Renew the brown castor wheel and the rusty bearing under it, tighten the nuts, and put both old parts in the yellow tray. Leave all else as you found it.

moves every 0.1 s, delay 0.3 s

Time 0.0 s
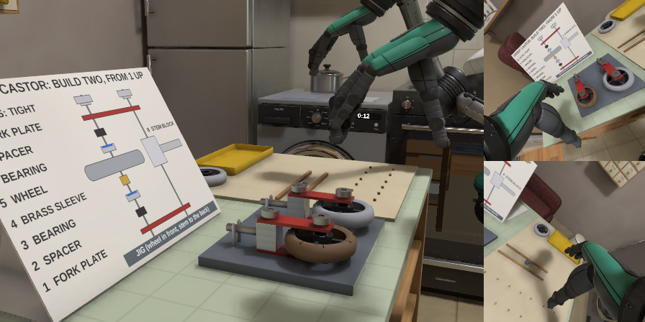C513 R553513523499600500406499534096t515488623i521606624m504606625r487607622l472604602e621528551 L545525401500600500593500464096t515512623i521394624m504394625r487393622l472396602e567537332

hold
R501496500 L501497500
R503490499500500501500e504490499 L502490499500500501500e503491499
R504481498e508480498 L503482499e505483498
R505473498e512471497 L505474499e508475497
R504470499e511468495 L504471499500500501500e504474500
R501471500501500500500e509468494 L501470499e501475503
R499474500e508470495 L499474500e501478503
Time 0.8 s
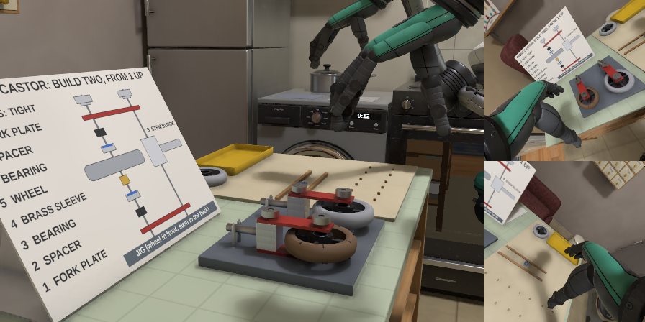C513 R555505523498600500406498534096t515488623i521606624m504606625r487607622l472604602e624521550 L546517401499600500593501464096t515512623i521394624m504394625r487393622l472396602e568531332

R499476500e509472496 L500476500e504478501
R500476500e510472497 L501477500e507477499
R501475500e510471496 L501475500e507475499
R500477500e510472496 L500476500e507476499
R499478500e509472496 L499477500e506477500
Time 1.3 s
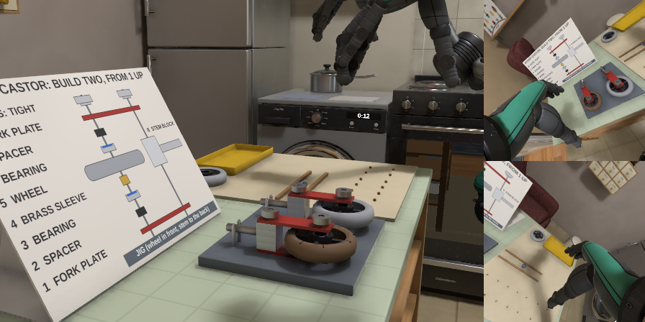C513 R555491523498600501406498534096t515488623i521606624m504606625r487607622l472604602e628505547 L546504401499600500593502464096t515512623i521394624m504394625r487393622l472396602e570519333

R498479501e509473496 L498478501e506478500
R498478501499500500500e508472496 L498477501e505478501
R498479501e508473496 L499479501500500499500e505479501
R498484501e508476497 L499483500e506481499
R498491501500500499500e507482499 L498490500e505488499
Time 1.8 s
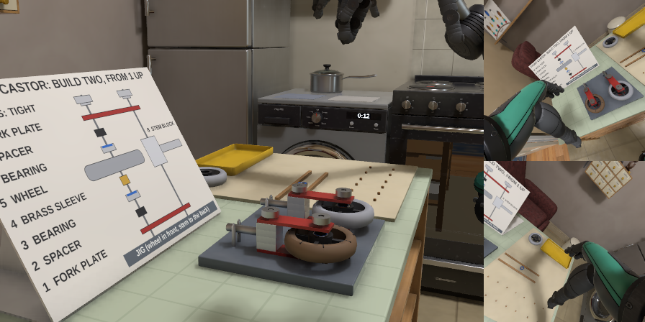C513 R554481523499600501406498534096t515488623i521606624m504606625r487607622l472604602e632491545 L545493401499600500593501464096t515512623i521394624m504394625r487393622l472396602e573507333

R498498501 L498497501e500497503
L498500501
R499502501
L500498500500500500500
hold
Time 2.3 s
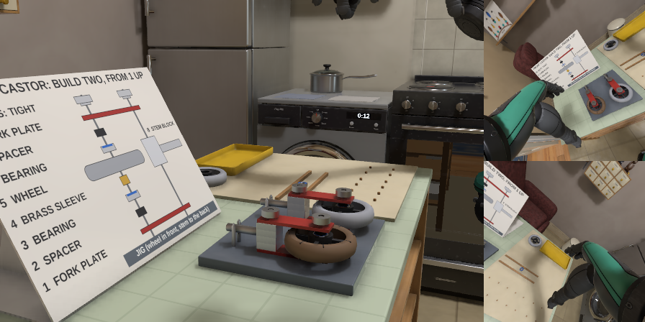C513 R553477523500600500406500534096t515488623i521606624m504606625r487607622l472604602e635484544 L545489401500600500593500464096t515512623i521394624m504394625r487393622l472396602e574502333

hold
B502499498
B509496493
B518493487
B525490483
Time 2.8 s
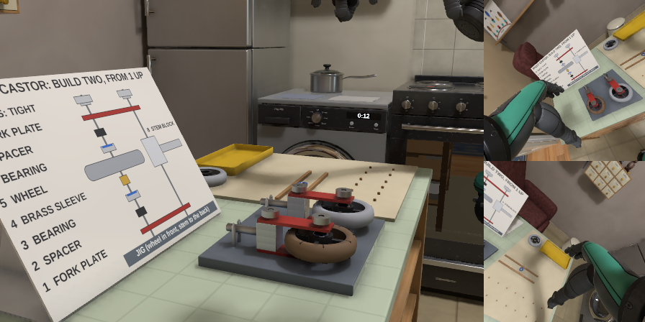C513 R554477524500600500406499535096t515488623i521606624m504606625r487607622l472604602e635484544 L545489402500600500593500464096t515512623i521394624m504394625r487393622l472396602e574502334

B527489481
B525490483
B517494488
hold
hold
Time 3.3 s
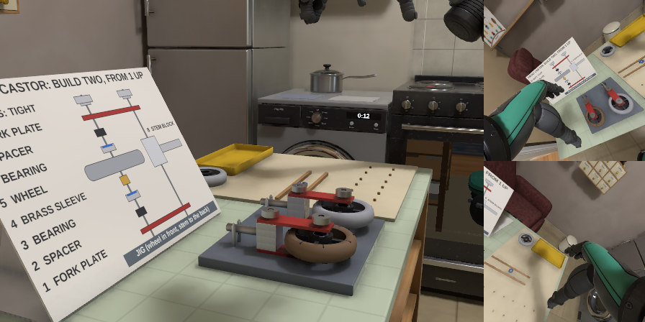C513 R549478539500600500408500539096t515488623i521606624m504606625r487607622l472604602e633484554 L534489417500600500591500459096t515512623i521394624m504394625r487393622l472396602e560502347

hold
hold
hold
hold
hold
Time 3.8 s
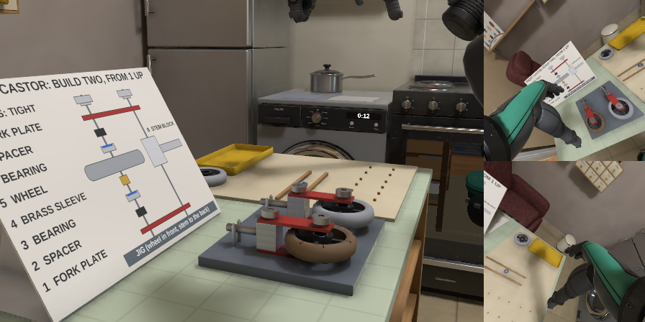C513 R550476540499600501408499540096t515488623i521606624m504606625r487607622l472604602e632484555 L534489418500600500591500458096t515512623i521394624m504394625r487393622l472396602e558502349

hold
R501499499
R499501499499500500500
R497503495496499501500
R494504490492499503500 L500500500
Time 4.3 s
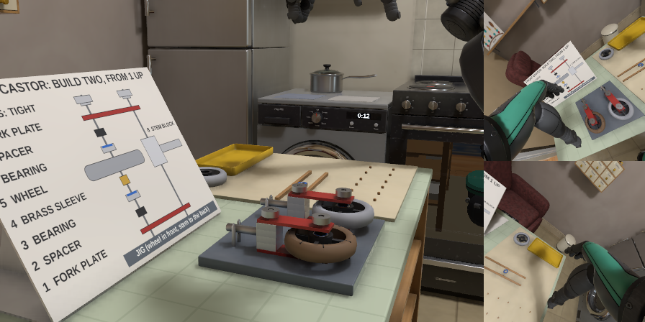C513 R550477540500600500408499540096t515488623i521606624m504606625r487607622l472604602e632484555 L533489419500600500591500458096t515512623i521394624m504394625r487393622l472396602e558502349

R493506484488498504500e502505503
R491507478484498505500e505505505
R490507472480498506500e504506504
R490507467475498505500e505510505
R491503463469498505500e504511505
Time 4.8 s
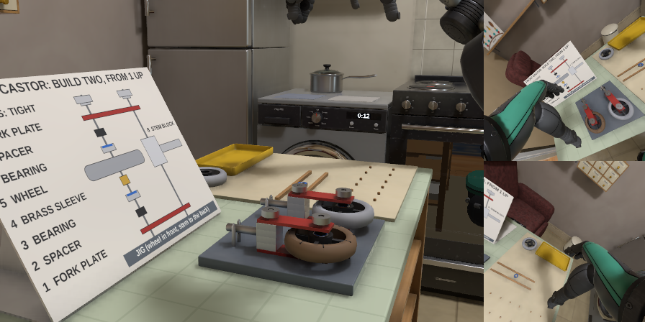C513 R546479534495599485407501538096t515488623i521606624m504606625r487607622l472604602e633486556 L533489419500600500591500458096t515512623i521394624m504394625r487393622l472396602e558502349

R493500459464499504500e506513506
R495494457459501502500e507513506
R498487457454503499500e510515507
R500480460448504496500e511515507
R501474468444505492500e511517507
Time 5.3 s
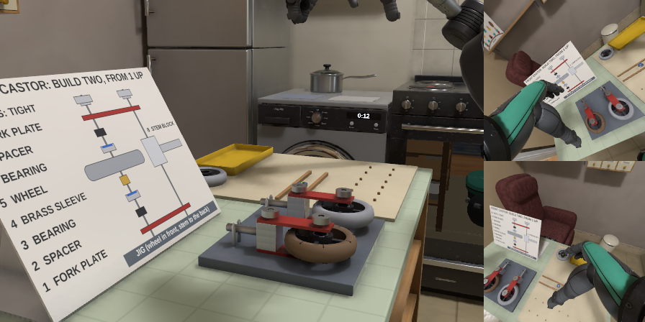C513 R542479510489571431406516531096t515488623i521606624m504606625r487607622l472604602e635491559 L533489419500600500591500458096t515512623i521394624m504394625r487393622l472396602e558502349

R500466478440505488500e511517506
R499463490436506483500e512518506
R496461504433507479500e514517506
R492464516431506475500e513516505
R486468525431504473500e509515503
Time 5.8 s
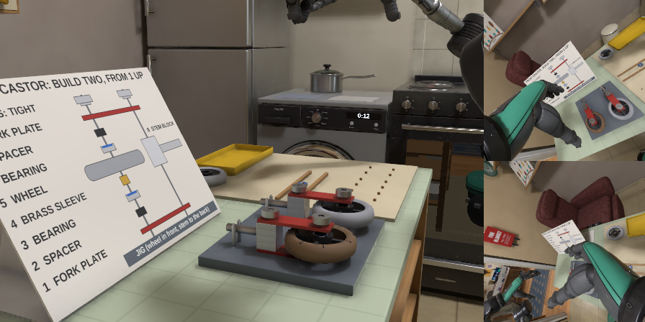C513 R542463497487493401414550508096t515488623i521606624m504606625r487607622l472604602e640499562 L533489419500600500591500458096t515512623i521394624m504394625r487393622l472396602e558502349

R481475528431503472500e503512501
R476487528433501470500e499511500
R471502525435500468500e493511498
R468517522437500466500
R468535517440501463500
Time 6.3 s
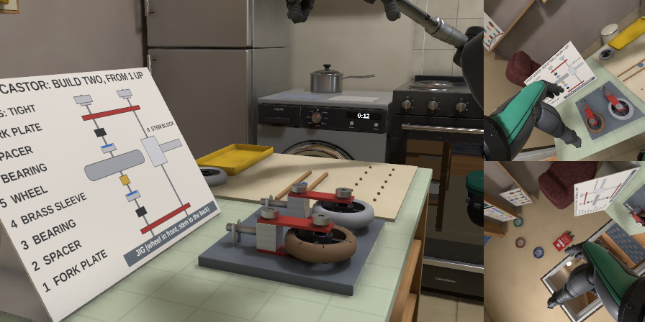C513 R531445512452417473444553436096t515488623i521606624m504606625r487607622l472604602e644505563 L533489419500600500591500458096t515512623i521394624m504394625r487393622l472396602e558502349

R472552509443501461500e489509496
R478565500447501459500e489511496
R485577490451501456500e490511496
R496581482456501455500e491507496
R508581473462502456500
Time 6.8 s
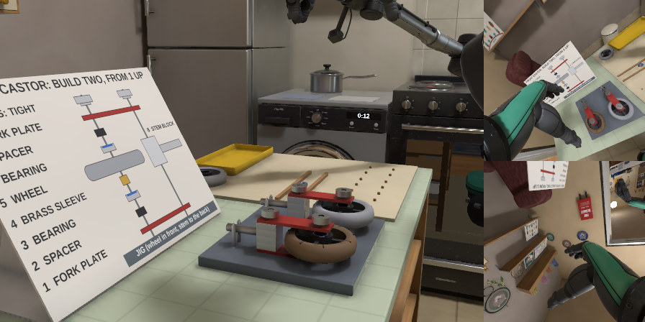C513 R516471520411473537462500408096t515488623i521606624m504606625r487607622l472604602e639510561 L533489419500600500591500458096t515512623i521394624m504394625r487393622l472396602e558502349

R519578468467502456500
R528571465472502457500
R535564465476502459500
R540555466481501462500
R542545469485501465500
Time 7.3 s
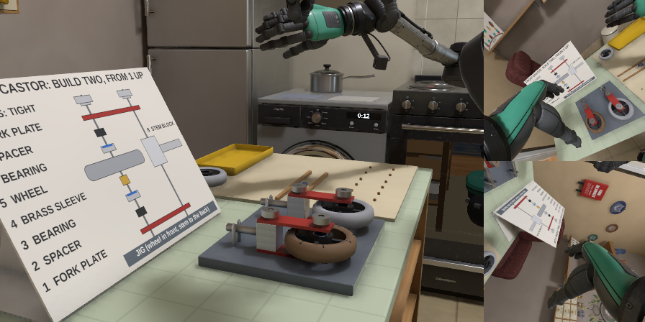C513 R523513505427561530449479417096t515488623i521606624m504606625r487607622l472604602e635513559 L533489419500600500591500458096t515512623i521394624m504394625r487393622l472396602e558502349

R542536472488500468500
R539528477491500472500
R534520482494499477500e495506496
R528514486496499482500
R522509489497499487500
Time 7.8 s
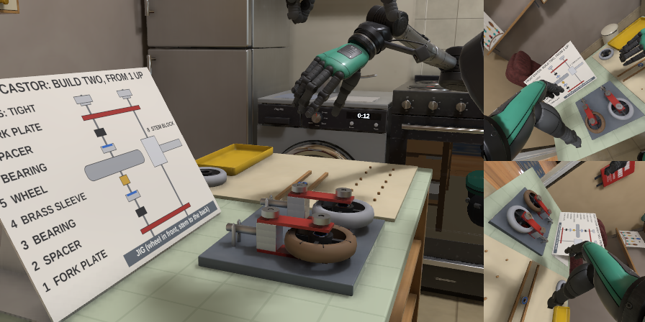C513 R545534491471595513440492421096t515488623i521606624m504606625r487607622l472604602e632516558 L533489419500600500591500458096t515512623i521394624m504394625r487393622l472396602e558502349

R514506494498500491500
R506502497
R501501500
hold
hold
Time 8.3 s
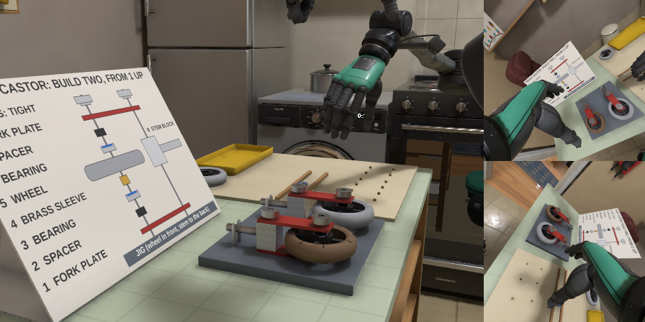C513 R554538487488599509440500420096t515488623i521606624m504606625r487607622l472604602e631517557 L533489419500600500591500458096t515512623i521394624m504394625r487393622l472396602e558502349

R500499500
hold
hold
R500499500
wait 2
L500500500500501500500
L500502500500504500500e504500494
L499505499500509500500e510498487
R501499500 L499507499500514500500e515498481
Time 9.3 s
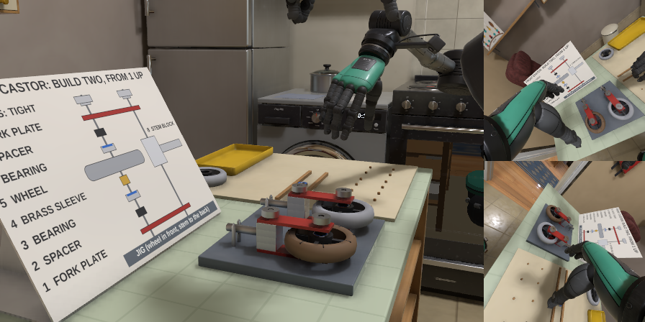C513 R554538487488599509440500420096t515488623i521606624m504606625r487607622l472604602e631517557 L533489419500600500591500458096t515512623i521394624m504394625r487393622l472396602e558502349

L499508499500518500500e516499481
L499510499500520500500e515502483
L499511498500520500500
L498510499500520500500
L498510499500520500500
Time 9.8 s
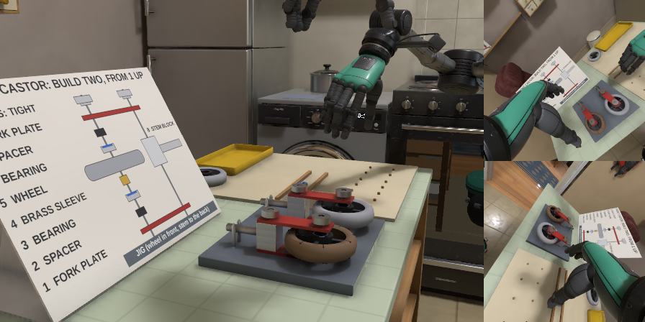C513 R554538487488599509440500420096t515488623i521606624m504606625r487607622l472604602e631517557 L533493418500600500578500437096t515512623i521394624m504394625r487393622l472396602e564502342

L499510499501520500500
L499510498501519499500
L499510498500519499500
L498510499500520500500
L498510499500520500500
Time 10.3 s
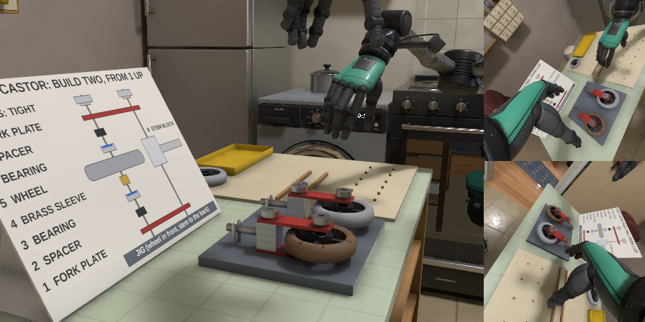C513 R554538487488599509440500420096t515488623i521606624m504606625r487607622l472604602e631517557 L532498418500600500552500414096t515512623i521394624m504394625r487393622l472396602e568504337

L498510499500520500500
L499511499500520500500
L499511499500520500500
L499510499500520500500
L499510499500519500500
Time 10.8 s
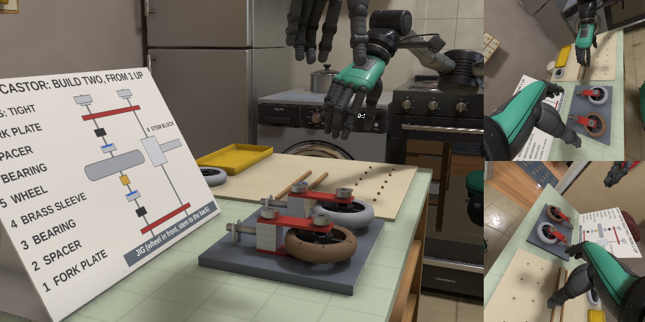C513 R554538487488599509440500420096t515488623i521606624m504606625r487607622l472604602e631517557 L531503417500600500519500402096t515512623i521394624m504394625r487393622l472396602e568506338

L499510499500519500500
L498510499499520500500e492504508
L499510499499520499500
L499510499500520499500
L499510499500520500500
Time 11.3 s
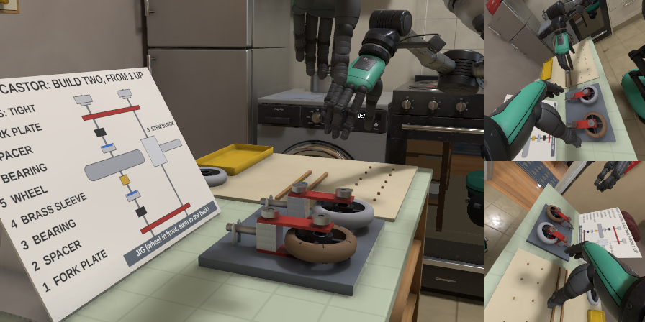C513 R554538487488599509440500420096t515488623i521606624m504606625r487607622l472604602e631517557 L530509417500600500481500402096t515512623i521394624m504394625r487393622l472396602e565509341

L499510499500520500500
L499510499500519500500
L499510499500519500500
L499511499499520500500
L499513499499520500500e493501510
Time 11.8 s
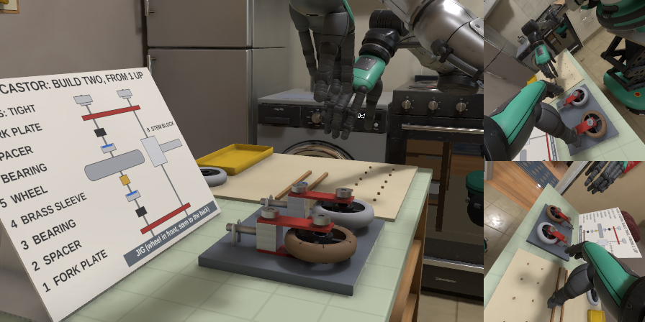C513 R554538487488599509440500420096t515488623i521606624m504606625r487607622l472604602e631517557 L529514416500600500452500412096t515512623i521394624m504394625r487393622l472396602e561512346

L498517499500520500500e495499507
L498521499500520500500e497497504
R500500500 L498524499500520500500e497499504
L498524498500520500500e497498504
L498524498500520500500e497498504
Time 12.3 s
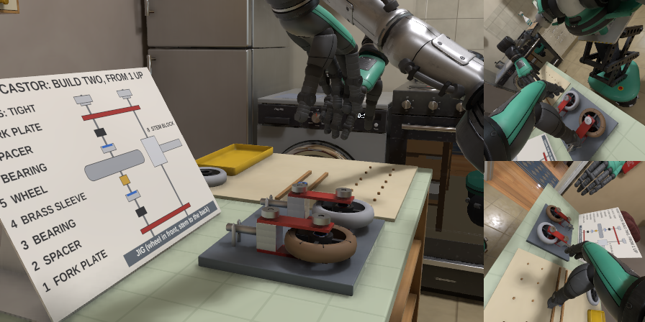C513 R554538487488599509440500420096t515488623i521606624m504606625r487607622l472604602e631517557 L528522416500600500425500434096t515512623i521394624m504394625r487393622l472396602e558513351

L499524499500520500500e497495504
L499524499499520500500e496492505
L499523499500520500500e496490505
L499524499500519500500e496489505
L499523499500519500500e496490505
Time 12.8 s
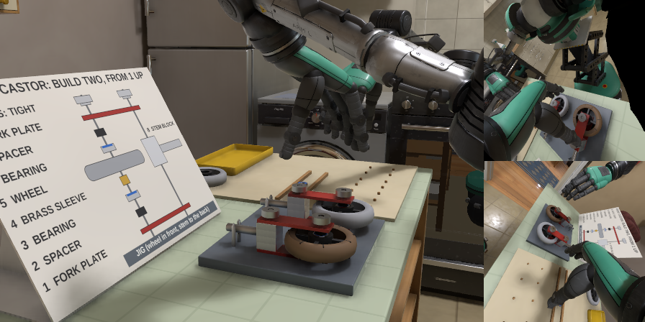C513 R554538487488599509440500420096t515488623i521606624m504606625r487607622l472604602e631517557 L527535415500600500405500467096t515512623i521394624m504394625r487393622l472396602e556511353

L499519499500516500500e496492505
L499514499500513500500e496494506
L499508499500507500500
hold
hold
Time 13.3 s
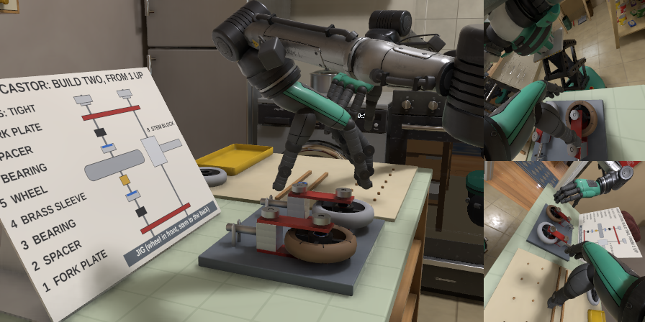C513 R554538487488599509440500420096t515488623i521606624m504606625r487607622l472604602e631517557 L527544415500600500400500493096t515512623i521394624m504394625r487393622l472396602e554507355

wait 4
Lr500502500
Li501500500m501500500r500520501l501508504
Li502500500r501551487l503537506
Li502500500m502500500r502561457l507561486
Lr502540448l506552460
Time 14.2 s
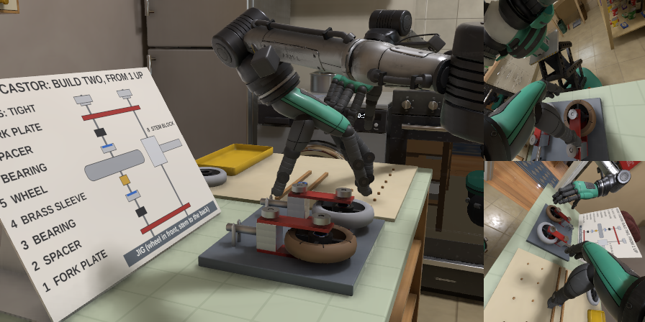C513 R554538487488599509440500420096t515488623i521606624m504606625r487607622l472604602e631517557 L526545415500600500400500495096t515512623i521394624m504394625r487395622l472396602e554507355

Lr502513464l504525456
Lr501501488l500503472
Lr500500498l500500492
Lr500500496l500499496
Rt500497499i500504498m500502499 Lr500500498
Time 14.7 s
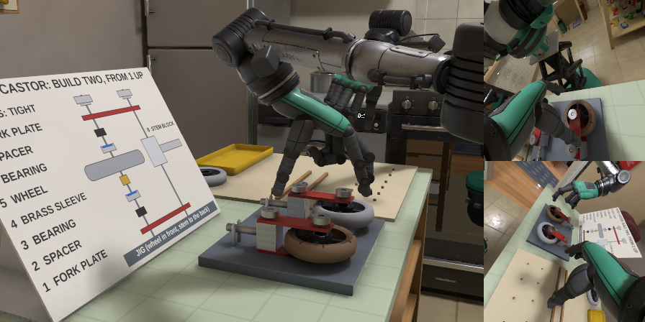C513 R554538487488599509440500420096t515488623i521606624m504606625r487607622l472604602e631517557 L526545415500600500400500495096t515512623i523394624m506394625r490460570l479462566e554507355

Rt499489495i500513494m500508496r500505498l500502499 Lr500500498
Rt500482489i500520487m500515491r500513492l499507495 Lr500500499
Rt500480486i500520486m500515489r500516489l499514489
Rt500487489i500514488m500515488r500515489l498515486
Ri500506493m500510491r500509493l499511489
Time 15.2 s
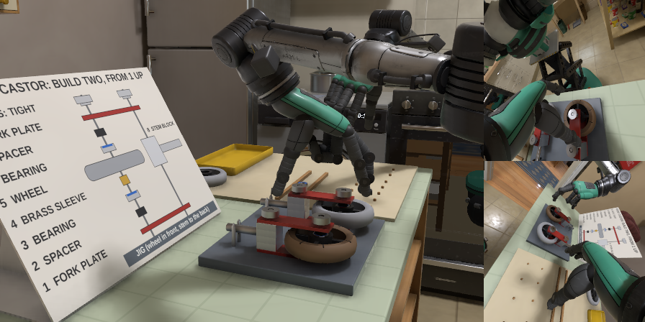C513 R554538487488599509440500420096t514481620i521613621m504612623r487610620l472606601e631517557 L526545415500600500400500495096t515512623i523394624m506394625r490460567l478461560e554507355

Rt498498497i500502497m500506495r500508493
Rl499504495
R500500499t501502502i500497503m500498503r500496503l501496504
R499500497500504500500t502508507i500491508m500491508r500488510l501494505
R497501493499509500500t502512510i500488510m500488510r500488510l501495505
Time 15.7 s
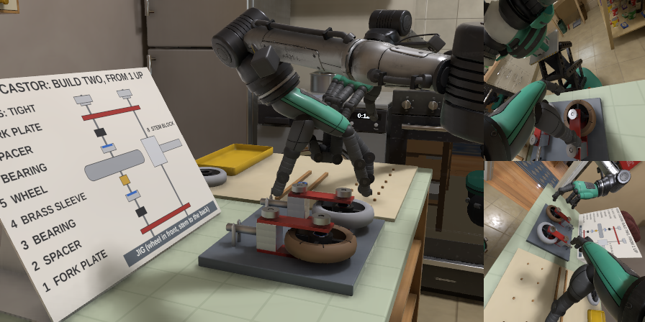C513 R554538487488599509440500420096t513464607i521630607m504630608r487630605l471620590e631517557 L526545415500600500400500495096t515512623i523394624m506394625r490460566l478461560e554507355

R496502489498515500500t500511508i500487509m500487509r500489508l500495504
R494503485498519500500t500508505i500493505m500494504r500494504
R493503482498522500500t500505502i500495503m500495503
R492503480497524500500t500503502m500498501
R492504480497525500500t500513504i500487505m500492503
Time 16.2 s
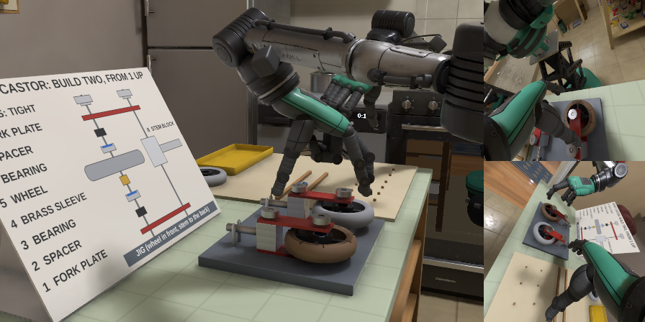C513 R552539483490599509426498433096t515478618i521615619m504616620r487615617l472611597e628517556 L526545415500600500400500495096t515512623i523394624m506394625r490460566l478461560e554507355

R492504480497526500500t500497498i500499500m500499500
R492504480497526500500t500501500i500499500m500499500
R492504480497526500500t500495498i500506498m500503499
R492505480497526500500e474497476
R492505481498526500500
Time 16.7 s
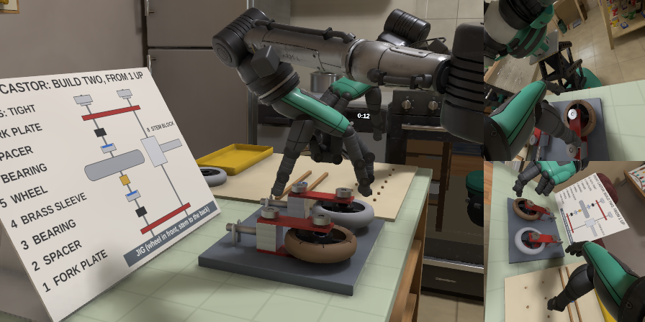C513 R549541474494600507406496466096t515483620i521609622m504611622r487614618l472611597e617518548 L526545415500600500400500495096t515512623i523394624m506394625r490460566l478461560e554507355

R492506481498526500500t500499500
R492509481497525500500
R492512482497524500500e480500472
R493513484498521500500e482492475
R495512487499517500500e486491480
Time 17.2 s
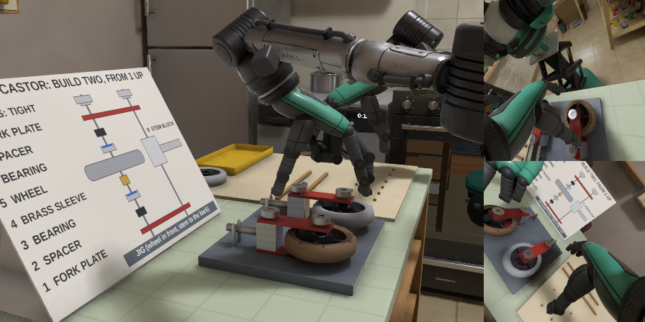C513 R545544464497600504401496511096t515481619i521613620m504613621r487614618l472611597e605518534 L526545415500600500400500495096t515512623i523394624m506394625r490460566l478461560e554507355

R496509491499512500500e491492486
R498505495499507500500e495494493
hold
hold
hold
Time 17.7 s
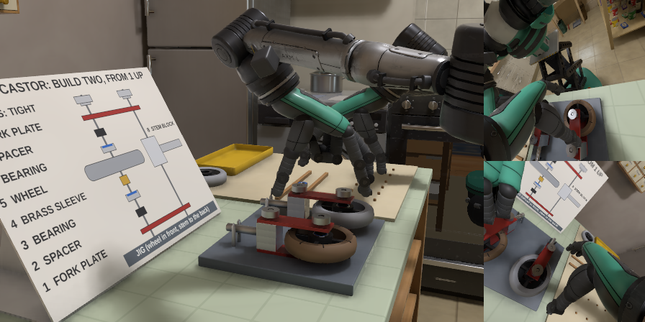C513 R542550458498600502408497540096t515481619i521613620m504613621r487614618l472611597e599514525 L526545415500600500400500495096t515512623i523394624m506394625r490460566l478461560e554507355

hold
R501508500
R501518501
R502525501
R502526501
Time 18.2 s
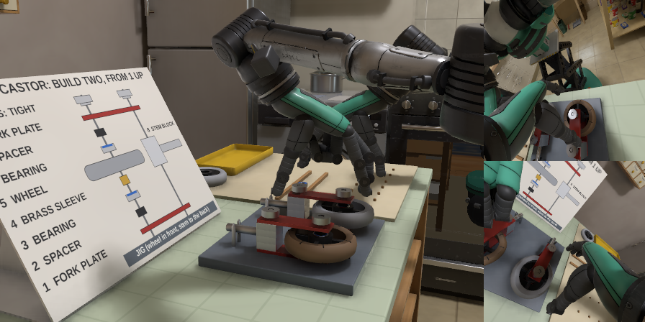C513 R542551457498600501409497541096t515481619i521613620m504613621r487614618l472611597e599515525 L526545415500600500400500495096t515512623i523394624m506394625r490460566l478461560e554507355

R502526500
R501526501
R501522501
R501518501
R501512500e501502500
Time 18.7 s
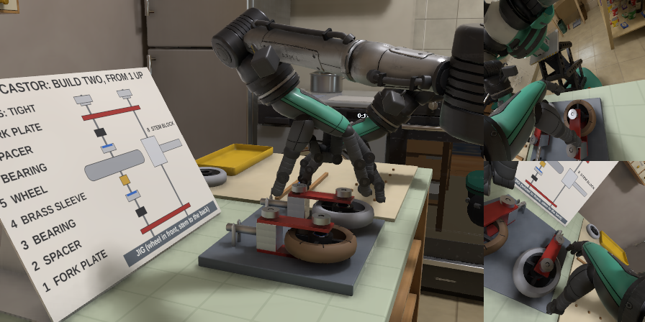C513 R542565458498600502409498541096t515481619i521613620m504613621r487614618l472611597e600521526 L526545415500600500400500495096t515512623i523394624m506394625r490460566l478461560e554507355

R500509500
R500506500
R500505500
R501505500
R501507500
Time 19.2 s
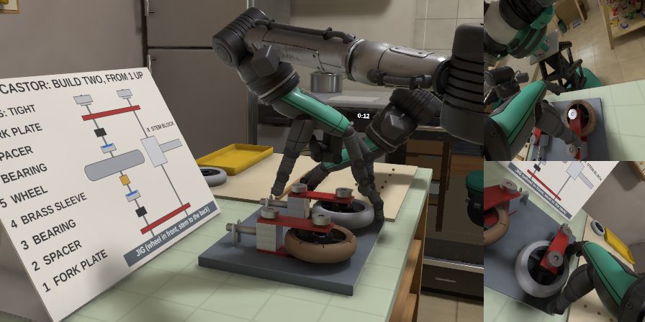C513 R542570458498600501409497541096t515481619i521613620m504613621r487614618l472611597e601523526 L527545415500600500400500495096t515512623i523394624m506394625r490460566l478461560e554507355

R501507500500499499500
hold
Rm501500501
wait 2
Rt500501500m501500502 L499508502t500495501i500509501m500506500
L499515504t500489501i500514501m500511500
L499518504t500489501i501513500m500512500
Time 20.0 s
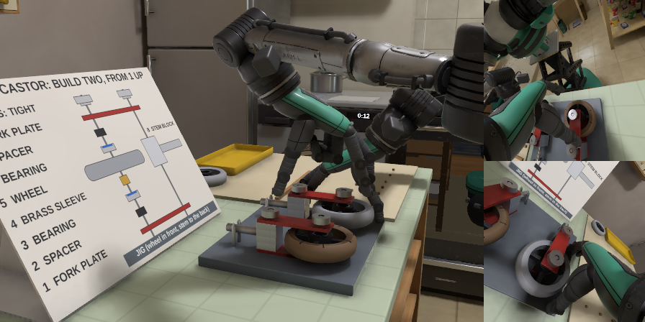C513 R542570458498600501409497541096t515480619i521613620m504613621r487614618l472611597e601523526 L527545415500600500400500495096t515512623i523395624m506394625r490460566l478461560e554507355

R500508500 L499515502t500487500i501511500m500512500
L499513501t500488500i500512500m500512500
Rm502500501 L499511500t500488500i500513500m500512500
Rt501501501 L499509500t500488500i500512500m500512500
L499507500t500489500i500505500m500511500
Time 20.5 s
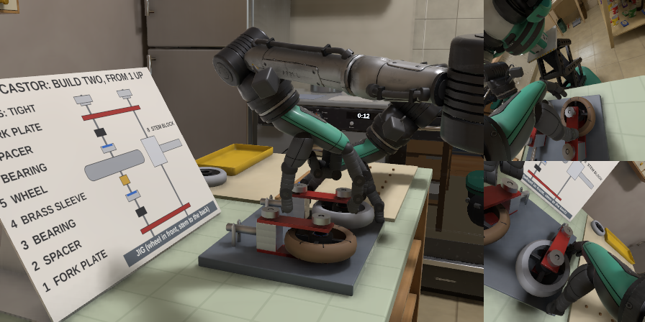C513 R542570458497600502409497541096t515481619i521613620m503613622r487614618l472611597e601523526 L527553416500600500400500495062t515493624i524417625m506414625r490460566l478461560e554509356

Lt500492500i500504500m500505500
Lt500498500m500504500
Lt500502500i500501500m500501500
Lt500492499i499505500m500506499r500500498l501500499
Lt500498500i499500500m500501500r500500499l501500500
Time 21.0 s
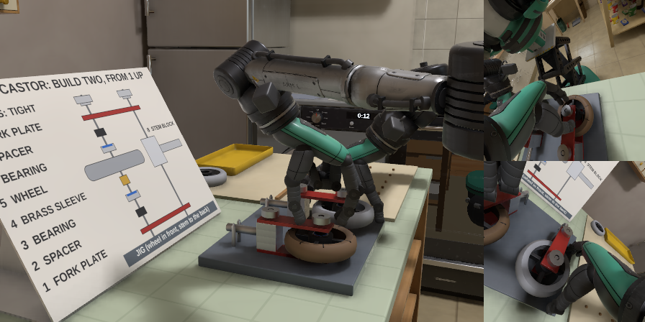C513 R542570458497600502409497541096t515480619i521613620m504613622r487614618l472611597e601523526 L527555416500600500400500495040t515481624i524427625m506426625r490460566l478461560e554510356

Rm502501500 Lt500493499i500503499m500503499
Lt500502500i501498500m500498500r500500501
L498501500
Rt501502501
L498501501i500499500
hold
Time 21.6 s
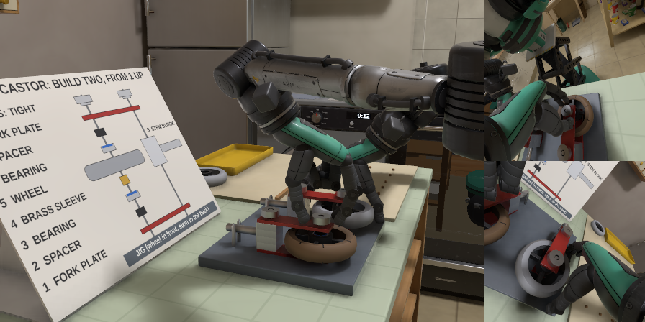C513 R542570458497600502409497541096t515480619i521613620m504613621r487614618l472611597e601523526 L527555416500600500400500495035t515478624i524428625m506428625r490460566l479461559e554510356

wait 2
Lt500495500i500505500m500505500
Rt501502500 Lt500489500i500511500m500510500
Lt500497500i500501500m500501500
Lt501485496i499507498m500506498r500499498l500500498
Rm503500501 Lt503473490i498514495m500513495r500500497l500500497
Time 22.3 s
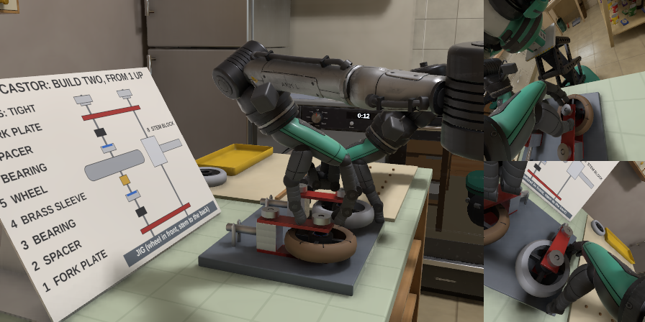C513 R542570458497600502409497541096t515481619i521613620m504613621r487614618l472611597e601523526 L526555416500600500400500495031t515476624i524430625m506430625r490460566l479461560e554510356

Rt501502501 Lt504465485i497519494m499518493r500500497
Lt504467485i497518494r500500497l501500497
Li497518494r500500497
L499500500t505467484m500515494r500500497l500499498
Lr500500497l500500498
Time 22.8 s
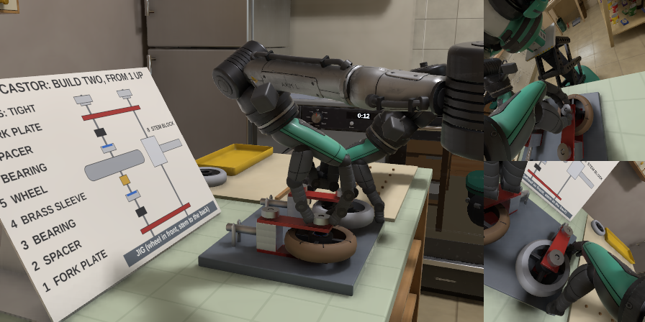C513 R542570458497600502409497541096t515481619i521613620m504614621r487614618l472611597e601523526 L526555416500600500400500495016t515467623i523436625m505437624r490460563l479461556e554510356

L499500500500499500500l500500498
Lt505468485r500499497l500499498
Lt505470486m501514494l500499498
L500500501500496500500t505471487i498516494m501513494
L500501500500477500500t504472488i498515495r499499499l500499499e509496485
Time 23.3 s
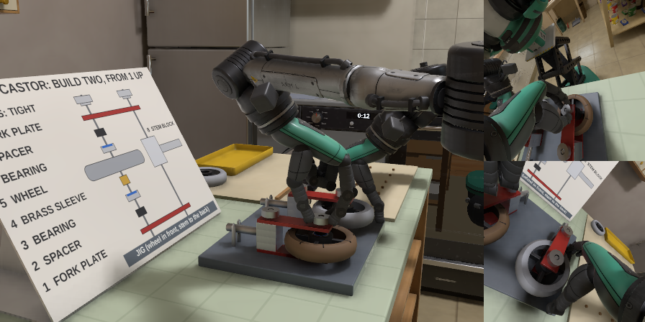C513 R542570458497600502409497541096t515481619i521613620m504614621r487614618l472611597e601523526 L526555416500600500400500495016t515467623i524436625m505437624r491460559l479460553e554510356

L500501499500456500500t504473488
Rm502500502 L501500499501443500500t505474489i497514495m499512495r499499499
L501500500501441500500t509475490i497513496r500498499
L501500501501440500500t513475491i497510497
Rt501502501 L501500501500444500500t517476491i497509497
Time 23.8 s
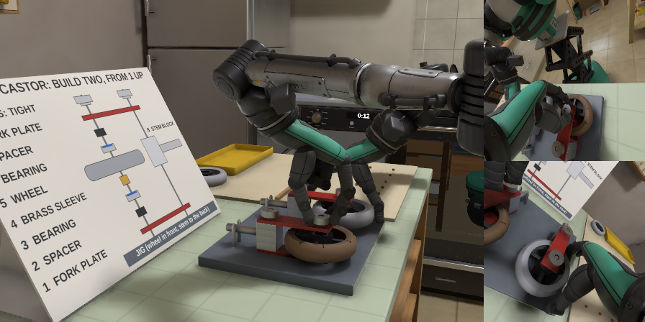C513 R542570458497600502409497541096t515481619i521613620m504614621r487614618l472611597e601523526 L526555416500600499410500457015t510467623i525438625m507436624r490458557l478458551e560509347

R500508500 L501499501501463500500t519478492m499509496
L502500500501484500500t520481493i497509496m499506497
Rm502500500 L501500500t518482494i498508497m500506498
Lt517482494
Lt516477492i498510497m500508497
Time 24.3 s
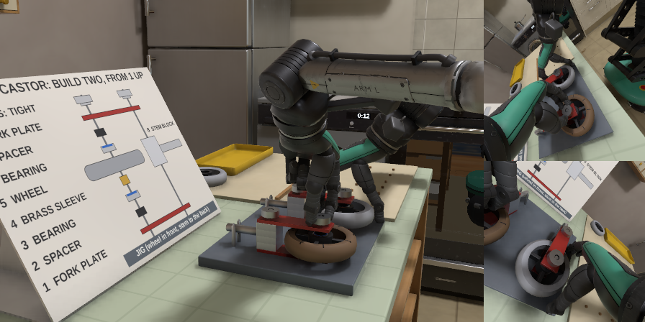C513 R542570458497600502409496541096t515481619i521613620m504613622r487614618l472611597e601523526 L526555416500600500471500404014t508467623i524438625m505438624r490457556l478458551e573507333

Lt508488496i499505498m499504498
Lt499500500i499500500m499500500
Rt501503502 Lt499501500i500499500m500499500
Lt501501500i500498500m500498500
Lt502501500i500498500m500498500
Rt501503501 Lt502502500i500497500m500497500
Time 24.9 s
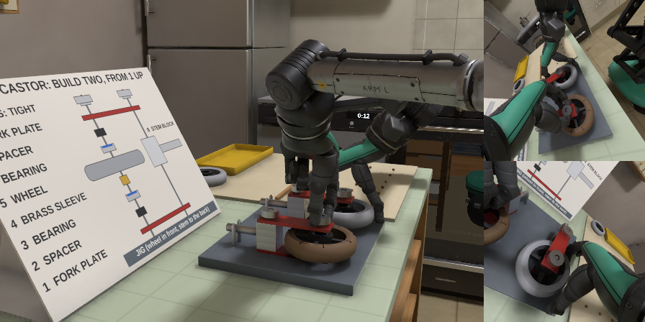C513 R542570458497600502409497541096t515480619i521613620m504613621r487614618l472611597e601523526 L527555416500600501472501404018t508469623i523437625m505437624r490457556l478458551e574507333

Lt504509500i500492500m500492500r500502503l500502502
Lt506510501i500494501m501494501r500503504l501503503
Lt505507501i500496501m501496501r500502506l500502505
Lt503502500
Rt501503501 Lt501499500i500499500m500499500r500500502l500500502
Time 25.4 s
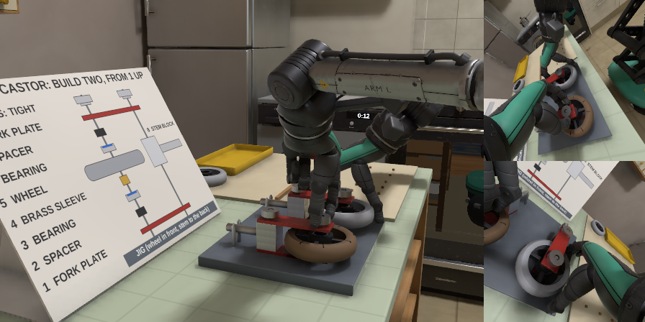C513 R542570458497600501409497541096t515481620i521613620m504614621r487614618l472611597e601523526 L527555416500600501472500404034t512478624i524429625m506429625r490459558l478460553e574507333

Rt501503501 Lr500500502l501500502
Rt501503500 Lr500500502
Lr500500502l501500502
Rm502499501 Lr500500502l500500502
Rt501502501 L499500500r500500502
L499499499
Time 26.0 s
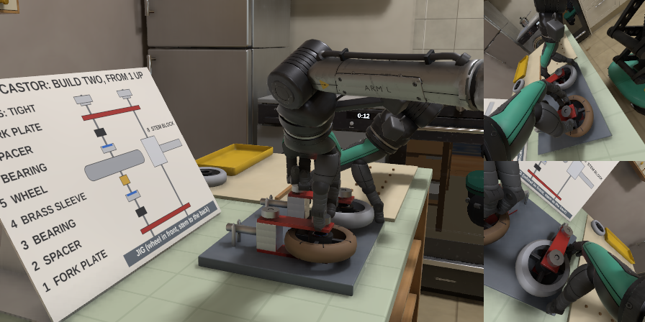C513 R543570458497600502409497541096t515481619i521613620m504614621r487614618l472611597e601523526 L527555416500600500472500404037t515479624i524427626m506427625r490460564l479461558e574507333

Rm502498501 L499498498500503500500
L499498498500517500500
L498499499500533500500e477502519
L498501500500542499500
L497500500499544499500
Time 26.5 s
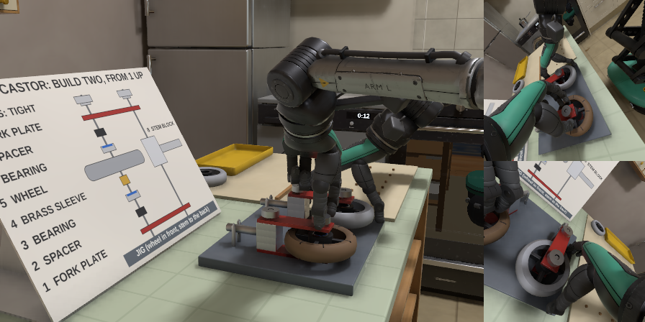C513 R542570458498600502409497541096t515481619i521613620m504614621r487614618l472611597e601523526 L527554415500600501458500409037t515479624i524427626m506427625r490460566l478461560e573507334

Rm502498501 L498501500499545500500
L498500501500545500500
L498501501500545500500
L498501501499542499500e481500529
L498502501499528500500
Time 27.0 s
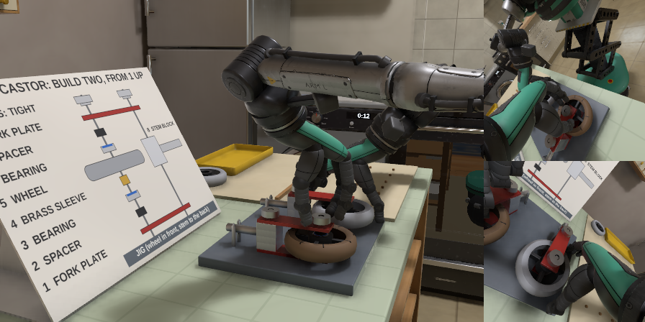C513 R542570458498600502409497541096t515481619i521613620m504614621r487614618l472611597e601523526 L527554415500600501407500463037t515479624i524427626m506427625r490460566l478461560e559510348

L499502500
Rm502498502 L499503499
hold
Rm502497502
hold
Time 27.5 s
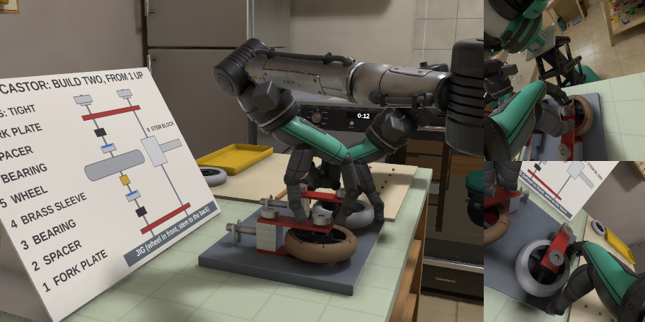C513 R542570458498600501409497541096t515481619i521613620m504614621r487614618l472611597e601523526 L526555415499600501400500495037t515479624i524427626m506427625r490460566l478461560e554510355

hold
Lt500495500i500506500m500506500
Lt500489500i500512500m500511500
Lt501496499i500503499m500502499
Lt502485496i499507497m500506497r500500498l500499498
Rt500503502 Lt503475490i498511495m499512494r500500497l501500497
Lt503472489i498513496m499514494r500500497l501499497
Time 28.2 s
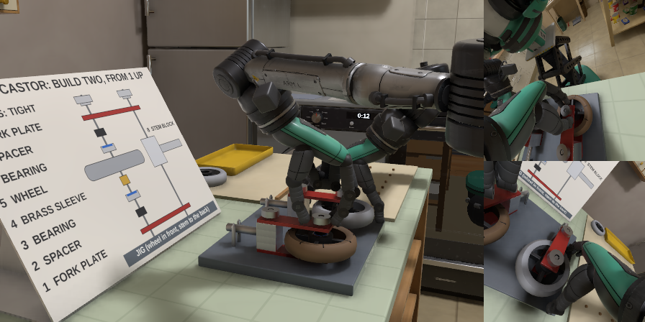C513 R542570458497600502409497541096t515481619i521613620m504614621r487614618l472611597e601523526 L526555415500600500400500494023t515472624i524435626m506433626r490460566l478461560e554510355

Lt503475490r500500497l501499497
Lt503472488i498513496m500515494r500500497
Rt500504501 Lt504471486m500516493r500500497l500500498
Lt504468485i498516494m500519492r500500497l500500498
Ll500500498
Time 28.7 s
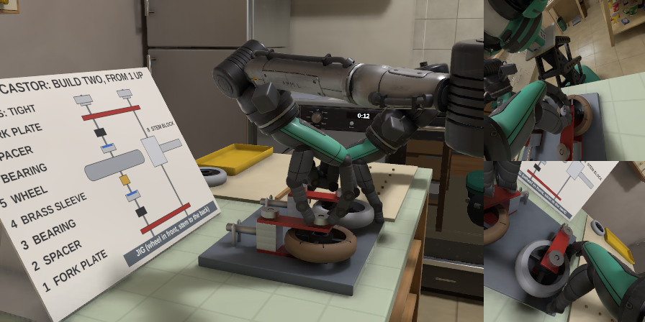C513 R542570458497600502409497541096t515480620i521613620m504613622r487614618l472611597e601523526 L526555415500600500400500494016t515467623i523438624m505434624r490460561l479460555e554510355

Rt501504501 L500500500500496500500r500499497l500499498
L500500500500477500500
L500501500500456500500
Rm502497501 L501500500500444500500m499518493r499499499l500499499
Rm502497501 L501500501501441500500t510467485i497514495m499519492
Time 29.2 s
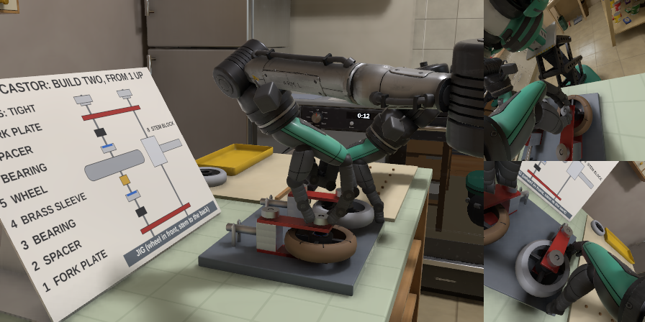C513 R542570458497600502409497541096t515481619i521613620m504614621r487614618l472611597e601523526 L526555415499600500403499475016t512467623i524439624m506435624r490459557l478459552e555510353

L500500503501440501500t510467485m499522491r500499499
Rt502503501 L498500504501443501500t508468485i498508497r500499499
L497499504501462500500t508470487i499507498m500522491
Rt502502501m502496501 L496500502501484500500t501474488m502518492
Lt497478491i498509497m502515494
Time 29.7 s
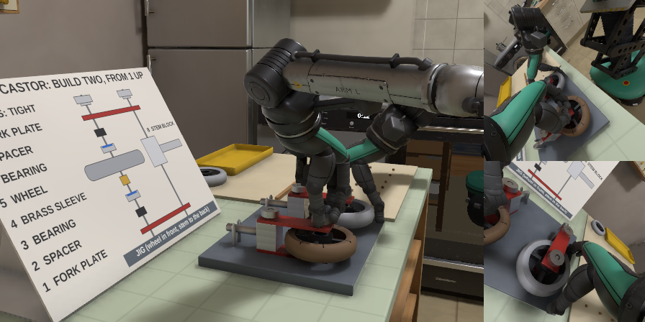C513 R543570458498600501409497541096t515481619i521613620m504614621r487614618l472611597e601523526 L528555415500600500466500406011t520464623i523442624m504436625r490457556l478458551e572508335

Rm501496502 Lt494482493i498507498m500512495
Lt493485494i498505498m500511495
Lt496492498i499503499m500506498
Rm501496502 Lt501499500i501500500m501500500
Rt502502501 Lt501500500i500499500m500499500
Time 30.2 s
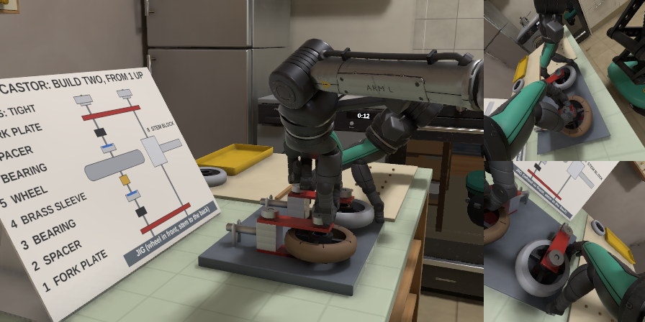C513 R542570458497600501409497541096t515481619i521613620m504614621r487614618l472611597e601523526 L528555416500600500472501404012t521466623i524441624m506436625r490457556l478458551e574507333

Lt501500499i500498500m500499500
Lt500501500i500498500m500498500
L498501500t500502500i500498500m500498500
Lt497511500i500490500m501492499r500500503l501502502
Lt494512500i500488500r500501504l500501502
Lt494508501i499490501m500496500r500502507l500502506
Li499497501l500501504
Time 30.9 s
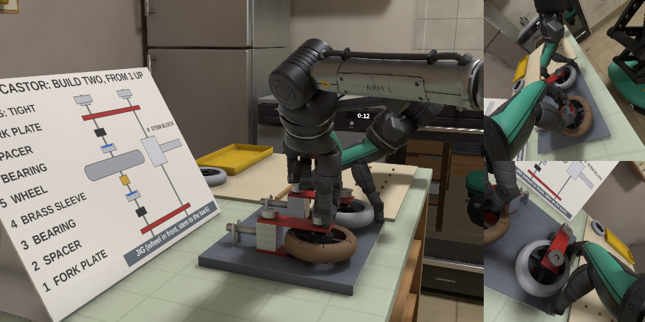C513 R542570458497600502409497541096t515480619i521613620m504613621r487614618l472611597e601523526 L527555416500600500472500404023t522471624i525435625m506431625r490457557l478459552e574507333

Lr500500503
Lt499500500r500500502l501500502
Li500501500r500500502
hold
Lr500500502l500500502
Rt503502501
L499499499
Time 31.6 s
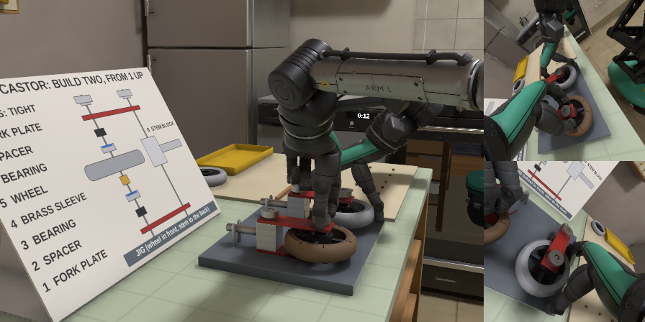C513 R542570458497600502409497541096t515480619i521613620m504613621r487614618l472611597e601523526 L527555416500600500472500404037t515479624i524427626m506427625r490459566l479461559e574507333

L498498499500503500500
L498498499500520500500e485501512
L498500500500540500500
L498500501500552500500
L498501501500555499500e465503537
L498501501499555499500
L498500501499552500500
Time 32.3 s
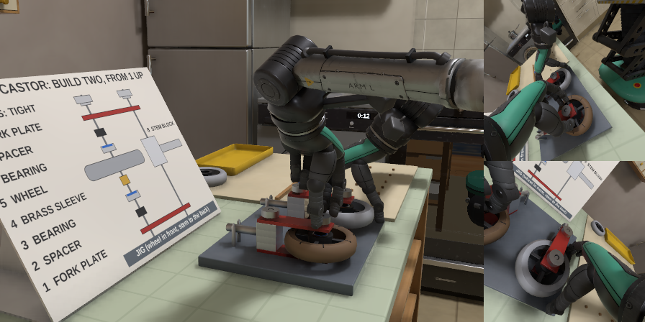C513 R542570458497600502409497541096t516480619i521613620m504613621r487614618l472611597e601523526 L527554415499600501440500420037t515479624i524427626m506427625r490459566l479461560e566509340

L499502501499534500500
L499503500499515499500
Rt502503501m501497501
hold
hold
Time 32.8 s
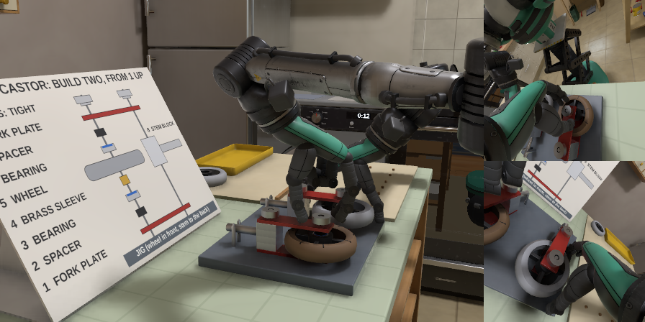C513 R542570458497600502409497541096t516480619i521613620m504613621r487614618l472611597e601523526 L527555416500600500401500484037t515479624i524427626m506427625r490459566l479461560e555510354

Lt500497500i500503500m500503500
Lt500492500i500509500m500509500
Lt500497500i500503500m500503500
Lt500489498i499506499m500505499r500500498l500500499
Lt500499500i500503500m500503500r500501500l501500500
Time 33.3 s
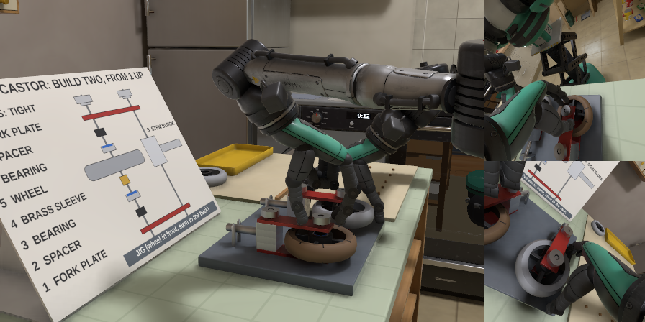C513 R542570458497600502409497541096t516480619i521613620m504613621r487614618l472611597e601523526 L527555416500600500401500485027t515474624i524433626m506432626r490459566l479461560e555510354

Lt500497500i500505500m500505500
Lt500496499i500502499m500503499
Rt502502501 L499501500t502481494i499508497m500509496r500500498l500500498
Rm501497502 Lt503468486i498514494m499515492r500500497
Lt504467485i498516494m499517492r500500497l500500497
Lt503470487r500500497
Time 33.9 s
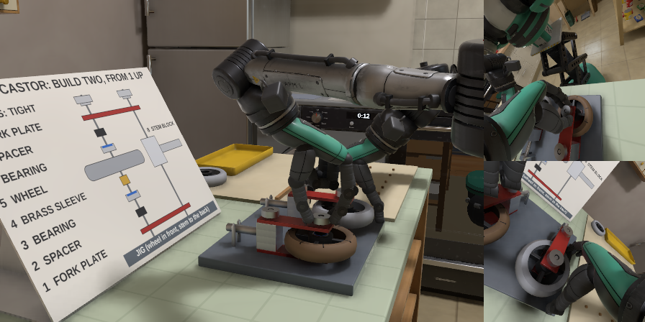C513 R542570458497600501409497541096t516480619i521613620m504614621r487614618l472611597e601523526 L527555416500600500401500485019t515470624i523437625m506435625r490460566l479461560e555510354

Rm502497502 Lt502478492i498510497m500513495r500500497l501499498
Lr500500497l501499498
Lr500500497l500500498
Lt501478492m501512496l500500498
Lt501479492i499509497r500499497l500500498
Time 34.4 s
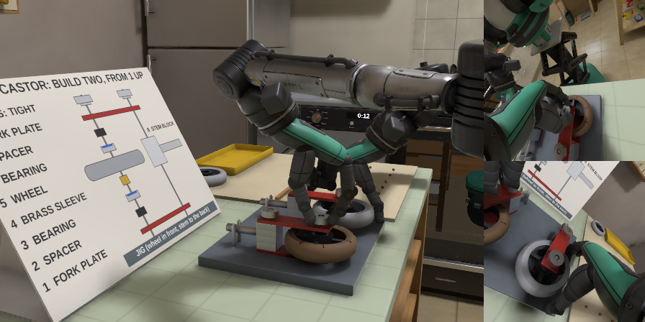C513 R542570458497600502409497541096t516480619i521613620m504613621r487614618l472611597e601523526 L527555415500600500401500485016t516468623i524439624m505436625r490460561l479460556e555510354

L499501500500488500500m500511495l500499498
Rm501498502 L500501500500466501500t500480493m499511495l500499498
L500501499500448501500t500481493i498508497r500499499
Rm501498501 L500500499500441500500t501477491i498510497m500512495l500499499
L500500500501441500500t502473489i498512496m500515494r499499499
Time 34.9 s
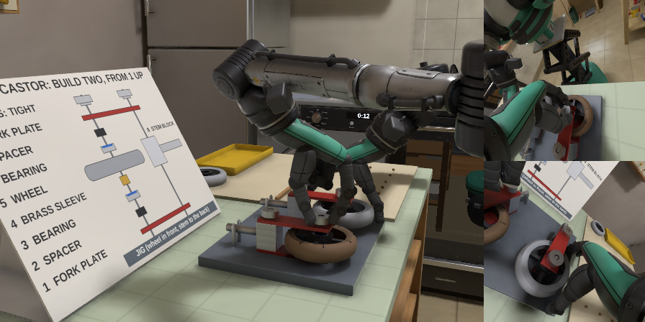C513 R542570458497600502409497541096t516480619i521613620m504613622r487614618l472611597e601523526 L527555416500600500406500466016t516468623i524439624m506436625r490459557l478459552e558510350

L499500500501441500500t503468485i498515494m500517492r499499499
L499500500501453500500m499517492r499498499
L499500500501474500500t503469486i497513495
Lt503471487
Lt502477491i497509497m499514494
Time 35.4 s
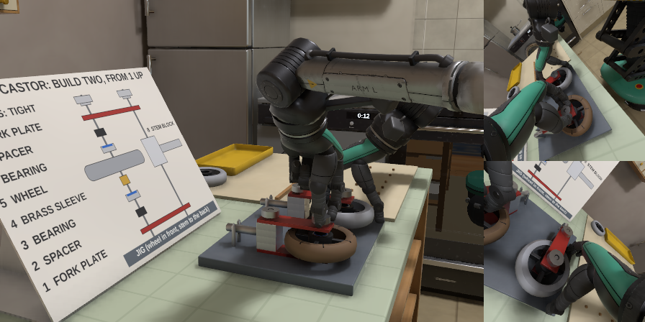C513 R542570458497600502409497541096t516480619i521613620m504613621r487614618l472611597e601523526 L527555415501600500475500403015t515467623i525440624m507435625r490458556l478458551e574507333

Lt501481493i498508498m500512496
Lt501484495i499506498m500509497
Lt500494499i500503499m500503499
Lt500501500i500500499m500500499
Li500499500m500499500
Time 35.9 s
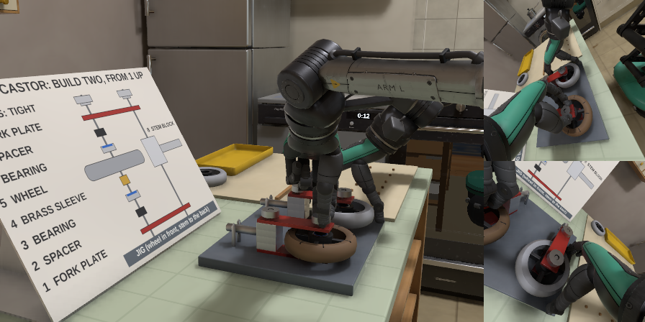C513 R542570458497600502409497541096t516480619i521613620m504613621r487614618l472611597e601523526 L527555416500600501482501402017t516468624i524438625m506435625r489457556l478458551e576507331

Lt500501500i500499500m500499500
Lt500502500i500498500m500498500
Lt499507500i500495500m500495500r500501501l500501501
Lt499511500i500489500m500491500r500501502l500500503
Lt500508500i500491500m500494500r500502506l500501504
Lm500498500r500501504l501503504
L499501501r501503504l501502505
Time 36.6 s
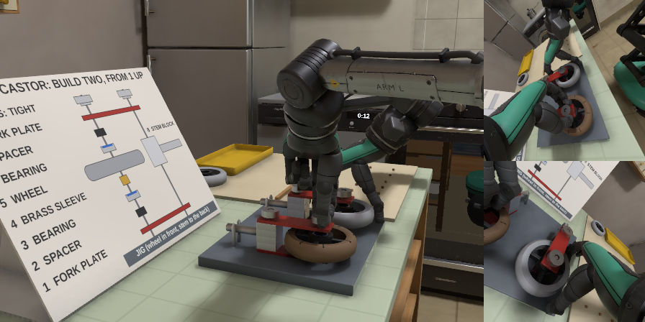C513 R542570458497600502409497541096t516480619i521613620m504613621r487614618l472611597e601523526 L527555415500600500482500402028t515474624i524433625m506430625r490458556l478459552e576507331

L500500506i500500501r501502503
L502500511r500501503
L508500512l500500502
L513500511
L512500513r500499501
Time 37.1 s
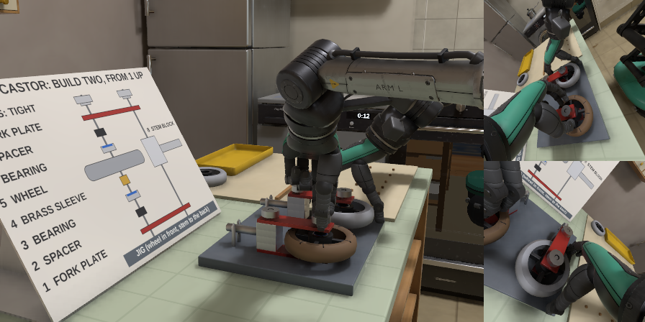C513 R542570458497600502409497541096t516480619i521613620m504613621r487614618l472611597e601523526 L527555417500600500482501402040t515480624i524425625m506426625r491461563l478461558e575507332

L507500517500500500500r500499501
L497501518t500494500r500499501l501500500e488500509
L488501516t498493500
L480500507t496493500
L478501498t491496500
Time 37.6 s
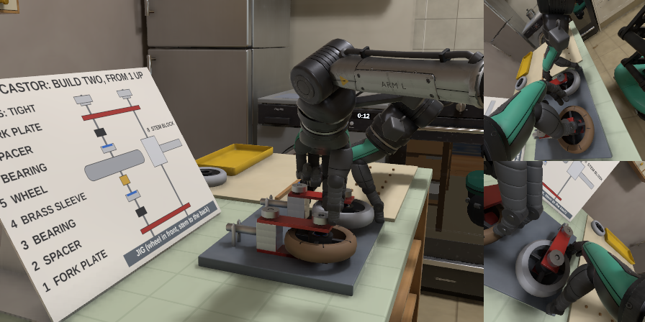C513 R542570458497600502409497541096t515480619i521613620m504614621r487614618l472611597e601523526 L532555424500600500482500402044t518484624i524426626m506426625r490460565l478461560e573507334

Rt502502501 L482501488t491501500
L490502481t492506501
L501502480t496509501
L510502483t500512502
L517501492t504511501
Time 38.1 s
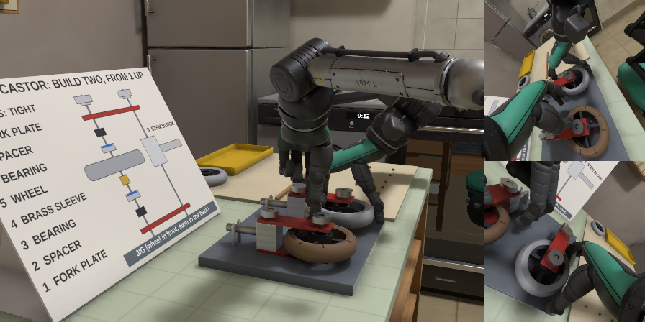C513 R542570458497600502409497541096t516480619i521613620m504613621r487614618l472611597e601523526 L525555423500600500482500402030t511471623i524426626m506426625r490460566l479461560e570507336

Rt502503501m501498501 L519501501t507507501
L514500512t508501500
L506500517t506497500
L496500518t504496500
L488500515t501493500
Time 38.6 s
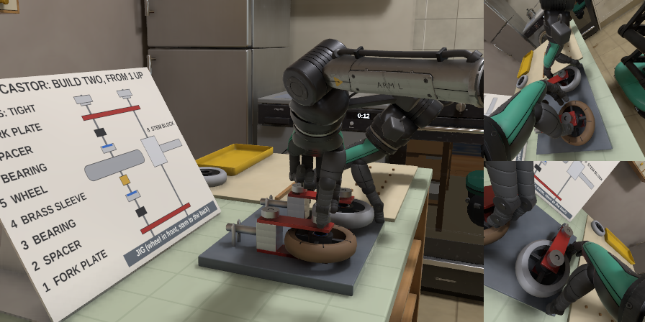C513 R542570458497600502409497541096t515480619i521613620m504614621r487614618l472611597e601523526 L531555420500600500482500402047t512487625i524426626m506426625r490460566l479461560e575507332

L481501507t497491499
L478501498t492491499
L481501488t487495499
L488502481
Rm500496502 L499503479t488510502
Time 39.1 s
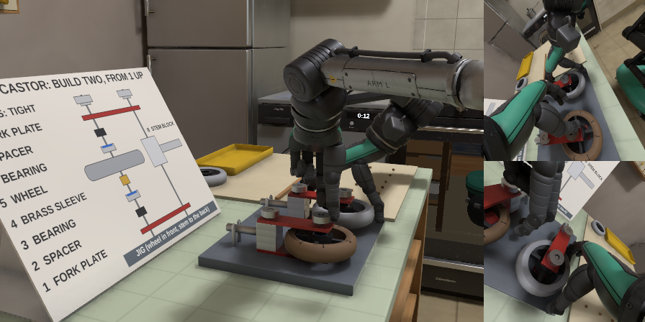C513 R543570458498600501409497541096t516481619i521613620m504614621r487614618l472611597e601523526 L528554426500600500482500402034t527475623i524426626m506426625r490460566l479461560e570508336

L508502481t491517503
L516503489t497522504
L519503498t505523504
Rm501497502 L516505508t511517503
L508506515t516507503
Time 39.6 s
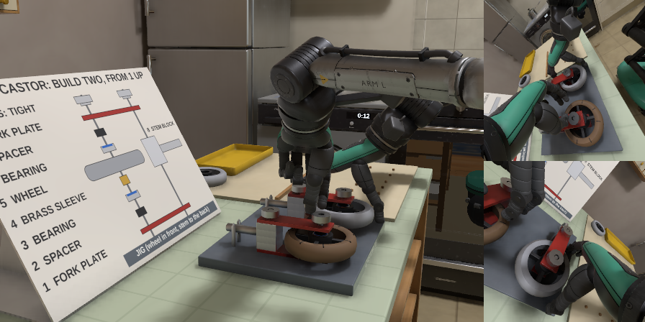C513 R542570458497600502409497541096t516480619i521613620m504613621r487614618l472611597e601523526 L527554420499600501482501402033t501474621i524426626m506426625r490460566l479461560e574507333

L497504518t514497502
L488501515t509491501
L482500507t503487500
L479500499t497484500
Rt503502501 L482500490t490484499
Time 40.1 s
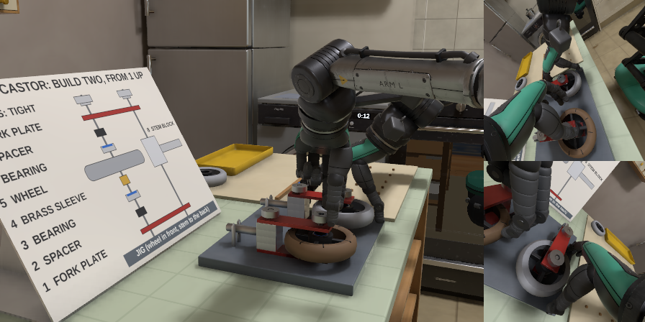C513 R542570458497600502409497541096t515481619i521613620m504614622r487614618l472611597e601523526 L531555425500600500482500402056t520497625i524426626m506426625r490460566l479461560e572508335

L487501484t482486499
L495501483t479489499
Rm501495501 L502501485t476496500
L508500493t476499500
L512500502t479499499
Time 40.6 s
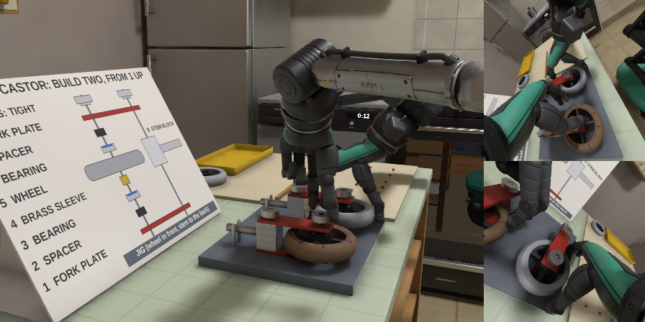C513 R543570458497600501409497541096t516481619i521613620m504614622r487614618l472611597e601523526 L527555421501600500483500402035t533476623i524426626m506426625r490460566l479461560e573508334

L510500512t483498498
L504500518t487496498
L494500520
L484500516t491491498e484500512
L477500508
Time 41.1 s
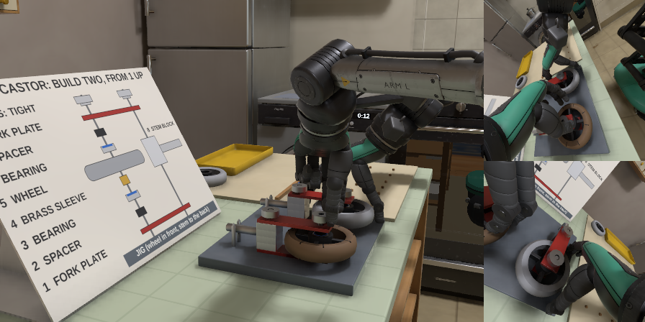C513 R542570458497600502409497541096t516480619i521613620m504614621r487614618l472611597e601523526 L532555421500600500482500402044t513484624i524426626m506426625r490460566l479461560e575507332

Rm501495502 L475501499t484493498
L483502488t495502501
L492501482t507505502
L502500481t510506502
L510500486t508504501
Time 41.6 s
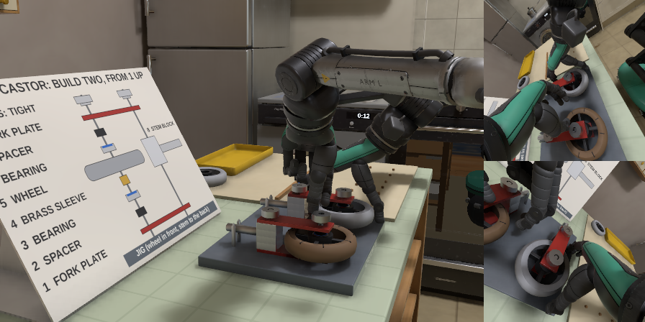C513 R542570458497600502409497541096t516480619i521613620m504613621r487614618l472611597e601523526 L526555426500600500482500402034t504475622i524426626m506426625r490460566l479461560e570507336

L517501495t507502501
L519501503t508501501
L514500512t508498500
L506500518t505495499
L496500518t500497499
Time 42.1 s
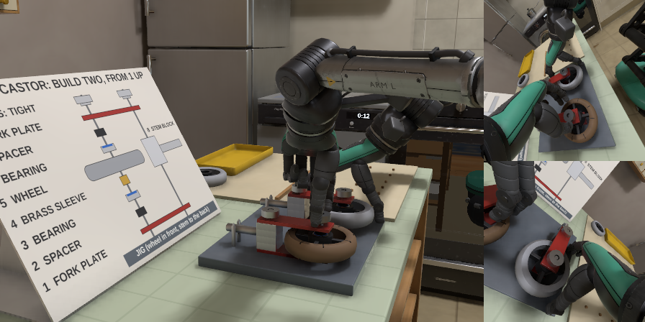C513 R542570458497600502409497541096t516480619i521613620m504613621r487614618l472611597e601523526 L530555419500600500481500402045t514485625i524426626m506426625r490460566l479461560e575506332

L488501514
L482500506t495498500
L479501498t492499500
L482501488t489503501
Rt501503502 L489502481t489509501
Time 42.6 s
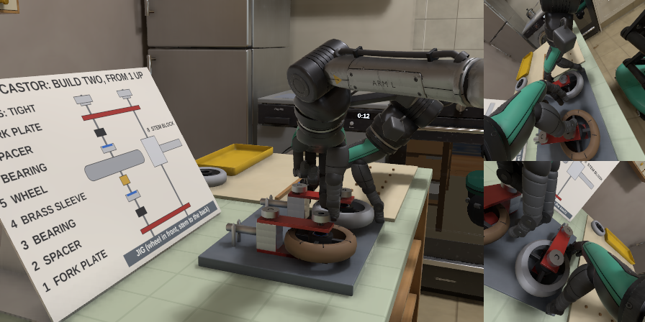C513 R542570458497600502409497541096t516480619i521613620m504614621r487614618l472611597e601523526 L530555426500600500482500402039t523479624i524426626m506426625r490460566l479461560e570508336

Rm500496502 L501503478t492512502
Rt501503501 L510503482t498514502
L517502492t503511501
Rt502504501 L518500502t506506500
L513500512t505500500
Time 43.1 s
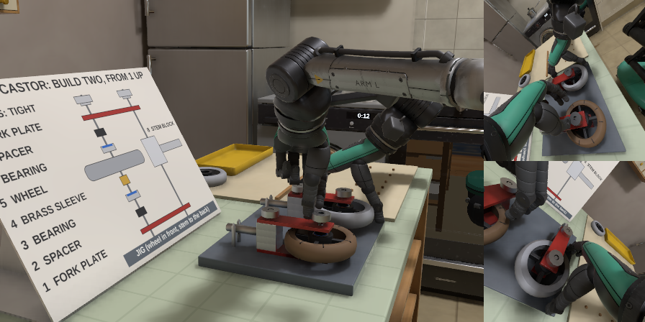C513 R542570458497600502409497541096t515480619i521613620m504613622r487614618l472611597e601523526 L526555420500600500482500402041t507481624i524426626m506426625r490460566l479461560e573507333

L505500517t504497500
L496501518t503494500
Rm501496501 L487500515t500492500
L481500507t497490499
L478500498t491490499
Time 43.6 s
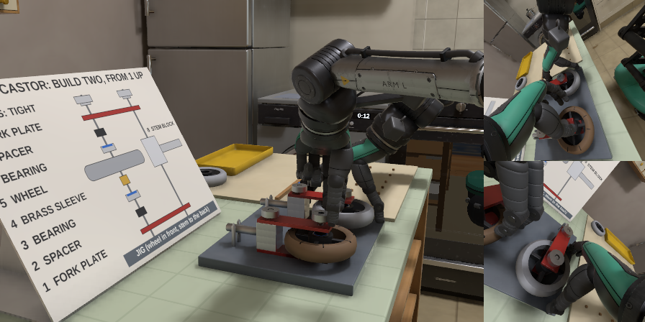C513 R542570458497600502409497541096t515481619i521613620m504614622r487614618l472611597e601523526 L532555423500600500482500402048t517489625i524426626m506426625r490460566l479461560e573507334

L480501488t487495499
L487503481t486504501
Rt500503501m500495502 L499504479t489511502
L509503482t494516503
L517502491t500516502
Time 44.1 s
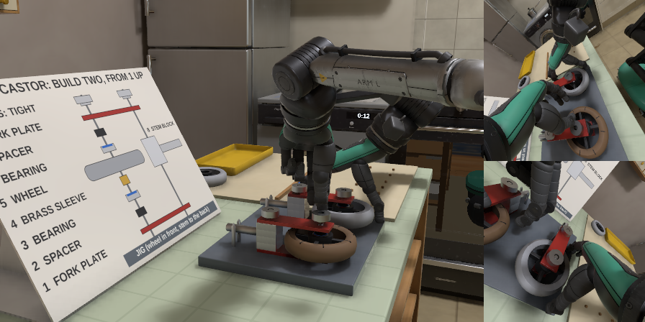C513 R542570458497600501409497541096t517480619i521613620m505614621r487614618l472611597e601523526 L525554425500600500482500402027t517467622i524426626m506426625r490460566l479461560e570508336

L519501501t507512502
L515501511t510505501
Rt502503501 L507501516t508499501
L501501513t505496500
Rt502502501 Lt501494500
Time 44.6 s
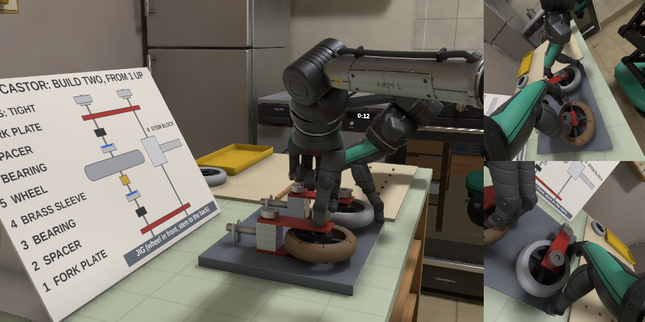C513 R542570458497600502409497541096t515480619i521613620m503614621r487614618l472611597e601523526 L531555420500600500482500402047t510488625i524426626m506426625r490460566l479461560e575507332

Lt499494499
Lt498496499
Lt498497499
L496500503t497498500
Rm501495502 L490500508
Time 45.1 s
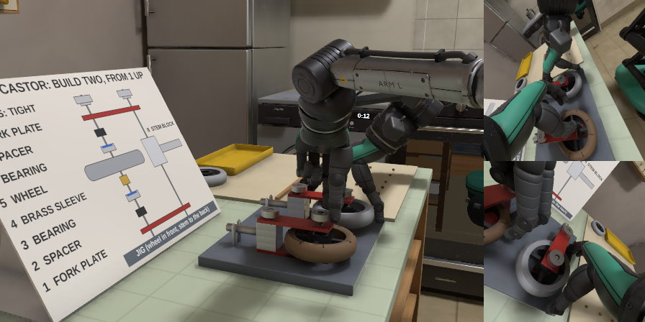C513 R542570458497600502409497541096t516480619i521613620m504613621r487614618l472611597e601523526 L532555424500600500482500402041t518481624i524426626m506426625r490460566l479461560e573507333

L484501508t496500500
L480501501t495503500e491499507
Rm501495502 L481502491t494506501
L487502483t495509501
L497502480t498511501
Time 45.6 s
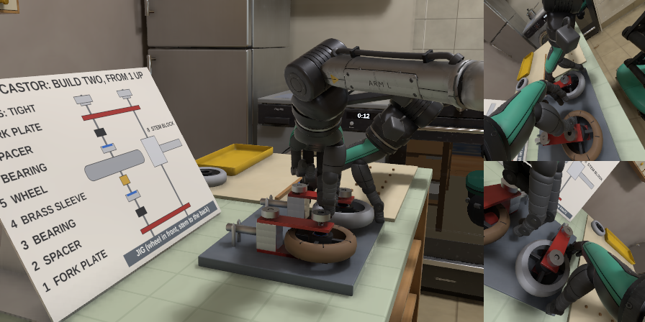C513 R542570458497600501409497541096t516480619i521613620m504613621r487614618l472611597e601523526 L529555427500600500482500402034t518474623i524426626m506426625r490460566l479461560e570508336

L507501482t501508501
Rm501496502 L510500485t503505501
L505498486t503499500
L499497488t503496500
hold
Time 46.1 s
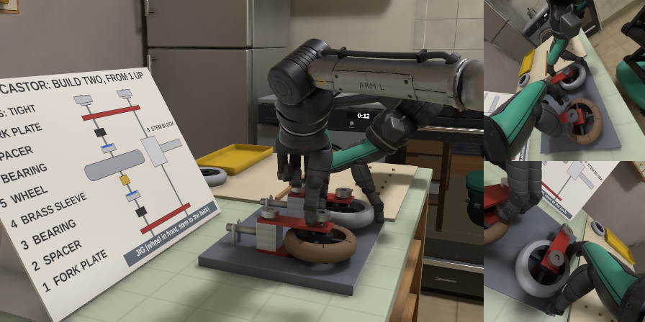C513 R542570458497600502409497541096t516480619i521613620m504613621r487614618l472611597e601523526 L527555419500600500482500402044t512485625i524426626m506426625r490460566l479461560e574507333

L498500498
hold
hold
Lt500497500i500504500m500503500
Lt500491500i500510500m500508500
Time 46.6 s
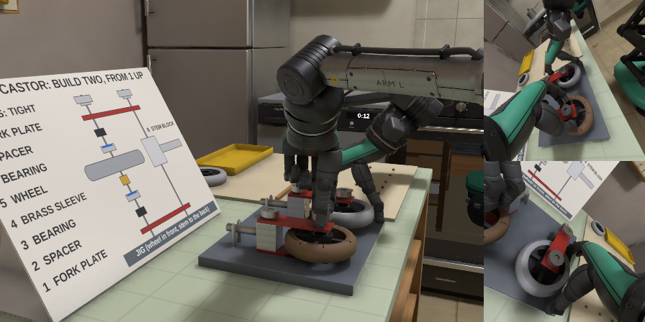C513 R542570458497600502409497541096t516480619i521613620m504613621r487614618l472611597e601523526 L527554415500600500482500402040t515481625i524426626m506426625r490460566l479461560e576506331

Lt500487500i500513500m500512500
Lt500489500i500507500m500510500
Lt500495500i500505500m500502500
Lt500499499i499504499m500502499
Lt501494498i499506498m500504498r500500499l500500498
Rm501496502 Lt501490496i499507497m500507497r500500497l500500497
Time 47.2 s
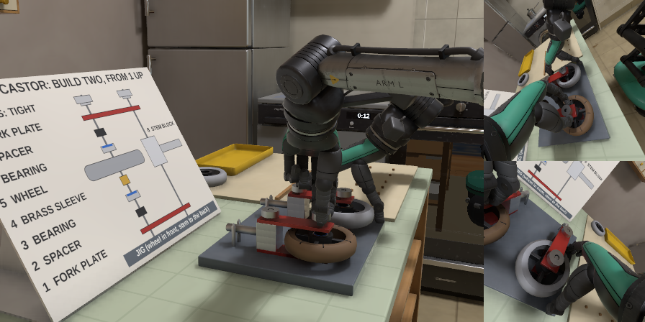C513 R542570458497600502409497541096t516480619i521613620m504613621r487614618l472611597e601523526 L527554416500600500482500402020t515470625i524436626m506435626r490460566l479461560e576506331

Lt501490497
Li499506498r500500497l501500497
Lr500500497
Ll501499498
Lr500500497l500500498
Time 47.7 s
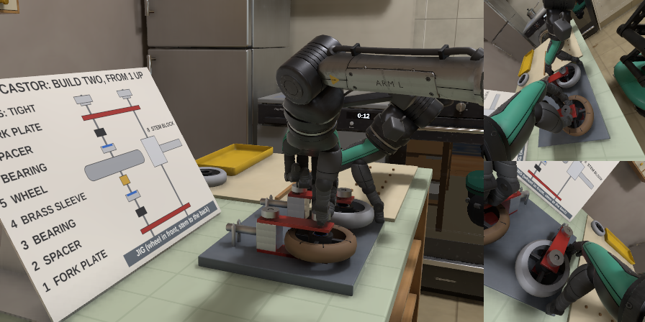C513 R542570458497600502409497541096t516480619i521613620m504613622r487614618l472611597e601523526 L527554416500600500482500402018t515469624i524438625m507436625r490460563l479461557e576506331

hold
L499500500500489500500r500499497l500500498
L500500500500468500500
L500500499500453500500
L501499499500448500500m499506498r499499499l500499499
L501499500500449500500
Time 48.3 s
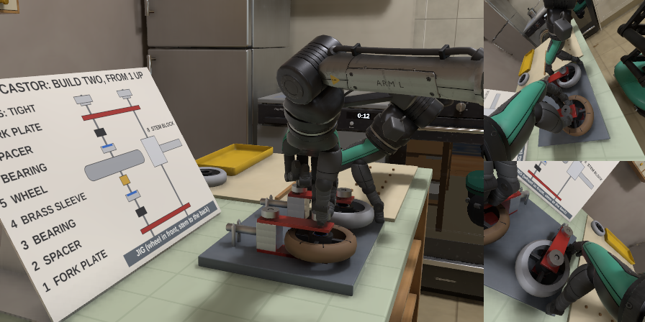C513 R542570458497600502409497541096t516480619i521613620m504613622r487614618l472611597e601523526 L527554416500600500491500400018t515469624i524438625m507436625r490460558l479460553e579506329

Rm501497501 L501499501500450501500
L500499501500454501500t501492498r500499499l500499499
L500498500501470501500
L500496500
L500494499
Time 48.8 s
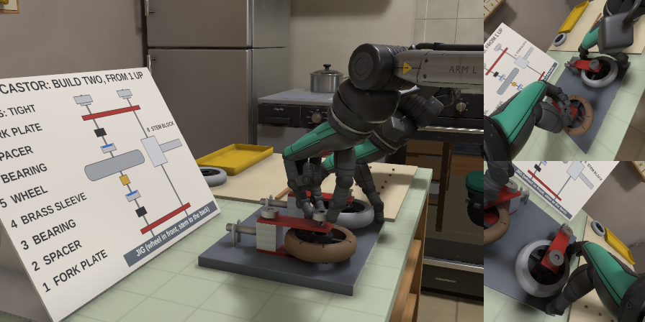C513 R542570458497600502409497541096t516480619i521613620m504613621r487614618l472611597e601523526 L527554416500600500570500429018t515469624i524438625m506435626r490459557l478459552e587504325

L500492500
L499494500499500500500t500494498i499504499m500504498r500499500
hold
Lm500504499r500500501l501500501
Lm500503499
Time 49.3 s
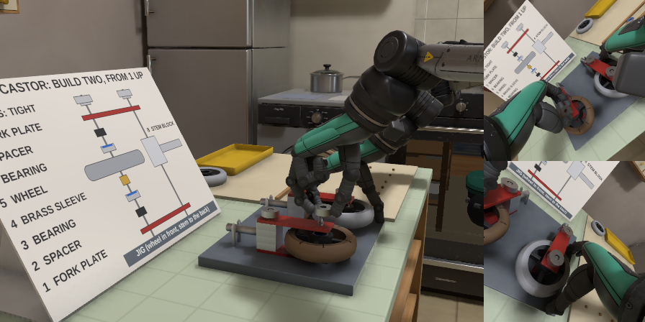C513 R542570458497600502409497541096t516480619i521613620m504613621r487614618l472611597e601523526 L528551416499600501582501443018t515470624i524438625m506436625r490458556l478458551e587504325

hold
Rt501503502 L497501502500502499500
L495500505500506499500
Rm500497502 L491500509500512500500
L488500513500517500500
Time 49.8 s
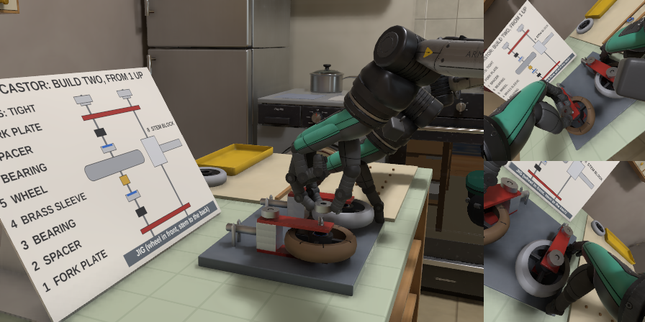C513 R542570458497600502409497541096t516480619i521613620m504613621r487614618l472611597e601523526 L528551416500600500582500443018t515470624i524439625m506436625r490458557l479458552e586504325

L484500516500521500500
L482500519501524500500t501492498m500504498
Rt502503500 L481500520501526500500t501491498i499504499m500505498
Rm501497501 L481499520500526500500t501490498i499505499r500499499l500500499e474502518
Rt501503500 L481499520500526500500e472503523
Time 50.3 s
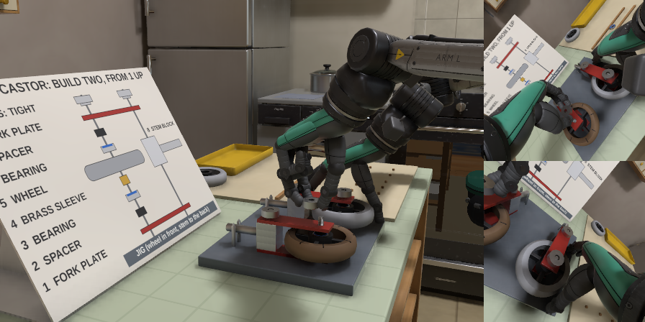C513 R542570458497600502409497541096t515480620i521613620m504613622r487614618l472611597e601523526 L522551422500600500561500420018t515470624i524439625m506436625r490458557l479458552e578506330

L481499519500526501500e473504524
L482502519500526500500
L480500519500526500500
L480499520500526500500
Rt502502501 L481500520500527500500
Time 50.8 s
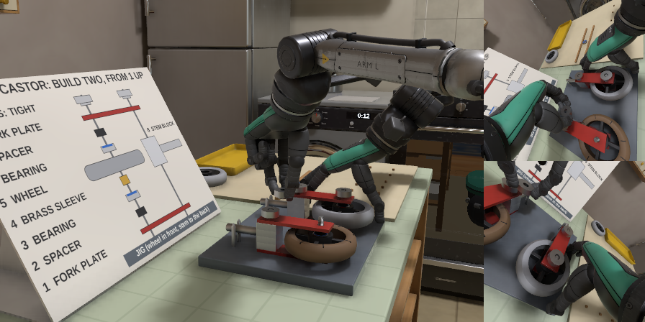C513 R542570458497600501409497541096t516481619i521613620m504614621r487614618l472611597e601523526 L514550431500600500524500403018t515470624i524439626m506436625r490457556l478458551e565508341

Rm501496502 L482501520500527500500
Rm501495502 L482502519500526500500
Rt502501501 L484507516500522501500
L489518512500515501500
Rm501496502 L493528506500508500500e495507516
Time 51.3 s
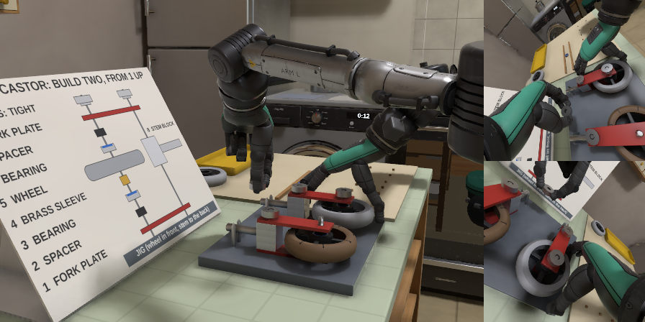C513 R542570458497600502409497541096t516480619i521613620m504614621r487614618l472611597e601523526 L505550441500600500478500403018t515470624i524439626m506436625r490457556l478458551e552512361

L497533502e499508507
L498530500t501493498i499503499m500503499
L500524500
L500517500r500500501l500500501
L499512500
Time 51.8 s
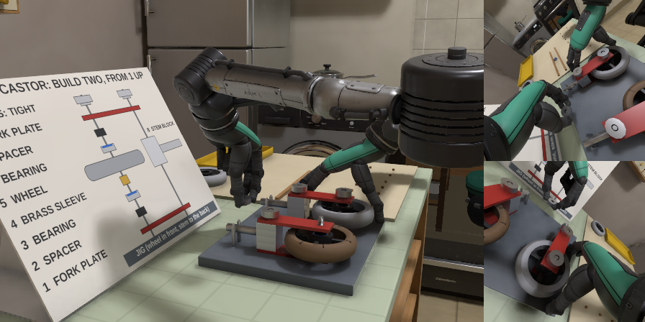C513 R542570458497600502409497541096t516480619i521613620m504613621r487614618l472611597e601523526 L501561446500600500460500409018t515470624i524439626m506436625r490457556l478458551e549515369

L499508500
Rt502502501
hold
hold
Lt500497499i500502499m500502499
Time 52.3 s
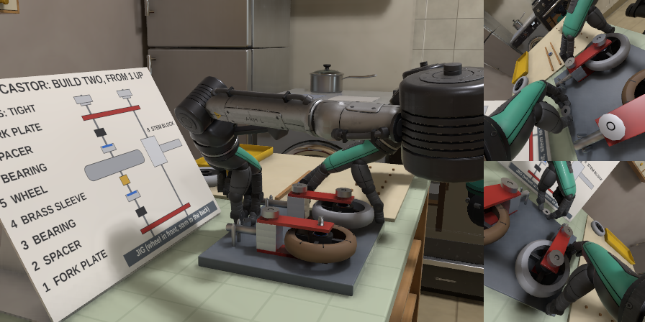C513 R542570458497600502409497541096t516480619i521613620m504613621r487614618l472611597e601523526 L501568446500600500460500408018t515470624i524438626m506436625r490457557l478458552e549518369

Lt500501500i500501500m500501500
Rt502503501m501497502 Li500499500m500499500
Lt500501500i500498500m500498500
Lt500502500i500497500m500497500
Rm501497501 Lt500503500i500497500m500497500
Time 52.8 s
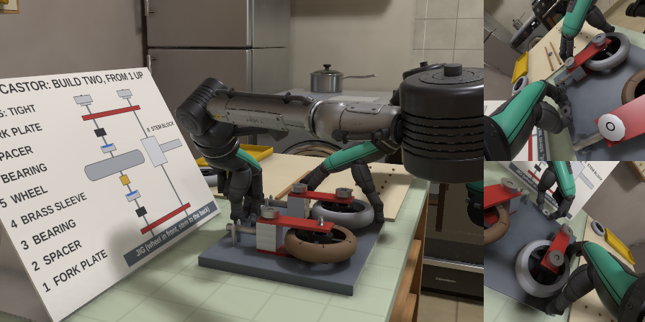C513 R542570458497600502409497541096t516480619i521613620m504613622r487614618l472611597e601523526 L501568446500600500460500408021t515472624i524437626m506435625r490457557l478458552e549518369

L499501500t500506500i500491500m500494500r500500502l500500501
Rt501502501 Lr500503504l501503503
Lr500503504l501503504
Lr500501502l500501502
Lr500500502l500500502
Lr500500502
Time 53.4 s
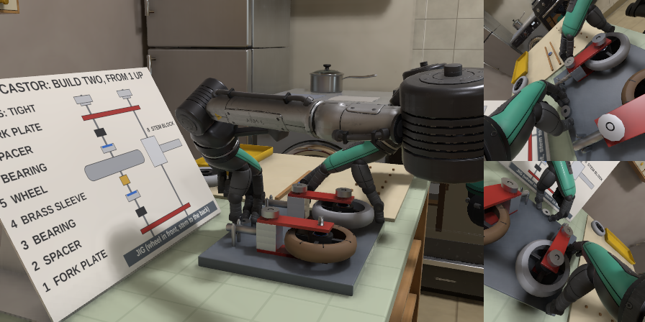C513 R542570458497600502409497541096t516480619i521613620m504613621r487614618l472611597e601523526 L501568446500600500460500408034t514478624i524429625m506428625r490459560l478460554e549518369

Ll501501503
Lr500500502l501500502
Lr500500502
Rt501503501 L499499500t501501500m500499500r500500502l500500501
L499490500l500500501
L499478500
L499467500
L499462500500501500500
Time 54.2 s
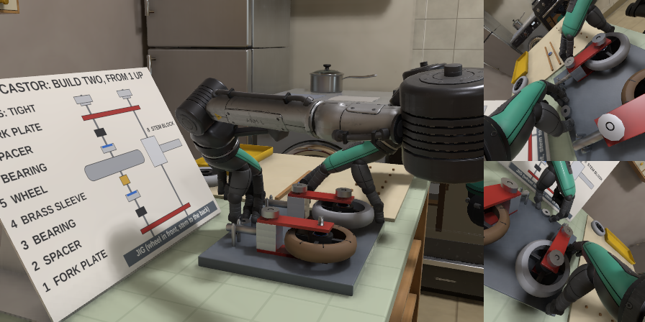C513 R542570458497600502409497541096t516480619i521613620m504613621r487614618l472611597e601523526 L501566446500600500460500408037t515479624i524428626m506427625r490460565l479461559e549517369

L500467497500505500500
L502476493500510500500e497488503
L503487490500514499500
L504495488500517499500
Rm501496502 L504499487500519499500
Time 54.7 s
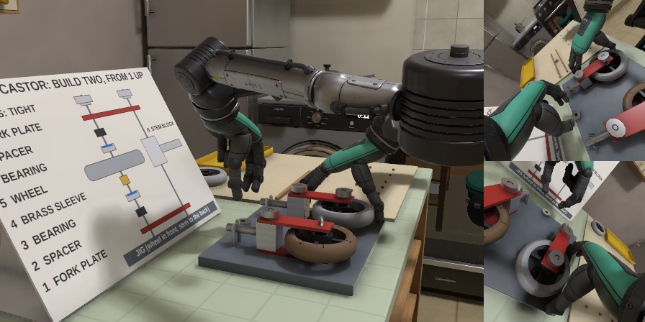C513 R542570458497600502409497541096t516480619i521613620m504614621r487614618l472611597e601523526 L501551444499600501454500411037t515479624i524428626m506427625r490460566l479461559e548512369

L505500487499520500500
L505500487499520500500
L505500486499519500500
L504500486500519499500
L504500487500519499500
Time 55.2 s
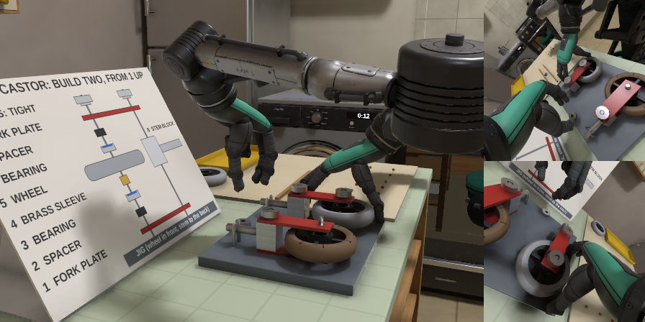C513 R542570458497600502409497541096t516480619i521613620m504614621r487614618l472611597e601523526 L504549439499600500431500428037t515479624i524428626m506427625r490460566l479461559e548511372

L504500487500520499500
Rt502502501 L505499487499519500500e499495503
L505500486499519500500e499495501
L505500486499519500500e499495501
L505501486500519499500e499493500
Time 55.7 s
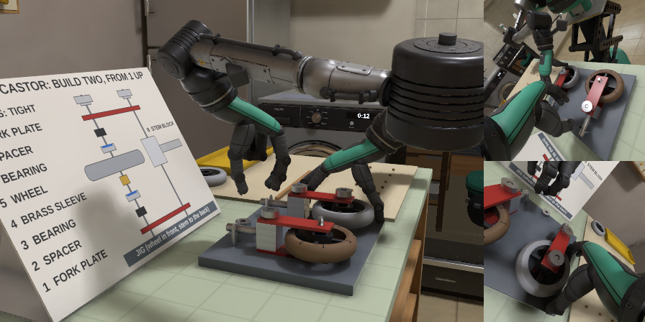C513 R542570458497600502409497541096t516480619i521613620m504614621r487614618l472611597e601523526 L506549432500600501411500455037t515479624i524428626m506427625r490460566l479461559e547510374

L504499488500519499500e500485499
L504499489500516500500e500483497
L503499492499512500500e500486499
L501500495e500492500
L500501499500502499500e500497501
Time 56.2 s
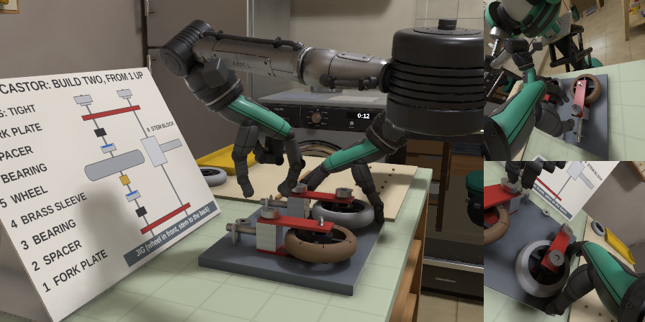C513 R542570458497600502409497541096t516480619i521613620m504613621r487614618l472611597e601523526 L509548425500600501401500487037t515479624i524428626m506427625r490460566l479461559e547505373

L499501500
hold
hold
L499507500
L499513500
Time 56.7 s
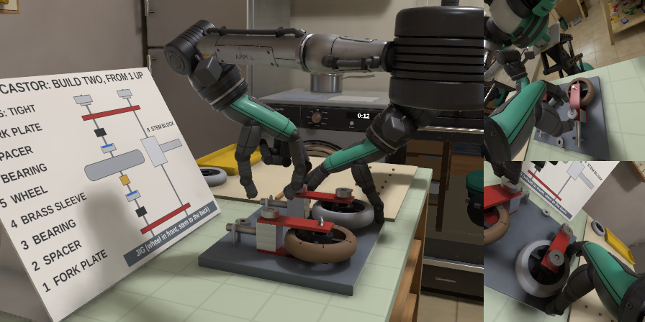C513 R542570458497600502409497541096t516480619i521613620m504613621r487614618l472611597e601523526 L510548423500600500400500494037t515479624i524428626m506427625r490460566l479461559e547503373

Rt501502501 L499516500
L499514500
Rt501503501 L499512500
L499508500
L499504500
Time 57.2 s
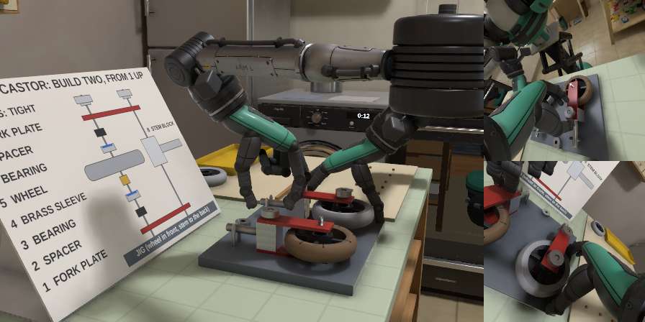C513 R542570458497600502409497541096t516480619i521613620m504613621r487614618l472611597e601523526 L510553423500600500400500494037t515479624i524428626m506427625r490460566l479461559e547505373

L499502500
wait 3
Rm501496501
Rt501502501 L499502500
Li500499500
hold
hold
Lt500495500i500506500m500505500
Lt500489500i500511500m500511500
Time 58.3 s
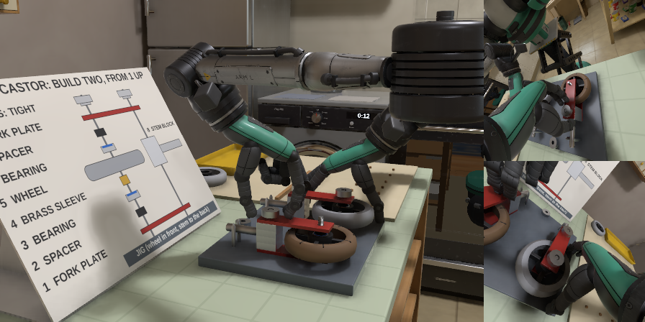C513 R542570458497600502409497541096t516480619i521613620m504613621r487614618l472611597e601523526 L510555423500600500400500494037t515479624i524427625m506427625r490460566l479461559e547506373

Lt500496500i500503500m500502500
Lt501487497i499507498m500506498r500500498l500499498
Rm501496502 Lt502476492i498512496m499511495r500500497l501500497
Rt501503501 Lt503471488i498516495m499515494l501500497
Lt503473489i498513496r500500497l501500497
Lt503473489r500500497
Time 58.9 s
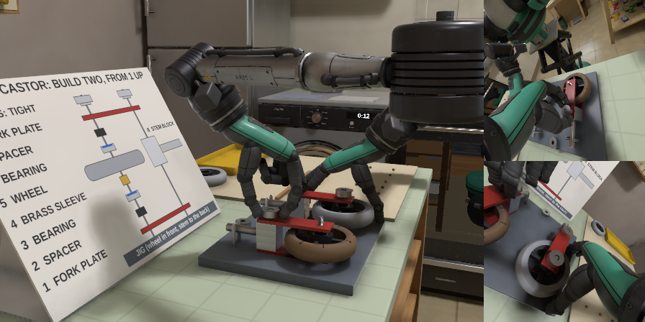C513 R542570458497600502409497541096t516480619i521613620m504613621r487614618l472611597e601523526 L510556423500600500400500494018t515469623i523437624m506436624r490460563l479461557e547506373

Ll500500498
Rm501496502 Lr500500497l500500498
hold
Lt504473489r500499497l500499498
hold
L500501500500497500500
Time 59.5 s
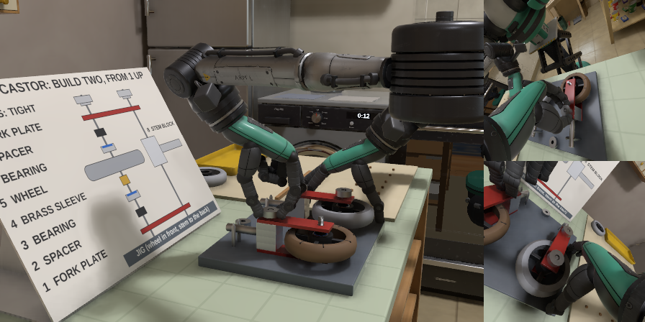C513 R542570458497600502409497541096t516480619i521613620m504614621r487614618l472611597e601523526 L510556423500600500400500494016t515468623i523438624m505437624r491460559l479461553e547506373

L500501500500478500500r499499499l500499499
Rt501502501 L501501500500456500500e511500466
L501501500500443500500
Rm501496502 L501501500500440500500t509473489r500498499l500499499
L501501501500439500500t514472489
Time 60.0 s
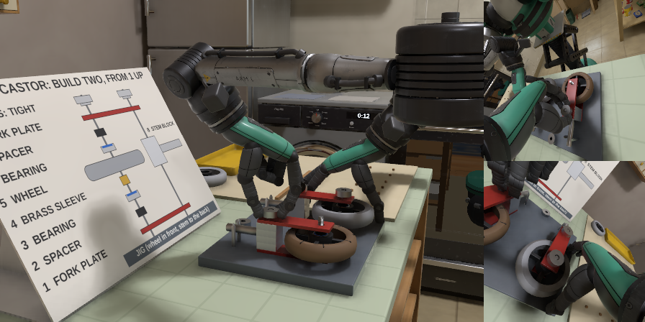C513 R542570458497600502409497541096t516480619i521613620m504613621r487614618l472611597e601523526 L510556423500600500409500458016t509469623i524438624m506437624r490458556l478459551e549506367

L501500501501443500500e532497452
L501500500501462500500
Li498513496m500510496
hold
hold
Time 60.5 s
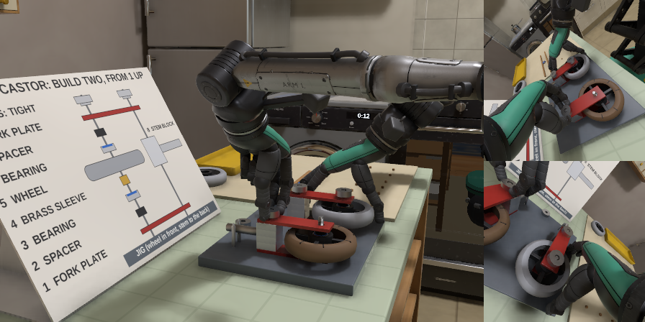C513 R542570458497600502409497541096t515480619i521613620m504613622r487614618l472611597e601523526 L510556423500600500469500405016t513468623i524437625m505438624r490457556l478458550e561506346

Lt504485495i498507498m500505498
Lt499500500i499500500m500501500
Lt499501500i500499500m500499500
Rt502503501 Lt500501500i500498500m500498500
L501501500t501501500i500498500m500498500
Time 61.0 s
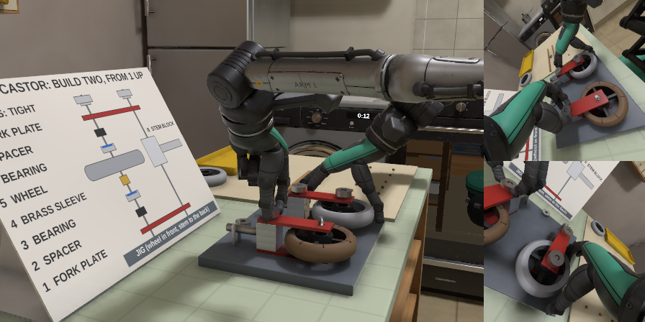C513 R542570458497600502409496541096t516480619i521613620m504613621r487614618l472611597e601523526 L510555423500600500472500404019t513470624i523436625m505437624r490457556l478458550e561506345

Lt501502500i500497500m500497500
Lt502510500i500491500m501490500r500502504l500502503
Lt502511500m501489500l500501503
Lt502507500i500495500m501493501r500502507l501502506
Lt501502500m501499501r500500504l501501503
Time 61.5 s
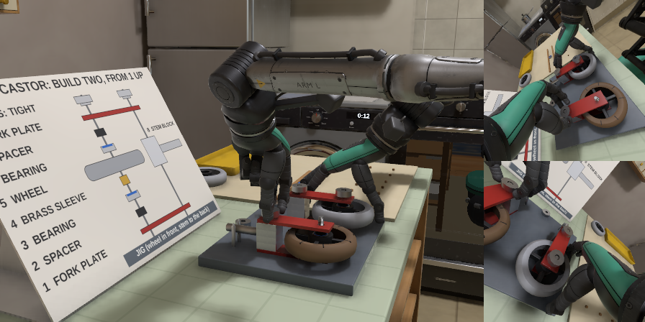C513 R542570458497600502409497541096t516480619i521613620m504614622r487614618l472611597e601523526 L511556423500600500471500404028t513475624i524431625m505432624r490457557l478459551e561506345

L499500503t500499500r500500504
L500500510m500501500l500500502
L505500513r500500502
L512500510r500500502
Rt501502501 L515500510t501498500i500499500r500501501l500500502
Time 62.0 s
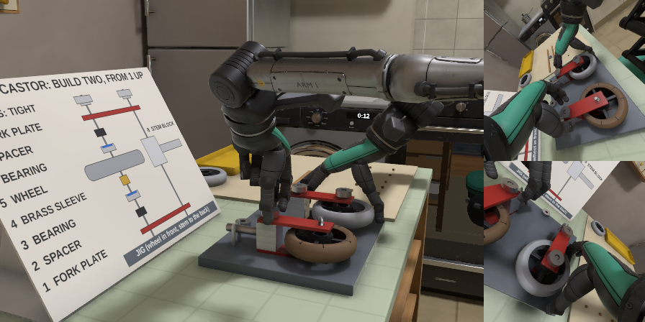C513 R542570458497600502409497541096t516480619i521613620m504614622r487614618l472611597e601523526 L511555425500600500472500404040t515481624i524426625m506426625r490459564l479461556e561506346

L512500515t502494500r500501501
L503500519t502492500
Rm502496501 L493500519t500491500
L485500513t498492499
L480501505t494495499
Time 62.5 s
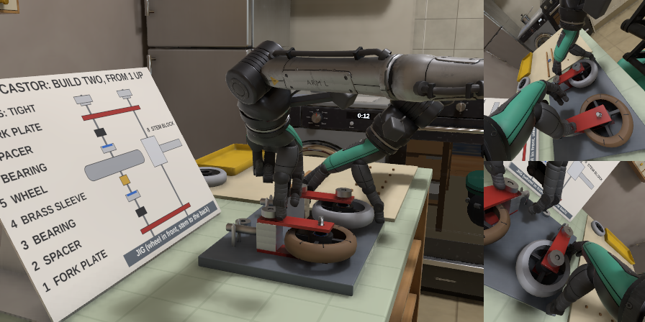C513 R542570458497600502409497541096t515480619i521613620m504614622r487614618l472611597e601523526 L516555431500600500472500404044t518485625i524425625m506426625r490460566l478461559e560506346

Rt501502501 L481501494t494500500
Rm501496502 L486501486t496503500
L495501481t497506501
Rt501503501 L505502481t500508501
L514502486t502510501
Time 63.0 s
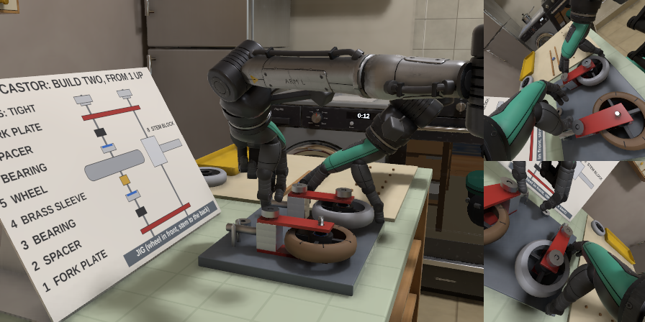C513 R542570458497600502409497541096t516479619i521613620m505613621r487614618l472611597e601523526 L508555432500600500471500404032t512472623i524425625m506426625r490460566l478461559e557506351

Rm500497502 L519502495t507509501e511496486
L519501505t510504501
L513500515t510498501
L504500519t507494500
Rm502496502 L494500519t503493500
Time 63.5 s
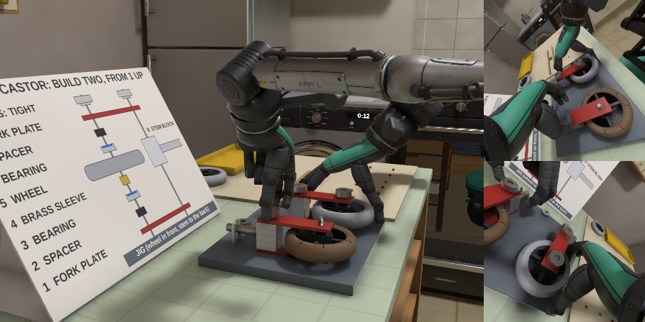C513 R542570458497600502409497541096t515480619i521613620m503614621r487614618l472611597e601523526 L515555428500600500472500404049t514489624i524425625m506426625r490460566l478461559e561505345

L485500512t499492500
L480501504t495494500
L480501495t492497500
Rm501495501 L485502486t490503500
L494502480t490507501
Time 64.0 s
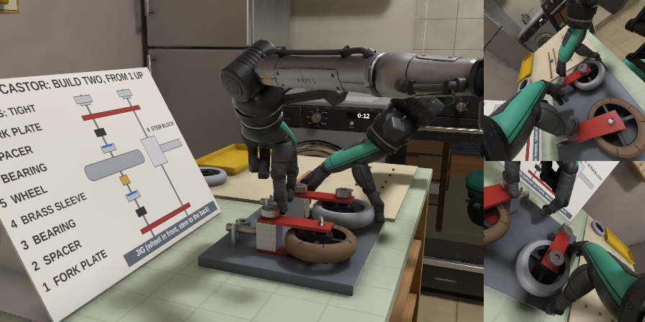C513 R542570458497600501409497541096t516480619i521613620m505614622r487614618l472611597e601523526 L511555434500600500472500404034t523474624i524425625m506426625r490460566l478461559e557506350

L503503479t492513502
Rm500496502 L512503484t497517502
Rt500503501m500496502 L518503492t504518502
L519502502t512513502
L514501513t514503502
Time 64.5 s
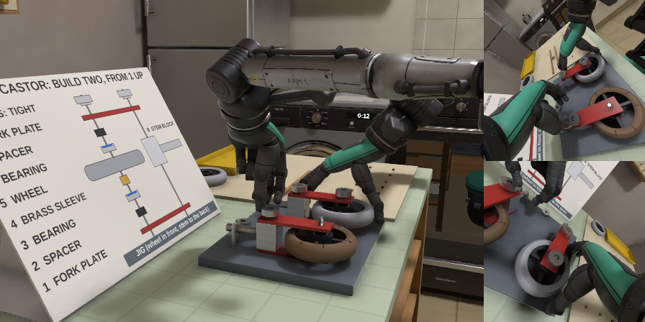C513 R542570458497600502409497541096t516479619i521613620m504613621r487614618l472611597e601523526 L510555428499600500471500404035t502475623i524425625m506426625r490460566l478461559e560506347

L505500519t511497501
L495501519t507492500e491497511
L485501512t501490500
L480501504t496489500
Rt502502501 L480500495t490490500
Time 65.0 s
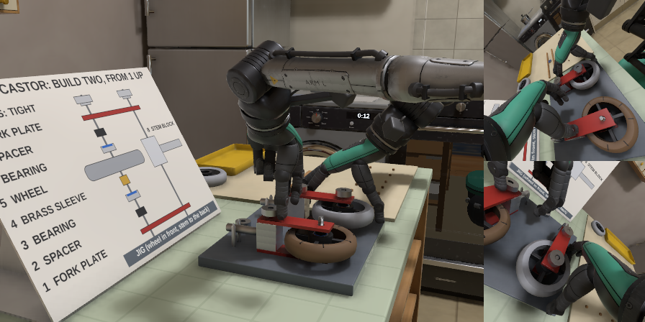C513 R542570458497600501409497541096t515480619i521613620m504614621r487614618l472611597e601523526 L515555433500600500472500404050t525490625i524425625m506426625r490460566l478461559e559506348

L483501487t486496500
Rt501502501 L491503481t485505500
Rm500495502 L501504479t487512501
L510504483500500500500t491519503
Rt500503501m499495502 L517504490t496525504
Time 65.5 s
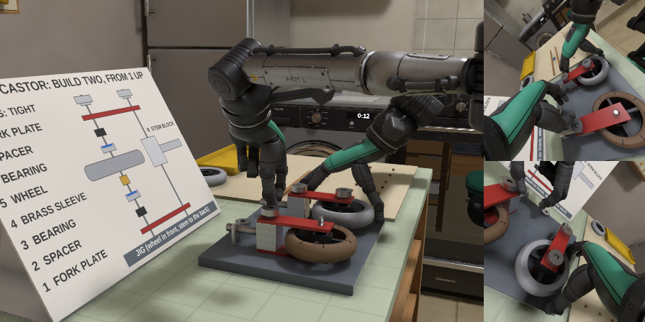C513 R542570458497600501409497541096t517480619i521613620m505613621r487614618l472611597e601523526 L509554432500600500472500404024t518464621i524425625m506426625r490460566l478461559e557506350

L517504498t503530505
Rm499496502 L513504505t510533505
Rt500503501 L505504510t516533505
Rt500503501 L496504510t520531504
L487504505t519527502
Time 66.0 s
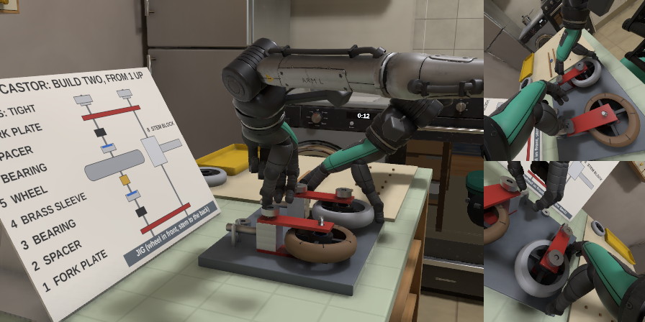C513 R542570458497600502409496540096t516479619i521613620m504613621r487614618l472611597e601523526 L515554431499600501471500404029t498470620i524425625m506426625r490460566l478461559e560506346

L481505498t515523501
Rt500502501 L481506489t510521500e497498504
L485506480
Rm499495502 L492507475
Rt499503501 L501507473t498530500
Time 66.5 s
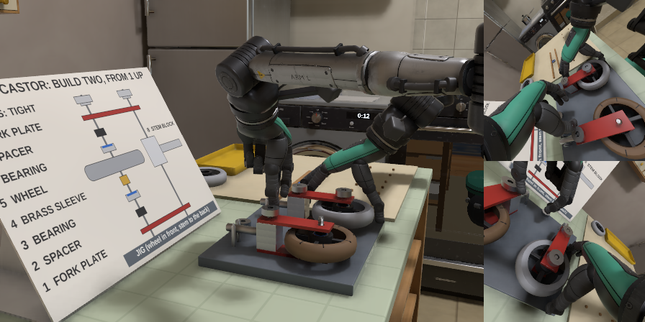C513 R542570458497600501409497540096t517480619i521613620m505614621r487614618l472611597e601524526 L511554435500600500471500404038t525479624i524425625m506426625r490460566l478461559e557506351

L509506477t496536501
Rt498503501m498496502 L515506484t495543501
L514506493t497548501
L509506501t499548500
L500503511t495523497
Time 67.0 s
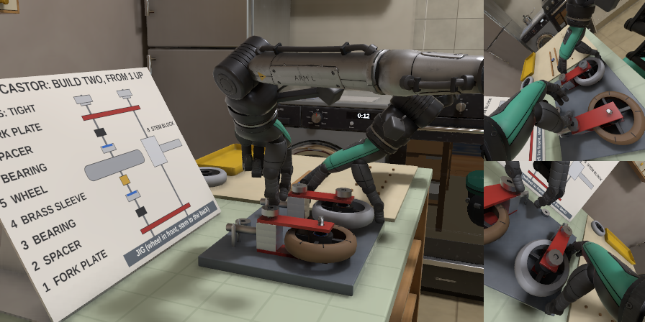C513 R542570458497600501409497540096t517480619i521613620m505613622r487614618l472611597e601524526 L514554431499600501471501404025t517465621i524425625m506426625r490460566l478461559e560506346

L493501517t498483501
L486501513t499473502
L482501505t499474501
Rm501495501 L482500498t493470500
Rt502502501m502495501 L485500492t488468499
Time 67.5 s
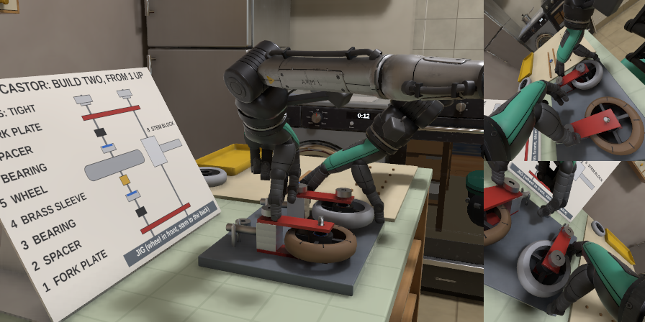C513 R542570458497600502409497540096t515480619i521613620m503614622r487614618l472611597e601524526 L514555433500600499472500404065t522505623i524425625m506426625r490460566l478461559e558506348

L495501489t490467498
Rm502495502 L506501487t495472496
Rm502495502 L515500490t500481496
L519500497t505486497e510496488
Rm501496502 L520499506t512490499
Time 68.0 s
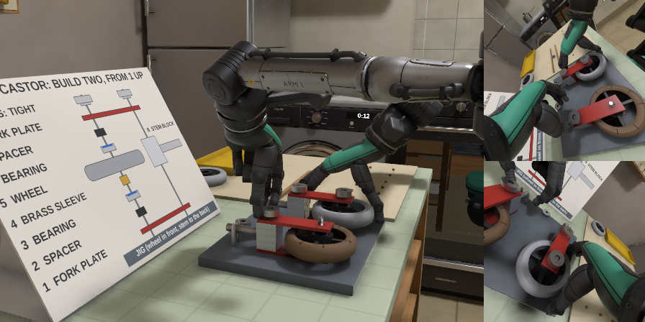C513 R542570458497600502409497541096t516479619i521613620m504613621r487614618l472611597e601524526 L509556428499600500472500404034t506475623i524425625m506426625r490460566l478461559e559507348

L518498515t516491500
Rt502504502 L512499519t524489500
Rm502497502 L504499521t529484500
L496500515t532481500
Rm502497502 L486501503t518497500
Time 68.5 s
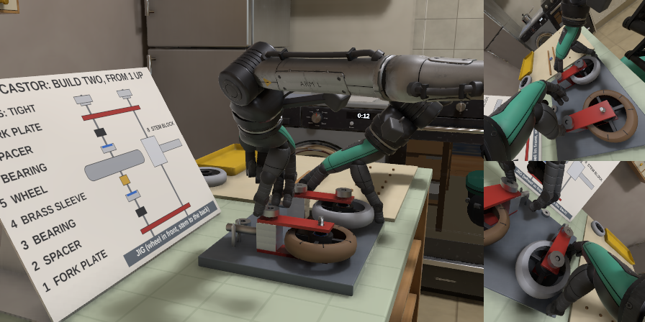C513 R542570458497600502409496541096t515479618i521613620m503612621r487614618l472611597e601523526 L513555431499600501472500404043t494483621i524425625m506426625r490460566l478461559e560506347

Rm501497502 L483501493t498510502
L487501486t491513503
L495501483t491512502
L503502480t492517503
Rt500503500m500497501 L512503483t497521503
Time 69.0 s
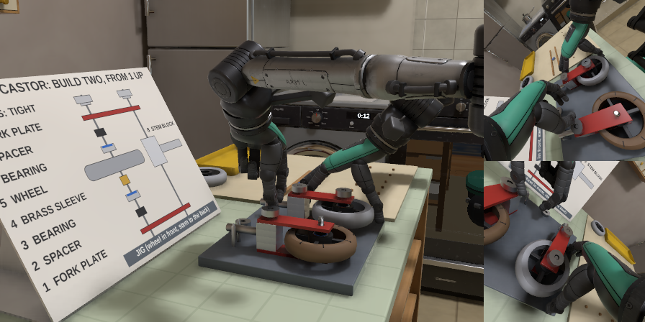C513 R542570458497600502409497541096t516480619i521613620m505613622r487614618l472611597e601523526 L509555433500600501472501404027t521467622i524425625m506426625r490460566l478461559e557506351

Rt499503500m499497501 L517504489t502525504
L518504498t509529505
L515504506t513531505
L511503507t519530504
Rm500497502 L507503502t526525503
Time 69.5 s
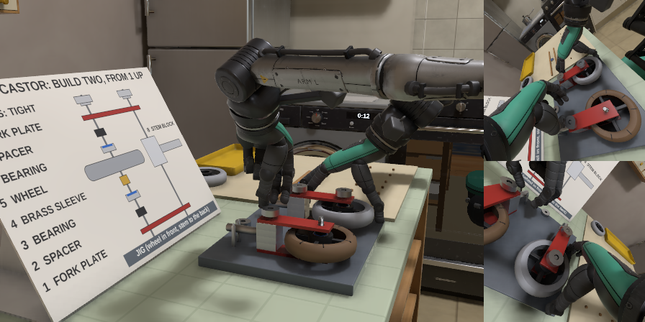C513 R542570458497600501409497541096t516480618i521613620m505613621r487614618l472611597e601523526 L513555430499600501471501404028t497469620i524425625m506426625r490460566l478461559e560506346

Rm500497502 Lt530520503
Rt500502501 L504503495t534517503
Lt535516503
Lt536514502
L501504499t537512502e499497501
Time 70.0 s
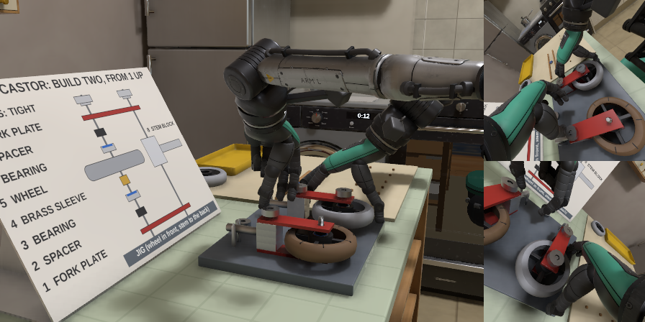C513 R542570458497600502409497541096t516480618i521613620m504613621r487614618l472611597e601523526 L515555433499600501470501405043t496483621i524425625m506426625r490460566l478461559e559506347

Rt500502501m500498502 L495504503t538511502
L490504501t537509501
L487505494t532505500
Rm500498501 L490506485t527504499
L495506479t522505499
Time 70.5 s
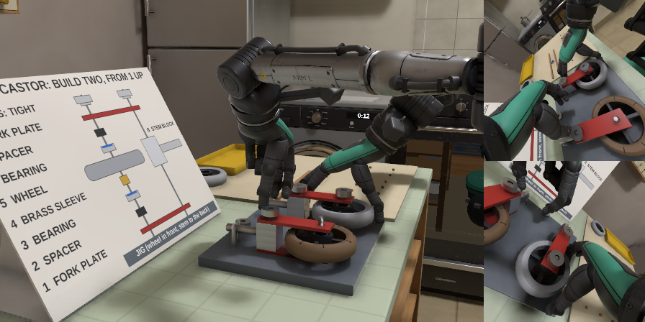C513 R542570458497600502409496541096t516480619i521613620m504613622r487614618l472611597e601523526 L511554436498600501469500405047t510487624i524425625m506426625r490460566l478461559e557506351

L504506476t518509500
Rm500499501 L511504477t517512500
L512502479t518510500
Rt501502501 L503497484t501498500
L497499491t488493501
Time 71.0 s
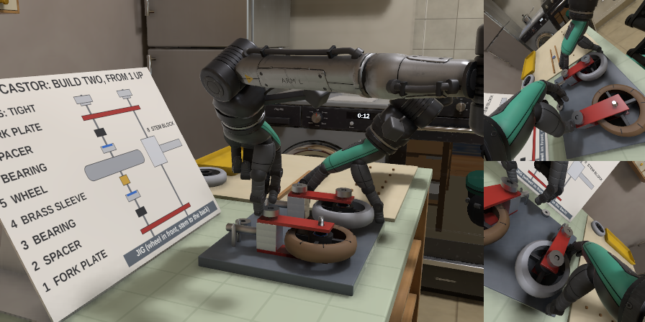C513 R542570458497600502409497541096t515480619i521613620m503613621r487614618l472611597e601523526 L510555427500600500471500404049t532490624i524425625m506426625r490460566l478461559e559506348

Lt486492500
Rm501498502 Lt487494500
hold
Rt501501501 Lt496498500
Rm501498501
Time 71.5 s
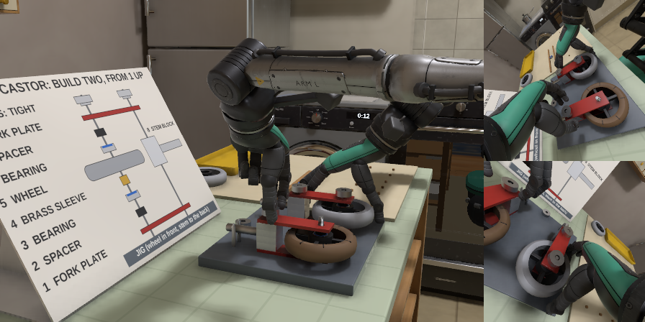C513 R542570458497600502409497541096t515480619i521613620m504613621r487614618l472611597e601523526 L510555424500600500472500404042t519483625i524425625m506426625r490460566l478461559e561506345

hold
Rm501498501 L500500503
Rt501502500 L502500508
L506500510
L512500509
Rm501498501 L514500510
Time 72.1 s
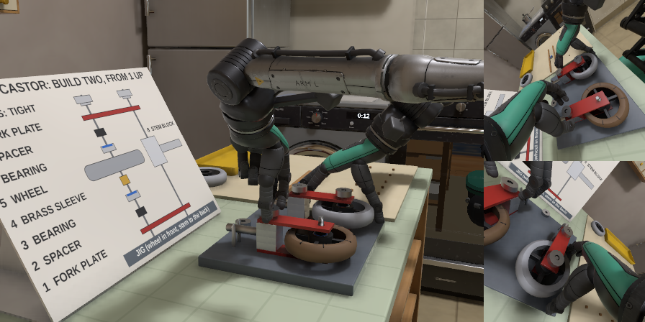C513 R542570458497600502409497541096t516480619i521613620m504613622r487614618l472611597e601523526 L510555424500600500472500404040t515481625i524425625m506426625r490460566l478461559e561506346

L511500514
L503501518t500494499e494497507
L494501519t499492499
L485500514t497492499
L479500505t493494499
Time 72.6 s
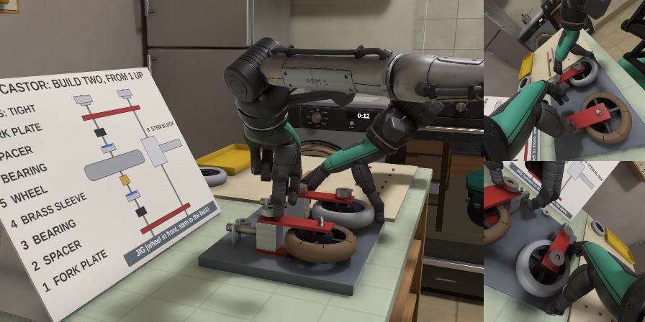C513 R542570458497600502409497541096t515480619i521613620m504614621r487614618l472611597e601523526 L516555430500600500472500404045t518486625i524425625m506426625r490460566l478461559e561506346

Rm501497501 L479501494t491499500
L485502485t492503500
L494502481t495507501
L504502481t498510501
Rt501501501m500497502 L512501486t502511502
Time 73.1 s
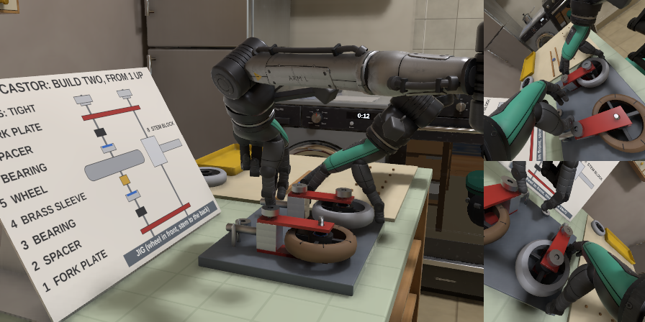C513 R542570458497600501409497541096t516480619i521613620m505614621r487614618l472611597e601524526 L509554432500600500472500404031t513471623i524425625m506426625r490460566l478461559e557506350

L517502494t505510502
L517501505t508505501
L513501514t509499501
L504500518t506495500
Rt501502500 L493500518t502493500
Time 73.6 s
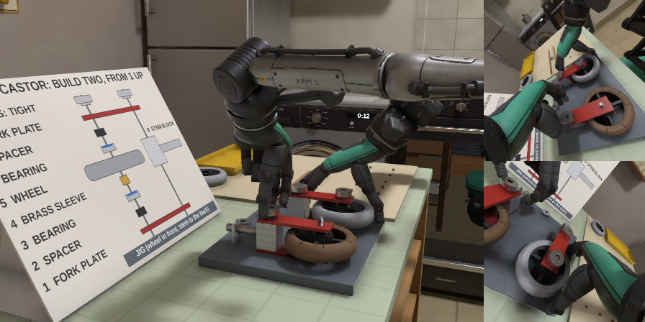C513 R542570458497600502409497541096t515480619i521613620m504613621r487614618l472611597e601524526 L514555427500600500472500404048t511489625i524425625m506426625r490460566l478461559e561506345

L485500513t499491499
L480500505t495490499e491497513
L479501496t489491499
L481501487t485496500
Rt500500501 L491504480t486505501
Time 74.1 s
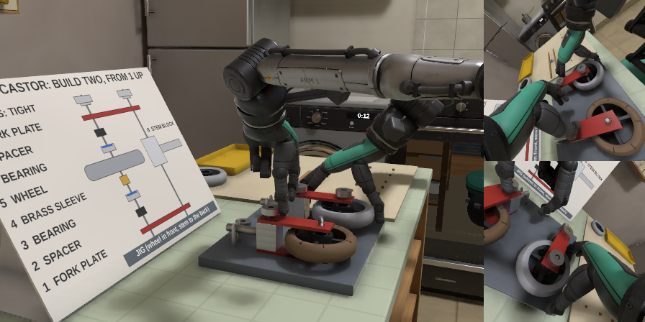C513 R542570458497600502409497541096t516481619i521613620m504614621r487614618l472611597e601523526 L514555433501600500472500404044t529484624i524425625m506426625r490460566l478461559e558506350

L502503479t489511502
Rm500496502 L512503484t494517503
Rt500501500m500497501 L517502492t501520503
L518503501t508519503
Rt501502500 L514502511t514509503
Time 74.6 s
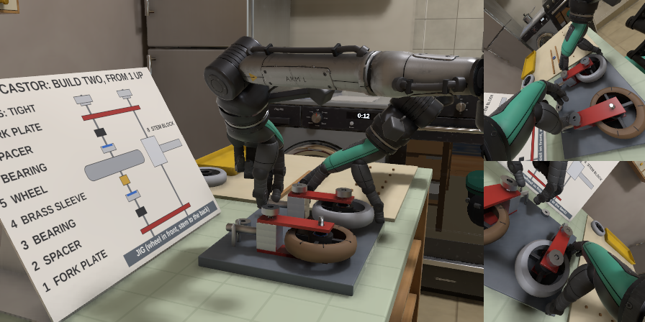C513 R542570458497600502409496541096t516479619i521613620m504613621r487614618l472611597e601523526 L510554429499600501472500404027t505467621i524425625m506426625r490460566l478461559e560506347

Rt501502501 L505501518t515499502
Rm501497502 L495500519t513492501
L487501514t508486500
L481501506t499482500
Rt502501500 L480501497t495481500
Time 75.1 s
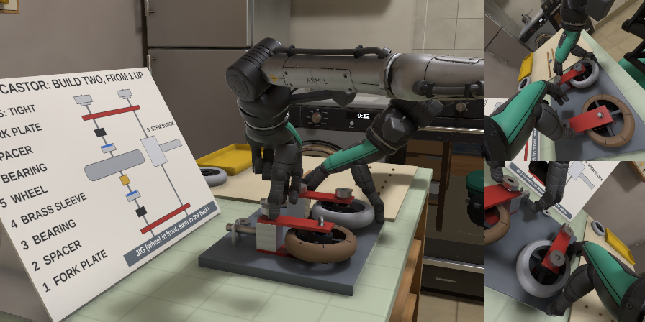C513 R542570458497600502409497541096t515480619i521613620m503614621r487614618l472611597e601523526 L515555431500600500472500404057t517498625i524425625m506426625r490460566l478461559e560506347

Rm501496502 L484500489t490483500
L490501485t485486500
L499501484t481491500e508497489
L506501488t479497500e509496488
Rt501500501 L511501495t480502500
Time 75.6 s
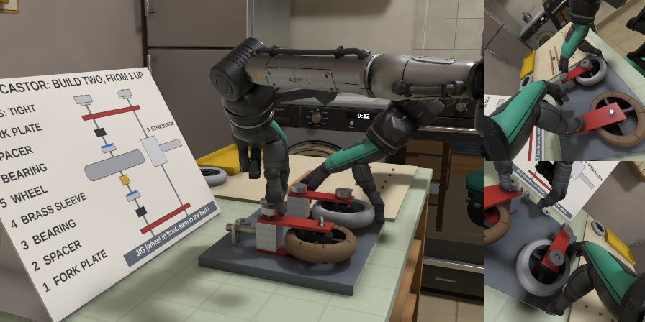C513 R543570458497600501409497541096t516481619i521613620m504615621r487614618l472611597e601523526 L510554430501600500473500404038t537478623i524425625m506426625r490460566l478461559e558507349

Rt501500500m500495501 L512500506t479504499
L509500514t480504498
Rm501496501 L501500518t483502498
L491500519
L482500514
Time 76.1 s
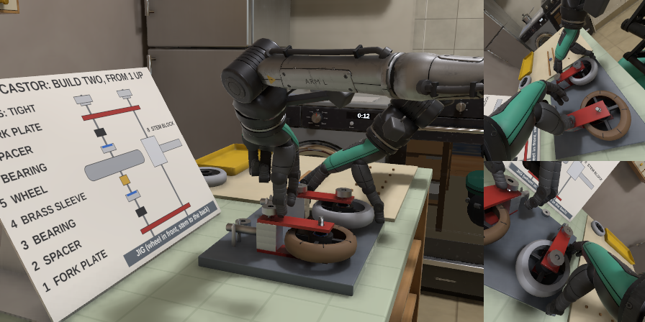C513 R542570458497600502409496541096t516479618i521613620m504613621r487614618l472611597e601523526 L515555428500600500472500404038t516478624i524425625m506426625r490460566l478461559e561506345

Rm501495502 L476500506
L478502494
Ri500499500m500498501 L486501486t507503502
Rt499506502i500496501 L496500482t512503502
Rt499512504i500494502m500497501 L505500483t511502502
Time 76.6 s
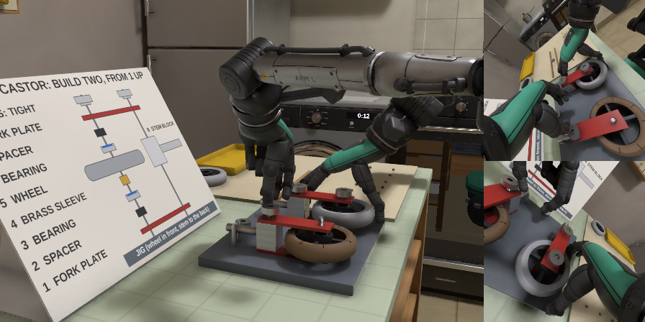C513 R542570458497600502409496541096t516479618i521613620m504613621r487614618l472611597e601523526 L510555433500600500472500404037t501478622i524425625m506426625r490460566l478461559e557506351

Rt499517505i500493503m500496501 L508500485t506501501
Rt500520505i500493502m500494501 L503499485t505499500
Rt500518505m501494502 L498498488t504498500
Rt500514504i500496501 L497499494t501499500
Rt500512504i500498501m501496502
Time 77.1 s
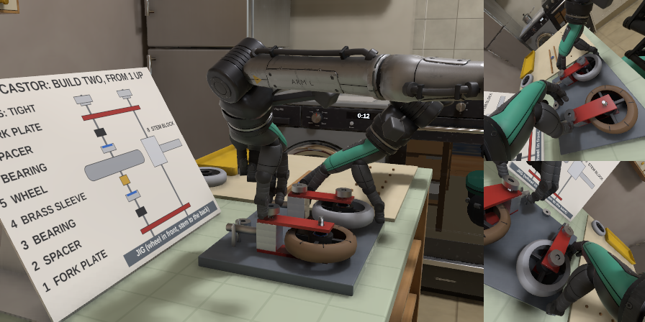C513 R542570458498600501409498541096t515481619i521608622m503615620r487614618l472611597e601523526 L511554426500600500472500404041t514482624i524425625m506426625r490460566l478461559e561506345

Rt500510503 Lt499500500
Rt500509502i500500501
Rt500505501i500502499m500498501 Lt500498500i500502500m500503500
Rt500503501i500503499 Lt500492500i500507500m500508500
Rt500502501m500498501 Lt500489500i500511500m500512500
Rt500501501i500503499m501499501 Lt500489500i500511500m500511500
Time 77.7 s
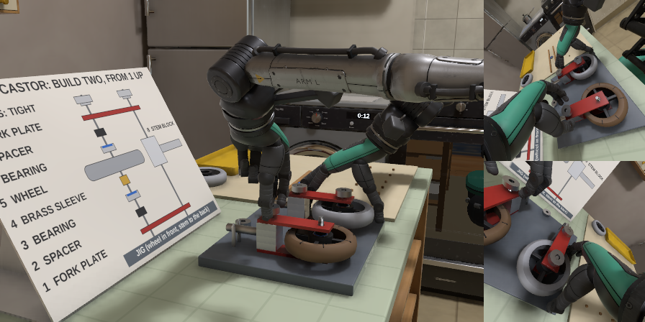C513 R543570458498600501409498540096t515483620i521607623m504614621r487614618l472611597e601523526 L510554423500600500472500404039t515480624i524426625m506426625r490460566l478461559e561506345

Rt500501500 Lt500497500i500504500m500505500
Rt500501500 Lt500502500i500504500m500499499
Ri500501499 Lt500496499i500501500m500503499l501500500
Lt500491498i499502499m500506498r500500497l501500498
Rt500501500 Lt500493498m500505498
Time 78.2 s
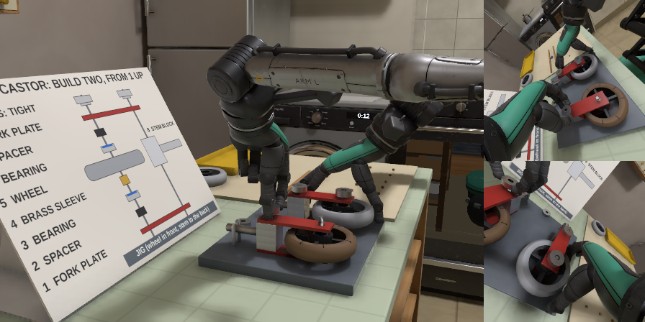C513 R542570458498600501409497541096t515481619i521611621m504612621r487614618l472611597e601523526 L510554423500600500472500404020t515471625i524436625m506436626r490460566l478461559e561506345

Rt500502501 Lt500493498i499504499m500506498r500500497l501500497
Rt500505502i500498501m500499501 Lr500500497
Rt500509503i500496502m500498501 Lr500500497l500500498
Li500503499r500500497l500500498
Rt500507502i500499500m500499501
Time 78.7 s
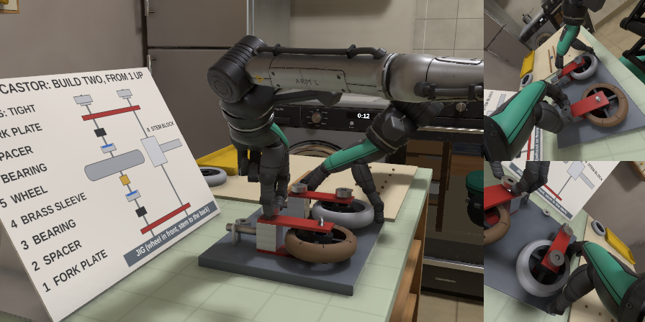C513 R542570458497600501409497541096t515481619i521611621m504612621r487614618l472611597e601523526 L510554423500600500472500404019t515470624i523437625m507436626r490460562l479460556e561506345

Rt500504501i500502499 L499500500500489500500r500499498l500499498
Rt500503501m500500501 L499500500500468500500
L500500500500453500500
Rt500504501m500499501 L500500500500448500500t500492498i499504499m499507498r499499499l500499498
Rt500503501 L500500501500449500500t500491498m499508497r499499498
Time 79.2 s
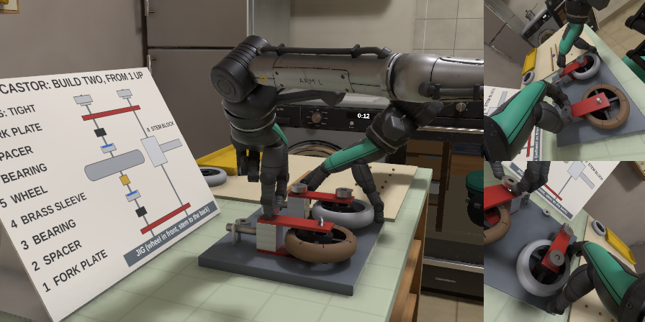C513 R542570458498600501409497540096t515482619i521610621m504613621r487614618l472611597e601523526 L510554423500600500490500401018t516470624i524437625m507436626r491459559l479460553e564506342

L500499501500450501500i499505499
L500499501501454501500r500499499
L500497501501470501500r500499499e502496498
L499496501
L499494501
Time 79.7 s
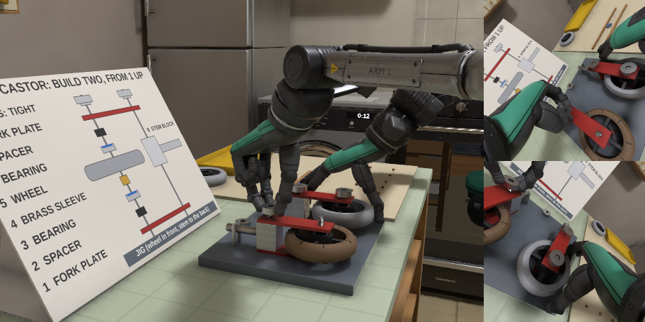C513 R542570458498600501409497540096t515482619i521610621m504613621r487614618l472611597e601523526 L510554423500600500568500427018t516470624i523437625m506436626r490458557l478459551e572505334

L500494500t499493498i500502499m500505498
L499495500
hold
Lr500500501
hold
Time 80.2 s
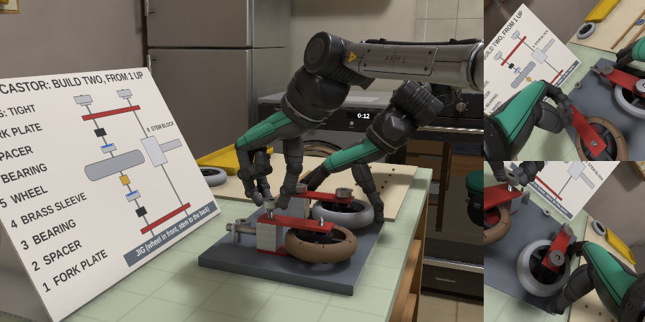C513 R542570458498600501409497540096t515482619i521610621m504613621r487614618l472611597e601523526 L510551423499600501576501435018t515471624i524438625m506437626r490458556l478459551e573504334

hold
L500500503500504500500
L500500505500509500500
L499500508500516499500
L499500510500520499500
L499499512500524500500
L500499513500526500500t500492498m500506498
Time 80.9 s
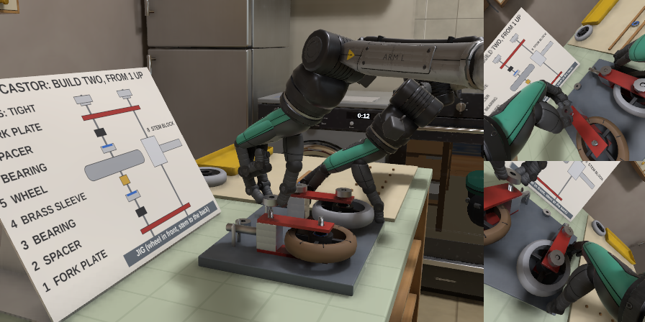C513 R542570458498600501409497540096t515482619i521610621m504613621r487614618l472611597e601523526 L511551425499600500570501429018t515471624i524438625m506437626r490458557l478459551e571504335

L500499513500527500500t500491498r500499499
L500500513500528500500t500490497i500503499m500507497
L499500513500528500500e485498515
L499500513500528500500
L499499513500527500500
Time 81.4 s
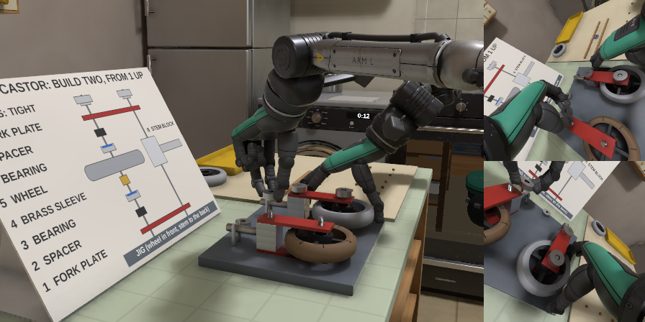C513 R542570458498600501409497540096t515482619i521610621m504613621r487614618l472611597e601523526 L511550431500600500529500404018t515470624i524438625m506437626r490457557l478459551e566505340

L500500513500527499500
L500501512500527499500
L500504511500527500500
L500510510500522500500
L499519508500515500500
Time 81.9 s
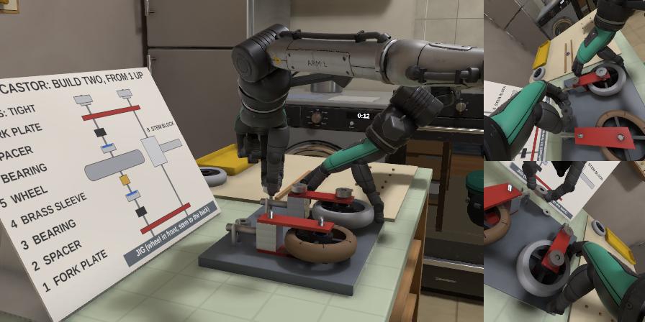C513 R542570458498600501409497541096t515482619i521610621m504613621r487614618l472611597e601523526 L511550438500600500482500402018t515470624i524438625m506437625r490457557l478459551e557505351

L499528505500507500500
L499534502e498507504
L500530500
L499522500500500500500
L499515500
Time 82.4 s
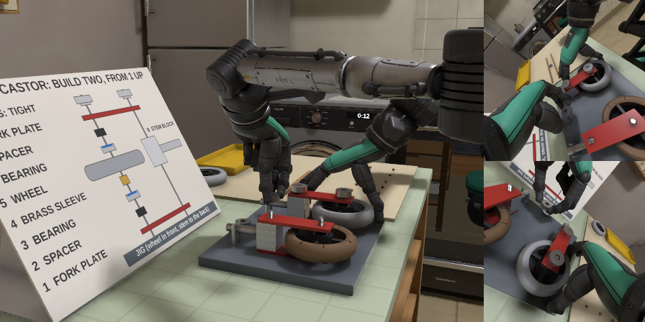C513 R542570458498600501409497540096t515482619i521610621m504613621r487614618l472611597e601523526 L512560441500600500460500408018t515470624i524438625m506437625r490457557l478459551e553509358

L499511500
L499506500
hold
hold
hold
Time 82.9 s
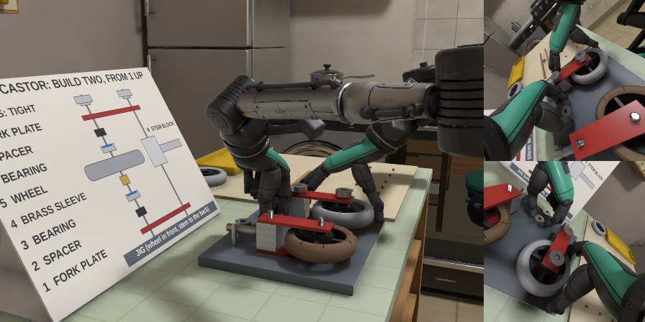C513 R542570458498600501409497540096t515482619i521610621m504613621r487614618l472611597e601523526 L512567441500600500460500408018t515470624i524438625m506437625r490457557l478459551e553511358

hold
Lt500493499i499501500m500506498
Lt500497499i500501500m500502499
Lt500501500i500499500m500499500
Lm500499500
Lt500502500i500498500m500498500
Lt500502500i500497500m500498500
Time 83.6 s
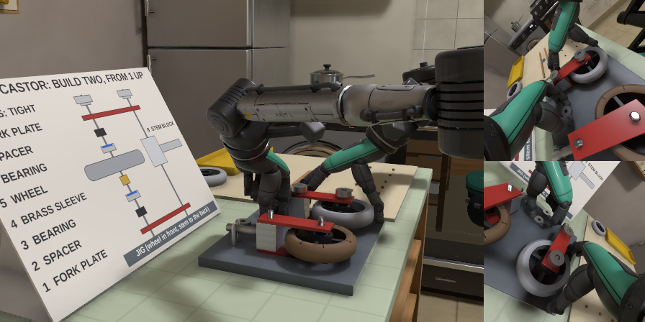C513 R542570458498600501409497540096t515482619i521610621m504613621r487614618l472611597e601523526 L511567441500600500460500408019t515471624i524438625m506437626r490457557l478459551e553511358

Lt500505500i500494500m500493500r500501501l500501501
Lt500505500i500493500m500493500r500502503l500501504
Lt500504500i500494500r500501503l500501503
Lr500501506l501501506
Lr500501505
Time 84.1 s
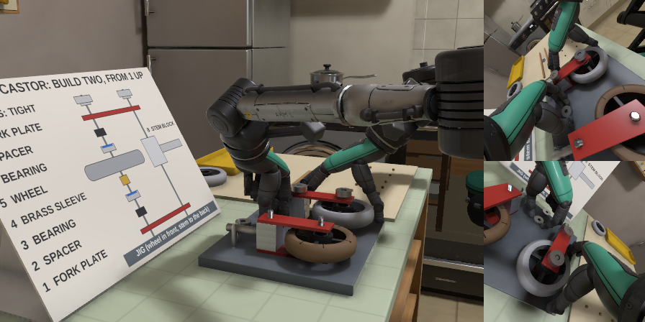C513 R542570458498600501409497540096t515482619i521610621m504613621r487614618l472611597e601523526 L511567441500600500460500408029t515476624i524433625m506431626r490458557l478459552e553511358

Lr500501505l501501504
Lr500500502
Lr500500502l500500501
Lr500500501
hold
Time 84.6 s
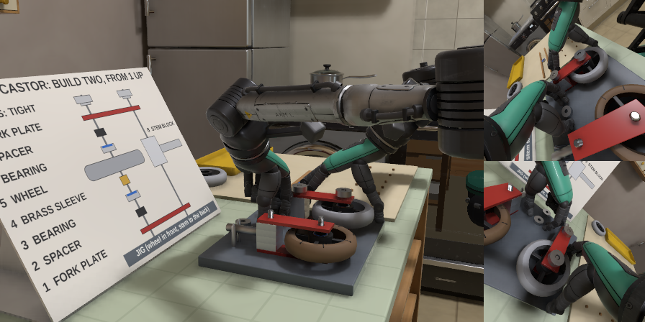C513 R542570458498600501409497540096t515482619i521610621m504613621r487614618l472611597e601523526 L511567441500600500460500408036t515478624i524428625m506427626r490460566l479461560e553511358

L499495500t500504500i500496500m500496499
L499485500
L499472501m500497500
L499464501
L501463493
L506471480
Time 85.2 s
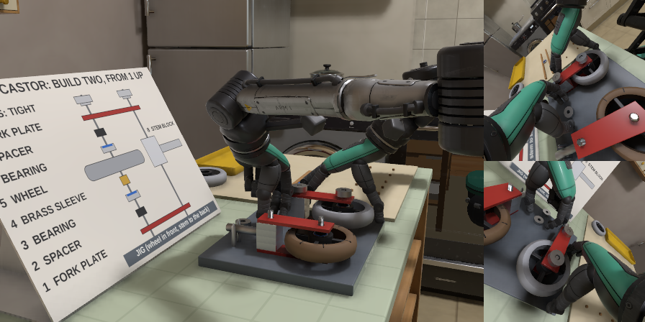C513 R542570458498600501409497540096t515482619i521610621m504613621r487614618l472611597e601523526 L512562441500600500460500408043t515482624i524424625m506424625r490460566l479461560e553509357

L510482467e517491473
L513492458
L512497459
L510500467
L506500479
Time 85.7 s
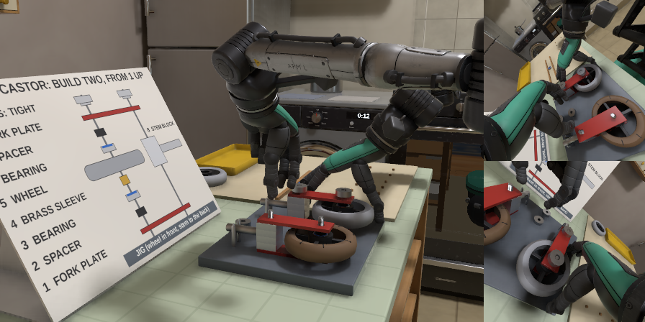C513 R542570458498600501409497540096t515482619i521610621m504613621r487614618l472611597e601523526 L515549430499600501460500408043t515482624i524424625m506423625r490460566l479461560e559505348

hold
L500501498
hold
hold
L499509500
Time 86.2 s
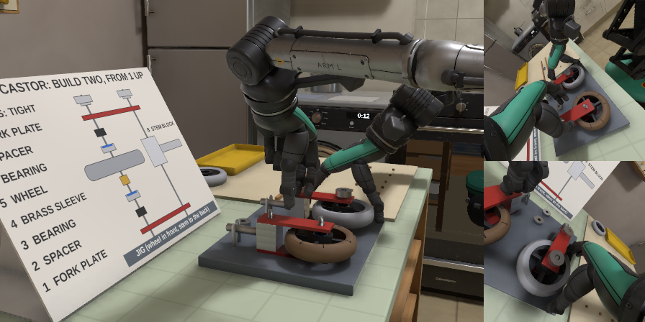C513 R542570458498600501409497540096t515482619i521610621m504613621r487614618l472611597e601523526 L519549420500600501460500409043t515482624i524424625m506423625r490460566l479461560e565505341

L499517500
L499521500
L499518500
L499514500
L499510500
L499506500
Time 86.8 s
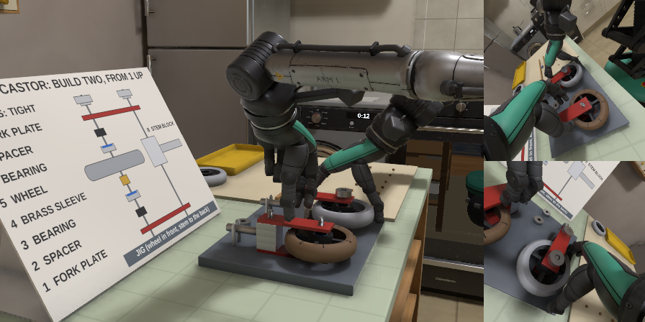C513 R542570458498600501409497540096t515482619i521610621m504613621r487614618l472611597e601523526 L519556420500600501460500408043t515482624i524424625m506423625r490460566l479461560e565507341

L499503501
hold
hold
hold
L499500500
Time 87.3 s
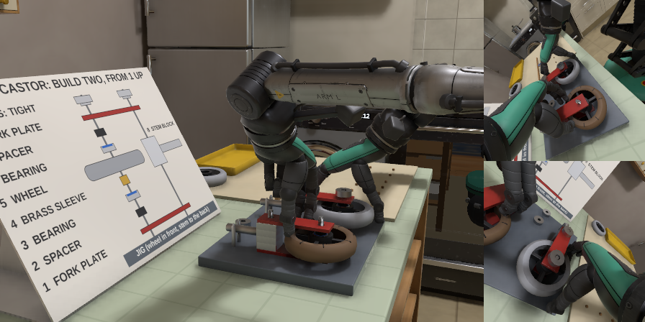C513 R542570458498600501409497540096t515482619i521610621m504613621r487614618l472611597e601523526 L519558420500600501460500408043t515482624i524424625m506423625r490460566l479461560e565507341

hold
L499499500
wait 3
Lt500497500i500502500m500503500
Lt500491500i500508500m500509500
Lt500489500i500511500m500511500
Lt501496499i499501500m500502499l500500499
Lt500501500i499500500m500501500l501500500
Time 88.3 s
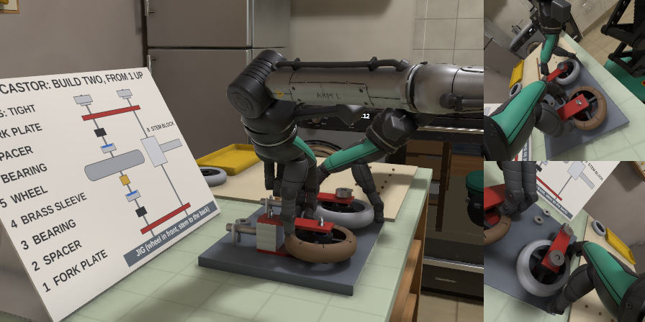C513 R542570458498600501409497540096t515482619i521610621m504613621r487614618l472611597e601523526 L519558420500600501460500408040t515481624i524425625m506425625r490460566l479461560e565507341

Lt500496499i499502500m500503499
Lt501490498i500506499m500507498r500500497l500500498
Lt501486497i500507499m500508498l500500497
Lr500500497
Lt501487497r500500497l501499497
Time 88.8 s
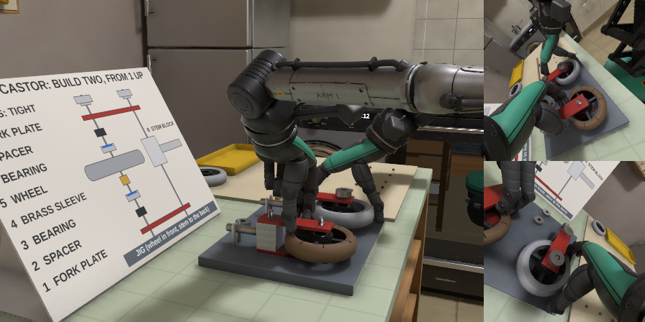C513 R542570458498600501409497540096t515482619i521610621m504613621r487614618l472611597e601523526 L519558420500600501460500408027t515474624i523432625m506432625r490460565l479461559e565507341

Lr500500497
Lr500500497l500500498
Lm499507497r500500497l500500498
hold
L499499500r500499498l500499498
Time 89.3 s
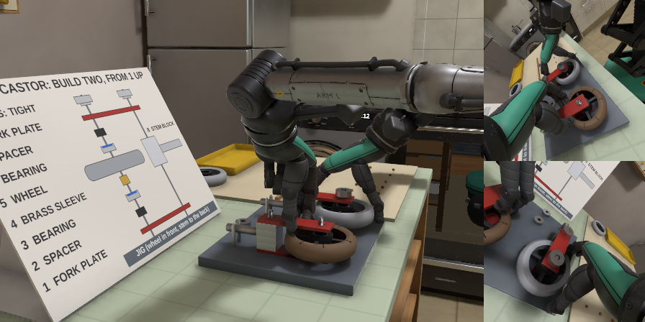C513 R542570458498600501409497540096t515482619i521610621m504613621r487614618l472611597e601523526 L519558420500600501460500408026t515473624i524433625m507433625r490460561l479460555e565507341

L499496500
L499493500
L499492501m500507498r499499499l500499499
L499492501
L499492500
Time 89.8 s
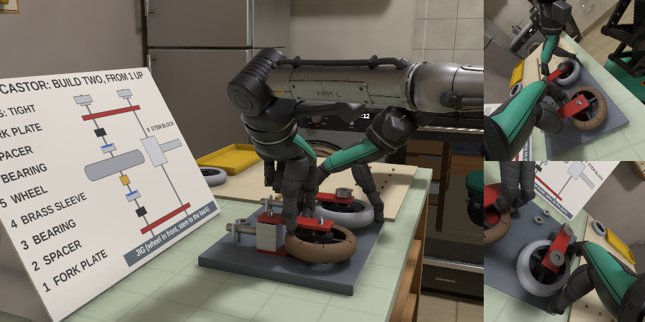C513 R542570458498600501409497540096t515482619i521610621m504613621r487614618l472611597e601523526 L519557420500600501460500409026t515473624i524433625m506433625r490459558l479459552e565507341

L499490500r500499499
L498487502
L494487509
L488492520
L482497533e478496527
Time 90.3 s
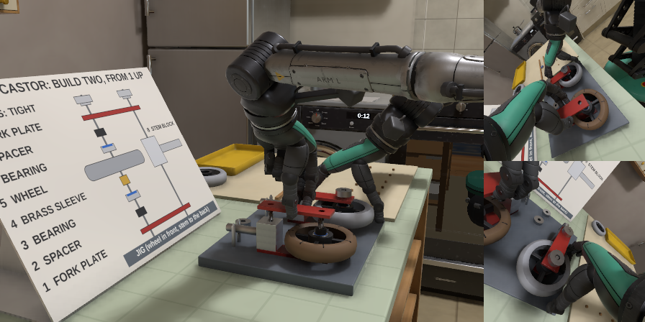C513 R542570458498600501409497540096t515482619i521610621m504613621r487614618l472611597e601523526 L518551420500600501460500409026t515473624i524433625m506433625r490458556l478458551e565506341

L478500543
L476504545
L478512541
L484519530
L492523516
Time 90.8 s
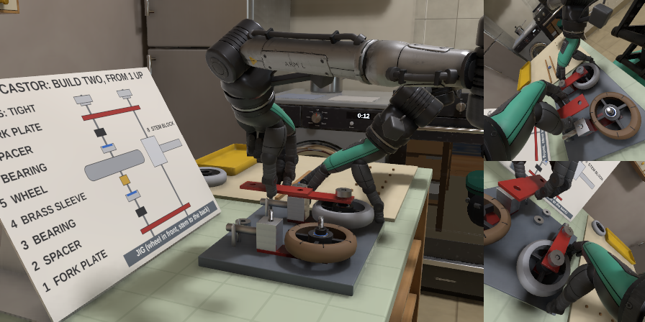C513 R542570458498600501409497540096t515482619i521610621m504613621r487614618l472611597e601523526 L510549436500600500459500409026t515473624i524433625m506433625r490458556l478458551e554505355

L497521504
hold
hold
hold
Lt502487497i499506499r500499499
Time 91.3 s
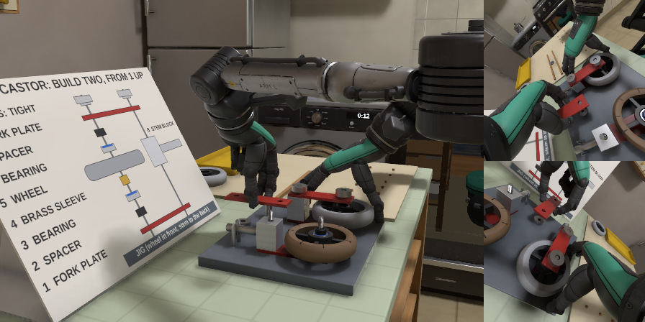C513 R542570458498600501409497540096t515482619i521610621m503613621r487614618l472611597e601523526 L506558444500600500460500409026t515473624i524433625m506433625r490458556l478458551e551509363

L499502500
L500508500499501501500
L501515500e499501500
L501516501499501501500
L499513501
L499510500
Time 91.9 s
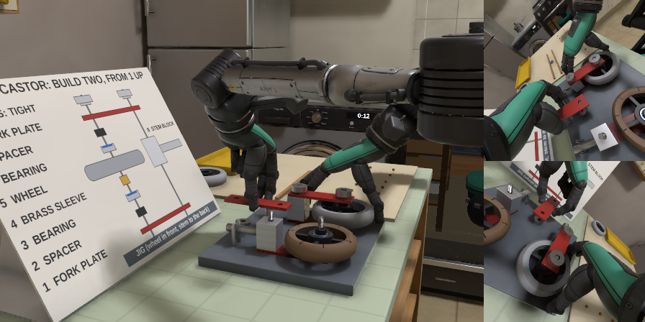C513 R542570458498600501409497540096t515482619i521610621m504613621r487614618l472611597e601523526 L507561444499600499459499409026t516473624i524433626m506433625r490457556l478458551e551509363

L500509500
hold
hold
hold
Lt500490497i499505498m500505498
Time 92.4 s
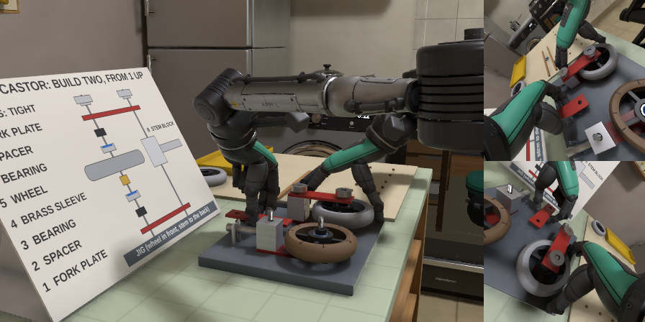C513 R542570458498600501409497540096t515482619i521610621m504613621r487614618l472611597e601523526 L507565444498600499459499409026t516473624i524433626m506433625r490457556l478458551e551510363

Lt500497499i500502499m500502499
Lt500501500i500499500m500499500
Lt500501500i500498500
Lt500501500i500498500m500498500
L499501500t500502500i500497500m500497500
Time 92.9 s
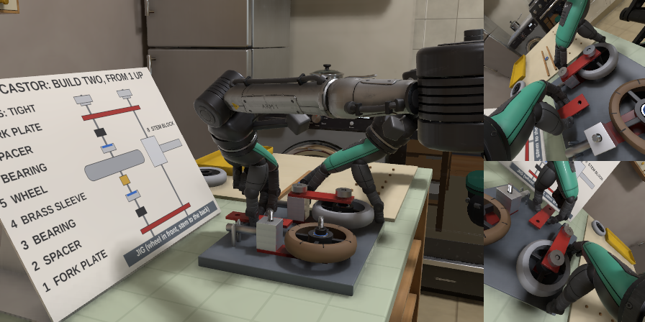C513 R542570458498600501409497540096t515482619i521610621m504613621r487614618l472611597e601523526 L507565444498600499459499409028t516475624i524432625m506432625r490457556l478458551e551510363

Lt500505500i500494500m500494500r500501501l500501501
Lt500506500i500494500m500494500r500501502l500500503
Lr500502506l500501504
Li500499500r500501504l501503504
Lr500503504l501502504
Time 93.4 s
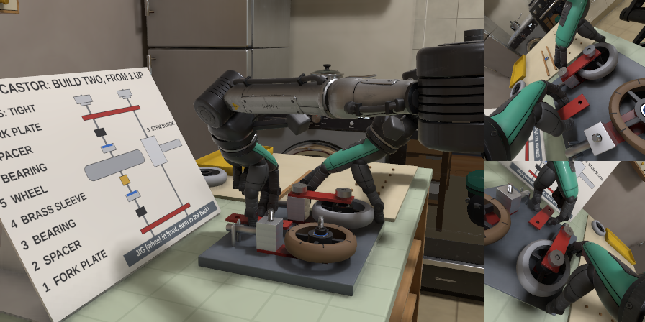C513 R542570458498600501409497540096t515482619i521610621m504613621r487614618l472611597e601523526 L507565444498600499459499409039t515480624i524426625m507426625r490458557l478459552e551510363

Lr500502503l501501504
Lr500501503
hold
Lr500499501
Lr500499501
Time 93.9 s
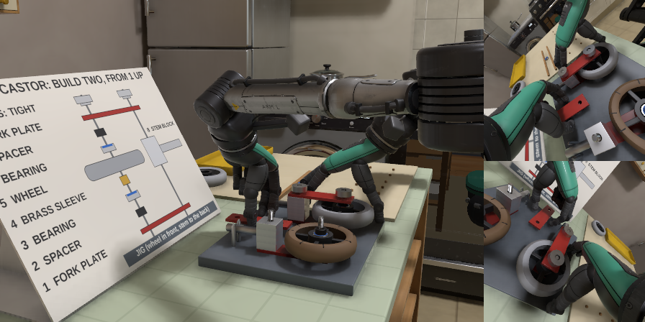C513 R542570458498600501409497540096t515482619i521610621m504613621r487614618l472611597e601523526 L507565444498600499459499409042t515482624i524425625m507425625r490460565l479461559e551510363

L499499500r500499501
L499495500r500500501
L499489500
L499482501
L499474500
L499467499
L505469491e505487489
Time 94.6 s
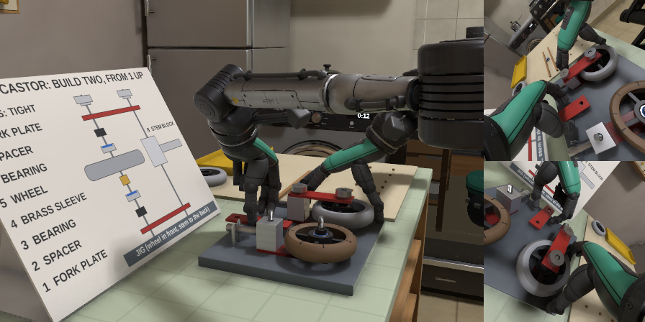C513 R542570458498600501409497540096t515482619i521610621m504613621r487614618l472611597e601523526 L507560444498600499459499409042t515482624i524425625m507425625r490460566l479461559e551509363

L516479478501500499500e513491474
L525490465502500498500e522496461
L530496458503500498500
L530499458502500498500
L529500460502499498500
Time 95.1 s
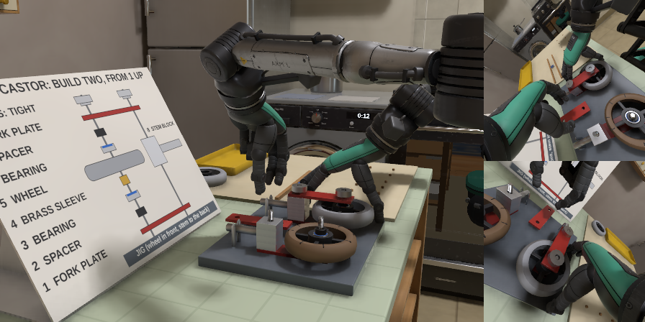C513 R542570458498600501409497540096t515482619i521610621m504613621r487614618l472611597e601523526 L512549436499600501459500409042t515482624i524425625m507425625r490460566l479461559e555505353

L524500467502499497500
L518500475
L511501484
hold
hold
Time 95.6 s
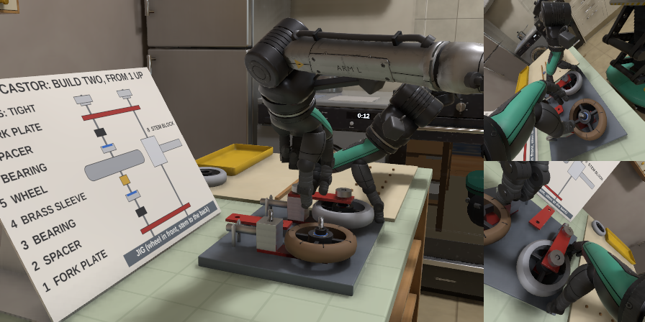C513 R542570458498600501409497540096t515482619i521610621m504613621r487614618l472611597e601523526 L526548418501600505460505409042t516482624i524425625m507425625r490460566l479461559e570505336

hold
hold
hold
Lt499503501i499496501m499504498
L499500500t499512502i497486502m499517488
Lt500522500i495476500m499530468
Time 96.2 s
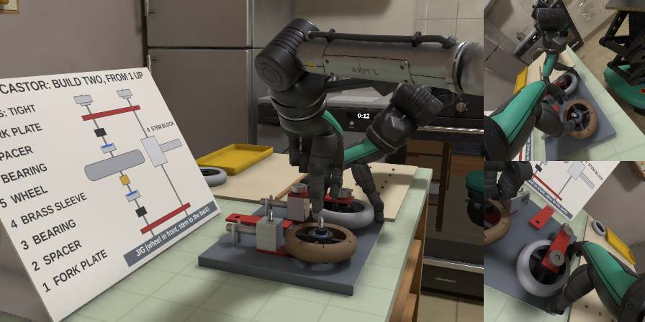C513 R542570458498600501409497540096t515482619i521610621m504613621r487614618l472611597e601523526 L527549416502600505460505409043t515482624i524424625m506425625r490460566l479461559e572505335

Lt500525498i494476497m500525459
Lt500518497i494485496m501513468
Lt500509498i497494498m501502482
hold
Lm500500496
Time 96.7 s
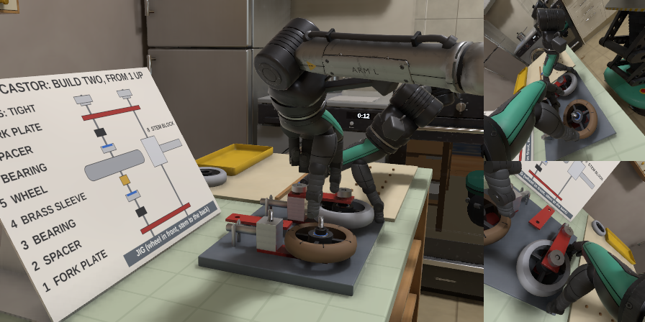C513 R542570458498600501409497540096t515482619i521610621m504613621r487614618l472611597e601523526 L527549416502600505460505409069t515510623i516395624m506457580r490460566l479461559e572505335

hold
Lm500500499
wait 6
L498510501t500493502i499507502
L497518501t500487502i499513502
L497516501t500485500i500515499
L498506500t500489497i500511495
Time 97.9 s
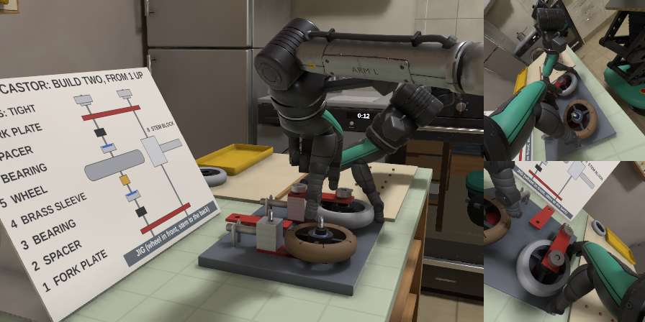C513 R542570458498600501409497540096t515482619i521610621m504613621r487614618l472611597e601523526 L527549416502600505460505409071t515512623i515395624m506457574r490460566l479461559e572505335

Lt500492492i500509488
Lt500490486i501511484
Lt501491486i502510488
Lt501489489i501510494
Lt501488495i501509499
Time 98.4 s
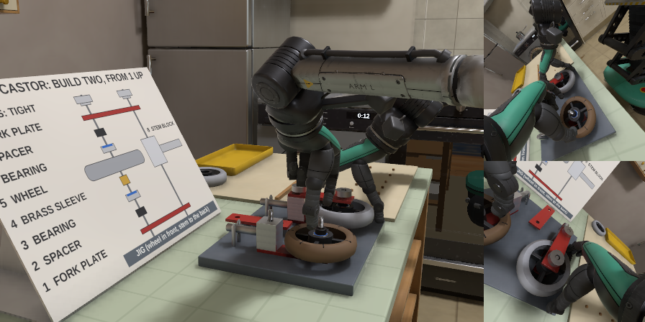C513 R542570458498600501409497540096t515482619i521610621m504613621r487614618l472611597e601523526 L527553416502600504460505409040t515492619i515417617m506457574r490460566l479461559e571506335

L499502500i501505500
L499511500t501492500i501505500
L499520500t500503500i500501499
L499522500t500502499i500503498m500500497r500499498l500499498
L499518500t501500500i500502500m500500501r500500501l500500501
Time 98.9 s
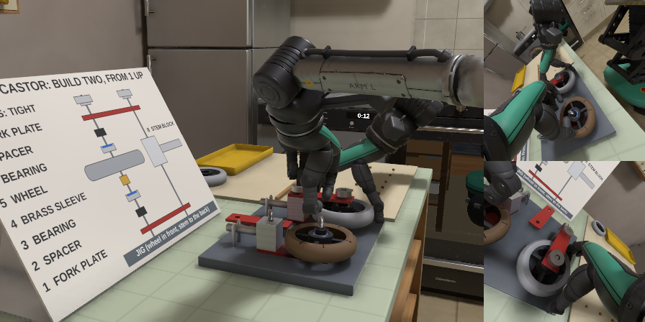C513 R542570458498600501409497540096t515482619i521610621m504613621r487614618l472611597e601523526 L526555416502600505460505409015t517474606i517432608m506457574r490460566l479461559e571506335

L499512501t500497500m500500501l500500501
L500509501t500496500
Lt500498500i500502500r500500499
L499502500i500500501r500499500
Li500502500
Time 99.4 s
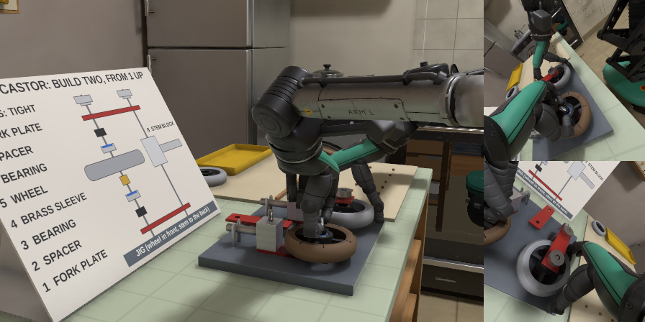C513 R542570458498600501409497540096t515482619i521610621m504613621r487614618l472611597e601523526 L526562416502600504460505409014t517474606i517434607m506457574r490460566l479461560e571508335

Lt500499500i500499500
hold
Lt500495500i500505500
Li500505500
Lt500496500i500505500
Li501505500
Lt500501500i500501500
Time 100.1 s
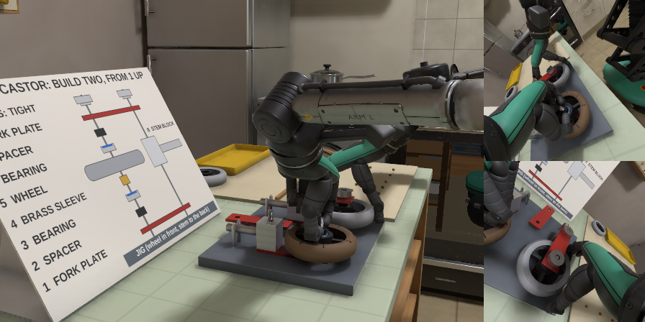C513 R542570458498600501409497540096t515482619i521610621m504613621r487614618l472611597e601523526 L526563416502600505460505409006t517469606i518438608m506457574r490459566l479461560e571508335

Lt500501499i500502498m500500499r500500499l500500499
Lt500499498i500502498m500500497r500500497l500500497
Lt501497498i501504498l501500497
Lm500500497r500500497
Lm500500497r499500497l501499498
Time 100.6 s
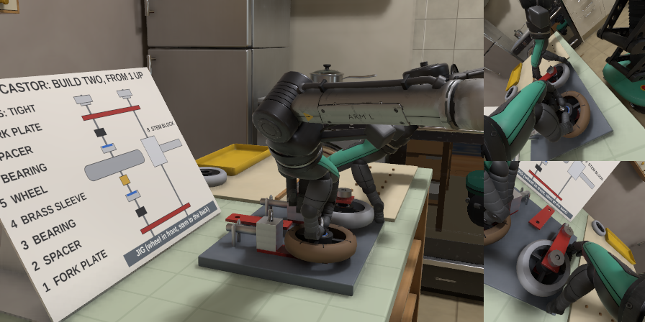C513 R542570458498600501409497540096t515482619i521610621m504613621r487614618l472611597e601523526 L526563416502600505460505409005t517468606i518440607m506457573r490459565l479461559e571508335

Li501504499m500500497l500500498
Lm500500497r500500497l500500498
Lt499498499m500500497l500500498
L499500500
L499498500t499499499i500504498m500499499r500499499l500499499
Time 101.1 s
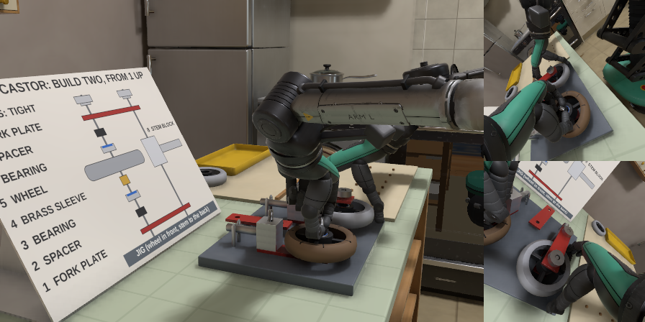C513 R542570458498600501409497540096t515482619i521610621m504613621r487614618l472611597e601523526 L526563416502600505460505409004t518467606i519441608m506456568r490460560l479461555e571508335

L499494500
L499491500
L499489500
L499486500
L498482501
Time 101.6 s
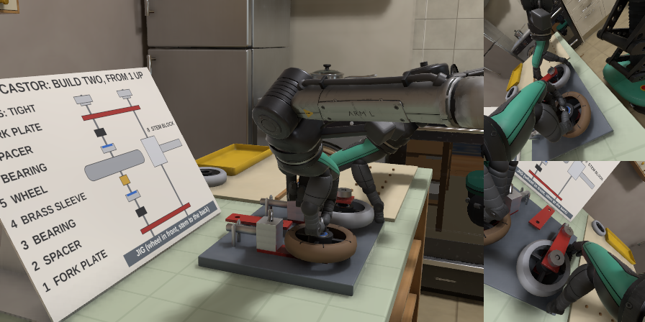C513 R542570458498600501409497540096t515482619i521610621m504613621r487614618l472611597e601523526 L526561416502600505460505409004t517467606i518441608m506456566r490459559l479460553e571507335

L496482504
L492484510m500500501
L485491520t500500499r500500501l500500501e482497516
L477496529e474497525
L471500537m500501501
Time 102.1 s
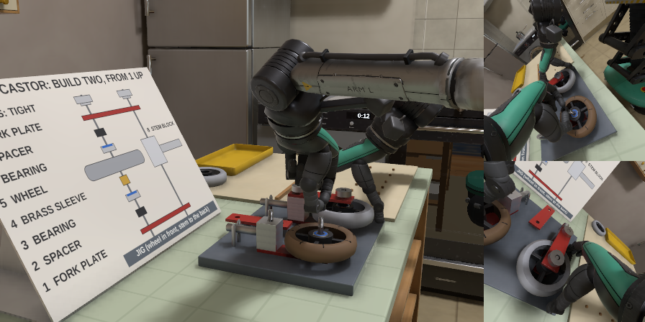C513 R542570458498600501409497540096t515482619i521610621m504613621r487614618l472611597e601523526 L525553418502600505460505409004t517467606i518441608m506456566r490459559l479460553e570506336

L467501542
L467503544
L470506541t500498500
L478516529
L487527516t500497499i501504498m500499499r499499499e492507518
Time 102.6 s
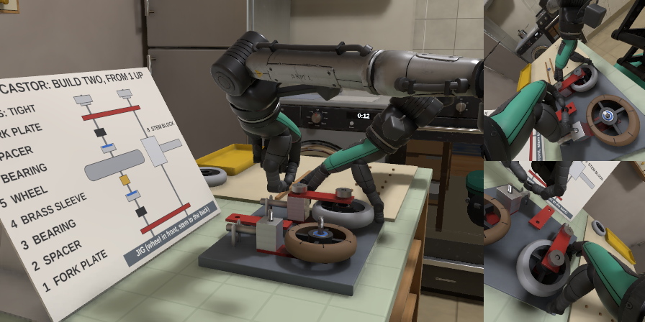C513 R542570458498600501409497540096t515482619i521610621m504613621r487614618l472611597e601523526 L510552438502600504460505409004t517468606i518441608m506457567r490459560l478459554e555506353

L494533505t500496498i501505498m500499498l500500499e497508508
L498530501501500500500r500499498
L499523500t500497498
L499515500t500498499i500503498r500501500
L499509501500500501500m500500501r500501501l501500501
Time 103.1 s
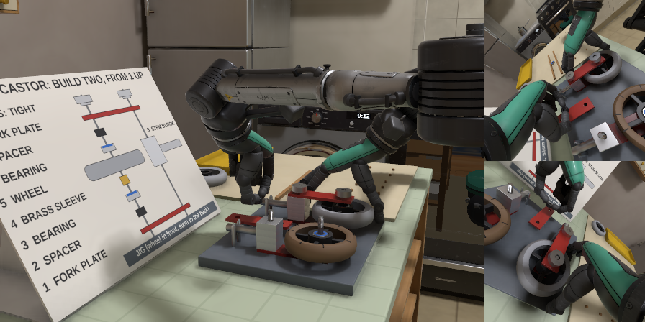C513 R542570458498600501409497540096t515482619i521610621m504613621r487614618l472611597e601523526 L506564444502600505460505409004t517468607i519441608m506456566r490458558l478459553e551510363

L500507500m500500502
L500505500r500500501
hold
L499503500
Li501505498
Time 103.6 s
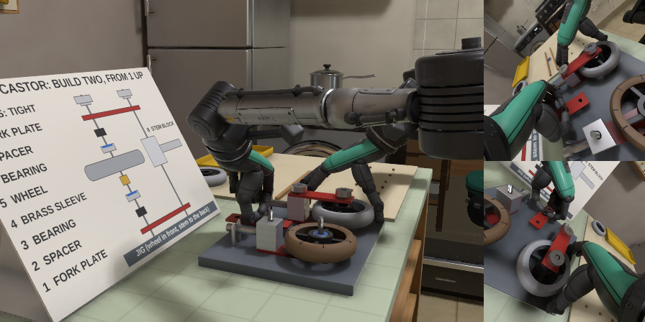C513 R542570458498600501409497540096t515482619i521610621m504613621r487614618l472611597e601523526 L506568444501600505460505409004t517467606i518441608m506456567r490459560l479460554e551512363

Lt500498499
Lt500499499i500503499
Lt499500500i499500500
Lt500501500i500499500
Lt500502500i500498500
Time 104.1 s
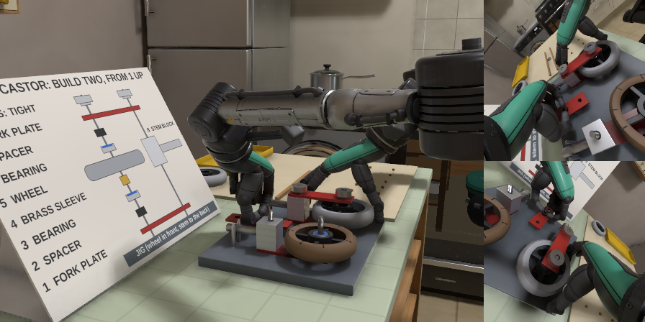C513 R542570458498600501409497540096t515482619i521610621m504613621r487614618l472611597e601523526 L506568444501600505460505409004t517467606i518441608m506456567r490459560l479459554e551512363

Lt500503501i499497500
Lt500504500i500497500
Lt500506501i499494500m500500502r500500502l500500502
Lt500506501m500501504r500501504l500501504
Lt500503500m500501505r500501505
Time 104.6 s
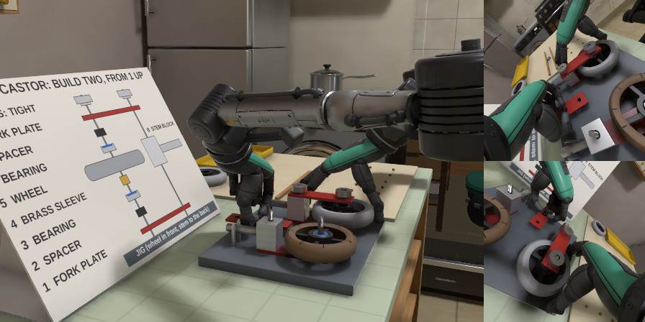C513 R542570458498600501409497540096t515482619i521610621m504613621r487614618l472611597e601523526 L506568444502600505460505409009t517470606i518437608m506456567r490459560l479459554e551512363

Lm500500504r500501503l500501503
Lt500499500r500500502
Lt500499500
Lm500500501r500500501
hold
hold
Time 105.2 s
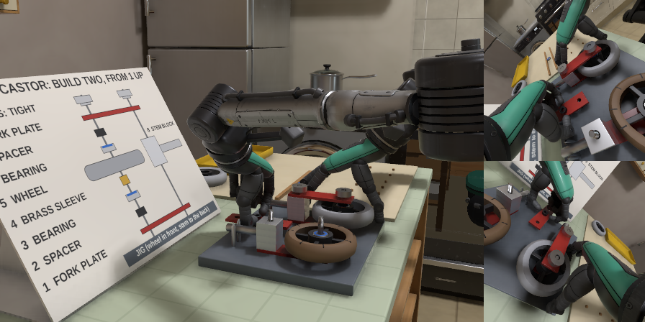C513 R542570458498600501409497540096t515482619i521610621m504613621r487614618l472611597e601523526 L506568444502600505460505409015t517474607i517432608m506456574r490460566l478461559e551512363

L499497500
R500507501 L499493500
R500505501 L499486500
R500501501 L499480500
R500497501 L499470500
R500491501t500502501 L498463499e499485499
R500480500i500501500 L493464490e500485498
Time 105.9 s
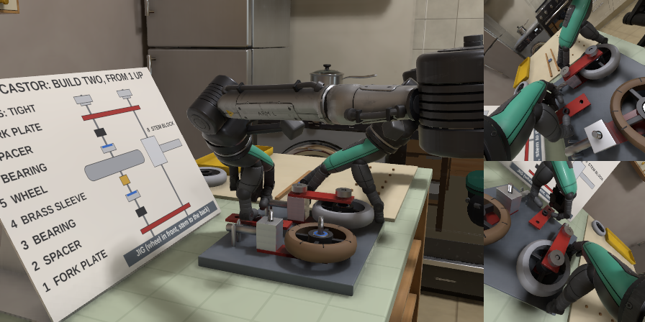C513 R542570458498600501409498540096t515483620i521610621m504613621r487614618l472611597e601523526 L506562444502600505459505409015t517474607i517432608m506456574r490460566l478461559e551511363

R500470500t500497499i500502499m500501500 L487469478e502488496
R500463500i500502499 L481477464e503493494
R499460499 L476484457e502495495
R498461495e493478496 L475489455e501496498
R497464492501498500500e492469493 L476489459
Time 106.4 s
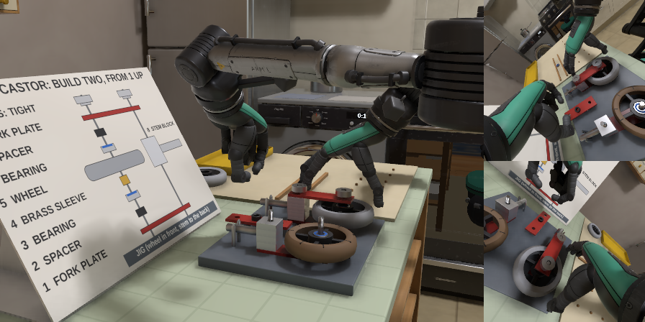C513 R542559458498600501409498540096t515482620i521612620m504613622r487614618l472611597e600519526 L501547436501600505459505409015t517474607i517432608m506456574r490460566l478461559e551505361

R496473487505490502500e494469492 L482490468
R497485484510483503500 L488494477
R496493480512478504500 L494496488499500500500
R494496477512477505500 L497499495
R493498475512476505500
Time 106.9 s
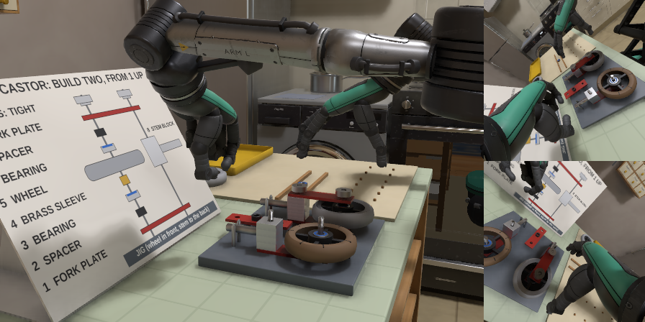C513 R541544453495599510404492525096t515481619i521613620m504613622r487614618l472611597e597506523 L490542417502600506459506409015t517474607i517432608m506456574r490460566l478461559e552503360

R494498474512477505500
R495499474512477505500
R494498475512477505500
R494498475513476505500
R494498475513477505500
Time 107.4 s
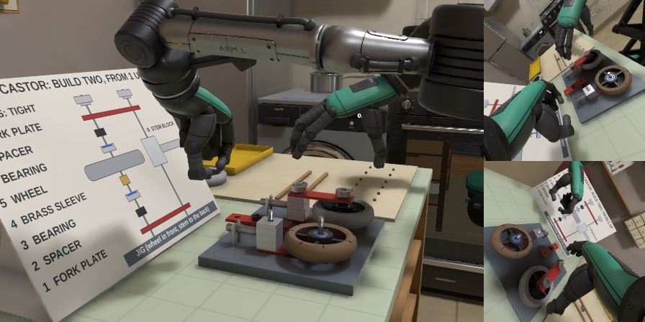C513 R537542441479594526403484482096t515481619i521613620m504613622r487614618l472611597e594502516 L490542417502600505460505409015t517474607i517432608m506456574r490460566l478461559e551503361

R494499475512477504500
R494499476512477504500
R494499476512476505500
R495498476512476505500
R495499477512477504500e498500492
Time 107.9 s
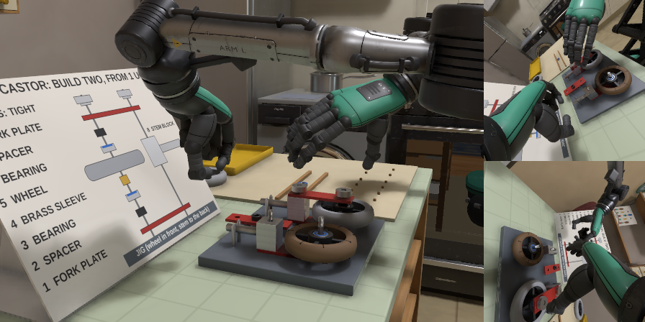C513 R533541429460585535420486442096t515481619i521613620m504613622r487614618l472611597e593498510 L490542417502600505460505409015t517474607i517432608m506456574r490460566l478461559e551503361

R495499477511477504500e498501492
R494499479510479504500e498506493
R495498482509482504500e498508493
R497499487507486503500e499507496
R498500491505490502500
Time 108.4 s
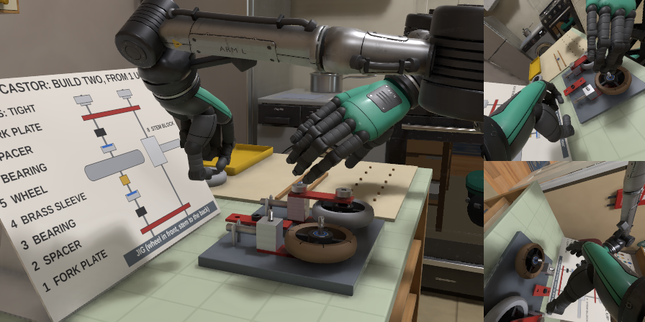C513 R530541418443575532446495416096t515481619i521613620m504613622r487614618l472611597e592498505 L490542417502600505460505409015t517474607i517432608m506456574r490460566l478461559e551503361

R499499495
hold
R500500500500500500500
hold
hold
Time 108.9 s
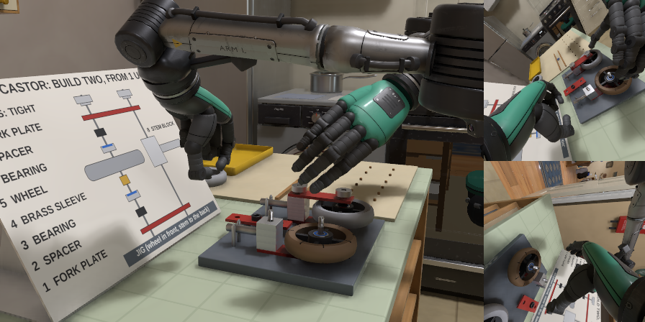C513 R528540414436571529459501409096t515481619i521613620m504613622r487614618l472611597e591499504 L490542417502600505460505409015t517474607i517432608m506456574r490460566l478461559e551503361

hold
hold
L501499500
hold
L501499500
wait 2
R500511500e499514501
R501523501e499528502
R501535501e501541502
R501538500e504545500
R502539500e506543499
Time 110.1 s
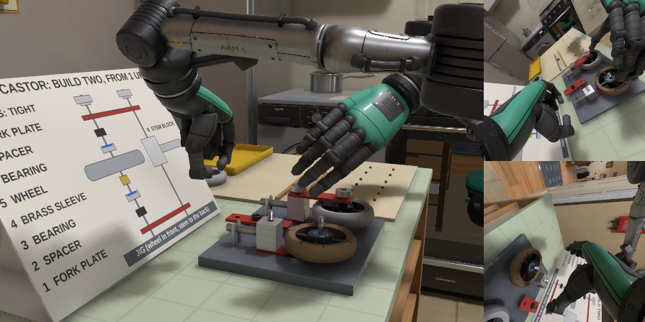C513 R528545414436571529459501409096t515481619i521613620m504613622r487614618l472611597e591505504 L490542417502600505460505409015t517474607i517432608m506456574r490460566l478461559e551503361

R502535500e506538499
R500526500e506529499
R500519500e505521499
R500513500e504512499
R501512500
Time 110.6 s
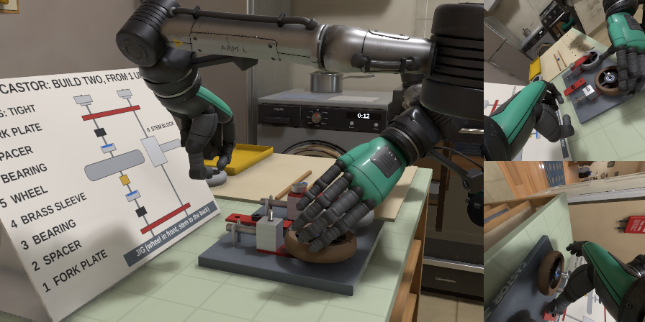C513 R529562414436571529459500409096t515481619i521613620m504613622r487614618l472611597e593524503 L490542417502600505460505409015t517474607i517432608m506456574r490460566l478461559e551503361

R501507500
hold
hold
Rt499501501i500495503m500492503
Rt500511505i501488504m500488502
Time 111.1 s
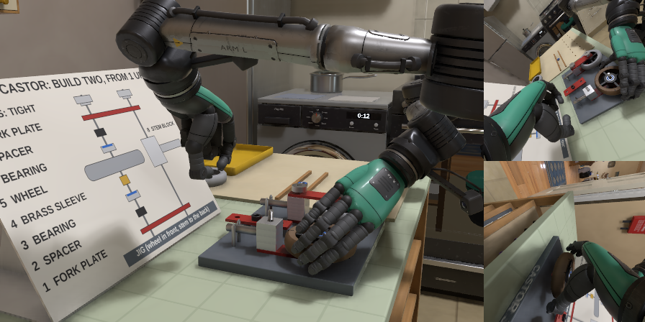C513 R529567414436571529459500409096t515481619i521613620m504613622r487614618l472611597e595528503 L490542417502600505460505409015t517474607i517432608m506456574r490460566l478461559e551503361

Rt501509504i501488504m500488502
Rt502509503i500488503m500488501
Rt502505501i499489502m500489501
Rt501504499m500488500
Rt501507500i500494500m500488500
Rt501511500i500493500m501488499
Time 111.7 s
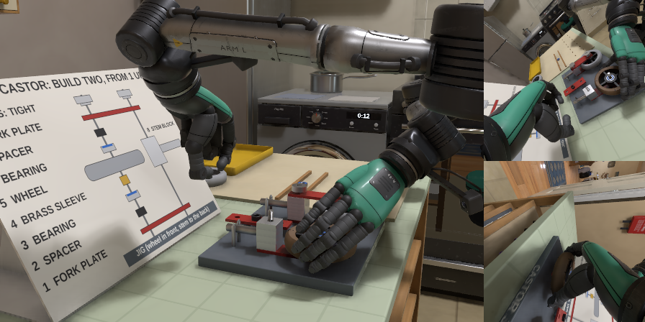C513 R529567414436571529459500409094t516490623i522598625m504599625r487614618l472611597e594528503 L490542417502600505460505409015t517474607i517432608m506456574r490460566l478461559e551503361

Rt500510501i500491500
Rt499509501i499488500 L501499501
Rm501488499
hold
hold
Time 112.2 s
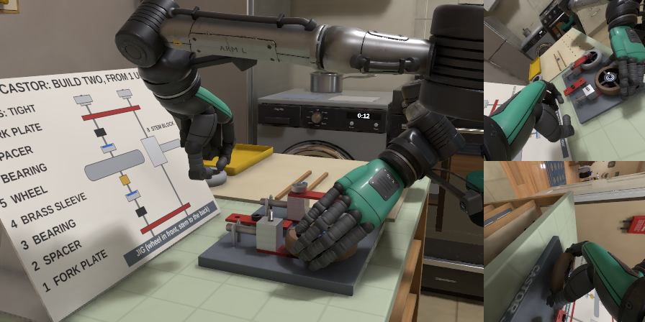C513 R528567414436571529459500409089t518491622i522592625m504596625r487614618l472611597e594528503 L490542417502600505460505409015t517474607i517432608m506456574r490460566l478461559e551503361

R501499500
R500498499
R500496499
R500494500
R500493499
R499493498
R499494498
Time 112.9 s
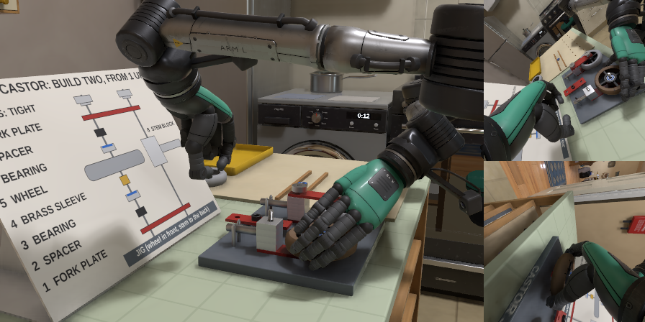C513 R528566414436571529459500409088t519489622i521589625m504595624r487614618l472611597e594527502 L490542417502600505460505409015t517474607i517432608m506456574r490460566l478461559e551503361

R500494500
R501495502
R502494504
R502495503
R501495502
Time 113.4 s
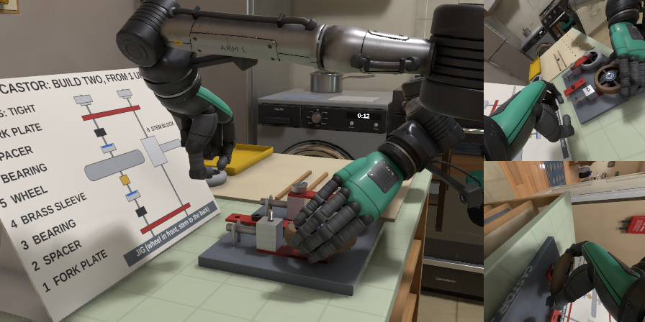C513 R528563413436571529459500409088t519489622i521589625m504594624r487614618l472611597e594526502 L490542417502600505460505409015t517474607i517432608m506456574r490460566l478461559e551503361

R500495501
R500495500
R500496499
hold
hold
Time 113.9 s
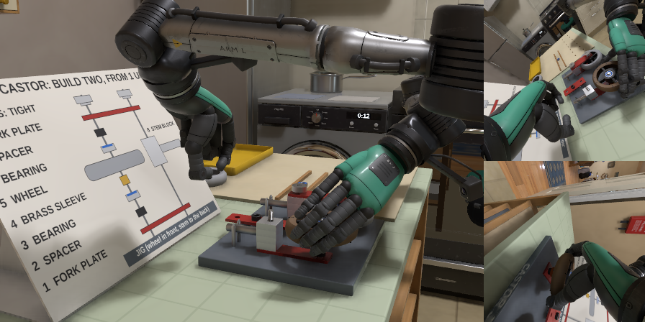C513 R528561414436571529459500409088t519489622i521589625m504595624r487614618l472611597e594525503 L490542417502600505460505409015t517474607i517432608m506456574r490460566l478461559e551503361

hold
R500496500
R501493500
R501490500
R501490500
R500487500
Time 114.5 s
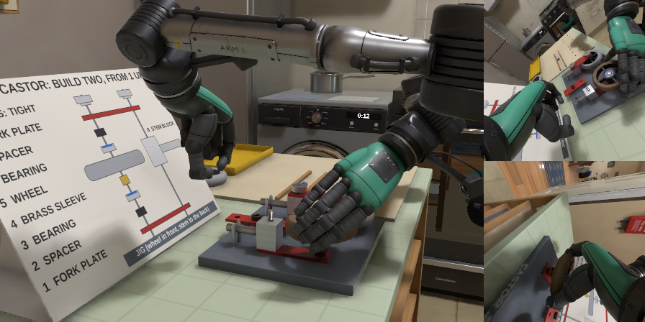C513 R528560414436571529459500409088t519489622i521589625m504594624r487614618l472611597e594525503 L490542417502600505460505409015t517474607i517432608m506456574r490460566l478461559e551503361

R500484500
R500481500
R500480500e497487501
R501479501e497481504
R501480504e497477506
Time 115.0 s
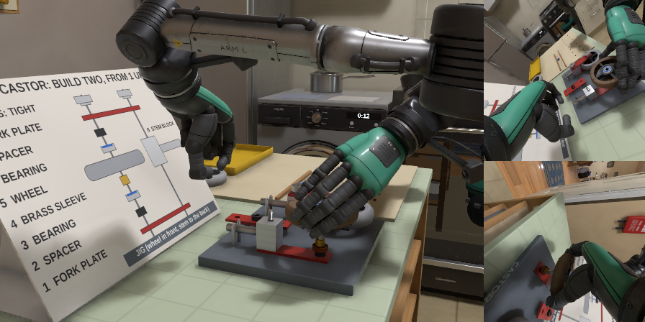C513 R528553414436571529459500409088t519489622i521589625m504594624r487614618l472611597e593522503 L490542417502600505460505409015t517474607i517432608m506456574r490460566l478461559e551503361

R503483512499501499500e499481512
R505487521498502497500e502484520
R509492534497504494500e506491532
R511495545496505493500e512497541
R513498554496505492500e517503547
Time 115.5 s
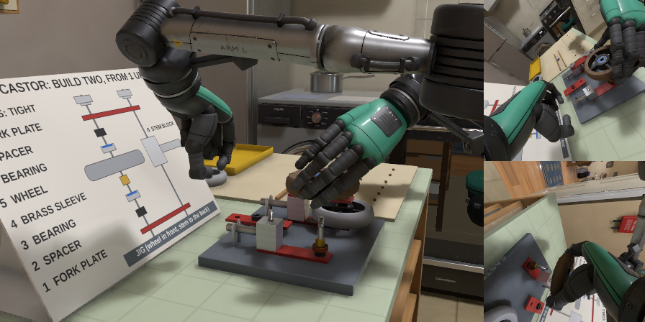C513 R529545418437572529458500409088t519489622i521589625m504594624r487614618l472611597e592513508 L490542417502600505460505409015t517474607i517432608m506456574r490460566l478461559e551503361

R514497557495506491500e522503549
R515499558495506491500e525503548
R514499557495506491500
R514499557496506491500
R514498558495506491500
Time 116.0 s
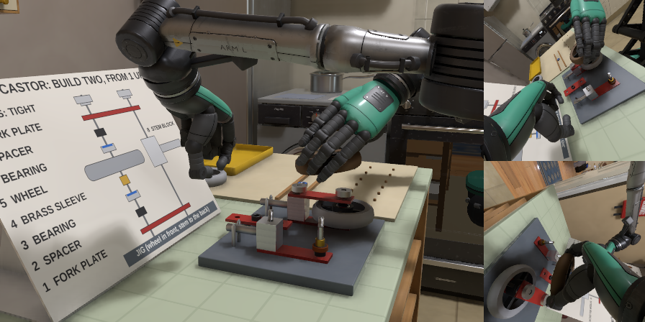C513 R535543440449581528451499413088t519489622i521589625m504594624r487614618l472611597e601513530 L490542417502600505460505409015t517474607i517432608m506456574r490460566l478461559e551503361

R514498558495506491500
R514499558495506490500
R513502554495506490500e537498528
R511505548495506490500e534498523
R506506532493504488500
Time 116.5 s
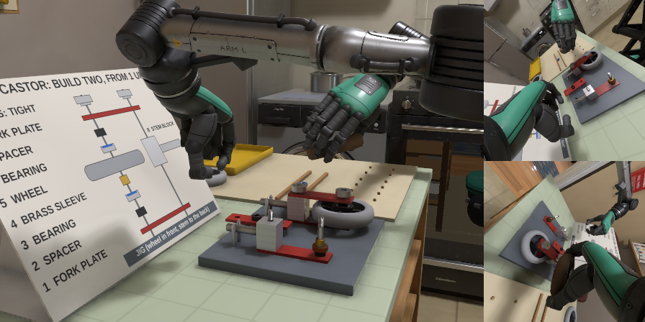C513 R543543469463590524443499418087t519489622i521588625m504594624r487614618l472611597e619515550 L490542417502600505460505409015t517474607i517432608m506456574r490460566l478461559e551503361

R501506517490502485500
R498505506488500484500
R498505504488500484500
R499505504488500485500
R499506504488501485500
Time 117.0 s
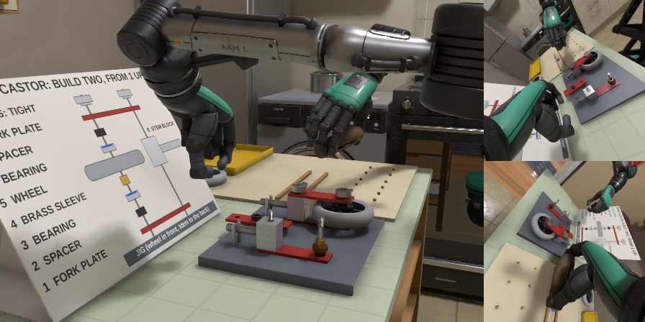C513 R547546486484598513438501422087t519489622i521588625m504594624r487614618l472611597e628516555 L490542417502600505460505409015t517474607i517432608m506456574r490460566l478461559e551503361

R498508503487501485500
R497508502488500484500
R497509502488500484500
R498509502488500485500
R498510502488501485500e492508492
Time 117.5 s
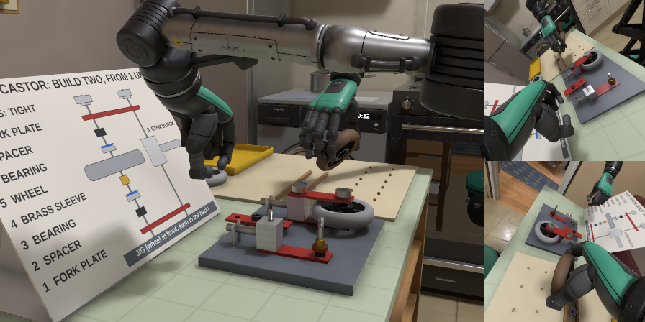C513 R547550486514598489438500422087t519489622i521588625m504594624r487614618l472611597e625520553 L490542417502600505460505409015t517474607i517432608m506456574r490460566l478461559e551503361

R498509502488500485500e491507491
R498510502488500485500
R498510502488500485500
R498509501489501486500
R498506501490501487500
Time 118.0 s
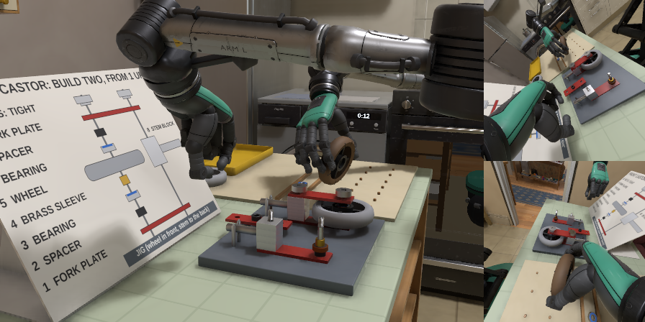C513 R546554487537589471438500422087t519489622i521588625m504594624r487614618l472611597e620525548 L490542417502600505460505409015t517474607i517432608m506456574r490460566l478461559e551503361

R499504502491500488500
R499502502491500489500
R499502501492500489500
R499502501492500489500
R499502501492500489500
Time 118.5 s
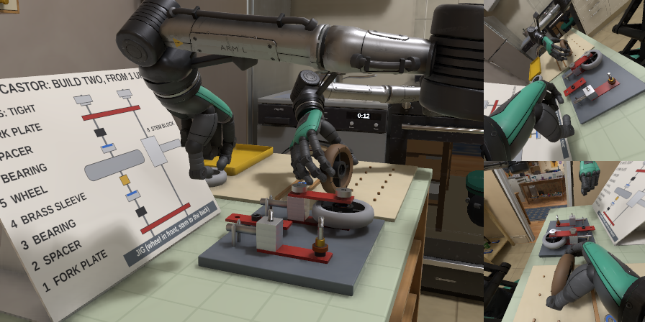C513 R546557487555571456438500422087t519489622i521588625m504594624r487614618l472611597e615529542 L490542417502600505460505409015t517474607i517432608m506456574r490460566l478461559e551503361

R499502501492500490500
R499503501492500490500
R499503501492500490500
R499503501492500490500
R499503501492500490500
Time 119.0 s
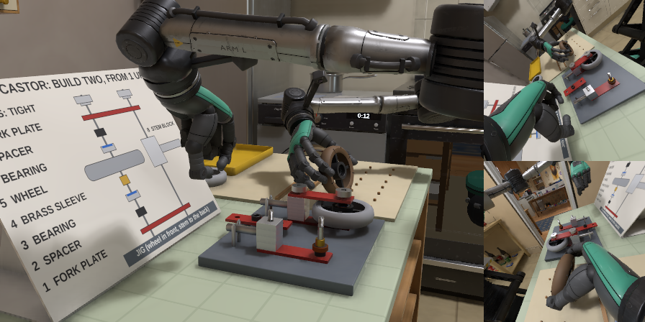C513 R546558487567553447438500422087t518489622i521588625m504594624r487614618l472611597e610531536 L490542417502600505460505409015t517474607i517432608m506456574r490460566l478461559e551503361

R499502500493500491500
R499502500494500492500
R500501500496500495500
hold
hold
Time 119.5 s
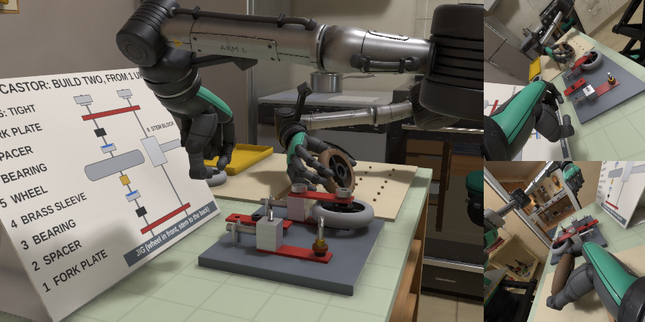C513 R546558487574533441438500422087t518489622i521588625m504594624r487614618l472611597e606533528 L490542417502600505460505409015t517474607i517432608m506456574r490460566l478461559e551503361

hold
R500496500503500504500
R501493499507500508500
R502491499509500511500e511493522
R502490499510500512500
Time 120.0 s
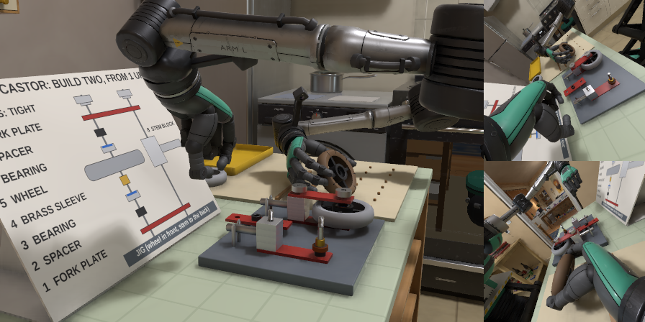C513 R546558487574531441438500422087t518489622i521588625m504594624r487614618l472611597e606533528 L490542417502600505460505409015t517474607i517432608m506456574r490460566l478461559e551503361

R502490499511500514500
R502490499512500515500
R502490498513500518500
R503490498515500520500
R503489498517500521500
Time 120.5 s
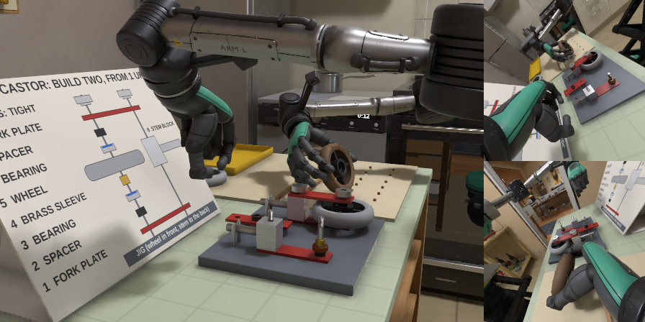C513 R546555487565556449438501422087t518489622i521588625m504594624r487614618l472611597e612529538 L490542417502600505460505409015t517474607i517432608m506456574r490460566l478461559e551503361

R504489498517500521500e516484520
R503490497517500522500e515484518
R502492499517499522500e515486516
R497492506516500520500e511487513
R489491515515500519500
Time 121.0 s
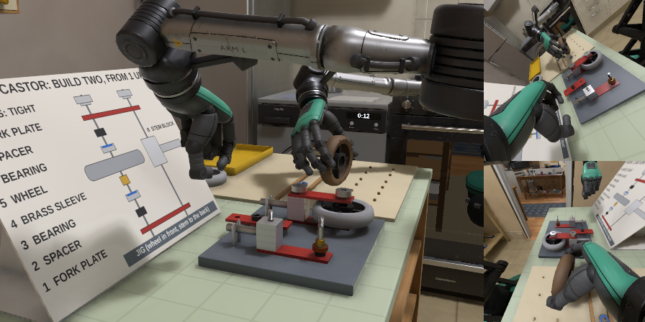C513 R546552487542585467438501422087t518489622i521587625m504594624r487614618l472611597e620523548 L490542417502600505460505409015t517474607i517432608m506456574r490460566l478461559e551503361

R478491527514501517500
R470492536513501515500
R466493542512502514500
R466494542512501514500
R466495542512501514500e497491499
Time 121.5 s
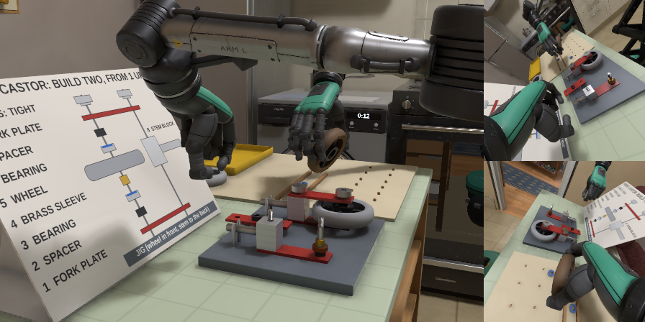C513 R538548497509599494437501423087t518489622i521587625m504594624r487614618l472611597e623517552 L490542417502600505460505409015t517474607i517432608m506456574r490460566l478461559e551503361

R465497541512501514500e496492498
R465499542511501514500e494495496
R465501542511501513500e492498494
R465502543510501511500
R465504542509501510500
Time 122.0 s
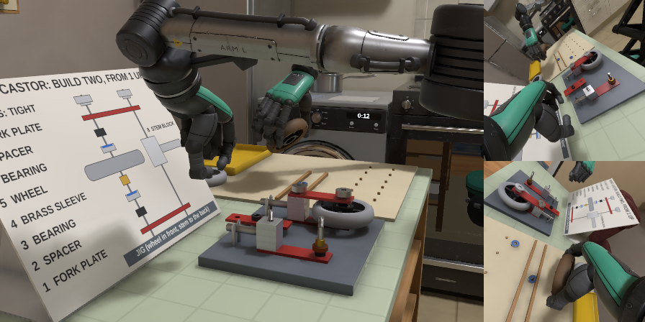C513 R519546519485598514435501424086t519489622i521587625m504594624r487614618l472611597e620514551 L490542417502600505460505409015t517474607i517432608m506456574r490460566l478461559e551503361

R465505542508501510500
R465507542508501510500
R467507540508501509500
R469506536507501509500
R475504528506501507500
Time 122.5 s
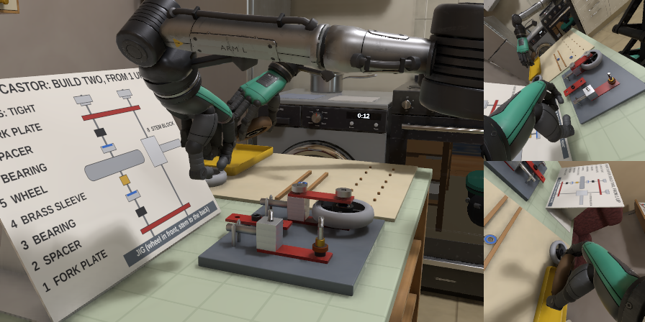C513 R501548541469591529433501425086t519490622i521587625m504594624r487614618l472611597e613514544 L490542417502600505460505409015t517474607i517432608m506456574r490460566l478461559e551503361

R483504521505501505500
R491501511
R497501504501500502500
hold
hold
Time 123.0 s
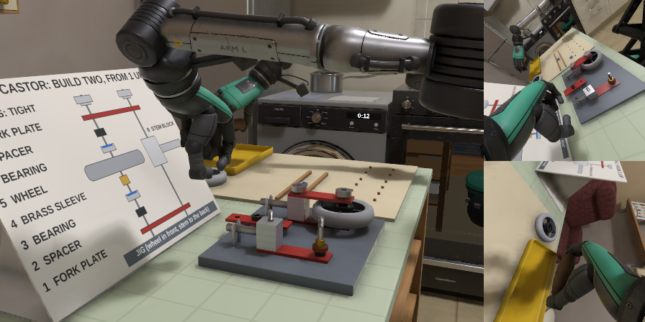C513 R490550554461585537432501426086t519490622i521587625m504594624r487614618l472611597e603511533 L490542417502600505460505409015t517474607i517432608m506456574r490460566l478461559e551503361

hold
R502508499
R503517498
R504525499
R503525499
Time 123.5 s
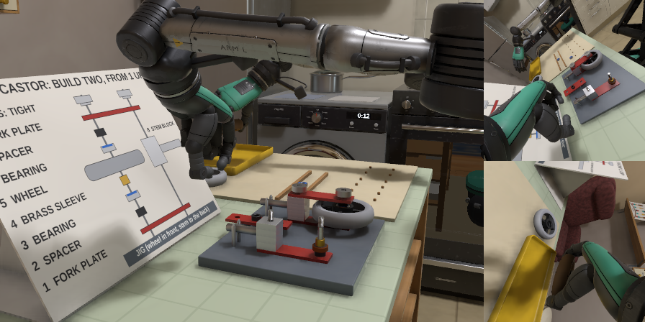C513 R490551554460584537432500426086t519490622i521587625m504594624r487614618l472611597e603512534 L490542417502600505460505409015t517474607i517432608m506456574r490460566l478461559e551503361

R503524499
R502520499
R501515500
R501511500
R500508500
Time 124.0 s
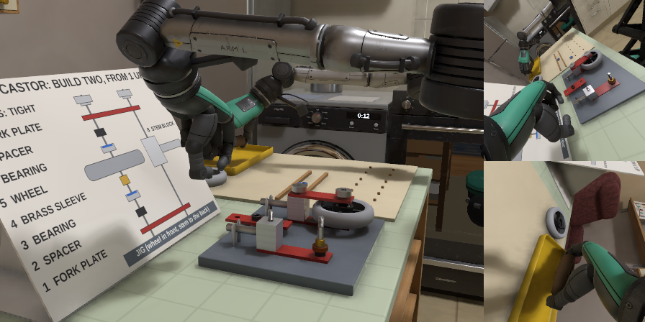C513 R491563554460584537432500426086t519490622i521587625m504594624r487614618l472611597e605519534 L490542417502600505460505409015t517474607i517432608m506456574r490460566l478461559e551503361

R500506499
hold
hold
hold
hold
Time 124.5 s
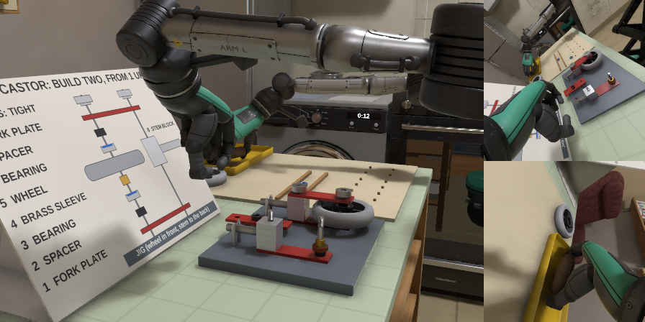C513 R491568554460584537432500426086t519490622i521587625m504594624r487614618l472611597e605520533 L490542417502600505460505409015t517474607i517432608m506456574r490460566l478461559e551503361

hold
R501500501
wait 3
Rt499505501i499500500m501495500
R500500500t501500500i500499500m500499500
Rt500499499i500501500m500501500r500501499l500501499
Rt500498499i500501500m500501500r500502499l500502498
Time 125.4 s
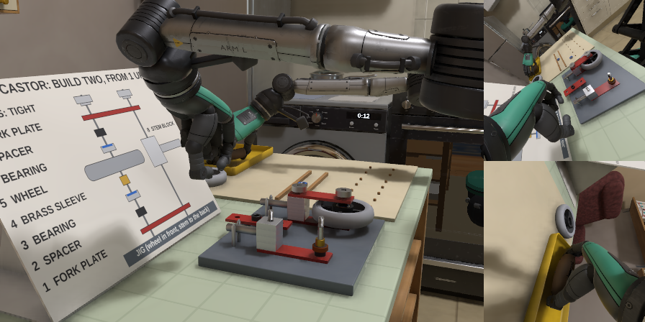C513 R491568554460584537432500426087t519490622i521588625m504595624r487614618l472611597e605521533 L490542417502600505460505409015t517474607i517432608m506456574r490460566l478461559e551503361

Rt499497499i500502500m500502500r500503498l500503498
Rt499497499i500503500m500503500r500504498l500503498
Rt498490496i500514500m500512500r500508494l500506494
Rt497487493i499520497m500515498r500506496l500504496
R501500500t499490495i499520494r500502498l500502498
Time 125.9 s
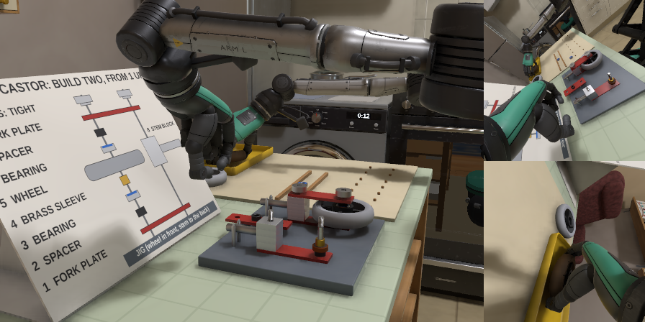C513 R491568554460584537432500426095t519485620i522592625m504598624r487618615l472615594e605520533 L490542417502600505460505409015t517474607i517432608m506456574r490460566l478461559e551503361

Rt498496498i500508496r500498502l499500500
Rt498500500i500503498m501501500r500496503l500499501
Rt501503502i500500499r500495503l500498502
Rt499504502r500495503l500497502
Rt502504502r500496503l500497503
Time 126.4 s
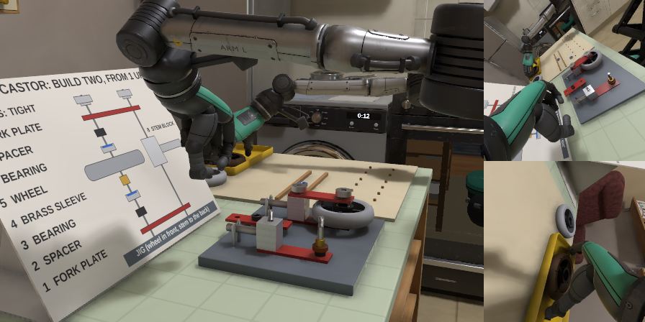C513 R491568554460584537432500426096t516474615i521609623m504612622r487621614l472615594e605521533 L490542417502600505460505409015t517474607i517432608m506456574r490460566l478461559e551503361

Rt502504502r500496503l500496503
R500499500t501504503r500496502 L502500500
R500496500t498503502 L509502499
R500492500 L519504499
R500487500 L531506499
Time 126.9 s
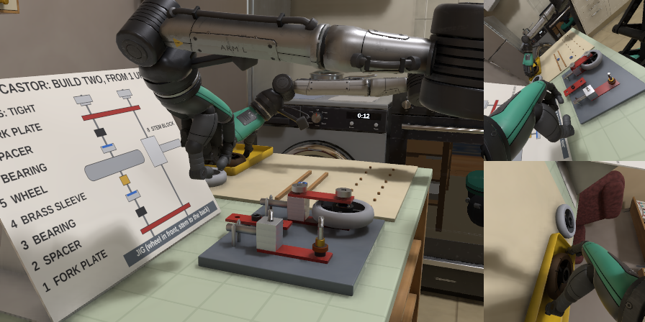C513 R491568554460584537432500426096t518481619i521607624m504612623r487613618l472610598e605521533 L490542417502600505460505409015t517474607i517432608m506456574r490460566l478461559e552503361

R501483499e502491507 L541508499
R501477499e504489510 L548510498
R504472499e507490513 L551511498
R510470495498502498500 L549511499
R519472492497504496500 L544509499
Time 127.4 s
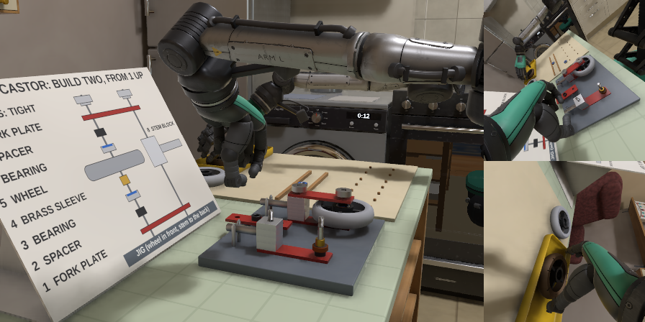C513 R491560554460584537432500426096t515482620i521607624m504612623r487612618l472609599e606517536 L509546416501600504460504409015t517474607i517432608m506456574r490460566l478461559e560505346

R527477488495506495500 L535507499
R531482486495506495500 L525505500
R528486488495505496500 L513503500
R521490491496504496500 L505501500
R511495495
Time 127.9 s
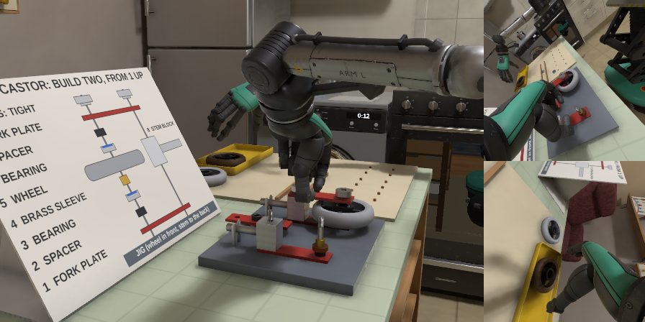C513 R501549549467588535427500431096t515482620i521607624m504612623r487612618l472609599e616514547 L526550416501600504460505409015t517474607i517432608m506456574r490460566l478461559e571505335

hold
hold
R500499500
hold
R500499500
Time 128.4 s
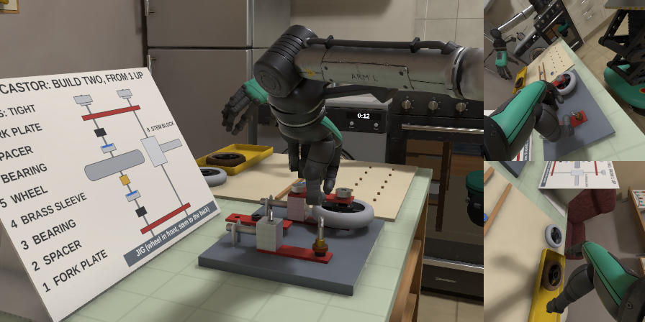C513 R507547547472590533425501434096t515482620i521607624m504612623r487612618l472609599e620514551 L527550416502600505460505409015t517474607i517432608m506456574r490460566l478461559e572506334

hold
Rt500501501i500503498m499493501r500498501
Rt500502502i498502499m499469497r500481502l500491505
Rt500504503i496500500m501444479r501443489l503462508
Rt500505502i496499500m502445456r502436463l506436488
Ri497500500r502455449l506443460
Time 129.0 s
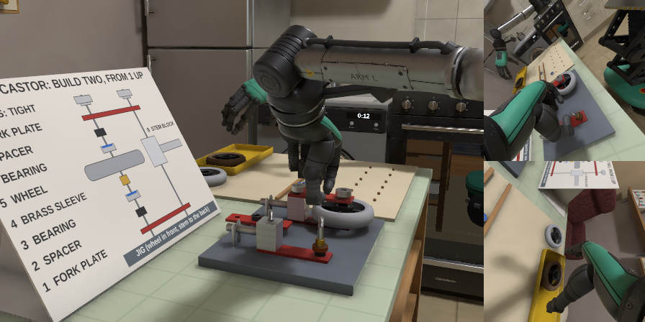C513 R507547547472590533425501434096t515483621i519606624m504589622r487598621l472603602e620514551 L527550416502600505460505409015t517474607i517432608m506456574r490460566l478461559e572506334

Rr502485462l501472458
Ri499500500m501498493r501498483l502496474
Rm501499494r500500494l502500493
Rr500500498l501500496
hold
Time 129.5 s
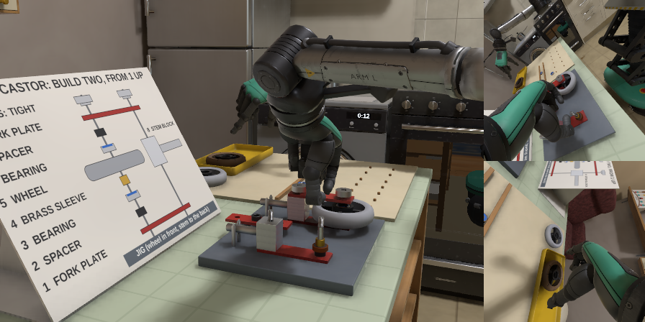C513 R507547547472590533425501434072t515488623i515605624m506544578r490540568l478539562e620514551 L527550416502600505460505409015t517474607i517432608m506456574r490460566l478461559e572506334

L500500500t500499500i500501500
L499506500t500498499i500502499
L499514502t500499500i500501500
L499520502t500499500i500501500
L500523501t500497499i501504499m500500499r500500499l501500499
L500523500t500498500i500501500m500500501r500500501l501500500
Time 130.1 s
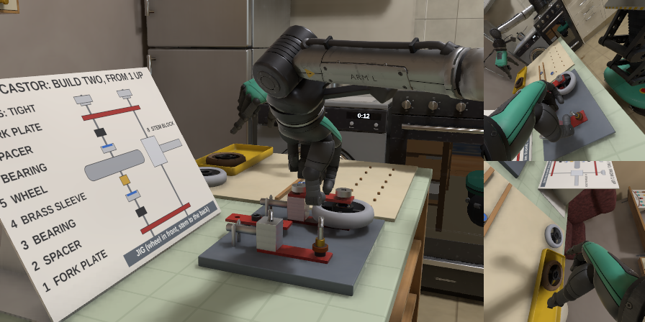C513 R507547547472590533425501434072t515488623i515606624m506544574r490540566l479539560e620514551 L526553416502600505460505409013t517473606i517434608m506456574r490460566l478461559e572506335

L501524499t500498499i500502499m500500499r499500500
L501519499t500500501i500499500m500500501r500500501l500500501
L500514500
L500509500
L500507500
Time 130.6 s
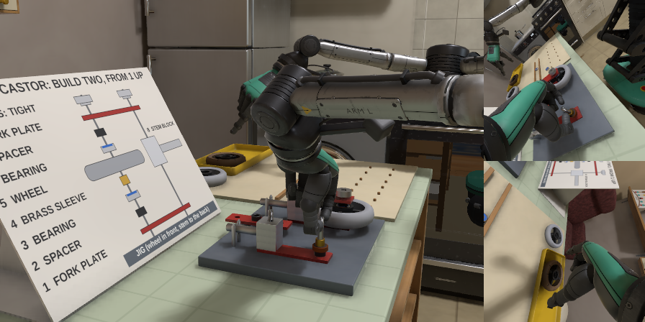C513 R507547547472590533425501434072t515488623i515606624m506544574r490540566l479539560e620514551 L526564416502600504460505409010t517470606i518436607m506456574r490460566l479461559e571508335

L500504500
hold
L501500500
hold
hold
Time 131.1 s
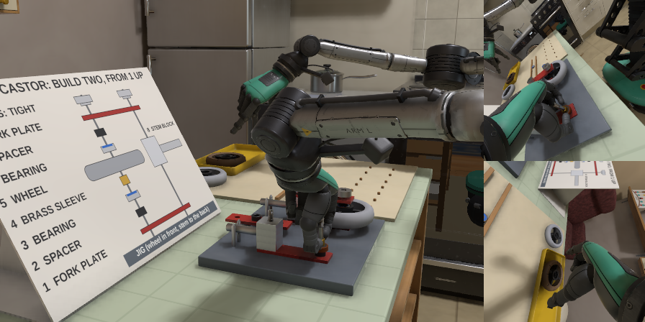C513 R507547547472590533425501434072t515488623i515606624m506544574r490540566l479539560e620514551 L526567416502600505460505409011t517471607i518435607m506456575r490460566l479461560e571509335

Lt500496500i500503501
Lt500495500i500504501
Li500505500
Li501505500
Li501505500
Lt500501500i501505500
Lt500500498i500502498m500500499r500500499
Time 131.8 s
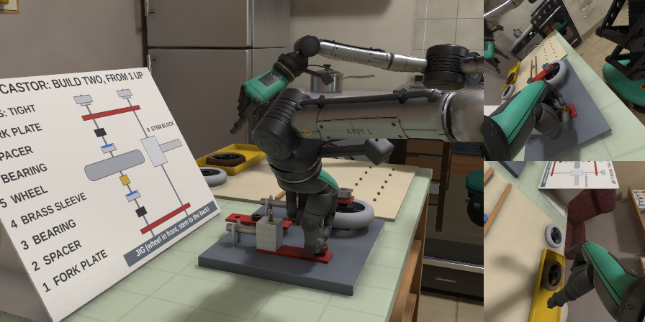C513 R507547547472590533425501434072t515488623i515606624m506544574r490540566l479539560e620514551 L526568416502600505460505409004t517467607i518439608m506456575r490460566l479461560e571509335

Lt500497497i500503497m500500497r500500497l500500498
Lt501494496i501505496l501500497
Lm500500497r500500497
Lt501494498i501506498m500500497r500500497l501499497
Lm500500497r500500497
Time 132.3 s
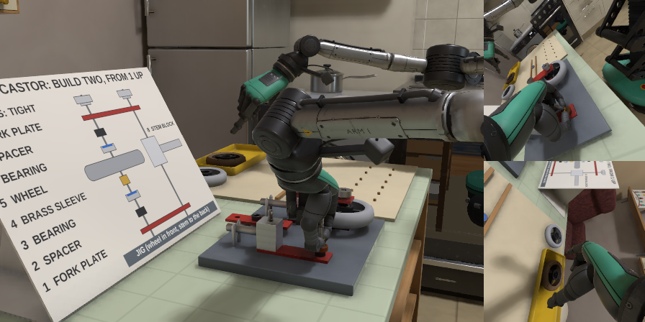C513 R507547547472590533425501434072t515488623i515606624m506544574r490540566l479539560e620514551 L526568417502600505460505409002t517466605i518442607m506456573r490460565l479461559e571509335

Li501507497m500500497r500500497l500500498
Lm500500497r500500497l500500498
hold
Rt500502501 Lm500500497r500499497l500499498
R501499494499500500500t500511502i500494502 L500498500
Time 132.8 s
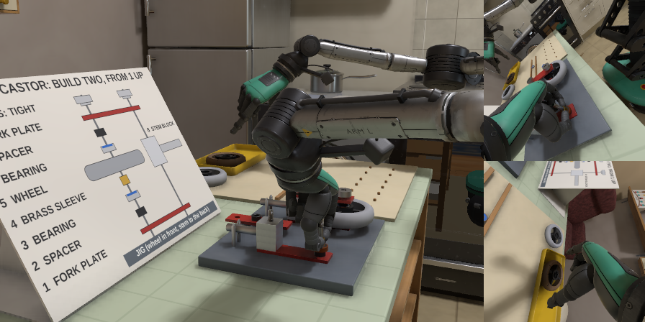C513 R507547547472590533425501434072t515488623i515606624m506544574r490540566l479539560e620514551 L526568417502600505460505409002t518466606i519443608m506456567r490460559l479460553e571509335

R503498484498499499500t500515501i500489502 L500495500
R506497471497498497500t500513498i500488501e500496501 L500491499m500499497r499499499l500499499
R508497459497497496500t500509494i500489497 L500489499
R510496451496497496500t500509488i500490491 L500487500
R510496446495496496500t500511485i500488484 L500484500r500498499
R511496444494496495500t501510488i501489486 L500482499e501494499
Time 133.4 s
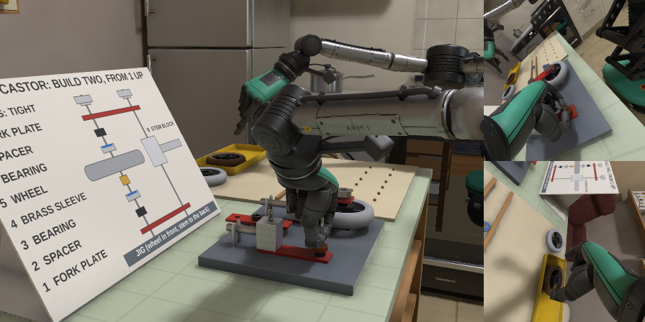C513 R508546539473592530426501432049t515504623i515593626m506544574r490540566l479539560e620513551 L526565416502600505460505409002t518466606i519443608m506455564r490459557l478459552e571508335

R510496443494496495500i501490492 L500482499e501493499
R510496444494496495500i500497497 L499482500
R511497443495496495500t500505499i500497499 L498483500
R511497443495496495500t500503500i501497499 L494483500
R511497444495496495500t500507499i501492498m500500497r500500497l500501498e486497487 L489484500
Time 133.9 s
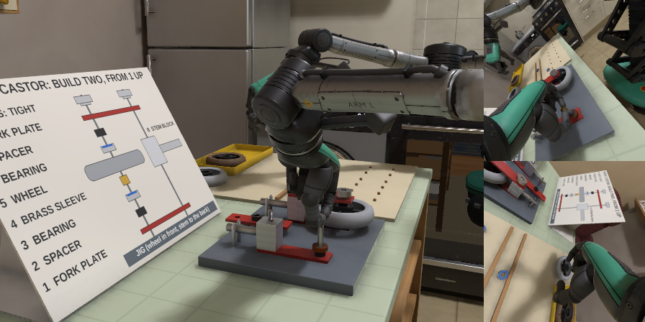C513 R514544508479596519431500427026t517518607i516574608m506544574r490540566l479539560e616513548 L526556416502600505460505409002t518466606i519443608m506455563r490457556l478458551e572506335

R511498444494496495500t500501500i500499500m499500500r500500499l501500500 L478485501
R511498444495497496500t500504499i500495499m500500499r500500499l500500499 L467487501
R511499444495497496500t500498500i499503501m500500502r500500502l500500501 L457488500
R511500444496497497500r500500501 L450488500
R512501444496497497500t500498501m500500501 L450488501
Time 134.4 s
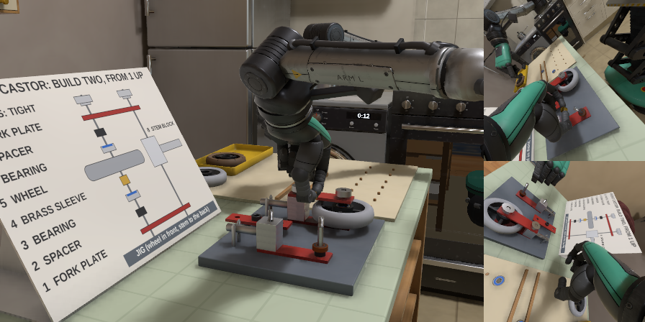C513 R520544482486598511436499423018t516524606i517569607m506544573r490540565l479539559e609513541 L520549416502600505460505409002t518466606i519443608m506455563r490457556l478458551e567505339

R512501444496497497500i500501500e484498477 L453488501e474493537
R512501444496497496500 L461490500
R512500444496497496500 L471492500
R512501444496497497500 L483496500
R511502444496497497500 L492497500
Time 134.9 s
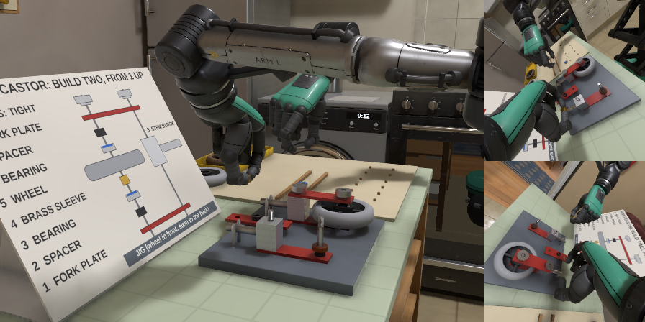C513 R525544454491600504440498420020t516523607i517571607m506544574r490540566l479539559e601513529 L497543417503600505460506409002t518466606i519443608m506455563r490457556l478458551e554503356

R507506446496498498500e486499467
R501511449497498498500e487489467
R495514459e490483470
R492514471e493488475
R493510484
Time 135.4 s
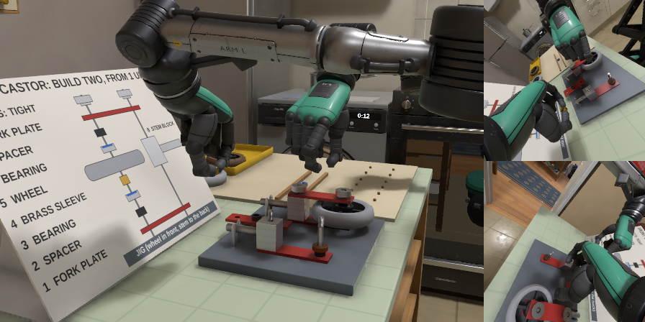C513 R530547424498600497444496418020t516523607i517571607m506544574r490540566l479539559e593512513 L490542417502600505460505409002t518466606i519443608m506455563r490457556l478458551e551503361

hold
hold
R500499501
hold
hold
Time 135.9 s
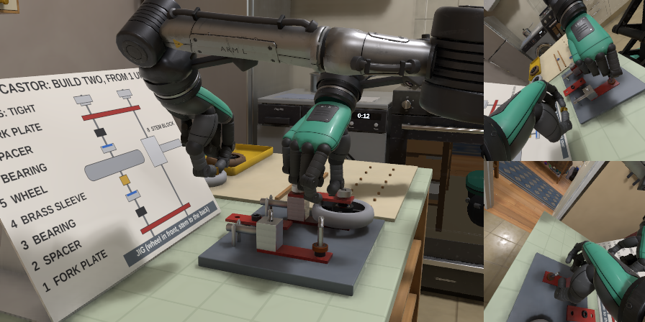C513 R528551415498600497444496417020t516523607i517571607m506544574r490540566l479539559e591509506 L490542417502600505460505409002t518466606i519443608m506455563r490457556l478458551e551503361

R499501500t500501500
R497508500i500499500
R496516500
R497523500
R499525500
R500526500
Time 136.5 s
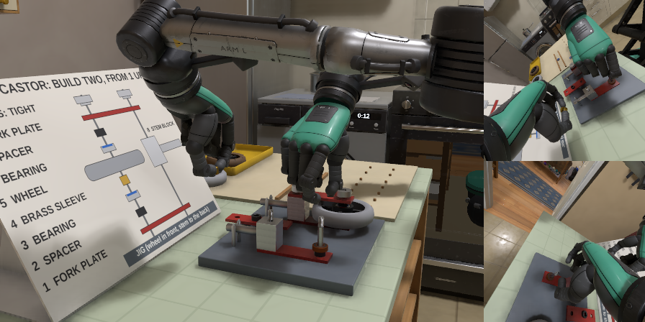C513 R527553415498600496444496417019t516523607i517571607m506544574r490540566l479539559e591511505 L490542417502600505460505409002t518466606i519443608m506455563r490457556l478458551e551503361

R501525500
R501520500
R501515500
R501510500
R501507500
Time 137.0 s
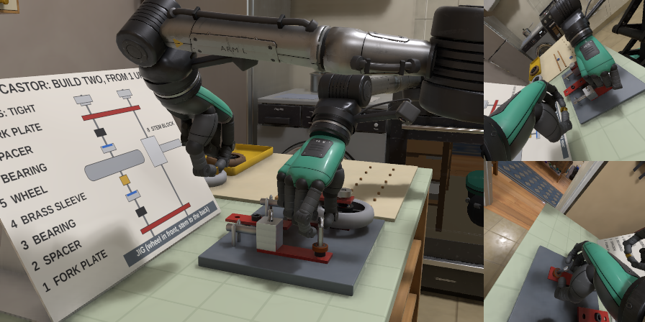C513 R526567415498600496444496417019t516523607i517570607m506544574r490540566l479539559e592517504 L490542417502600505460505409002t518466606i519443608m506455563r490457556l478458551e551503361

R500503500
hold
R500500500
Re500496501
hold
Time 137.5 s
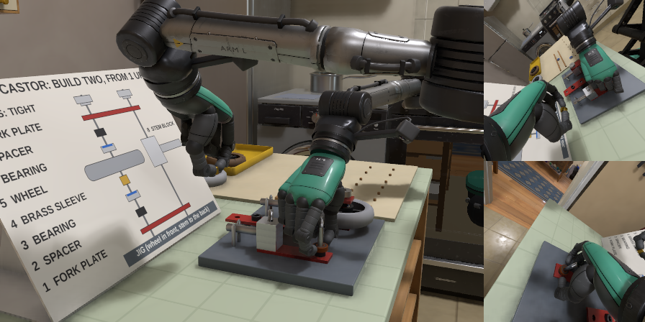C513 R526570415498600496444496417019t516523607i517570607m506544574r490540566l479539559e592519504 L490542417502600505460505409002t518466606i519443608m506455563r490457556l478458551e551503361

hold
hold
Rt501504500i501495501
hold
Rt501504500i501495500
Ri500494500
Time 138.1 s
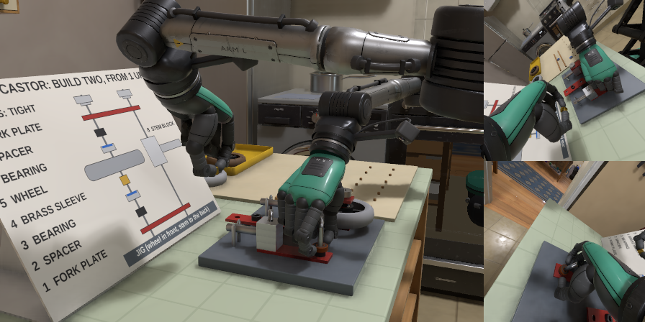C513 R526570415498600496444495417015t517525607i517568608m506544574r490540566l479539559e592518504 L490542417502600505460505409002t518466606i519443608m506455563r490457556l478458551e551503361

Rt500502500i500495500
Rt500502500i500495500
Ri500500499
Rt500501499i501497498m500500499
Rt500502498i501495497m500500497r500500497l500500497
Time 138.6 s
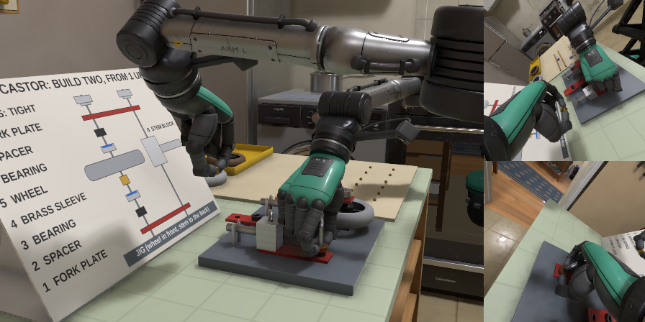C513 R526570415498600496444495417009t517529607i518562609m506543574r490540566l479539559e592518504 L490542417502600505460505409002t518466606i519443608m506455563r490457556l478458551e551503361

Rl501500497
Rt501503499i501495498m500500497r500500497
Rt501502499m500500497r500500497l501501498
Rt500501499i500497499m500500497l500500498
Rm500500497r500501498l500501498
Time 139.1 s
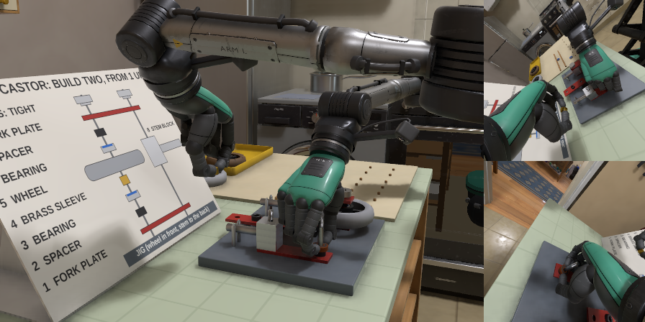C513 R526570415498600496444496417008t518530606i518562608m506544571r490540563l479539557e592518504 L490542417502600505460505409002t518466606i519443608m506455563r490457556l478458551e551503361

hold
R500499500
R500496500
R500492500
R501489500
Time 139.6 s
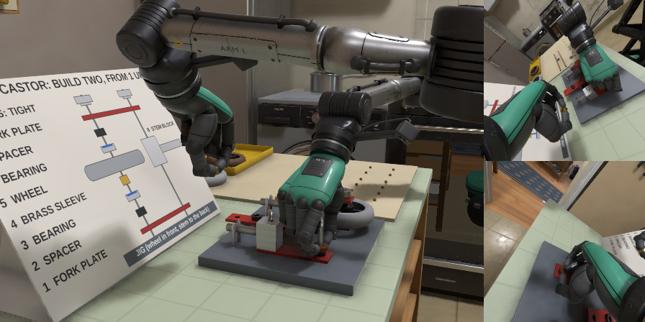C513 R526570415498600496444496417008t518530606i518562608m506544567r490541560l479541554e592518504 L490542417502600505460505409002t518466606i519443608m506455563r490457556l478458551e551503361

R501488500
R500483500
R500478500
R500475500
R500476500
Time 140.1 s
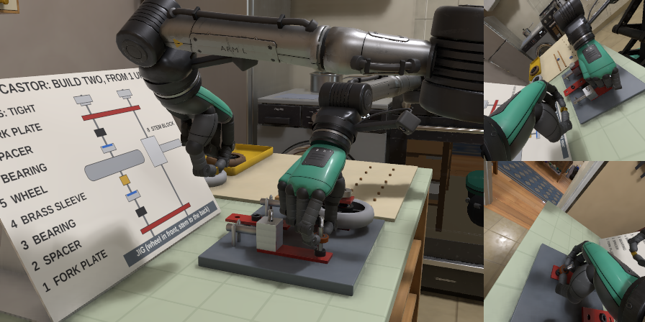C513 R526565415498600496444496417008t518530606i518562608m506544567r490541560l479541554e592516505 L490542417502600505460505409002t518466606i519443608m506455563r490457556l478458551e551503361

R499476502
R500476504e499486503 Lt501495498i501507495
R499478510501501501500e500481508
R498481517502502502500e502481514
R497487530504504503500
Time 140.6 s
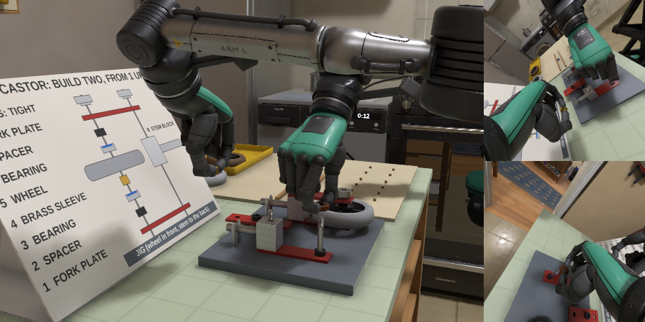C513 R526553416498600496444496417008t518530606i518562608m506544567r490541560l479541554e591510505 L490542417502600505460505409002t518466606i518443608m506455563r490457556l478458551e551503361

R497493542505506504500
R496496551506506505500
R495498555507506506500
R495498556507507506500t500501500i501496498m500500501e515490534
R495498555507507506500i501495498
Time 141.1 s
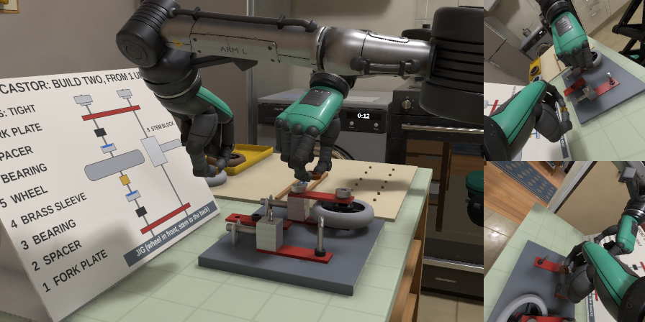C513 R524547432491600503438497421008t518530606i518562608m506544567r490541560l479541554e594504517 L490542417502600505460505409002t518466606i519443607m506455563r490457556l478458551e551503361

R495497555507507506500m500501499r500501499
R494499555507507505500t500502499r500501498l500500499
R493499555508507505500m500501498
R493500555508506505500m500500498r499501498l500500498e518494523
R493500555507506506500t500501499i500496499m500500499r499500499l500500499e520494523
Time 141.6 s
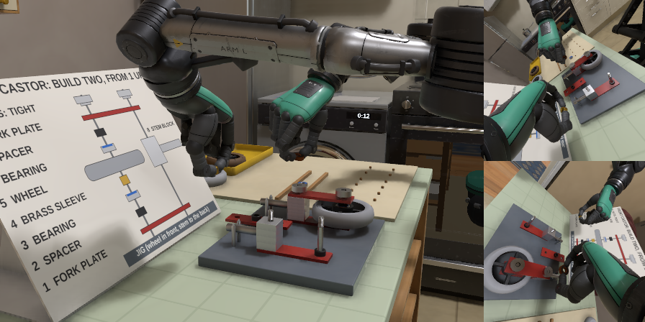C513 R521546464481597518428499430008t518530607i518561608m506545566r490542559l479541554e603501534 L490542417502600505460505409002t518466606i519443607m506455563r490457556l478458551e551503361

R492501556506506505500t500500499i500497499m500499501r500500501l500500501
R492502555505505504500
R491503555504504503500m500500502r500500502
R490503556503503503500t500501499
R490503556503503503500e515503513
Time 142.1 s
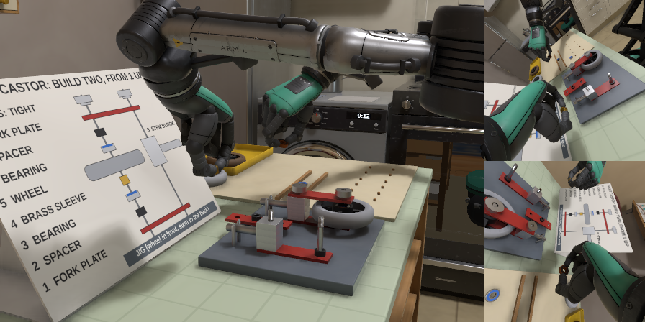C513 R517546489476593529423500437008t518529606i518561608m506544566r490542559l478541554e612500545 L490542417502600505460505409003t518466607i519443607m506455563r490457556l478458551e551503361

R490504555504503503500e513502511
R489504554504503503500e512502509
R489506555503503503500e508505507
R488505555503503503500
R489505555503504503500
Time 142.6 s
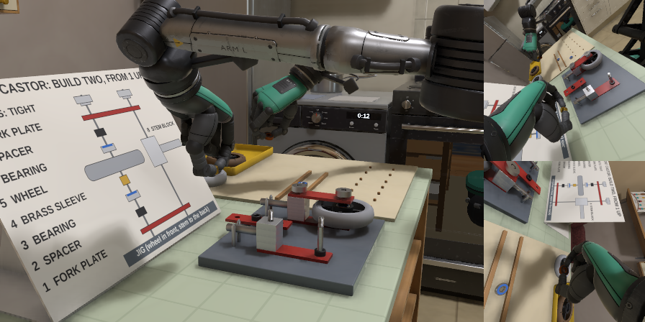C513 R512548517473589536419499441008t518529606i518561608m506544567r490542560l478541554e620502551 L490542417502600505460505409003t518466607i519443607m506455563r490457556l478458551e551503361

R489504555504504503500i501496498
R489505555504503503500t500502499
R489505555504503503500m500500499r500500499
R489505555503503503500t500503499i500495498l501500499
R489504554503503503500m500500498r500500498
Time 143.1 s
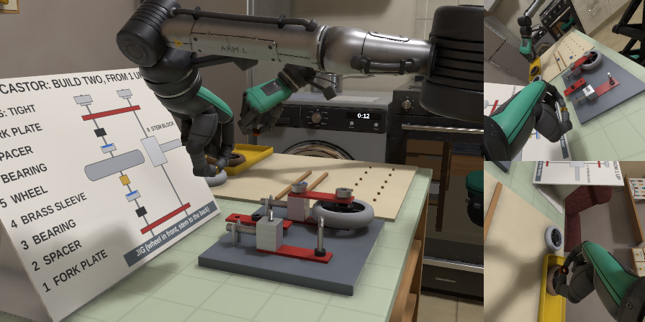C513 R506551545471586542416498446008t518530606i518561608m506544567r490542560l478541554e622505553 L490542417502600505460505409003t518466607i519443607m506455563r490457556l478458551e551503361

R490504550503503503500i501495498r500501498e489505492
R490503545503503503500l500501499
R492502535503502503500
R495502524
R498501512
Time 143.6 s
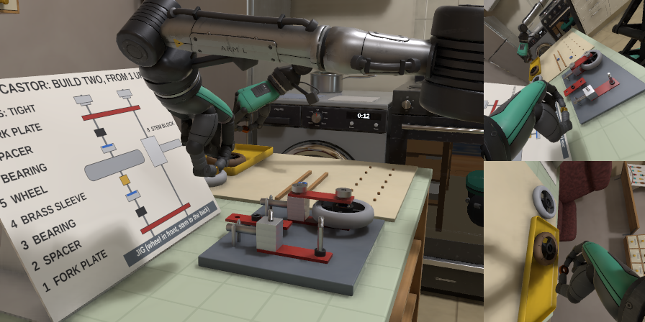C513 R500553571470583547414497450007t518530607i518561608m506544565r490542558l479541553e617509549 L490542417502600505460505409003t518466607i519443607m506455563r490457556l478458551e551503361

Rt500501499i500496499
Rt500500499i500497499m500500501r500499501l500499501
R500499500m500500502r500499502
Rl501499502
hold
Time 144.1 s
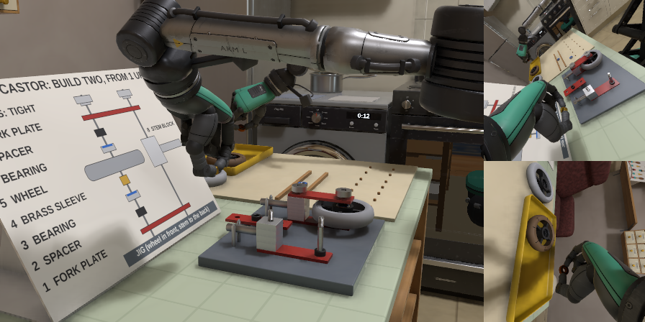C513 R499554578469581549413496450008t518530607i518562609m506544566r490542558l478541553e615510547 L490542417502600505460505409003t518466607i519443607m506455563r490457556l478458551e551503361

R500504500
R500512500
R501520500
R500524499
R500525500
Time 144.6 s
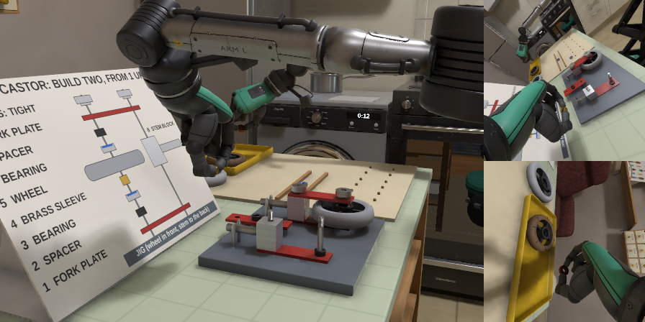C513 R499556578469581549413496451008t518530606i518561608m506544567r490542560l479540554e614511546 L490542417502600505460505409003t518466607i519443607m506455563r490457556l478458551e551503361

R500524500 Lt500494497i501506497
R501519500
R501513500
R500509500
R500507500
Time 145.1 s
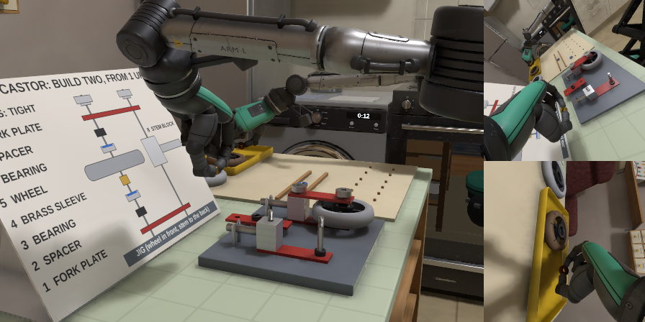C513 R499567578469581549413496451008t518530606i518561608m506544567r490542560l479540554e613517544 L490542417502600505460505409002t518466606i519443607m506455563r490457556l478458551e551503361

R500505499
hold
hold
R501500500
hold
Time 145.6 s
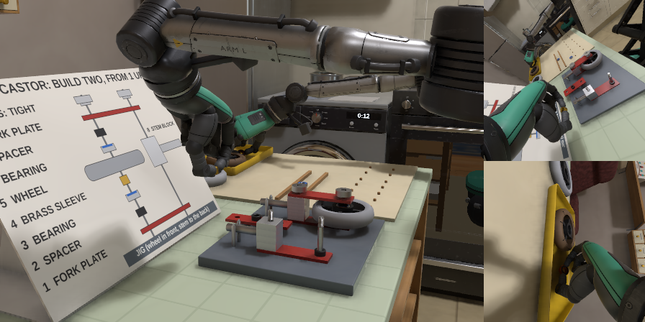C513 R499571578469581549413496450008t518530606i518561608m506544567r490542560l479540554e613519543 L490542417502600505460505409002t517466606i519443607m506455563r490457556l478458551e551503361

Rm500500501r500500501
Ri500499500r500500501
Rt500499500i500501500m500500499r500500499
Rt500498500i500501500m500500499r500500499
Rt500497500i500502499
Rt500497500i500502500
Rt499497500i499506500m500500501r500500501l500500501
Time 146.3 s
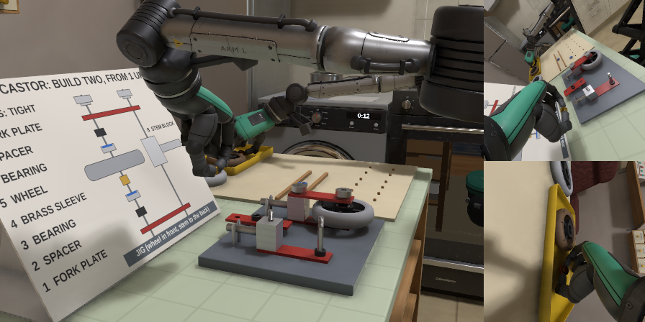C513 R499571578469581549413496450011t518528606i518563609m506544567r490542560l479540554e613519544 L490542417502600505460505409002t517466606i519443607m506455563r490457556l478458551e551503361

Rt499499500m500499504r500500502l500500502
Ri500503499m500500505
Ri500500499m500500505r500500502l500500502
Rr500500502
Rm500500502l500500502
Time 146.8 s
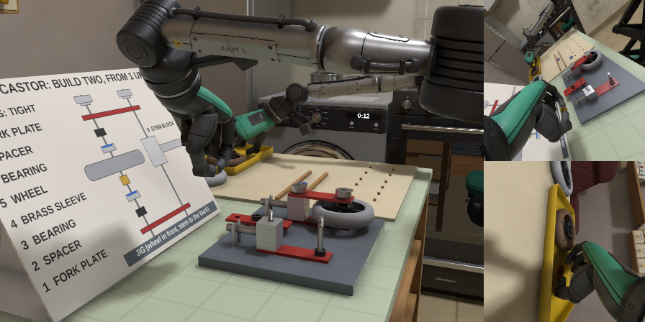C513 R499571578469581549413496451016t517525606i517569608m506544571r490542562l479540556e613519544 L490542417502600505460505409002t517466606i519443607m506455563r490457556l478458551e551503361

Rr500500502
Rm500500501
Rl500499501
Rr500499501
R500498500t500496500i500504500
R500495500r500499501
R500489500
R500483500
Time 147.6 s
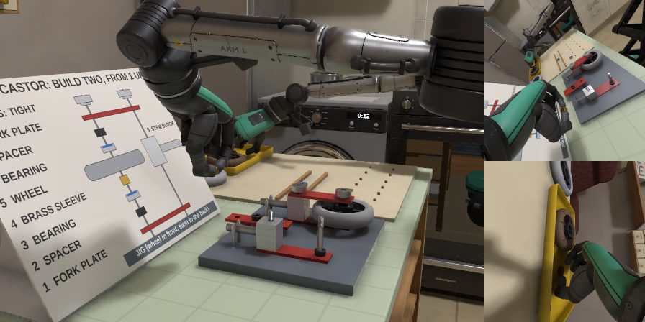C513 R499571578469581549413496451019t517523606i517570608m506544574r490541565l478539559e613519544 L490542417502600505460505409002t517466606i519443607m506455563r490457556l478458551e551503361

R500475499e504485507
R501468497e506481509
R506469489498498498500
R513479475495493495500
R519492464492489492500
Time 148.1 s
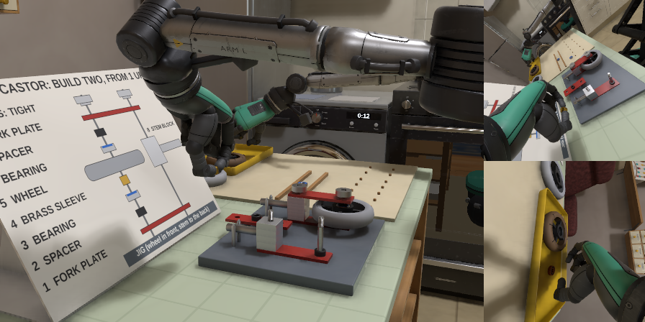C513 R499561578469581549413496451021t517522606i517572608m506544574r490540566l478539559e614513546 L490542417502600505460505409002t517466606i519443607m506455563r490457556l478458551e551503361

R522499458491487491500
R523501456491487490500
R524502455491487490500
R524502454490487490500
R524502454490487490500e504499503
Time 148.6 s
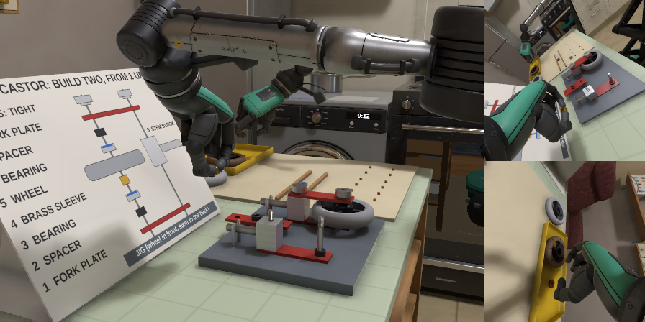C513 R509557558473590533424500435021t517522606i517572608m506544574r490540566l478539559e622510552 L490542417502600505460505409002t517466606i519443607m506455563r490457556l478458551e551503361

R523501454490486490500e501499501
R523502454490486489500e499501499
R523503454490487489500e498504498
R522502454490487490500e497504498
R522502455490487490500
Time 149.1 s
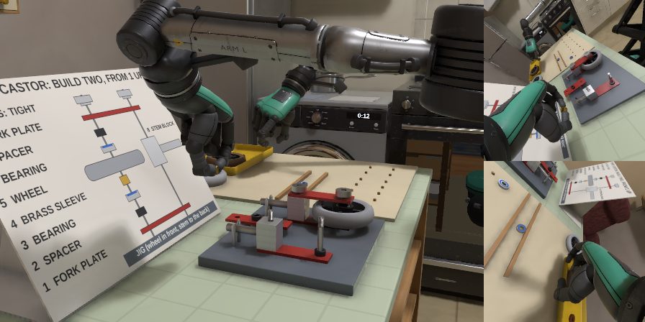C513 R521558535483598513441501419021t517522606i517572608m506544574r490540566l478539559e624511554 L490542417502600505460505409002t517466606i519443607m506455563r490457556l478458551e551503361

R522504457491487490500
R517507465493490492500
R511513477495493495500
R505514489
R502509497
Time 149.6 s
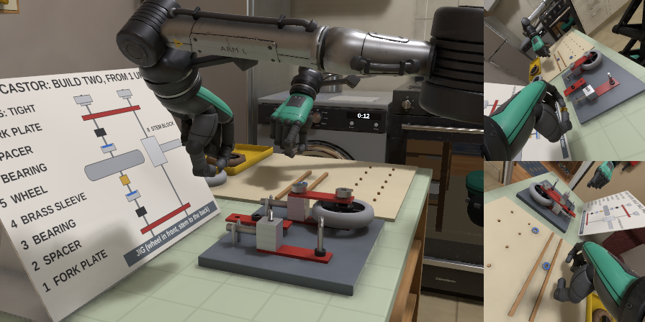C513 R531560515496600498457497410021t517522606i517572608m506544574r490540566l478539559e622513553 L490542417502600505460505409002t517466606i519443607m506455563r490457556l478458551e551503361

hold
Lt501493496
hold
R500501500
R500507501t500503499i500497499m500500499r500500499l501500500
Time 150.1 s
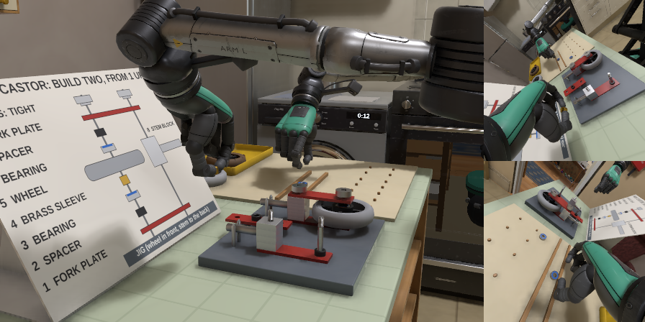C513 R532564512498600496459496409021t517522606i517572608m506544574r490540566l478539559e622516552 L490542417502600505460505409002t518466606i519443607m506455563r490457556l478458551e551503361

R499514502t500502500i500498500m499500500r500500501
R500519502t500502500i500498500m500500499r499500500
R500520500t500500501i500500501m500500501r500500501
R501516500e500504499
R500511500i500501500e499501499
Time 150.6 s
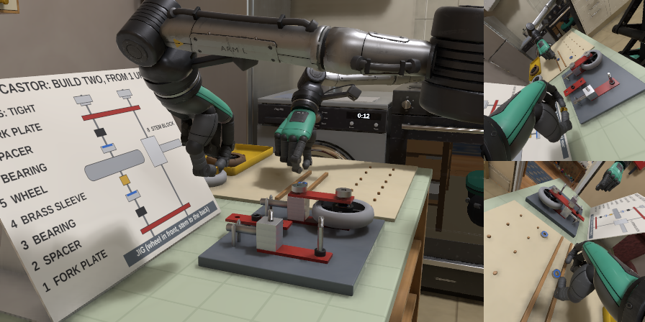C513 R532569513499600496459496409018t517524606i517570607m506544574r490540566l479539559e622518551 L490542417502600505460505409002t518466606i519443607m506455563r490457556l478458551e551503361

R500506500
R501506499
R500503500
Rt500500499
hold
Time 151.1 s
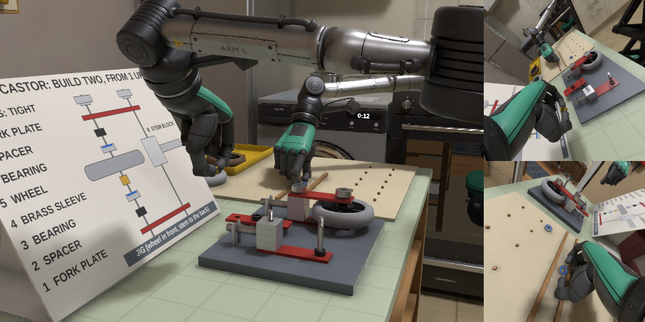C513 R532575513498600496459496409019t517523607i517571608m506544575r490540566l479539559e622519551 L490542417502600505460505409002t518466606i519443607m506455563r490457556l478458551e551503361

hold
Rt500505500i500495500
hold
Ri501495500
Ri501495500
Ri501495500
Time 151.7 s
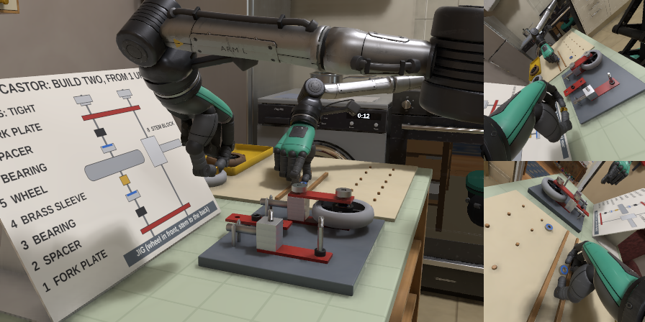C513 R532575513498600496459496409014t518527606i517567608m506544575r490540566l479539559e622519551 L490542417502600505460505409002t518466606i519443607m506455563r490457556l478458551e551503361

Rt500502500i500495500
Rt500501500i500499500
Rt500501499i500498498m500500499r500500499
Rm500500497r500500497l500500498
Rt500502499i501497499
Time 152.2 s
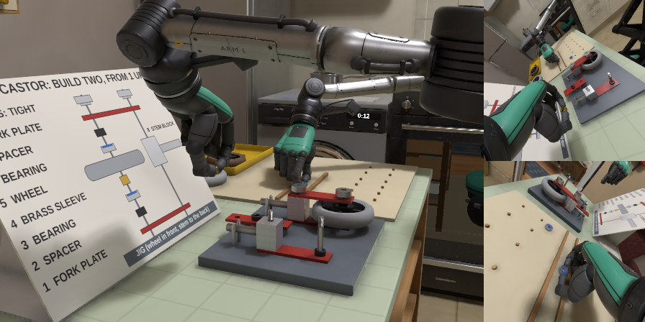C513 R532575513498600496459496409010t518529606i518562608m506544575r490540566l479539559e622520551 L490542417502600505460505409002t518466606i519443607m506455563r490457556l478458551e551503361

Ri500497500m500500497r500500497l500500497
Rm500500497r500500497
Rm500500497r500501498l500501498
hold
hold
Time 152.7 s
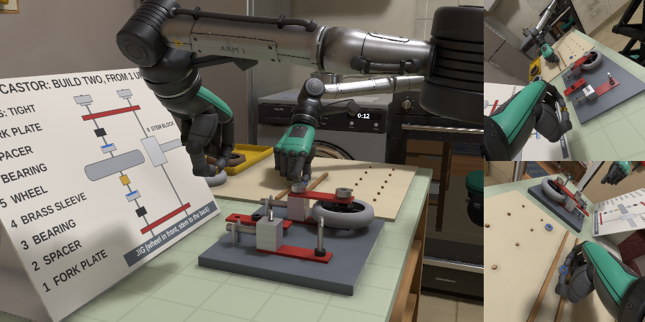C513 R532575513498600496459496409008t518530606i518562608m506544570r490540562l479539556e622520551 L490542417502600505460505409002t518466606i519443607m506455563r490457556l478458551e551503361

R501497500
R501493500
R500490500
R500488500t499502500i500497499r499500499
R500481500
R500472499
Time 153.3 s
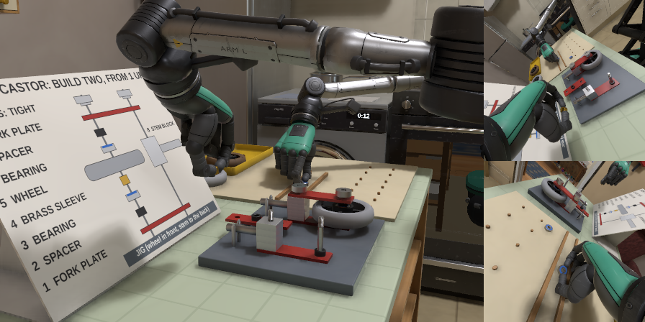C513 R532573513498600496459496409008t518530606i518561608m506544568r490541561l478540555e622519551 L490542417502600505460505409002t518466606i519443607m506455563r490457556l478458551e551503361

R499463497
R499460492e498482501
R499465477500502500500e495483499
R498473461500503500500e493486496
R497482448500504500500e489490492
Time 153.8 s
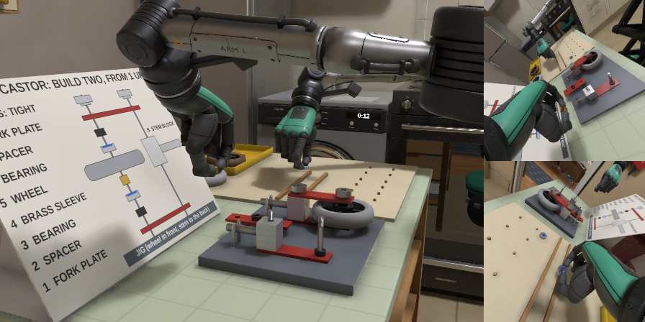C513 R532560512498600496459496409007t518530607i518561608m506544568r490541561l478540555e622513552 L490542417502600505460505409002t518466606i519443607m506455563r490457556l478458551e551503361

R496486443500505500500e485491489
R497491440499505500500e483492487
R497492440499505500500
R497495441500504500500
R497496440
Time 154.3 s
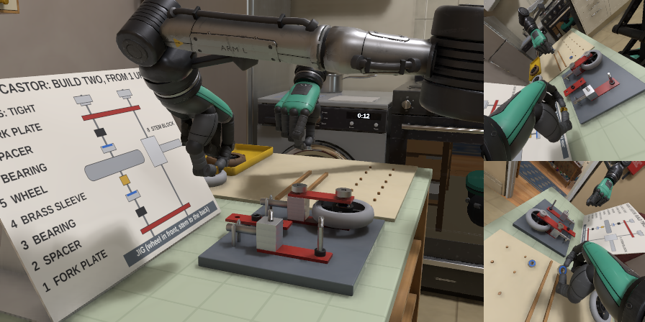C513 R530550490498600496453496412007t518530607i518561608m506544568r490541561l478540555e615508548 L490542417502600505460505409002t518466606i519443607m506455563r490457556l478458551e551503361

R497499440500502501500e478493474
R497501440499502501500e478492471
R497502441499502501500e478492468
R498503441500502500500
R497503441500502500500t500502498i501496498m500500499
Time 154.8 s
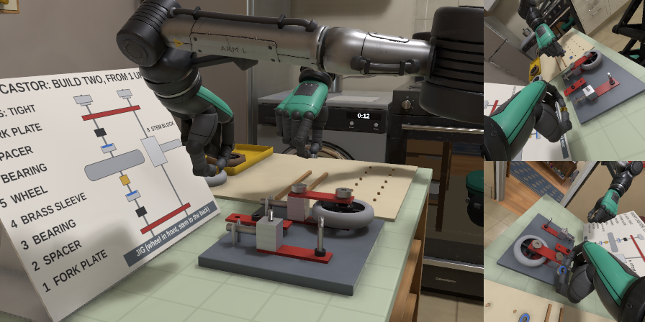C513 R529548460498600496449496414007t518530607i518561608m506544568r490541561l478540555e604504535 L490542417502600505460505409002t518466606i519443607m506455563r490457556l478458551e551503361

R497503441500502501500t500504498i501495498r500501499l501500499
R497503444500502501500m500500498r500501498e484496458
R498502449500502501500i501494498m500501498l500501498e487495460
R498501460m500501498r500501498e491497467
R499502471e495500476
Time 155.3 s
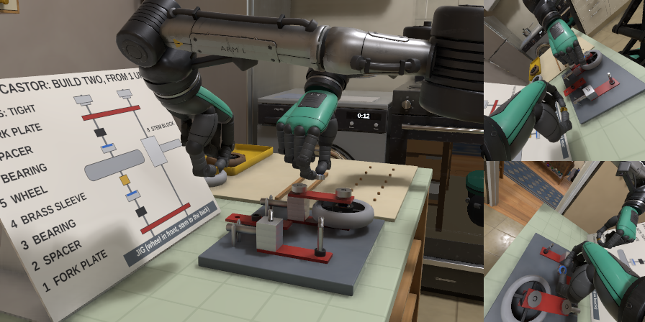C513 R527550428498600497446496416007t518531607i518561608m506544567r490541560l479540554e594502516 L490542417502600505460505409002t518466606i519443607m506455563r490457556l478458551e551503361

R499500485m500500499
Rt500503498i501496498
Rm500499501r500500501l501499501
Rm500499502
Rt499502498r500499502
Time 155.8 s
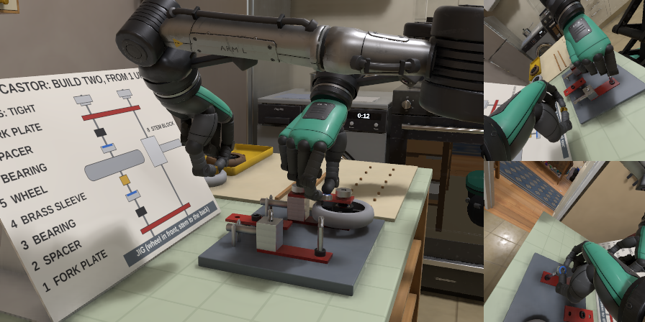C513 R527551415498600497445496417007t518531607i518561609m506545565r490542558l478541553e591501505 L490542417502600505460505409002t518466606i519443607m506455563r490457556l478458551e551503361

Rm500500502l500500501
R500500500
R499503500505500499500
R498506500510500498500
R498508499513500497500
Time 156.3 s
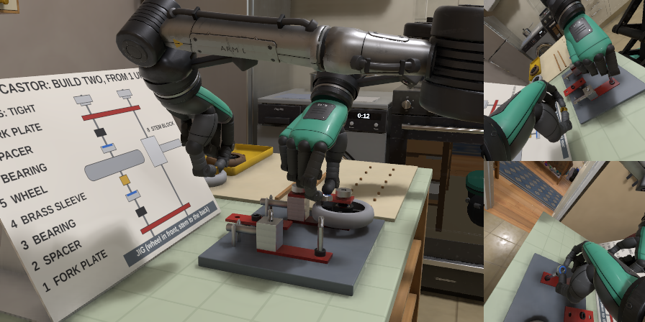C513 R527551415498600496445496417007t518531607i518561609m506544568r490541560l478540554e591501505 L490542417502600505460505409002t518466606i519443607m506455563r490457556l478458551e551503361

R498509499513500497500e498504475
R499509500509499497500
R499508500505500498500
R499506501502500500500
R500506500
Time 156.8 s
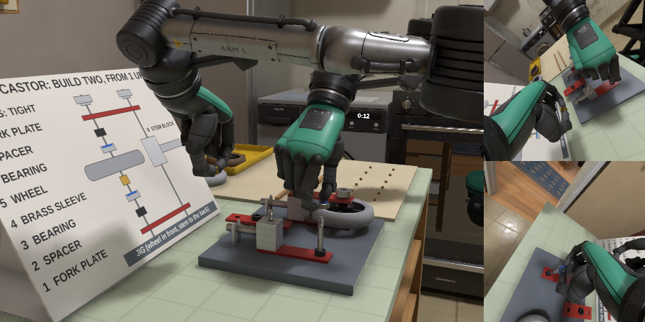C513 R526555416503599514445513417007t518531607i518561609m506544568r490541560l478540554e590502495 L490542417502600505460505409002t518466606i519443607m506455563r490457556l478458551e551503361

R501505500
R501506500
R501509500
R500513500
R500515501e500516500
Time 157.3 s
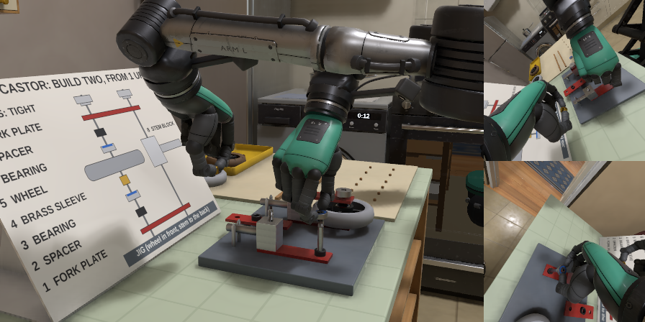C513 R526557416503599516445515418007t518531607i518561609m506544568r490541560l478540554e590503494 L490542417502600505460505409002t518466606i519443607m506455563r490457556l478458551e551503361

R500517500
R500516500
R500515500
R500511500
R500508500
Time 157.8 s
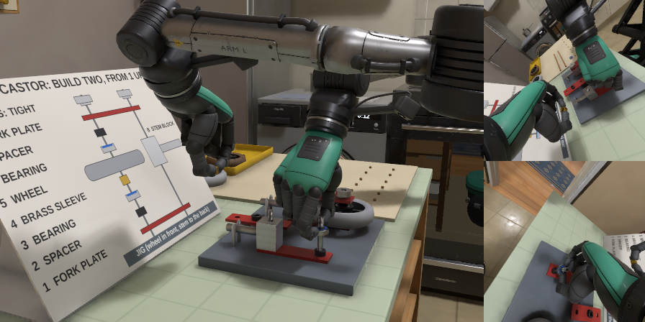C513 R526565416503599516445515418007t518531607i518561609m506544568r490541560l478540554e590509493 L490542417502600505460505409002t518466606i519443607m506455563r490457556l478458551e551503361

hold
hold
hold
Rt500501499i500498499
Rt500501500i500499500
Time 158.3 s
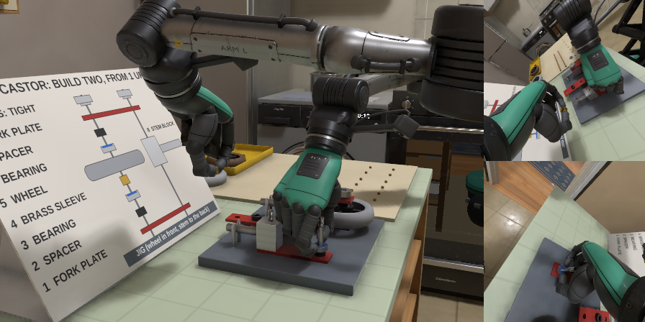C513 R526569416503599516445515418007t518531607i518561609m506544568r490541560l478540554e590511493 L490542417502600505460505409002t518466606i519443607m506455563r490457556l478458551e551503361

Rt500499500i500501500
Rt500498500i500502500
Rt500497500i500503500
R501500500t500496500i500505500m500500501r500500501
R501500500t499494500i499507499m500500503r500500502l500499502
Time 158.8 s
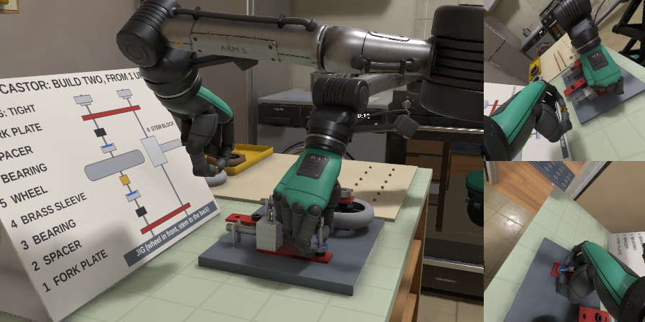C513 R526569416503599516445515418008t518530607i518562609m506544568r490541560l478540554e590511493 L490542417502600505460505409002t518466606i519443607m506455563r490457556l478458551e551503361

Rt499497499i499505499m500500504r500499503l501498503
Rm500500504r500499503
Rm500500503r500499503l500500502
Rm500500502r500500502l500500502
Rr500500502
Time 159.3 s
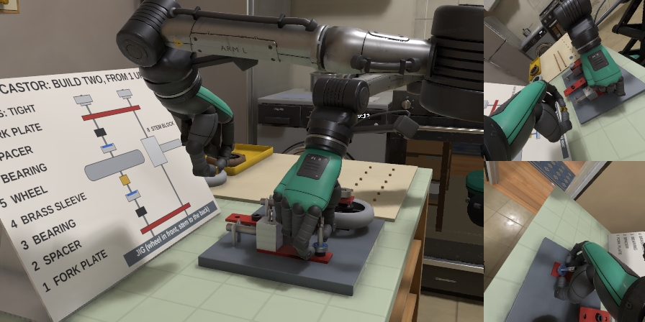C513 R526569416503599516445515418017t517524606i517570608m506544573r490540564l479539557e590511493 L490542417502600505460505409002t518466606i519443607m506455563r490457556l478458551e551503361

hold
Lt502493497i501505498
hold
R500499500
R500496500
R500490500
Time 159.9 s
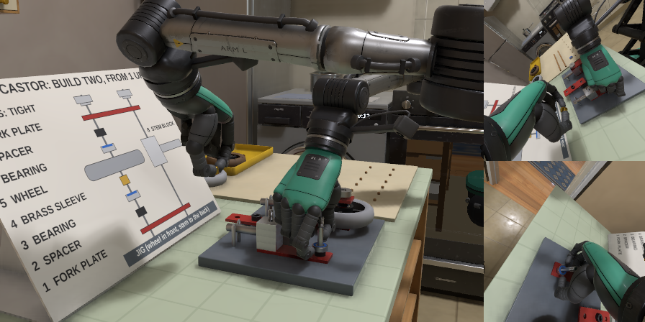C513 R526569416503599516445515418017t517524606i517570608m506544574r490540566l479539559e590511493 L490542417502600505460505409002t519466606i519443608m506455563r490457556l478458551e552503361

R500481500
R500472500
R500464501
R500460504e499479503
R498463516501502501500
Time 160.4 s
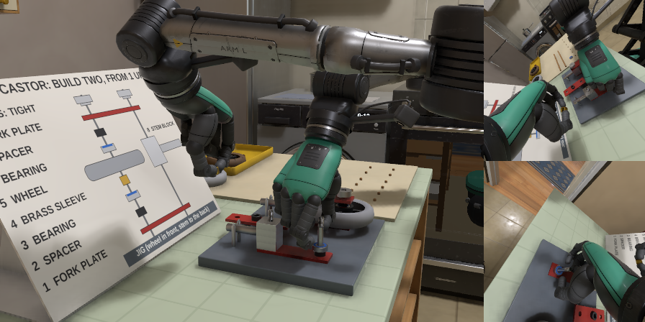C513 R526562416503599516445515418017t517524606i517570608m506544574r490540566l479539559e590508494 L490542417502600505460505409002t519466606i519443608m506455563r490457556l478458551e551503361

R497471531502505503500
R496483546503508504500
R495493555503509505500
R495498559504509505500e511492544
R495499559504509505500e513490541
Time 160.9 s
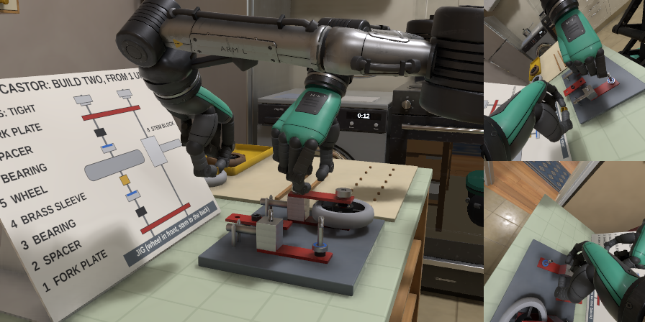C513 R524547427500598518440514421017t517524606i517570608m506544574r490540566l479539559e591500503 L490542417502600505460505409002t519466606i519443608m506455563r490457556l478458551e551503361

R494498558504509505500
R493499558504509505500 L502500500
R490498557504509505500 L509502500
R487499557504509505500 L519504500
R483500555504509505500e513499521 L530507499
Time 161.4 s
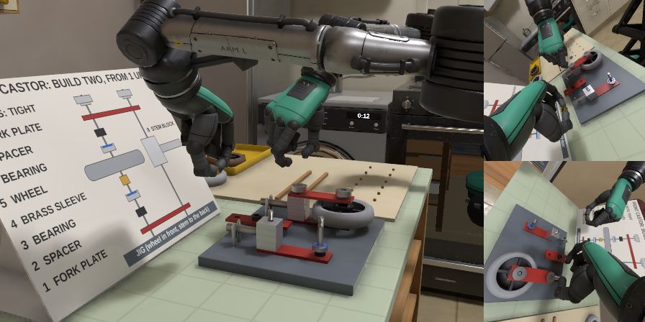C513 R521546456494597524427512433017t517524606i517570608m506544574r490540566l479539559e598496524 L491542417502600505460505409002t519466606i519443608m506455563r490457556l478458551e552503360

R479501554504509505500e510498515 L540509499t500494497i501506497
R475501552504509506500 L547510499
R471502551504509505500 L550511499
R468503548503508505500 L548511500
R465503546503508505500 L543510500
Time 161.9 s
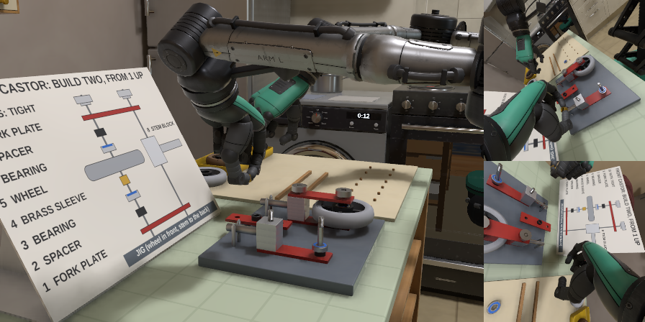C513 R511546484489594532416509446017t517524606i517570608m506544574r490540566l479539559e604496534 L506546417501600504460504409002t519466606i518443608m506455563r490457556l478458551e560505347

R462504544503507505500e491506487 L534507500
R460505542503507505500e486505479 L525505500
R460504539503507505500e484508473 L514503500
R463504534503507505500
R470503527503505504500
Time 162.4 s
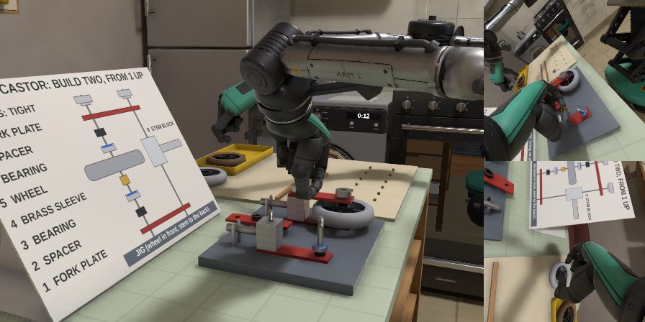C513 R494548508487592537409505458017t517524606i517570608m506544574r490540566l479539559e600500529 L525550416501600504460504409002t518466606i518443608m506455563r490457556l478458551e571506335

R479502519503503504500
R489501509502502503500
hold
R499499499
hold
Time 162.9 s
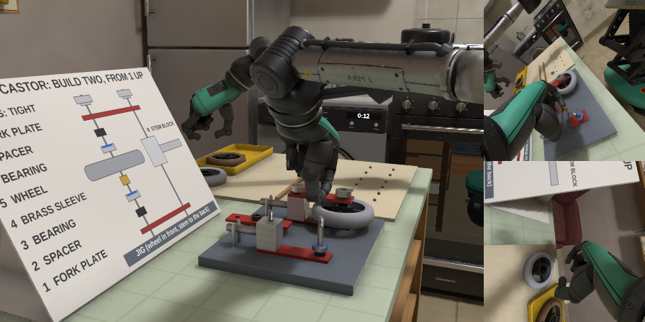C513 R481550521486590542406501466017t517524606i517570608m506544574r490540566l479539559e594504515 L526551416502600505460505409002t518466606i518443608m506455563r490457556l478458551e571506335

hold
L501503500502500504500
L501506499504500509500
L502508499505500512500
L502508499505500512500
L502509500504500509500
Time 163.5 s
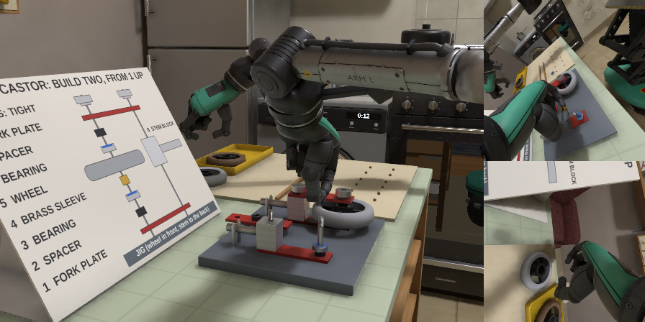C513 R480550521485589542406500466017t517524606i517570608m506544574r490540566l479539559e594504515 L526552417497600507459505409002t518466606i518443608m506455563r490457556l478458551e573506333

L501509500503500505500
L500507500
L500505500
L500505500
L501505500
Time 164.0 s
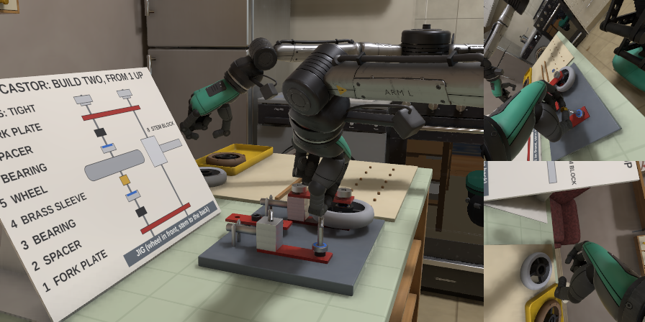C513 R480549521485589542406500466017t517524606i517570608m506544574r490540566l479539559e594504515 L526556417484598513459505409002t518466606i518443608m506455563r490457556l478458551e578506330

L501507500
L501509500
L500512500
L500514500
L500514500
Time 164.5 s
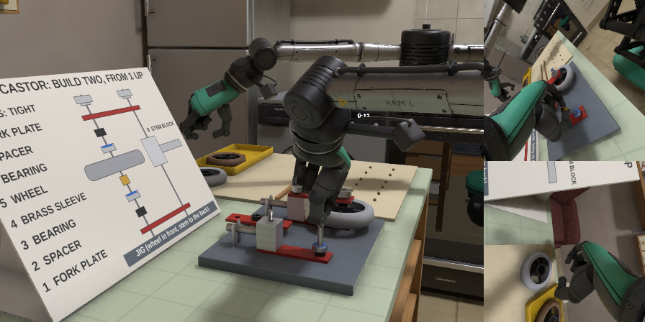C513 R480549521485589542406500466017t517524606i517570608m506544574r490540566l479539559e594504515 L526560417484598513459505409002t518466606i518443608m506455563r490457556l478458551e578506330

L500513500
L500510500t500494497i502507496
L501511499
hold
hold
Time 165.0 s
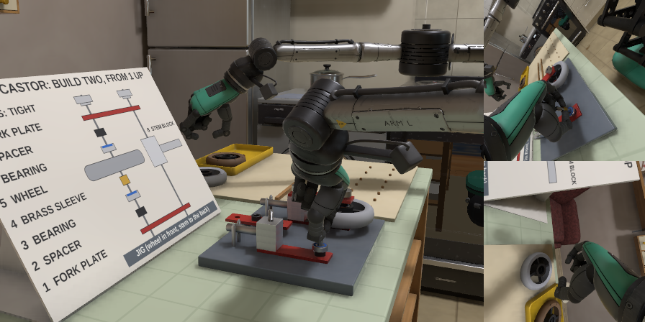C513 R481549521485589542406500466017t517524606i517570608m506544574r490540566l479539559e594504515 L526565417483598513459506409003t518466607i519443608m506454560r490457556l478458551e578507330

hold
hold
Lt500495497i500504498
Lt500498499i500501499m500500501
Lt500501500i500499500
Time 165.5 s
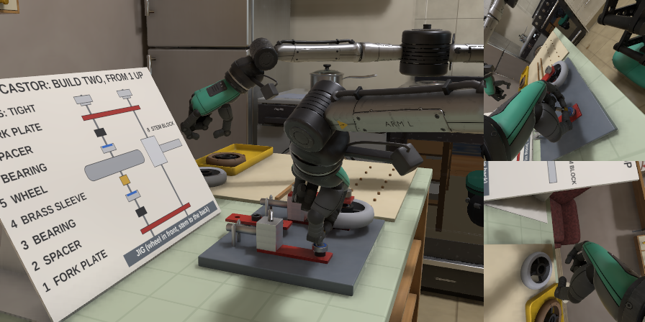C513 R481549521485589542406500466017t517524606i517570608m506544574r490540566l479539559e594504515 L526565417483598513459505409003t518467607i520444607m506454560r490457556l478458551e578507330

Lt500502500
Lt500502500i500498500m500500501
Lt500502500i500497500
Lt499505501i499493500m500500502r500501502l500501502
Lt499505500m500502508r500503503l500501504
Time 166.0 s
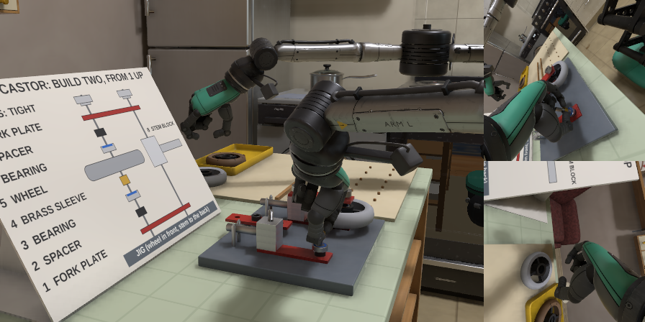C513 R481549521485589542406500466017t517524606i517570608m506544574r490540566l479539559e594504515 L526565417483598513459505409006t518469607i520443607m506454559r490457556l478458551e578507330

Lt499502499i498496500m500502515r500501505l500501503
Lt500498499m501503516r500501503l501502503
Lm500500518r500500502l501502503
Lm500498514r500500502l501501503
Lm500497511r500500502
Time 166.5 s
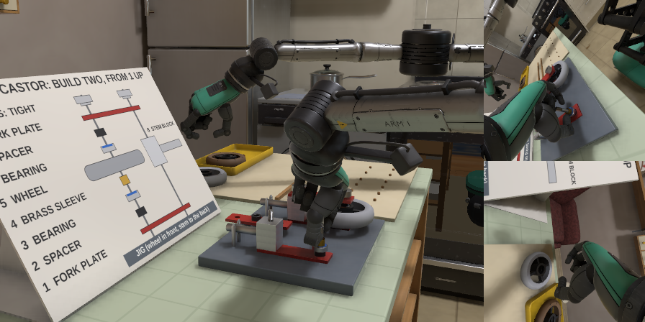C513 R481549521485589542406500466017t517524606i517570608m506544574r490540566l479539559e594504515 L525565417483598513459505409011t517472607i518436607m506458567r490459561l478461556e577507330

Lm500497507r500500502l500500502
Lm500497505r500500502
Lr500500502
Rt500499502i499503501m500500501 Lm500497501r500500502
Rt501489510i499516506m499503511r500500504l500500502
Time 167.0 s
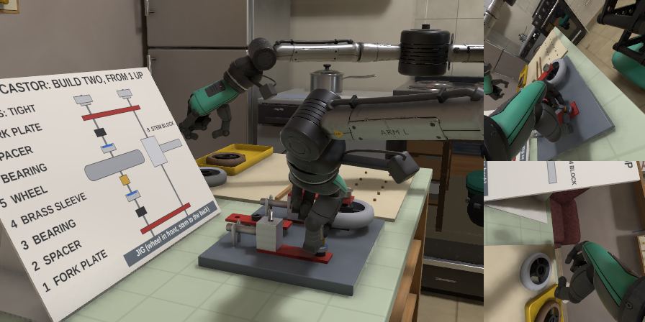C513 R480549520485589542406500466017t517524606i517570608m506544574r490540566l479539559e593504515 L525567416484598513459506409011t517471607i518435607m506456582r490459564l479461559e577508330

Rt501470515i500538507m498527535r498509529l501500515 Lm500499500
Rt499453506i503548500m498565538r496544548l497521541 Lm500499499
Rt496454491i505540492m499578519r493580534l490561539 Lm500500498r500501501
Rt496469485i504522491m500554499r499573510l490584505 Lm500500497
Rt499486490i502509496m500526493r502547490 Lm500500497
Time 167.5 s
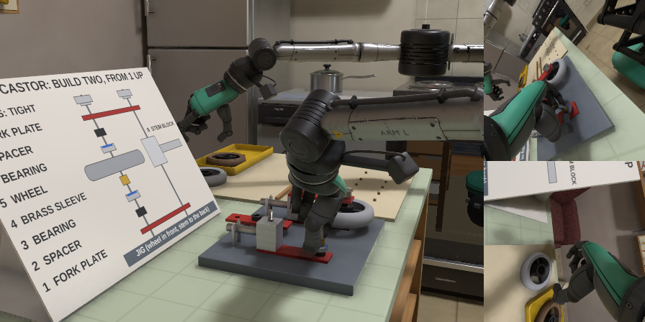C513 R480550521485589542406500466096t517485620i518615614m504588616r486565610l477547593e594504515 L525567416484598513459506409011t517471607i518435607m506455581r490459566l478461559e577508330

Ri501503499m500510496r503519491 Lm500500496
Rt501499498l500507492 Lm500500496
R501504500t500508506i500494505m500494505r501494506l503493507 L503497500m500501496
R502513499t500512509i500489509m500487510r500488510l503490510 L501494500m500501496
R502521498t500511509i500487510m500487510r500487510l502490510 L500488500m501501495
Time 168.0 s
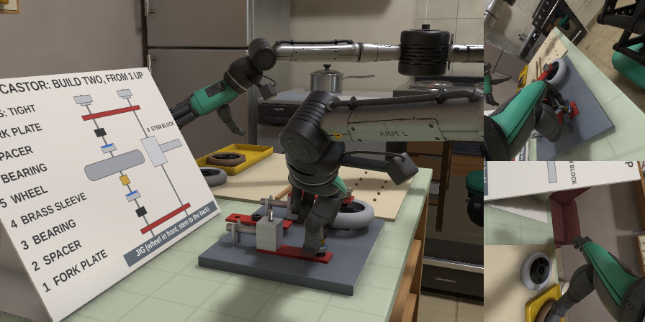C513 R480550521485589542406500466096t515464607i521630607m504630609r487630605l469624585e594504515 L525568417485598513459506409011t517471607i518435607m506455578r490460566l478461559e577508331

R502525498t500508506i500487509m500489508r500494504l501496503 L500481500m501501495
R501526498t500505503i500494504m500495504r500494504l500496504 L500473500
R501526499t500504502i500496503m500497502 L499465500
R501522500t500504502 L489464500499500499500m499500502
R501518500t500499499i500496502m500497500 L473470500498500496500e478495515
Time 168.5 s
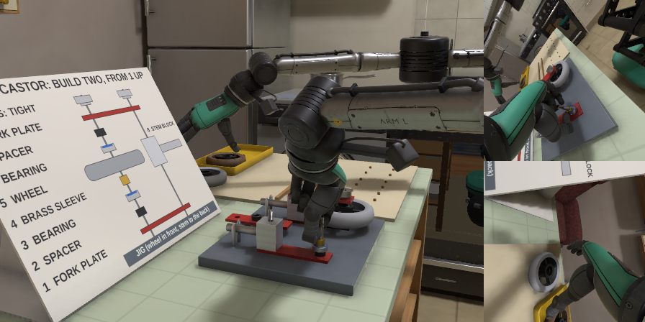C513 R481559520485589542406500466096t515478618i521614620m504614622r488616616l472611597e594509514 L525561417484598513459506409010t517471607i518435607m507457572r490460566l478461559e578507330

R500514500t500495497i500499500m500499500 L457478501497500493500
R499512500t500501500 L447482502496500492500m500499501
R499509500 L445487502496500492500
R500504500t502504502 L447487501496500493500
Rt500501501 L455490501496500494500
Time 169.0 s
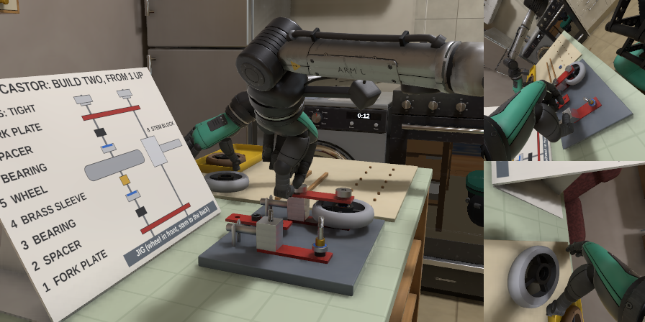C513 R481569520485589542406500466096t515480618i521612621m504612622r488613618l472610598e593513512 L508546417493599509459506409010t517471607i518435607m506457574r490460566l478461559e566505340

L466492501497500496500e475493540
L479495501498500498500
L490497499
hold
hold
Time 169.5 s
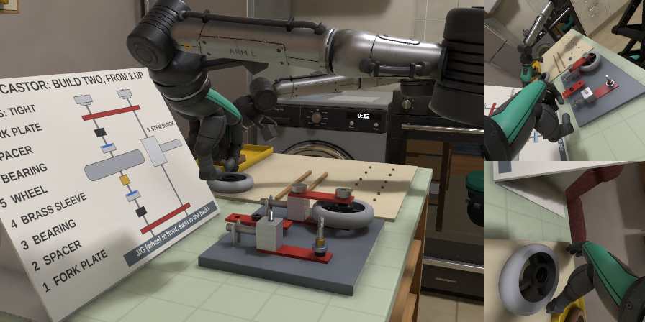C513 R481569520485589542406500466096t515481620i521612621m504612622r488613618l472610598e593514512 L491542417502600505459506409011t517471607i518435607m506456574r490460566l478461559e552503360

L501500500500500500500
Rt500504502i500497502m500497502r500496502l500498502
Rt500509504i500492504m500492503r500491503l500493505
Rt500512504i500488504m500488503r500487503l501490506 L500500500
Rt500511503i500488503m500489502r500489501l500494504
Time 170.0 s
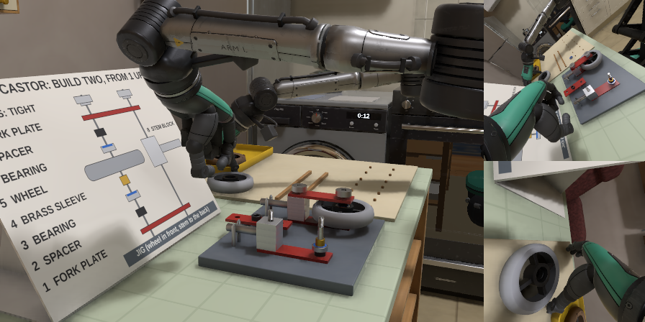C513 R481569520485589542406500466096t515483621i521610622m504610623r488611620l472609599e593514512 L490542417502600505459505409011t517471607i518435607m506456574r490460566l478461559e551503361

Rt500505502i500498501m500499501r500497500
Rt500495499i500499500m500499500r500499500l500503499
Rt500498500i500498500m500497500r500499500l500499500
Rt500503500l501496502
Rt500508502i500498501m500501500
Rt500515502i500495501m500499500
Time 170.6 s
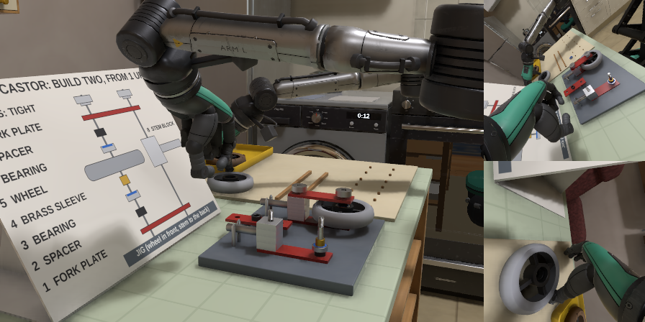C513 R481569520485589542406500466093t515491624i521598626m504599626r488599621l472601604e593514512 L490542417502600505459505409011t517471607i518435607m506456574r490460566l478461559e551503361

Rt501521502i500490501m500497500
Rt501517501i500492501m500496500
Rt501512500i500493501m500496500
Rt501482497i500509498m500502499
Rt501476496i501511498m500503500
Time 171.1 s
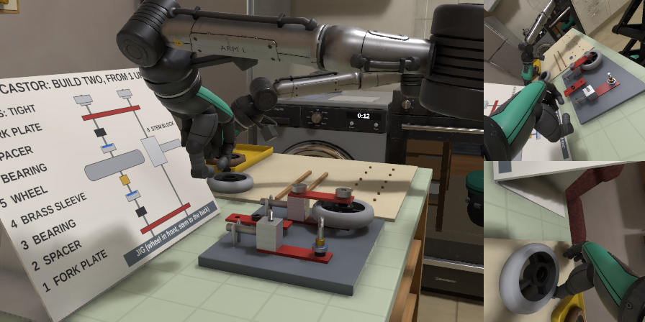C513 R481569520485589542406500466069t515510627i521591627m504596626r488598621l473597606e593514512 L490542417502600505459505409011t517471607i518435607m506456574r490460566l478461559e551503361

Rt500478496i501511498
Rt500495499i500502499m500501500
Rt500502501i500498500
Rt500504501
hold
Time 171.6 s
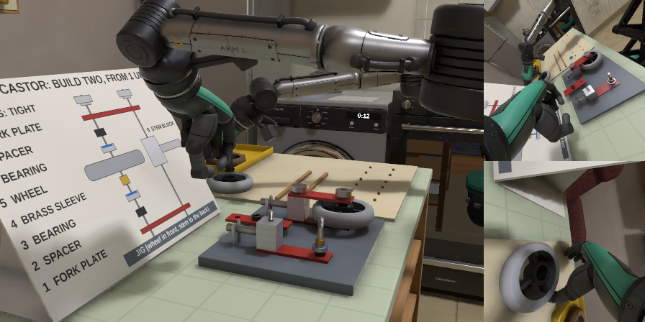C513 R481569520485589542406500466092t515492623i521600625m504598626r488598621l473597606e593514512 L490542417502600505459505409011t517471607i518435607m506456574r490460566l478461559e551503361

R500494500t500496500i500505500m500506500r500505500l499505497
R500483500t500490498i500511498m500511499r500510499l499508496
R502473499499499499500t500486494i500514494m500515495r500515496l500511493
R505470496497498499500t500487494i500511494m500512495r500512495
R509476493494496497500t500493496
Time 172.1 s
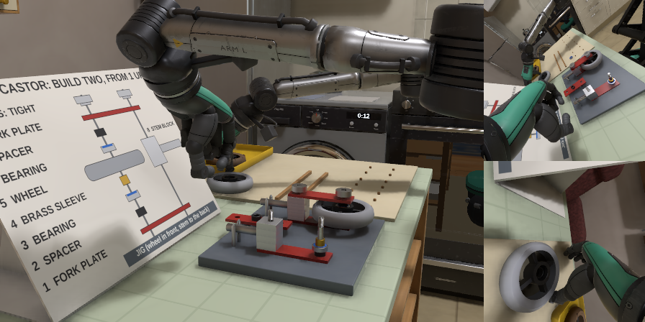C513 R481568520485589542406500466094t515492624i521602625m504601625r488601621l473599605e593513513 L490542417502600505459505409011t517471607i518435607m506456574r490460566l478461559e551503361

R512484492489493494500t500497498l500504497
R515492490486491492500l499504497e502495509
R516496489484490492500
R517497487484490492500
R518498487484490491500l499504497
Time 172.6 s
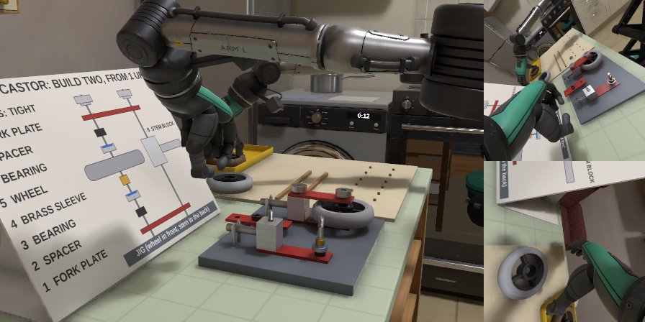C513 R484557517488594532409502459096t515479618i521615619m504615620r488615616l474606601e595508520 L490542417502600505459505409011t517471607i518435607m506456574r490460566l478461559e551503361

R517498488486491492500
R514499489488492494500
R509499493491495496500l499504497
hold
hold
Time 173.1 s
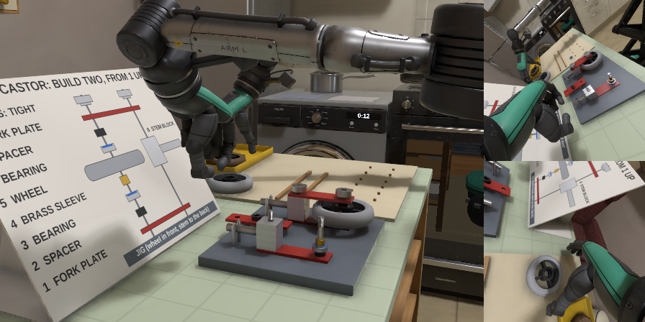C513 R493556509497600506417501444096t515479618i521615619m504615620r488616616l473607600e596509521 L490542417502600505459505409011t517471607i518435607m506456574r490460566l478461559e551503361

R501500500500500499500l499504497
hold
Rl499504497
R500501499t500502502i500498502m500497502r500498502l499501499
R501508500t500503501i500499500m500499500r500497502
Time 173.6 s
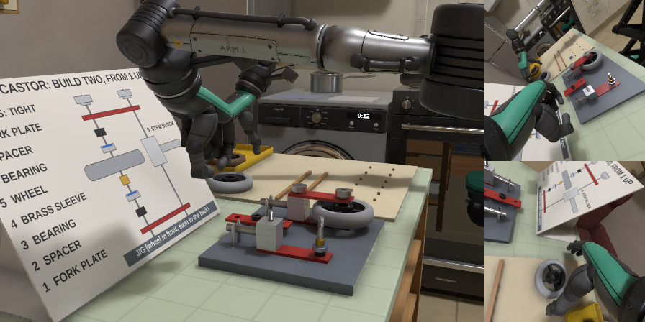C513 R495556508500600500419500441096t515479618i521615619m504615620r488616616l473609599e596509520 L490542417502600505459505409011t517471607i518435607m506456574r490460566l478461559e551503361

R501516501t500510503i500495502m500496501
R501521501t500502501i500498501m500499501l500502499
R501520500t500499500l500502499
R501517500l500502498
R500513500
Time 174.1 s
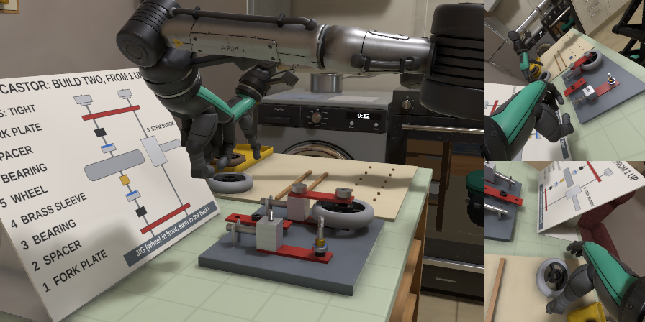C513 R495560508501600500419501441096t515485620i521612620m504612621r488613618l472607600e596512520 L490542417502600505459505409011t517471607i518435607m506456574r490460566l478461559e551503361

R500511500l499502498
R501510500l499502499
R501506501
hold
Rl500502499
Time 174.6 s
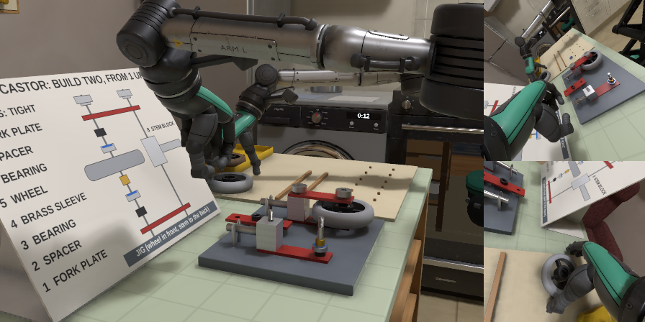C513 R495569508501600500419501441096t515482620i521612621m504613622r488613618l472608600e596515519 L490542417502600505459505409011t517471607i518435607m506456574r490460566l478461559e551503361

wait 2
Rt500505503i500495503m500493503r500495503l500492505
Rt500510505i500490505m500488503r500489503
Rt500511504i500488504m500487502r500488503
Rt500506502i500494502m500501501r500495501
Rt500503501i499500500m500503500r500498500l500501500
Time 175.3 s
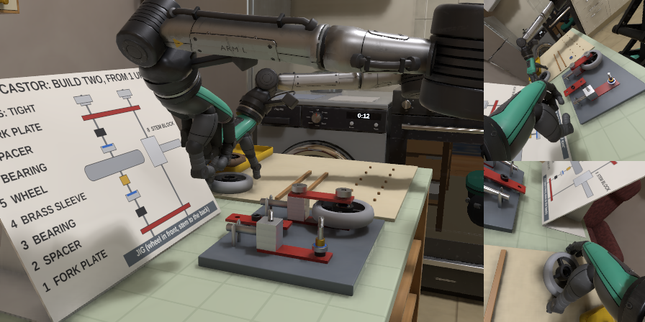C513 R495569508501600500419501441096t515486622i521607623m504606625r488607621l472602604e596515519 L490542417502600505459505409011t517471607i518435607m506456574r490460566l478461559e551503361

Rt500511502i500498501m500500501
Rt500519503i500492502m500495500
hold
Rt500519503i499486503m500492500r500498500l500498501
Rr500495500l500496502
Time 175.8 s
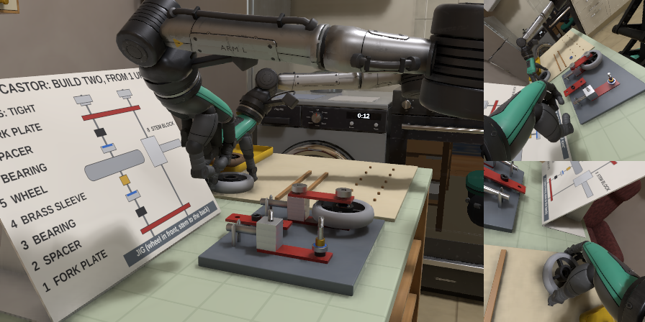C513 R495569508501600500419501441094t515494625i521603625m504604626r488601621l472600604e596515519 L490542417502600505459505409011t517471607i518435607m506456574r490460566l478461559e551503361

hold
hold
R500489500
R500477500
R500463499
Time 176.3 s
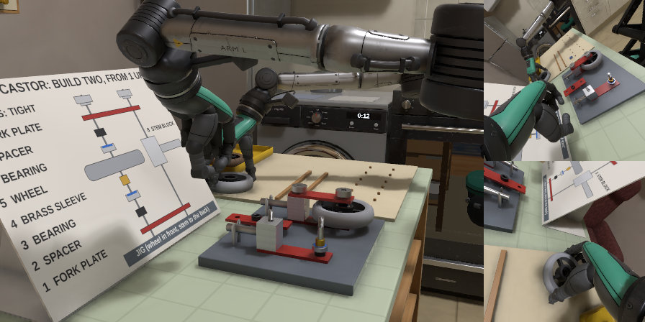C513 R495569508501600500419501441093t515494625i521601626m504602625r488598621l472597606e596515519 L490542417502600505459505409011t517471607i518435607m506456574r490460566l478461559e551503361

R503458496
R509457489500497500500r500497501e509482519
R518462481500494500500e512485526
R528470471500492500500e516490530
R535475463499490500500e517495528
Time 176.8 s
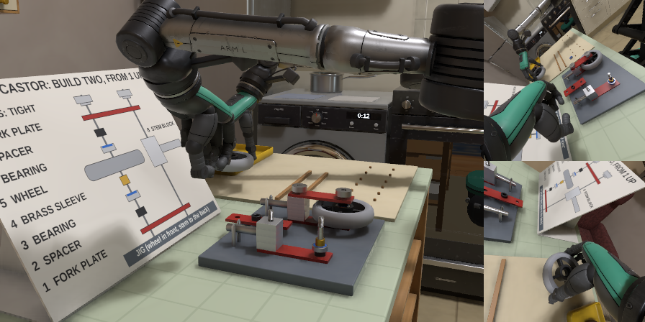C513 R496553507500600500420500440092t515494625i521601626m504602625r488597621l472597606e597509524 L490542417502600505459505409011t517471607i518435607m506456574r490460566l478461559e551503361

R537479458499489499500e514496521
R535481455499488499500e509496513
R530485451500490499500e504495505
R526488447499491500500e498495498
R521493444499493500500
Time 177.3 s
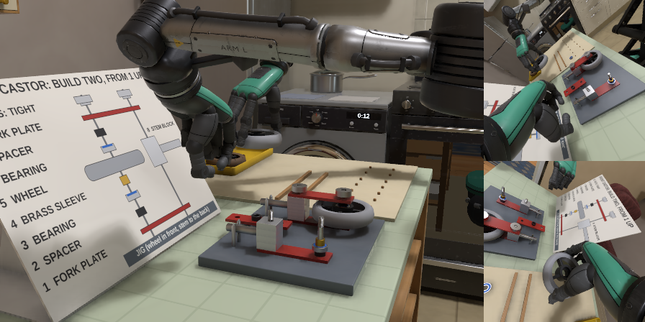C513 R514540486500600501432500427092t515494625i521601626m504602625r487597622l472597606e605505536 L490542417502600505459505409011t517471607i518435607m506456574r490460566l478461559e551503361

R516496443499495499500
R512500442500496499500
R509501441500496500500
R508502441500496500500r500499500e485496471
R509502441499496500500e485495469
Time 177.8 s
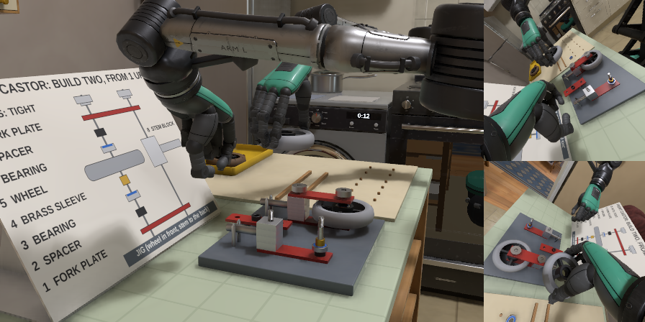C513 R522538461501600500439501421092t515494625i521601626m504602625r487597622l472597606e601504531 L490542417502600505459505409011t517471607i518435607m506456574r490460566l478461559e551503361

R509502442499496500500
R509503443500496501500e488492466
R507501445500496501500e490487464
R507501450500497501500e492489465
R506501461499497500500e494496471
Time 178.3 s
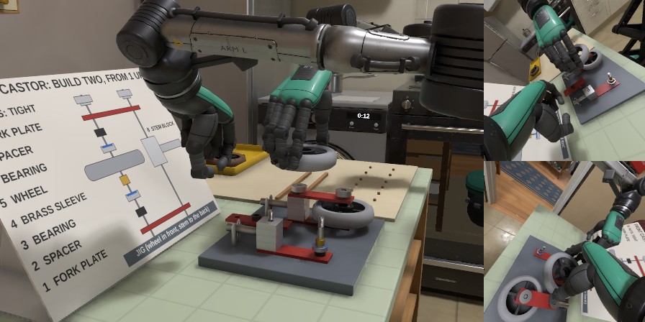C513 R526540432501600500445501416092t515494625i521601626m504602625r487598622l472597606e594502515 L490542417502600505459505409011t517471607i518435607m506456574r490460566l478461559e551503361

R504500473e496500479
R502500486
hold
hold
hold
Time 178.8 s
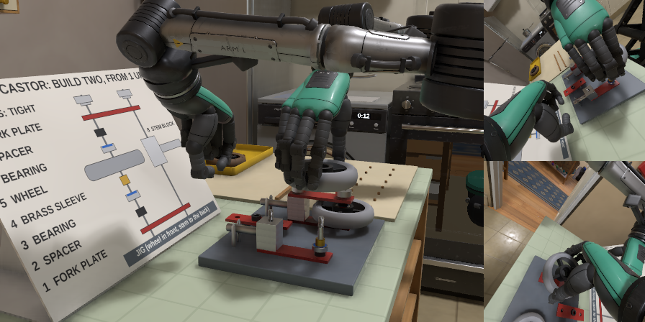C513 R528540414501600500448501414092t515494625i521601626m504602625r487598622l472597606e591499502 L490542417502600505459505409011t517471607i518435607m506456574r490460566l478461559e551503361

R501508501
R501517501500500499500
R501523501
R501521500500500499500
R501518500
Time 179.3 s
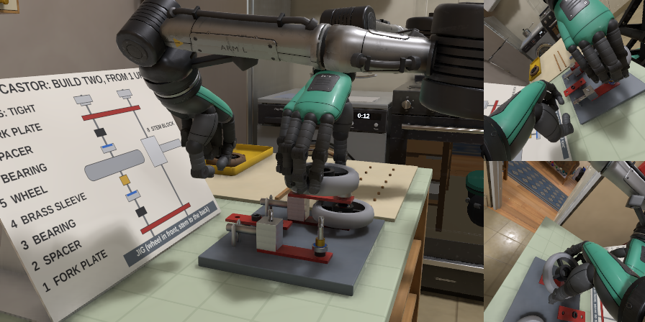C513 R529545414502600500448501414092t515494625i521601626m504602625r487598622l472597606e591501502 L490542417502600505459505409011t517471607i518435607m506456574r490460566l478461559e551503361

R501514500
R501511500
R501510501
R500510501m500493501r501498500
R500512500
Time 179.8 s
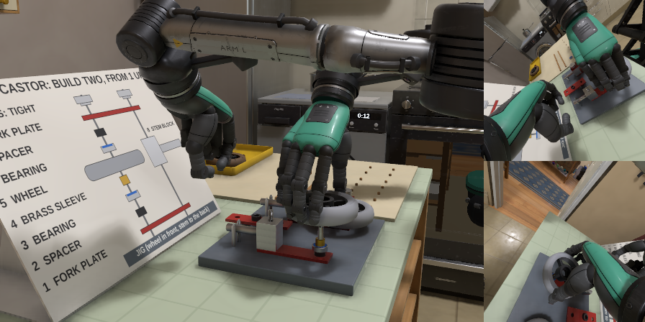C513 R529553414502600500448501414092t515494625i521601626m504602625r487598622l472597606e591505502 L490542417502600505459505409011t517471607i518435607m506456574r490460566l478461559e551503361

R500513500e500504499
R501512500e500503500
R501509500e500503500
R501507500e500504500
R500505500e500503499
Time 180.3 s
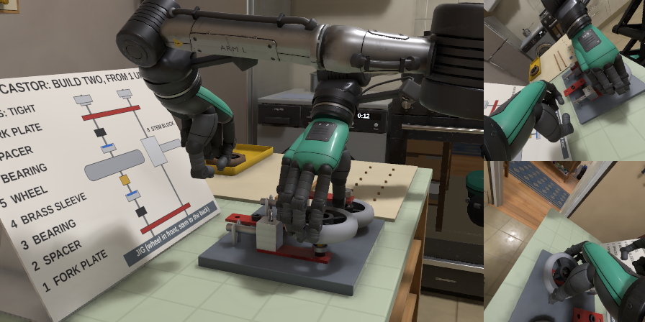C513 R529559415502600500448501414092t515494625i521601626m504602626r488597622l472597606e591508502 L490542417502600505459505409011t517471607i518435607m506456574r490460566l478461559e551503361

R500506500e500502499
R501506500
R501506500
R501505500
R500505500
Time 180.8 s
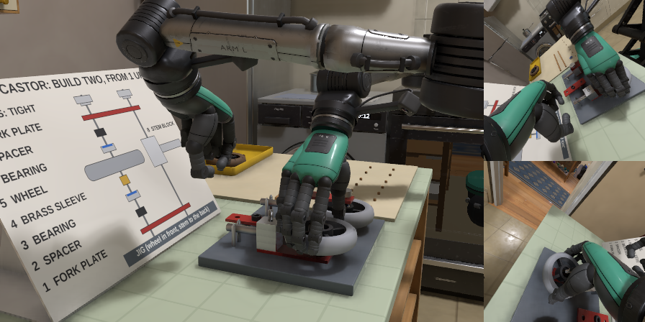C513 R529562415502600500448501414092t515494625i521601626m504602626r488597622l472597606e591509502 L490542417502600505459505409011t517471607i518435607m506456574r490460566l478461559e551503361

R500503500
hold
hold
hold
R500501500500500499500t499510502i500494501m500497500r500499500
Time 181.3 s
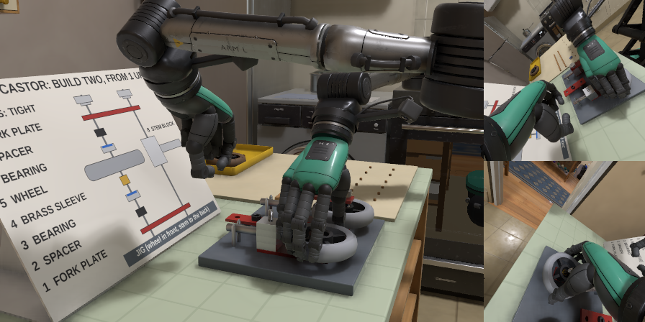C513 R529564415502600500448501414092t515494625i521601626m504602626r488597621l472597606e591510502 L490542417502600505459505409011t517471607i518435607m506456574r490460566l478461559e551503361

Rt500501500i500499500m500500501r500500501
Rt500499500i500501500m500501500r500501500l500501500
Rt500499500i500502500m500502500r500502500l500502499
Rt500499500i500502500m500502500r500503500l500502499
Rt500499499i500502499m500503499r500503500l500503499
Rt500491495i500509495m500508496r500512497l500508495
Ri500508496r500512496
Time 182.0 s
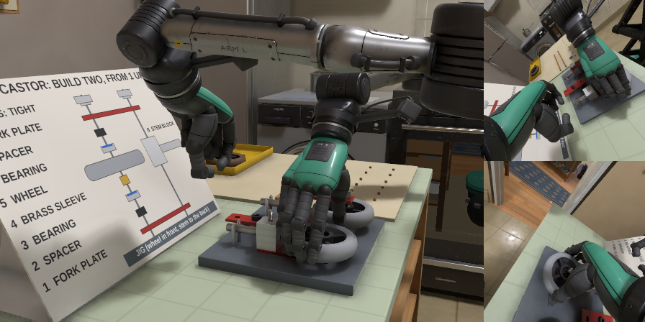C513 R529564415503600500448501414096t515491624i521604625m504603626r487599622l472597606e591511502 L490542417502600505459505409011t517471607i518435607m506456574r490460566l478461559e551503361

Rt500493497r500509497l500508495
Rl499506496
Rt500499500m500501500l499504497
hold
hold
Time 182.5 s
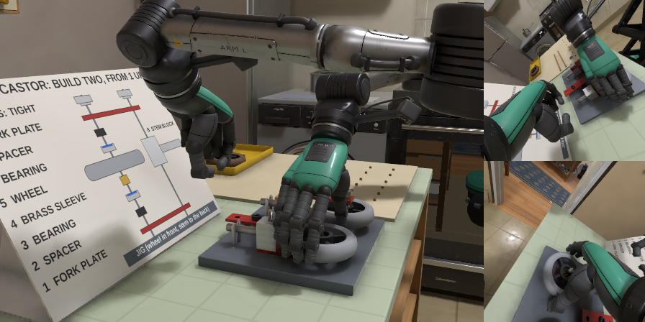C513 R529564415503600500448501414096t515483620i521612621m504612622r487612618l472607600e591511502 L490542417502600505459505409011t517471607i518435607m506456574r490460566l478461559e551503361

R501496500
R501492500
R500484500
R500476500
R500466501
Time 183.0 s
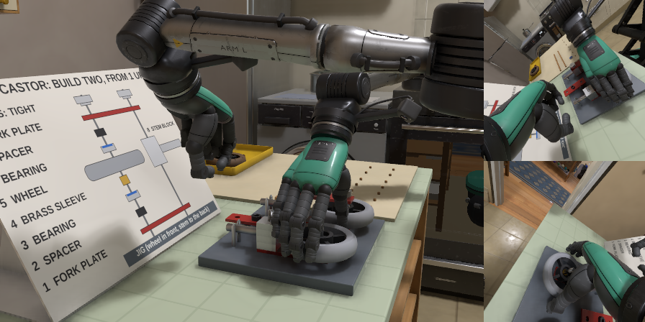C513 R529563415503600500448501414096t515482620i521612621m504613622r487613618l471609598e591510502 L490542417502600505459505409011t517471607i518435607m506456574r490460566l478461559e551503361

R501461505e500480505
R503466519500500501500e503482519
R506476535e508488535
R509487549499501501500e513496548
R511495556e517501551
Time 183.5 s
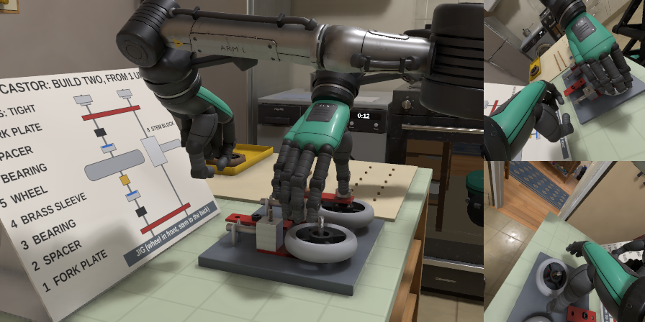C513 R529548417502600500448501414096t515482620i521612621m504613622r487613618l471609598e591503505 L490542417502600505459505409011t517471607i518435607m506456574r490460566l478461559e551503361

R511499559499501500500e521504551
R511500558499501500500e524505547
R511500558499501500500e527506545
R511500558499501500500e529506541
R511500559500501500500e531506538
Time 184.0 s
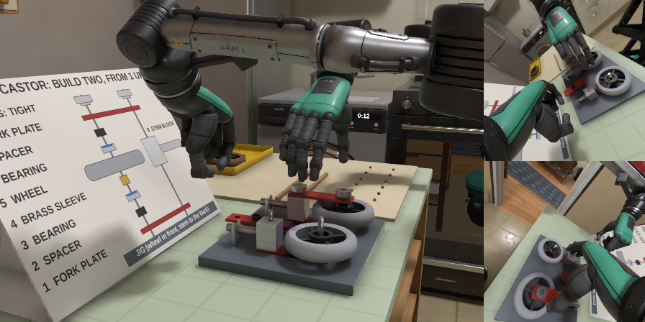C513 R534544444500600498447498415096t515482620i521612621m504613622r487613618l471609598e600503530 L490542417502600505459505409011t517471607i518435607m506456574r490460566l478461559e551503361

R511501559500501501500e533506535
R511504559500501501500e535508532
R510509555499501500500e533509527
R508522543
R506536528
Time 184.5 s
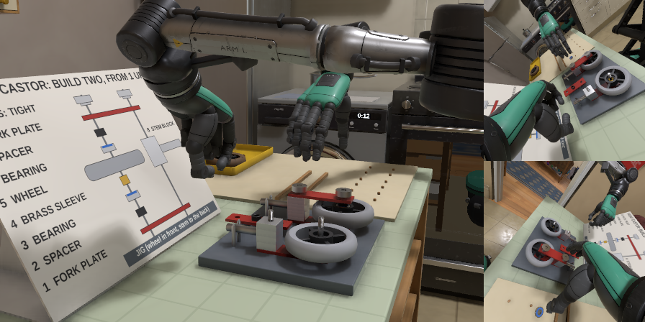C513 R539545473498600497445496416096t515482620i521612621m504613622r487613618l471609598e617506549 L490542417502600505459505409011t517471607i518435607m506456574r490460566l478461559e551503361

R503537514
R501529505
R500516500
hold
hold
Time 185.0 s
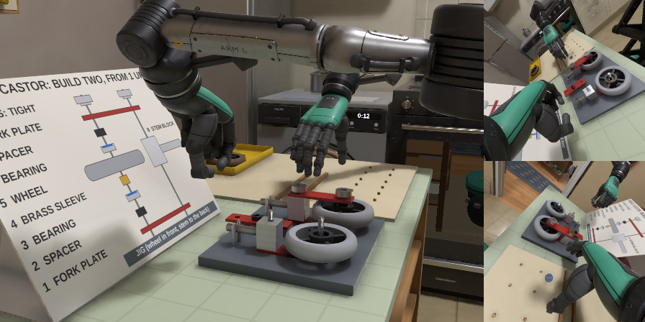C513 R542559486498600496445496417096t515482620i521612621m504612622r487613618l471609598e625513554 L490542417502600505459505409011t517471607i518435607m506456574r490460566l478461559e551503361

hold
Rm500499500l501499501
Rt500501501i498498501m500485501r500491502l501498502
Rt500503502i496496502m500455491r500460499l501484507
Rt500505503i495495503m502437464r502433474l505446501
Rt500505502i496495502m502453457r502444453l507434473
Rr503472453l505455456
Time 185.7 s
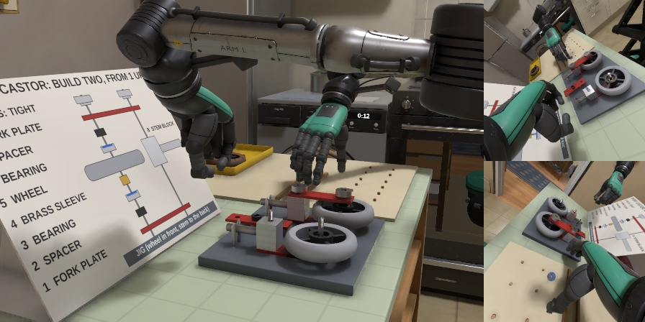C513 R542560486498600496445496417096t515483621i519610622m504591622r487597621l472604602e625514554 L490542417502600505459505409011t517471607i518435607m506456574r490460566l478461559e551503361

Rl503485465
Rm500498493l500499484
Rm500499495l501500495
Rr500500499l500501497
Rr500501499l500500498
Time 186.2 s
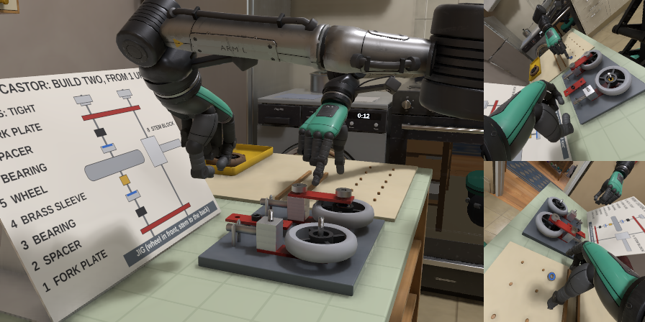C513 R542560486498600496445496417071t515487623i515603625m506544578r490540568l478539563e625514554 L490542417502600505459505409011t517471607i518435607m506456574r490460566l478461559e551503361

Rl500500499
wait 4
R500509501t500507502i500497501
R500517502t500513502i500491501
R500516502t500514501i500488500
Ri500490496
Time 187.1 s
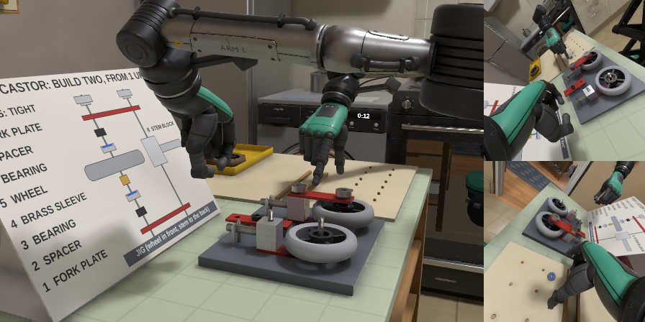C513 R541561486498600496445496417069t515489623i515602625m506543574r490540566l478539560e625514554 L490542417502600505459505409011t517471607i518435607m506456574r490460566l478461559e551503361

Ri500490490
Rt500501497i501489483
Rt500506492i501489486
Rt500511484i501490493
Rt500510485i500497499
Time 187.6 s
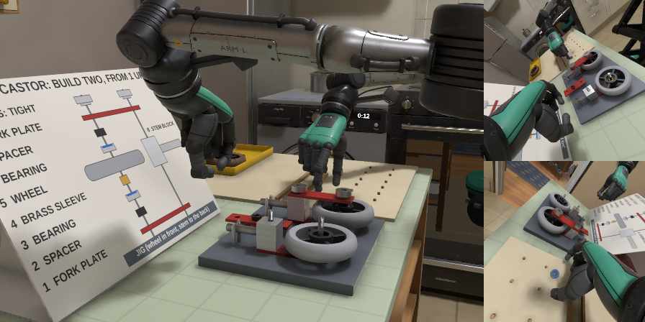C513 R541565486498600496445496417042t515505623i516579611m506543574r490540566l478539560e625516554 L490542417502600505459505409011t517471607i518435607m506456574r490460566l478461559e551503361

R501501500t501510490i501496500
R501510500t500504499i500499500e501501500
R501520500t500500501i501495499m500500498r500500498l501500499e500504499
R500522500t500500499i500498500m501500500r500500499l501500500
R500518500
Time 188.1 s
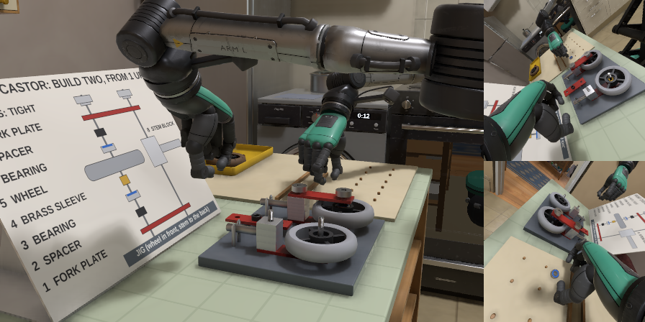C513 R542566486498600496445496417024t516519608i517572608m506543574r490540566l478539560e625516554 L490542417502600505459505409011t517471607i518435607m506456574r490460566l478461559e551503361

R500511500500501501500t501502498i500501500m500500501r500500501
R501508500t500501499i500500499
R501504500t500503499i500497499m500500498r500500499l500500499
Rt500503500i500501500m500501500r500499500l499500500
Ri500499500m500500499r500500499l500500499
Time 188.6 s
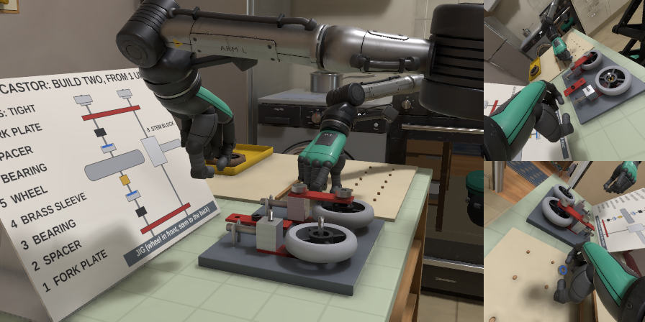C513 R541574486498600496444496417022t516520606i517570607m506543574r490540566l479539559e625519553 L490542417502600505459505409011t517471607i518435607m506456574r490460566l478461559e551503361

Rt501502500i500502501m500500501r500500501l500500501
hold
Rt501505500i501495500
Ri500495500
Rt500504500i500495500
Ri500495500
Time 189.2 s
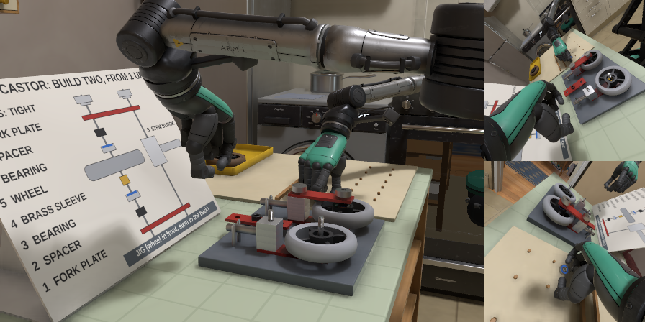C513 R541575487498600496444496417015t517525606i518567608m506544574r490540566l478539560e625519553 L490542417502600505459505409011t517471607i518435607m506456574r490460566l478461559e551503361

Rt500502500i501495500
Rt500502500i500495500
Rt500503500i500497500
Rt500501500i500498499r500500499l501500499
Rt501502499i501497498m500500497r500500497l501500497
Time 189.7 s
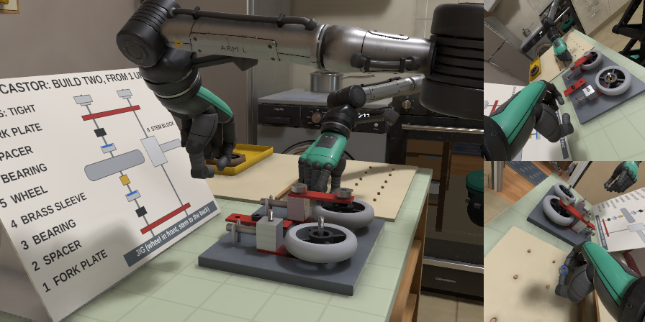C513 R541575486498600496444496417009t517529606i518561608m506544574r490540566l478539560e625519553 L490542417502600505459505409011t517471607i518435607m506456574r490460566l478461559e551503361

hold
Rt501504499i501495498m500500497r500500497l500500497
Rt500503499m500500497r500500497
Rm500500497r500500497l500500498
Rm500500497r500500497l501501498
hold
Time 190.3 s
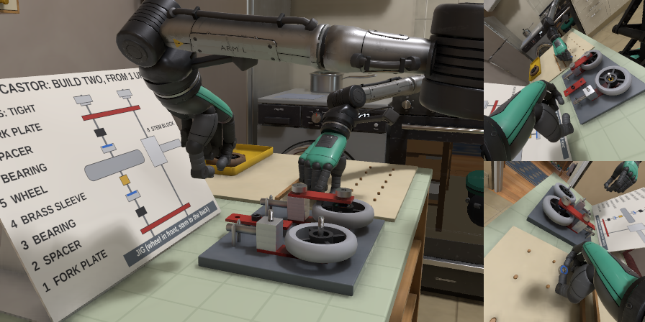C513 R541575487498600496444495417007t518530606i518561608m506544571r490540563l479539556e625519553 L490542417502600505459505409011t517471607i518435607m506456574r490460566l478461559e551503361

Rm500500497r500501498l500501498
R500497500
R500494500
R500491499m500501499r499501499l500501499
R500489499
R500483500
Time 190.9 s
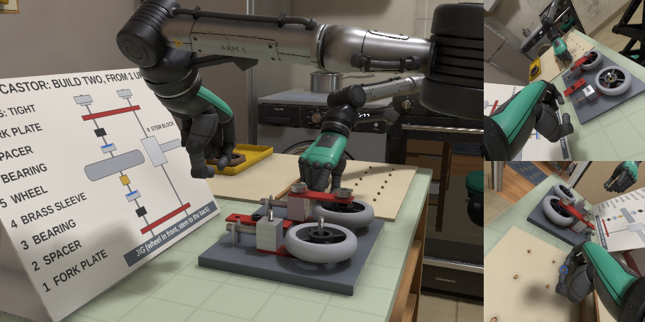C513 R542574487498600496444496417007t518530607i518561608m506544565r490541559l479541553e625519553 L490542417502600505459505409011t517471607i518435607m506456574r490460566l478461559e551503361

R500476500
R500467500
R500461499e498483501
R498459495e495481499
R497463487e490483495
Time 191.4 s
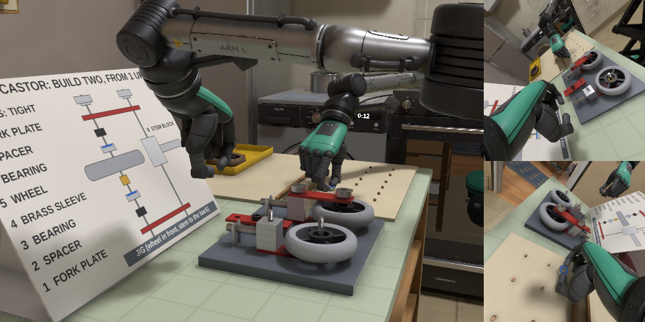C513 R542564486498600496444496417008t518530607i518561608m506545565r490541558l478542552e625515554 L490542417502600505459505409011t517471607i518435607m506456574r490460566l478461559e551503361

R494476471e481489488
R490489456e473493481 L500500500
R488499446e468495475
R488500445e468496471
R489501445e469496468
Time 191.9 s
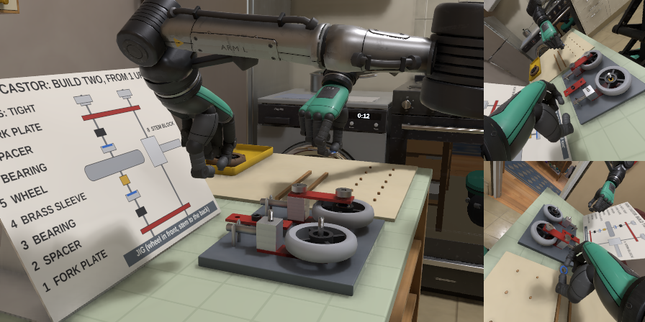C513 R540550479498600496444496417008t518530607i518561608m506545565r490541558l478542552e618508550 L491542417502600505459505409011t517471607i518435607m506456574r490460566l478461559e551503361

R489501445e470496465
R489501444e471497462
R488501445e474497460
R488501444e476498457
R488501445e479498455
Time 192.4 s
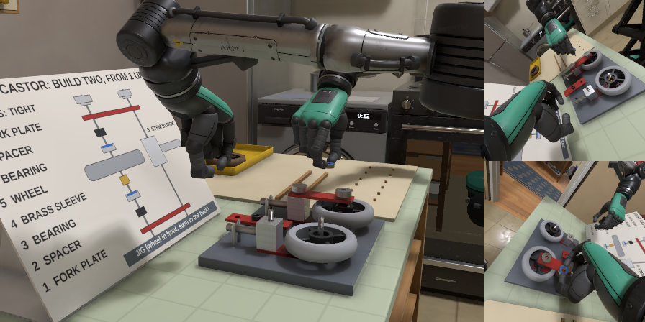C513 R533550448498600497444496417008t518530607i518561608m506545565r490541558l478542552e603506533 L490542417502600505459505409011t517471607i518435607m506456574r490460566l478461559e551503361

R489502448e482499455
R490501454e487499459
R492501465
R494500475
R497500487
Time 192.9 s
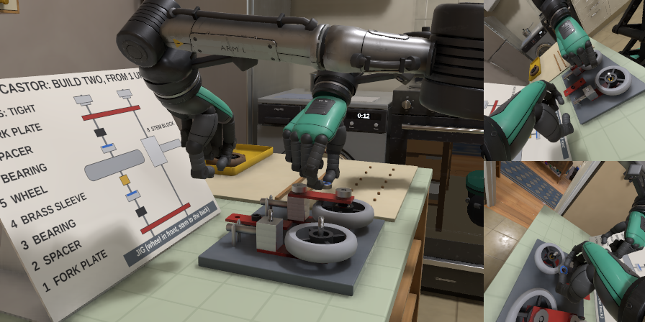C513 R528551422499600497444496417008t518530607i518561608m506545565r490541558l478542552e593505511 L490542417502600505459505409011t517471607i518435607m506456574r490460566l478461559e551503361

hold
Rt499503497r500501499
hold
hold
R501506501501500498500
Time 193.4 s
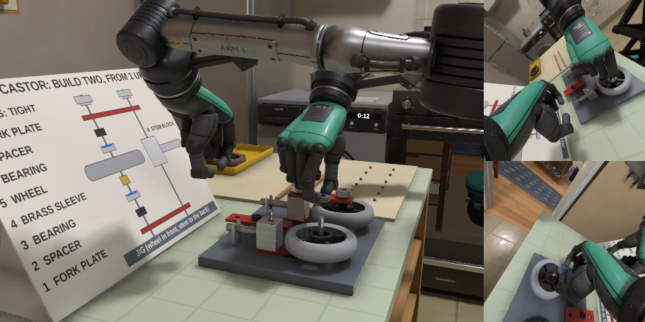C513 R526551415498600496444496417008t518531607i518561608m506545565r490541558l478542552e591506505 L490542417502600505459505409011t517471607i518435607m506456574r490460566l478461559e551503361

R501513501502500495500
R501515501
R500511500
R500507501
R500505500
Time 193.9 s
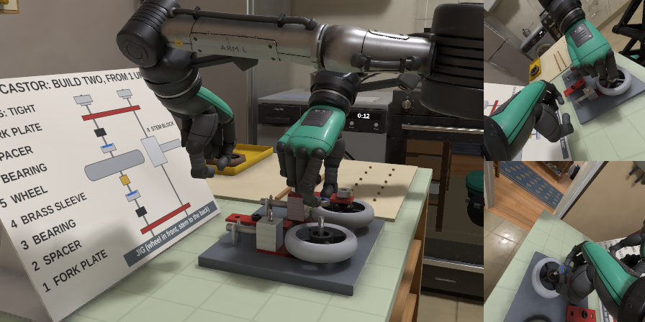C513 R527555416502600498444499417007t517531606i518562608m506545565r490542557l478542552e591508503 L490542417502600505459505409011t517471607i518435607m506456574r490460566l478461559e551503361

R500506500
R500507500
R500510500
R501511500
R501511500
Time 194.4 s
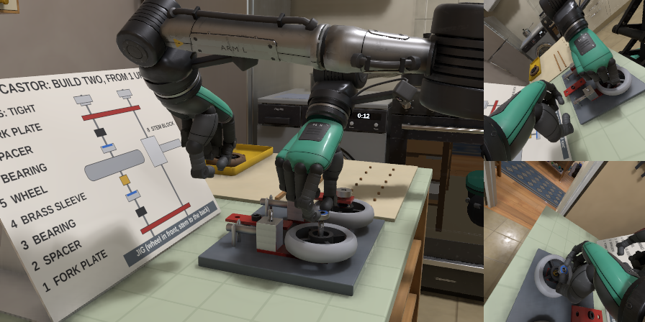C513 R526559416502600498444500417007t517531606i518562608m506545565r490542557l478542552e591510503 L490542417502600505459505409011t517471607i518435607m506456574r490460566l478461559e551503361

R501508500
R500505500
hold
hold
hold
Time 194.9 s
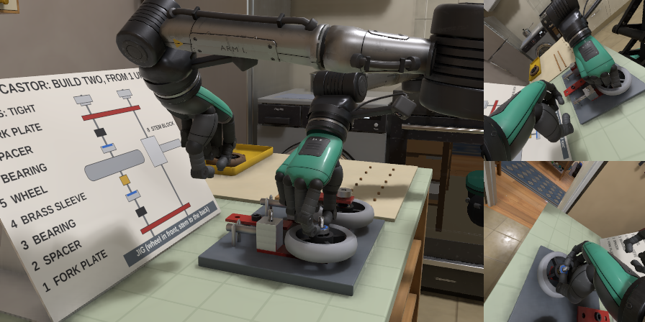C513 R526564416502600498444500417007t517531606i518562609m506545565r490542557l478542552e591512503 L490542417502600505459505409011t517471607i518435607m506456574r490460566l478461559e551503361

Rt500501499i501497499
Rt500499500i500499500
Ri500501500
Rt500498500i500502500
Rt500497500i500503500
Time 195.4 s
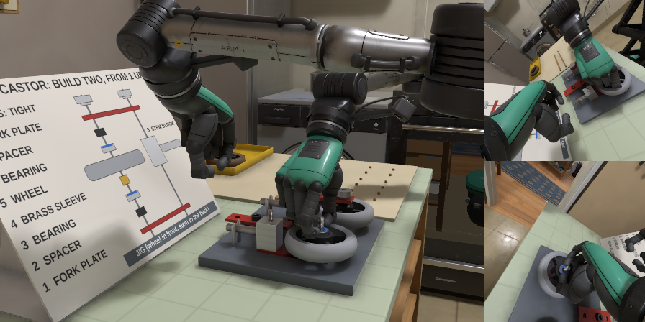C513 R526564416502600498444499417007t517531606i518562609m506545565r490542557l478542552e591512503 L490542417502600505459505409011t517471607i518435607m506456574r490460566l478461559e551503361

Rt500497500i500503500
Rt499495500i498508499m500499504r500499502l500499502
Ri498508499m500500506r500499504l501497503
Rt500498500i499505499m500500506l501498504
Ri500499500m500500505l500500502
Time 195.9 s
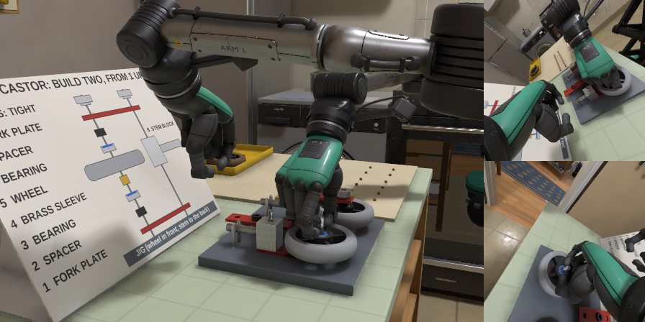C513 R526564416502600498444500417013t517527606i518565608m506545565r490542557l478541552e591512503 L490542417502600505459505409011t517471607i518435607m506456574r490460566l478461559e551503361

Rr500500502l500500502
Rm500500502r500500502l500500502
Rr500500502
Rm500500501r500500502l500500502
Rr500500502
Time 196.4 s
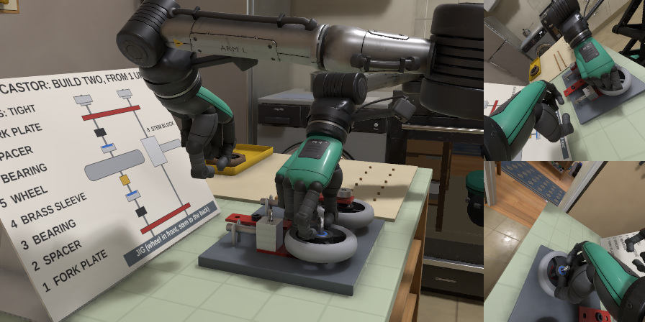C513 R526564416502600498444500417017t517524606i517569608m506544574r490541564l478539558e591512503 L490542417502600505459505409011t517471607i518435607m506456574r490460566l478461559e551503361

R500499500r500500502 Lt500503500i500497500
R500496500l501500501 Lt499505500i499495500
R500492500r500499501e499492500
R501485500 Lt500502500
R501478500
R500469500
R500464502501501500500
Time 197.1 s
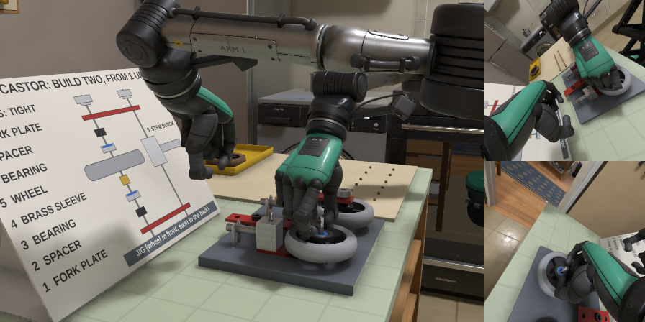C513 R526562416502600498444499417017t517524606i517569608m506544574r490540566l479539560e591510503 L490542417502600505459505409017t517476607i517431607m506456574r490460566l478461559e551503361

R502467507501506500500
R506475513500512500500
R508486521500519500500e506479525
R510493526500523500500e508477527 L501500502
R511498528501526500500 L505502508
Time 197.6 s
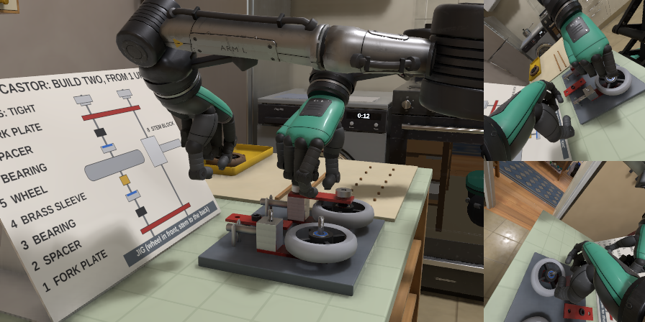C513 R527547417502600499440500420017t517524606i517569608m506544574r490540566l479539560e591502506 L490542417502600505459505409018t517476606i517430607m506456574r490460566l478461559e551503361

R511499528501527500500 L510505515
R511499528501527500500 L515509524
R511499528501527500500 L519511531
R511499528501527500500 L523513538
R511499528501528500500e508486509 L524514540e499502502
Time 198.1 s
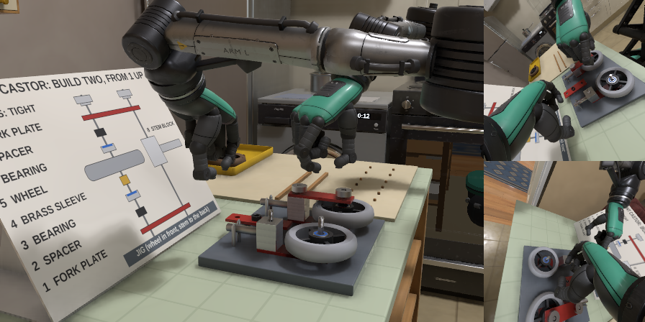C513 R532544430500600498413499451017t517524606i517569608m506544574r490540566l479539560e596492518 L493543421502600505459505409018t517476606i517430607m506456574r490460566l478461559e552504360

R511499529501528500500e507485506 L523515539
R511499529501527500500 L521515534
R511500528501527500500 L514518522
R510500527502527500500 L507518510
R509502524502526500500 L502513502
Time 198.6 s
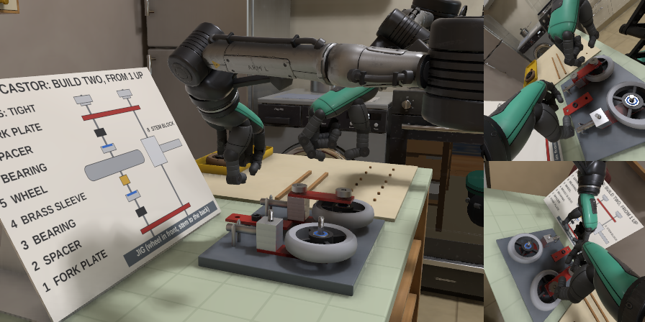C513 R537544445499600499400498497017t517524606i517569608m506544574r490540566l479539560e600485524 L504550439502600504459505409018t517476606i517430607m506456574r490460566l478461559e551506361

R508505520501523499500 L500505500
R506512514501514499500e499500498
R504517508501506499500
R502514504
hold
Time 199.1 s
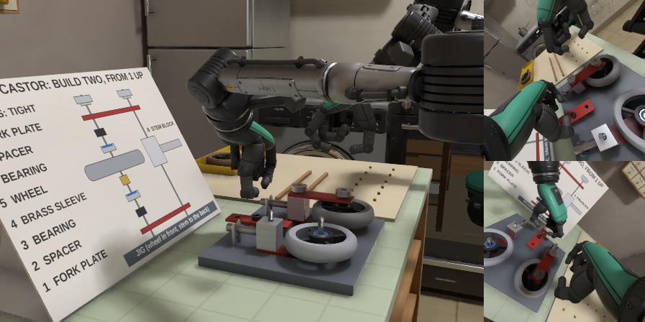C513 R541545457498600501408498539017t517524606i517569608m506544574r490540566l479539560e601484525 L506556444502600505460505409018t517476606i517430607m506456574r490460566l478461559e551508362

hold
hold
hold
hold
Rt500499502i500503502m500500501
Rt500489510i499516506m499503511r500500504l500500501
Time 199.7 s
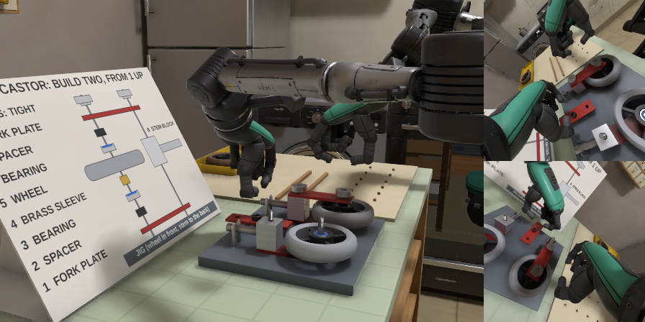C513 R542549458498600502409498541017t517524606i517569608m506544574r490540566l479539560e601485525 L506556444502600505460505409018t517476606i517430607m506456574r490460566l478461559e551508362

Rt500470515i500538507m498526535r498509529l500500515
Rt499453505i503548499m498564537r496545548l497520540
Rt497452489i505541492m499578519r496580534l492562538
Rm500555500r499578507l490583506
Rt499486490m500526493r502540493
Rm500510496r502517491l499523485
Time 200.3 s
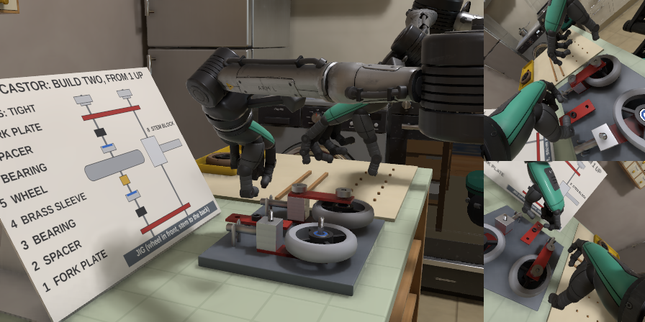C513 R542550458498600502409498541096t514474615i520625609m504614615r485601616l473580606e601485525 L506556444502600505460505409018t517476606i517430607m506456574r490460566l478461559e551508362

Rt501498498l500507492
R501504500t500507506i500495504m500494505r501497504l503493507
R501513499t500512509i500489509m500487510r500490509l502489510
R501522499t500511508i500489509m500487509r500489509l502489510
R500526499t500509506i500489509r500493505l501496504
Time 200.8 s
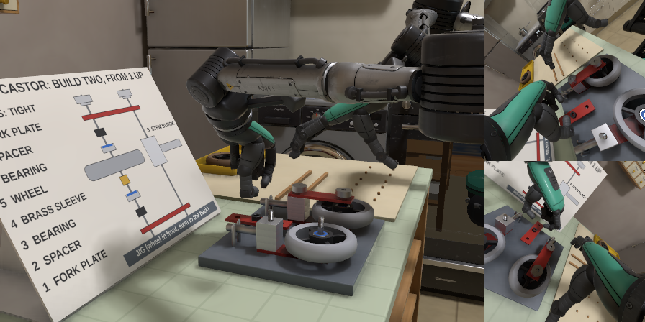C513 R542551458498600502409498541096t515468610i521626610m504626612r488626608l471619591e601485525 L506556444502600505460505409018t517476606i517430607m506456574r490460566l478461559e551508362

R500527499i500495503m500495503r500495503l500499501
R501526499i500495503r500496503e496510497
R502524499t500501501m500501500e496508495
R501520500t500496497i500496502m500499500
R500515500t500495497i500499500m500499501
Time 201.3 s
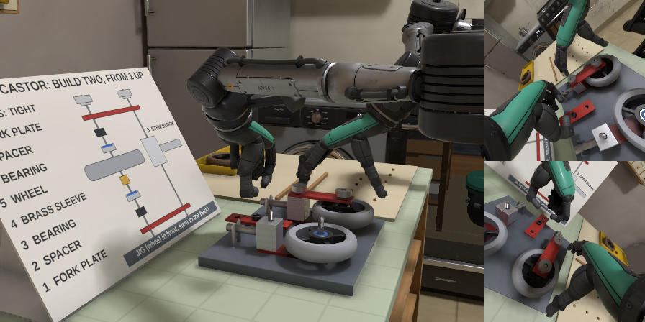C513 R542564458499600501409498541096t515480618i521614620m504614621r488615617l472610599e598491523 L506556444502600505460505409018t517476606i517430607m506456574r490460566l478461559e551508362

R500511500t500502501m500501500
R501508500i500499501m500501500
R501506500t500507503i500497502m500499500
R500505500t500502501i500501500m500498501
R500507500
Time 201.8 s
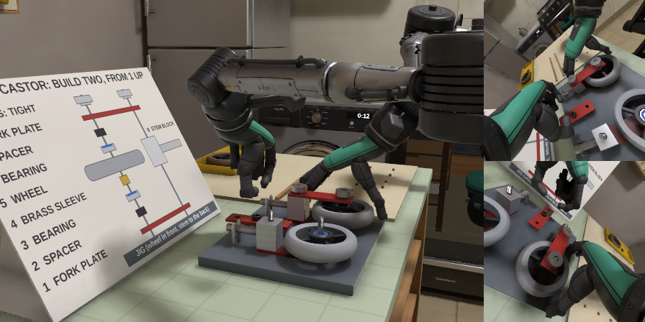C513 R542570458498600502409498541096t515479618i521612620m504615620r488614618l472610599e597495522 L506556444502600505460505409018t517476606i517430607m506456574r490460566l478461559e551508362

Ri501502499
R501507500
Rm500498502
Rt501502501
Rt501503501m501497502
L499501500t500498500i500502500
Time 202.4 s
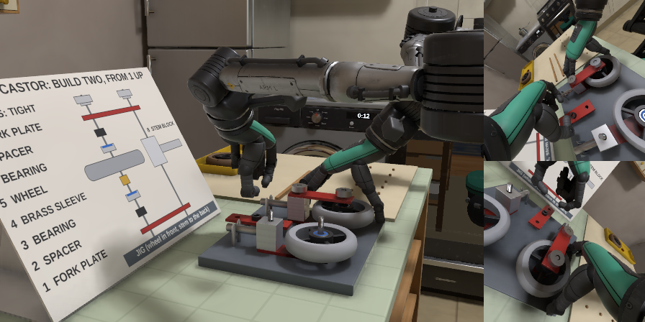C513 R542570458497600502409497541096t514479619i521613620m504615621r488614618l472610598e597495522 L507556444502600505460505409018t517476606i517430607m506456574r490460566l478461559e551508362

L497508501t500498499r500500499
L495516502t500498500
Rt501503501m501496502 L495522502t500498500i500502500
L497522501t500500501i500501500
Rt501504501 L499518501t500499499i500502499m500500499
Rm501495502 L500513501t500501500i500499500m500501500
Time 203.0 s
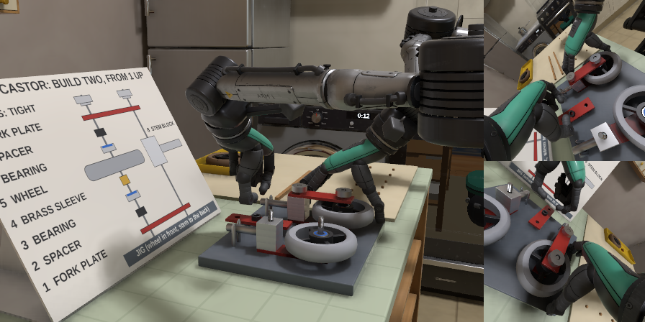C513 R542570458497600502409497541096t515480619i521613620m504615621r488614618l472610598e597495522 L505561444502600505459505409014t517474606i517432608m506456574r490460566l478461559e550510363

L499509500i500499500m500500501
Rt502504502 L499508500m500500501
Rm501494502
hold
Rm501494502
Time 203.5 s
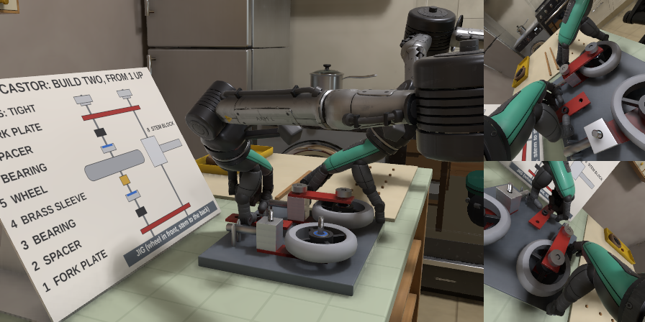C513 R542570458497600502409497541096t515480618i521613620m504615621r488614618l472610598e597495522 L505568444502600505460505409015t517474606i517432607m506457574r490460566l478461559e550513364

Rt502505502
Rt502506502
Rm501494503
Rm501493503
L498501500
R500508500t502506503
hold
Rm501492502
Rt502507502
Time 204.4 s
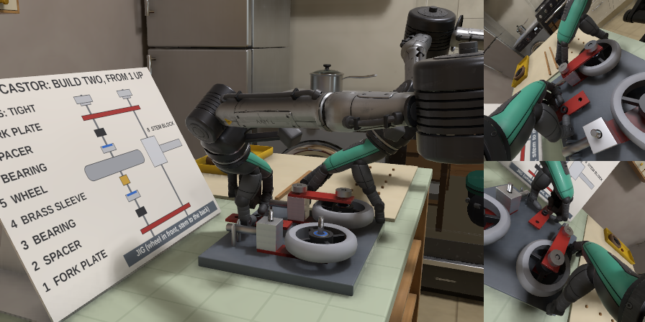C513 R542570458497600502409497541096t515480619i521613620m504614621r488614618l472610598e597495522 L505568444502600505460505409015t517474606i517432607m506457574r490460566l478461559e550513364

hold
Rt502508502 Lt500495500i500505500
Rt502508503
Lt500497500i500502500
Rt502508503 Lt500499499i500501499m500500499
Rm501491503 Lt500498499i500503499m500500497r500500497l501499498
Rt502509503
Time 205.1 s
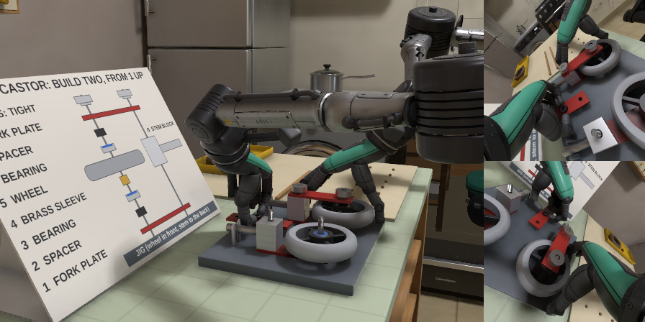C513 R542570458497600502409497541096t515480619i521613620m504614621r488614618l472610598e597495522 L505568444502600505460505409009t517470607i518436608m506457574r490460566l478461559e550513364

Lt501497499m500500497r500500497l501499497
Lt500497501i500503501m500500502r500500503l500500502
Rt502510503 Lt500497501i500504501m500500503
Lt500501500i500499500
Rm501490503 Lt500499498i500501498m500500499r500499499l500500499
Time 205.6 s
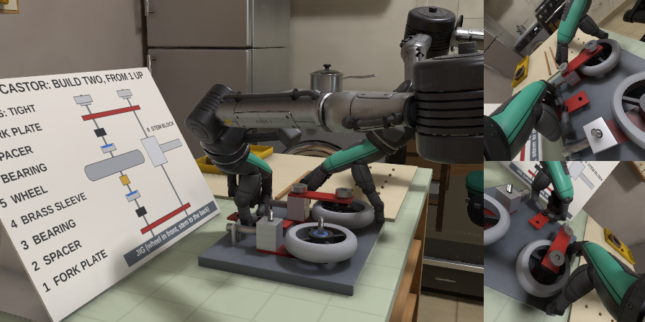C513 R542570458497600502409497541096t515480619i521613620m504614621r488614618l472610598e597495522 L505568444502600505460505409005t518467605i518438607m506457571r490460563l479460556e550513364

Lt501498498i501502498m500500497r500500497l500500497
Lt501497499i501504499
Rm501489503 Lm500500497r500500497l501500498
L498501500m500500497r500500497l501499498
Lt500496499m500500497r500500497l501499498
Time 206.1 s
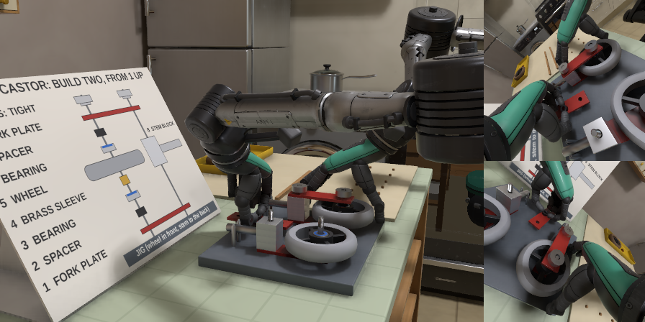C513 R542570458497600502409497541096t515480619i521613620m504615621r488614618l472610598e597495522 L505568444502600505460505409004t518467605i519440607m506457571r490460564l479461557e550513364

Rm502488503 Li500503499m500500497r500500497l500500498e499496501
Rt501510504 Lm500500497l500500498
hold
Lm500499498r499499499l500499499
L500498500
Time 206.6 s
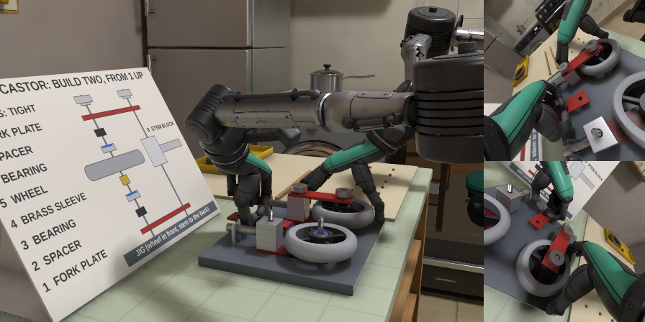C513 R542570458497600502409497541096t515480619i521613620m504614621r488614618l472610598e597495522 L505568444502600505460505409003t517466606i518440607m506457566r491460559l479460554e550512364

Rt501511503m501488502 L500495500
L499493500r500499499
L498491500
L498486500
L499479500
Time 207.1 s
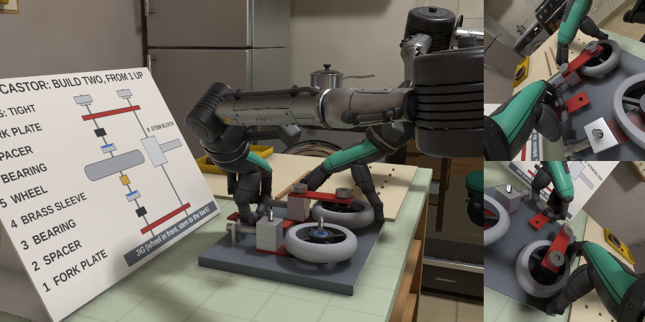C513 R542570458497600502409497541096t515480619i521613620m504614621r488614618l472610598e597495522 L505567444502600505460505409003t517466606i518440607m506456564r490459558l478459553e550511364

L500471499
Rm501487503 L502467496
L512474484
L522486471e518492465
L530495461
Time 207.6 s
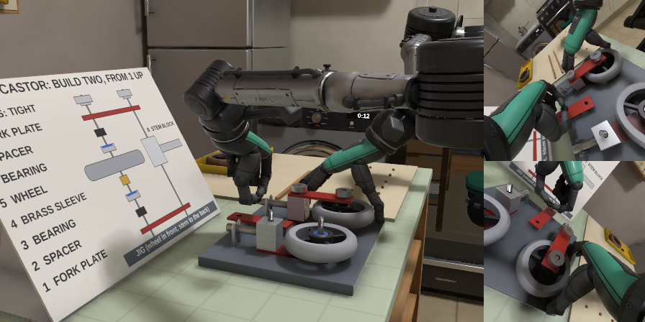C513 R542570458498600502409497541096t515480619i521613620m504614621r488614618l472610598e597495522 L505557444502600505460505409003t517466606i518440607m506456564r490459558l478459553e551508363

Rm501486504 L532498458
Rt501510503 L531500459
Rm502486504 L528500463
L522501471
L515501479
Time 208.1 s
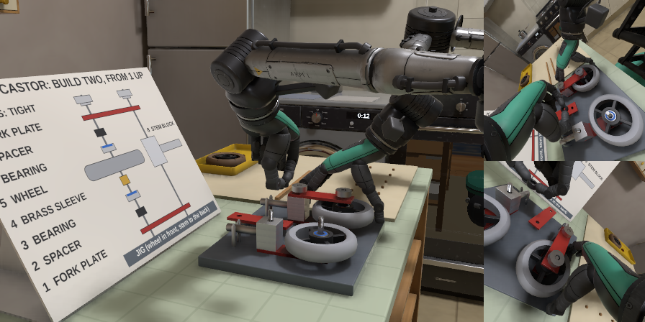C513 R542570458497600502409497541096t515480619i521613620m504614621r488614618l472610598e597495522 L518551428501600505460505409003t517466606i518440607m506456564r490459558l478459553e563506343

Rt501509503 L508501489
hold
Rm501486503
hold
hold
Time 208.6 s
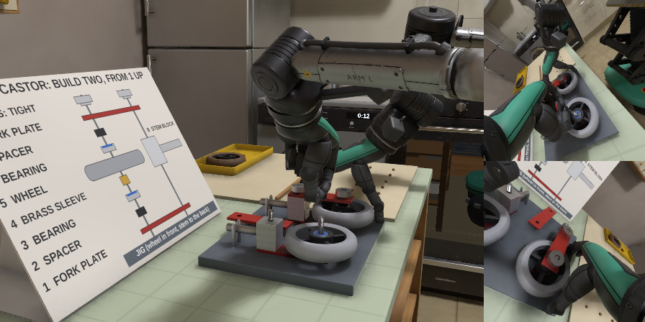C513 R542570458497600502409497541096t515480619i521613620m504614622r488614618l472610598e597495522 L526551417501600505460505409003t517466606i518440607m506456564r490459558l478459553e571506335

L498507499
Rt501509503 L498513498
L498514498
L499511499
L499508500
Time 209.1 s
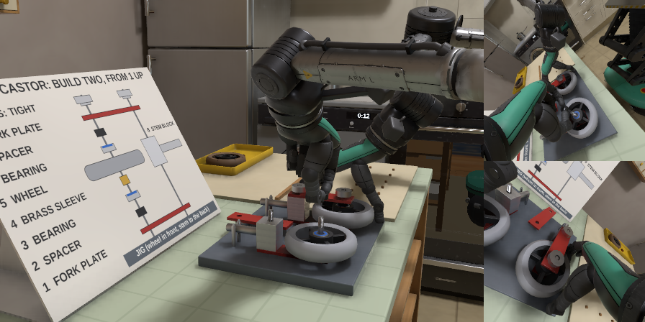C513 R542570458497600502409497541096t515480619i521613620m504614622r488614618l472610598e597495522 L526553416502600505459505409003t517466606i518440607m506456564r490459558l478459553e571506335

L499507500
L499506500
L499506500
L499507500
Rm502486502 L499509500
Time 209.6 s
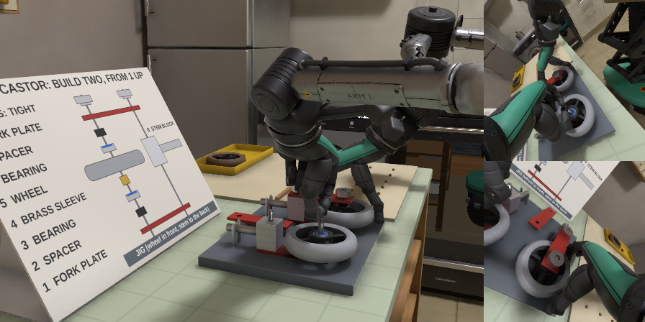C513 R542570458497600502409497541096t515480619i521613620m504613622r488614618l472610598e597495522 L526557416502600505459505409003t517466606i518440607m506456564r490459558l478459553e571507335

L499510500
Rt501508503 L499510499
L499509499
Rm501486503 L499508500
Rt501509503 L499505500
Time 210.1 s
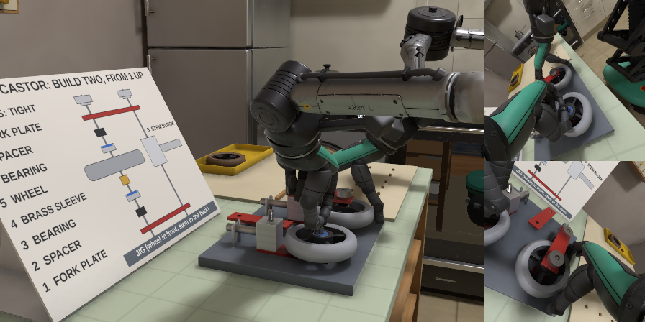C513 R542570458497600502409497541096t515480619i521613620m504613621r488614618l472610598e597495522 L526561416502600505460505409003t517466606i518440607m506456564r490459558l478459553e571507335

Rm501487503
hold
Rm501487503
hold
hold
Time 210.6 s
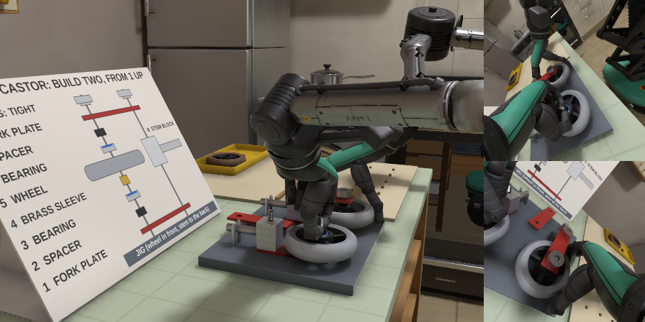C513 R542570458497600502409497541096t515480619i521613620m504613621r488614618l472610598e597495522 L526563416502600505460505409003t517466606i518440607m506456564r490459558l478459553e571508335

hold
L499500499
Rt502509503
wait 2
Rm500487504 Lt501499499i501502499
Lt500501500i500501500
Li500499500
Rm501488503 Lt500502500i500498500
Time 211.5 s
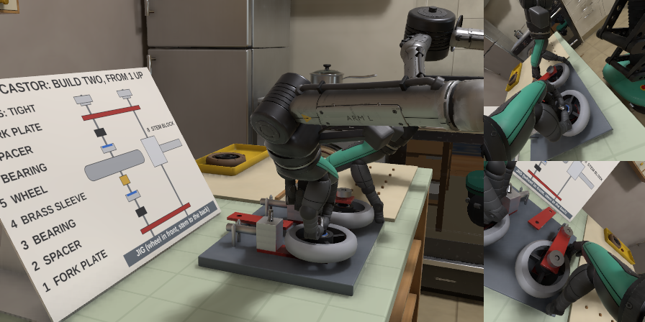C513 R542570458497600502409497541096t515480619i521613620m504613621r488614618l472610598e597495522 L526563416502600505460505409003t517466606i518439608m506456564r490459558l478459553e571508335

Lt500503500i500498499
Lt500503500i500497499
Lt500503500i499497500
L500500500m500500502r500500502l500500502
Lm500501506
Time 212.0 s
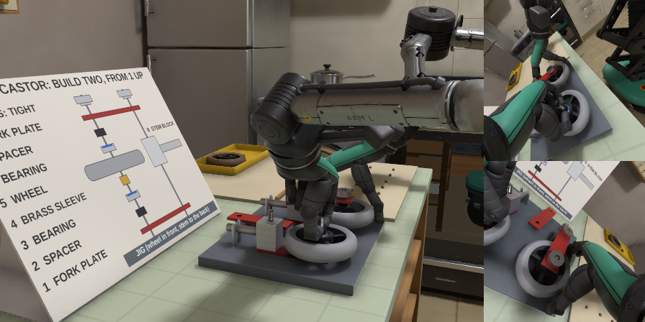C513 R542570458497600502409496540096t515480619i521613620m504613622r488614618l472610598e597495522 L526563416502600505460505409007t517469606i518437607m506456564r490459558l478459553e571508335

Lt500501501m500501507r500502504l501503503
Rm501488502 Lm500500506r500502504l501502503
Rt503508503 Lm500500504l501501503
Lr500500502l500500502
L499500500r500500502l500500502
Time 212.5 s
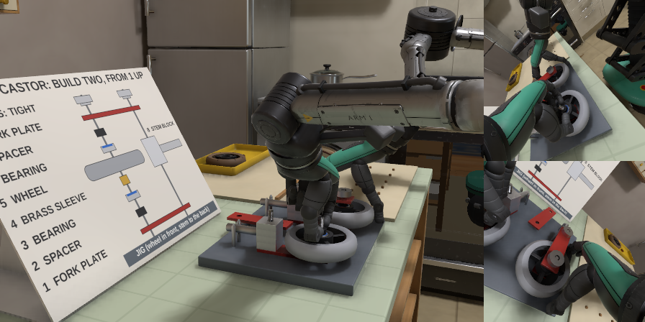C513 R542570458497600502409496541096t515480619i521613620m504613622r488614618l472610598e597495522 L526563416502600505460505409011t518471606i517434608m506457572r490460562l479461556e571508335

L499497500
L499494500r500499501
L499488500r500499501l500500501
Rm501489503 L499482501
L498474502
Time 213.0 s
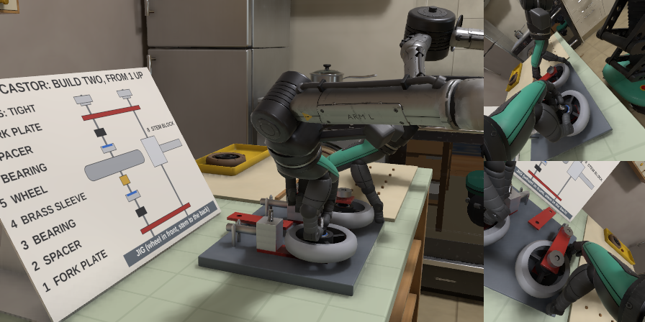C513 R542570458497600502409497540096t515480619i521613620m504613621r488614618l472610598e597495522 L526562416502600505460505409011t518472607i517434608m506457574r490460565l479461559e571508335

L495470505
L486477517499500500500e484494514
Rt503509503 L477489530e473495526
Rm501489502 L470498540498500501500e466497536
L469502542498500501500e467499540
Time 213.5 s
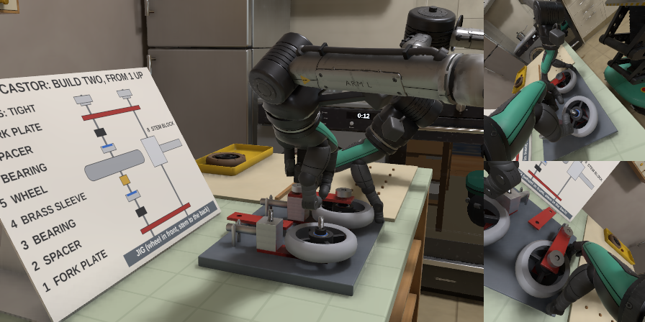C513 R542570458497600502409497541096t515480619i521613620m504613622r488614618l472610598e597495522 L524550418502600505460505409011t518472607i517434608m506457574r490460566l479461560e569506337

L470503540498500501500
L473502536498500501500
L478502528
Rm501490503 L484502521
L491502511500499501500
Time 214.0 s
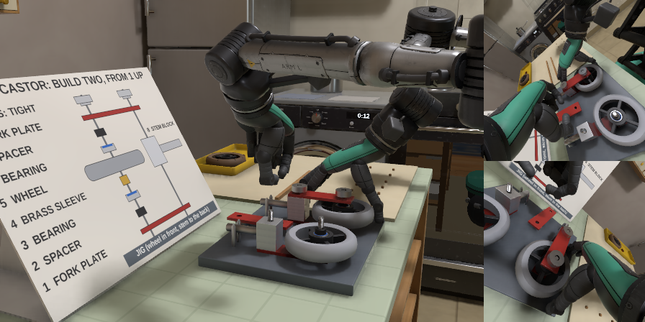C513 R542570458497600502409497540096t516480619i521613620m504613621r488614618l472610598e597495522 L509549439501600501459501409011t518472607i517434608m506457574r490460566l479461560e554505356

L496501504
hold
hold
hold
Lt500501501i500499502m500500501
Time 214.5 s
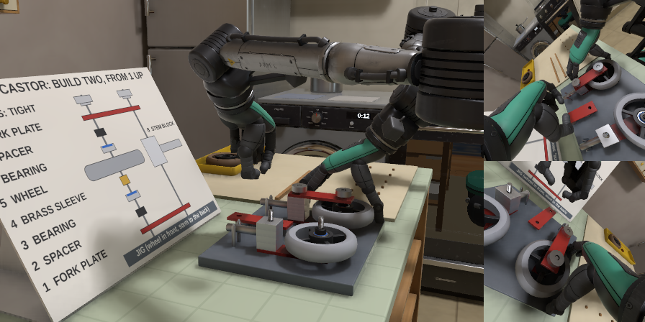C513 R542570458497600502409497540096t516480619i521613620m504613621r488614618l472610598e597495522 L506550443500600500460500408011t518472607i517434608m506457574r490460566l479461560e551505363

Rm500490503 Lt501507509i499491511m499499512
Lt501521517i501477517m498489532
Lt500531515i503467512m499460546
Rt503508503 Lt498531506i506473504m501441536
Lt497519500i506486499m502455517
Lt497510498i504495499m502474502
hold
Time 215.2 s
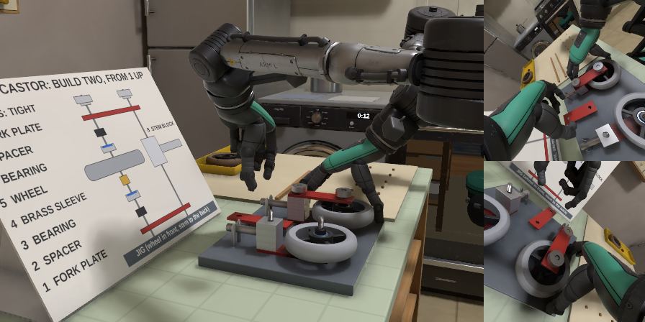C513 R542570458497600502409497540096t515480619i521613620m504613621r488614618l472610598e597495522 L506550443500600500460500408065t518498624i519403625m504432618r490460566l479461560e551505363

Lt500501500
Rm501490502
hold
hold
L500510501500502500500t500497501i500509501m500504500
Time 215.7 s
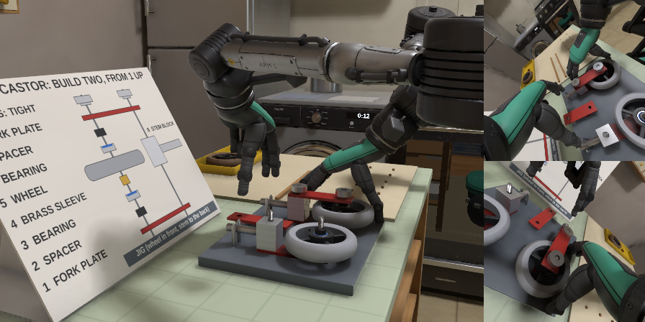C513 R542570458497600502409497540096t515480619i521613620m504613622r488614618l472610598e597495522 L506550443500600500460500408096t515512623i524394624m507394625r490460566l479461560e551505363

L501521502500503500500t500491501i500514501m500509500
Rm501491503 L502528503500504500500t500488501i500515501m500512500
L501528503500504500500t499488500i500513500m500512500
L501525502t499489500i500513500m500512500e498505504
L500521501t500488500i500512500m500512500
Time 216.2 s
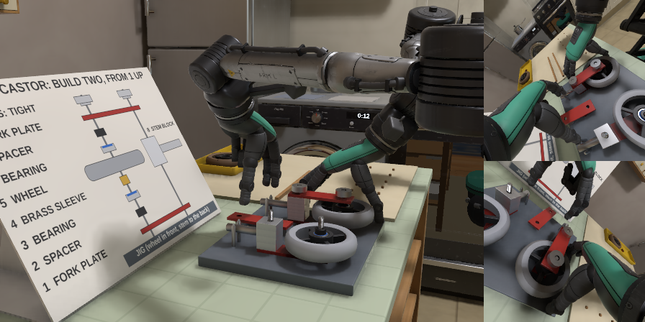C513 R542570458497600502409497540096t516480619i521613620m504613621r488614618l472610598e597495522 L507557444500600500456500410079t516501625i524410625m507405625r490460566l479461560e550508363

L499515500t500487500i500505500m500512500
L499515499t500499500m499501500
Lt500496500i500504500m499501500r500500499l500500499
Rm501491502 L499503501t501491499i499507499m499503499r500500497l501500497
Lt501485498i499509499m499505499
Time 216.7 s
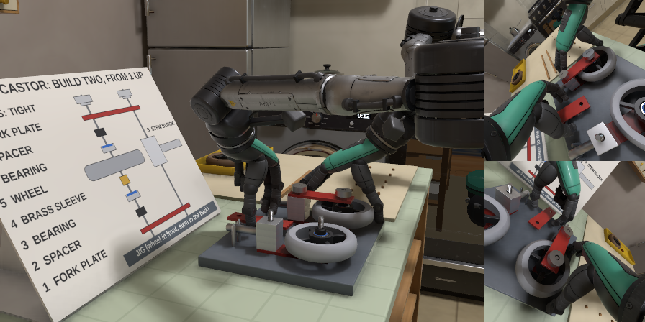C513 R542570458497600502409497541096t515481619i521613620m504613622r488614618l472610598e597495522 L507566444500600501455501411051t515487625i524422625m507421625r490460566l479461560e550510364

Lt501486498m499506499r500500497l501499497
Rt504509503 Lt499504501i501495501m500499501r500500502l500500502
Lr500500502l500500503
Lt499505501i501501501m500500501r500500503
Rt503509503 Li500508500m500507501
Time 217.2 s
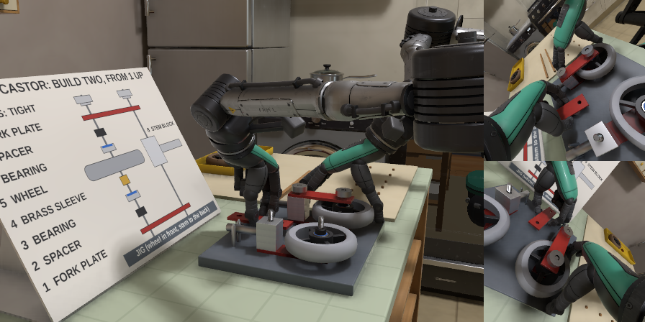C513 R542570458497600502409497541096t516480619i521613620m504613621r488614618l472610598e597495522 L507566445500600500455500411032t516475623i523429625m506427624r490460563l479461557e550511365

Lt500496499i500501499m500501500
Lt501489499i499502499m500503499r500500499l500500499
Lt501484497i499504499m500504498r500500497l500500497
Lt501485497i499506499m500506498l501500497
Lt500503501i500499501m500499501r500500502l500500501
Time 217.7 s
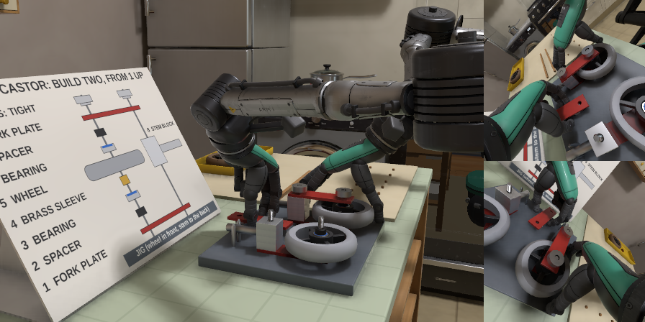C513 R542570458497600502409497540096t516481619i521613620m504613621r488614618l472610598e597495522 L507566445500600500455500411030t515474624i523430625m506429625r490460565l479461559e550511365

Lt500499500i500501500m500502500r500500502l500500502
Lt501492498i500504499m500504499r500499499l500499499
Lt501488497i500506498m500506498r500500497
Lr500500497
Lt501488497i499506499m500506498r500500497l501500498
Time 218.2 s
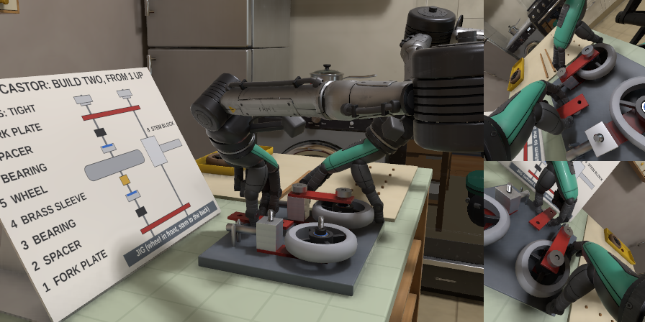C513 R542570458497600502409497540096t516481619i521613620m504613621r488614618l472610598e597495522 L507566445500600500455500411027t516472624i523431625m506430625r490459564l479460557e550511365

Lr500500497l500499498
Lr500500497l500500498
Rm500491502 Lr500499497l500500498
hold
L499499500r499499498l500499498
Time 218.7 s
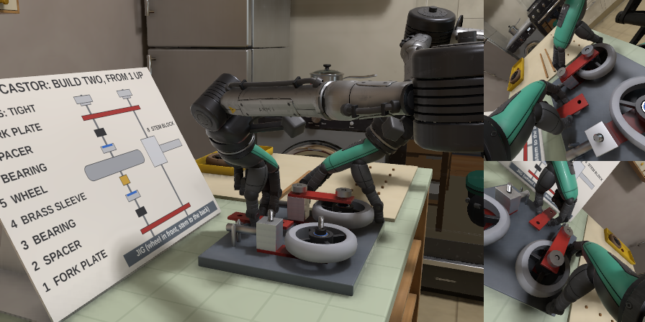C513 R542570458497600502409497540096t516481619i521613620m504613621r488614618l472610598e597495522 L507566445500600500455500411026t516472624i523431625m507431625r490460560l479460554e550511364

L499496500
Rm501491503 L499490500
L499485500r500499499l500499499
L499477500
L499467500
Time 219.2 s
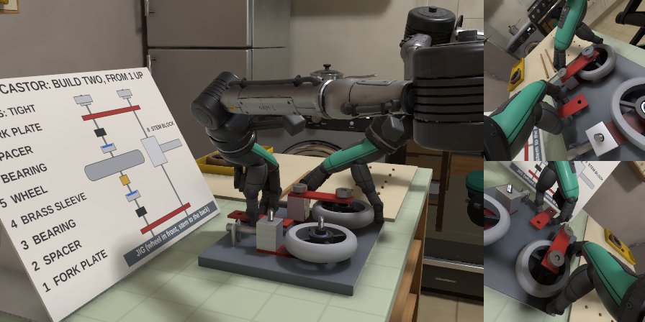C513 R542570458498600502409497540096t516481619i521613620m504613621r488614618l472610598e597495522 L507564444500600500455500411026t516472624i523431625m507431625r490459557l478459552e550510364

L503466492
L512473479500499500500
L521485465500497499500e520492461
L526494458500496499500
L524499460500497499500
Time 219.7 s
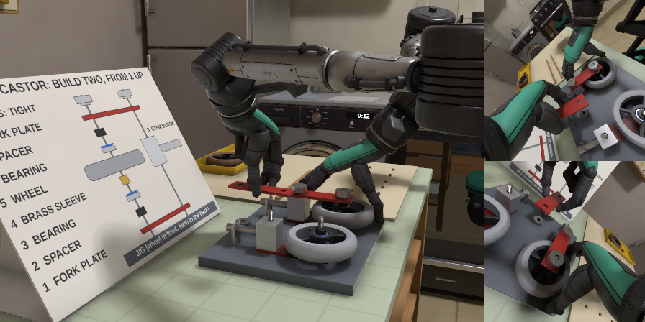C513 R542570458497600502409497540096t516481619i521613620m504613621r488614618l472610598e597495522 L510550439499600500456500410026t516472624i523431625m507431625r490458556l478458551e552506360

L519501469500498499500
L512501481
L505501491499499499500
hold
hold
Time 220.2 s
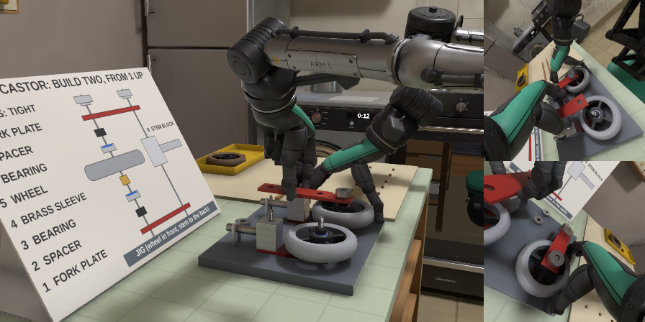C513 R542570458497600502409497540096t516481619i521613620m504613621r488614618l472610598e597495523 L520549424500600501460501409026t516472624i523431625m507431625r490458556l478458551e563505342

hold
hold
L496505494500501499500
L493508488
L493510488
L495509492500500499500
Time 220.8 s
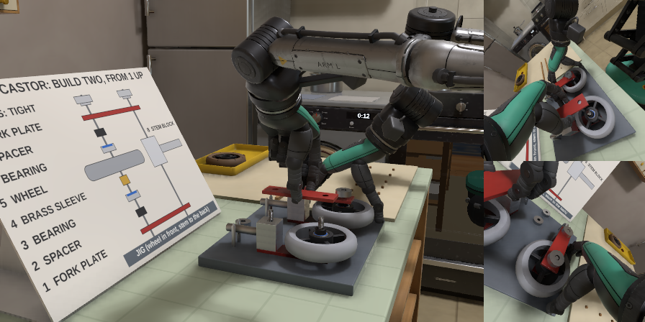C513 R542570458497600502409497540096t516481619i521613620m504613621r488614618l472610598e597495522 L520549423500600500460500409026t516472624i523431625m507431625r490458556l478458551e564505342

L498508497
L499507499
L499506500
L499505500
L499505500
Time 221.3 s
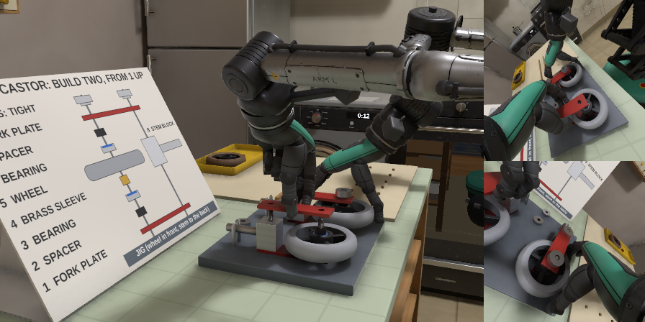C513 R542570458497600502409497540096t516481619i521613620m504613621r488614618l472610598e597495522 L518553419502600500459501409026t516472624i523431625m507431625r490458556l478458551e564506341

L499506500
L499506500
L499507500
L499507500
L499507500
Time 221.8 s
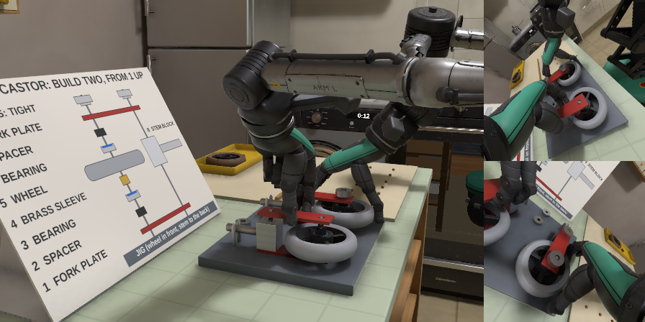C513 R542570458497600502409497540096t516481619i521613620m504613621r488614618l472610598e597495522 L518556419502600500459501409026t516472624i523431625m507431625r490458556l478458551e564507341

hold
hold
L499501500
Rt503508503
hold
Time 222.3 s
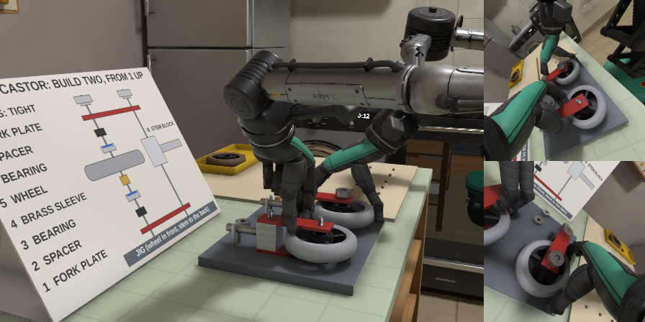C513 R542570458497600502409497540096t516480619i521613620m504613621r488614618l472610598e597495522 L518558419501600500459501409026t516472624i523431625m507431624r490458556l478458551e564507341

hold
Rm500491502
L499502501
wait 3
Lt500494499i500503500m500503500
Rm501492502 Lt501500500i500501500m500501500
Lt500501500i500499500m500499500
Lt500501500i500498500m500498500
Rm501492503 Lt500502500i500497500m500497500
Lt500502500i500497500m500497500
Lt500503500
Lt500504500r500502503l500500502
Lt499504500i500499500r500502506l501502505
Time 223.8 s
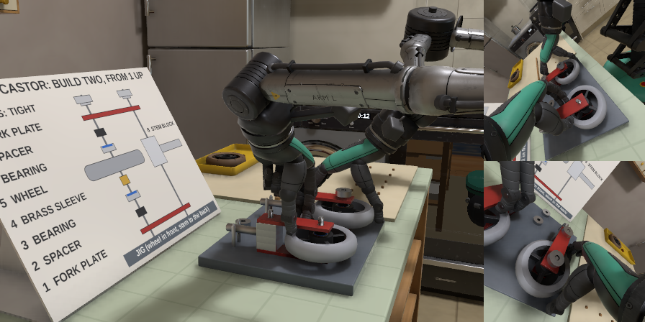C513 R542570458497600502409497540096t516480619i521613620m504613621r488614618l472610598e597495522 L518559420502600500459501409032t516475624i523428625m507428625r490458556l478458551e564507342

Lt499504500m500499500r500500505l500501503
Lr500500503l501502505
Rt503509503 Lr500500502
Lr500500502
Lr500500502l500500502
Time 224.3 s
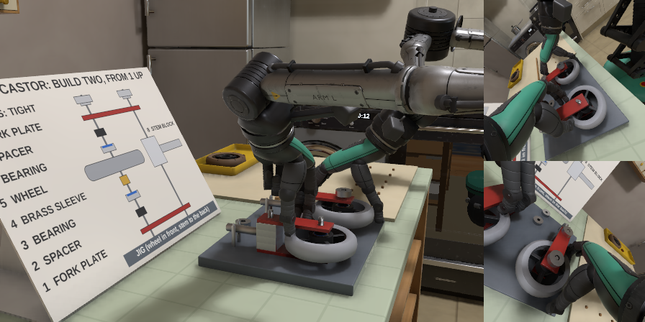C513 R542570458497600502409497541096t516481619i521613620m504613622r488614618l472610598e597495522 L518559420501600500459501409039t515480624i523426625m507426625r490459562l478460556e564507342

Rm500492502 Lr500500502
L499500500t500499500i500501500m500501500r500500502
L499498500t500496500i500502500
L499494500t500499500i500501500
L499488500t500496500i500502500m500501500
L498482502t500501500i500499500
L495481511i500499500
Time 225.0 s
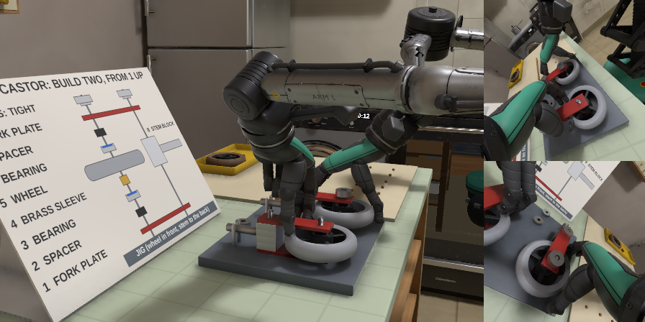C513 R542570458497600502409497540096t516481619i521613620m504613621r488614618l472610598e597495522 L518558420501600500459501409037t515478624i523428625m507427625r490460566l478461560e564507342

L492483522e487493515
L489490535500500500500
L486497543500500501500
Rm501493502 L487507542
L489514535500500501500m500500501
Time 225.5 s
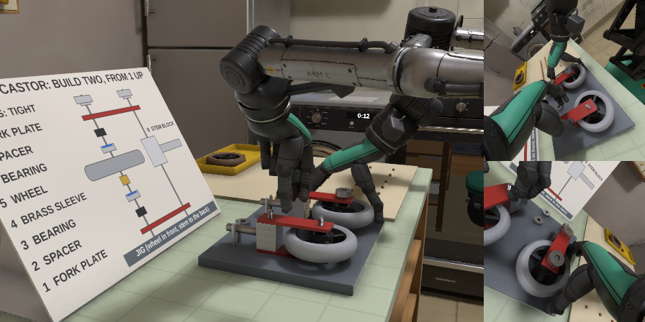C513 R542570458497600502409497540096t516481619i521613620m504613621r488614618l472610598e597495522 L516549427501600500459501409037t515479624i523427625m507427625r490460566l478461560e560505347

L493519521
L497520508
L499513501
L499506499
hold
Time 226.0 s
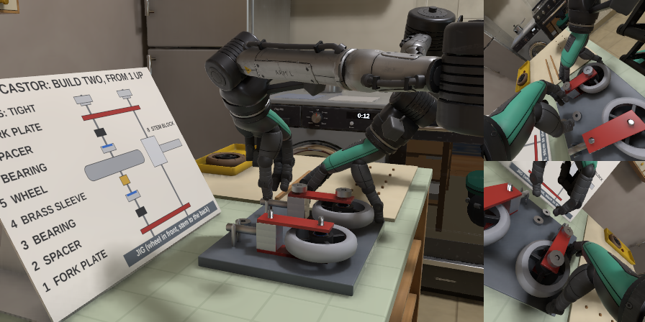C513 R542570458497600502409497540096t516481619i521613620m504613621r488614618l472610598e597495522 L512554442501600499459500409037t515479624i523427625m507427626r490459566l478461560e553507358

hold
hold
L498508498
L497516497
L497521497e501503499
L498520499
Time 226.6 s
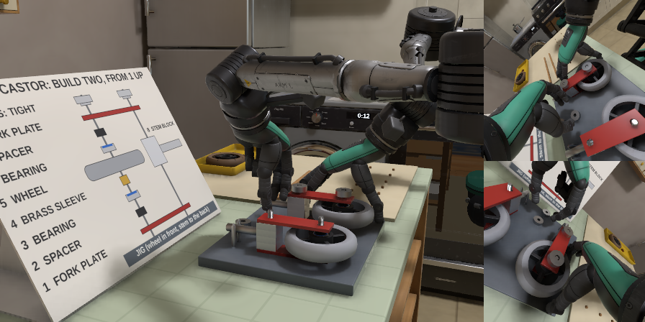C513 R542570458497600502409497540096t516481619i521613620m504613621r488614618l472610598e597495522 L512557441500600500459500409037t515479624i523427625m507427626r490459566l478461560e553508358

L499515499
L499511500
L499508500
L499507500
L499505500
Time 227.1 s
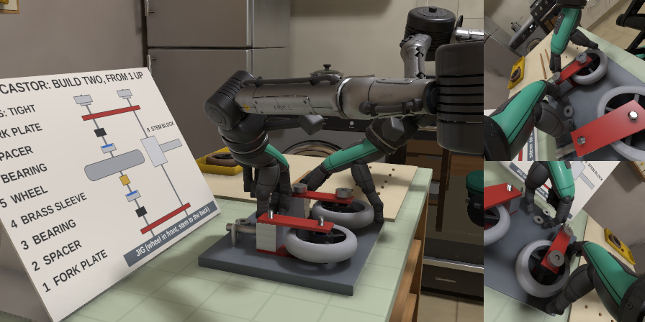C513 R542570458497600502409497540096t516481619i521613620m504613621r488614618l472610598e597495522 L511566440500600500459500409037t515479624i523427625m507427626r490459566l478461560e553510358

hold
L499501500
hold
Rt503508503
Lt500496501i500505500m500506500
Lt500490501i500511500m500512500
Lt500489500i500512500m500508500
Lt500494500i500505500m500506500
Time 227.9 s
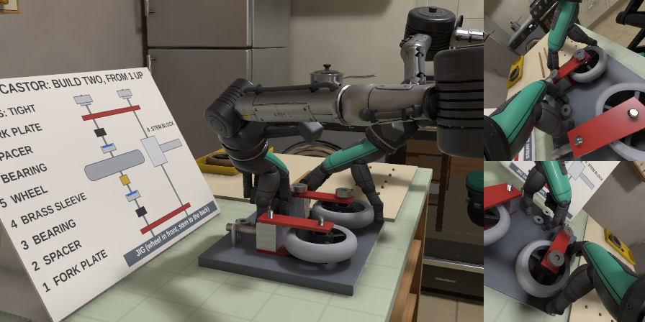C513 R542570458497600502409497540096t516481619i521613620m504613621r488614618l472610598e597495522 L511568440500600500459500409037t515479624i523427625m507428626r490459566l478461560e553511358

Lt500498499m500502499
Lt500494498i500501499m499505498r500500499l500500499
Lt501489497i499504498m499506497r500500497l501500497
hold
Li499504499m500506497r500500497l501499497
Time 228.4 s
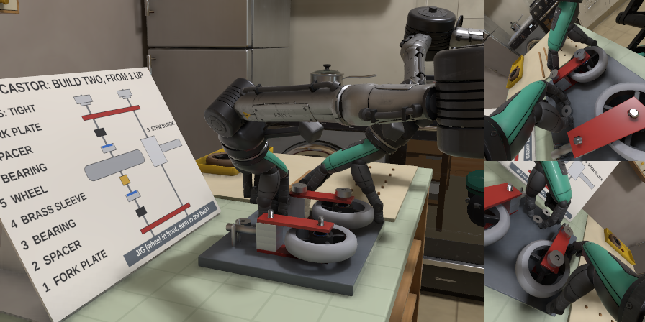C513 R542570458497600502409497540096t516481619i521613620m504613621r488614618l472610598e597495522 L511568440500600500459500409020t515472625i524437625m507437626r490460565l478461559e553511358

Lm500506498r500500497
Ll500500498
Lt500490497r500500497l500500498
hold
L499500500i500504499r500499497l500499498
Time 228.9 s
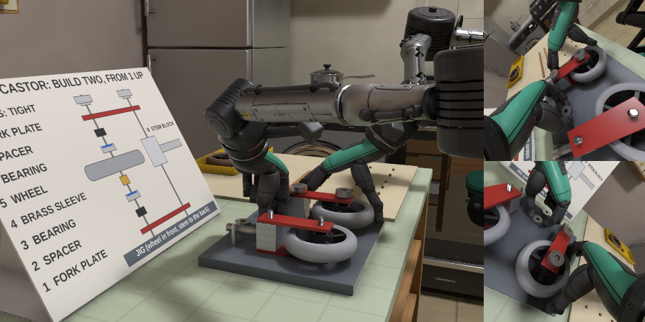C513 R542570458497600502409497540096t516481619i521613620m504613621r488614618l472610598e597495522 L511568440500600500459500409019t515471624i523438625m506437625r490460561l479460555e553511358

L499497500
Rm501494503 L499493500l500499498
L499488500r499499499
L499483500
L499473500
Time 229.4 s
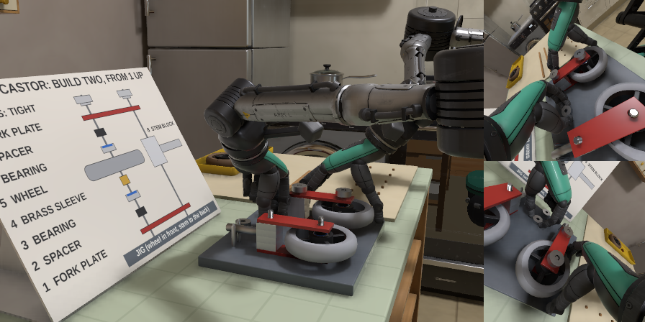C513 R542570458497600502409497540096t516481619i521613620m504613621r488614618l472610598e597495522 L511566440500600500459500409018t515471624i524438625m506437626r490459557l478459552e553510358

L499465500500499500500r500499499l500500499
L498466497500497500500e502487496
Rm500494502 L498472494500493500500e504488492
L497483493500488500500e507492488
Rm500494501 L498493494500483500500e509497485
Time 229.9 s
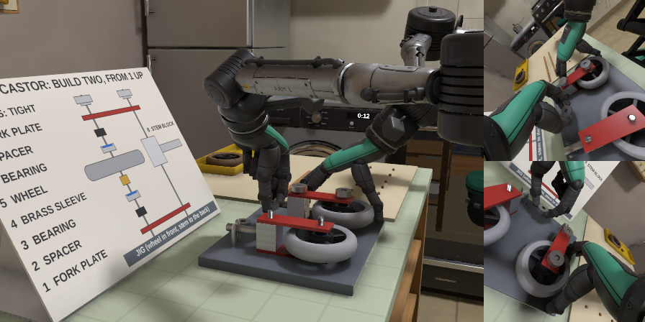C513 R542570458497600502409497541096t516481619i521613620m504613622r488614618l472610598e597495522 L511553440500600500461500408018t515471624i524438625m506437626r490458556l478458551e553506357

Rt503508502 L498497494500481500500e510497484
L498499493500481499500
Rm501494502 L498499492501481500500
L497499491501480500500
Rt503507502 L498500491500480500500
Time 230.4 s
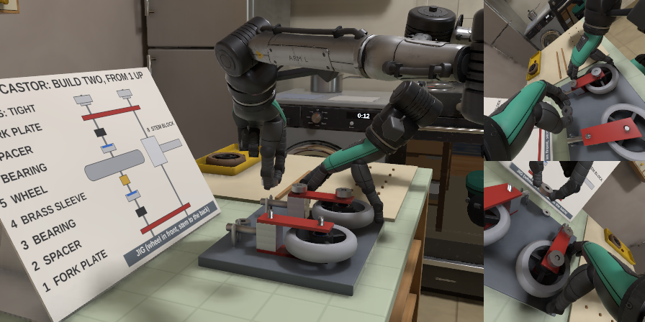C513 R542570458498600502409497540096t516481619i521613620m504614621r488614618l472610598e597495522 L511548437500600500487500401018t515471624i524438625m506437626r490457556l478458551e558504350

Rm501492502 L498500491500480500500
Rt503506502 L498500491500481500500
L497500491500481500500
L497500491500481500500
Rm501492503 L497500492500481500500
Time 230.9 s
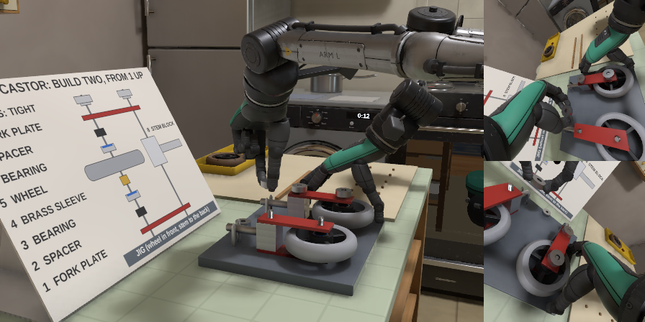C513 R542570458498600501409498540096t516482619i521613620m504614621r488614618l472610598e597495522 L510547433500600501518501402018t515471624i524438625m506437626r490457556l478458551e564503342

L498500493500484500500
L499500495500488500500
Rt503506503 L499501497500493500500
L498501499
Rt503506502m501492502
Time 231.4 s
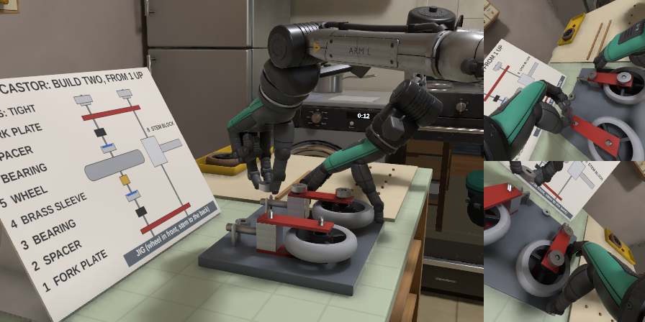C513 R542570458498600502409497540096t516481619i521613620m504614621r488614618l472610598e597495522 L509547428500600501549501413018t515471624i524438625m506437626r490457556l478458551e568503337

Rt503506502
hold
L500503497t499491498m500507497
L502507491
L503510488
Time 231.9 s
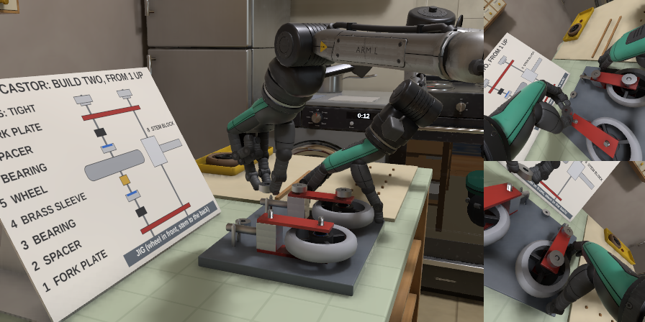C513 R542570458497600502409497541096t516480619i521613620m504613621r488614618l472610598e597495522 L509547428500600501551501414018t515471624i524438625m506437626r490457556l478458551e569503337

L502511489
L500510494
L499508498
Rm500494503 L499506500
L499506500
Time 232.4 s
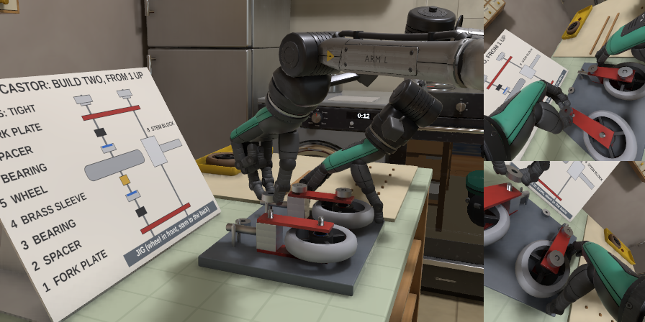C513 R542570458497600502409497541096t516480619i521613620m504613621r488614618l472610598e597495522 L510551424500600501551501414018t514471624i524438625m507437625r490457556l478458551e572504334

L499506500
Rt502507502m500494502 L499505500
L499504500
Lt501490497
hold
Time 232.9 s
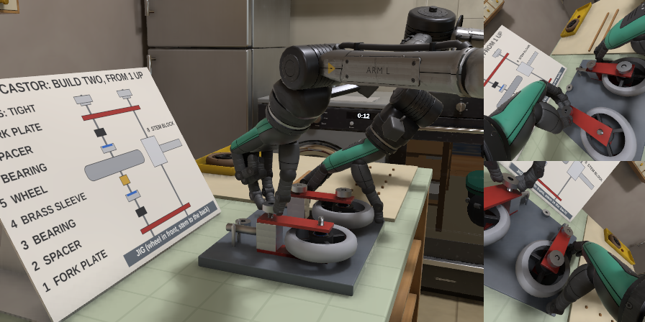C513 R542570458497600502409496540096t516481619i521613620m504613622r488614618l472610598e597495522 L510554424500600501551501414018t514471624i524438625m507437625r490457556l478458551e572505335

hold
L499502500499514499500
L500502500499527499500
Rt503506502m501493501 L499502500500535500500e487498511
L499502500500536500500
L499501500500537500500
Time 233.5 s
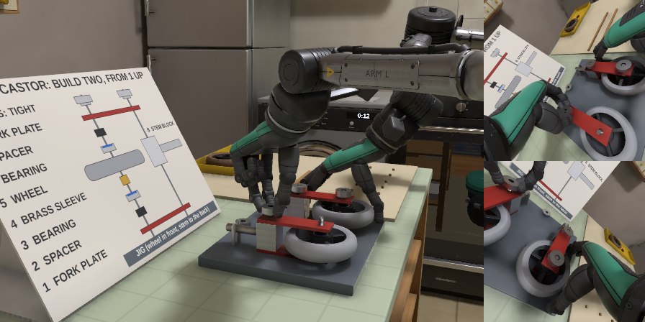C513 R542570458497600502409497540096t516481619i521613620m504614622r488614618l472610598e597495522 L510554424500600500541500409018t515471624i524438625m507437625r490457556l478458551e570505336

Rt503505502 L499502500500537499500
L499502500500536499500
L499502500500534499500
Rm501493503 L500502500500522500500
hold
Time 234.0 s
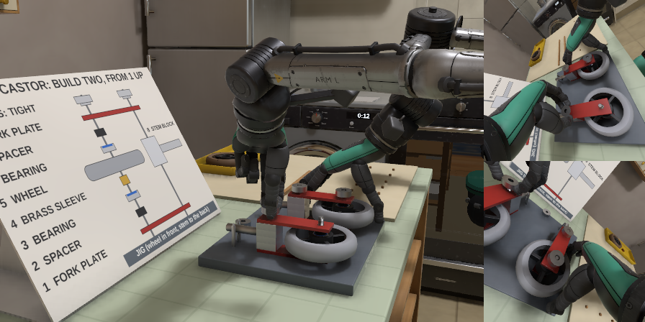C513 R542570458498600502409497540096t516481619i521613620m504613621r488614618l472610598e597495523 L510554424500600500474500404018t515471624i524438625m506438625r490457556l478458551e562505345

L499501500499502500500
hold
L499502500
Lt500495499i500501500m500503499
Lt499500500i500501500m500501500
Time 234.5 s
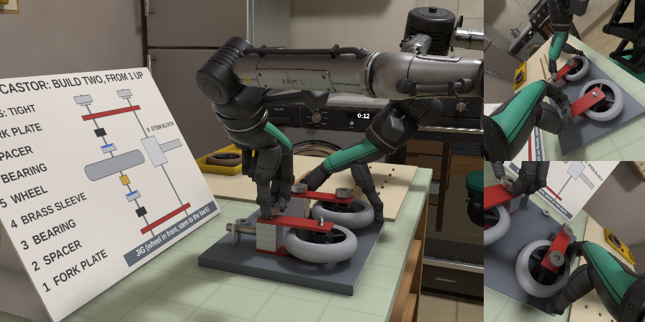C513 R542570458497600502409497541096t516481619i521613620m504613621r488614618l472610598e597495522 L510554424499600500455500411018t515471624i524439625m506438625r490457556l478458551e558506349

Lt500501500i500499500m500499500
Lt500501500i500498500m500498500
Lt500502500i500497500m500497500
Rm500494502 Lt500502500i500497500m500497500
Lt500508500i500491500m500491500r500500503l500501503
Lt500506500i500491500m500491500r500501504
Li500493500r500502507l501502506
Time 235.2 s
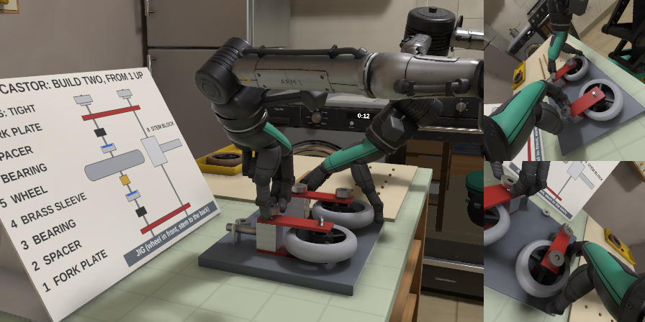C513 R542570458497600502409497541096t516481619i521613620m504613621r488614618l472610598e597495522 L510555424500600500455500411024t515474624i524436625m506435625r490457556l478458551e558506349

Ll501500503
Lr500500503l500500503
Lr500500502l500500502
L500500502i500499500r500500502
L503501507
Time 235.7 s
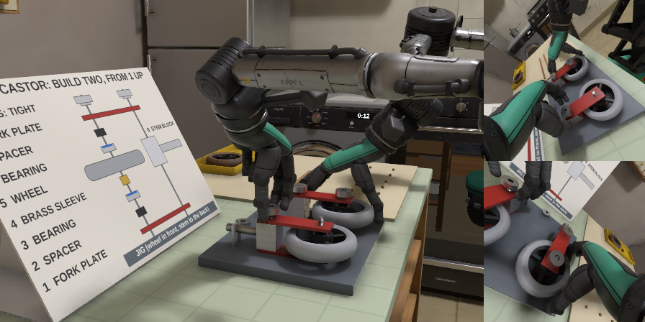C513 R542570458497600502409497540096t516481619i521613620m504613621r488614618l472610598e597495522 L510555424500600500455500411039t515480624i524426625m507426625r490459563l478460556e558506349

L501501512r500500502l501500501
L495501516
Rt502505502 L493500518e491497514
L499501521l500501501e493496511
L509500518t498493499
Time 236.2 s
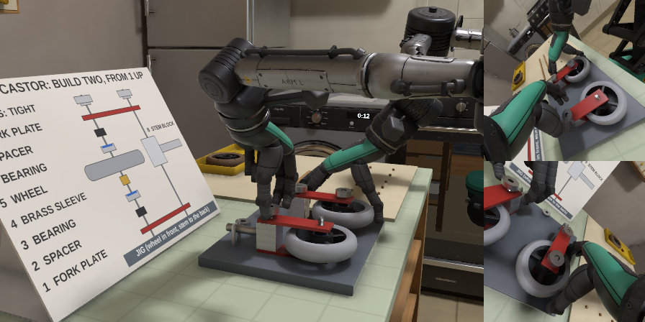C513 R542570458497600502409497540096t516481619i521613620m504613621r488614618l472610598e597495522 L510555427500600500455500411044t517484625i524425625m507426625r490459566l479460559e557506351

L517500511t500491499
L519500501t505490500
L518500490t508493500
Rm501495503 L510501482t509498501
Rt502506502m500495502 L499501479t507503501
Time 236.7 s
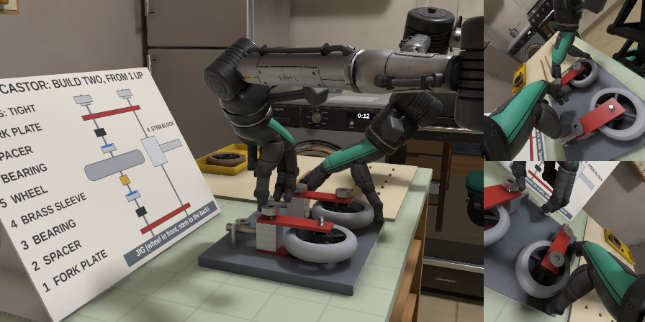C513 R542570458497600502409497541096t516480619i521613620m504613621r488614618l472610598e597495522 L514555434499600500454500411038t509478623i524425625m507426625r490459566l479461560e556505352

Rm500495502 L489502483t503504501
L482502490t500506501
L480501501t498505500
L482500511t495504500
L489500517500500500500t494502500
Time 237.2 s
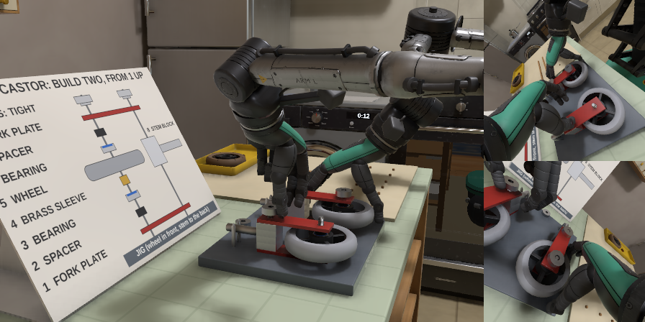C513 R542570458497600502409497541096t516481619i521613620m504614622r488614618l472610598e597495522 L514555426500600500455500411037t520477624i524425625m507426625r490459566l479461560e559506348

L499500521t493498499
L509500518t495494499
L517500512t498491499e503496496
L519500502t503489500
Rm501495502 L518500491t508490500
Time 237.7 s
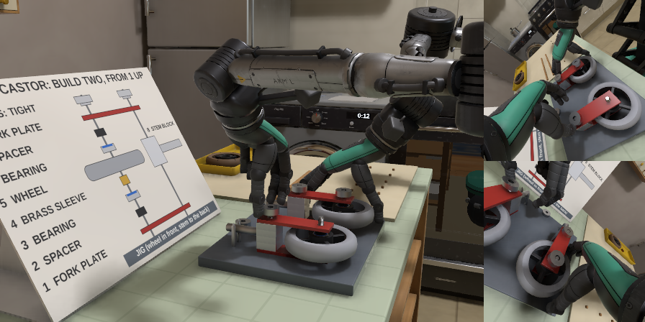C513 R542570458497600502409497540096t515481619i521613620m504613622r488614618l472610598e597495522 L511555433500600500455500411047t508488624i524425625m507426625r490459566l479461560e555506353

L511502482t510495501
Rm501495501 L500502479t510501501
Rm500495501 L489502483t507505501
Rt502505502 L482501490t503508501
L480501500t499510502
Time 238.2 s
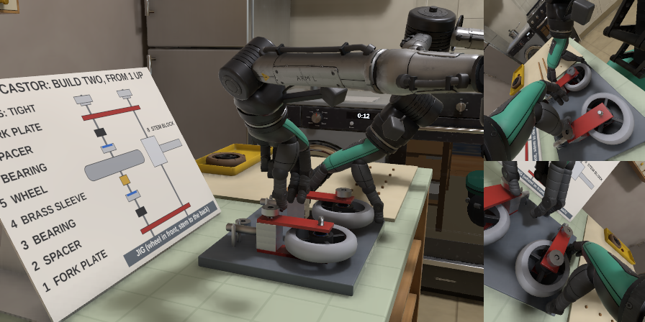C513 R542570458497600502409497541096t516481619i521613620m504614621r488614618l472610598e597495522 L517555428499600500455500411031t518471623i524425625m507426625r490459566l479461560e559505348

L481501510t496509501
L488501517t492506501
Rm501495502 L498501521t491500500
L509500518t492495499
L517500512t495491499
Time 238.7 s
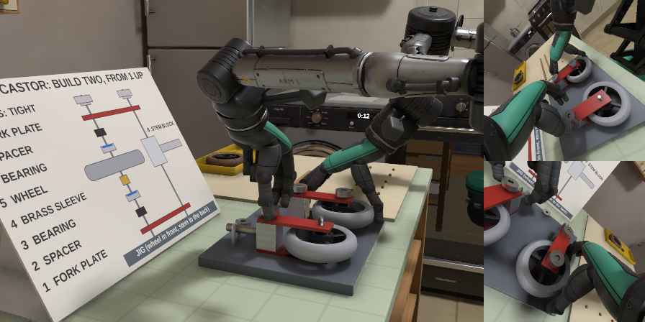C513 R542570458498600502409497541096t515481619i521613620m504613621r488614618l472610598e597495522 L509555430500600500455500411049t519489625i524425625m507426625r490459566l479461560e556506352

L520500501t501489499
L518500491t507489500e512496482
L511500483t512493501
L502500479t515500502
Rm500496503 L490502481t511506502
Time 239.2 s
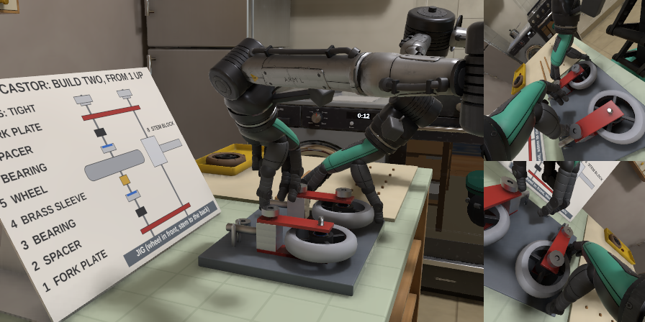C513 R542570458497600502409497541096t516480619i521613620m505613621r488614618l472610598e597495522 L516555432499600500454500411033t506473622i524425625m507426625r490459566l479461560e557505351

L481502489t505508501
Rt502505502 L480501500t501507501
L482501511t497507501
Rm501495501 L490501517t495504500
L499501521t493500500
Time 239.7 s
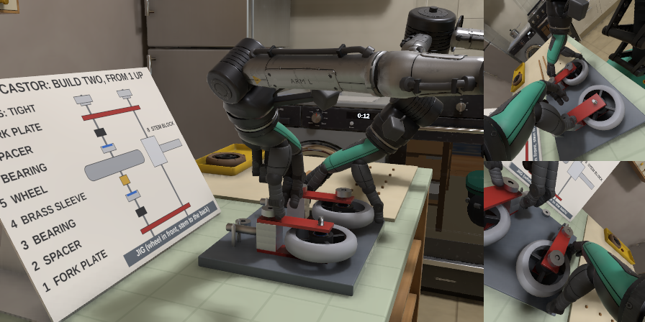C513 R542570458497600502409497541096t515481619i521613620m504614622r488614618l472610598e597495522 L512555426500600500455500411039t523480624i524425625m507426625r490459566l479461560e558505349

L509500518t493494499
L517500512t495489499
Rm501496502 L520499503t500486499
L519499492t507485500
L512500484t513489500
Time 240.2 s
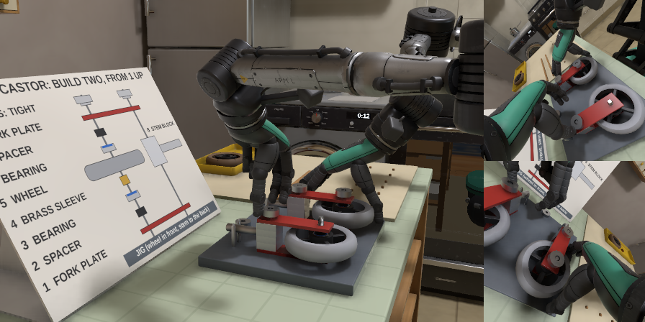C513 R542570458497600502409497541096t515480619i521613620m504613621r488614618l472610598e597495522 L513555433499600500455500411048t506488624i524425625m507426625r490459566l479461560e555506353

Rm500497502 L503500479t517496501
L491500481t513504502e504497495
L482502488t507508502e498497503
L480501500t502508502
Rt502505502 L483502511t497509501
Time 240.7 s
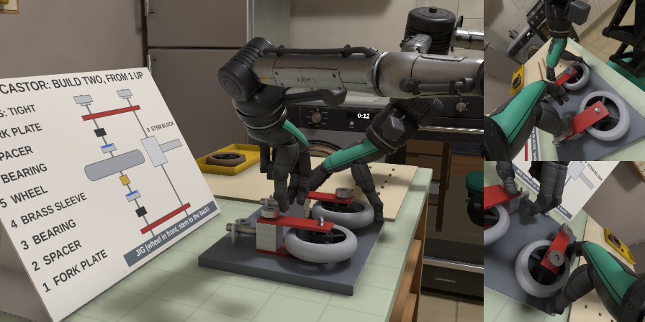C513 R542570458498600502409497541096t516481619i521613620m504614622r488614618l472610598e597495522 L515555426500600500455500411032t521472623i524425625m507426625r490459566l479461560e559506347

L489501518t493507501
L498501521t492502500
Rm501496501 L509500519t491495500
Rt502505502 L518500513t492489499
L521500503t498484499
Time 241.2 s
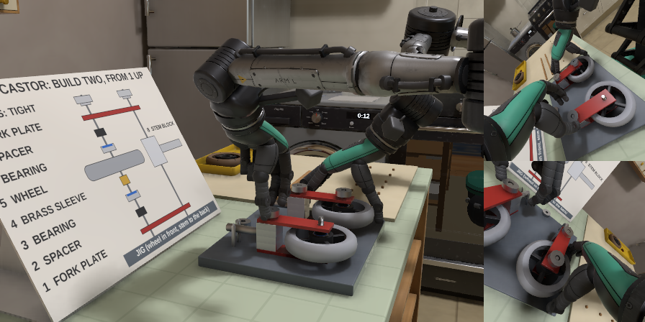C513 R542570458497600502409497541096t515481619i521613620m503613622r488614618l472610598e597495522 L510555430500600500456500410051t520492625i524425625m507426625r490459566l479461560e555505353

Rt502505502 L519500493t506482499
L512500484t512486500
L503500479t517494501
L492501481t515503502
Rm500497502 L483502488t509507502
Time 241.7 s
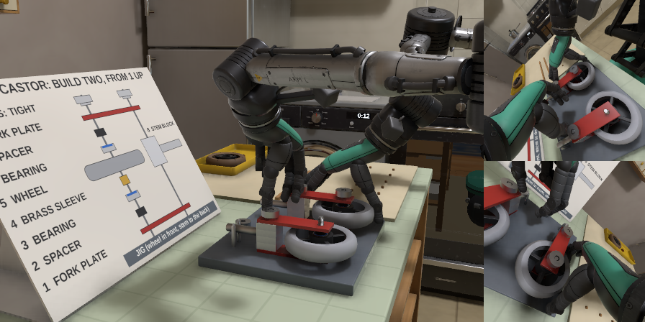C513 R542570458497600502409497541096t516480619i521613620m505613621r488614618l472610598e597495522 L516555431499600500454500411031t505471621i524425625m507426625r490459566l479461560e558506349

Rt501505501 L480503500t504511503e492497511
L481502509t497514503
Rt501504501 L487503515t494518503
L494503518t487519503
Rt501502501 L503504517t483518503
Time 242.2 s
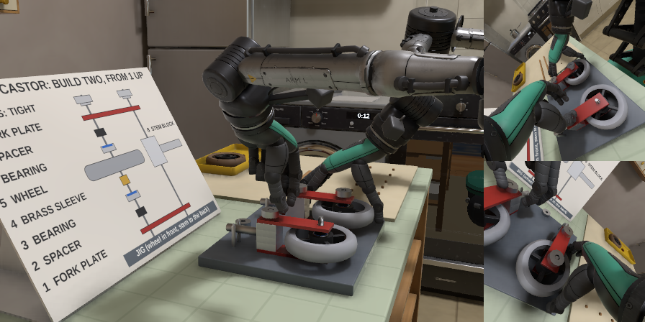C513 R543570458498600501409497541096t516482619i521613620m504615621r488614618l472610598e597495522 L512554428500600500455500411028t533468622i524425625m507426625r490459566l479461560e557505351

Rm500494502 L510504511t478513503
L513504502t475506502
Rt502502501 L513505492t476500501
Rm500494501 L506505485t479495500
L497505481t477493498
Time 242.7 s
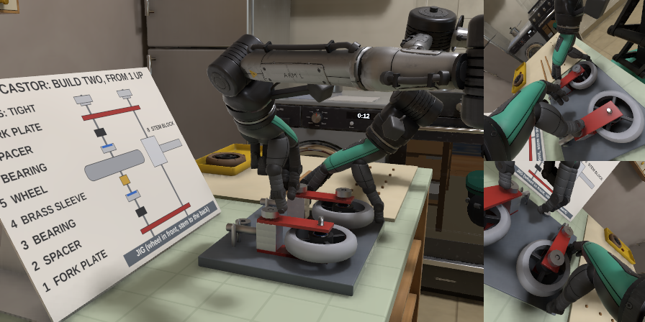C513 R542570458497600502409497541096t515482619i521613620m504614622r488614618l472610598e597495522 L516554433500600499456499410051t526492625i524425625m507426625r490459566l479461560e556505351

Rt501502501 L488504484t482495497
L480504490
L476504500
L476503510t481512500
Rm500494502 L482504517t476515500e489498517
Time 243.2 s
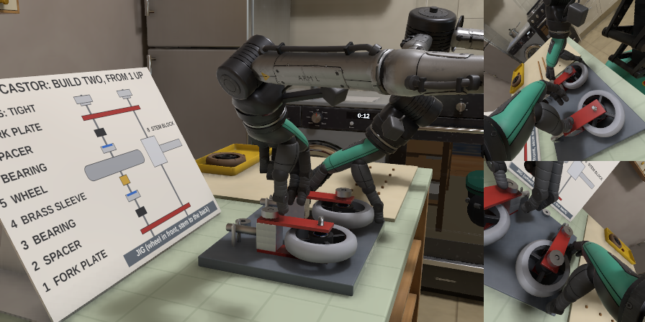C513 R542570458498600501409497541096t516481619i521613620m504614621r488614618l472610598e597495523 L515554426500600499455500410031t518471623i524425625m507426625r490459566l479461560e559505348

Rt501500500 L490505521t469516499e491497514
L495505519t467513498
Lt462506497
Rt501499500 Lt465500498
Lt461494497
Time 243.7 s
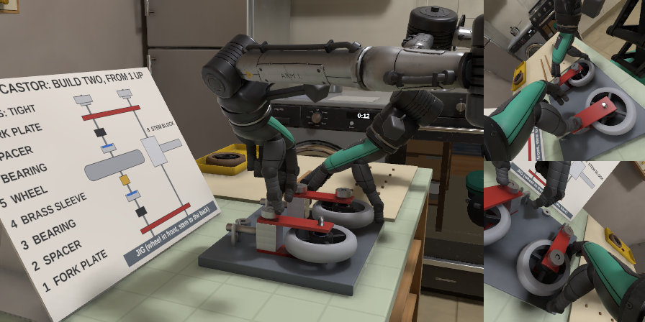C513 R543570458498600501409498541096t515483620i521613620m504614621r488614618l472610598e597495522 L513554431501600498457499410049t531489624i524425625m507426625r490459566l479461560e556505353

Rt501499499 Lt465493497
Rt501498499 L492504505t461490496
L499504506t465490497
L506504505t463487496
L509504499t467484497
L507504493t470480496
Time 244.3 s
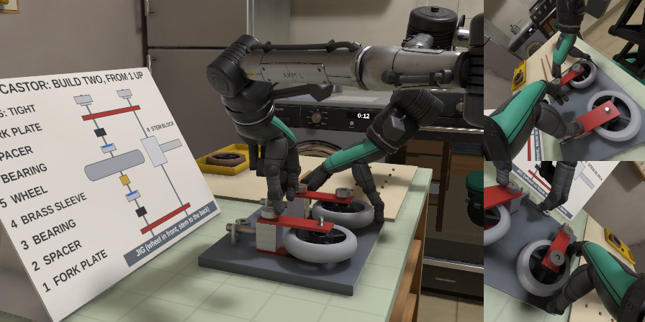C513 R542570458498600502409497541096t515482619i521613620m504613621r488614618l472610598e597495522 L514554432501600498458499409052t528493624i524425625m507426625r490459566l479461560e556505352

Rt502499500 L500504488t476478496
Rm501496502 L492504486t481478495
L483504491t485481495
Rm500497502 L478504496t486487496
L479502497t486494497
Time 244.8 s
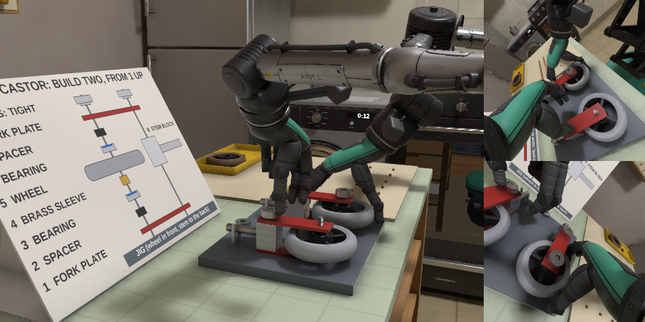C513 R542570458497600502409497541096t516481619i521613620m504612621r488614618l472610598e597495522 L517554427500600499457499410040t511480624i524425625m507426625r490459566l479461560e560505347

L483502494t482500498
Rt501498499m500497501 L487501495t479506499
Lt478512500
Lt480516500
Rt501499500 Lt505510502
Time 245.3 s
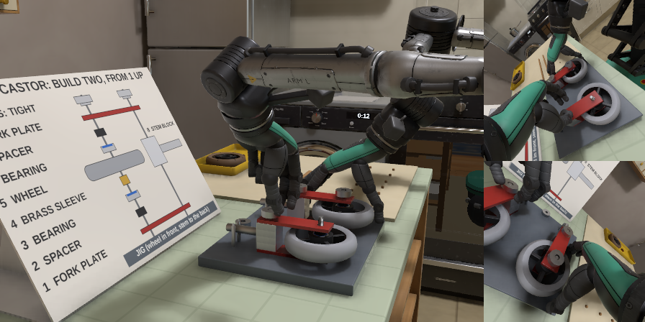C513 R542570458497600502409497541096t516481619i521613620m504613622r488614618l472610598e597495522 L512554423501600500456500410024t517464621i524425625m507426625r490459566l479461560e559506348

Rm500500502 Lt514506503
Lt514502502
Rt501500500m500501501 Lt508500501
Rt501500500 L500500500
hold
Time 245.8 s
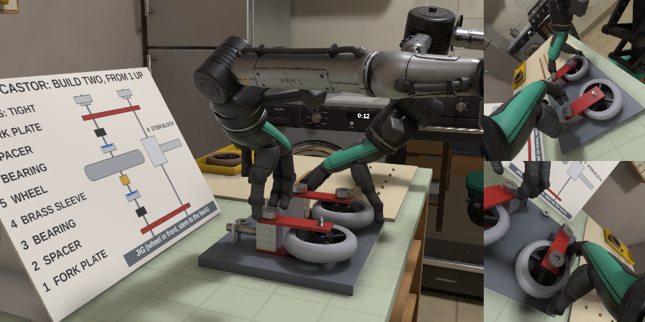C513 R542570458497600502409496541096t516480619i521613620m504611622r488614618l472610598e597495522 L510554423500600500455500411041t511481624i524425625m507426625r490459566l479461560e558506349

Rm500501500 L500500500t501500500
Rm500502500
Rt501501500
Rt501501501 L499501500
Rm501502501 Lt500498500m500501500
L498503501t500494499i500502500m500503499r500500498l500499499
Rm501503500 L498503502500490500500t500499500i500500501m500501500r500501500l501500500
L499502502500474500500t500495499i500502500m500502500r500500499l500500499
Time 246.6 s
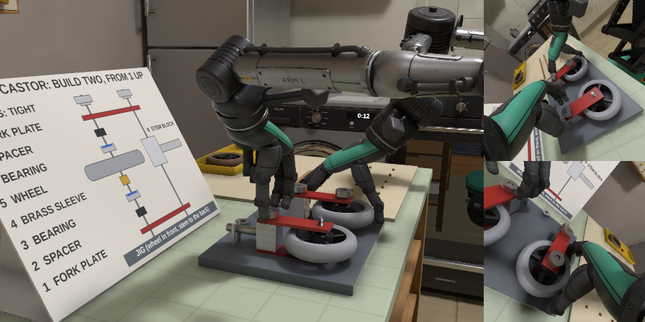C513 R542570458497600502409497541096t515481619i521613620m504612621r488614618l472610598e597495522 L511554423500600500455500411040t515480624i524425625m507426625r490459566l479461560e559505348

L499500500500460500500t500502500i500501500m500500501r500500501l500500501e523496473
L500500500500455500500
Rm501504500 L500500501501454500500m500499500
L500500501501455500500
L500500501501464501500
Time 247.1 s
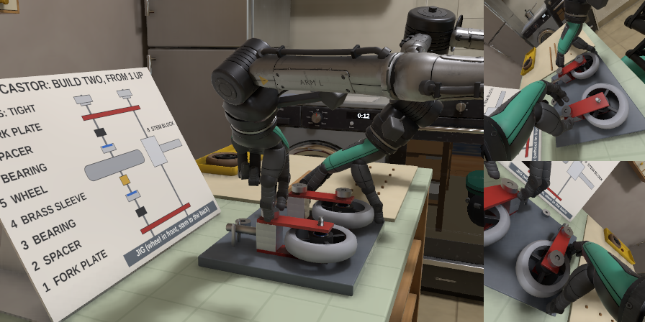C513 R542570458497600502409497541096t515481619i521613620m504612621r488614618l472610598e597495522 L510555423500600499492499400035t515477624i524427625m506428625r490460566l478461560e566505340

Rt501500499 L500502501501481501500
L499503501500494500500
Rm500504500
hold
Rt501501501
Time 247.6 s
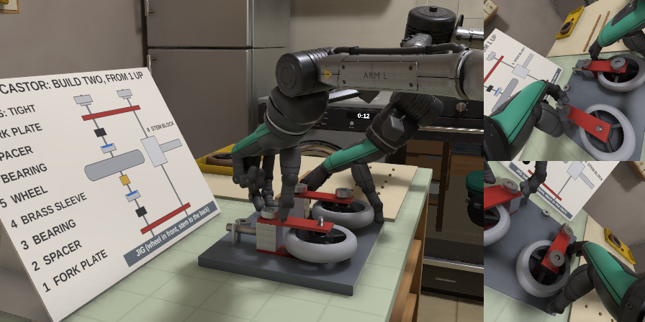C513 R542570458497600502409497541096t515481619i521613620m504613621r488614618l472610598e597495522 L511555423499600501546501411037t515479624i524427625m507427625r490460566l478461560e572505335

Rt502501501
hold
Rt502500500m501504500
hold
L498501501
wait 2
Rt502499500m501505500
hold
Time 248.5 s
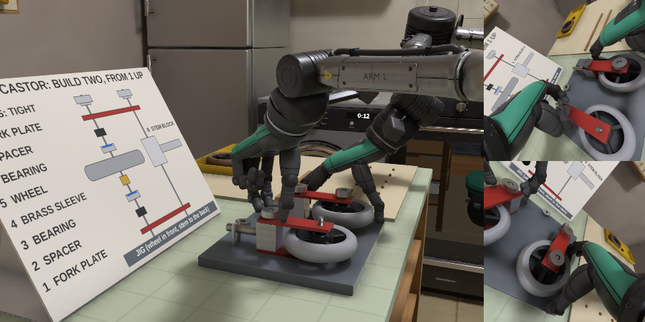C513 R542570458497600502409497541096t516481619i521613620m504613622r488614618l472610598e597495522 L510555424500600500546500411037t515479624i524427625m507427625r490460566l478461560e571505335

Lt500498500i500503500m500503500
Lt500493500i500508500m500508500
Lt500494500i500506500m500506500
Lt501491499i499504499m500504499r500500498l501500499
Lt500501500i500502500m500502500r500500499
Lt500498500i500504500m500504500
Rm500506499 Lt500503501r500500501
Lt500495499m500503499
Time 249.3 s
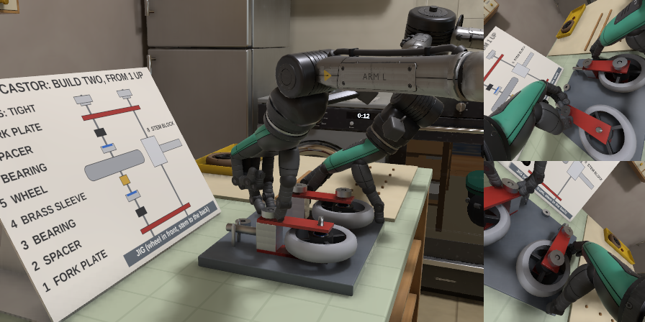C513 R542570458497600502409497541096t516481619i521613620m504613622r488614618l472610598e597495522 L510555424500600500546500411022t515471624i523435625m506434625r490460565l479461559e571505335

Lt501483495i499506498m499508497r500500498l500500498
Lr500500497
Lt501482494i499508497m499509496r500500497l501500497
Rt503499500 Lt502480493i498509497m500511495r500500497
L498501500500509500500t502478492i498510496m500512494r500500497l501500498
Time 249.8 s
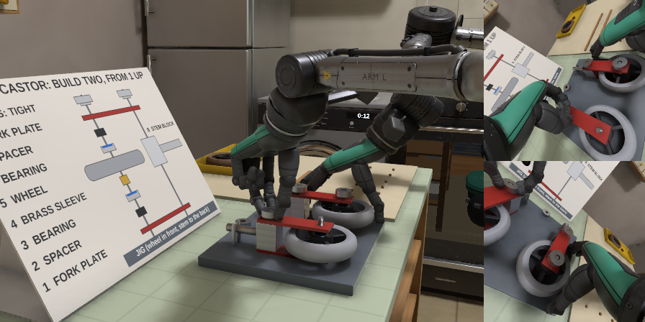C513 R542570458497600502409497541096t516481619i521613620m504613622r488614618l472610598e597495522 L510555424500600500546500411017t516469623i523438625m506436625r490460564l479461558e571505335

L498501500500526500500t502476491i498512496m500514494r500500497l500500498
L498501499500539499500r500500497l500500498
Rm500506499 L498501500500545499500t499475490i499514495l500500498e479499520
L498502500500546500500t496472488i498517494m499515494r500499497l500499498
L498501500500546500500t494470486i497517493m500516493
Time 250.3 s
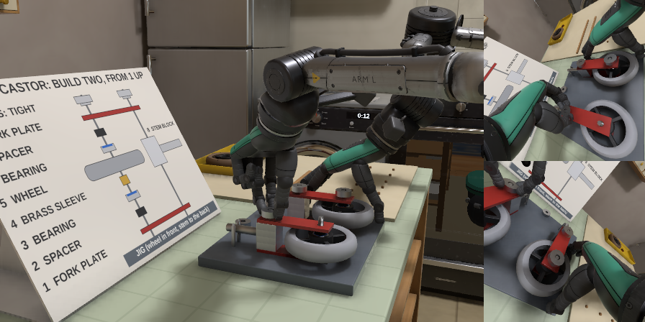C513 R542570458497600502409497541096t516481619i521613620m504613622r488614618l472610598e597495522 L510555424500600500519500402016t520468623i523438625m506438624r490460560l479461554e568505338

L498501500500545500500t492470486l500499499
Rm501507499 L498502500500546499500t490472488i497516494m501514494r499499499l500499499e475500536
Rt502498500 L498501500500537499500t487474489i498515494m500513494
Rm501506498 L496500500500520500500t493479491i499511496m499512495r500499499l500499499
Rm499500500 Lt492488495i499508497m500509496r500498499
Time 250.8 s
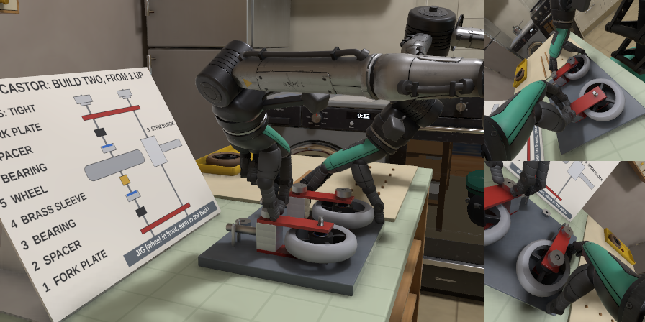C513 R542570458498600502409497541096t516480619i521613620m504617621r488614618l472610598e597495522 L511556423501600501438501422007t527462622i523441624m506439624r490459557l478459552e556506352

Rt502499499m500498500 L495500500t490496499i499504499m500506498
Rt501499499m500496501 Lt489501500i499502499m501504498
Rm500495501 Lt492504501i499501500m500503499
Rt501500500i499500500m500493502 Lt491508502i499498500m501499499r500501502l500501501
Rm499492502 Lt490516504i500492501m501493501r500501504l500501503
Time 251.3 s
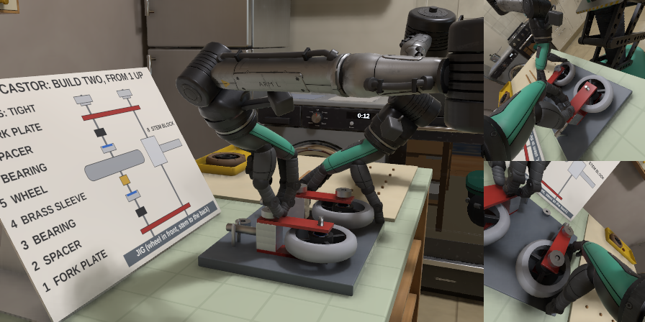C513 R542570458498600501409498541096t516479619i521613620m504619620r488614618l472610598e597495522 L511556424501600501430501429002t528457620i524441624m506439624r490457556l478458551e554505356

Rm499491503 Lt489522505i500488501m501489501r500502508l501503506
Rm499490503 Lt488524505i501489501m500490501r500501505l501502507
Ri500499500m500490503 Lt486527504
Rm500489503 Lt484529504i500498500r500500502
Rm500489503 Lt482532503
Rt502501500i500501500m500488503 Lt493507500r500500502l500500501
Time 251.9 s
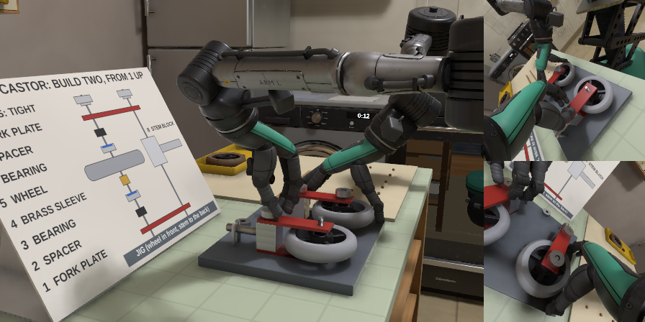C513 R542570458498600501409498540096t516479618i521613620m504618620r488614618l472610598e597495522 L511555424501600500430501429019t528462621i524428626m507428625r490459563l479461558e554505356

Lt501494500
Rt500505502i500499500m500496501 Lt504490500r500501501
Rt499509504i500497501 Lt503493500r500501501
Rm500497501
hold
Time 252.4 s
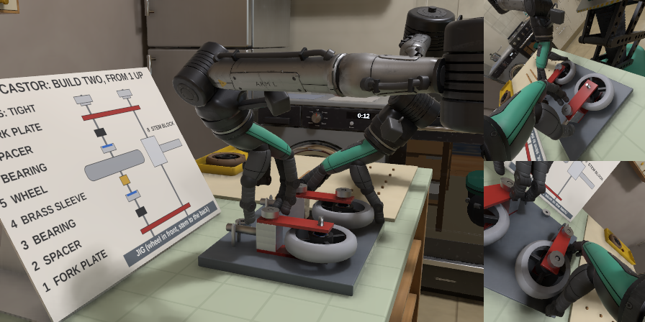C513 R542570458497600502409497540096t516478618i521613620m504616620r488614618l472610598e597495522 L510556424500600501430501428043t512485625i524427625m506426625r490459565l478461560e554505357

Rt500508503
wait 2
L499490501t501499500m500501500
L498481504500499500500
L493481516500493501500
L488489529500487500500
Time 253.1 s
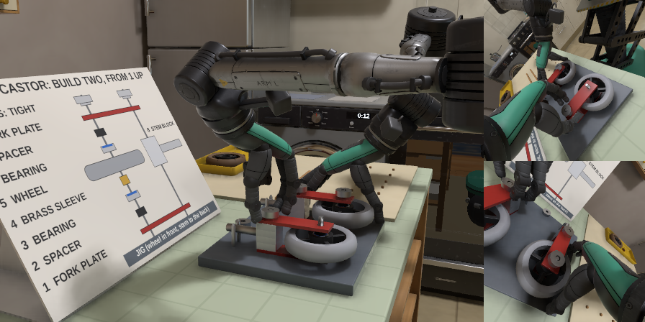C513 R542570458498600501409498541096t515480619i521612621m503618619r488614618l472610598e597495522 L510555424500600500431501428039t514480624i524427625m506426625r490460566l478461560e554505356

L485496538500483500500
L484500540500482500500e490497521
L485506538500483500500e492498520
L487511532500485500500
L492518520500490501500
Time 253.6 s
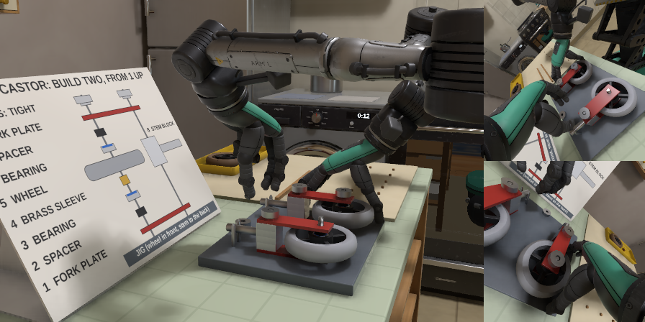C513 R542570458498600501409498541096t515480619i521612621m503618619r488614618l472610598e597495522 L504549437500600500447500415037t515479624i524427625m506427625r490460566l478461560e550503364

L496521509
L499516502
hold
hold
hold
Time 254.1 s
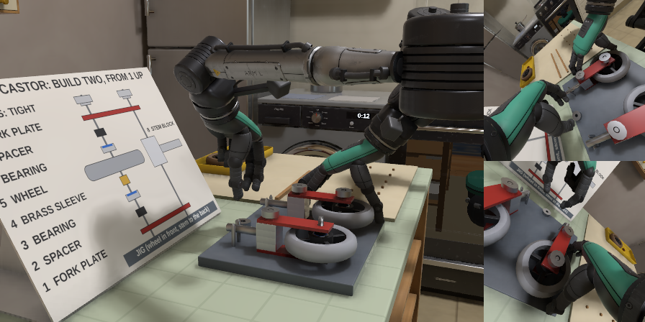C513 R542570458498600501409498541096t515480619i521612621m504618619r488614618l472610598e597495522 L501556446500600500460500408037t515479624i524427625m506427625r490460566l478461560e548506369

hold
L498509499
L498517498
L498522498
L498520499
L499516500
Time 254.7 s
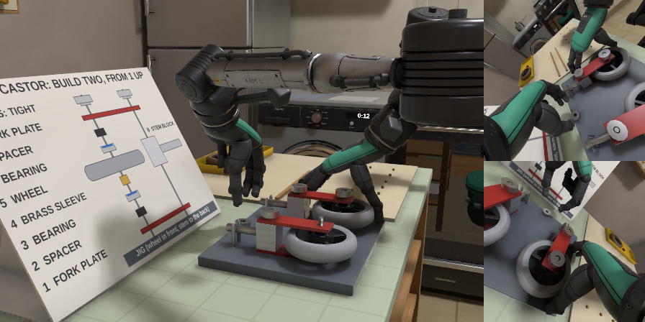C513 R542570458498600501409498541096t515480619i521612621m504618619r488614618l472610598e597495522 L501558446500600500460500408037t515479624i524427625m506427625r490460566l478461560e548507369

L500511500
L500508500
L500507500
L499505500
hold
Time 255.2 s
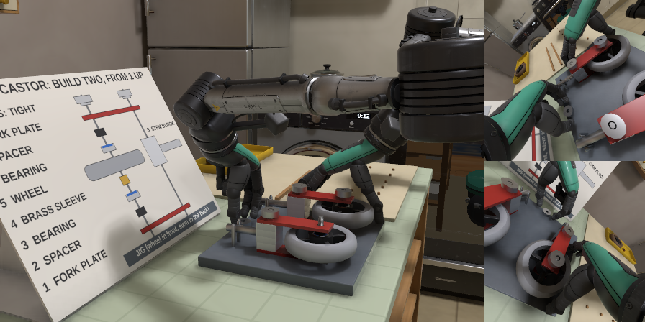C513 R542570458498600501409498541096t515480619i521612621m504618619r488614618l472610598e597495522 L500567446500600500460500408037t515479624i524427625m506427625r490460566l478461560e548510369

hold
Lt500495500i500506500m500506500
Lt500489500i500511500m500511500
Lt500488500i500512500m500511500
Lt500496499i500503499m500502499
Lt500493498i499506498m500502498r500500498l501499498
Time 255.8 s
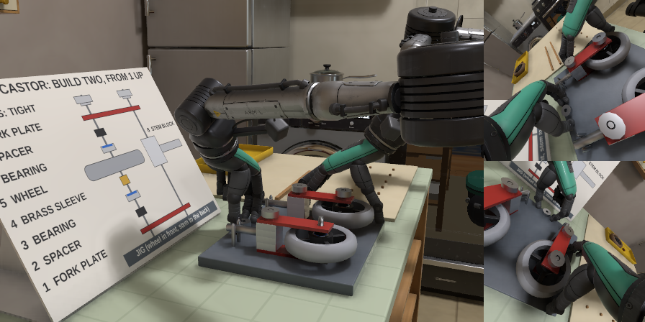C513 R542570458498600501409498541096t515480619i521612621m504618619r488614618l472610598e597495522 L500568446500600500460500408033t515477624i524429626m506430626r490460566l478461560e548511369

Lt500491497m500504497r500500497
Lt500493498i499504499r500500497l501500497
L500501500t500493498m499506498r500500497l501500497
L500498500r500500497e499495500
L499494500m500505499r500500497l500500498
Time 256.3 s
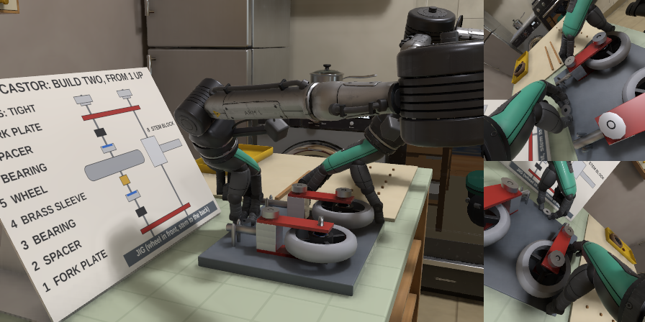C513 R542570458498600501409498541096t515480619i521612621m503618619r488614618l472610598e597495522 L500568446500600500460500408019t515469624i524436625m507435625r490460564l479460558e548511369

L499488500r500500497l500500498
L499482500t500496499i500502500m500503499l500500498
L499472500r500499498l500499498
L500465500
L503465497500497500500t500495499l500499499
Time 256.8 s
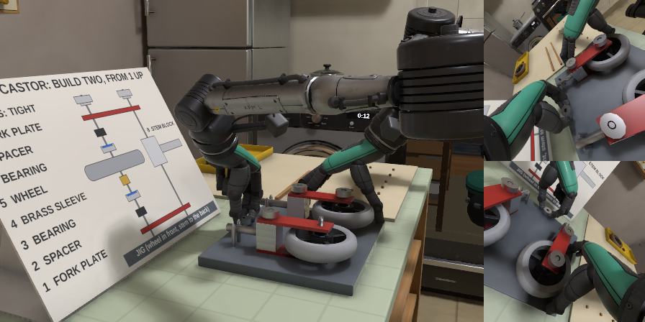C513 R542570458498600501409498541096t515480619i521612621m503618619r488614618l472610598e597495522 L500564446500600500460500408019t515470624i523436625m506436625r490460559l479460554e548508369

L507471493500493499500t500494499m500504499r499498499
L511481488500488499500e511489473
L514491485500484500500
L517498483500481500500
L518499483500480500500t500493498i500503499
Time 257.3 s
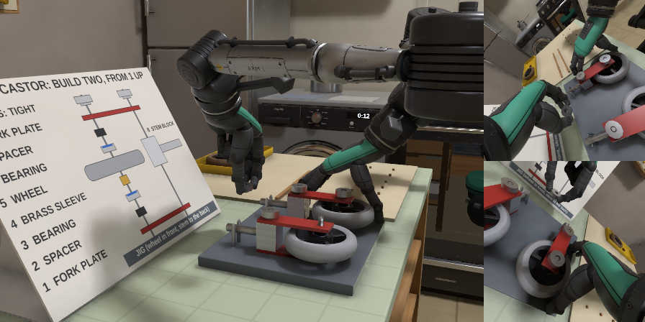C513 R542570458498600501409498541096t515480619i521612621m504618619r488614618l472610598e597495522 L502549444500600500466500406019t515470624i523437625m506436625r490458557l479459552e551503362

L519499483500480499500t500492498m500505498l500499499
L519499483500481499500t500491498i500504499r500499499
L518500482500481500500m500506498
L518500482500481500500i499504499
L518500482500481500500r500500499
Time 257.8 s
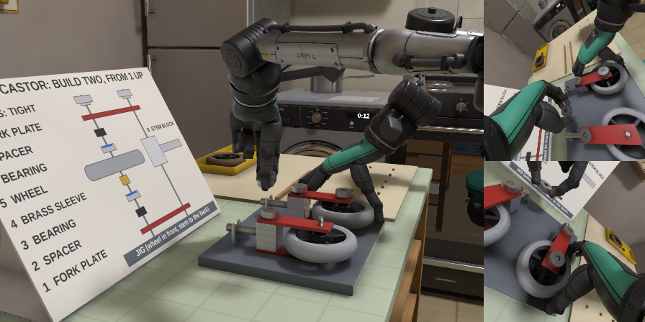C513 R542570458498600501409498541096t515480619i521612621m504618619r488614618l472610598e597495523 L511548435500600500498500400019t515470624i524437625m506436625r490458557l478458552e561502345

L518500483500481499500
L518499483500480499500
L518499484500481500500
L515499486500484500500
L511500489500488500500
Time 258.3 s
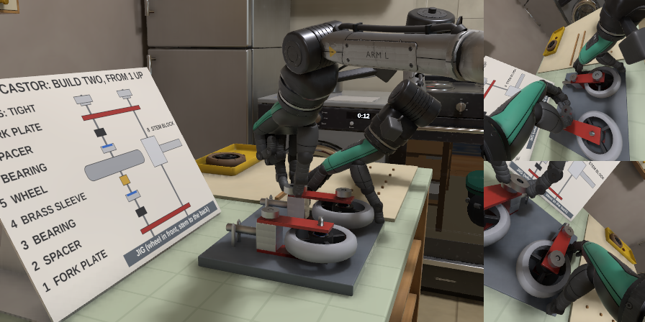C513 R542570458498600501409498541096t515480619i521612621m504618619r488614618l472610598e597495523 L520548426500600500531500405018t515470624i524437625m506436625r490457556l478458551e575504332

L505500494500493499500
L502501498t501492498i500502499m500505498
Lt500494499m500504499
Lr500500501
hold
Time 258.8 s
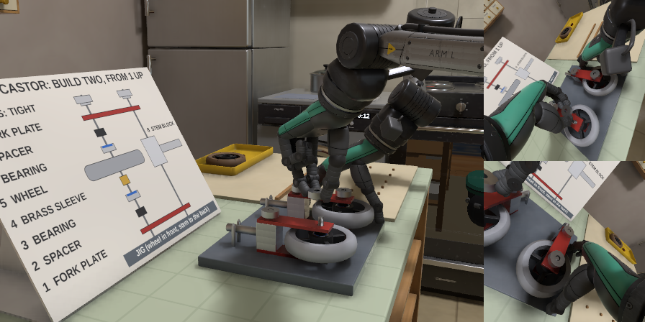C513 R542570458498600501409498541096t515480619i521612621m504618619r488614618l472610598e597495523 L526548421500600501551501414018t515470624i524437625m506436625r490457556l478458551e582505328

L500502497t500493498l501501501
L501505490
L502508487
L501509489
L501508494
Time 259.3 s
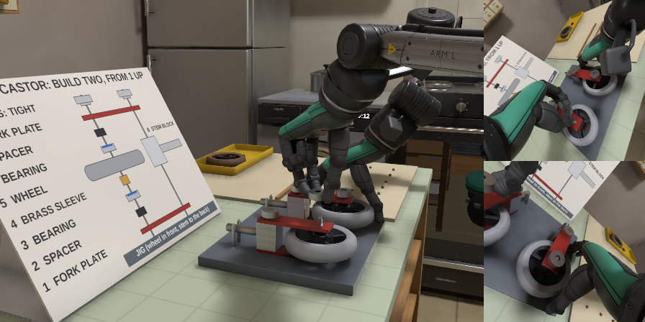C513 R542570458498600501409498541096t515480619i521612621m504618619r488614618l472610598e597495523 L526548420500600500551500414019t515470624i524437625m507436626r490457557l478459552e584505327

L500507498
L500506500
L499506500
L499505500
L499505500
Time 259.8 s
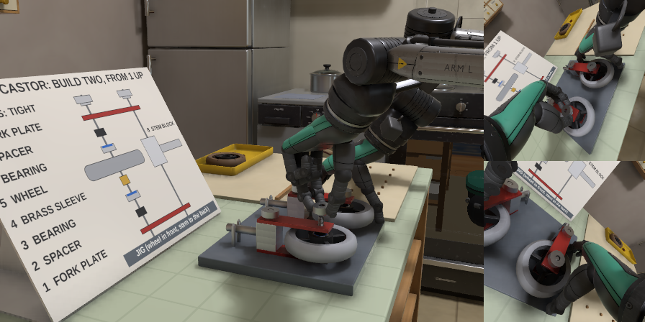C513 R542570458498600501409498541096t515480619i521612621m504618619r488614618l472610598e597495523 L527552416500600501551500414019t515470624i524437625m507436626r490457557l479459552e586506325

hold
L500502500
L500501500
hold
Lt501493498m499505498
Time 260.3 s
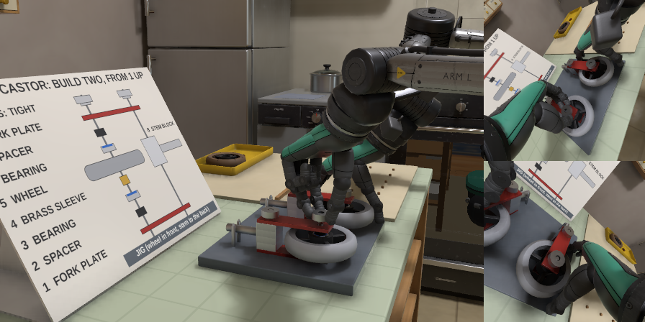C513 R542570458498600501409498541096t515480619i521612621m504618619r488614618l472610598e597495523 L527554416500600501551500414018t515470624i524437625m506436625r490457557l479459552e586506325

L500501500500502500500t501491498m499506498
L500501500500514500500i499503500r500500499l500499499
L499501500500527500500
L499501500500534500500
L499502500500536500500
L500502500500536500500
L500502500500537500500e476495514
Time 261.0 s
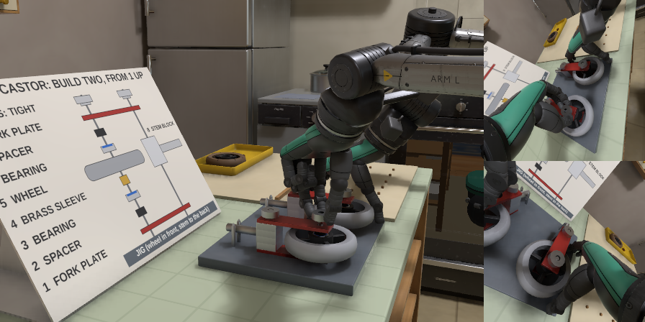C513 R542570458498600501409498541096t515480619i521612621m504618619r488614618l472610598e597495523 L527554416500600500517501402018t516470624i523437625m505437625r490457556l478458551e583506327

L500502500499537499500
L499501501499534499500
L500502501500522499500
Lt499491497r500499499
L500502500500502500500
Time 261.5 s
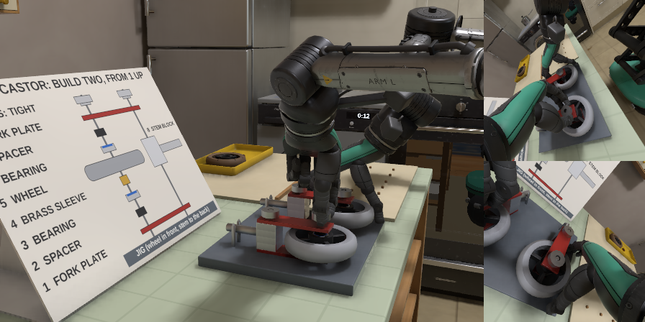C513 R542570458498600501409498541096t515480619i521612621m504618619r488614618l472610598e597495522 L527554416500600500458500409018t516470624i523438625m505437625r490457556l478458551e572504334

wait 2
Lt499495499i500501499m500502499
Lt500500501i500499500m500501500
Lt500501500m500499500
Lt500501499i500498500m500498500
Lt500502499i500497500m500497500
Lt500502500i500497500m500497500
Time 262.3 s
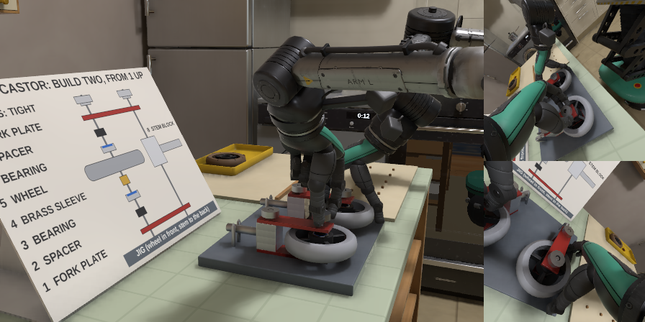C513 R542570458498600501409498541096t515480619i521612621m504618619r488614618l472610598e597495522 L527555416500600501455501411020t516472625i523437625m505437625r490457556l478458551e570504336

Lt500508500i500491500m500492500r500502504l500501503
Lt499507500i500491500m501492500r500501503
Lt499505500r500502507l501502506
Lr500501504l500501503
Lm500499500r500500504l500500503
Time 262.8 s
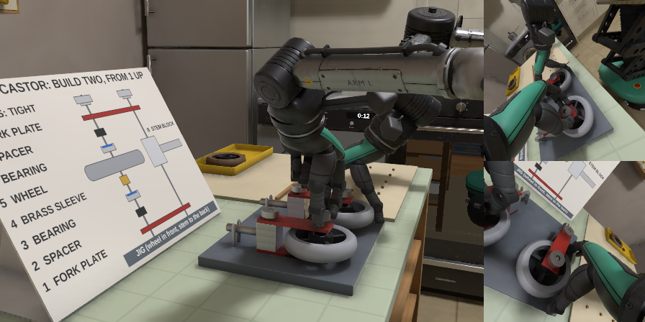C513 R542570458498600501409498541096t515480619i521612621m504618619r488614618l472610598e597495522 L527555416500600501455500411036t516479624i523428625m506428625r490458559l478459553e570504336

Lr500500502l500500502
L500500503r500500502
L503500507
L501501512r500501501l500500501
L495501516r500501501
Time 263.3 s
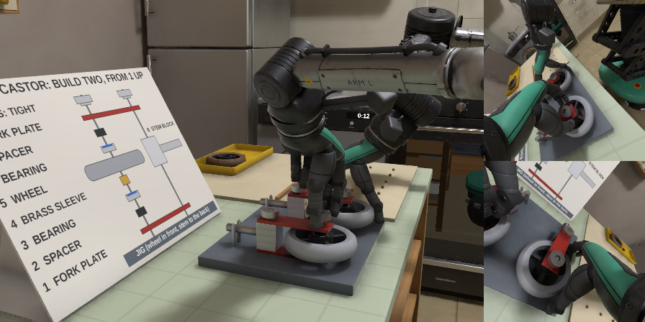C513 R542570458498600501409498541096t515480619i521612621m504618619r488614618l472610598e597495522 L527555416500600501455500411040t515481624i523426625m506426625r490459564l478460558e570504336

L494500518
L500500520r500500501l501501501
L510500517t499493500e496496504
L518500511t501491500
L521500501t505490500
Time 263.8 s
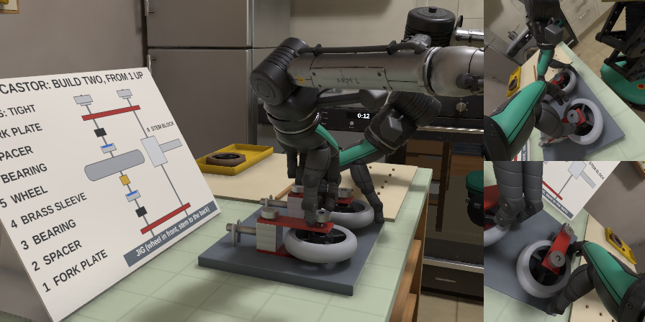C513 R542570458498600501409498541096t515480619i520611621m503618619r488614618l472610598e597495522 L527555424500600500455500411047t512487624i523426625m506426625r490460566l479461560e566504340

L519501490t509492500
L510501482t510498500
L499501479t507502501
L490500484t501504501
L483501491t498505501
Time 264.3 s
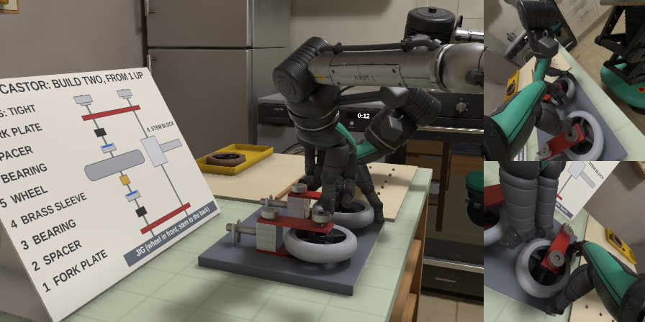C513 R542570458498600501409498541096t515480619i521611621m504618619r488614618l472610598e597495522 L534555423499600500455500411034t516475624i523426625m506426625r490460566l479461560e570503336

L481501501t497505500
L482501510t494505500
L489500517t492502499
L499500521
L509500518t495494499
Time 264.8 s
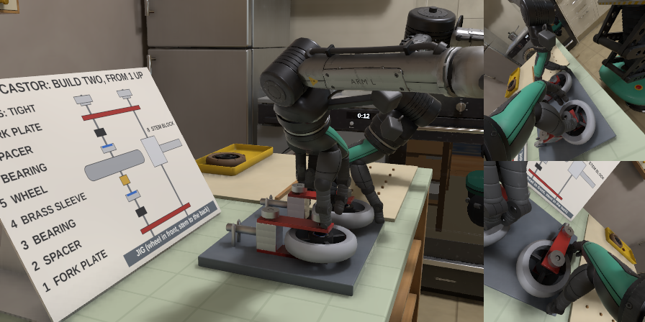C513 R542570458499600501409498541096t515480619i521611621m503618619r488614618l472610598e597495522 L528555419500600501455501411044t520484625i523426625m506426625r490460566l479461560e569503337

L517500512t499491499
L520499501t503490500
L519500491t508491500
L511501483t511496501
L500502479t510502502
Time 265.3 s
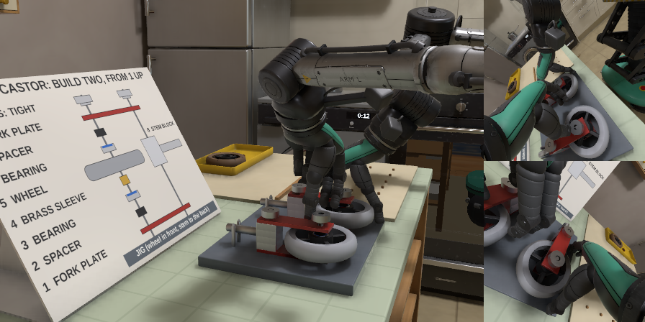C513 R542570458498600501409498541096t515480619i521611621m504617619r488614618l472610598e597495522 L531555426499600501455500411040t505480623i523426625m506426625r490460566l479461560e567503339

L490501483t507506502
L482501490t503508502
L480501501t500506501
L482501510t496505500e486495512
L490500517t494502500
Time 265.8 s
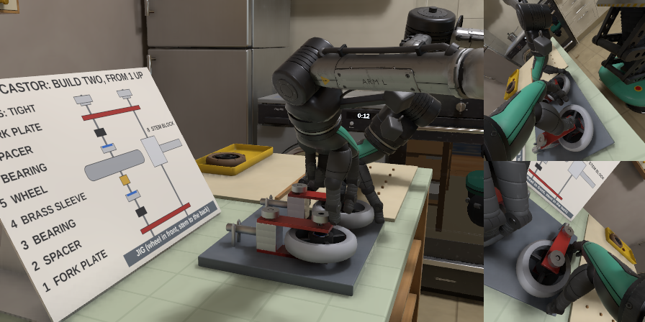C513 R542570458499600501409498541096t515480619i521611621m503618619r488614618l472610598e597495522 L530555418500600501455501411038t521479625i523426625m506426625r490460566l479461560e571504335

L499500521t492498499
L510500518t493494499
L518500512t497490499
L521499501t502489499
L519500491t508490500
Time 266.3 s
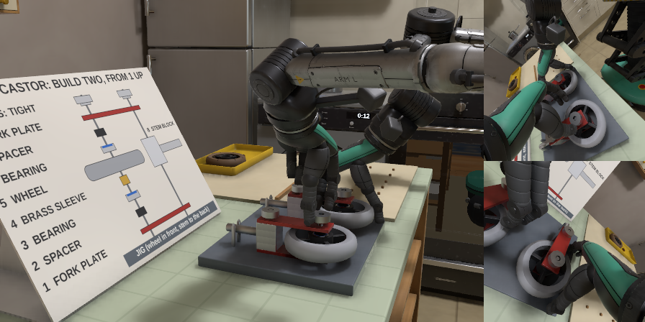C513 R542570458498600501409498541096t515480619i520611621m503617619r488614618l472610598e597495522 L527555425500600500455500411049t511489624i523426625m506426625r490460566l479461560e566503340

L512501483t511495500
L501501479t510502501
L490501482t507505501
L482501490t503507501
L481501501t500506501
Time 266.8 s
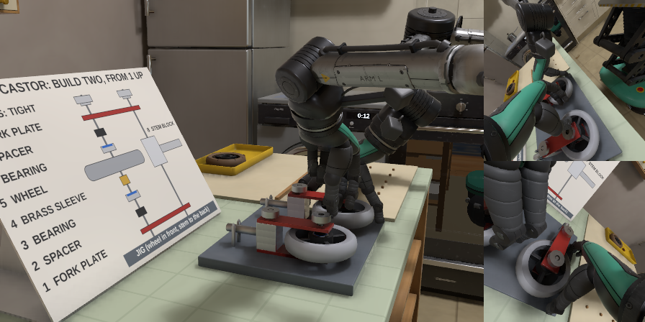C513 R542570458498600501409498541096t515480619i521611621m504618619r488614618l472610598e597495523 L534555421499600501455500411033t516473623i523426625m506426625r490460566l479461560e571504335

L483501511t498505501
L490500518t494503501
L499500521t493499500
L510500518t493494500
L518500512t496489499
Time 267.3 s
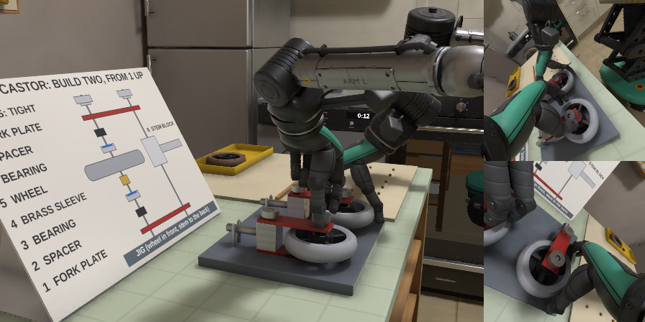C513 R542570458499600501409498541096t515480619i520611621m503618619r488614618l472610598e597495522 L526555421500600501455500411047t521488625i523426625m506426625r490460566l479461560e567503339

L521500502t502487499
L519500491t508487500
L512500483t513492501
L502501479t513500501
L491501483t508505501
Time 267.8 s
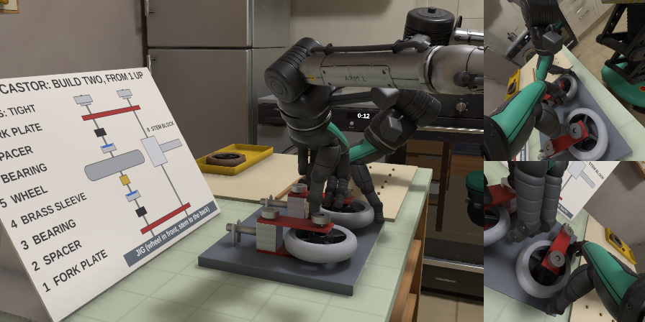C513 R542570458498600501409498541096t515480619i521611621m504617619r488614618l472610598e597495522 L533555425499600501454500411035t505475623i523426625m506426625r490460566l479461560e568504338

L483501490t503506501
L481500501t499506501
L483501511t495506500e486494512
L490500518t492504500
L499500521t491498499
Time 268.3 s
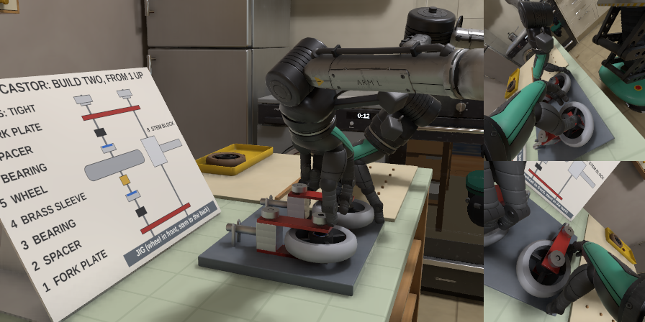C513 R542570458498600501409498541096t515480619i521611621m504618619r488614618l472610598e597495522 L529555418500600501455501411038t523478624i523426625m506426625r490460566l479461560e570504336

L509500518t492493499
L518500512t497490499
L520499501t502489500
L519500491t507490500
L511501483t510496501
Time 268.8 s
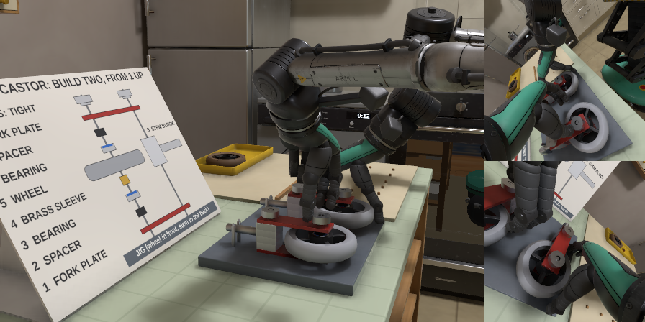C513 R542570458498600501409498541096t515480619i521611621m504617619r488614618l472610598e597495522 L530555426499600501455500411043t506483623i523426625m506426625r490460566l479461560e566502340

L501501480t510502501
L490501483t506506501
L483501490t504510502
L480501499t500511502
L482501510t496511502
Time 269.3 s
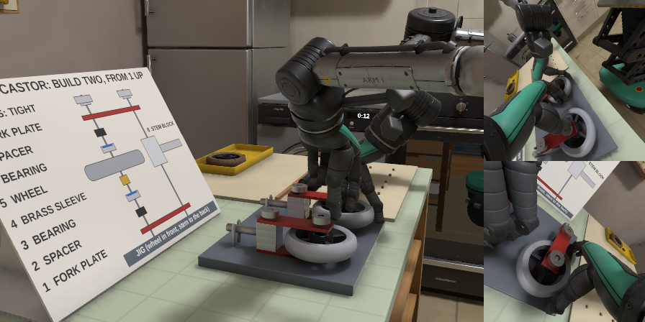C513 R542570458498600501409498541096t515480619i521611621m504618619r488614618l472610598e597495523 L533555419500600501455501411030t519471623i523426625m506426625r490460566l479461560e571504335

L489501517t491508501
L499500521t490501500
L509500518t492496499
L517500512t496492499
L520499502t501487499
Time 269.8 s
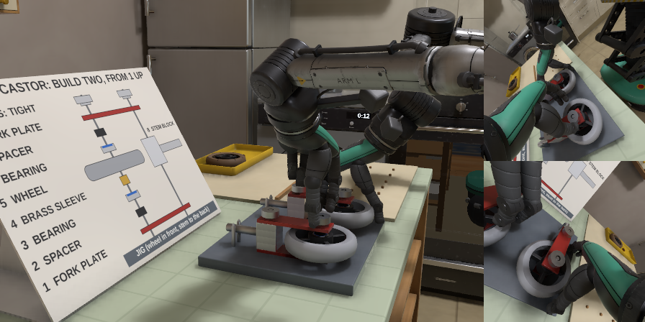C513 R542570458498600501409498541096t515480619i520611621m503617619r488614618l472610598e597495522 L527555423500600500455500411050t516490625i523426625m506426625r490460566l479461560e566503339

L519499492t507486500
L514500485t514485500
L506501480t521486501
L497503482t524489502
L490503488t528494503
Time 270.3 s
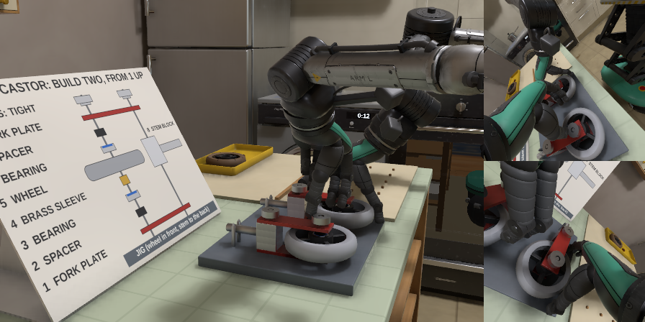C513 R542570458498600501409498541096t515480619i521611621m504617619r488614618l472610598e597495522 L532554422498600501454500411041t494481621i523426625m506426625r490460566l479461560e569504336

L488503496t530500503
L488503505t532506503e489495510
L494504512t529510502
L503504516t524512502
L509505513t519511501
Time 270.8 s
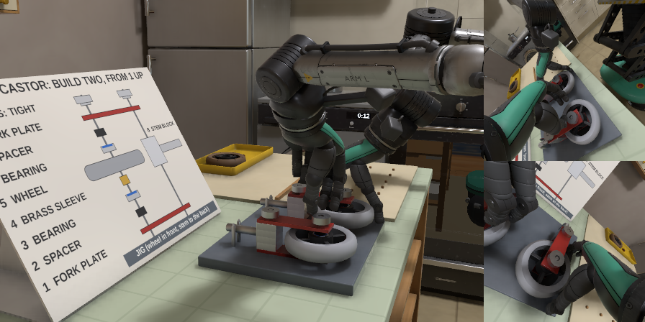C513 R542570458498600501409498541096t515480619i521611621m504617619r488614618l472610598e597495522 L526554421499600501454501411026t510467621i523426625m506426625r490460566l479461560e568503338

Lt517507500
Lt516503499
Lt515500499
Lt514499500
L506505498
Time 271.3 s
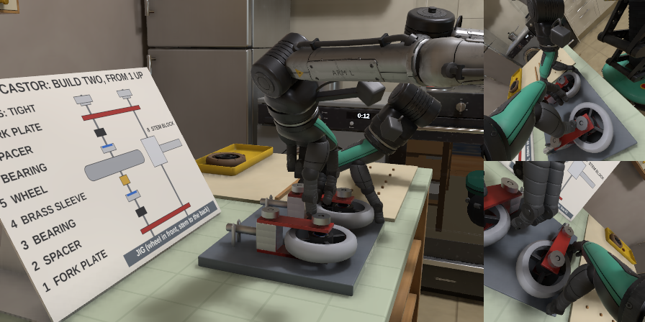C513 R542570458498600501409498541096t515480619i521611621m504617619r488614618l472610598e597495522 L527553426498600501454500411043t518484624i523426625m506426625r490460566l479461560e565502341

L513505499t513498500
L520505498t513497500
L523505492t515495499
L520505485t519491499
L513505480t526490500
L505504479t532491500
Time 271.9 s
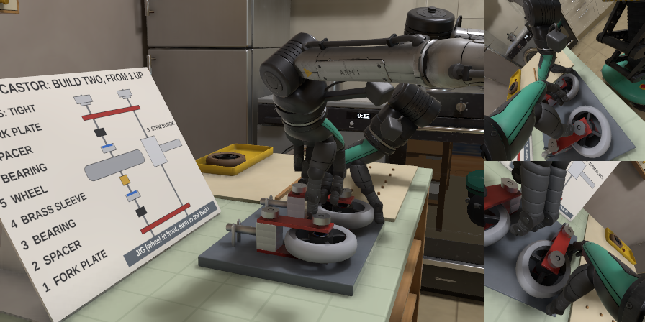C513 R542570458498600501409498541096t515479619i521611621m504616619r488614618l472610598e597495522 L531554425497600501453499411047t503487623i523426625m506426625r490460566l479461560e567502339

L496504482t536494501
L491504487t538499500
L492504487t535501500
L494506487
Rt500507502m500496501 L495502491t496504501
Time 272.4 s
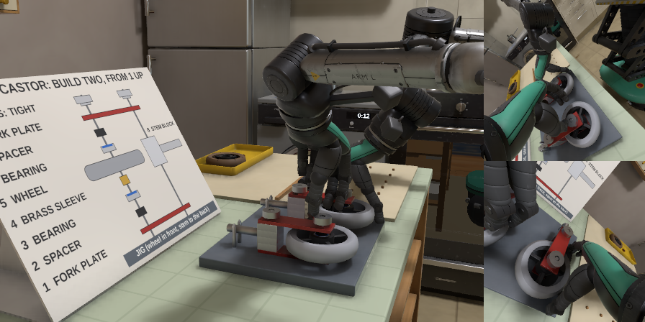C513 R542570458498600501409498540096t515480619i521611621m504617620r488614618l472610598e597495522 L528553418498600501454500411035t526476623i523426625m506426625r490460566l479461560e570503336

Lt485505502
Ri500498501 Lt484504502
Lt487502501
hold
Lt496498500m500501500
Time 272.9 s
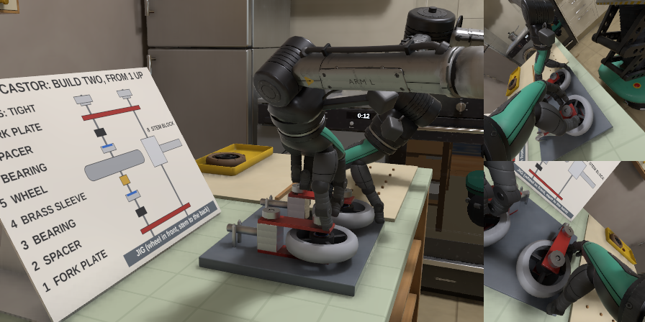C513 R542570458498600501409498541096t515481619i521611621m504617619r488614618l472610598e597495522 L527554415500600501455501411040t523480624i523426625m506426625r490460566l479461560e571504335

L499500501t499493499i500503500m500503499r500500498l500500498
L500500502499490500500t499498500i500501500m500501500r499500500l500500499
L500500501499473500500t500501500i500501500l500500501
L500500500500460500500r500500501l500500501
L500500500501455500500
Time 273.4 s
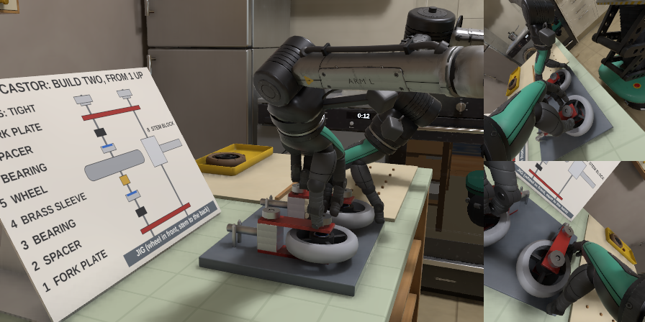C513 R542570458498600501409498541096t515480619i521611621m504617619r488614618l472610598e597495522 L527554416500600500463500407035t515477624i523427625m506427625r490460565l479461559e571504335

L501499501501454501500
L501499502500454501500
L500500502500463500500
L499502501501480500500
L499503500
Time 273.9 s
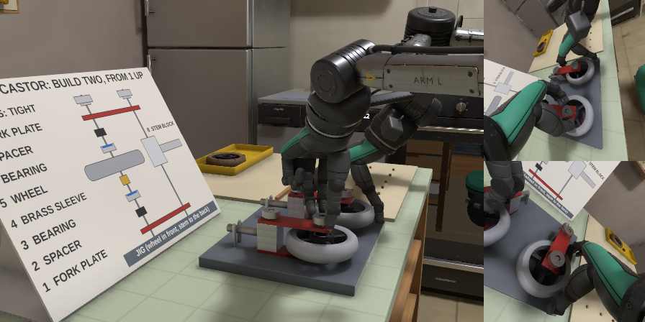C513 R542570458498600501409498541096t515481619i521611621m504617619r488614618l472610598e597495522 L528554416500600500531500405037t515479624i523427625m506427625r490460566l479461560e585505326

L500503500
hold
hold
hold
Lt500494500i500505500m500505500
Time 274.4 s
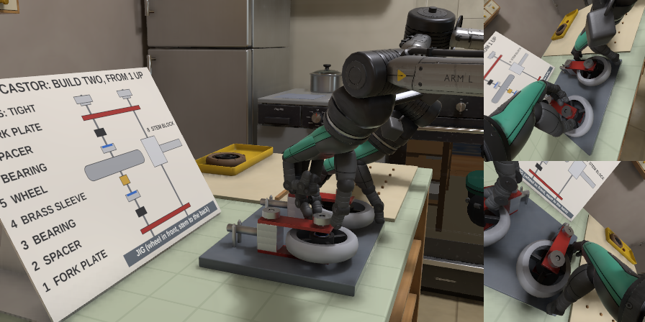C513 R542570458498600501409498541096t515481619i521611621m504617619r488614618l472610598e597495522 L528555416500600501548501412037t515479624i523427625m506427625r490460566l479461560e587506325

Lt500489500i500510500m500511500
Lt500497500i500501500m500501500
Lt501485496i499507498m500507497r500500498l500500498
Lt500497500i500504500m500501500r500499500l501500500
Lt500503501i501503501m500499501r500500501
Lt499500500i501498501m500500501r500500501l500500501
Lt501484495i499505498m500507497r500500498l500500499
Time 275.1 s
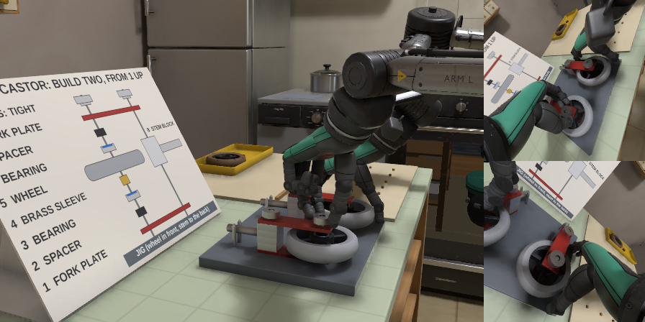C513 R542570458498600501409498541096t515481619i521611621m504617619r488614618l472610598e597495522 L528555416500600501547501412020t516469624i523436624m506434624r490460565l479461559e587506325

Lt503468487i498514494m499516493r500500497l500500497
Lt505463482i497517493m499519491r500500497
Lt504465483i498515494r500500497l501499497
Lr500500497
Lr500500497l501499498
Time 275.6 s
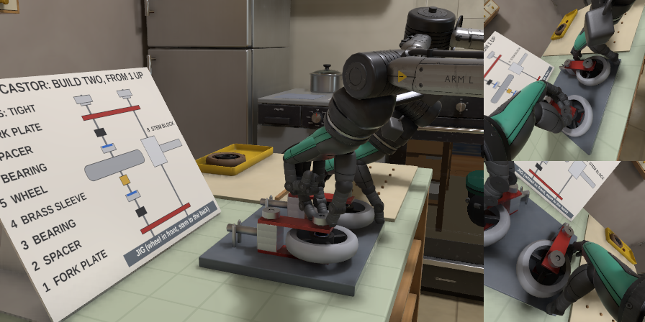C513 R542570458498600501409498541096t515481619i521611621m504617619r488614618l472610598e597495522 L528555416500600501547501412015t516467623i523439624m506436624r490460563l479461557e587506325

Lt503466484i497514495m499518492r500500497l500500498
Lt502468485i497513495m499517493l500500498
L499500501500503500500t502471487i498512496m500515494r500499497l500500498
L498500500500517500500t501472488i499511496m501514494l500499498
L498500500499533500500t501474489
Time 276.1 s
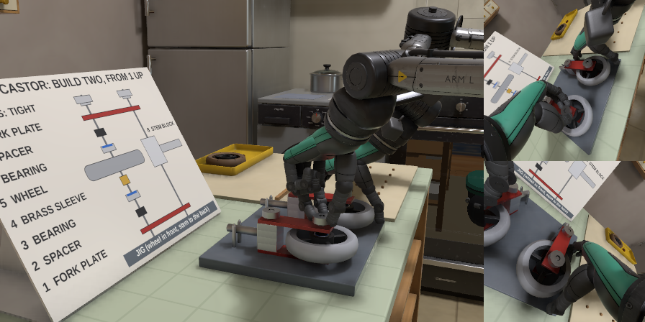C513 R542570458498600501409498541096t515481619i521611621m504617619r488614618l472610598e597495522 L528555416500600501547501412015t516467624i523439624m505436625r490460559l479460554e587506325

L498500500500543499500t500475490i498510497m500513495r499499499l500499499
L498501501500545499500t500476491i498509497l500499499
L498501501500546499500m499512495r499499499e468495519
L498501501500546500500t499477491r500499499
L497500501500546500500i499508497m499511495
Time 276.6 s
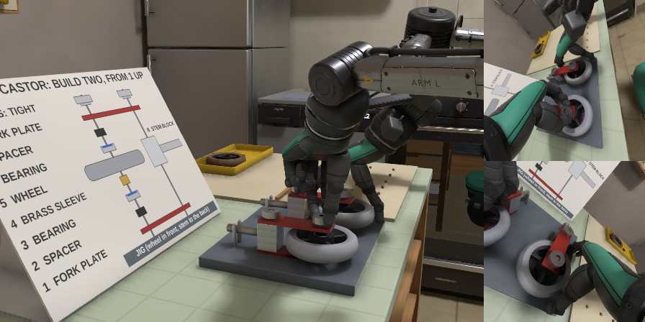C513 R542570458498600501409498541096t515481619i521611621m504617619r488614618l472610598e597495522 L528555415500600500489500401016t517468624i523439624m507436625r490458557l478458551e579505329

L498501501500542500500
L498501502500528499500t499474489i499510497m500512495r500499500
Lt499472488i498511496m500513494
L499500502500503500500t499471488
Lt499472488
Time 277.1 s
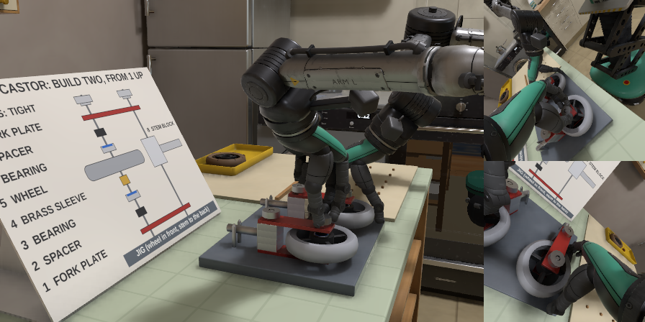C513 R542570458498600501409498541096t514481619i521611621m504617619r488614618l472610598e597495522 L527555415500600501432501426015t517468624i524439624m506436624r490457556l478458551e566503340

hold
L498501502499505500500e495496505
L498501502499514500500
L498501502500522500500
L498500502500525500500
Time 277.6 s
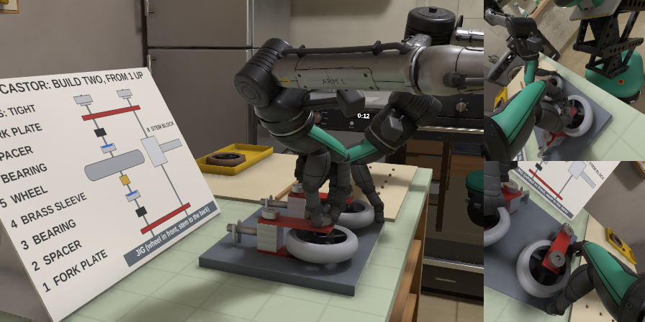C513 R542570458498600501409498541096t514481619i521611621m504617619r488614618l472610598e597495522 L527555415500600500428500430015t517468624i523439624m506436624r490457556l478458551e565503341

L498500502500520500500
L499501502499511500500t498472488
hold
hold
L499501502500510500500
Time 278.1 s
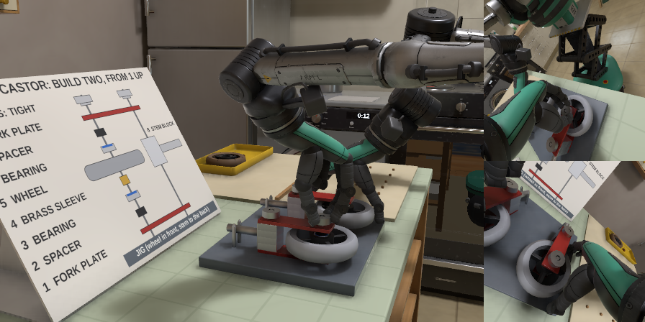C513 R542570458499600501409498541096t514481619i521611621m504617619r488614618l472610598e597495523 L527555415500600500411500454015t517468624i523438624m506436624r490457556l478458551e559502347

L499501503500520500500
L499501503500525499500e487496520
L499500503500524500500t497471487
L499500503500516500500
hold
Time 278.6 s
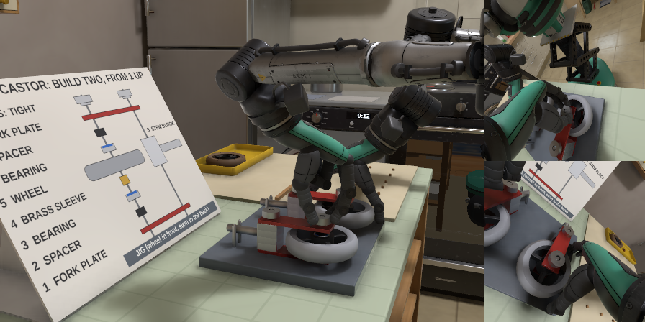C513 R542570458499600501409498541096t514481619i521611621m504617619r488614618l472610598e597495523 L527555415500600501403500475015t516468624i523439624m506436624r490457556l478458551e556502352

hold
Lt497478491i499509497m500511496
Lt499492498i500503499m500504499
Lt500501500i500499500m500499500
Lt500501500
Lt499501500i499498500m500498500
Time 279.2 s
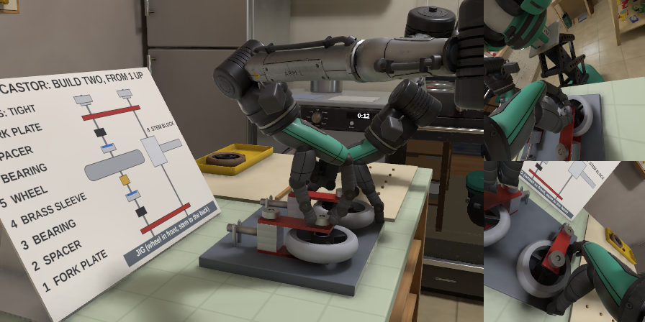C513 R542570458499600501409498541096t514481619i520611621m504617619r488614618l472610598e597495522 L527555415500600501401500488016t517468624i524438624m506436625r490457556l478458551e555501354

Lt499502500i500498500m500498500
Lt498507500i500494500m500494500r500501501l500501501
Lt498510500i500490500m500493500r500500503
Lt498508500i500493500m500495500r500501504l501502505
Lt499503500l500501504
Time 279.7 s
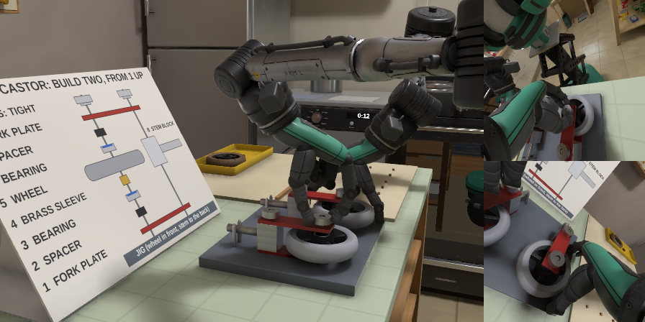C513 R542570458498600501409498541096t515481619i521611621m504617619r488614618l472610598e597495522 L527555416500600501401500488025t517473624i523434625m506432625r490457556l478458551e555501355

Lr500503504
Lr500502504l501501503
Li500500501l501501503
Lr500500502
Lr500500502l500500502
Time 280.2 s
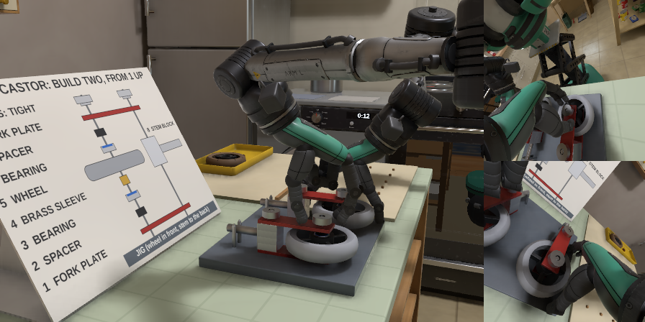C513 R542570458498600501409498541096t515481619i521611621m504617619r488614618l472610598e597495522 L527555416500600501401500488038t515480624i523427625m506427625r490460563l478461556e555501355

hold
L499500500
L499499499
L499498499500489500500
L500499499500468500500
L500500499500451500500
L500500499500444500500
L500500500500443500500
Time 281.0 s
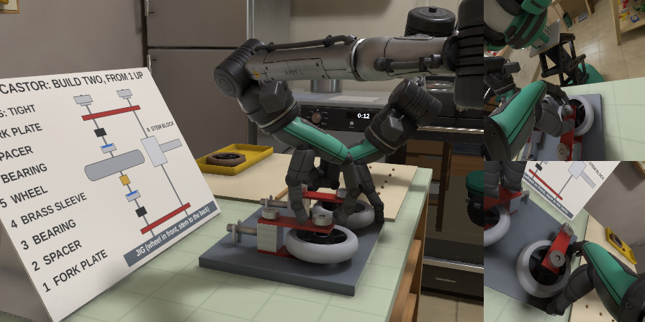C513 R542570458498600501409498540096t515481619i521611621m504617619r488614618l472610598e597495522 L527554416500600500404500471038t515480624i523426626m506427625r490460566l479461559e557501351

L500500500500443500500
L501500500500443500500
L501500501501443501500
L501499501501445501500
L500499501501447501500
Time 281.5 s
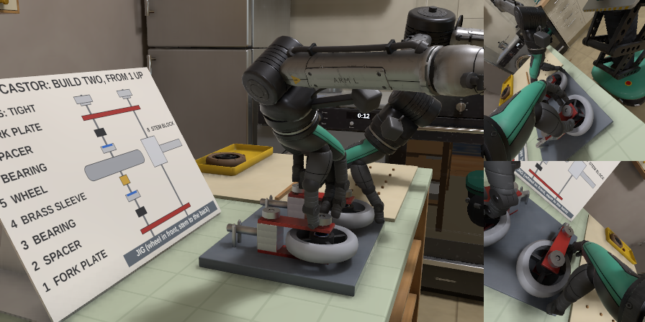C513 R542570458498600501409498541096t515481619i521611621m504617619r488614618l472610598e597495522 L527555415500600499461499408038t515480624i523426626m506427625r490460566l479461559e573504333

L500499502501455501500e522505488
L500501502501474501500
L500503501
L498502500500499500500
hold
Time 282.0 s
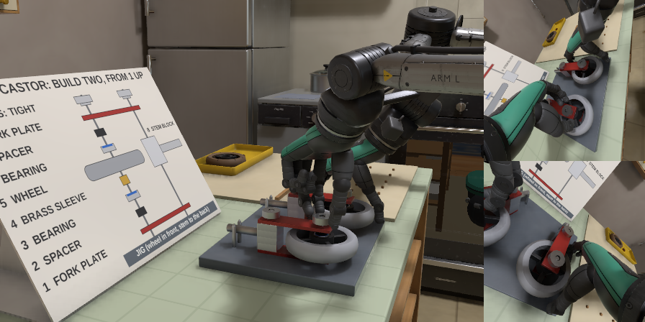C513 R542570458498600501409498541096t515481619i521611621m504617619r488614618l472610598e597496523 L528555416500600500545500411038t515480624i523427626m506427625r490460566l479461559e587506325

hold
hold
Lt500496500i500505499m500504500
Lt500490500i500511499m500509500
Lt500492500i500509500
Lt500493498i500503499m500502499l500500499
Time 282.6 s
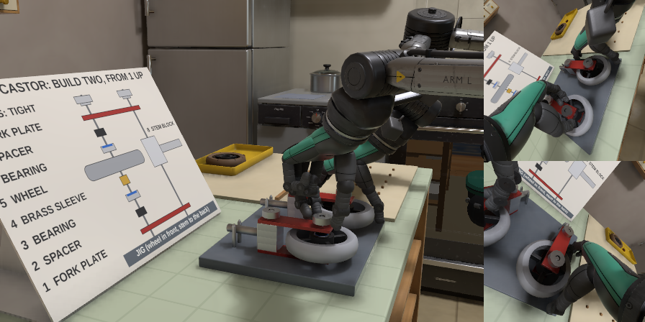C513 R542570458498600501409498541096t515481619i521611621m504617619r488614618l472610598e597496523 L527555416500600500547500412033t515477624i523430625m506429625r490460566l479461559e587506325

Lt502482494i499508498m500507497r500499498l501499498
Lt503470488i498514495m500514494r500500497l501500497
Lt504467485i498517494m499516493r500500497l501499497
Lt504467485i497517494m499516493r500500497
Li497517494m499517493r500500497l500500498
L499499501t505467485r500500497l500500498
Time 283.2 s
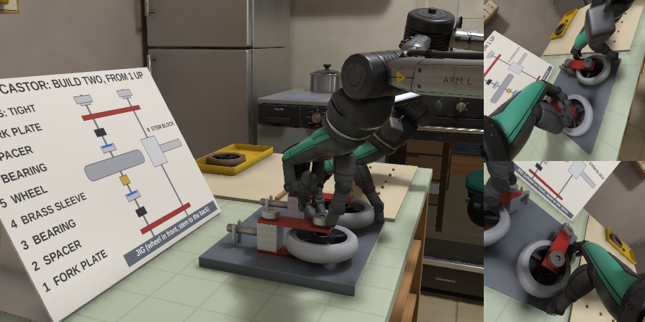C513 R542570458498600501409498541096t515481619i521611621m504617619r488614618l472610598e597496523 L527555415500600500547500412016t515468623i524437624m506436624r490460563l479461556e587506325

Lr500500497l500500498
hold
Lt505468485i498515494m501515493r500499498l500499498
L499500501500506500500t504470487i498514495m501514494
L499500500500522500500t503471487m501513494r500499498
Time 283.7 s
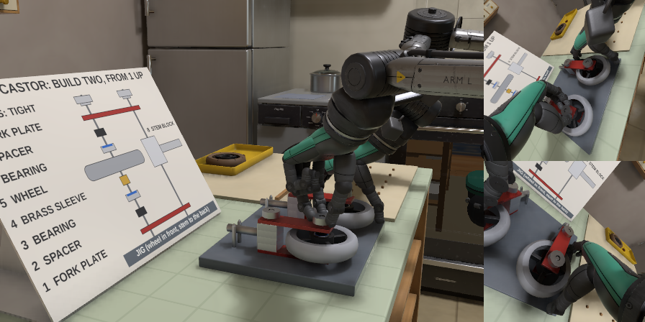C513 R542570458498600501409498541096t515481619i521611621m504617619r488614618l472610598e597496523 L528555415500600500547500412016t515468623i524438624m504437624r490460559l479460553e587506325

L499500500500537500500t502472488i497513495r499499499l500499499
L499501500500544499500t501473489m500513495r499499499
L499501500500545499500t500474489m500512495r499499499
L500501500500546500500t498474489r500498499
L500501500500546500500t496475489
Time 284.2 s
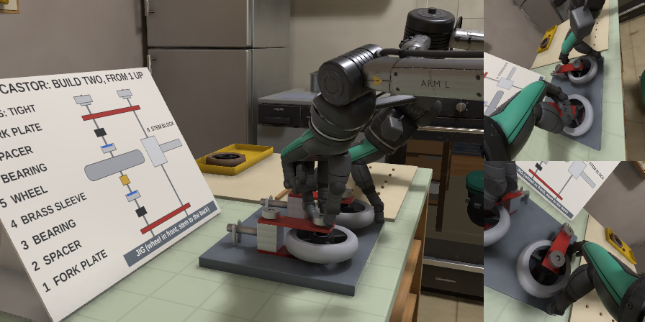C513 R542570458498600501409498541096t514481619i521611621m504617619r488614618l472610598e597496523 L527555415500600500500500400015t520467623i524437625m505437624r490458557l478458551e581506328

L498501500500546500500t495474489i498514495
L497500501500539500500t493474489m500513494e472497525
L497500501499523500500
L498500500t488477490
Lt486478490i498512496
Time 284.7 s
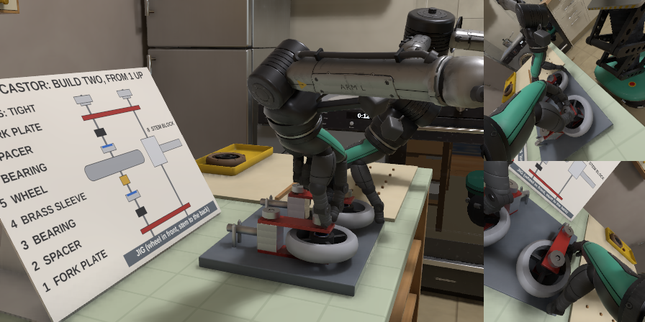C513 R542570458498600501409498541096t515481619i521611621m504617619r488614618l472610598e597496523 L527555415500600501434501425011t525464622i523439624m505438624r490457556l478458551e567506339

Lt485479491m501512495
Lt487482493i499509497m500510496
Lt494493498i500504499m500504499
Lt502500500i500498501m499501500
Lt502501499i500497500m500500499
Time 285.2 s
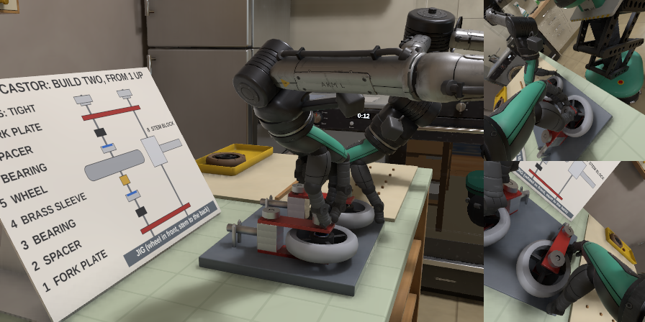C513 R542570458499600501409498541096t515481619i521611621m504617619r488614618l472610598e597496523 L528555415500600500431500427010t523464623i523441624m505437625r490457556l478458551e565505341

Lt501501500i500497500m500499499
Lt500502500i500497500
Lt499505500i500495500m500496500
L498501501500500500500t493513501i500489500m500491500r500501502l500500503
Lt491513502i500491501m501492501r500502506l500501504
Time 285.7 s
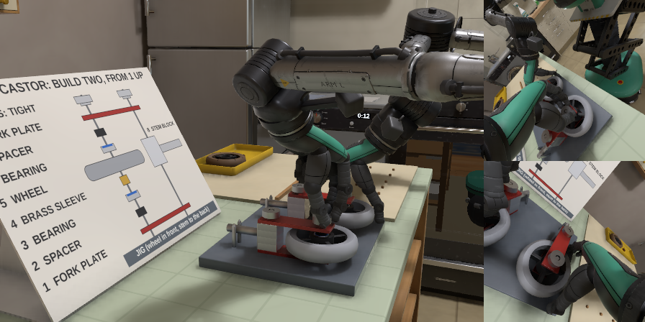C513 R542570458498600501409498541096t515481619i521611621m504617619r488614618l472610598e597496523 L527555415500600500431500427016t526466623i524437624m505434624r490457556l478458551e565505341

Lt492508501i500495501m501496501r500501504l501503504
Lr500502506l501502504
Lt498500500r500501505l500500503
Lt498500500l500500503
Lr500500502
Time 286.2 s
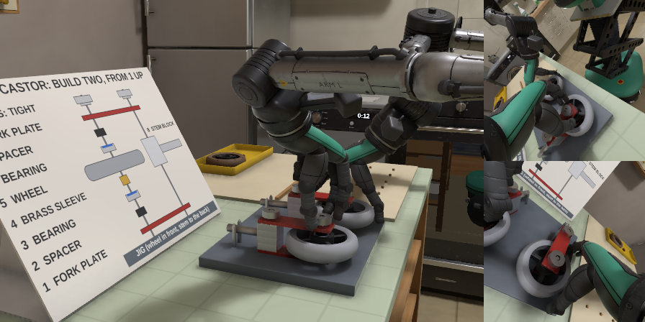C513 R542570458499600501409498541096t515481619i521611621m504617619r488614618l472610598e597496523 L527555416500600500431500427038t517479624i524427625m506426625r490460563l479461557e565505341

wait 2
R501504501 L499489500
R501501501 L499478499
R501498501 L500468495500499500500
R500493501 L501467491500497500500
R500485501 L502471488500491500500
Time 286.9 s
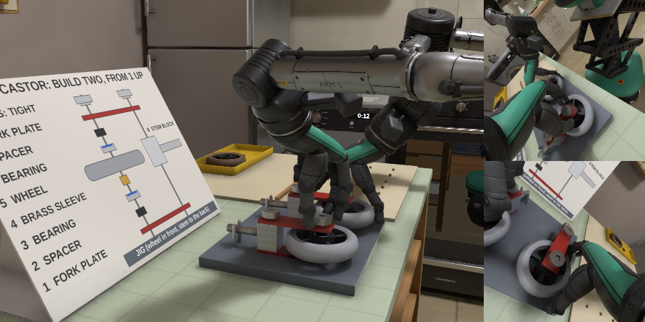C513 R542570458499600501409498541096t515481619i521611621m504616619r488614618l472610598e597496523 L527553416500600500431500427038t515479624i524427625m506426625r490460566l478461559e565505341

R500477500t500495499i500503499m500500501 L502480487500485500500
R500469500t500494498 L501486485500481500500
R500463500e506480503 L502489483500481500500
R502459501 L502489481500481500500
R505459502 L502489480500481500500
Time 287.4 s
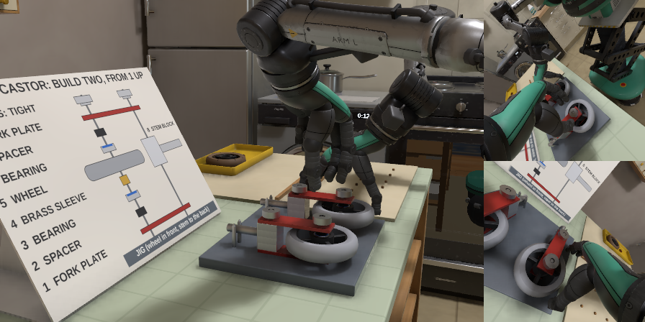C513 R542563458498600501409498541096t515484621i521611621m504613621r488614618l472610598e598492524 L527539411500600501443500418038t515479624i524427625m506426625r490460566l478461559e571503335

R512462506500495500500 L502490480500481500500
R519465511500490499500 L503491480500481500500
R527469517499485499500e528486534 L503491480500481500500e515501492
R533473520499483498500 L503490480499481499500e523504489
R536475521500482499500 L502490480500481500500e523505489
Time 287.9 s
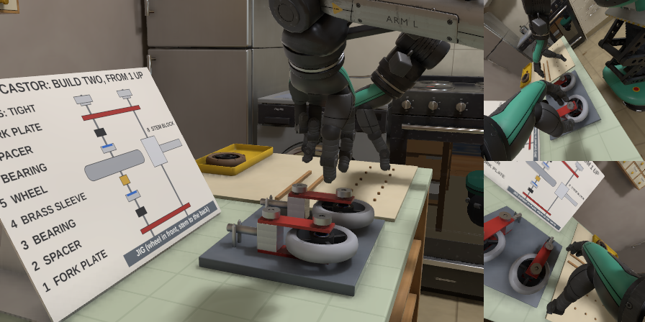C513 R546544459498600502407497537096t515481619i521612621m504613621r488614618l472610598e604483530 L528534401500600501473501404038t515479624i524427625m506426625r490460566l478461559e583504327

R534478519500483498500 L502490480500481500500
R528482515500486498500 L502490480500481500500
R520487511500490498500 L502491481499482500500
R511493506500494499500 L501492484500484500500
L501494488500488500500
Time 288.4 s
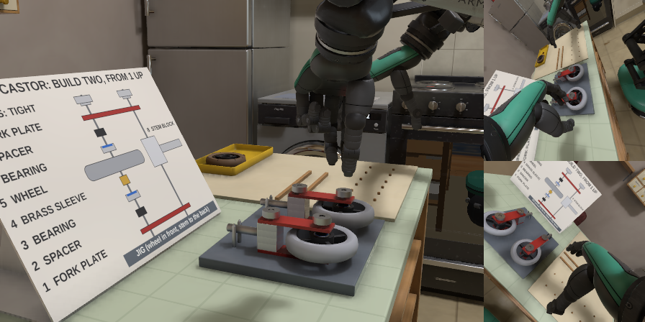C513 R562531469500600501400499509096t515481619i521612621m504613622r488614618l472610598e621480547 L529529391500600501506501400038t515479624i524427625m506426625r490460566l478461559e595507322

L501497493
L500499497
L500500500500500500500
hold
hold
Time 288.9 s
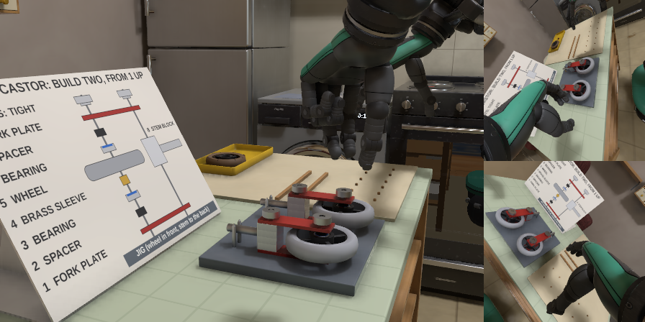C513 R566529471500600501400500502096t515481619i521612621m504613622r488614618l472610598e625481550 L530527384500600500526500403038t515479624i524427625m506426625r490460566l478461559e600508320

hold
hold
hold
hold
hold
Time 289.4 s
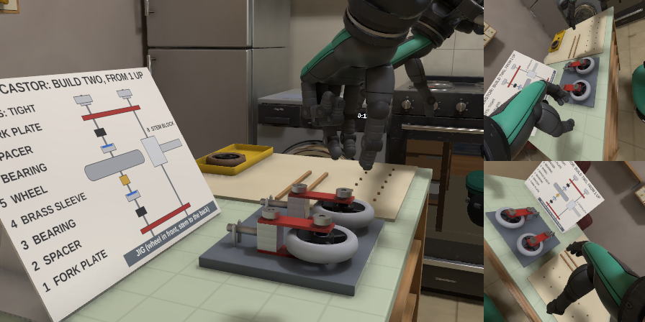C513 R566529471501600501400501502096t515481619i521612621m504613622r488614618l472610598e625481550 L530527384500600501526501403038t515479624i524427625m506426625r490460566l478461559e600508320

hold
hold
hold
hold
hold
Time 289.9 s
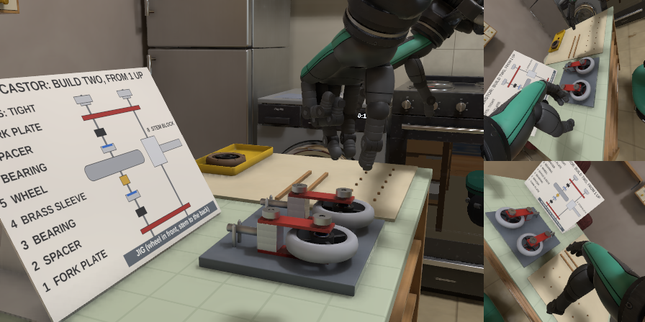C513 R566529471501600501400501502096t515481619i521612621m504613622r488614618l472610598e625481550 L530527384500600501526501403038t515479624i524427625m506426625r490460566l478461559e600508320

done
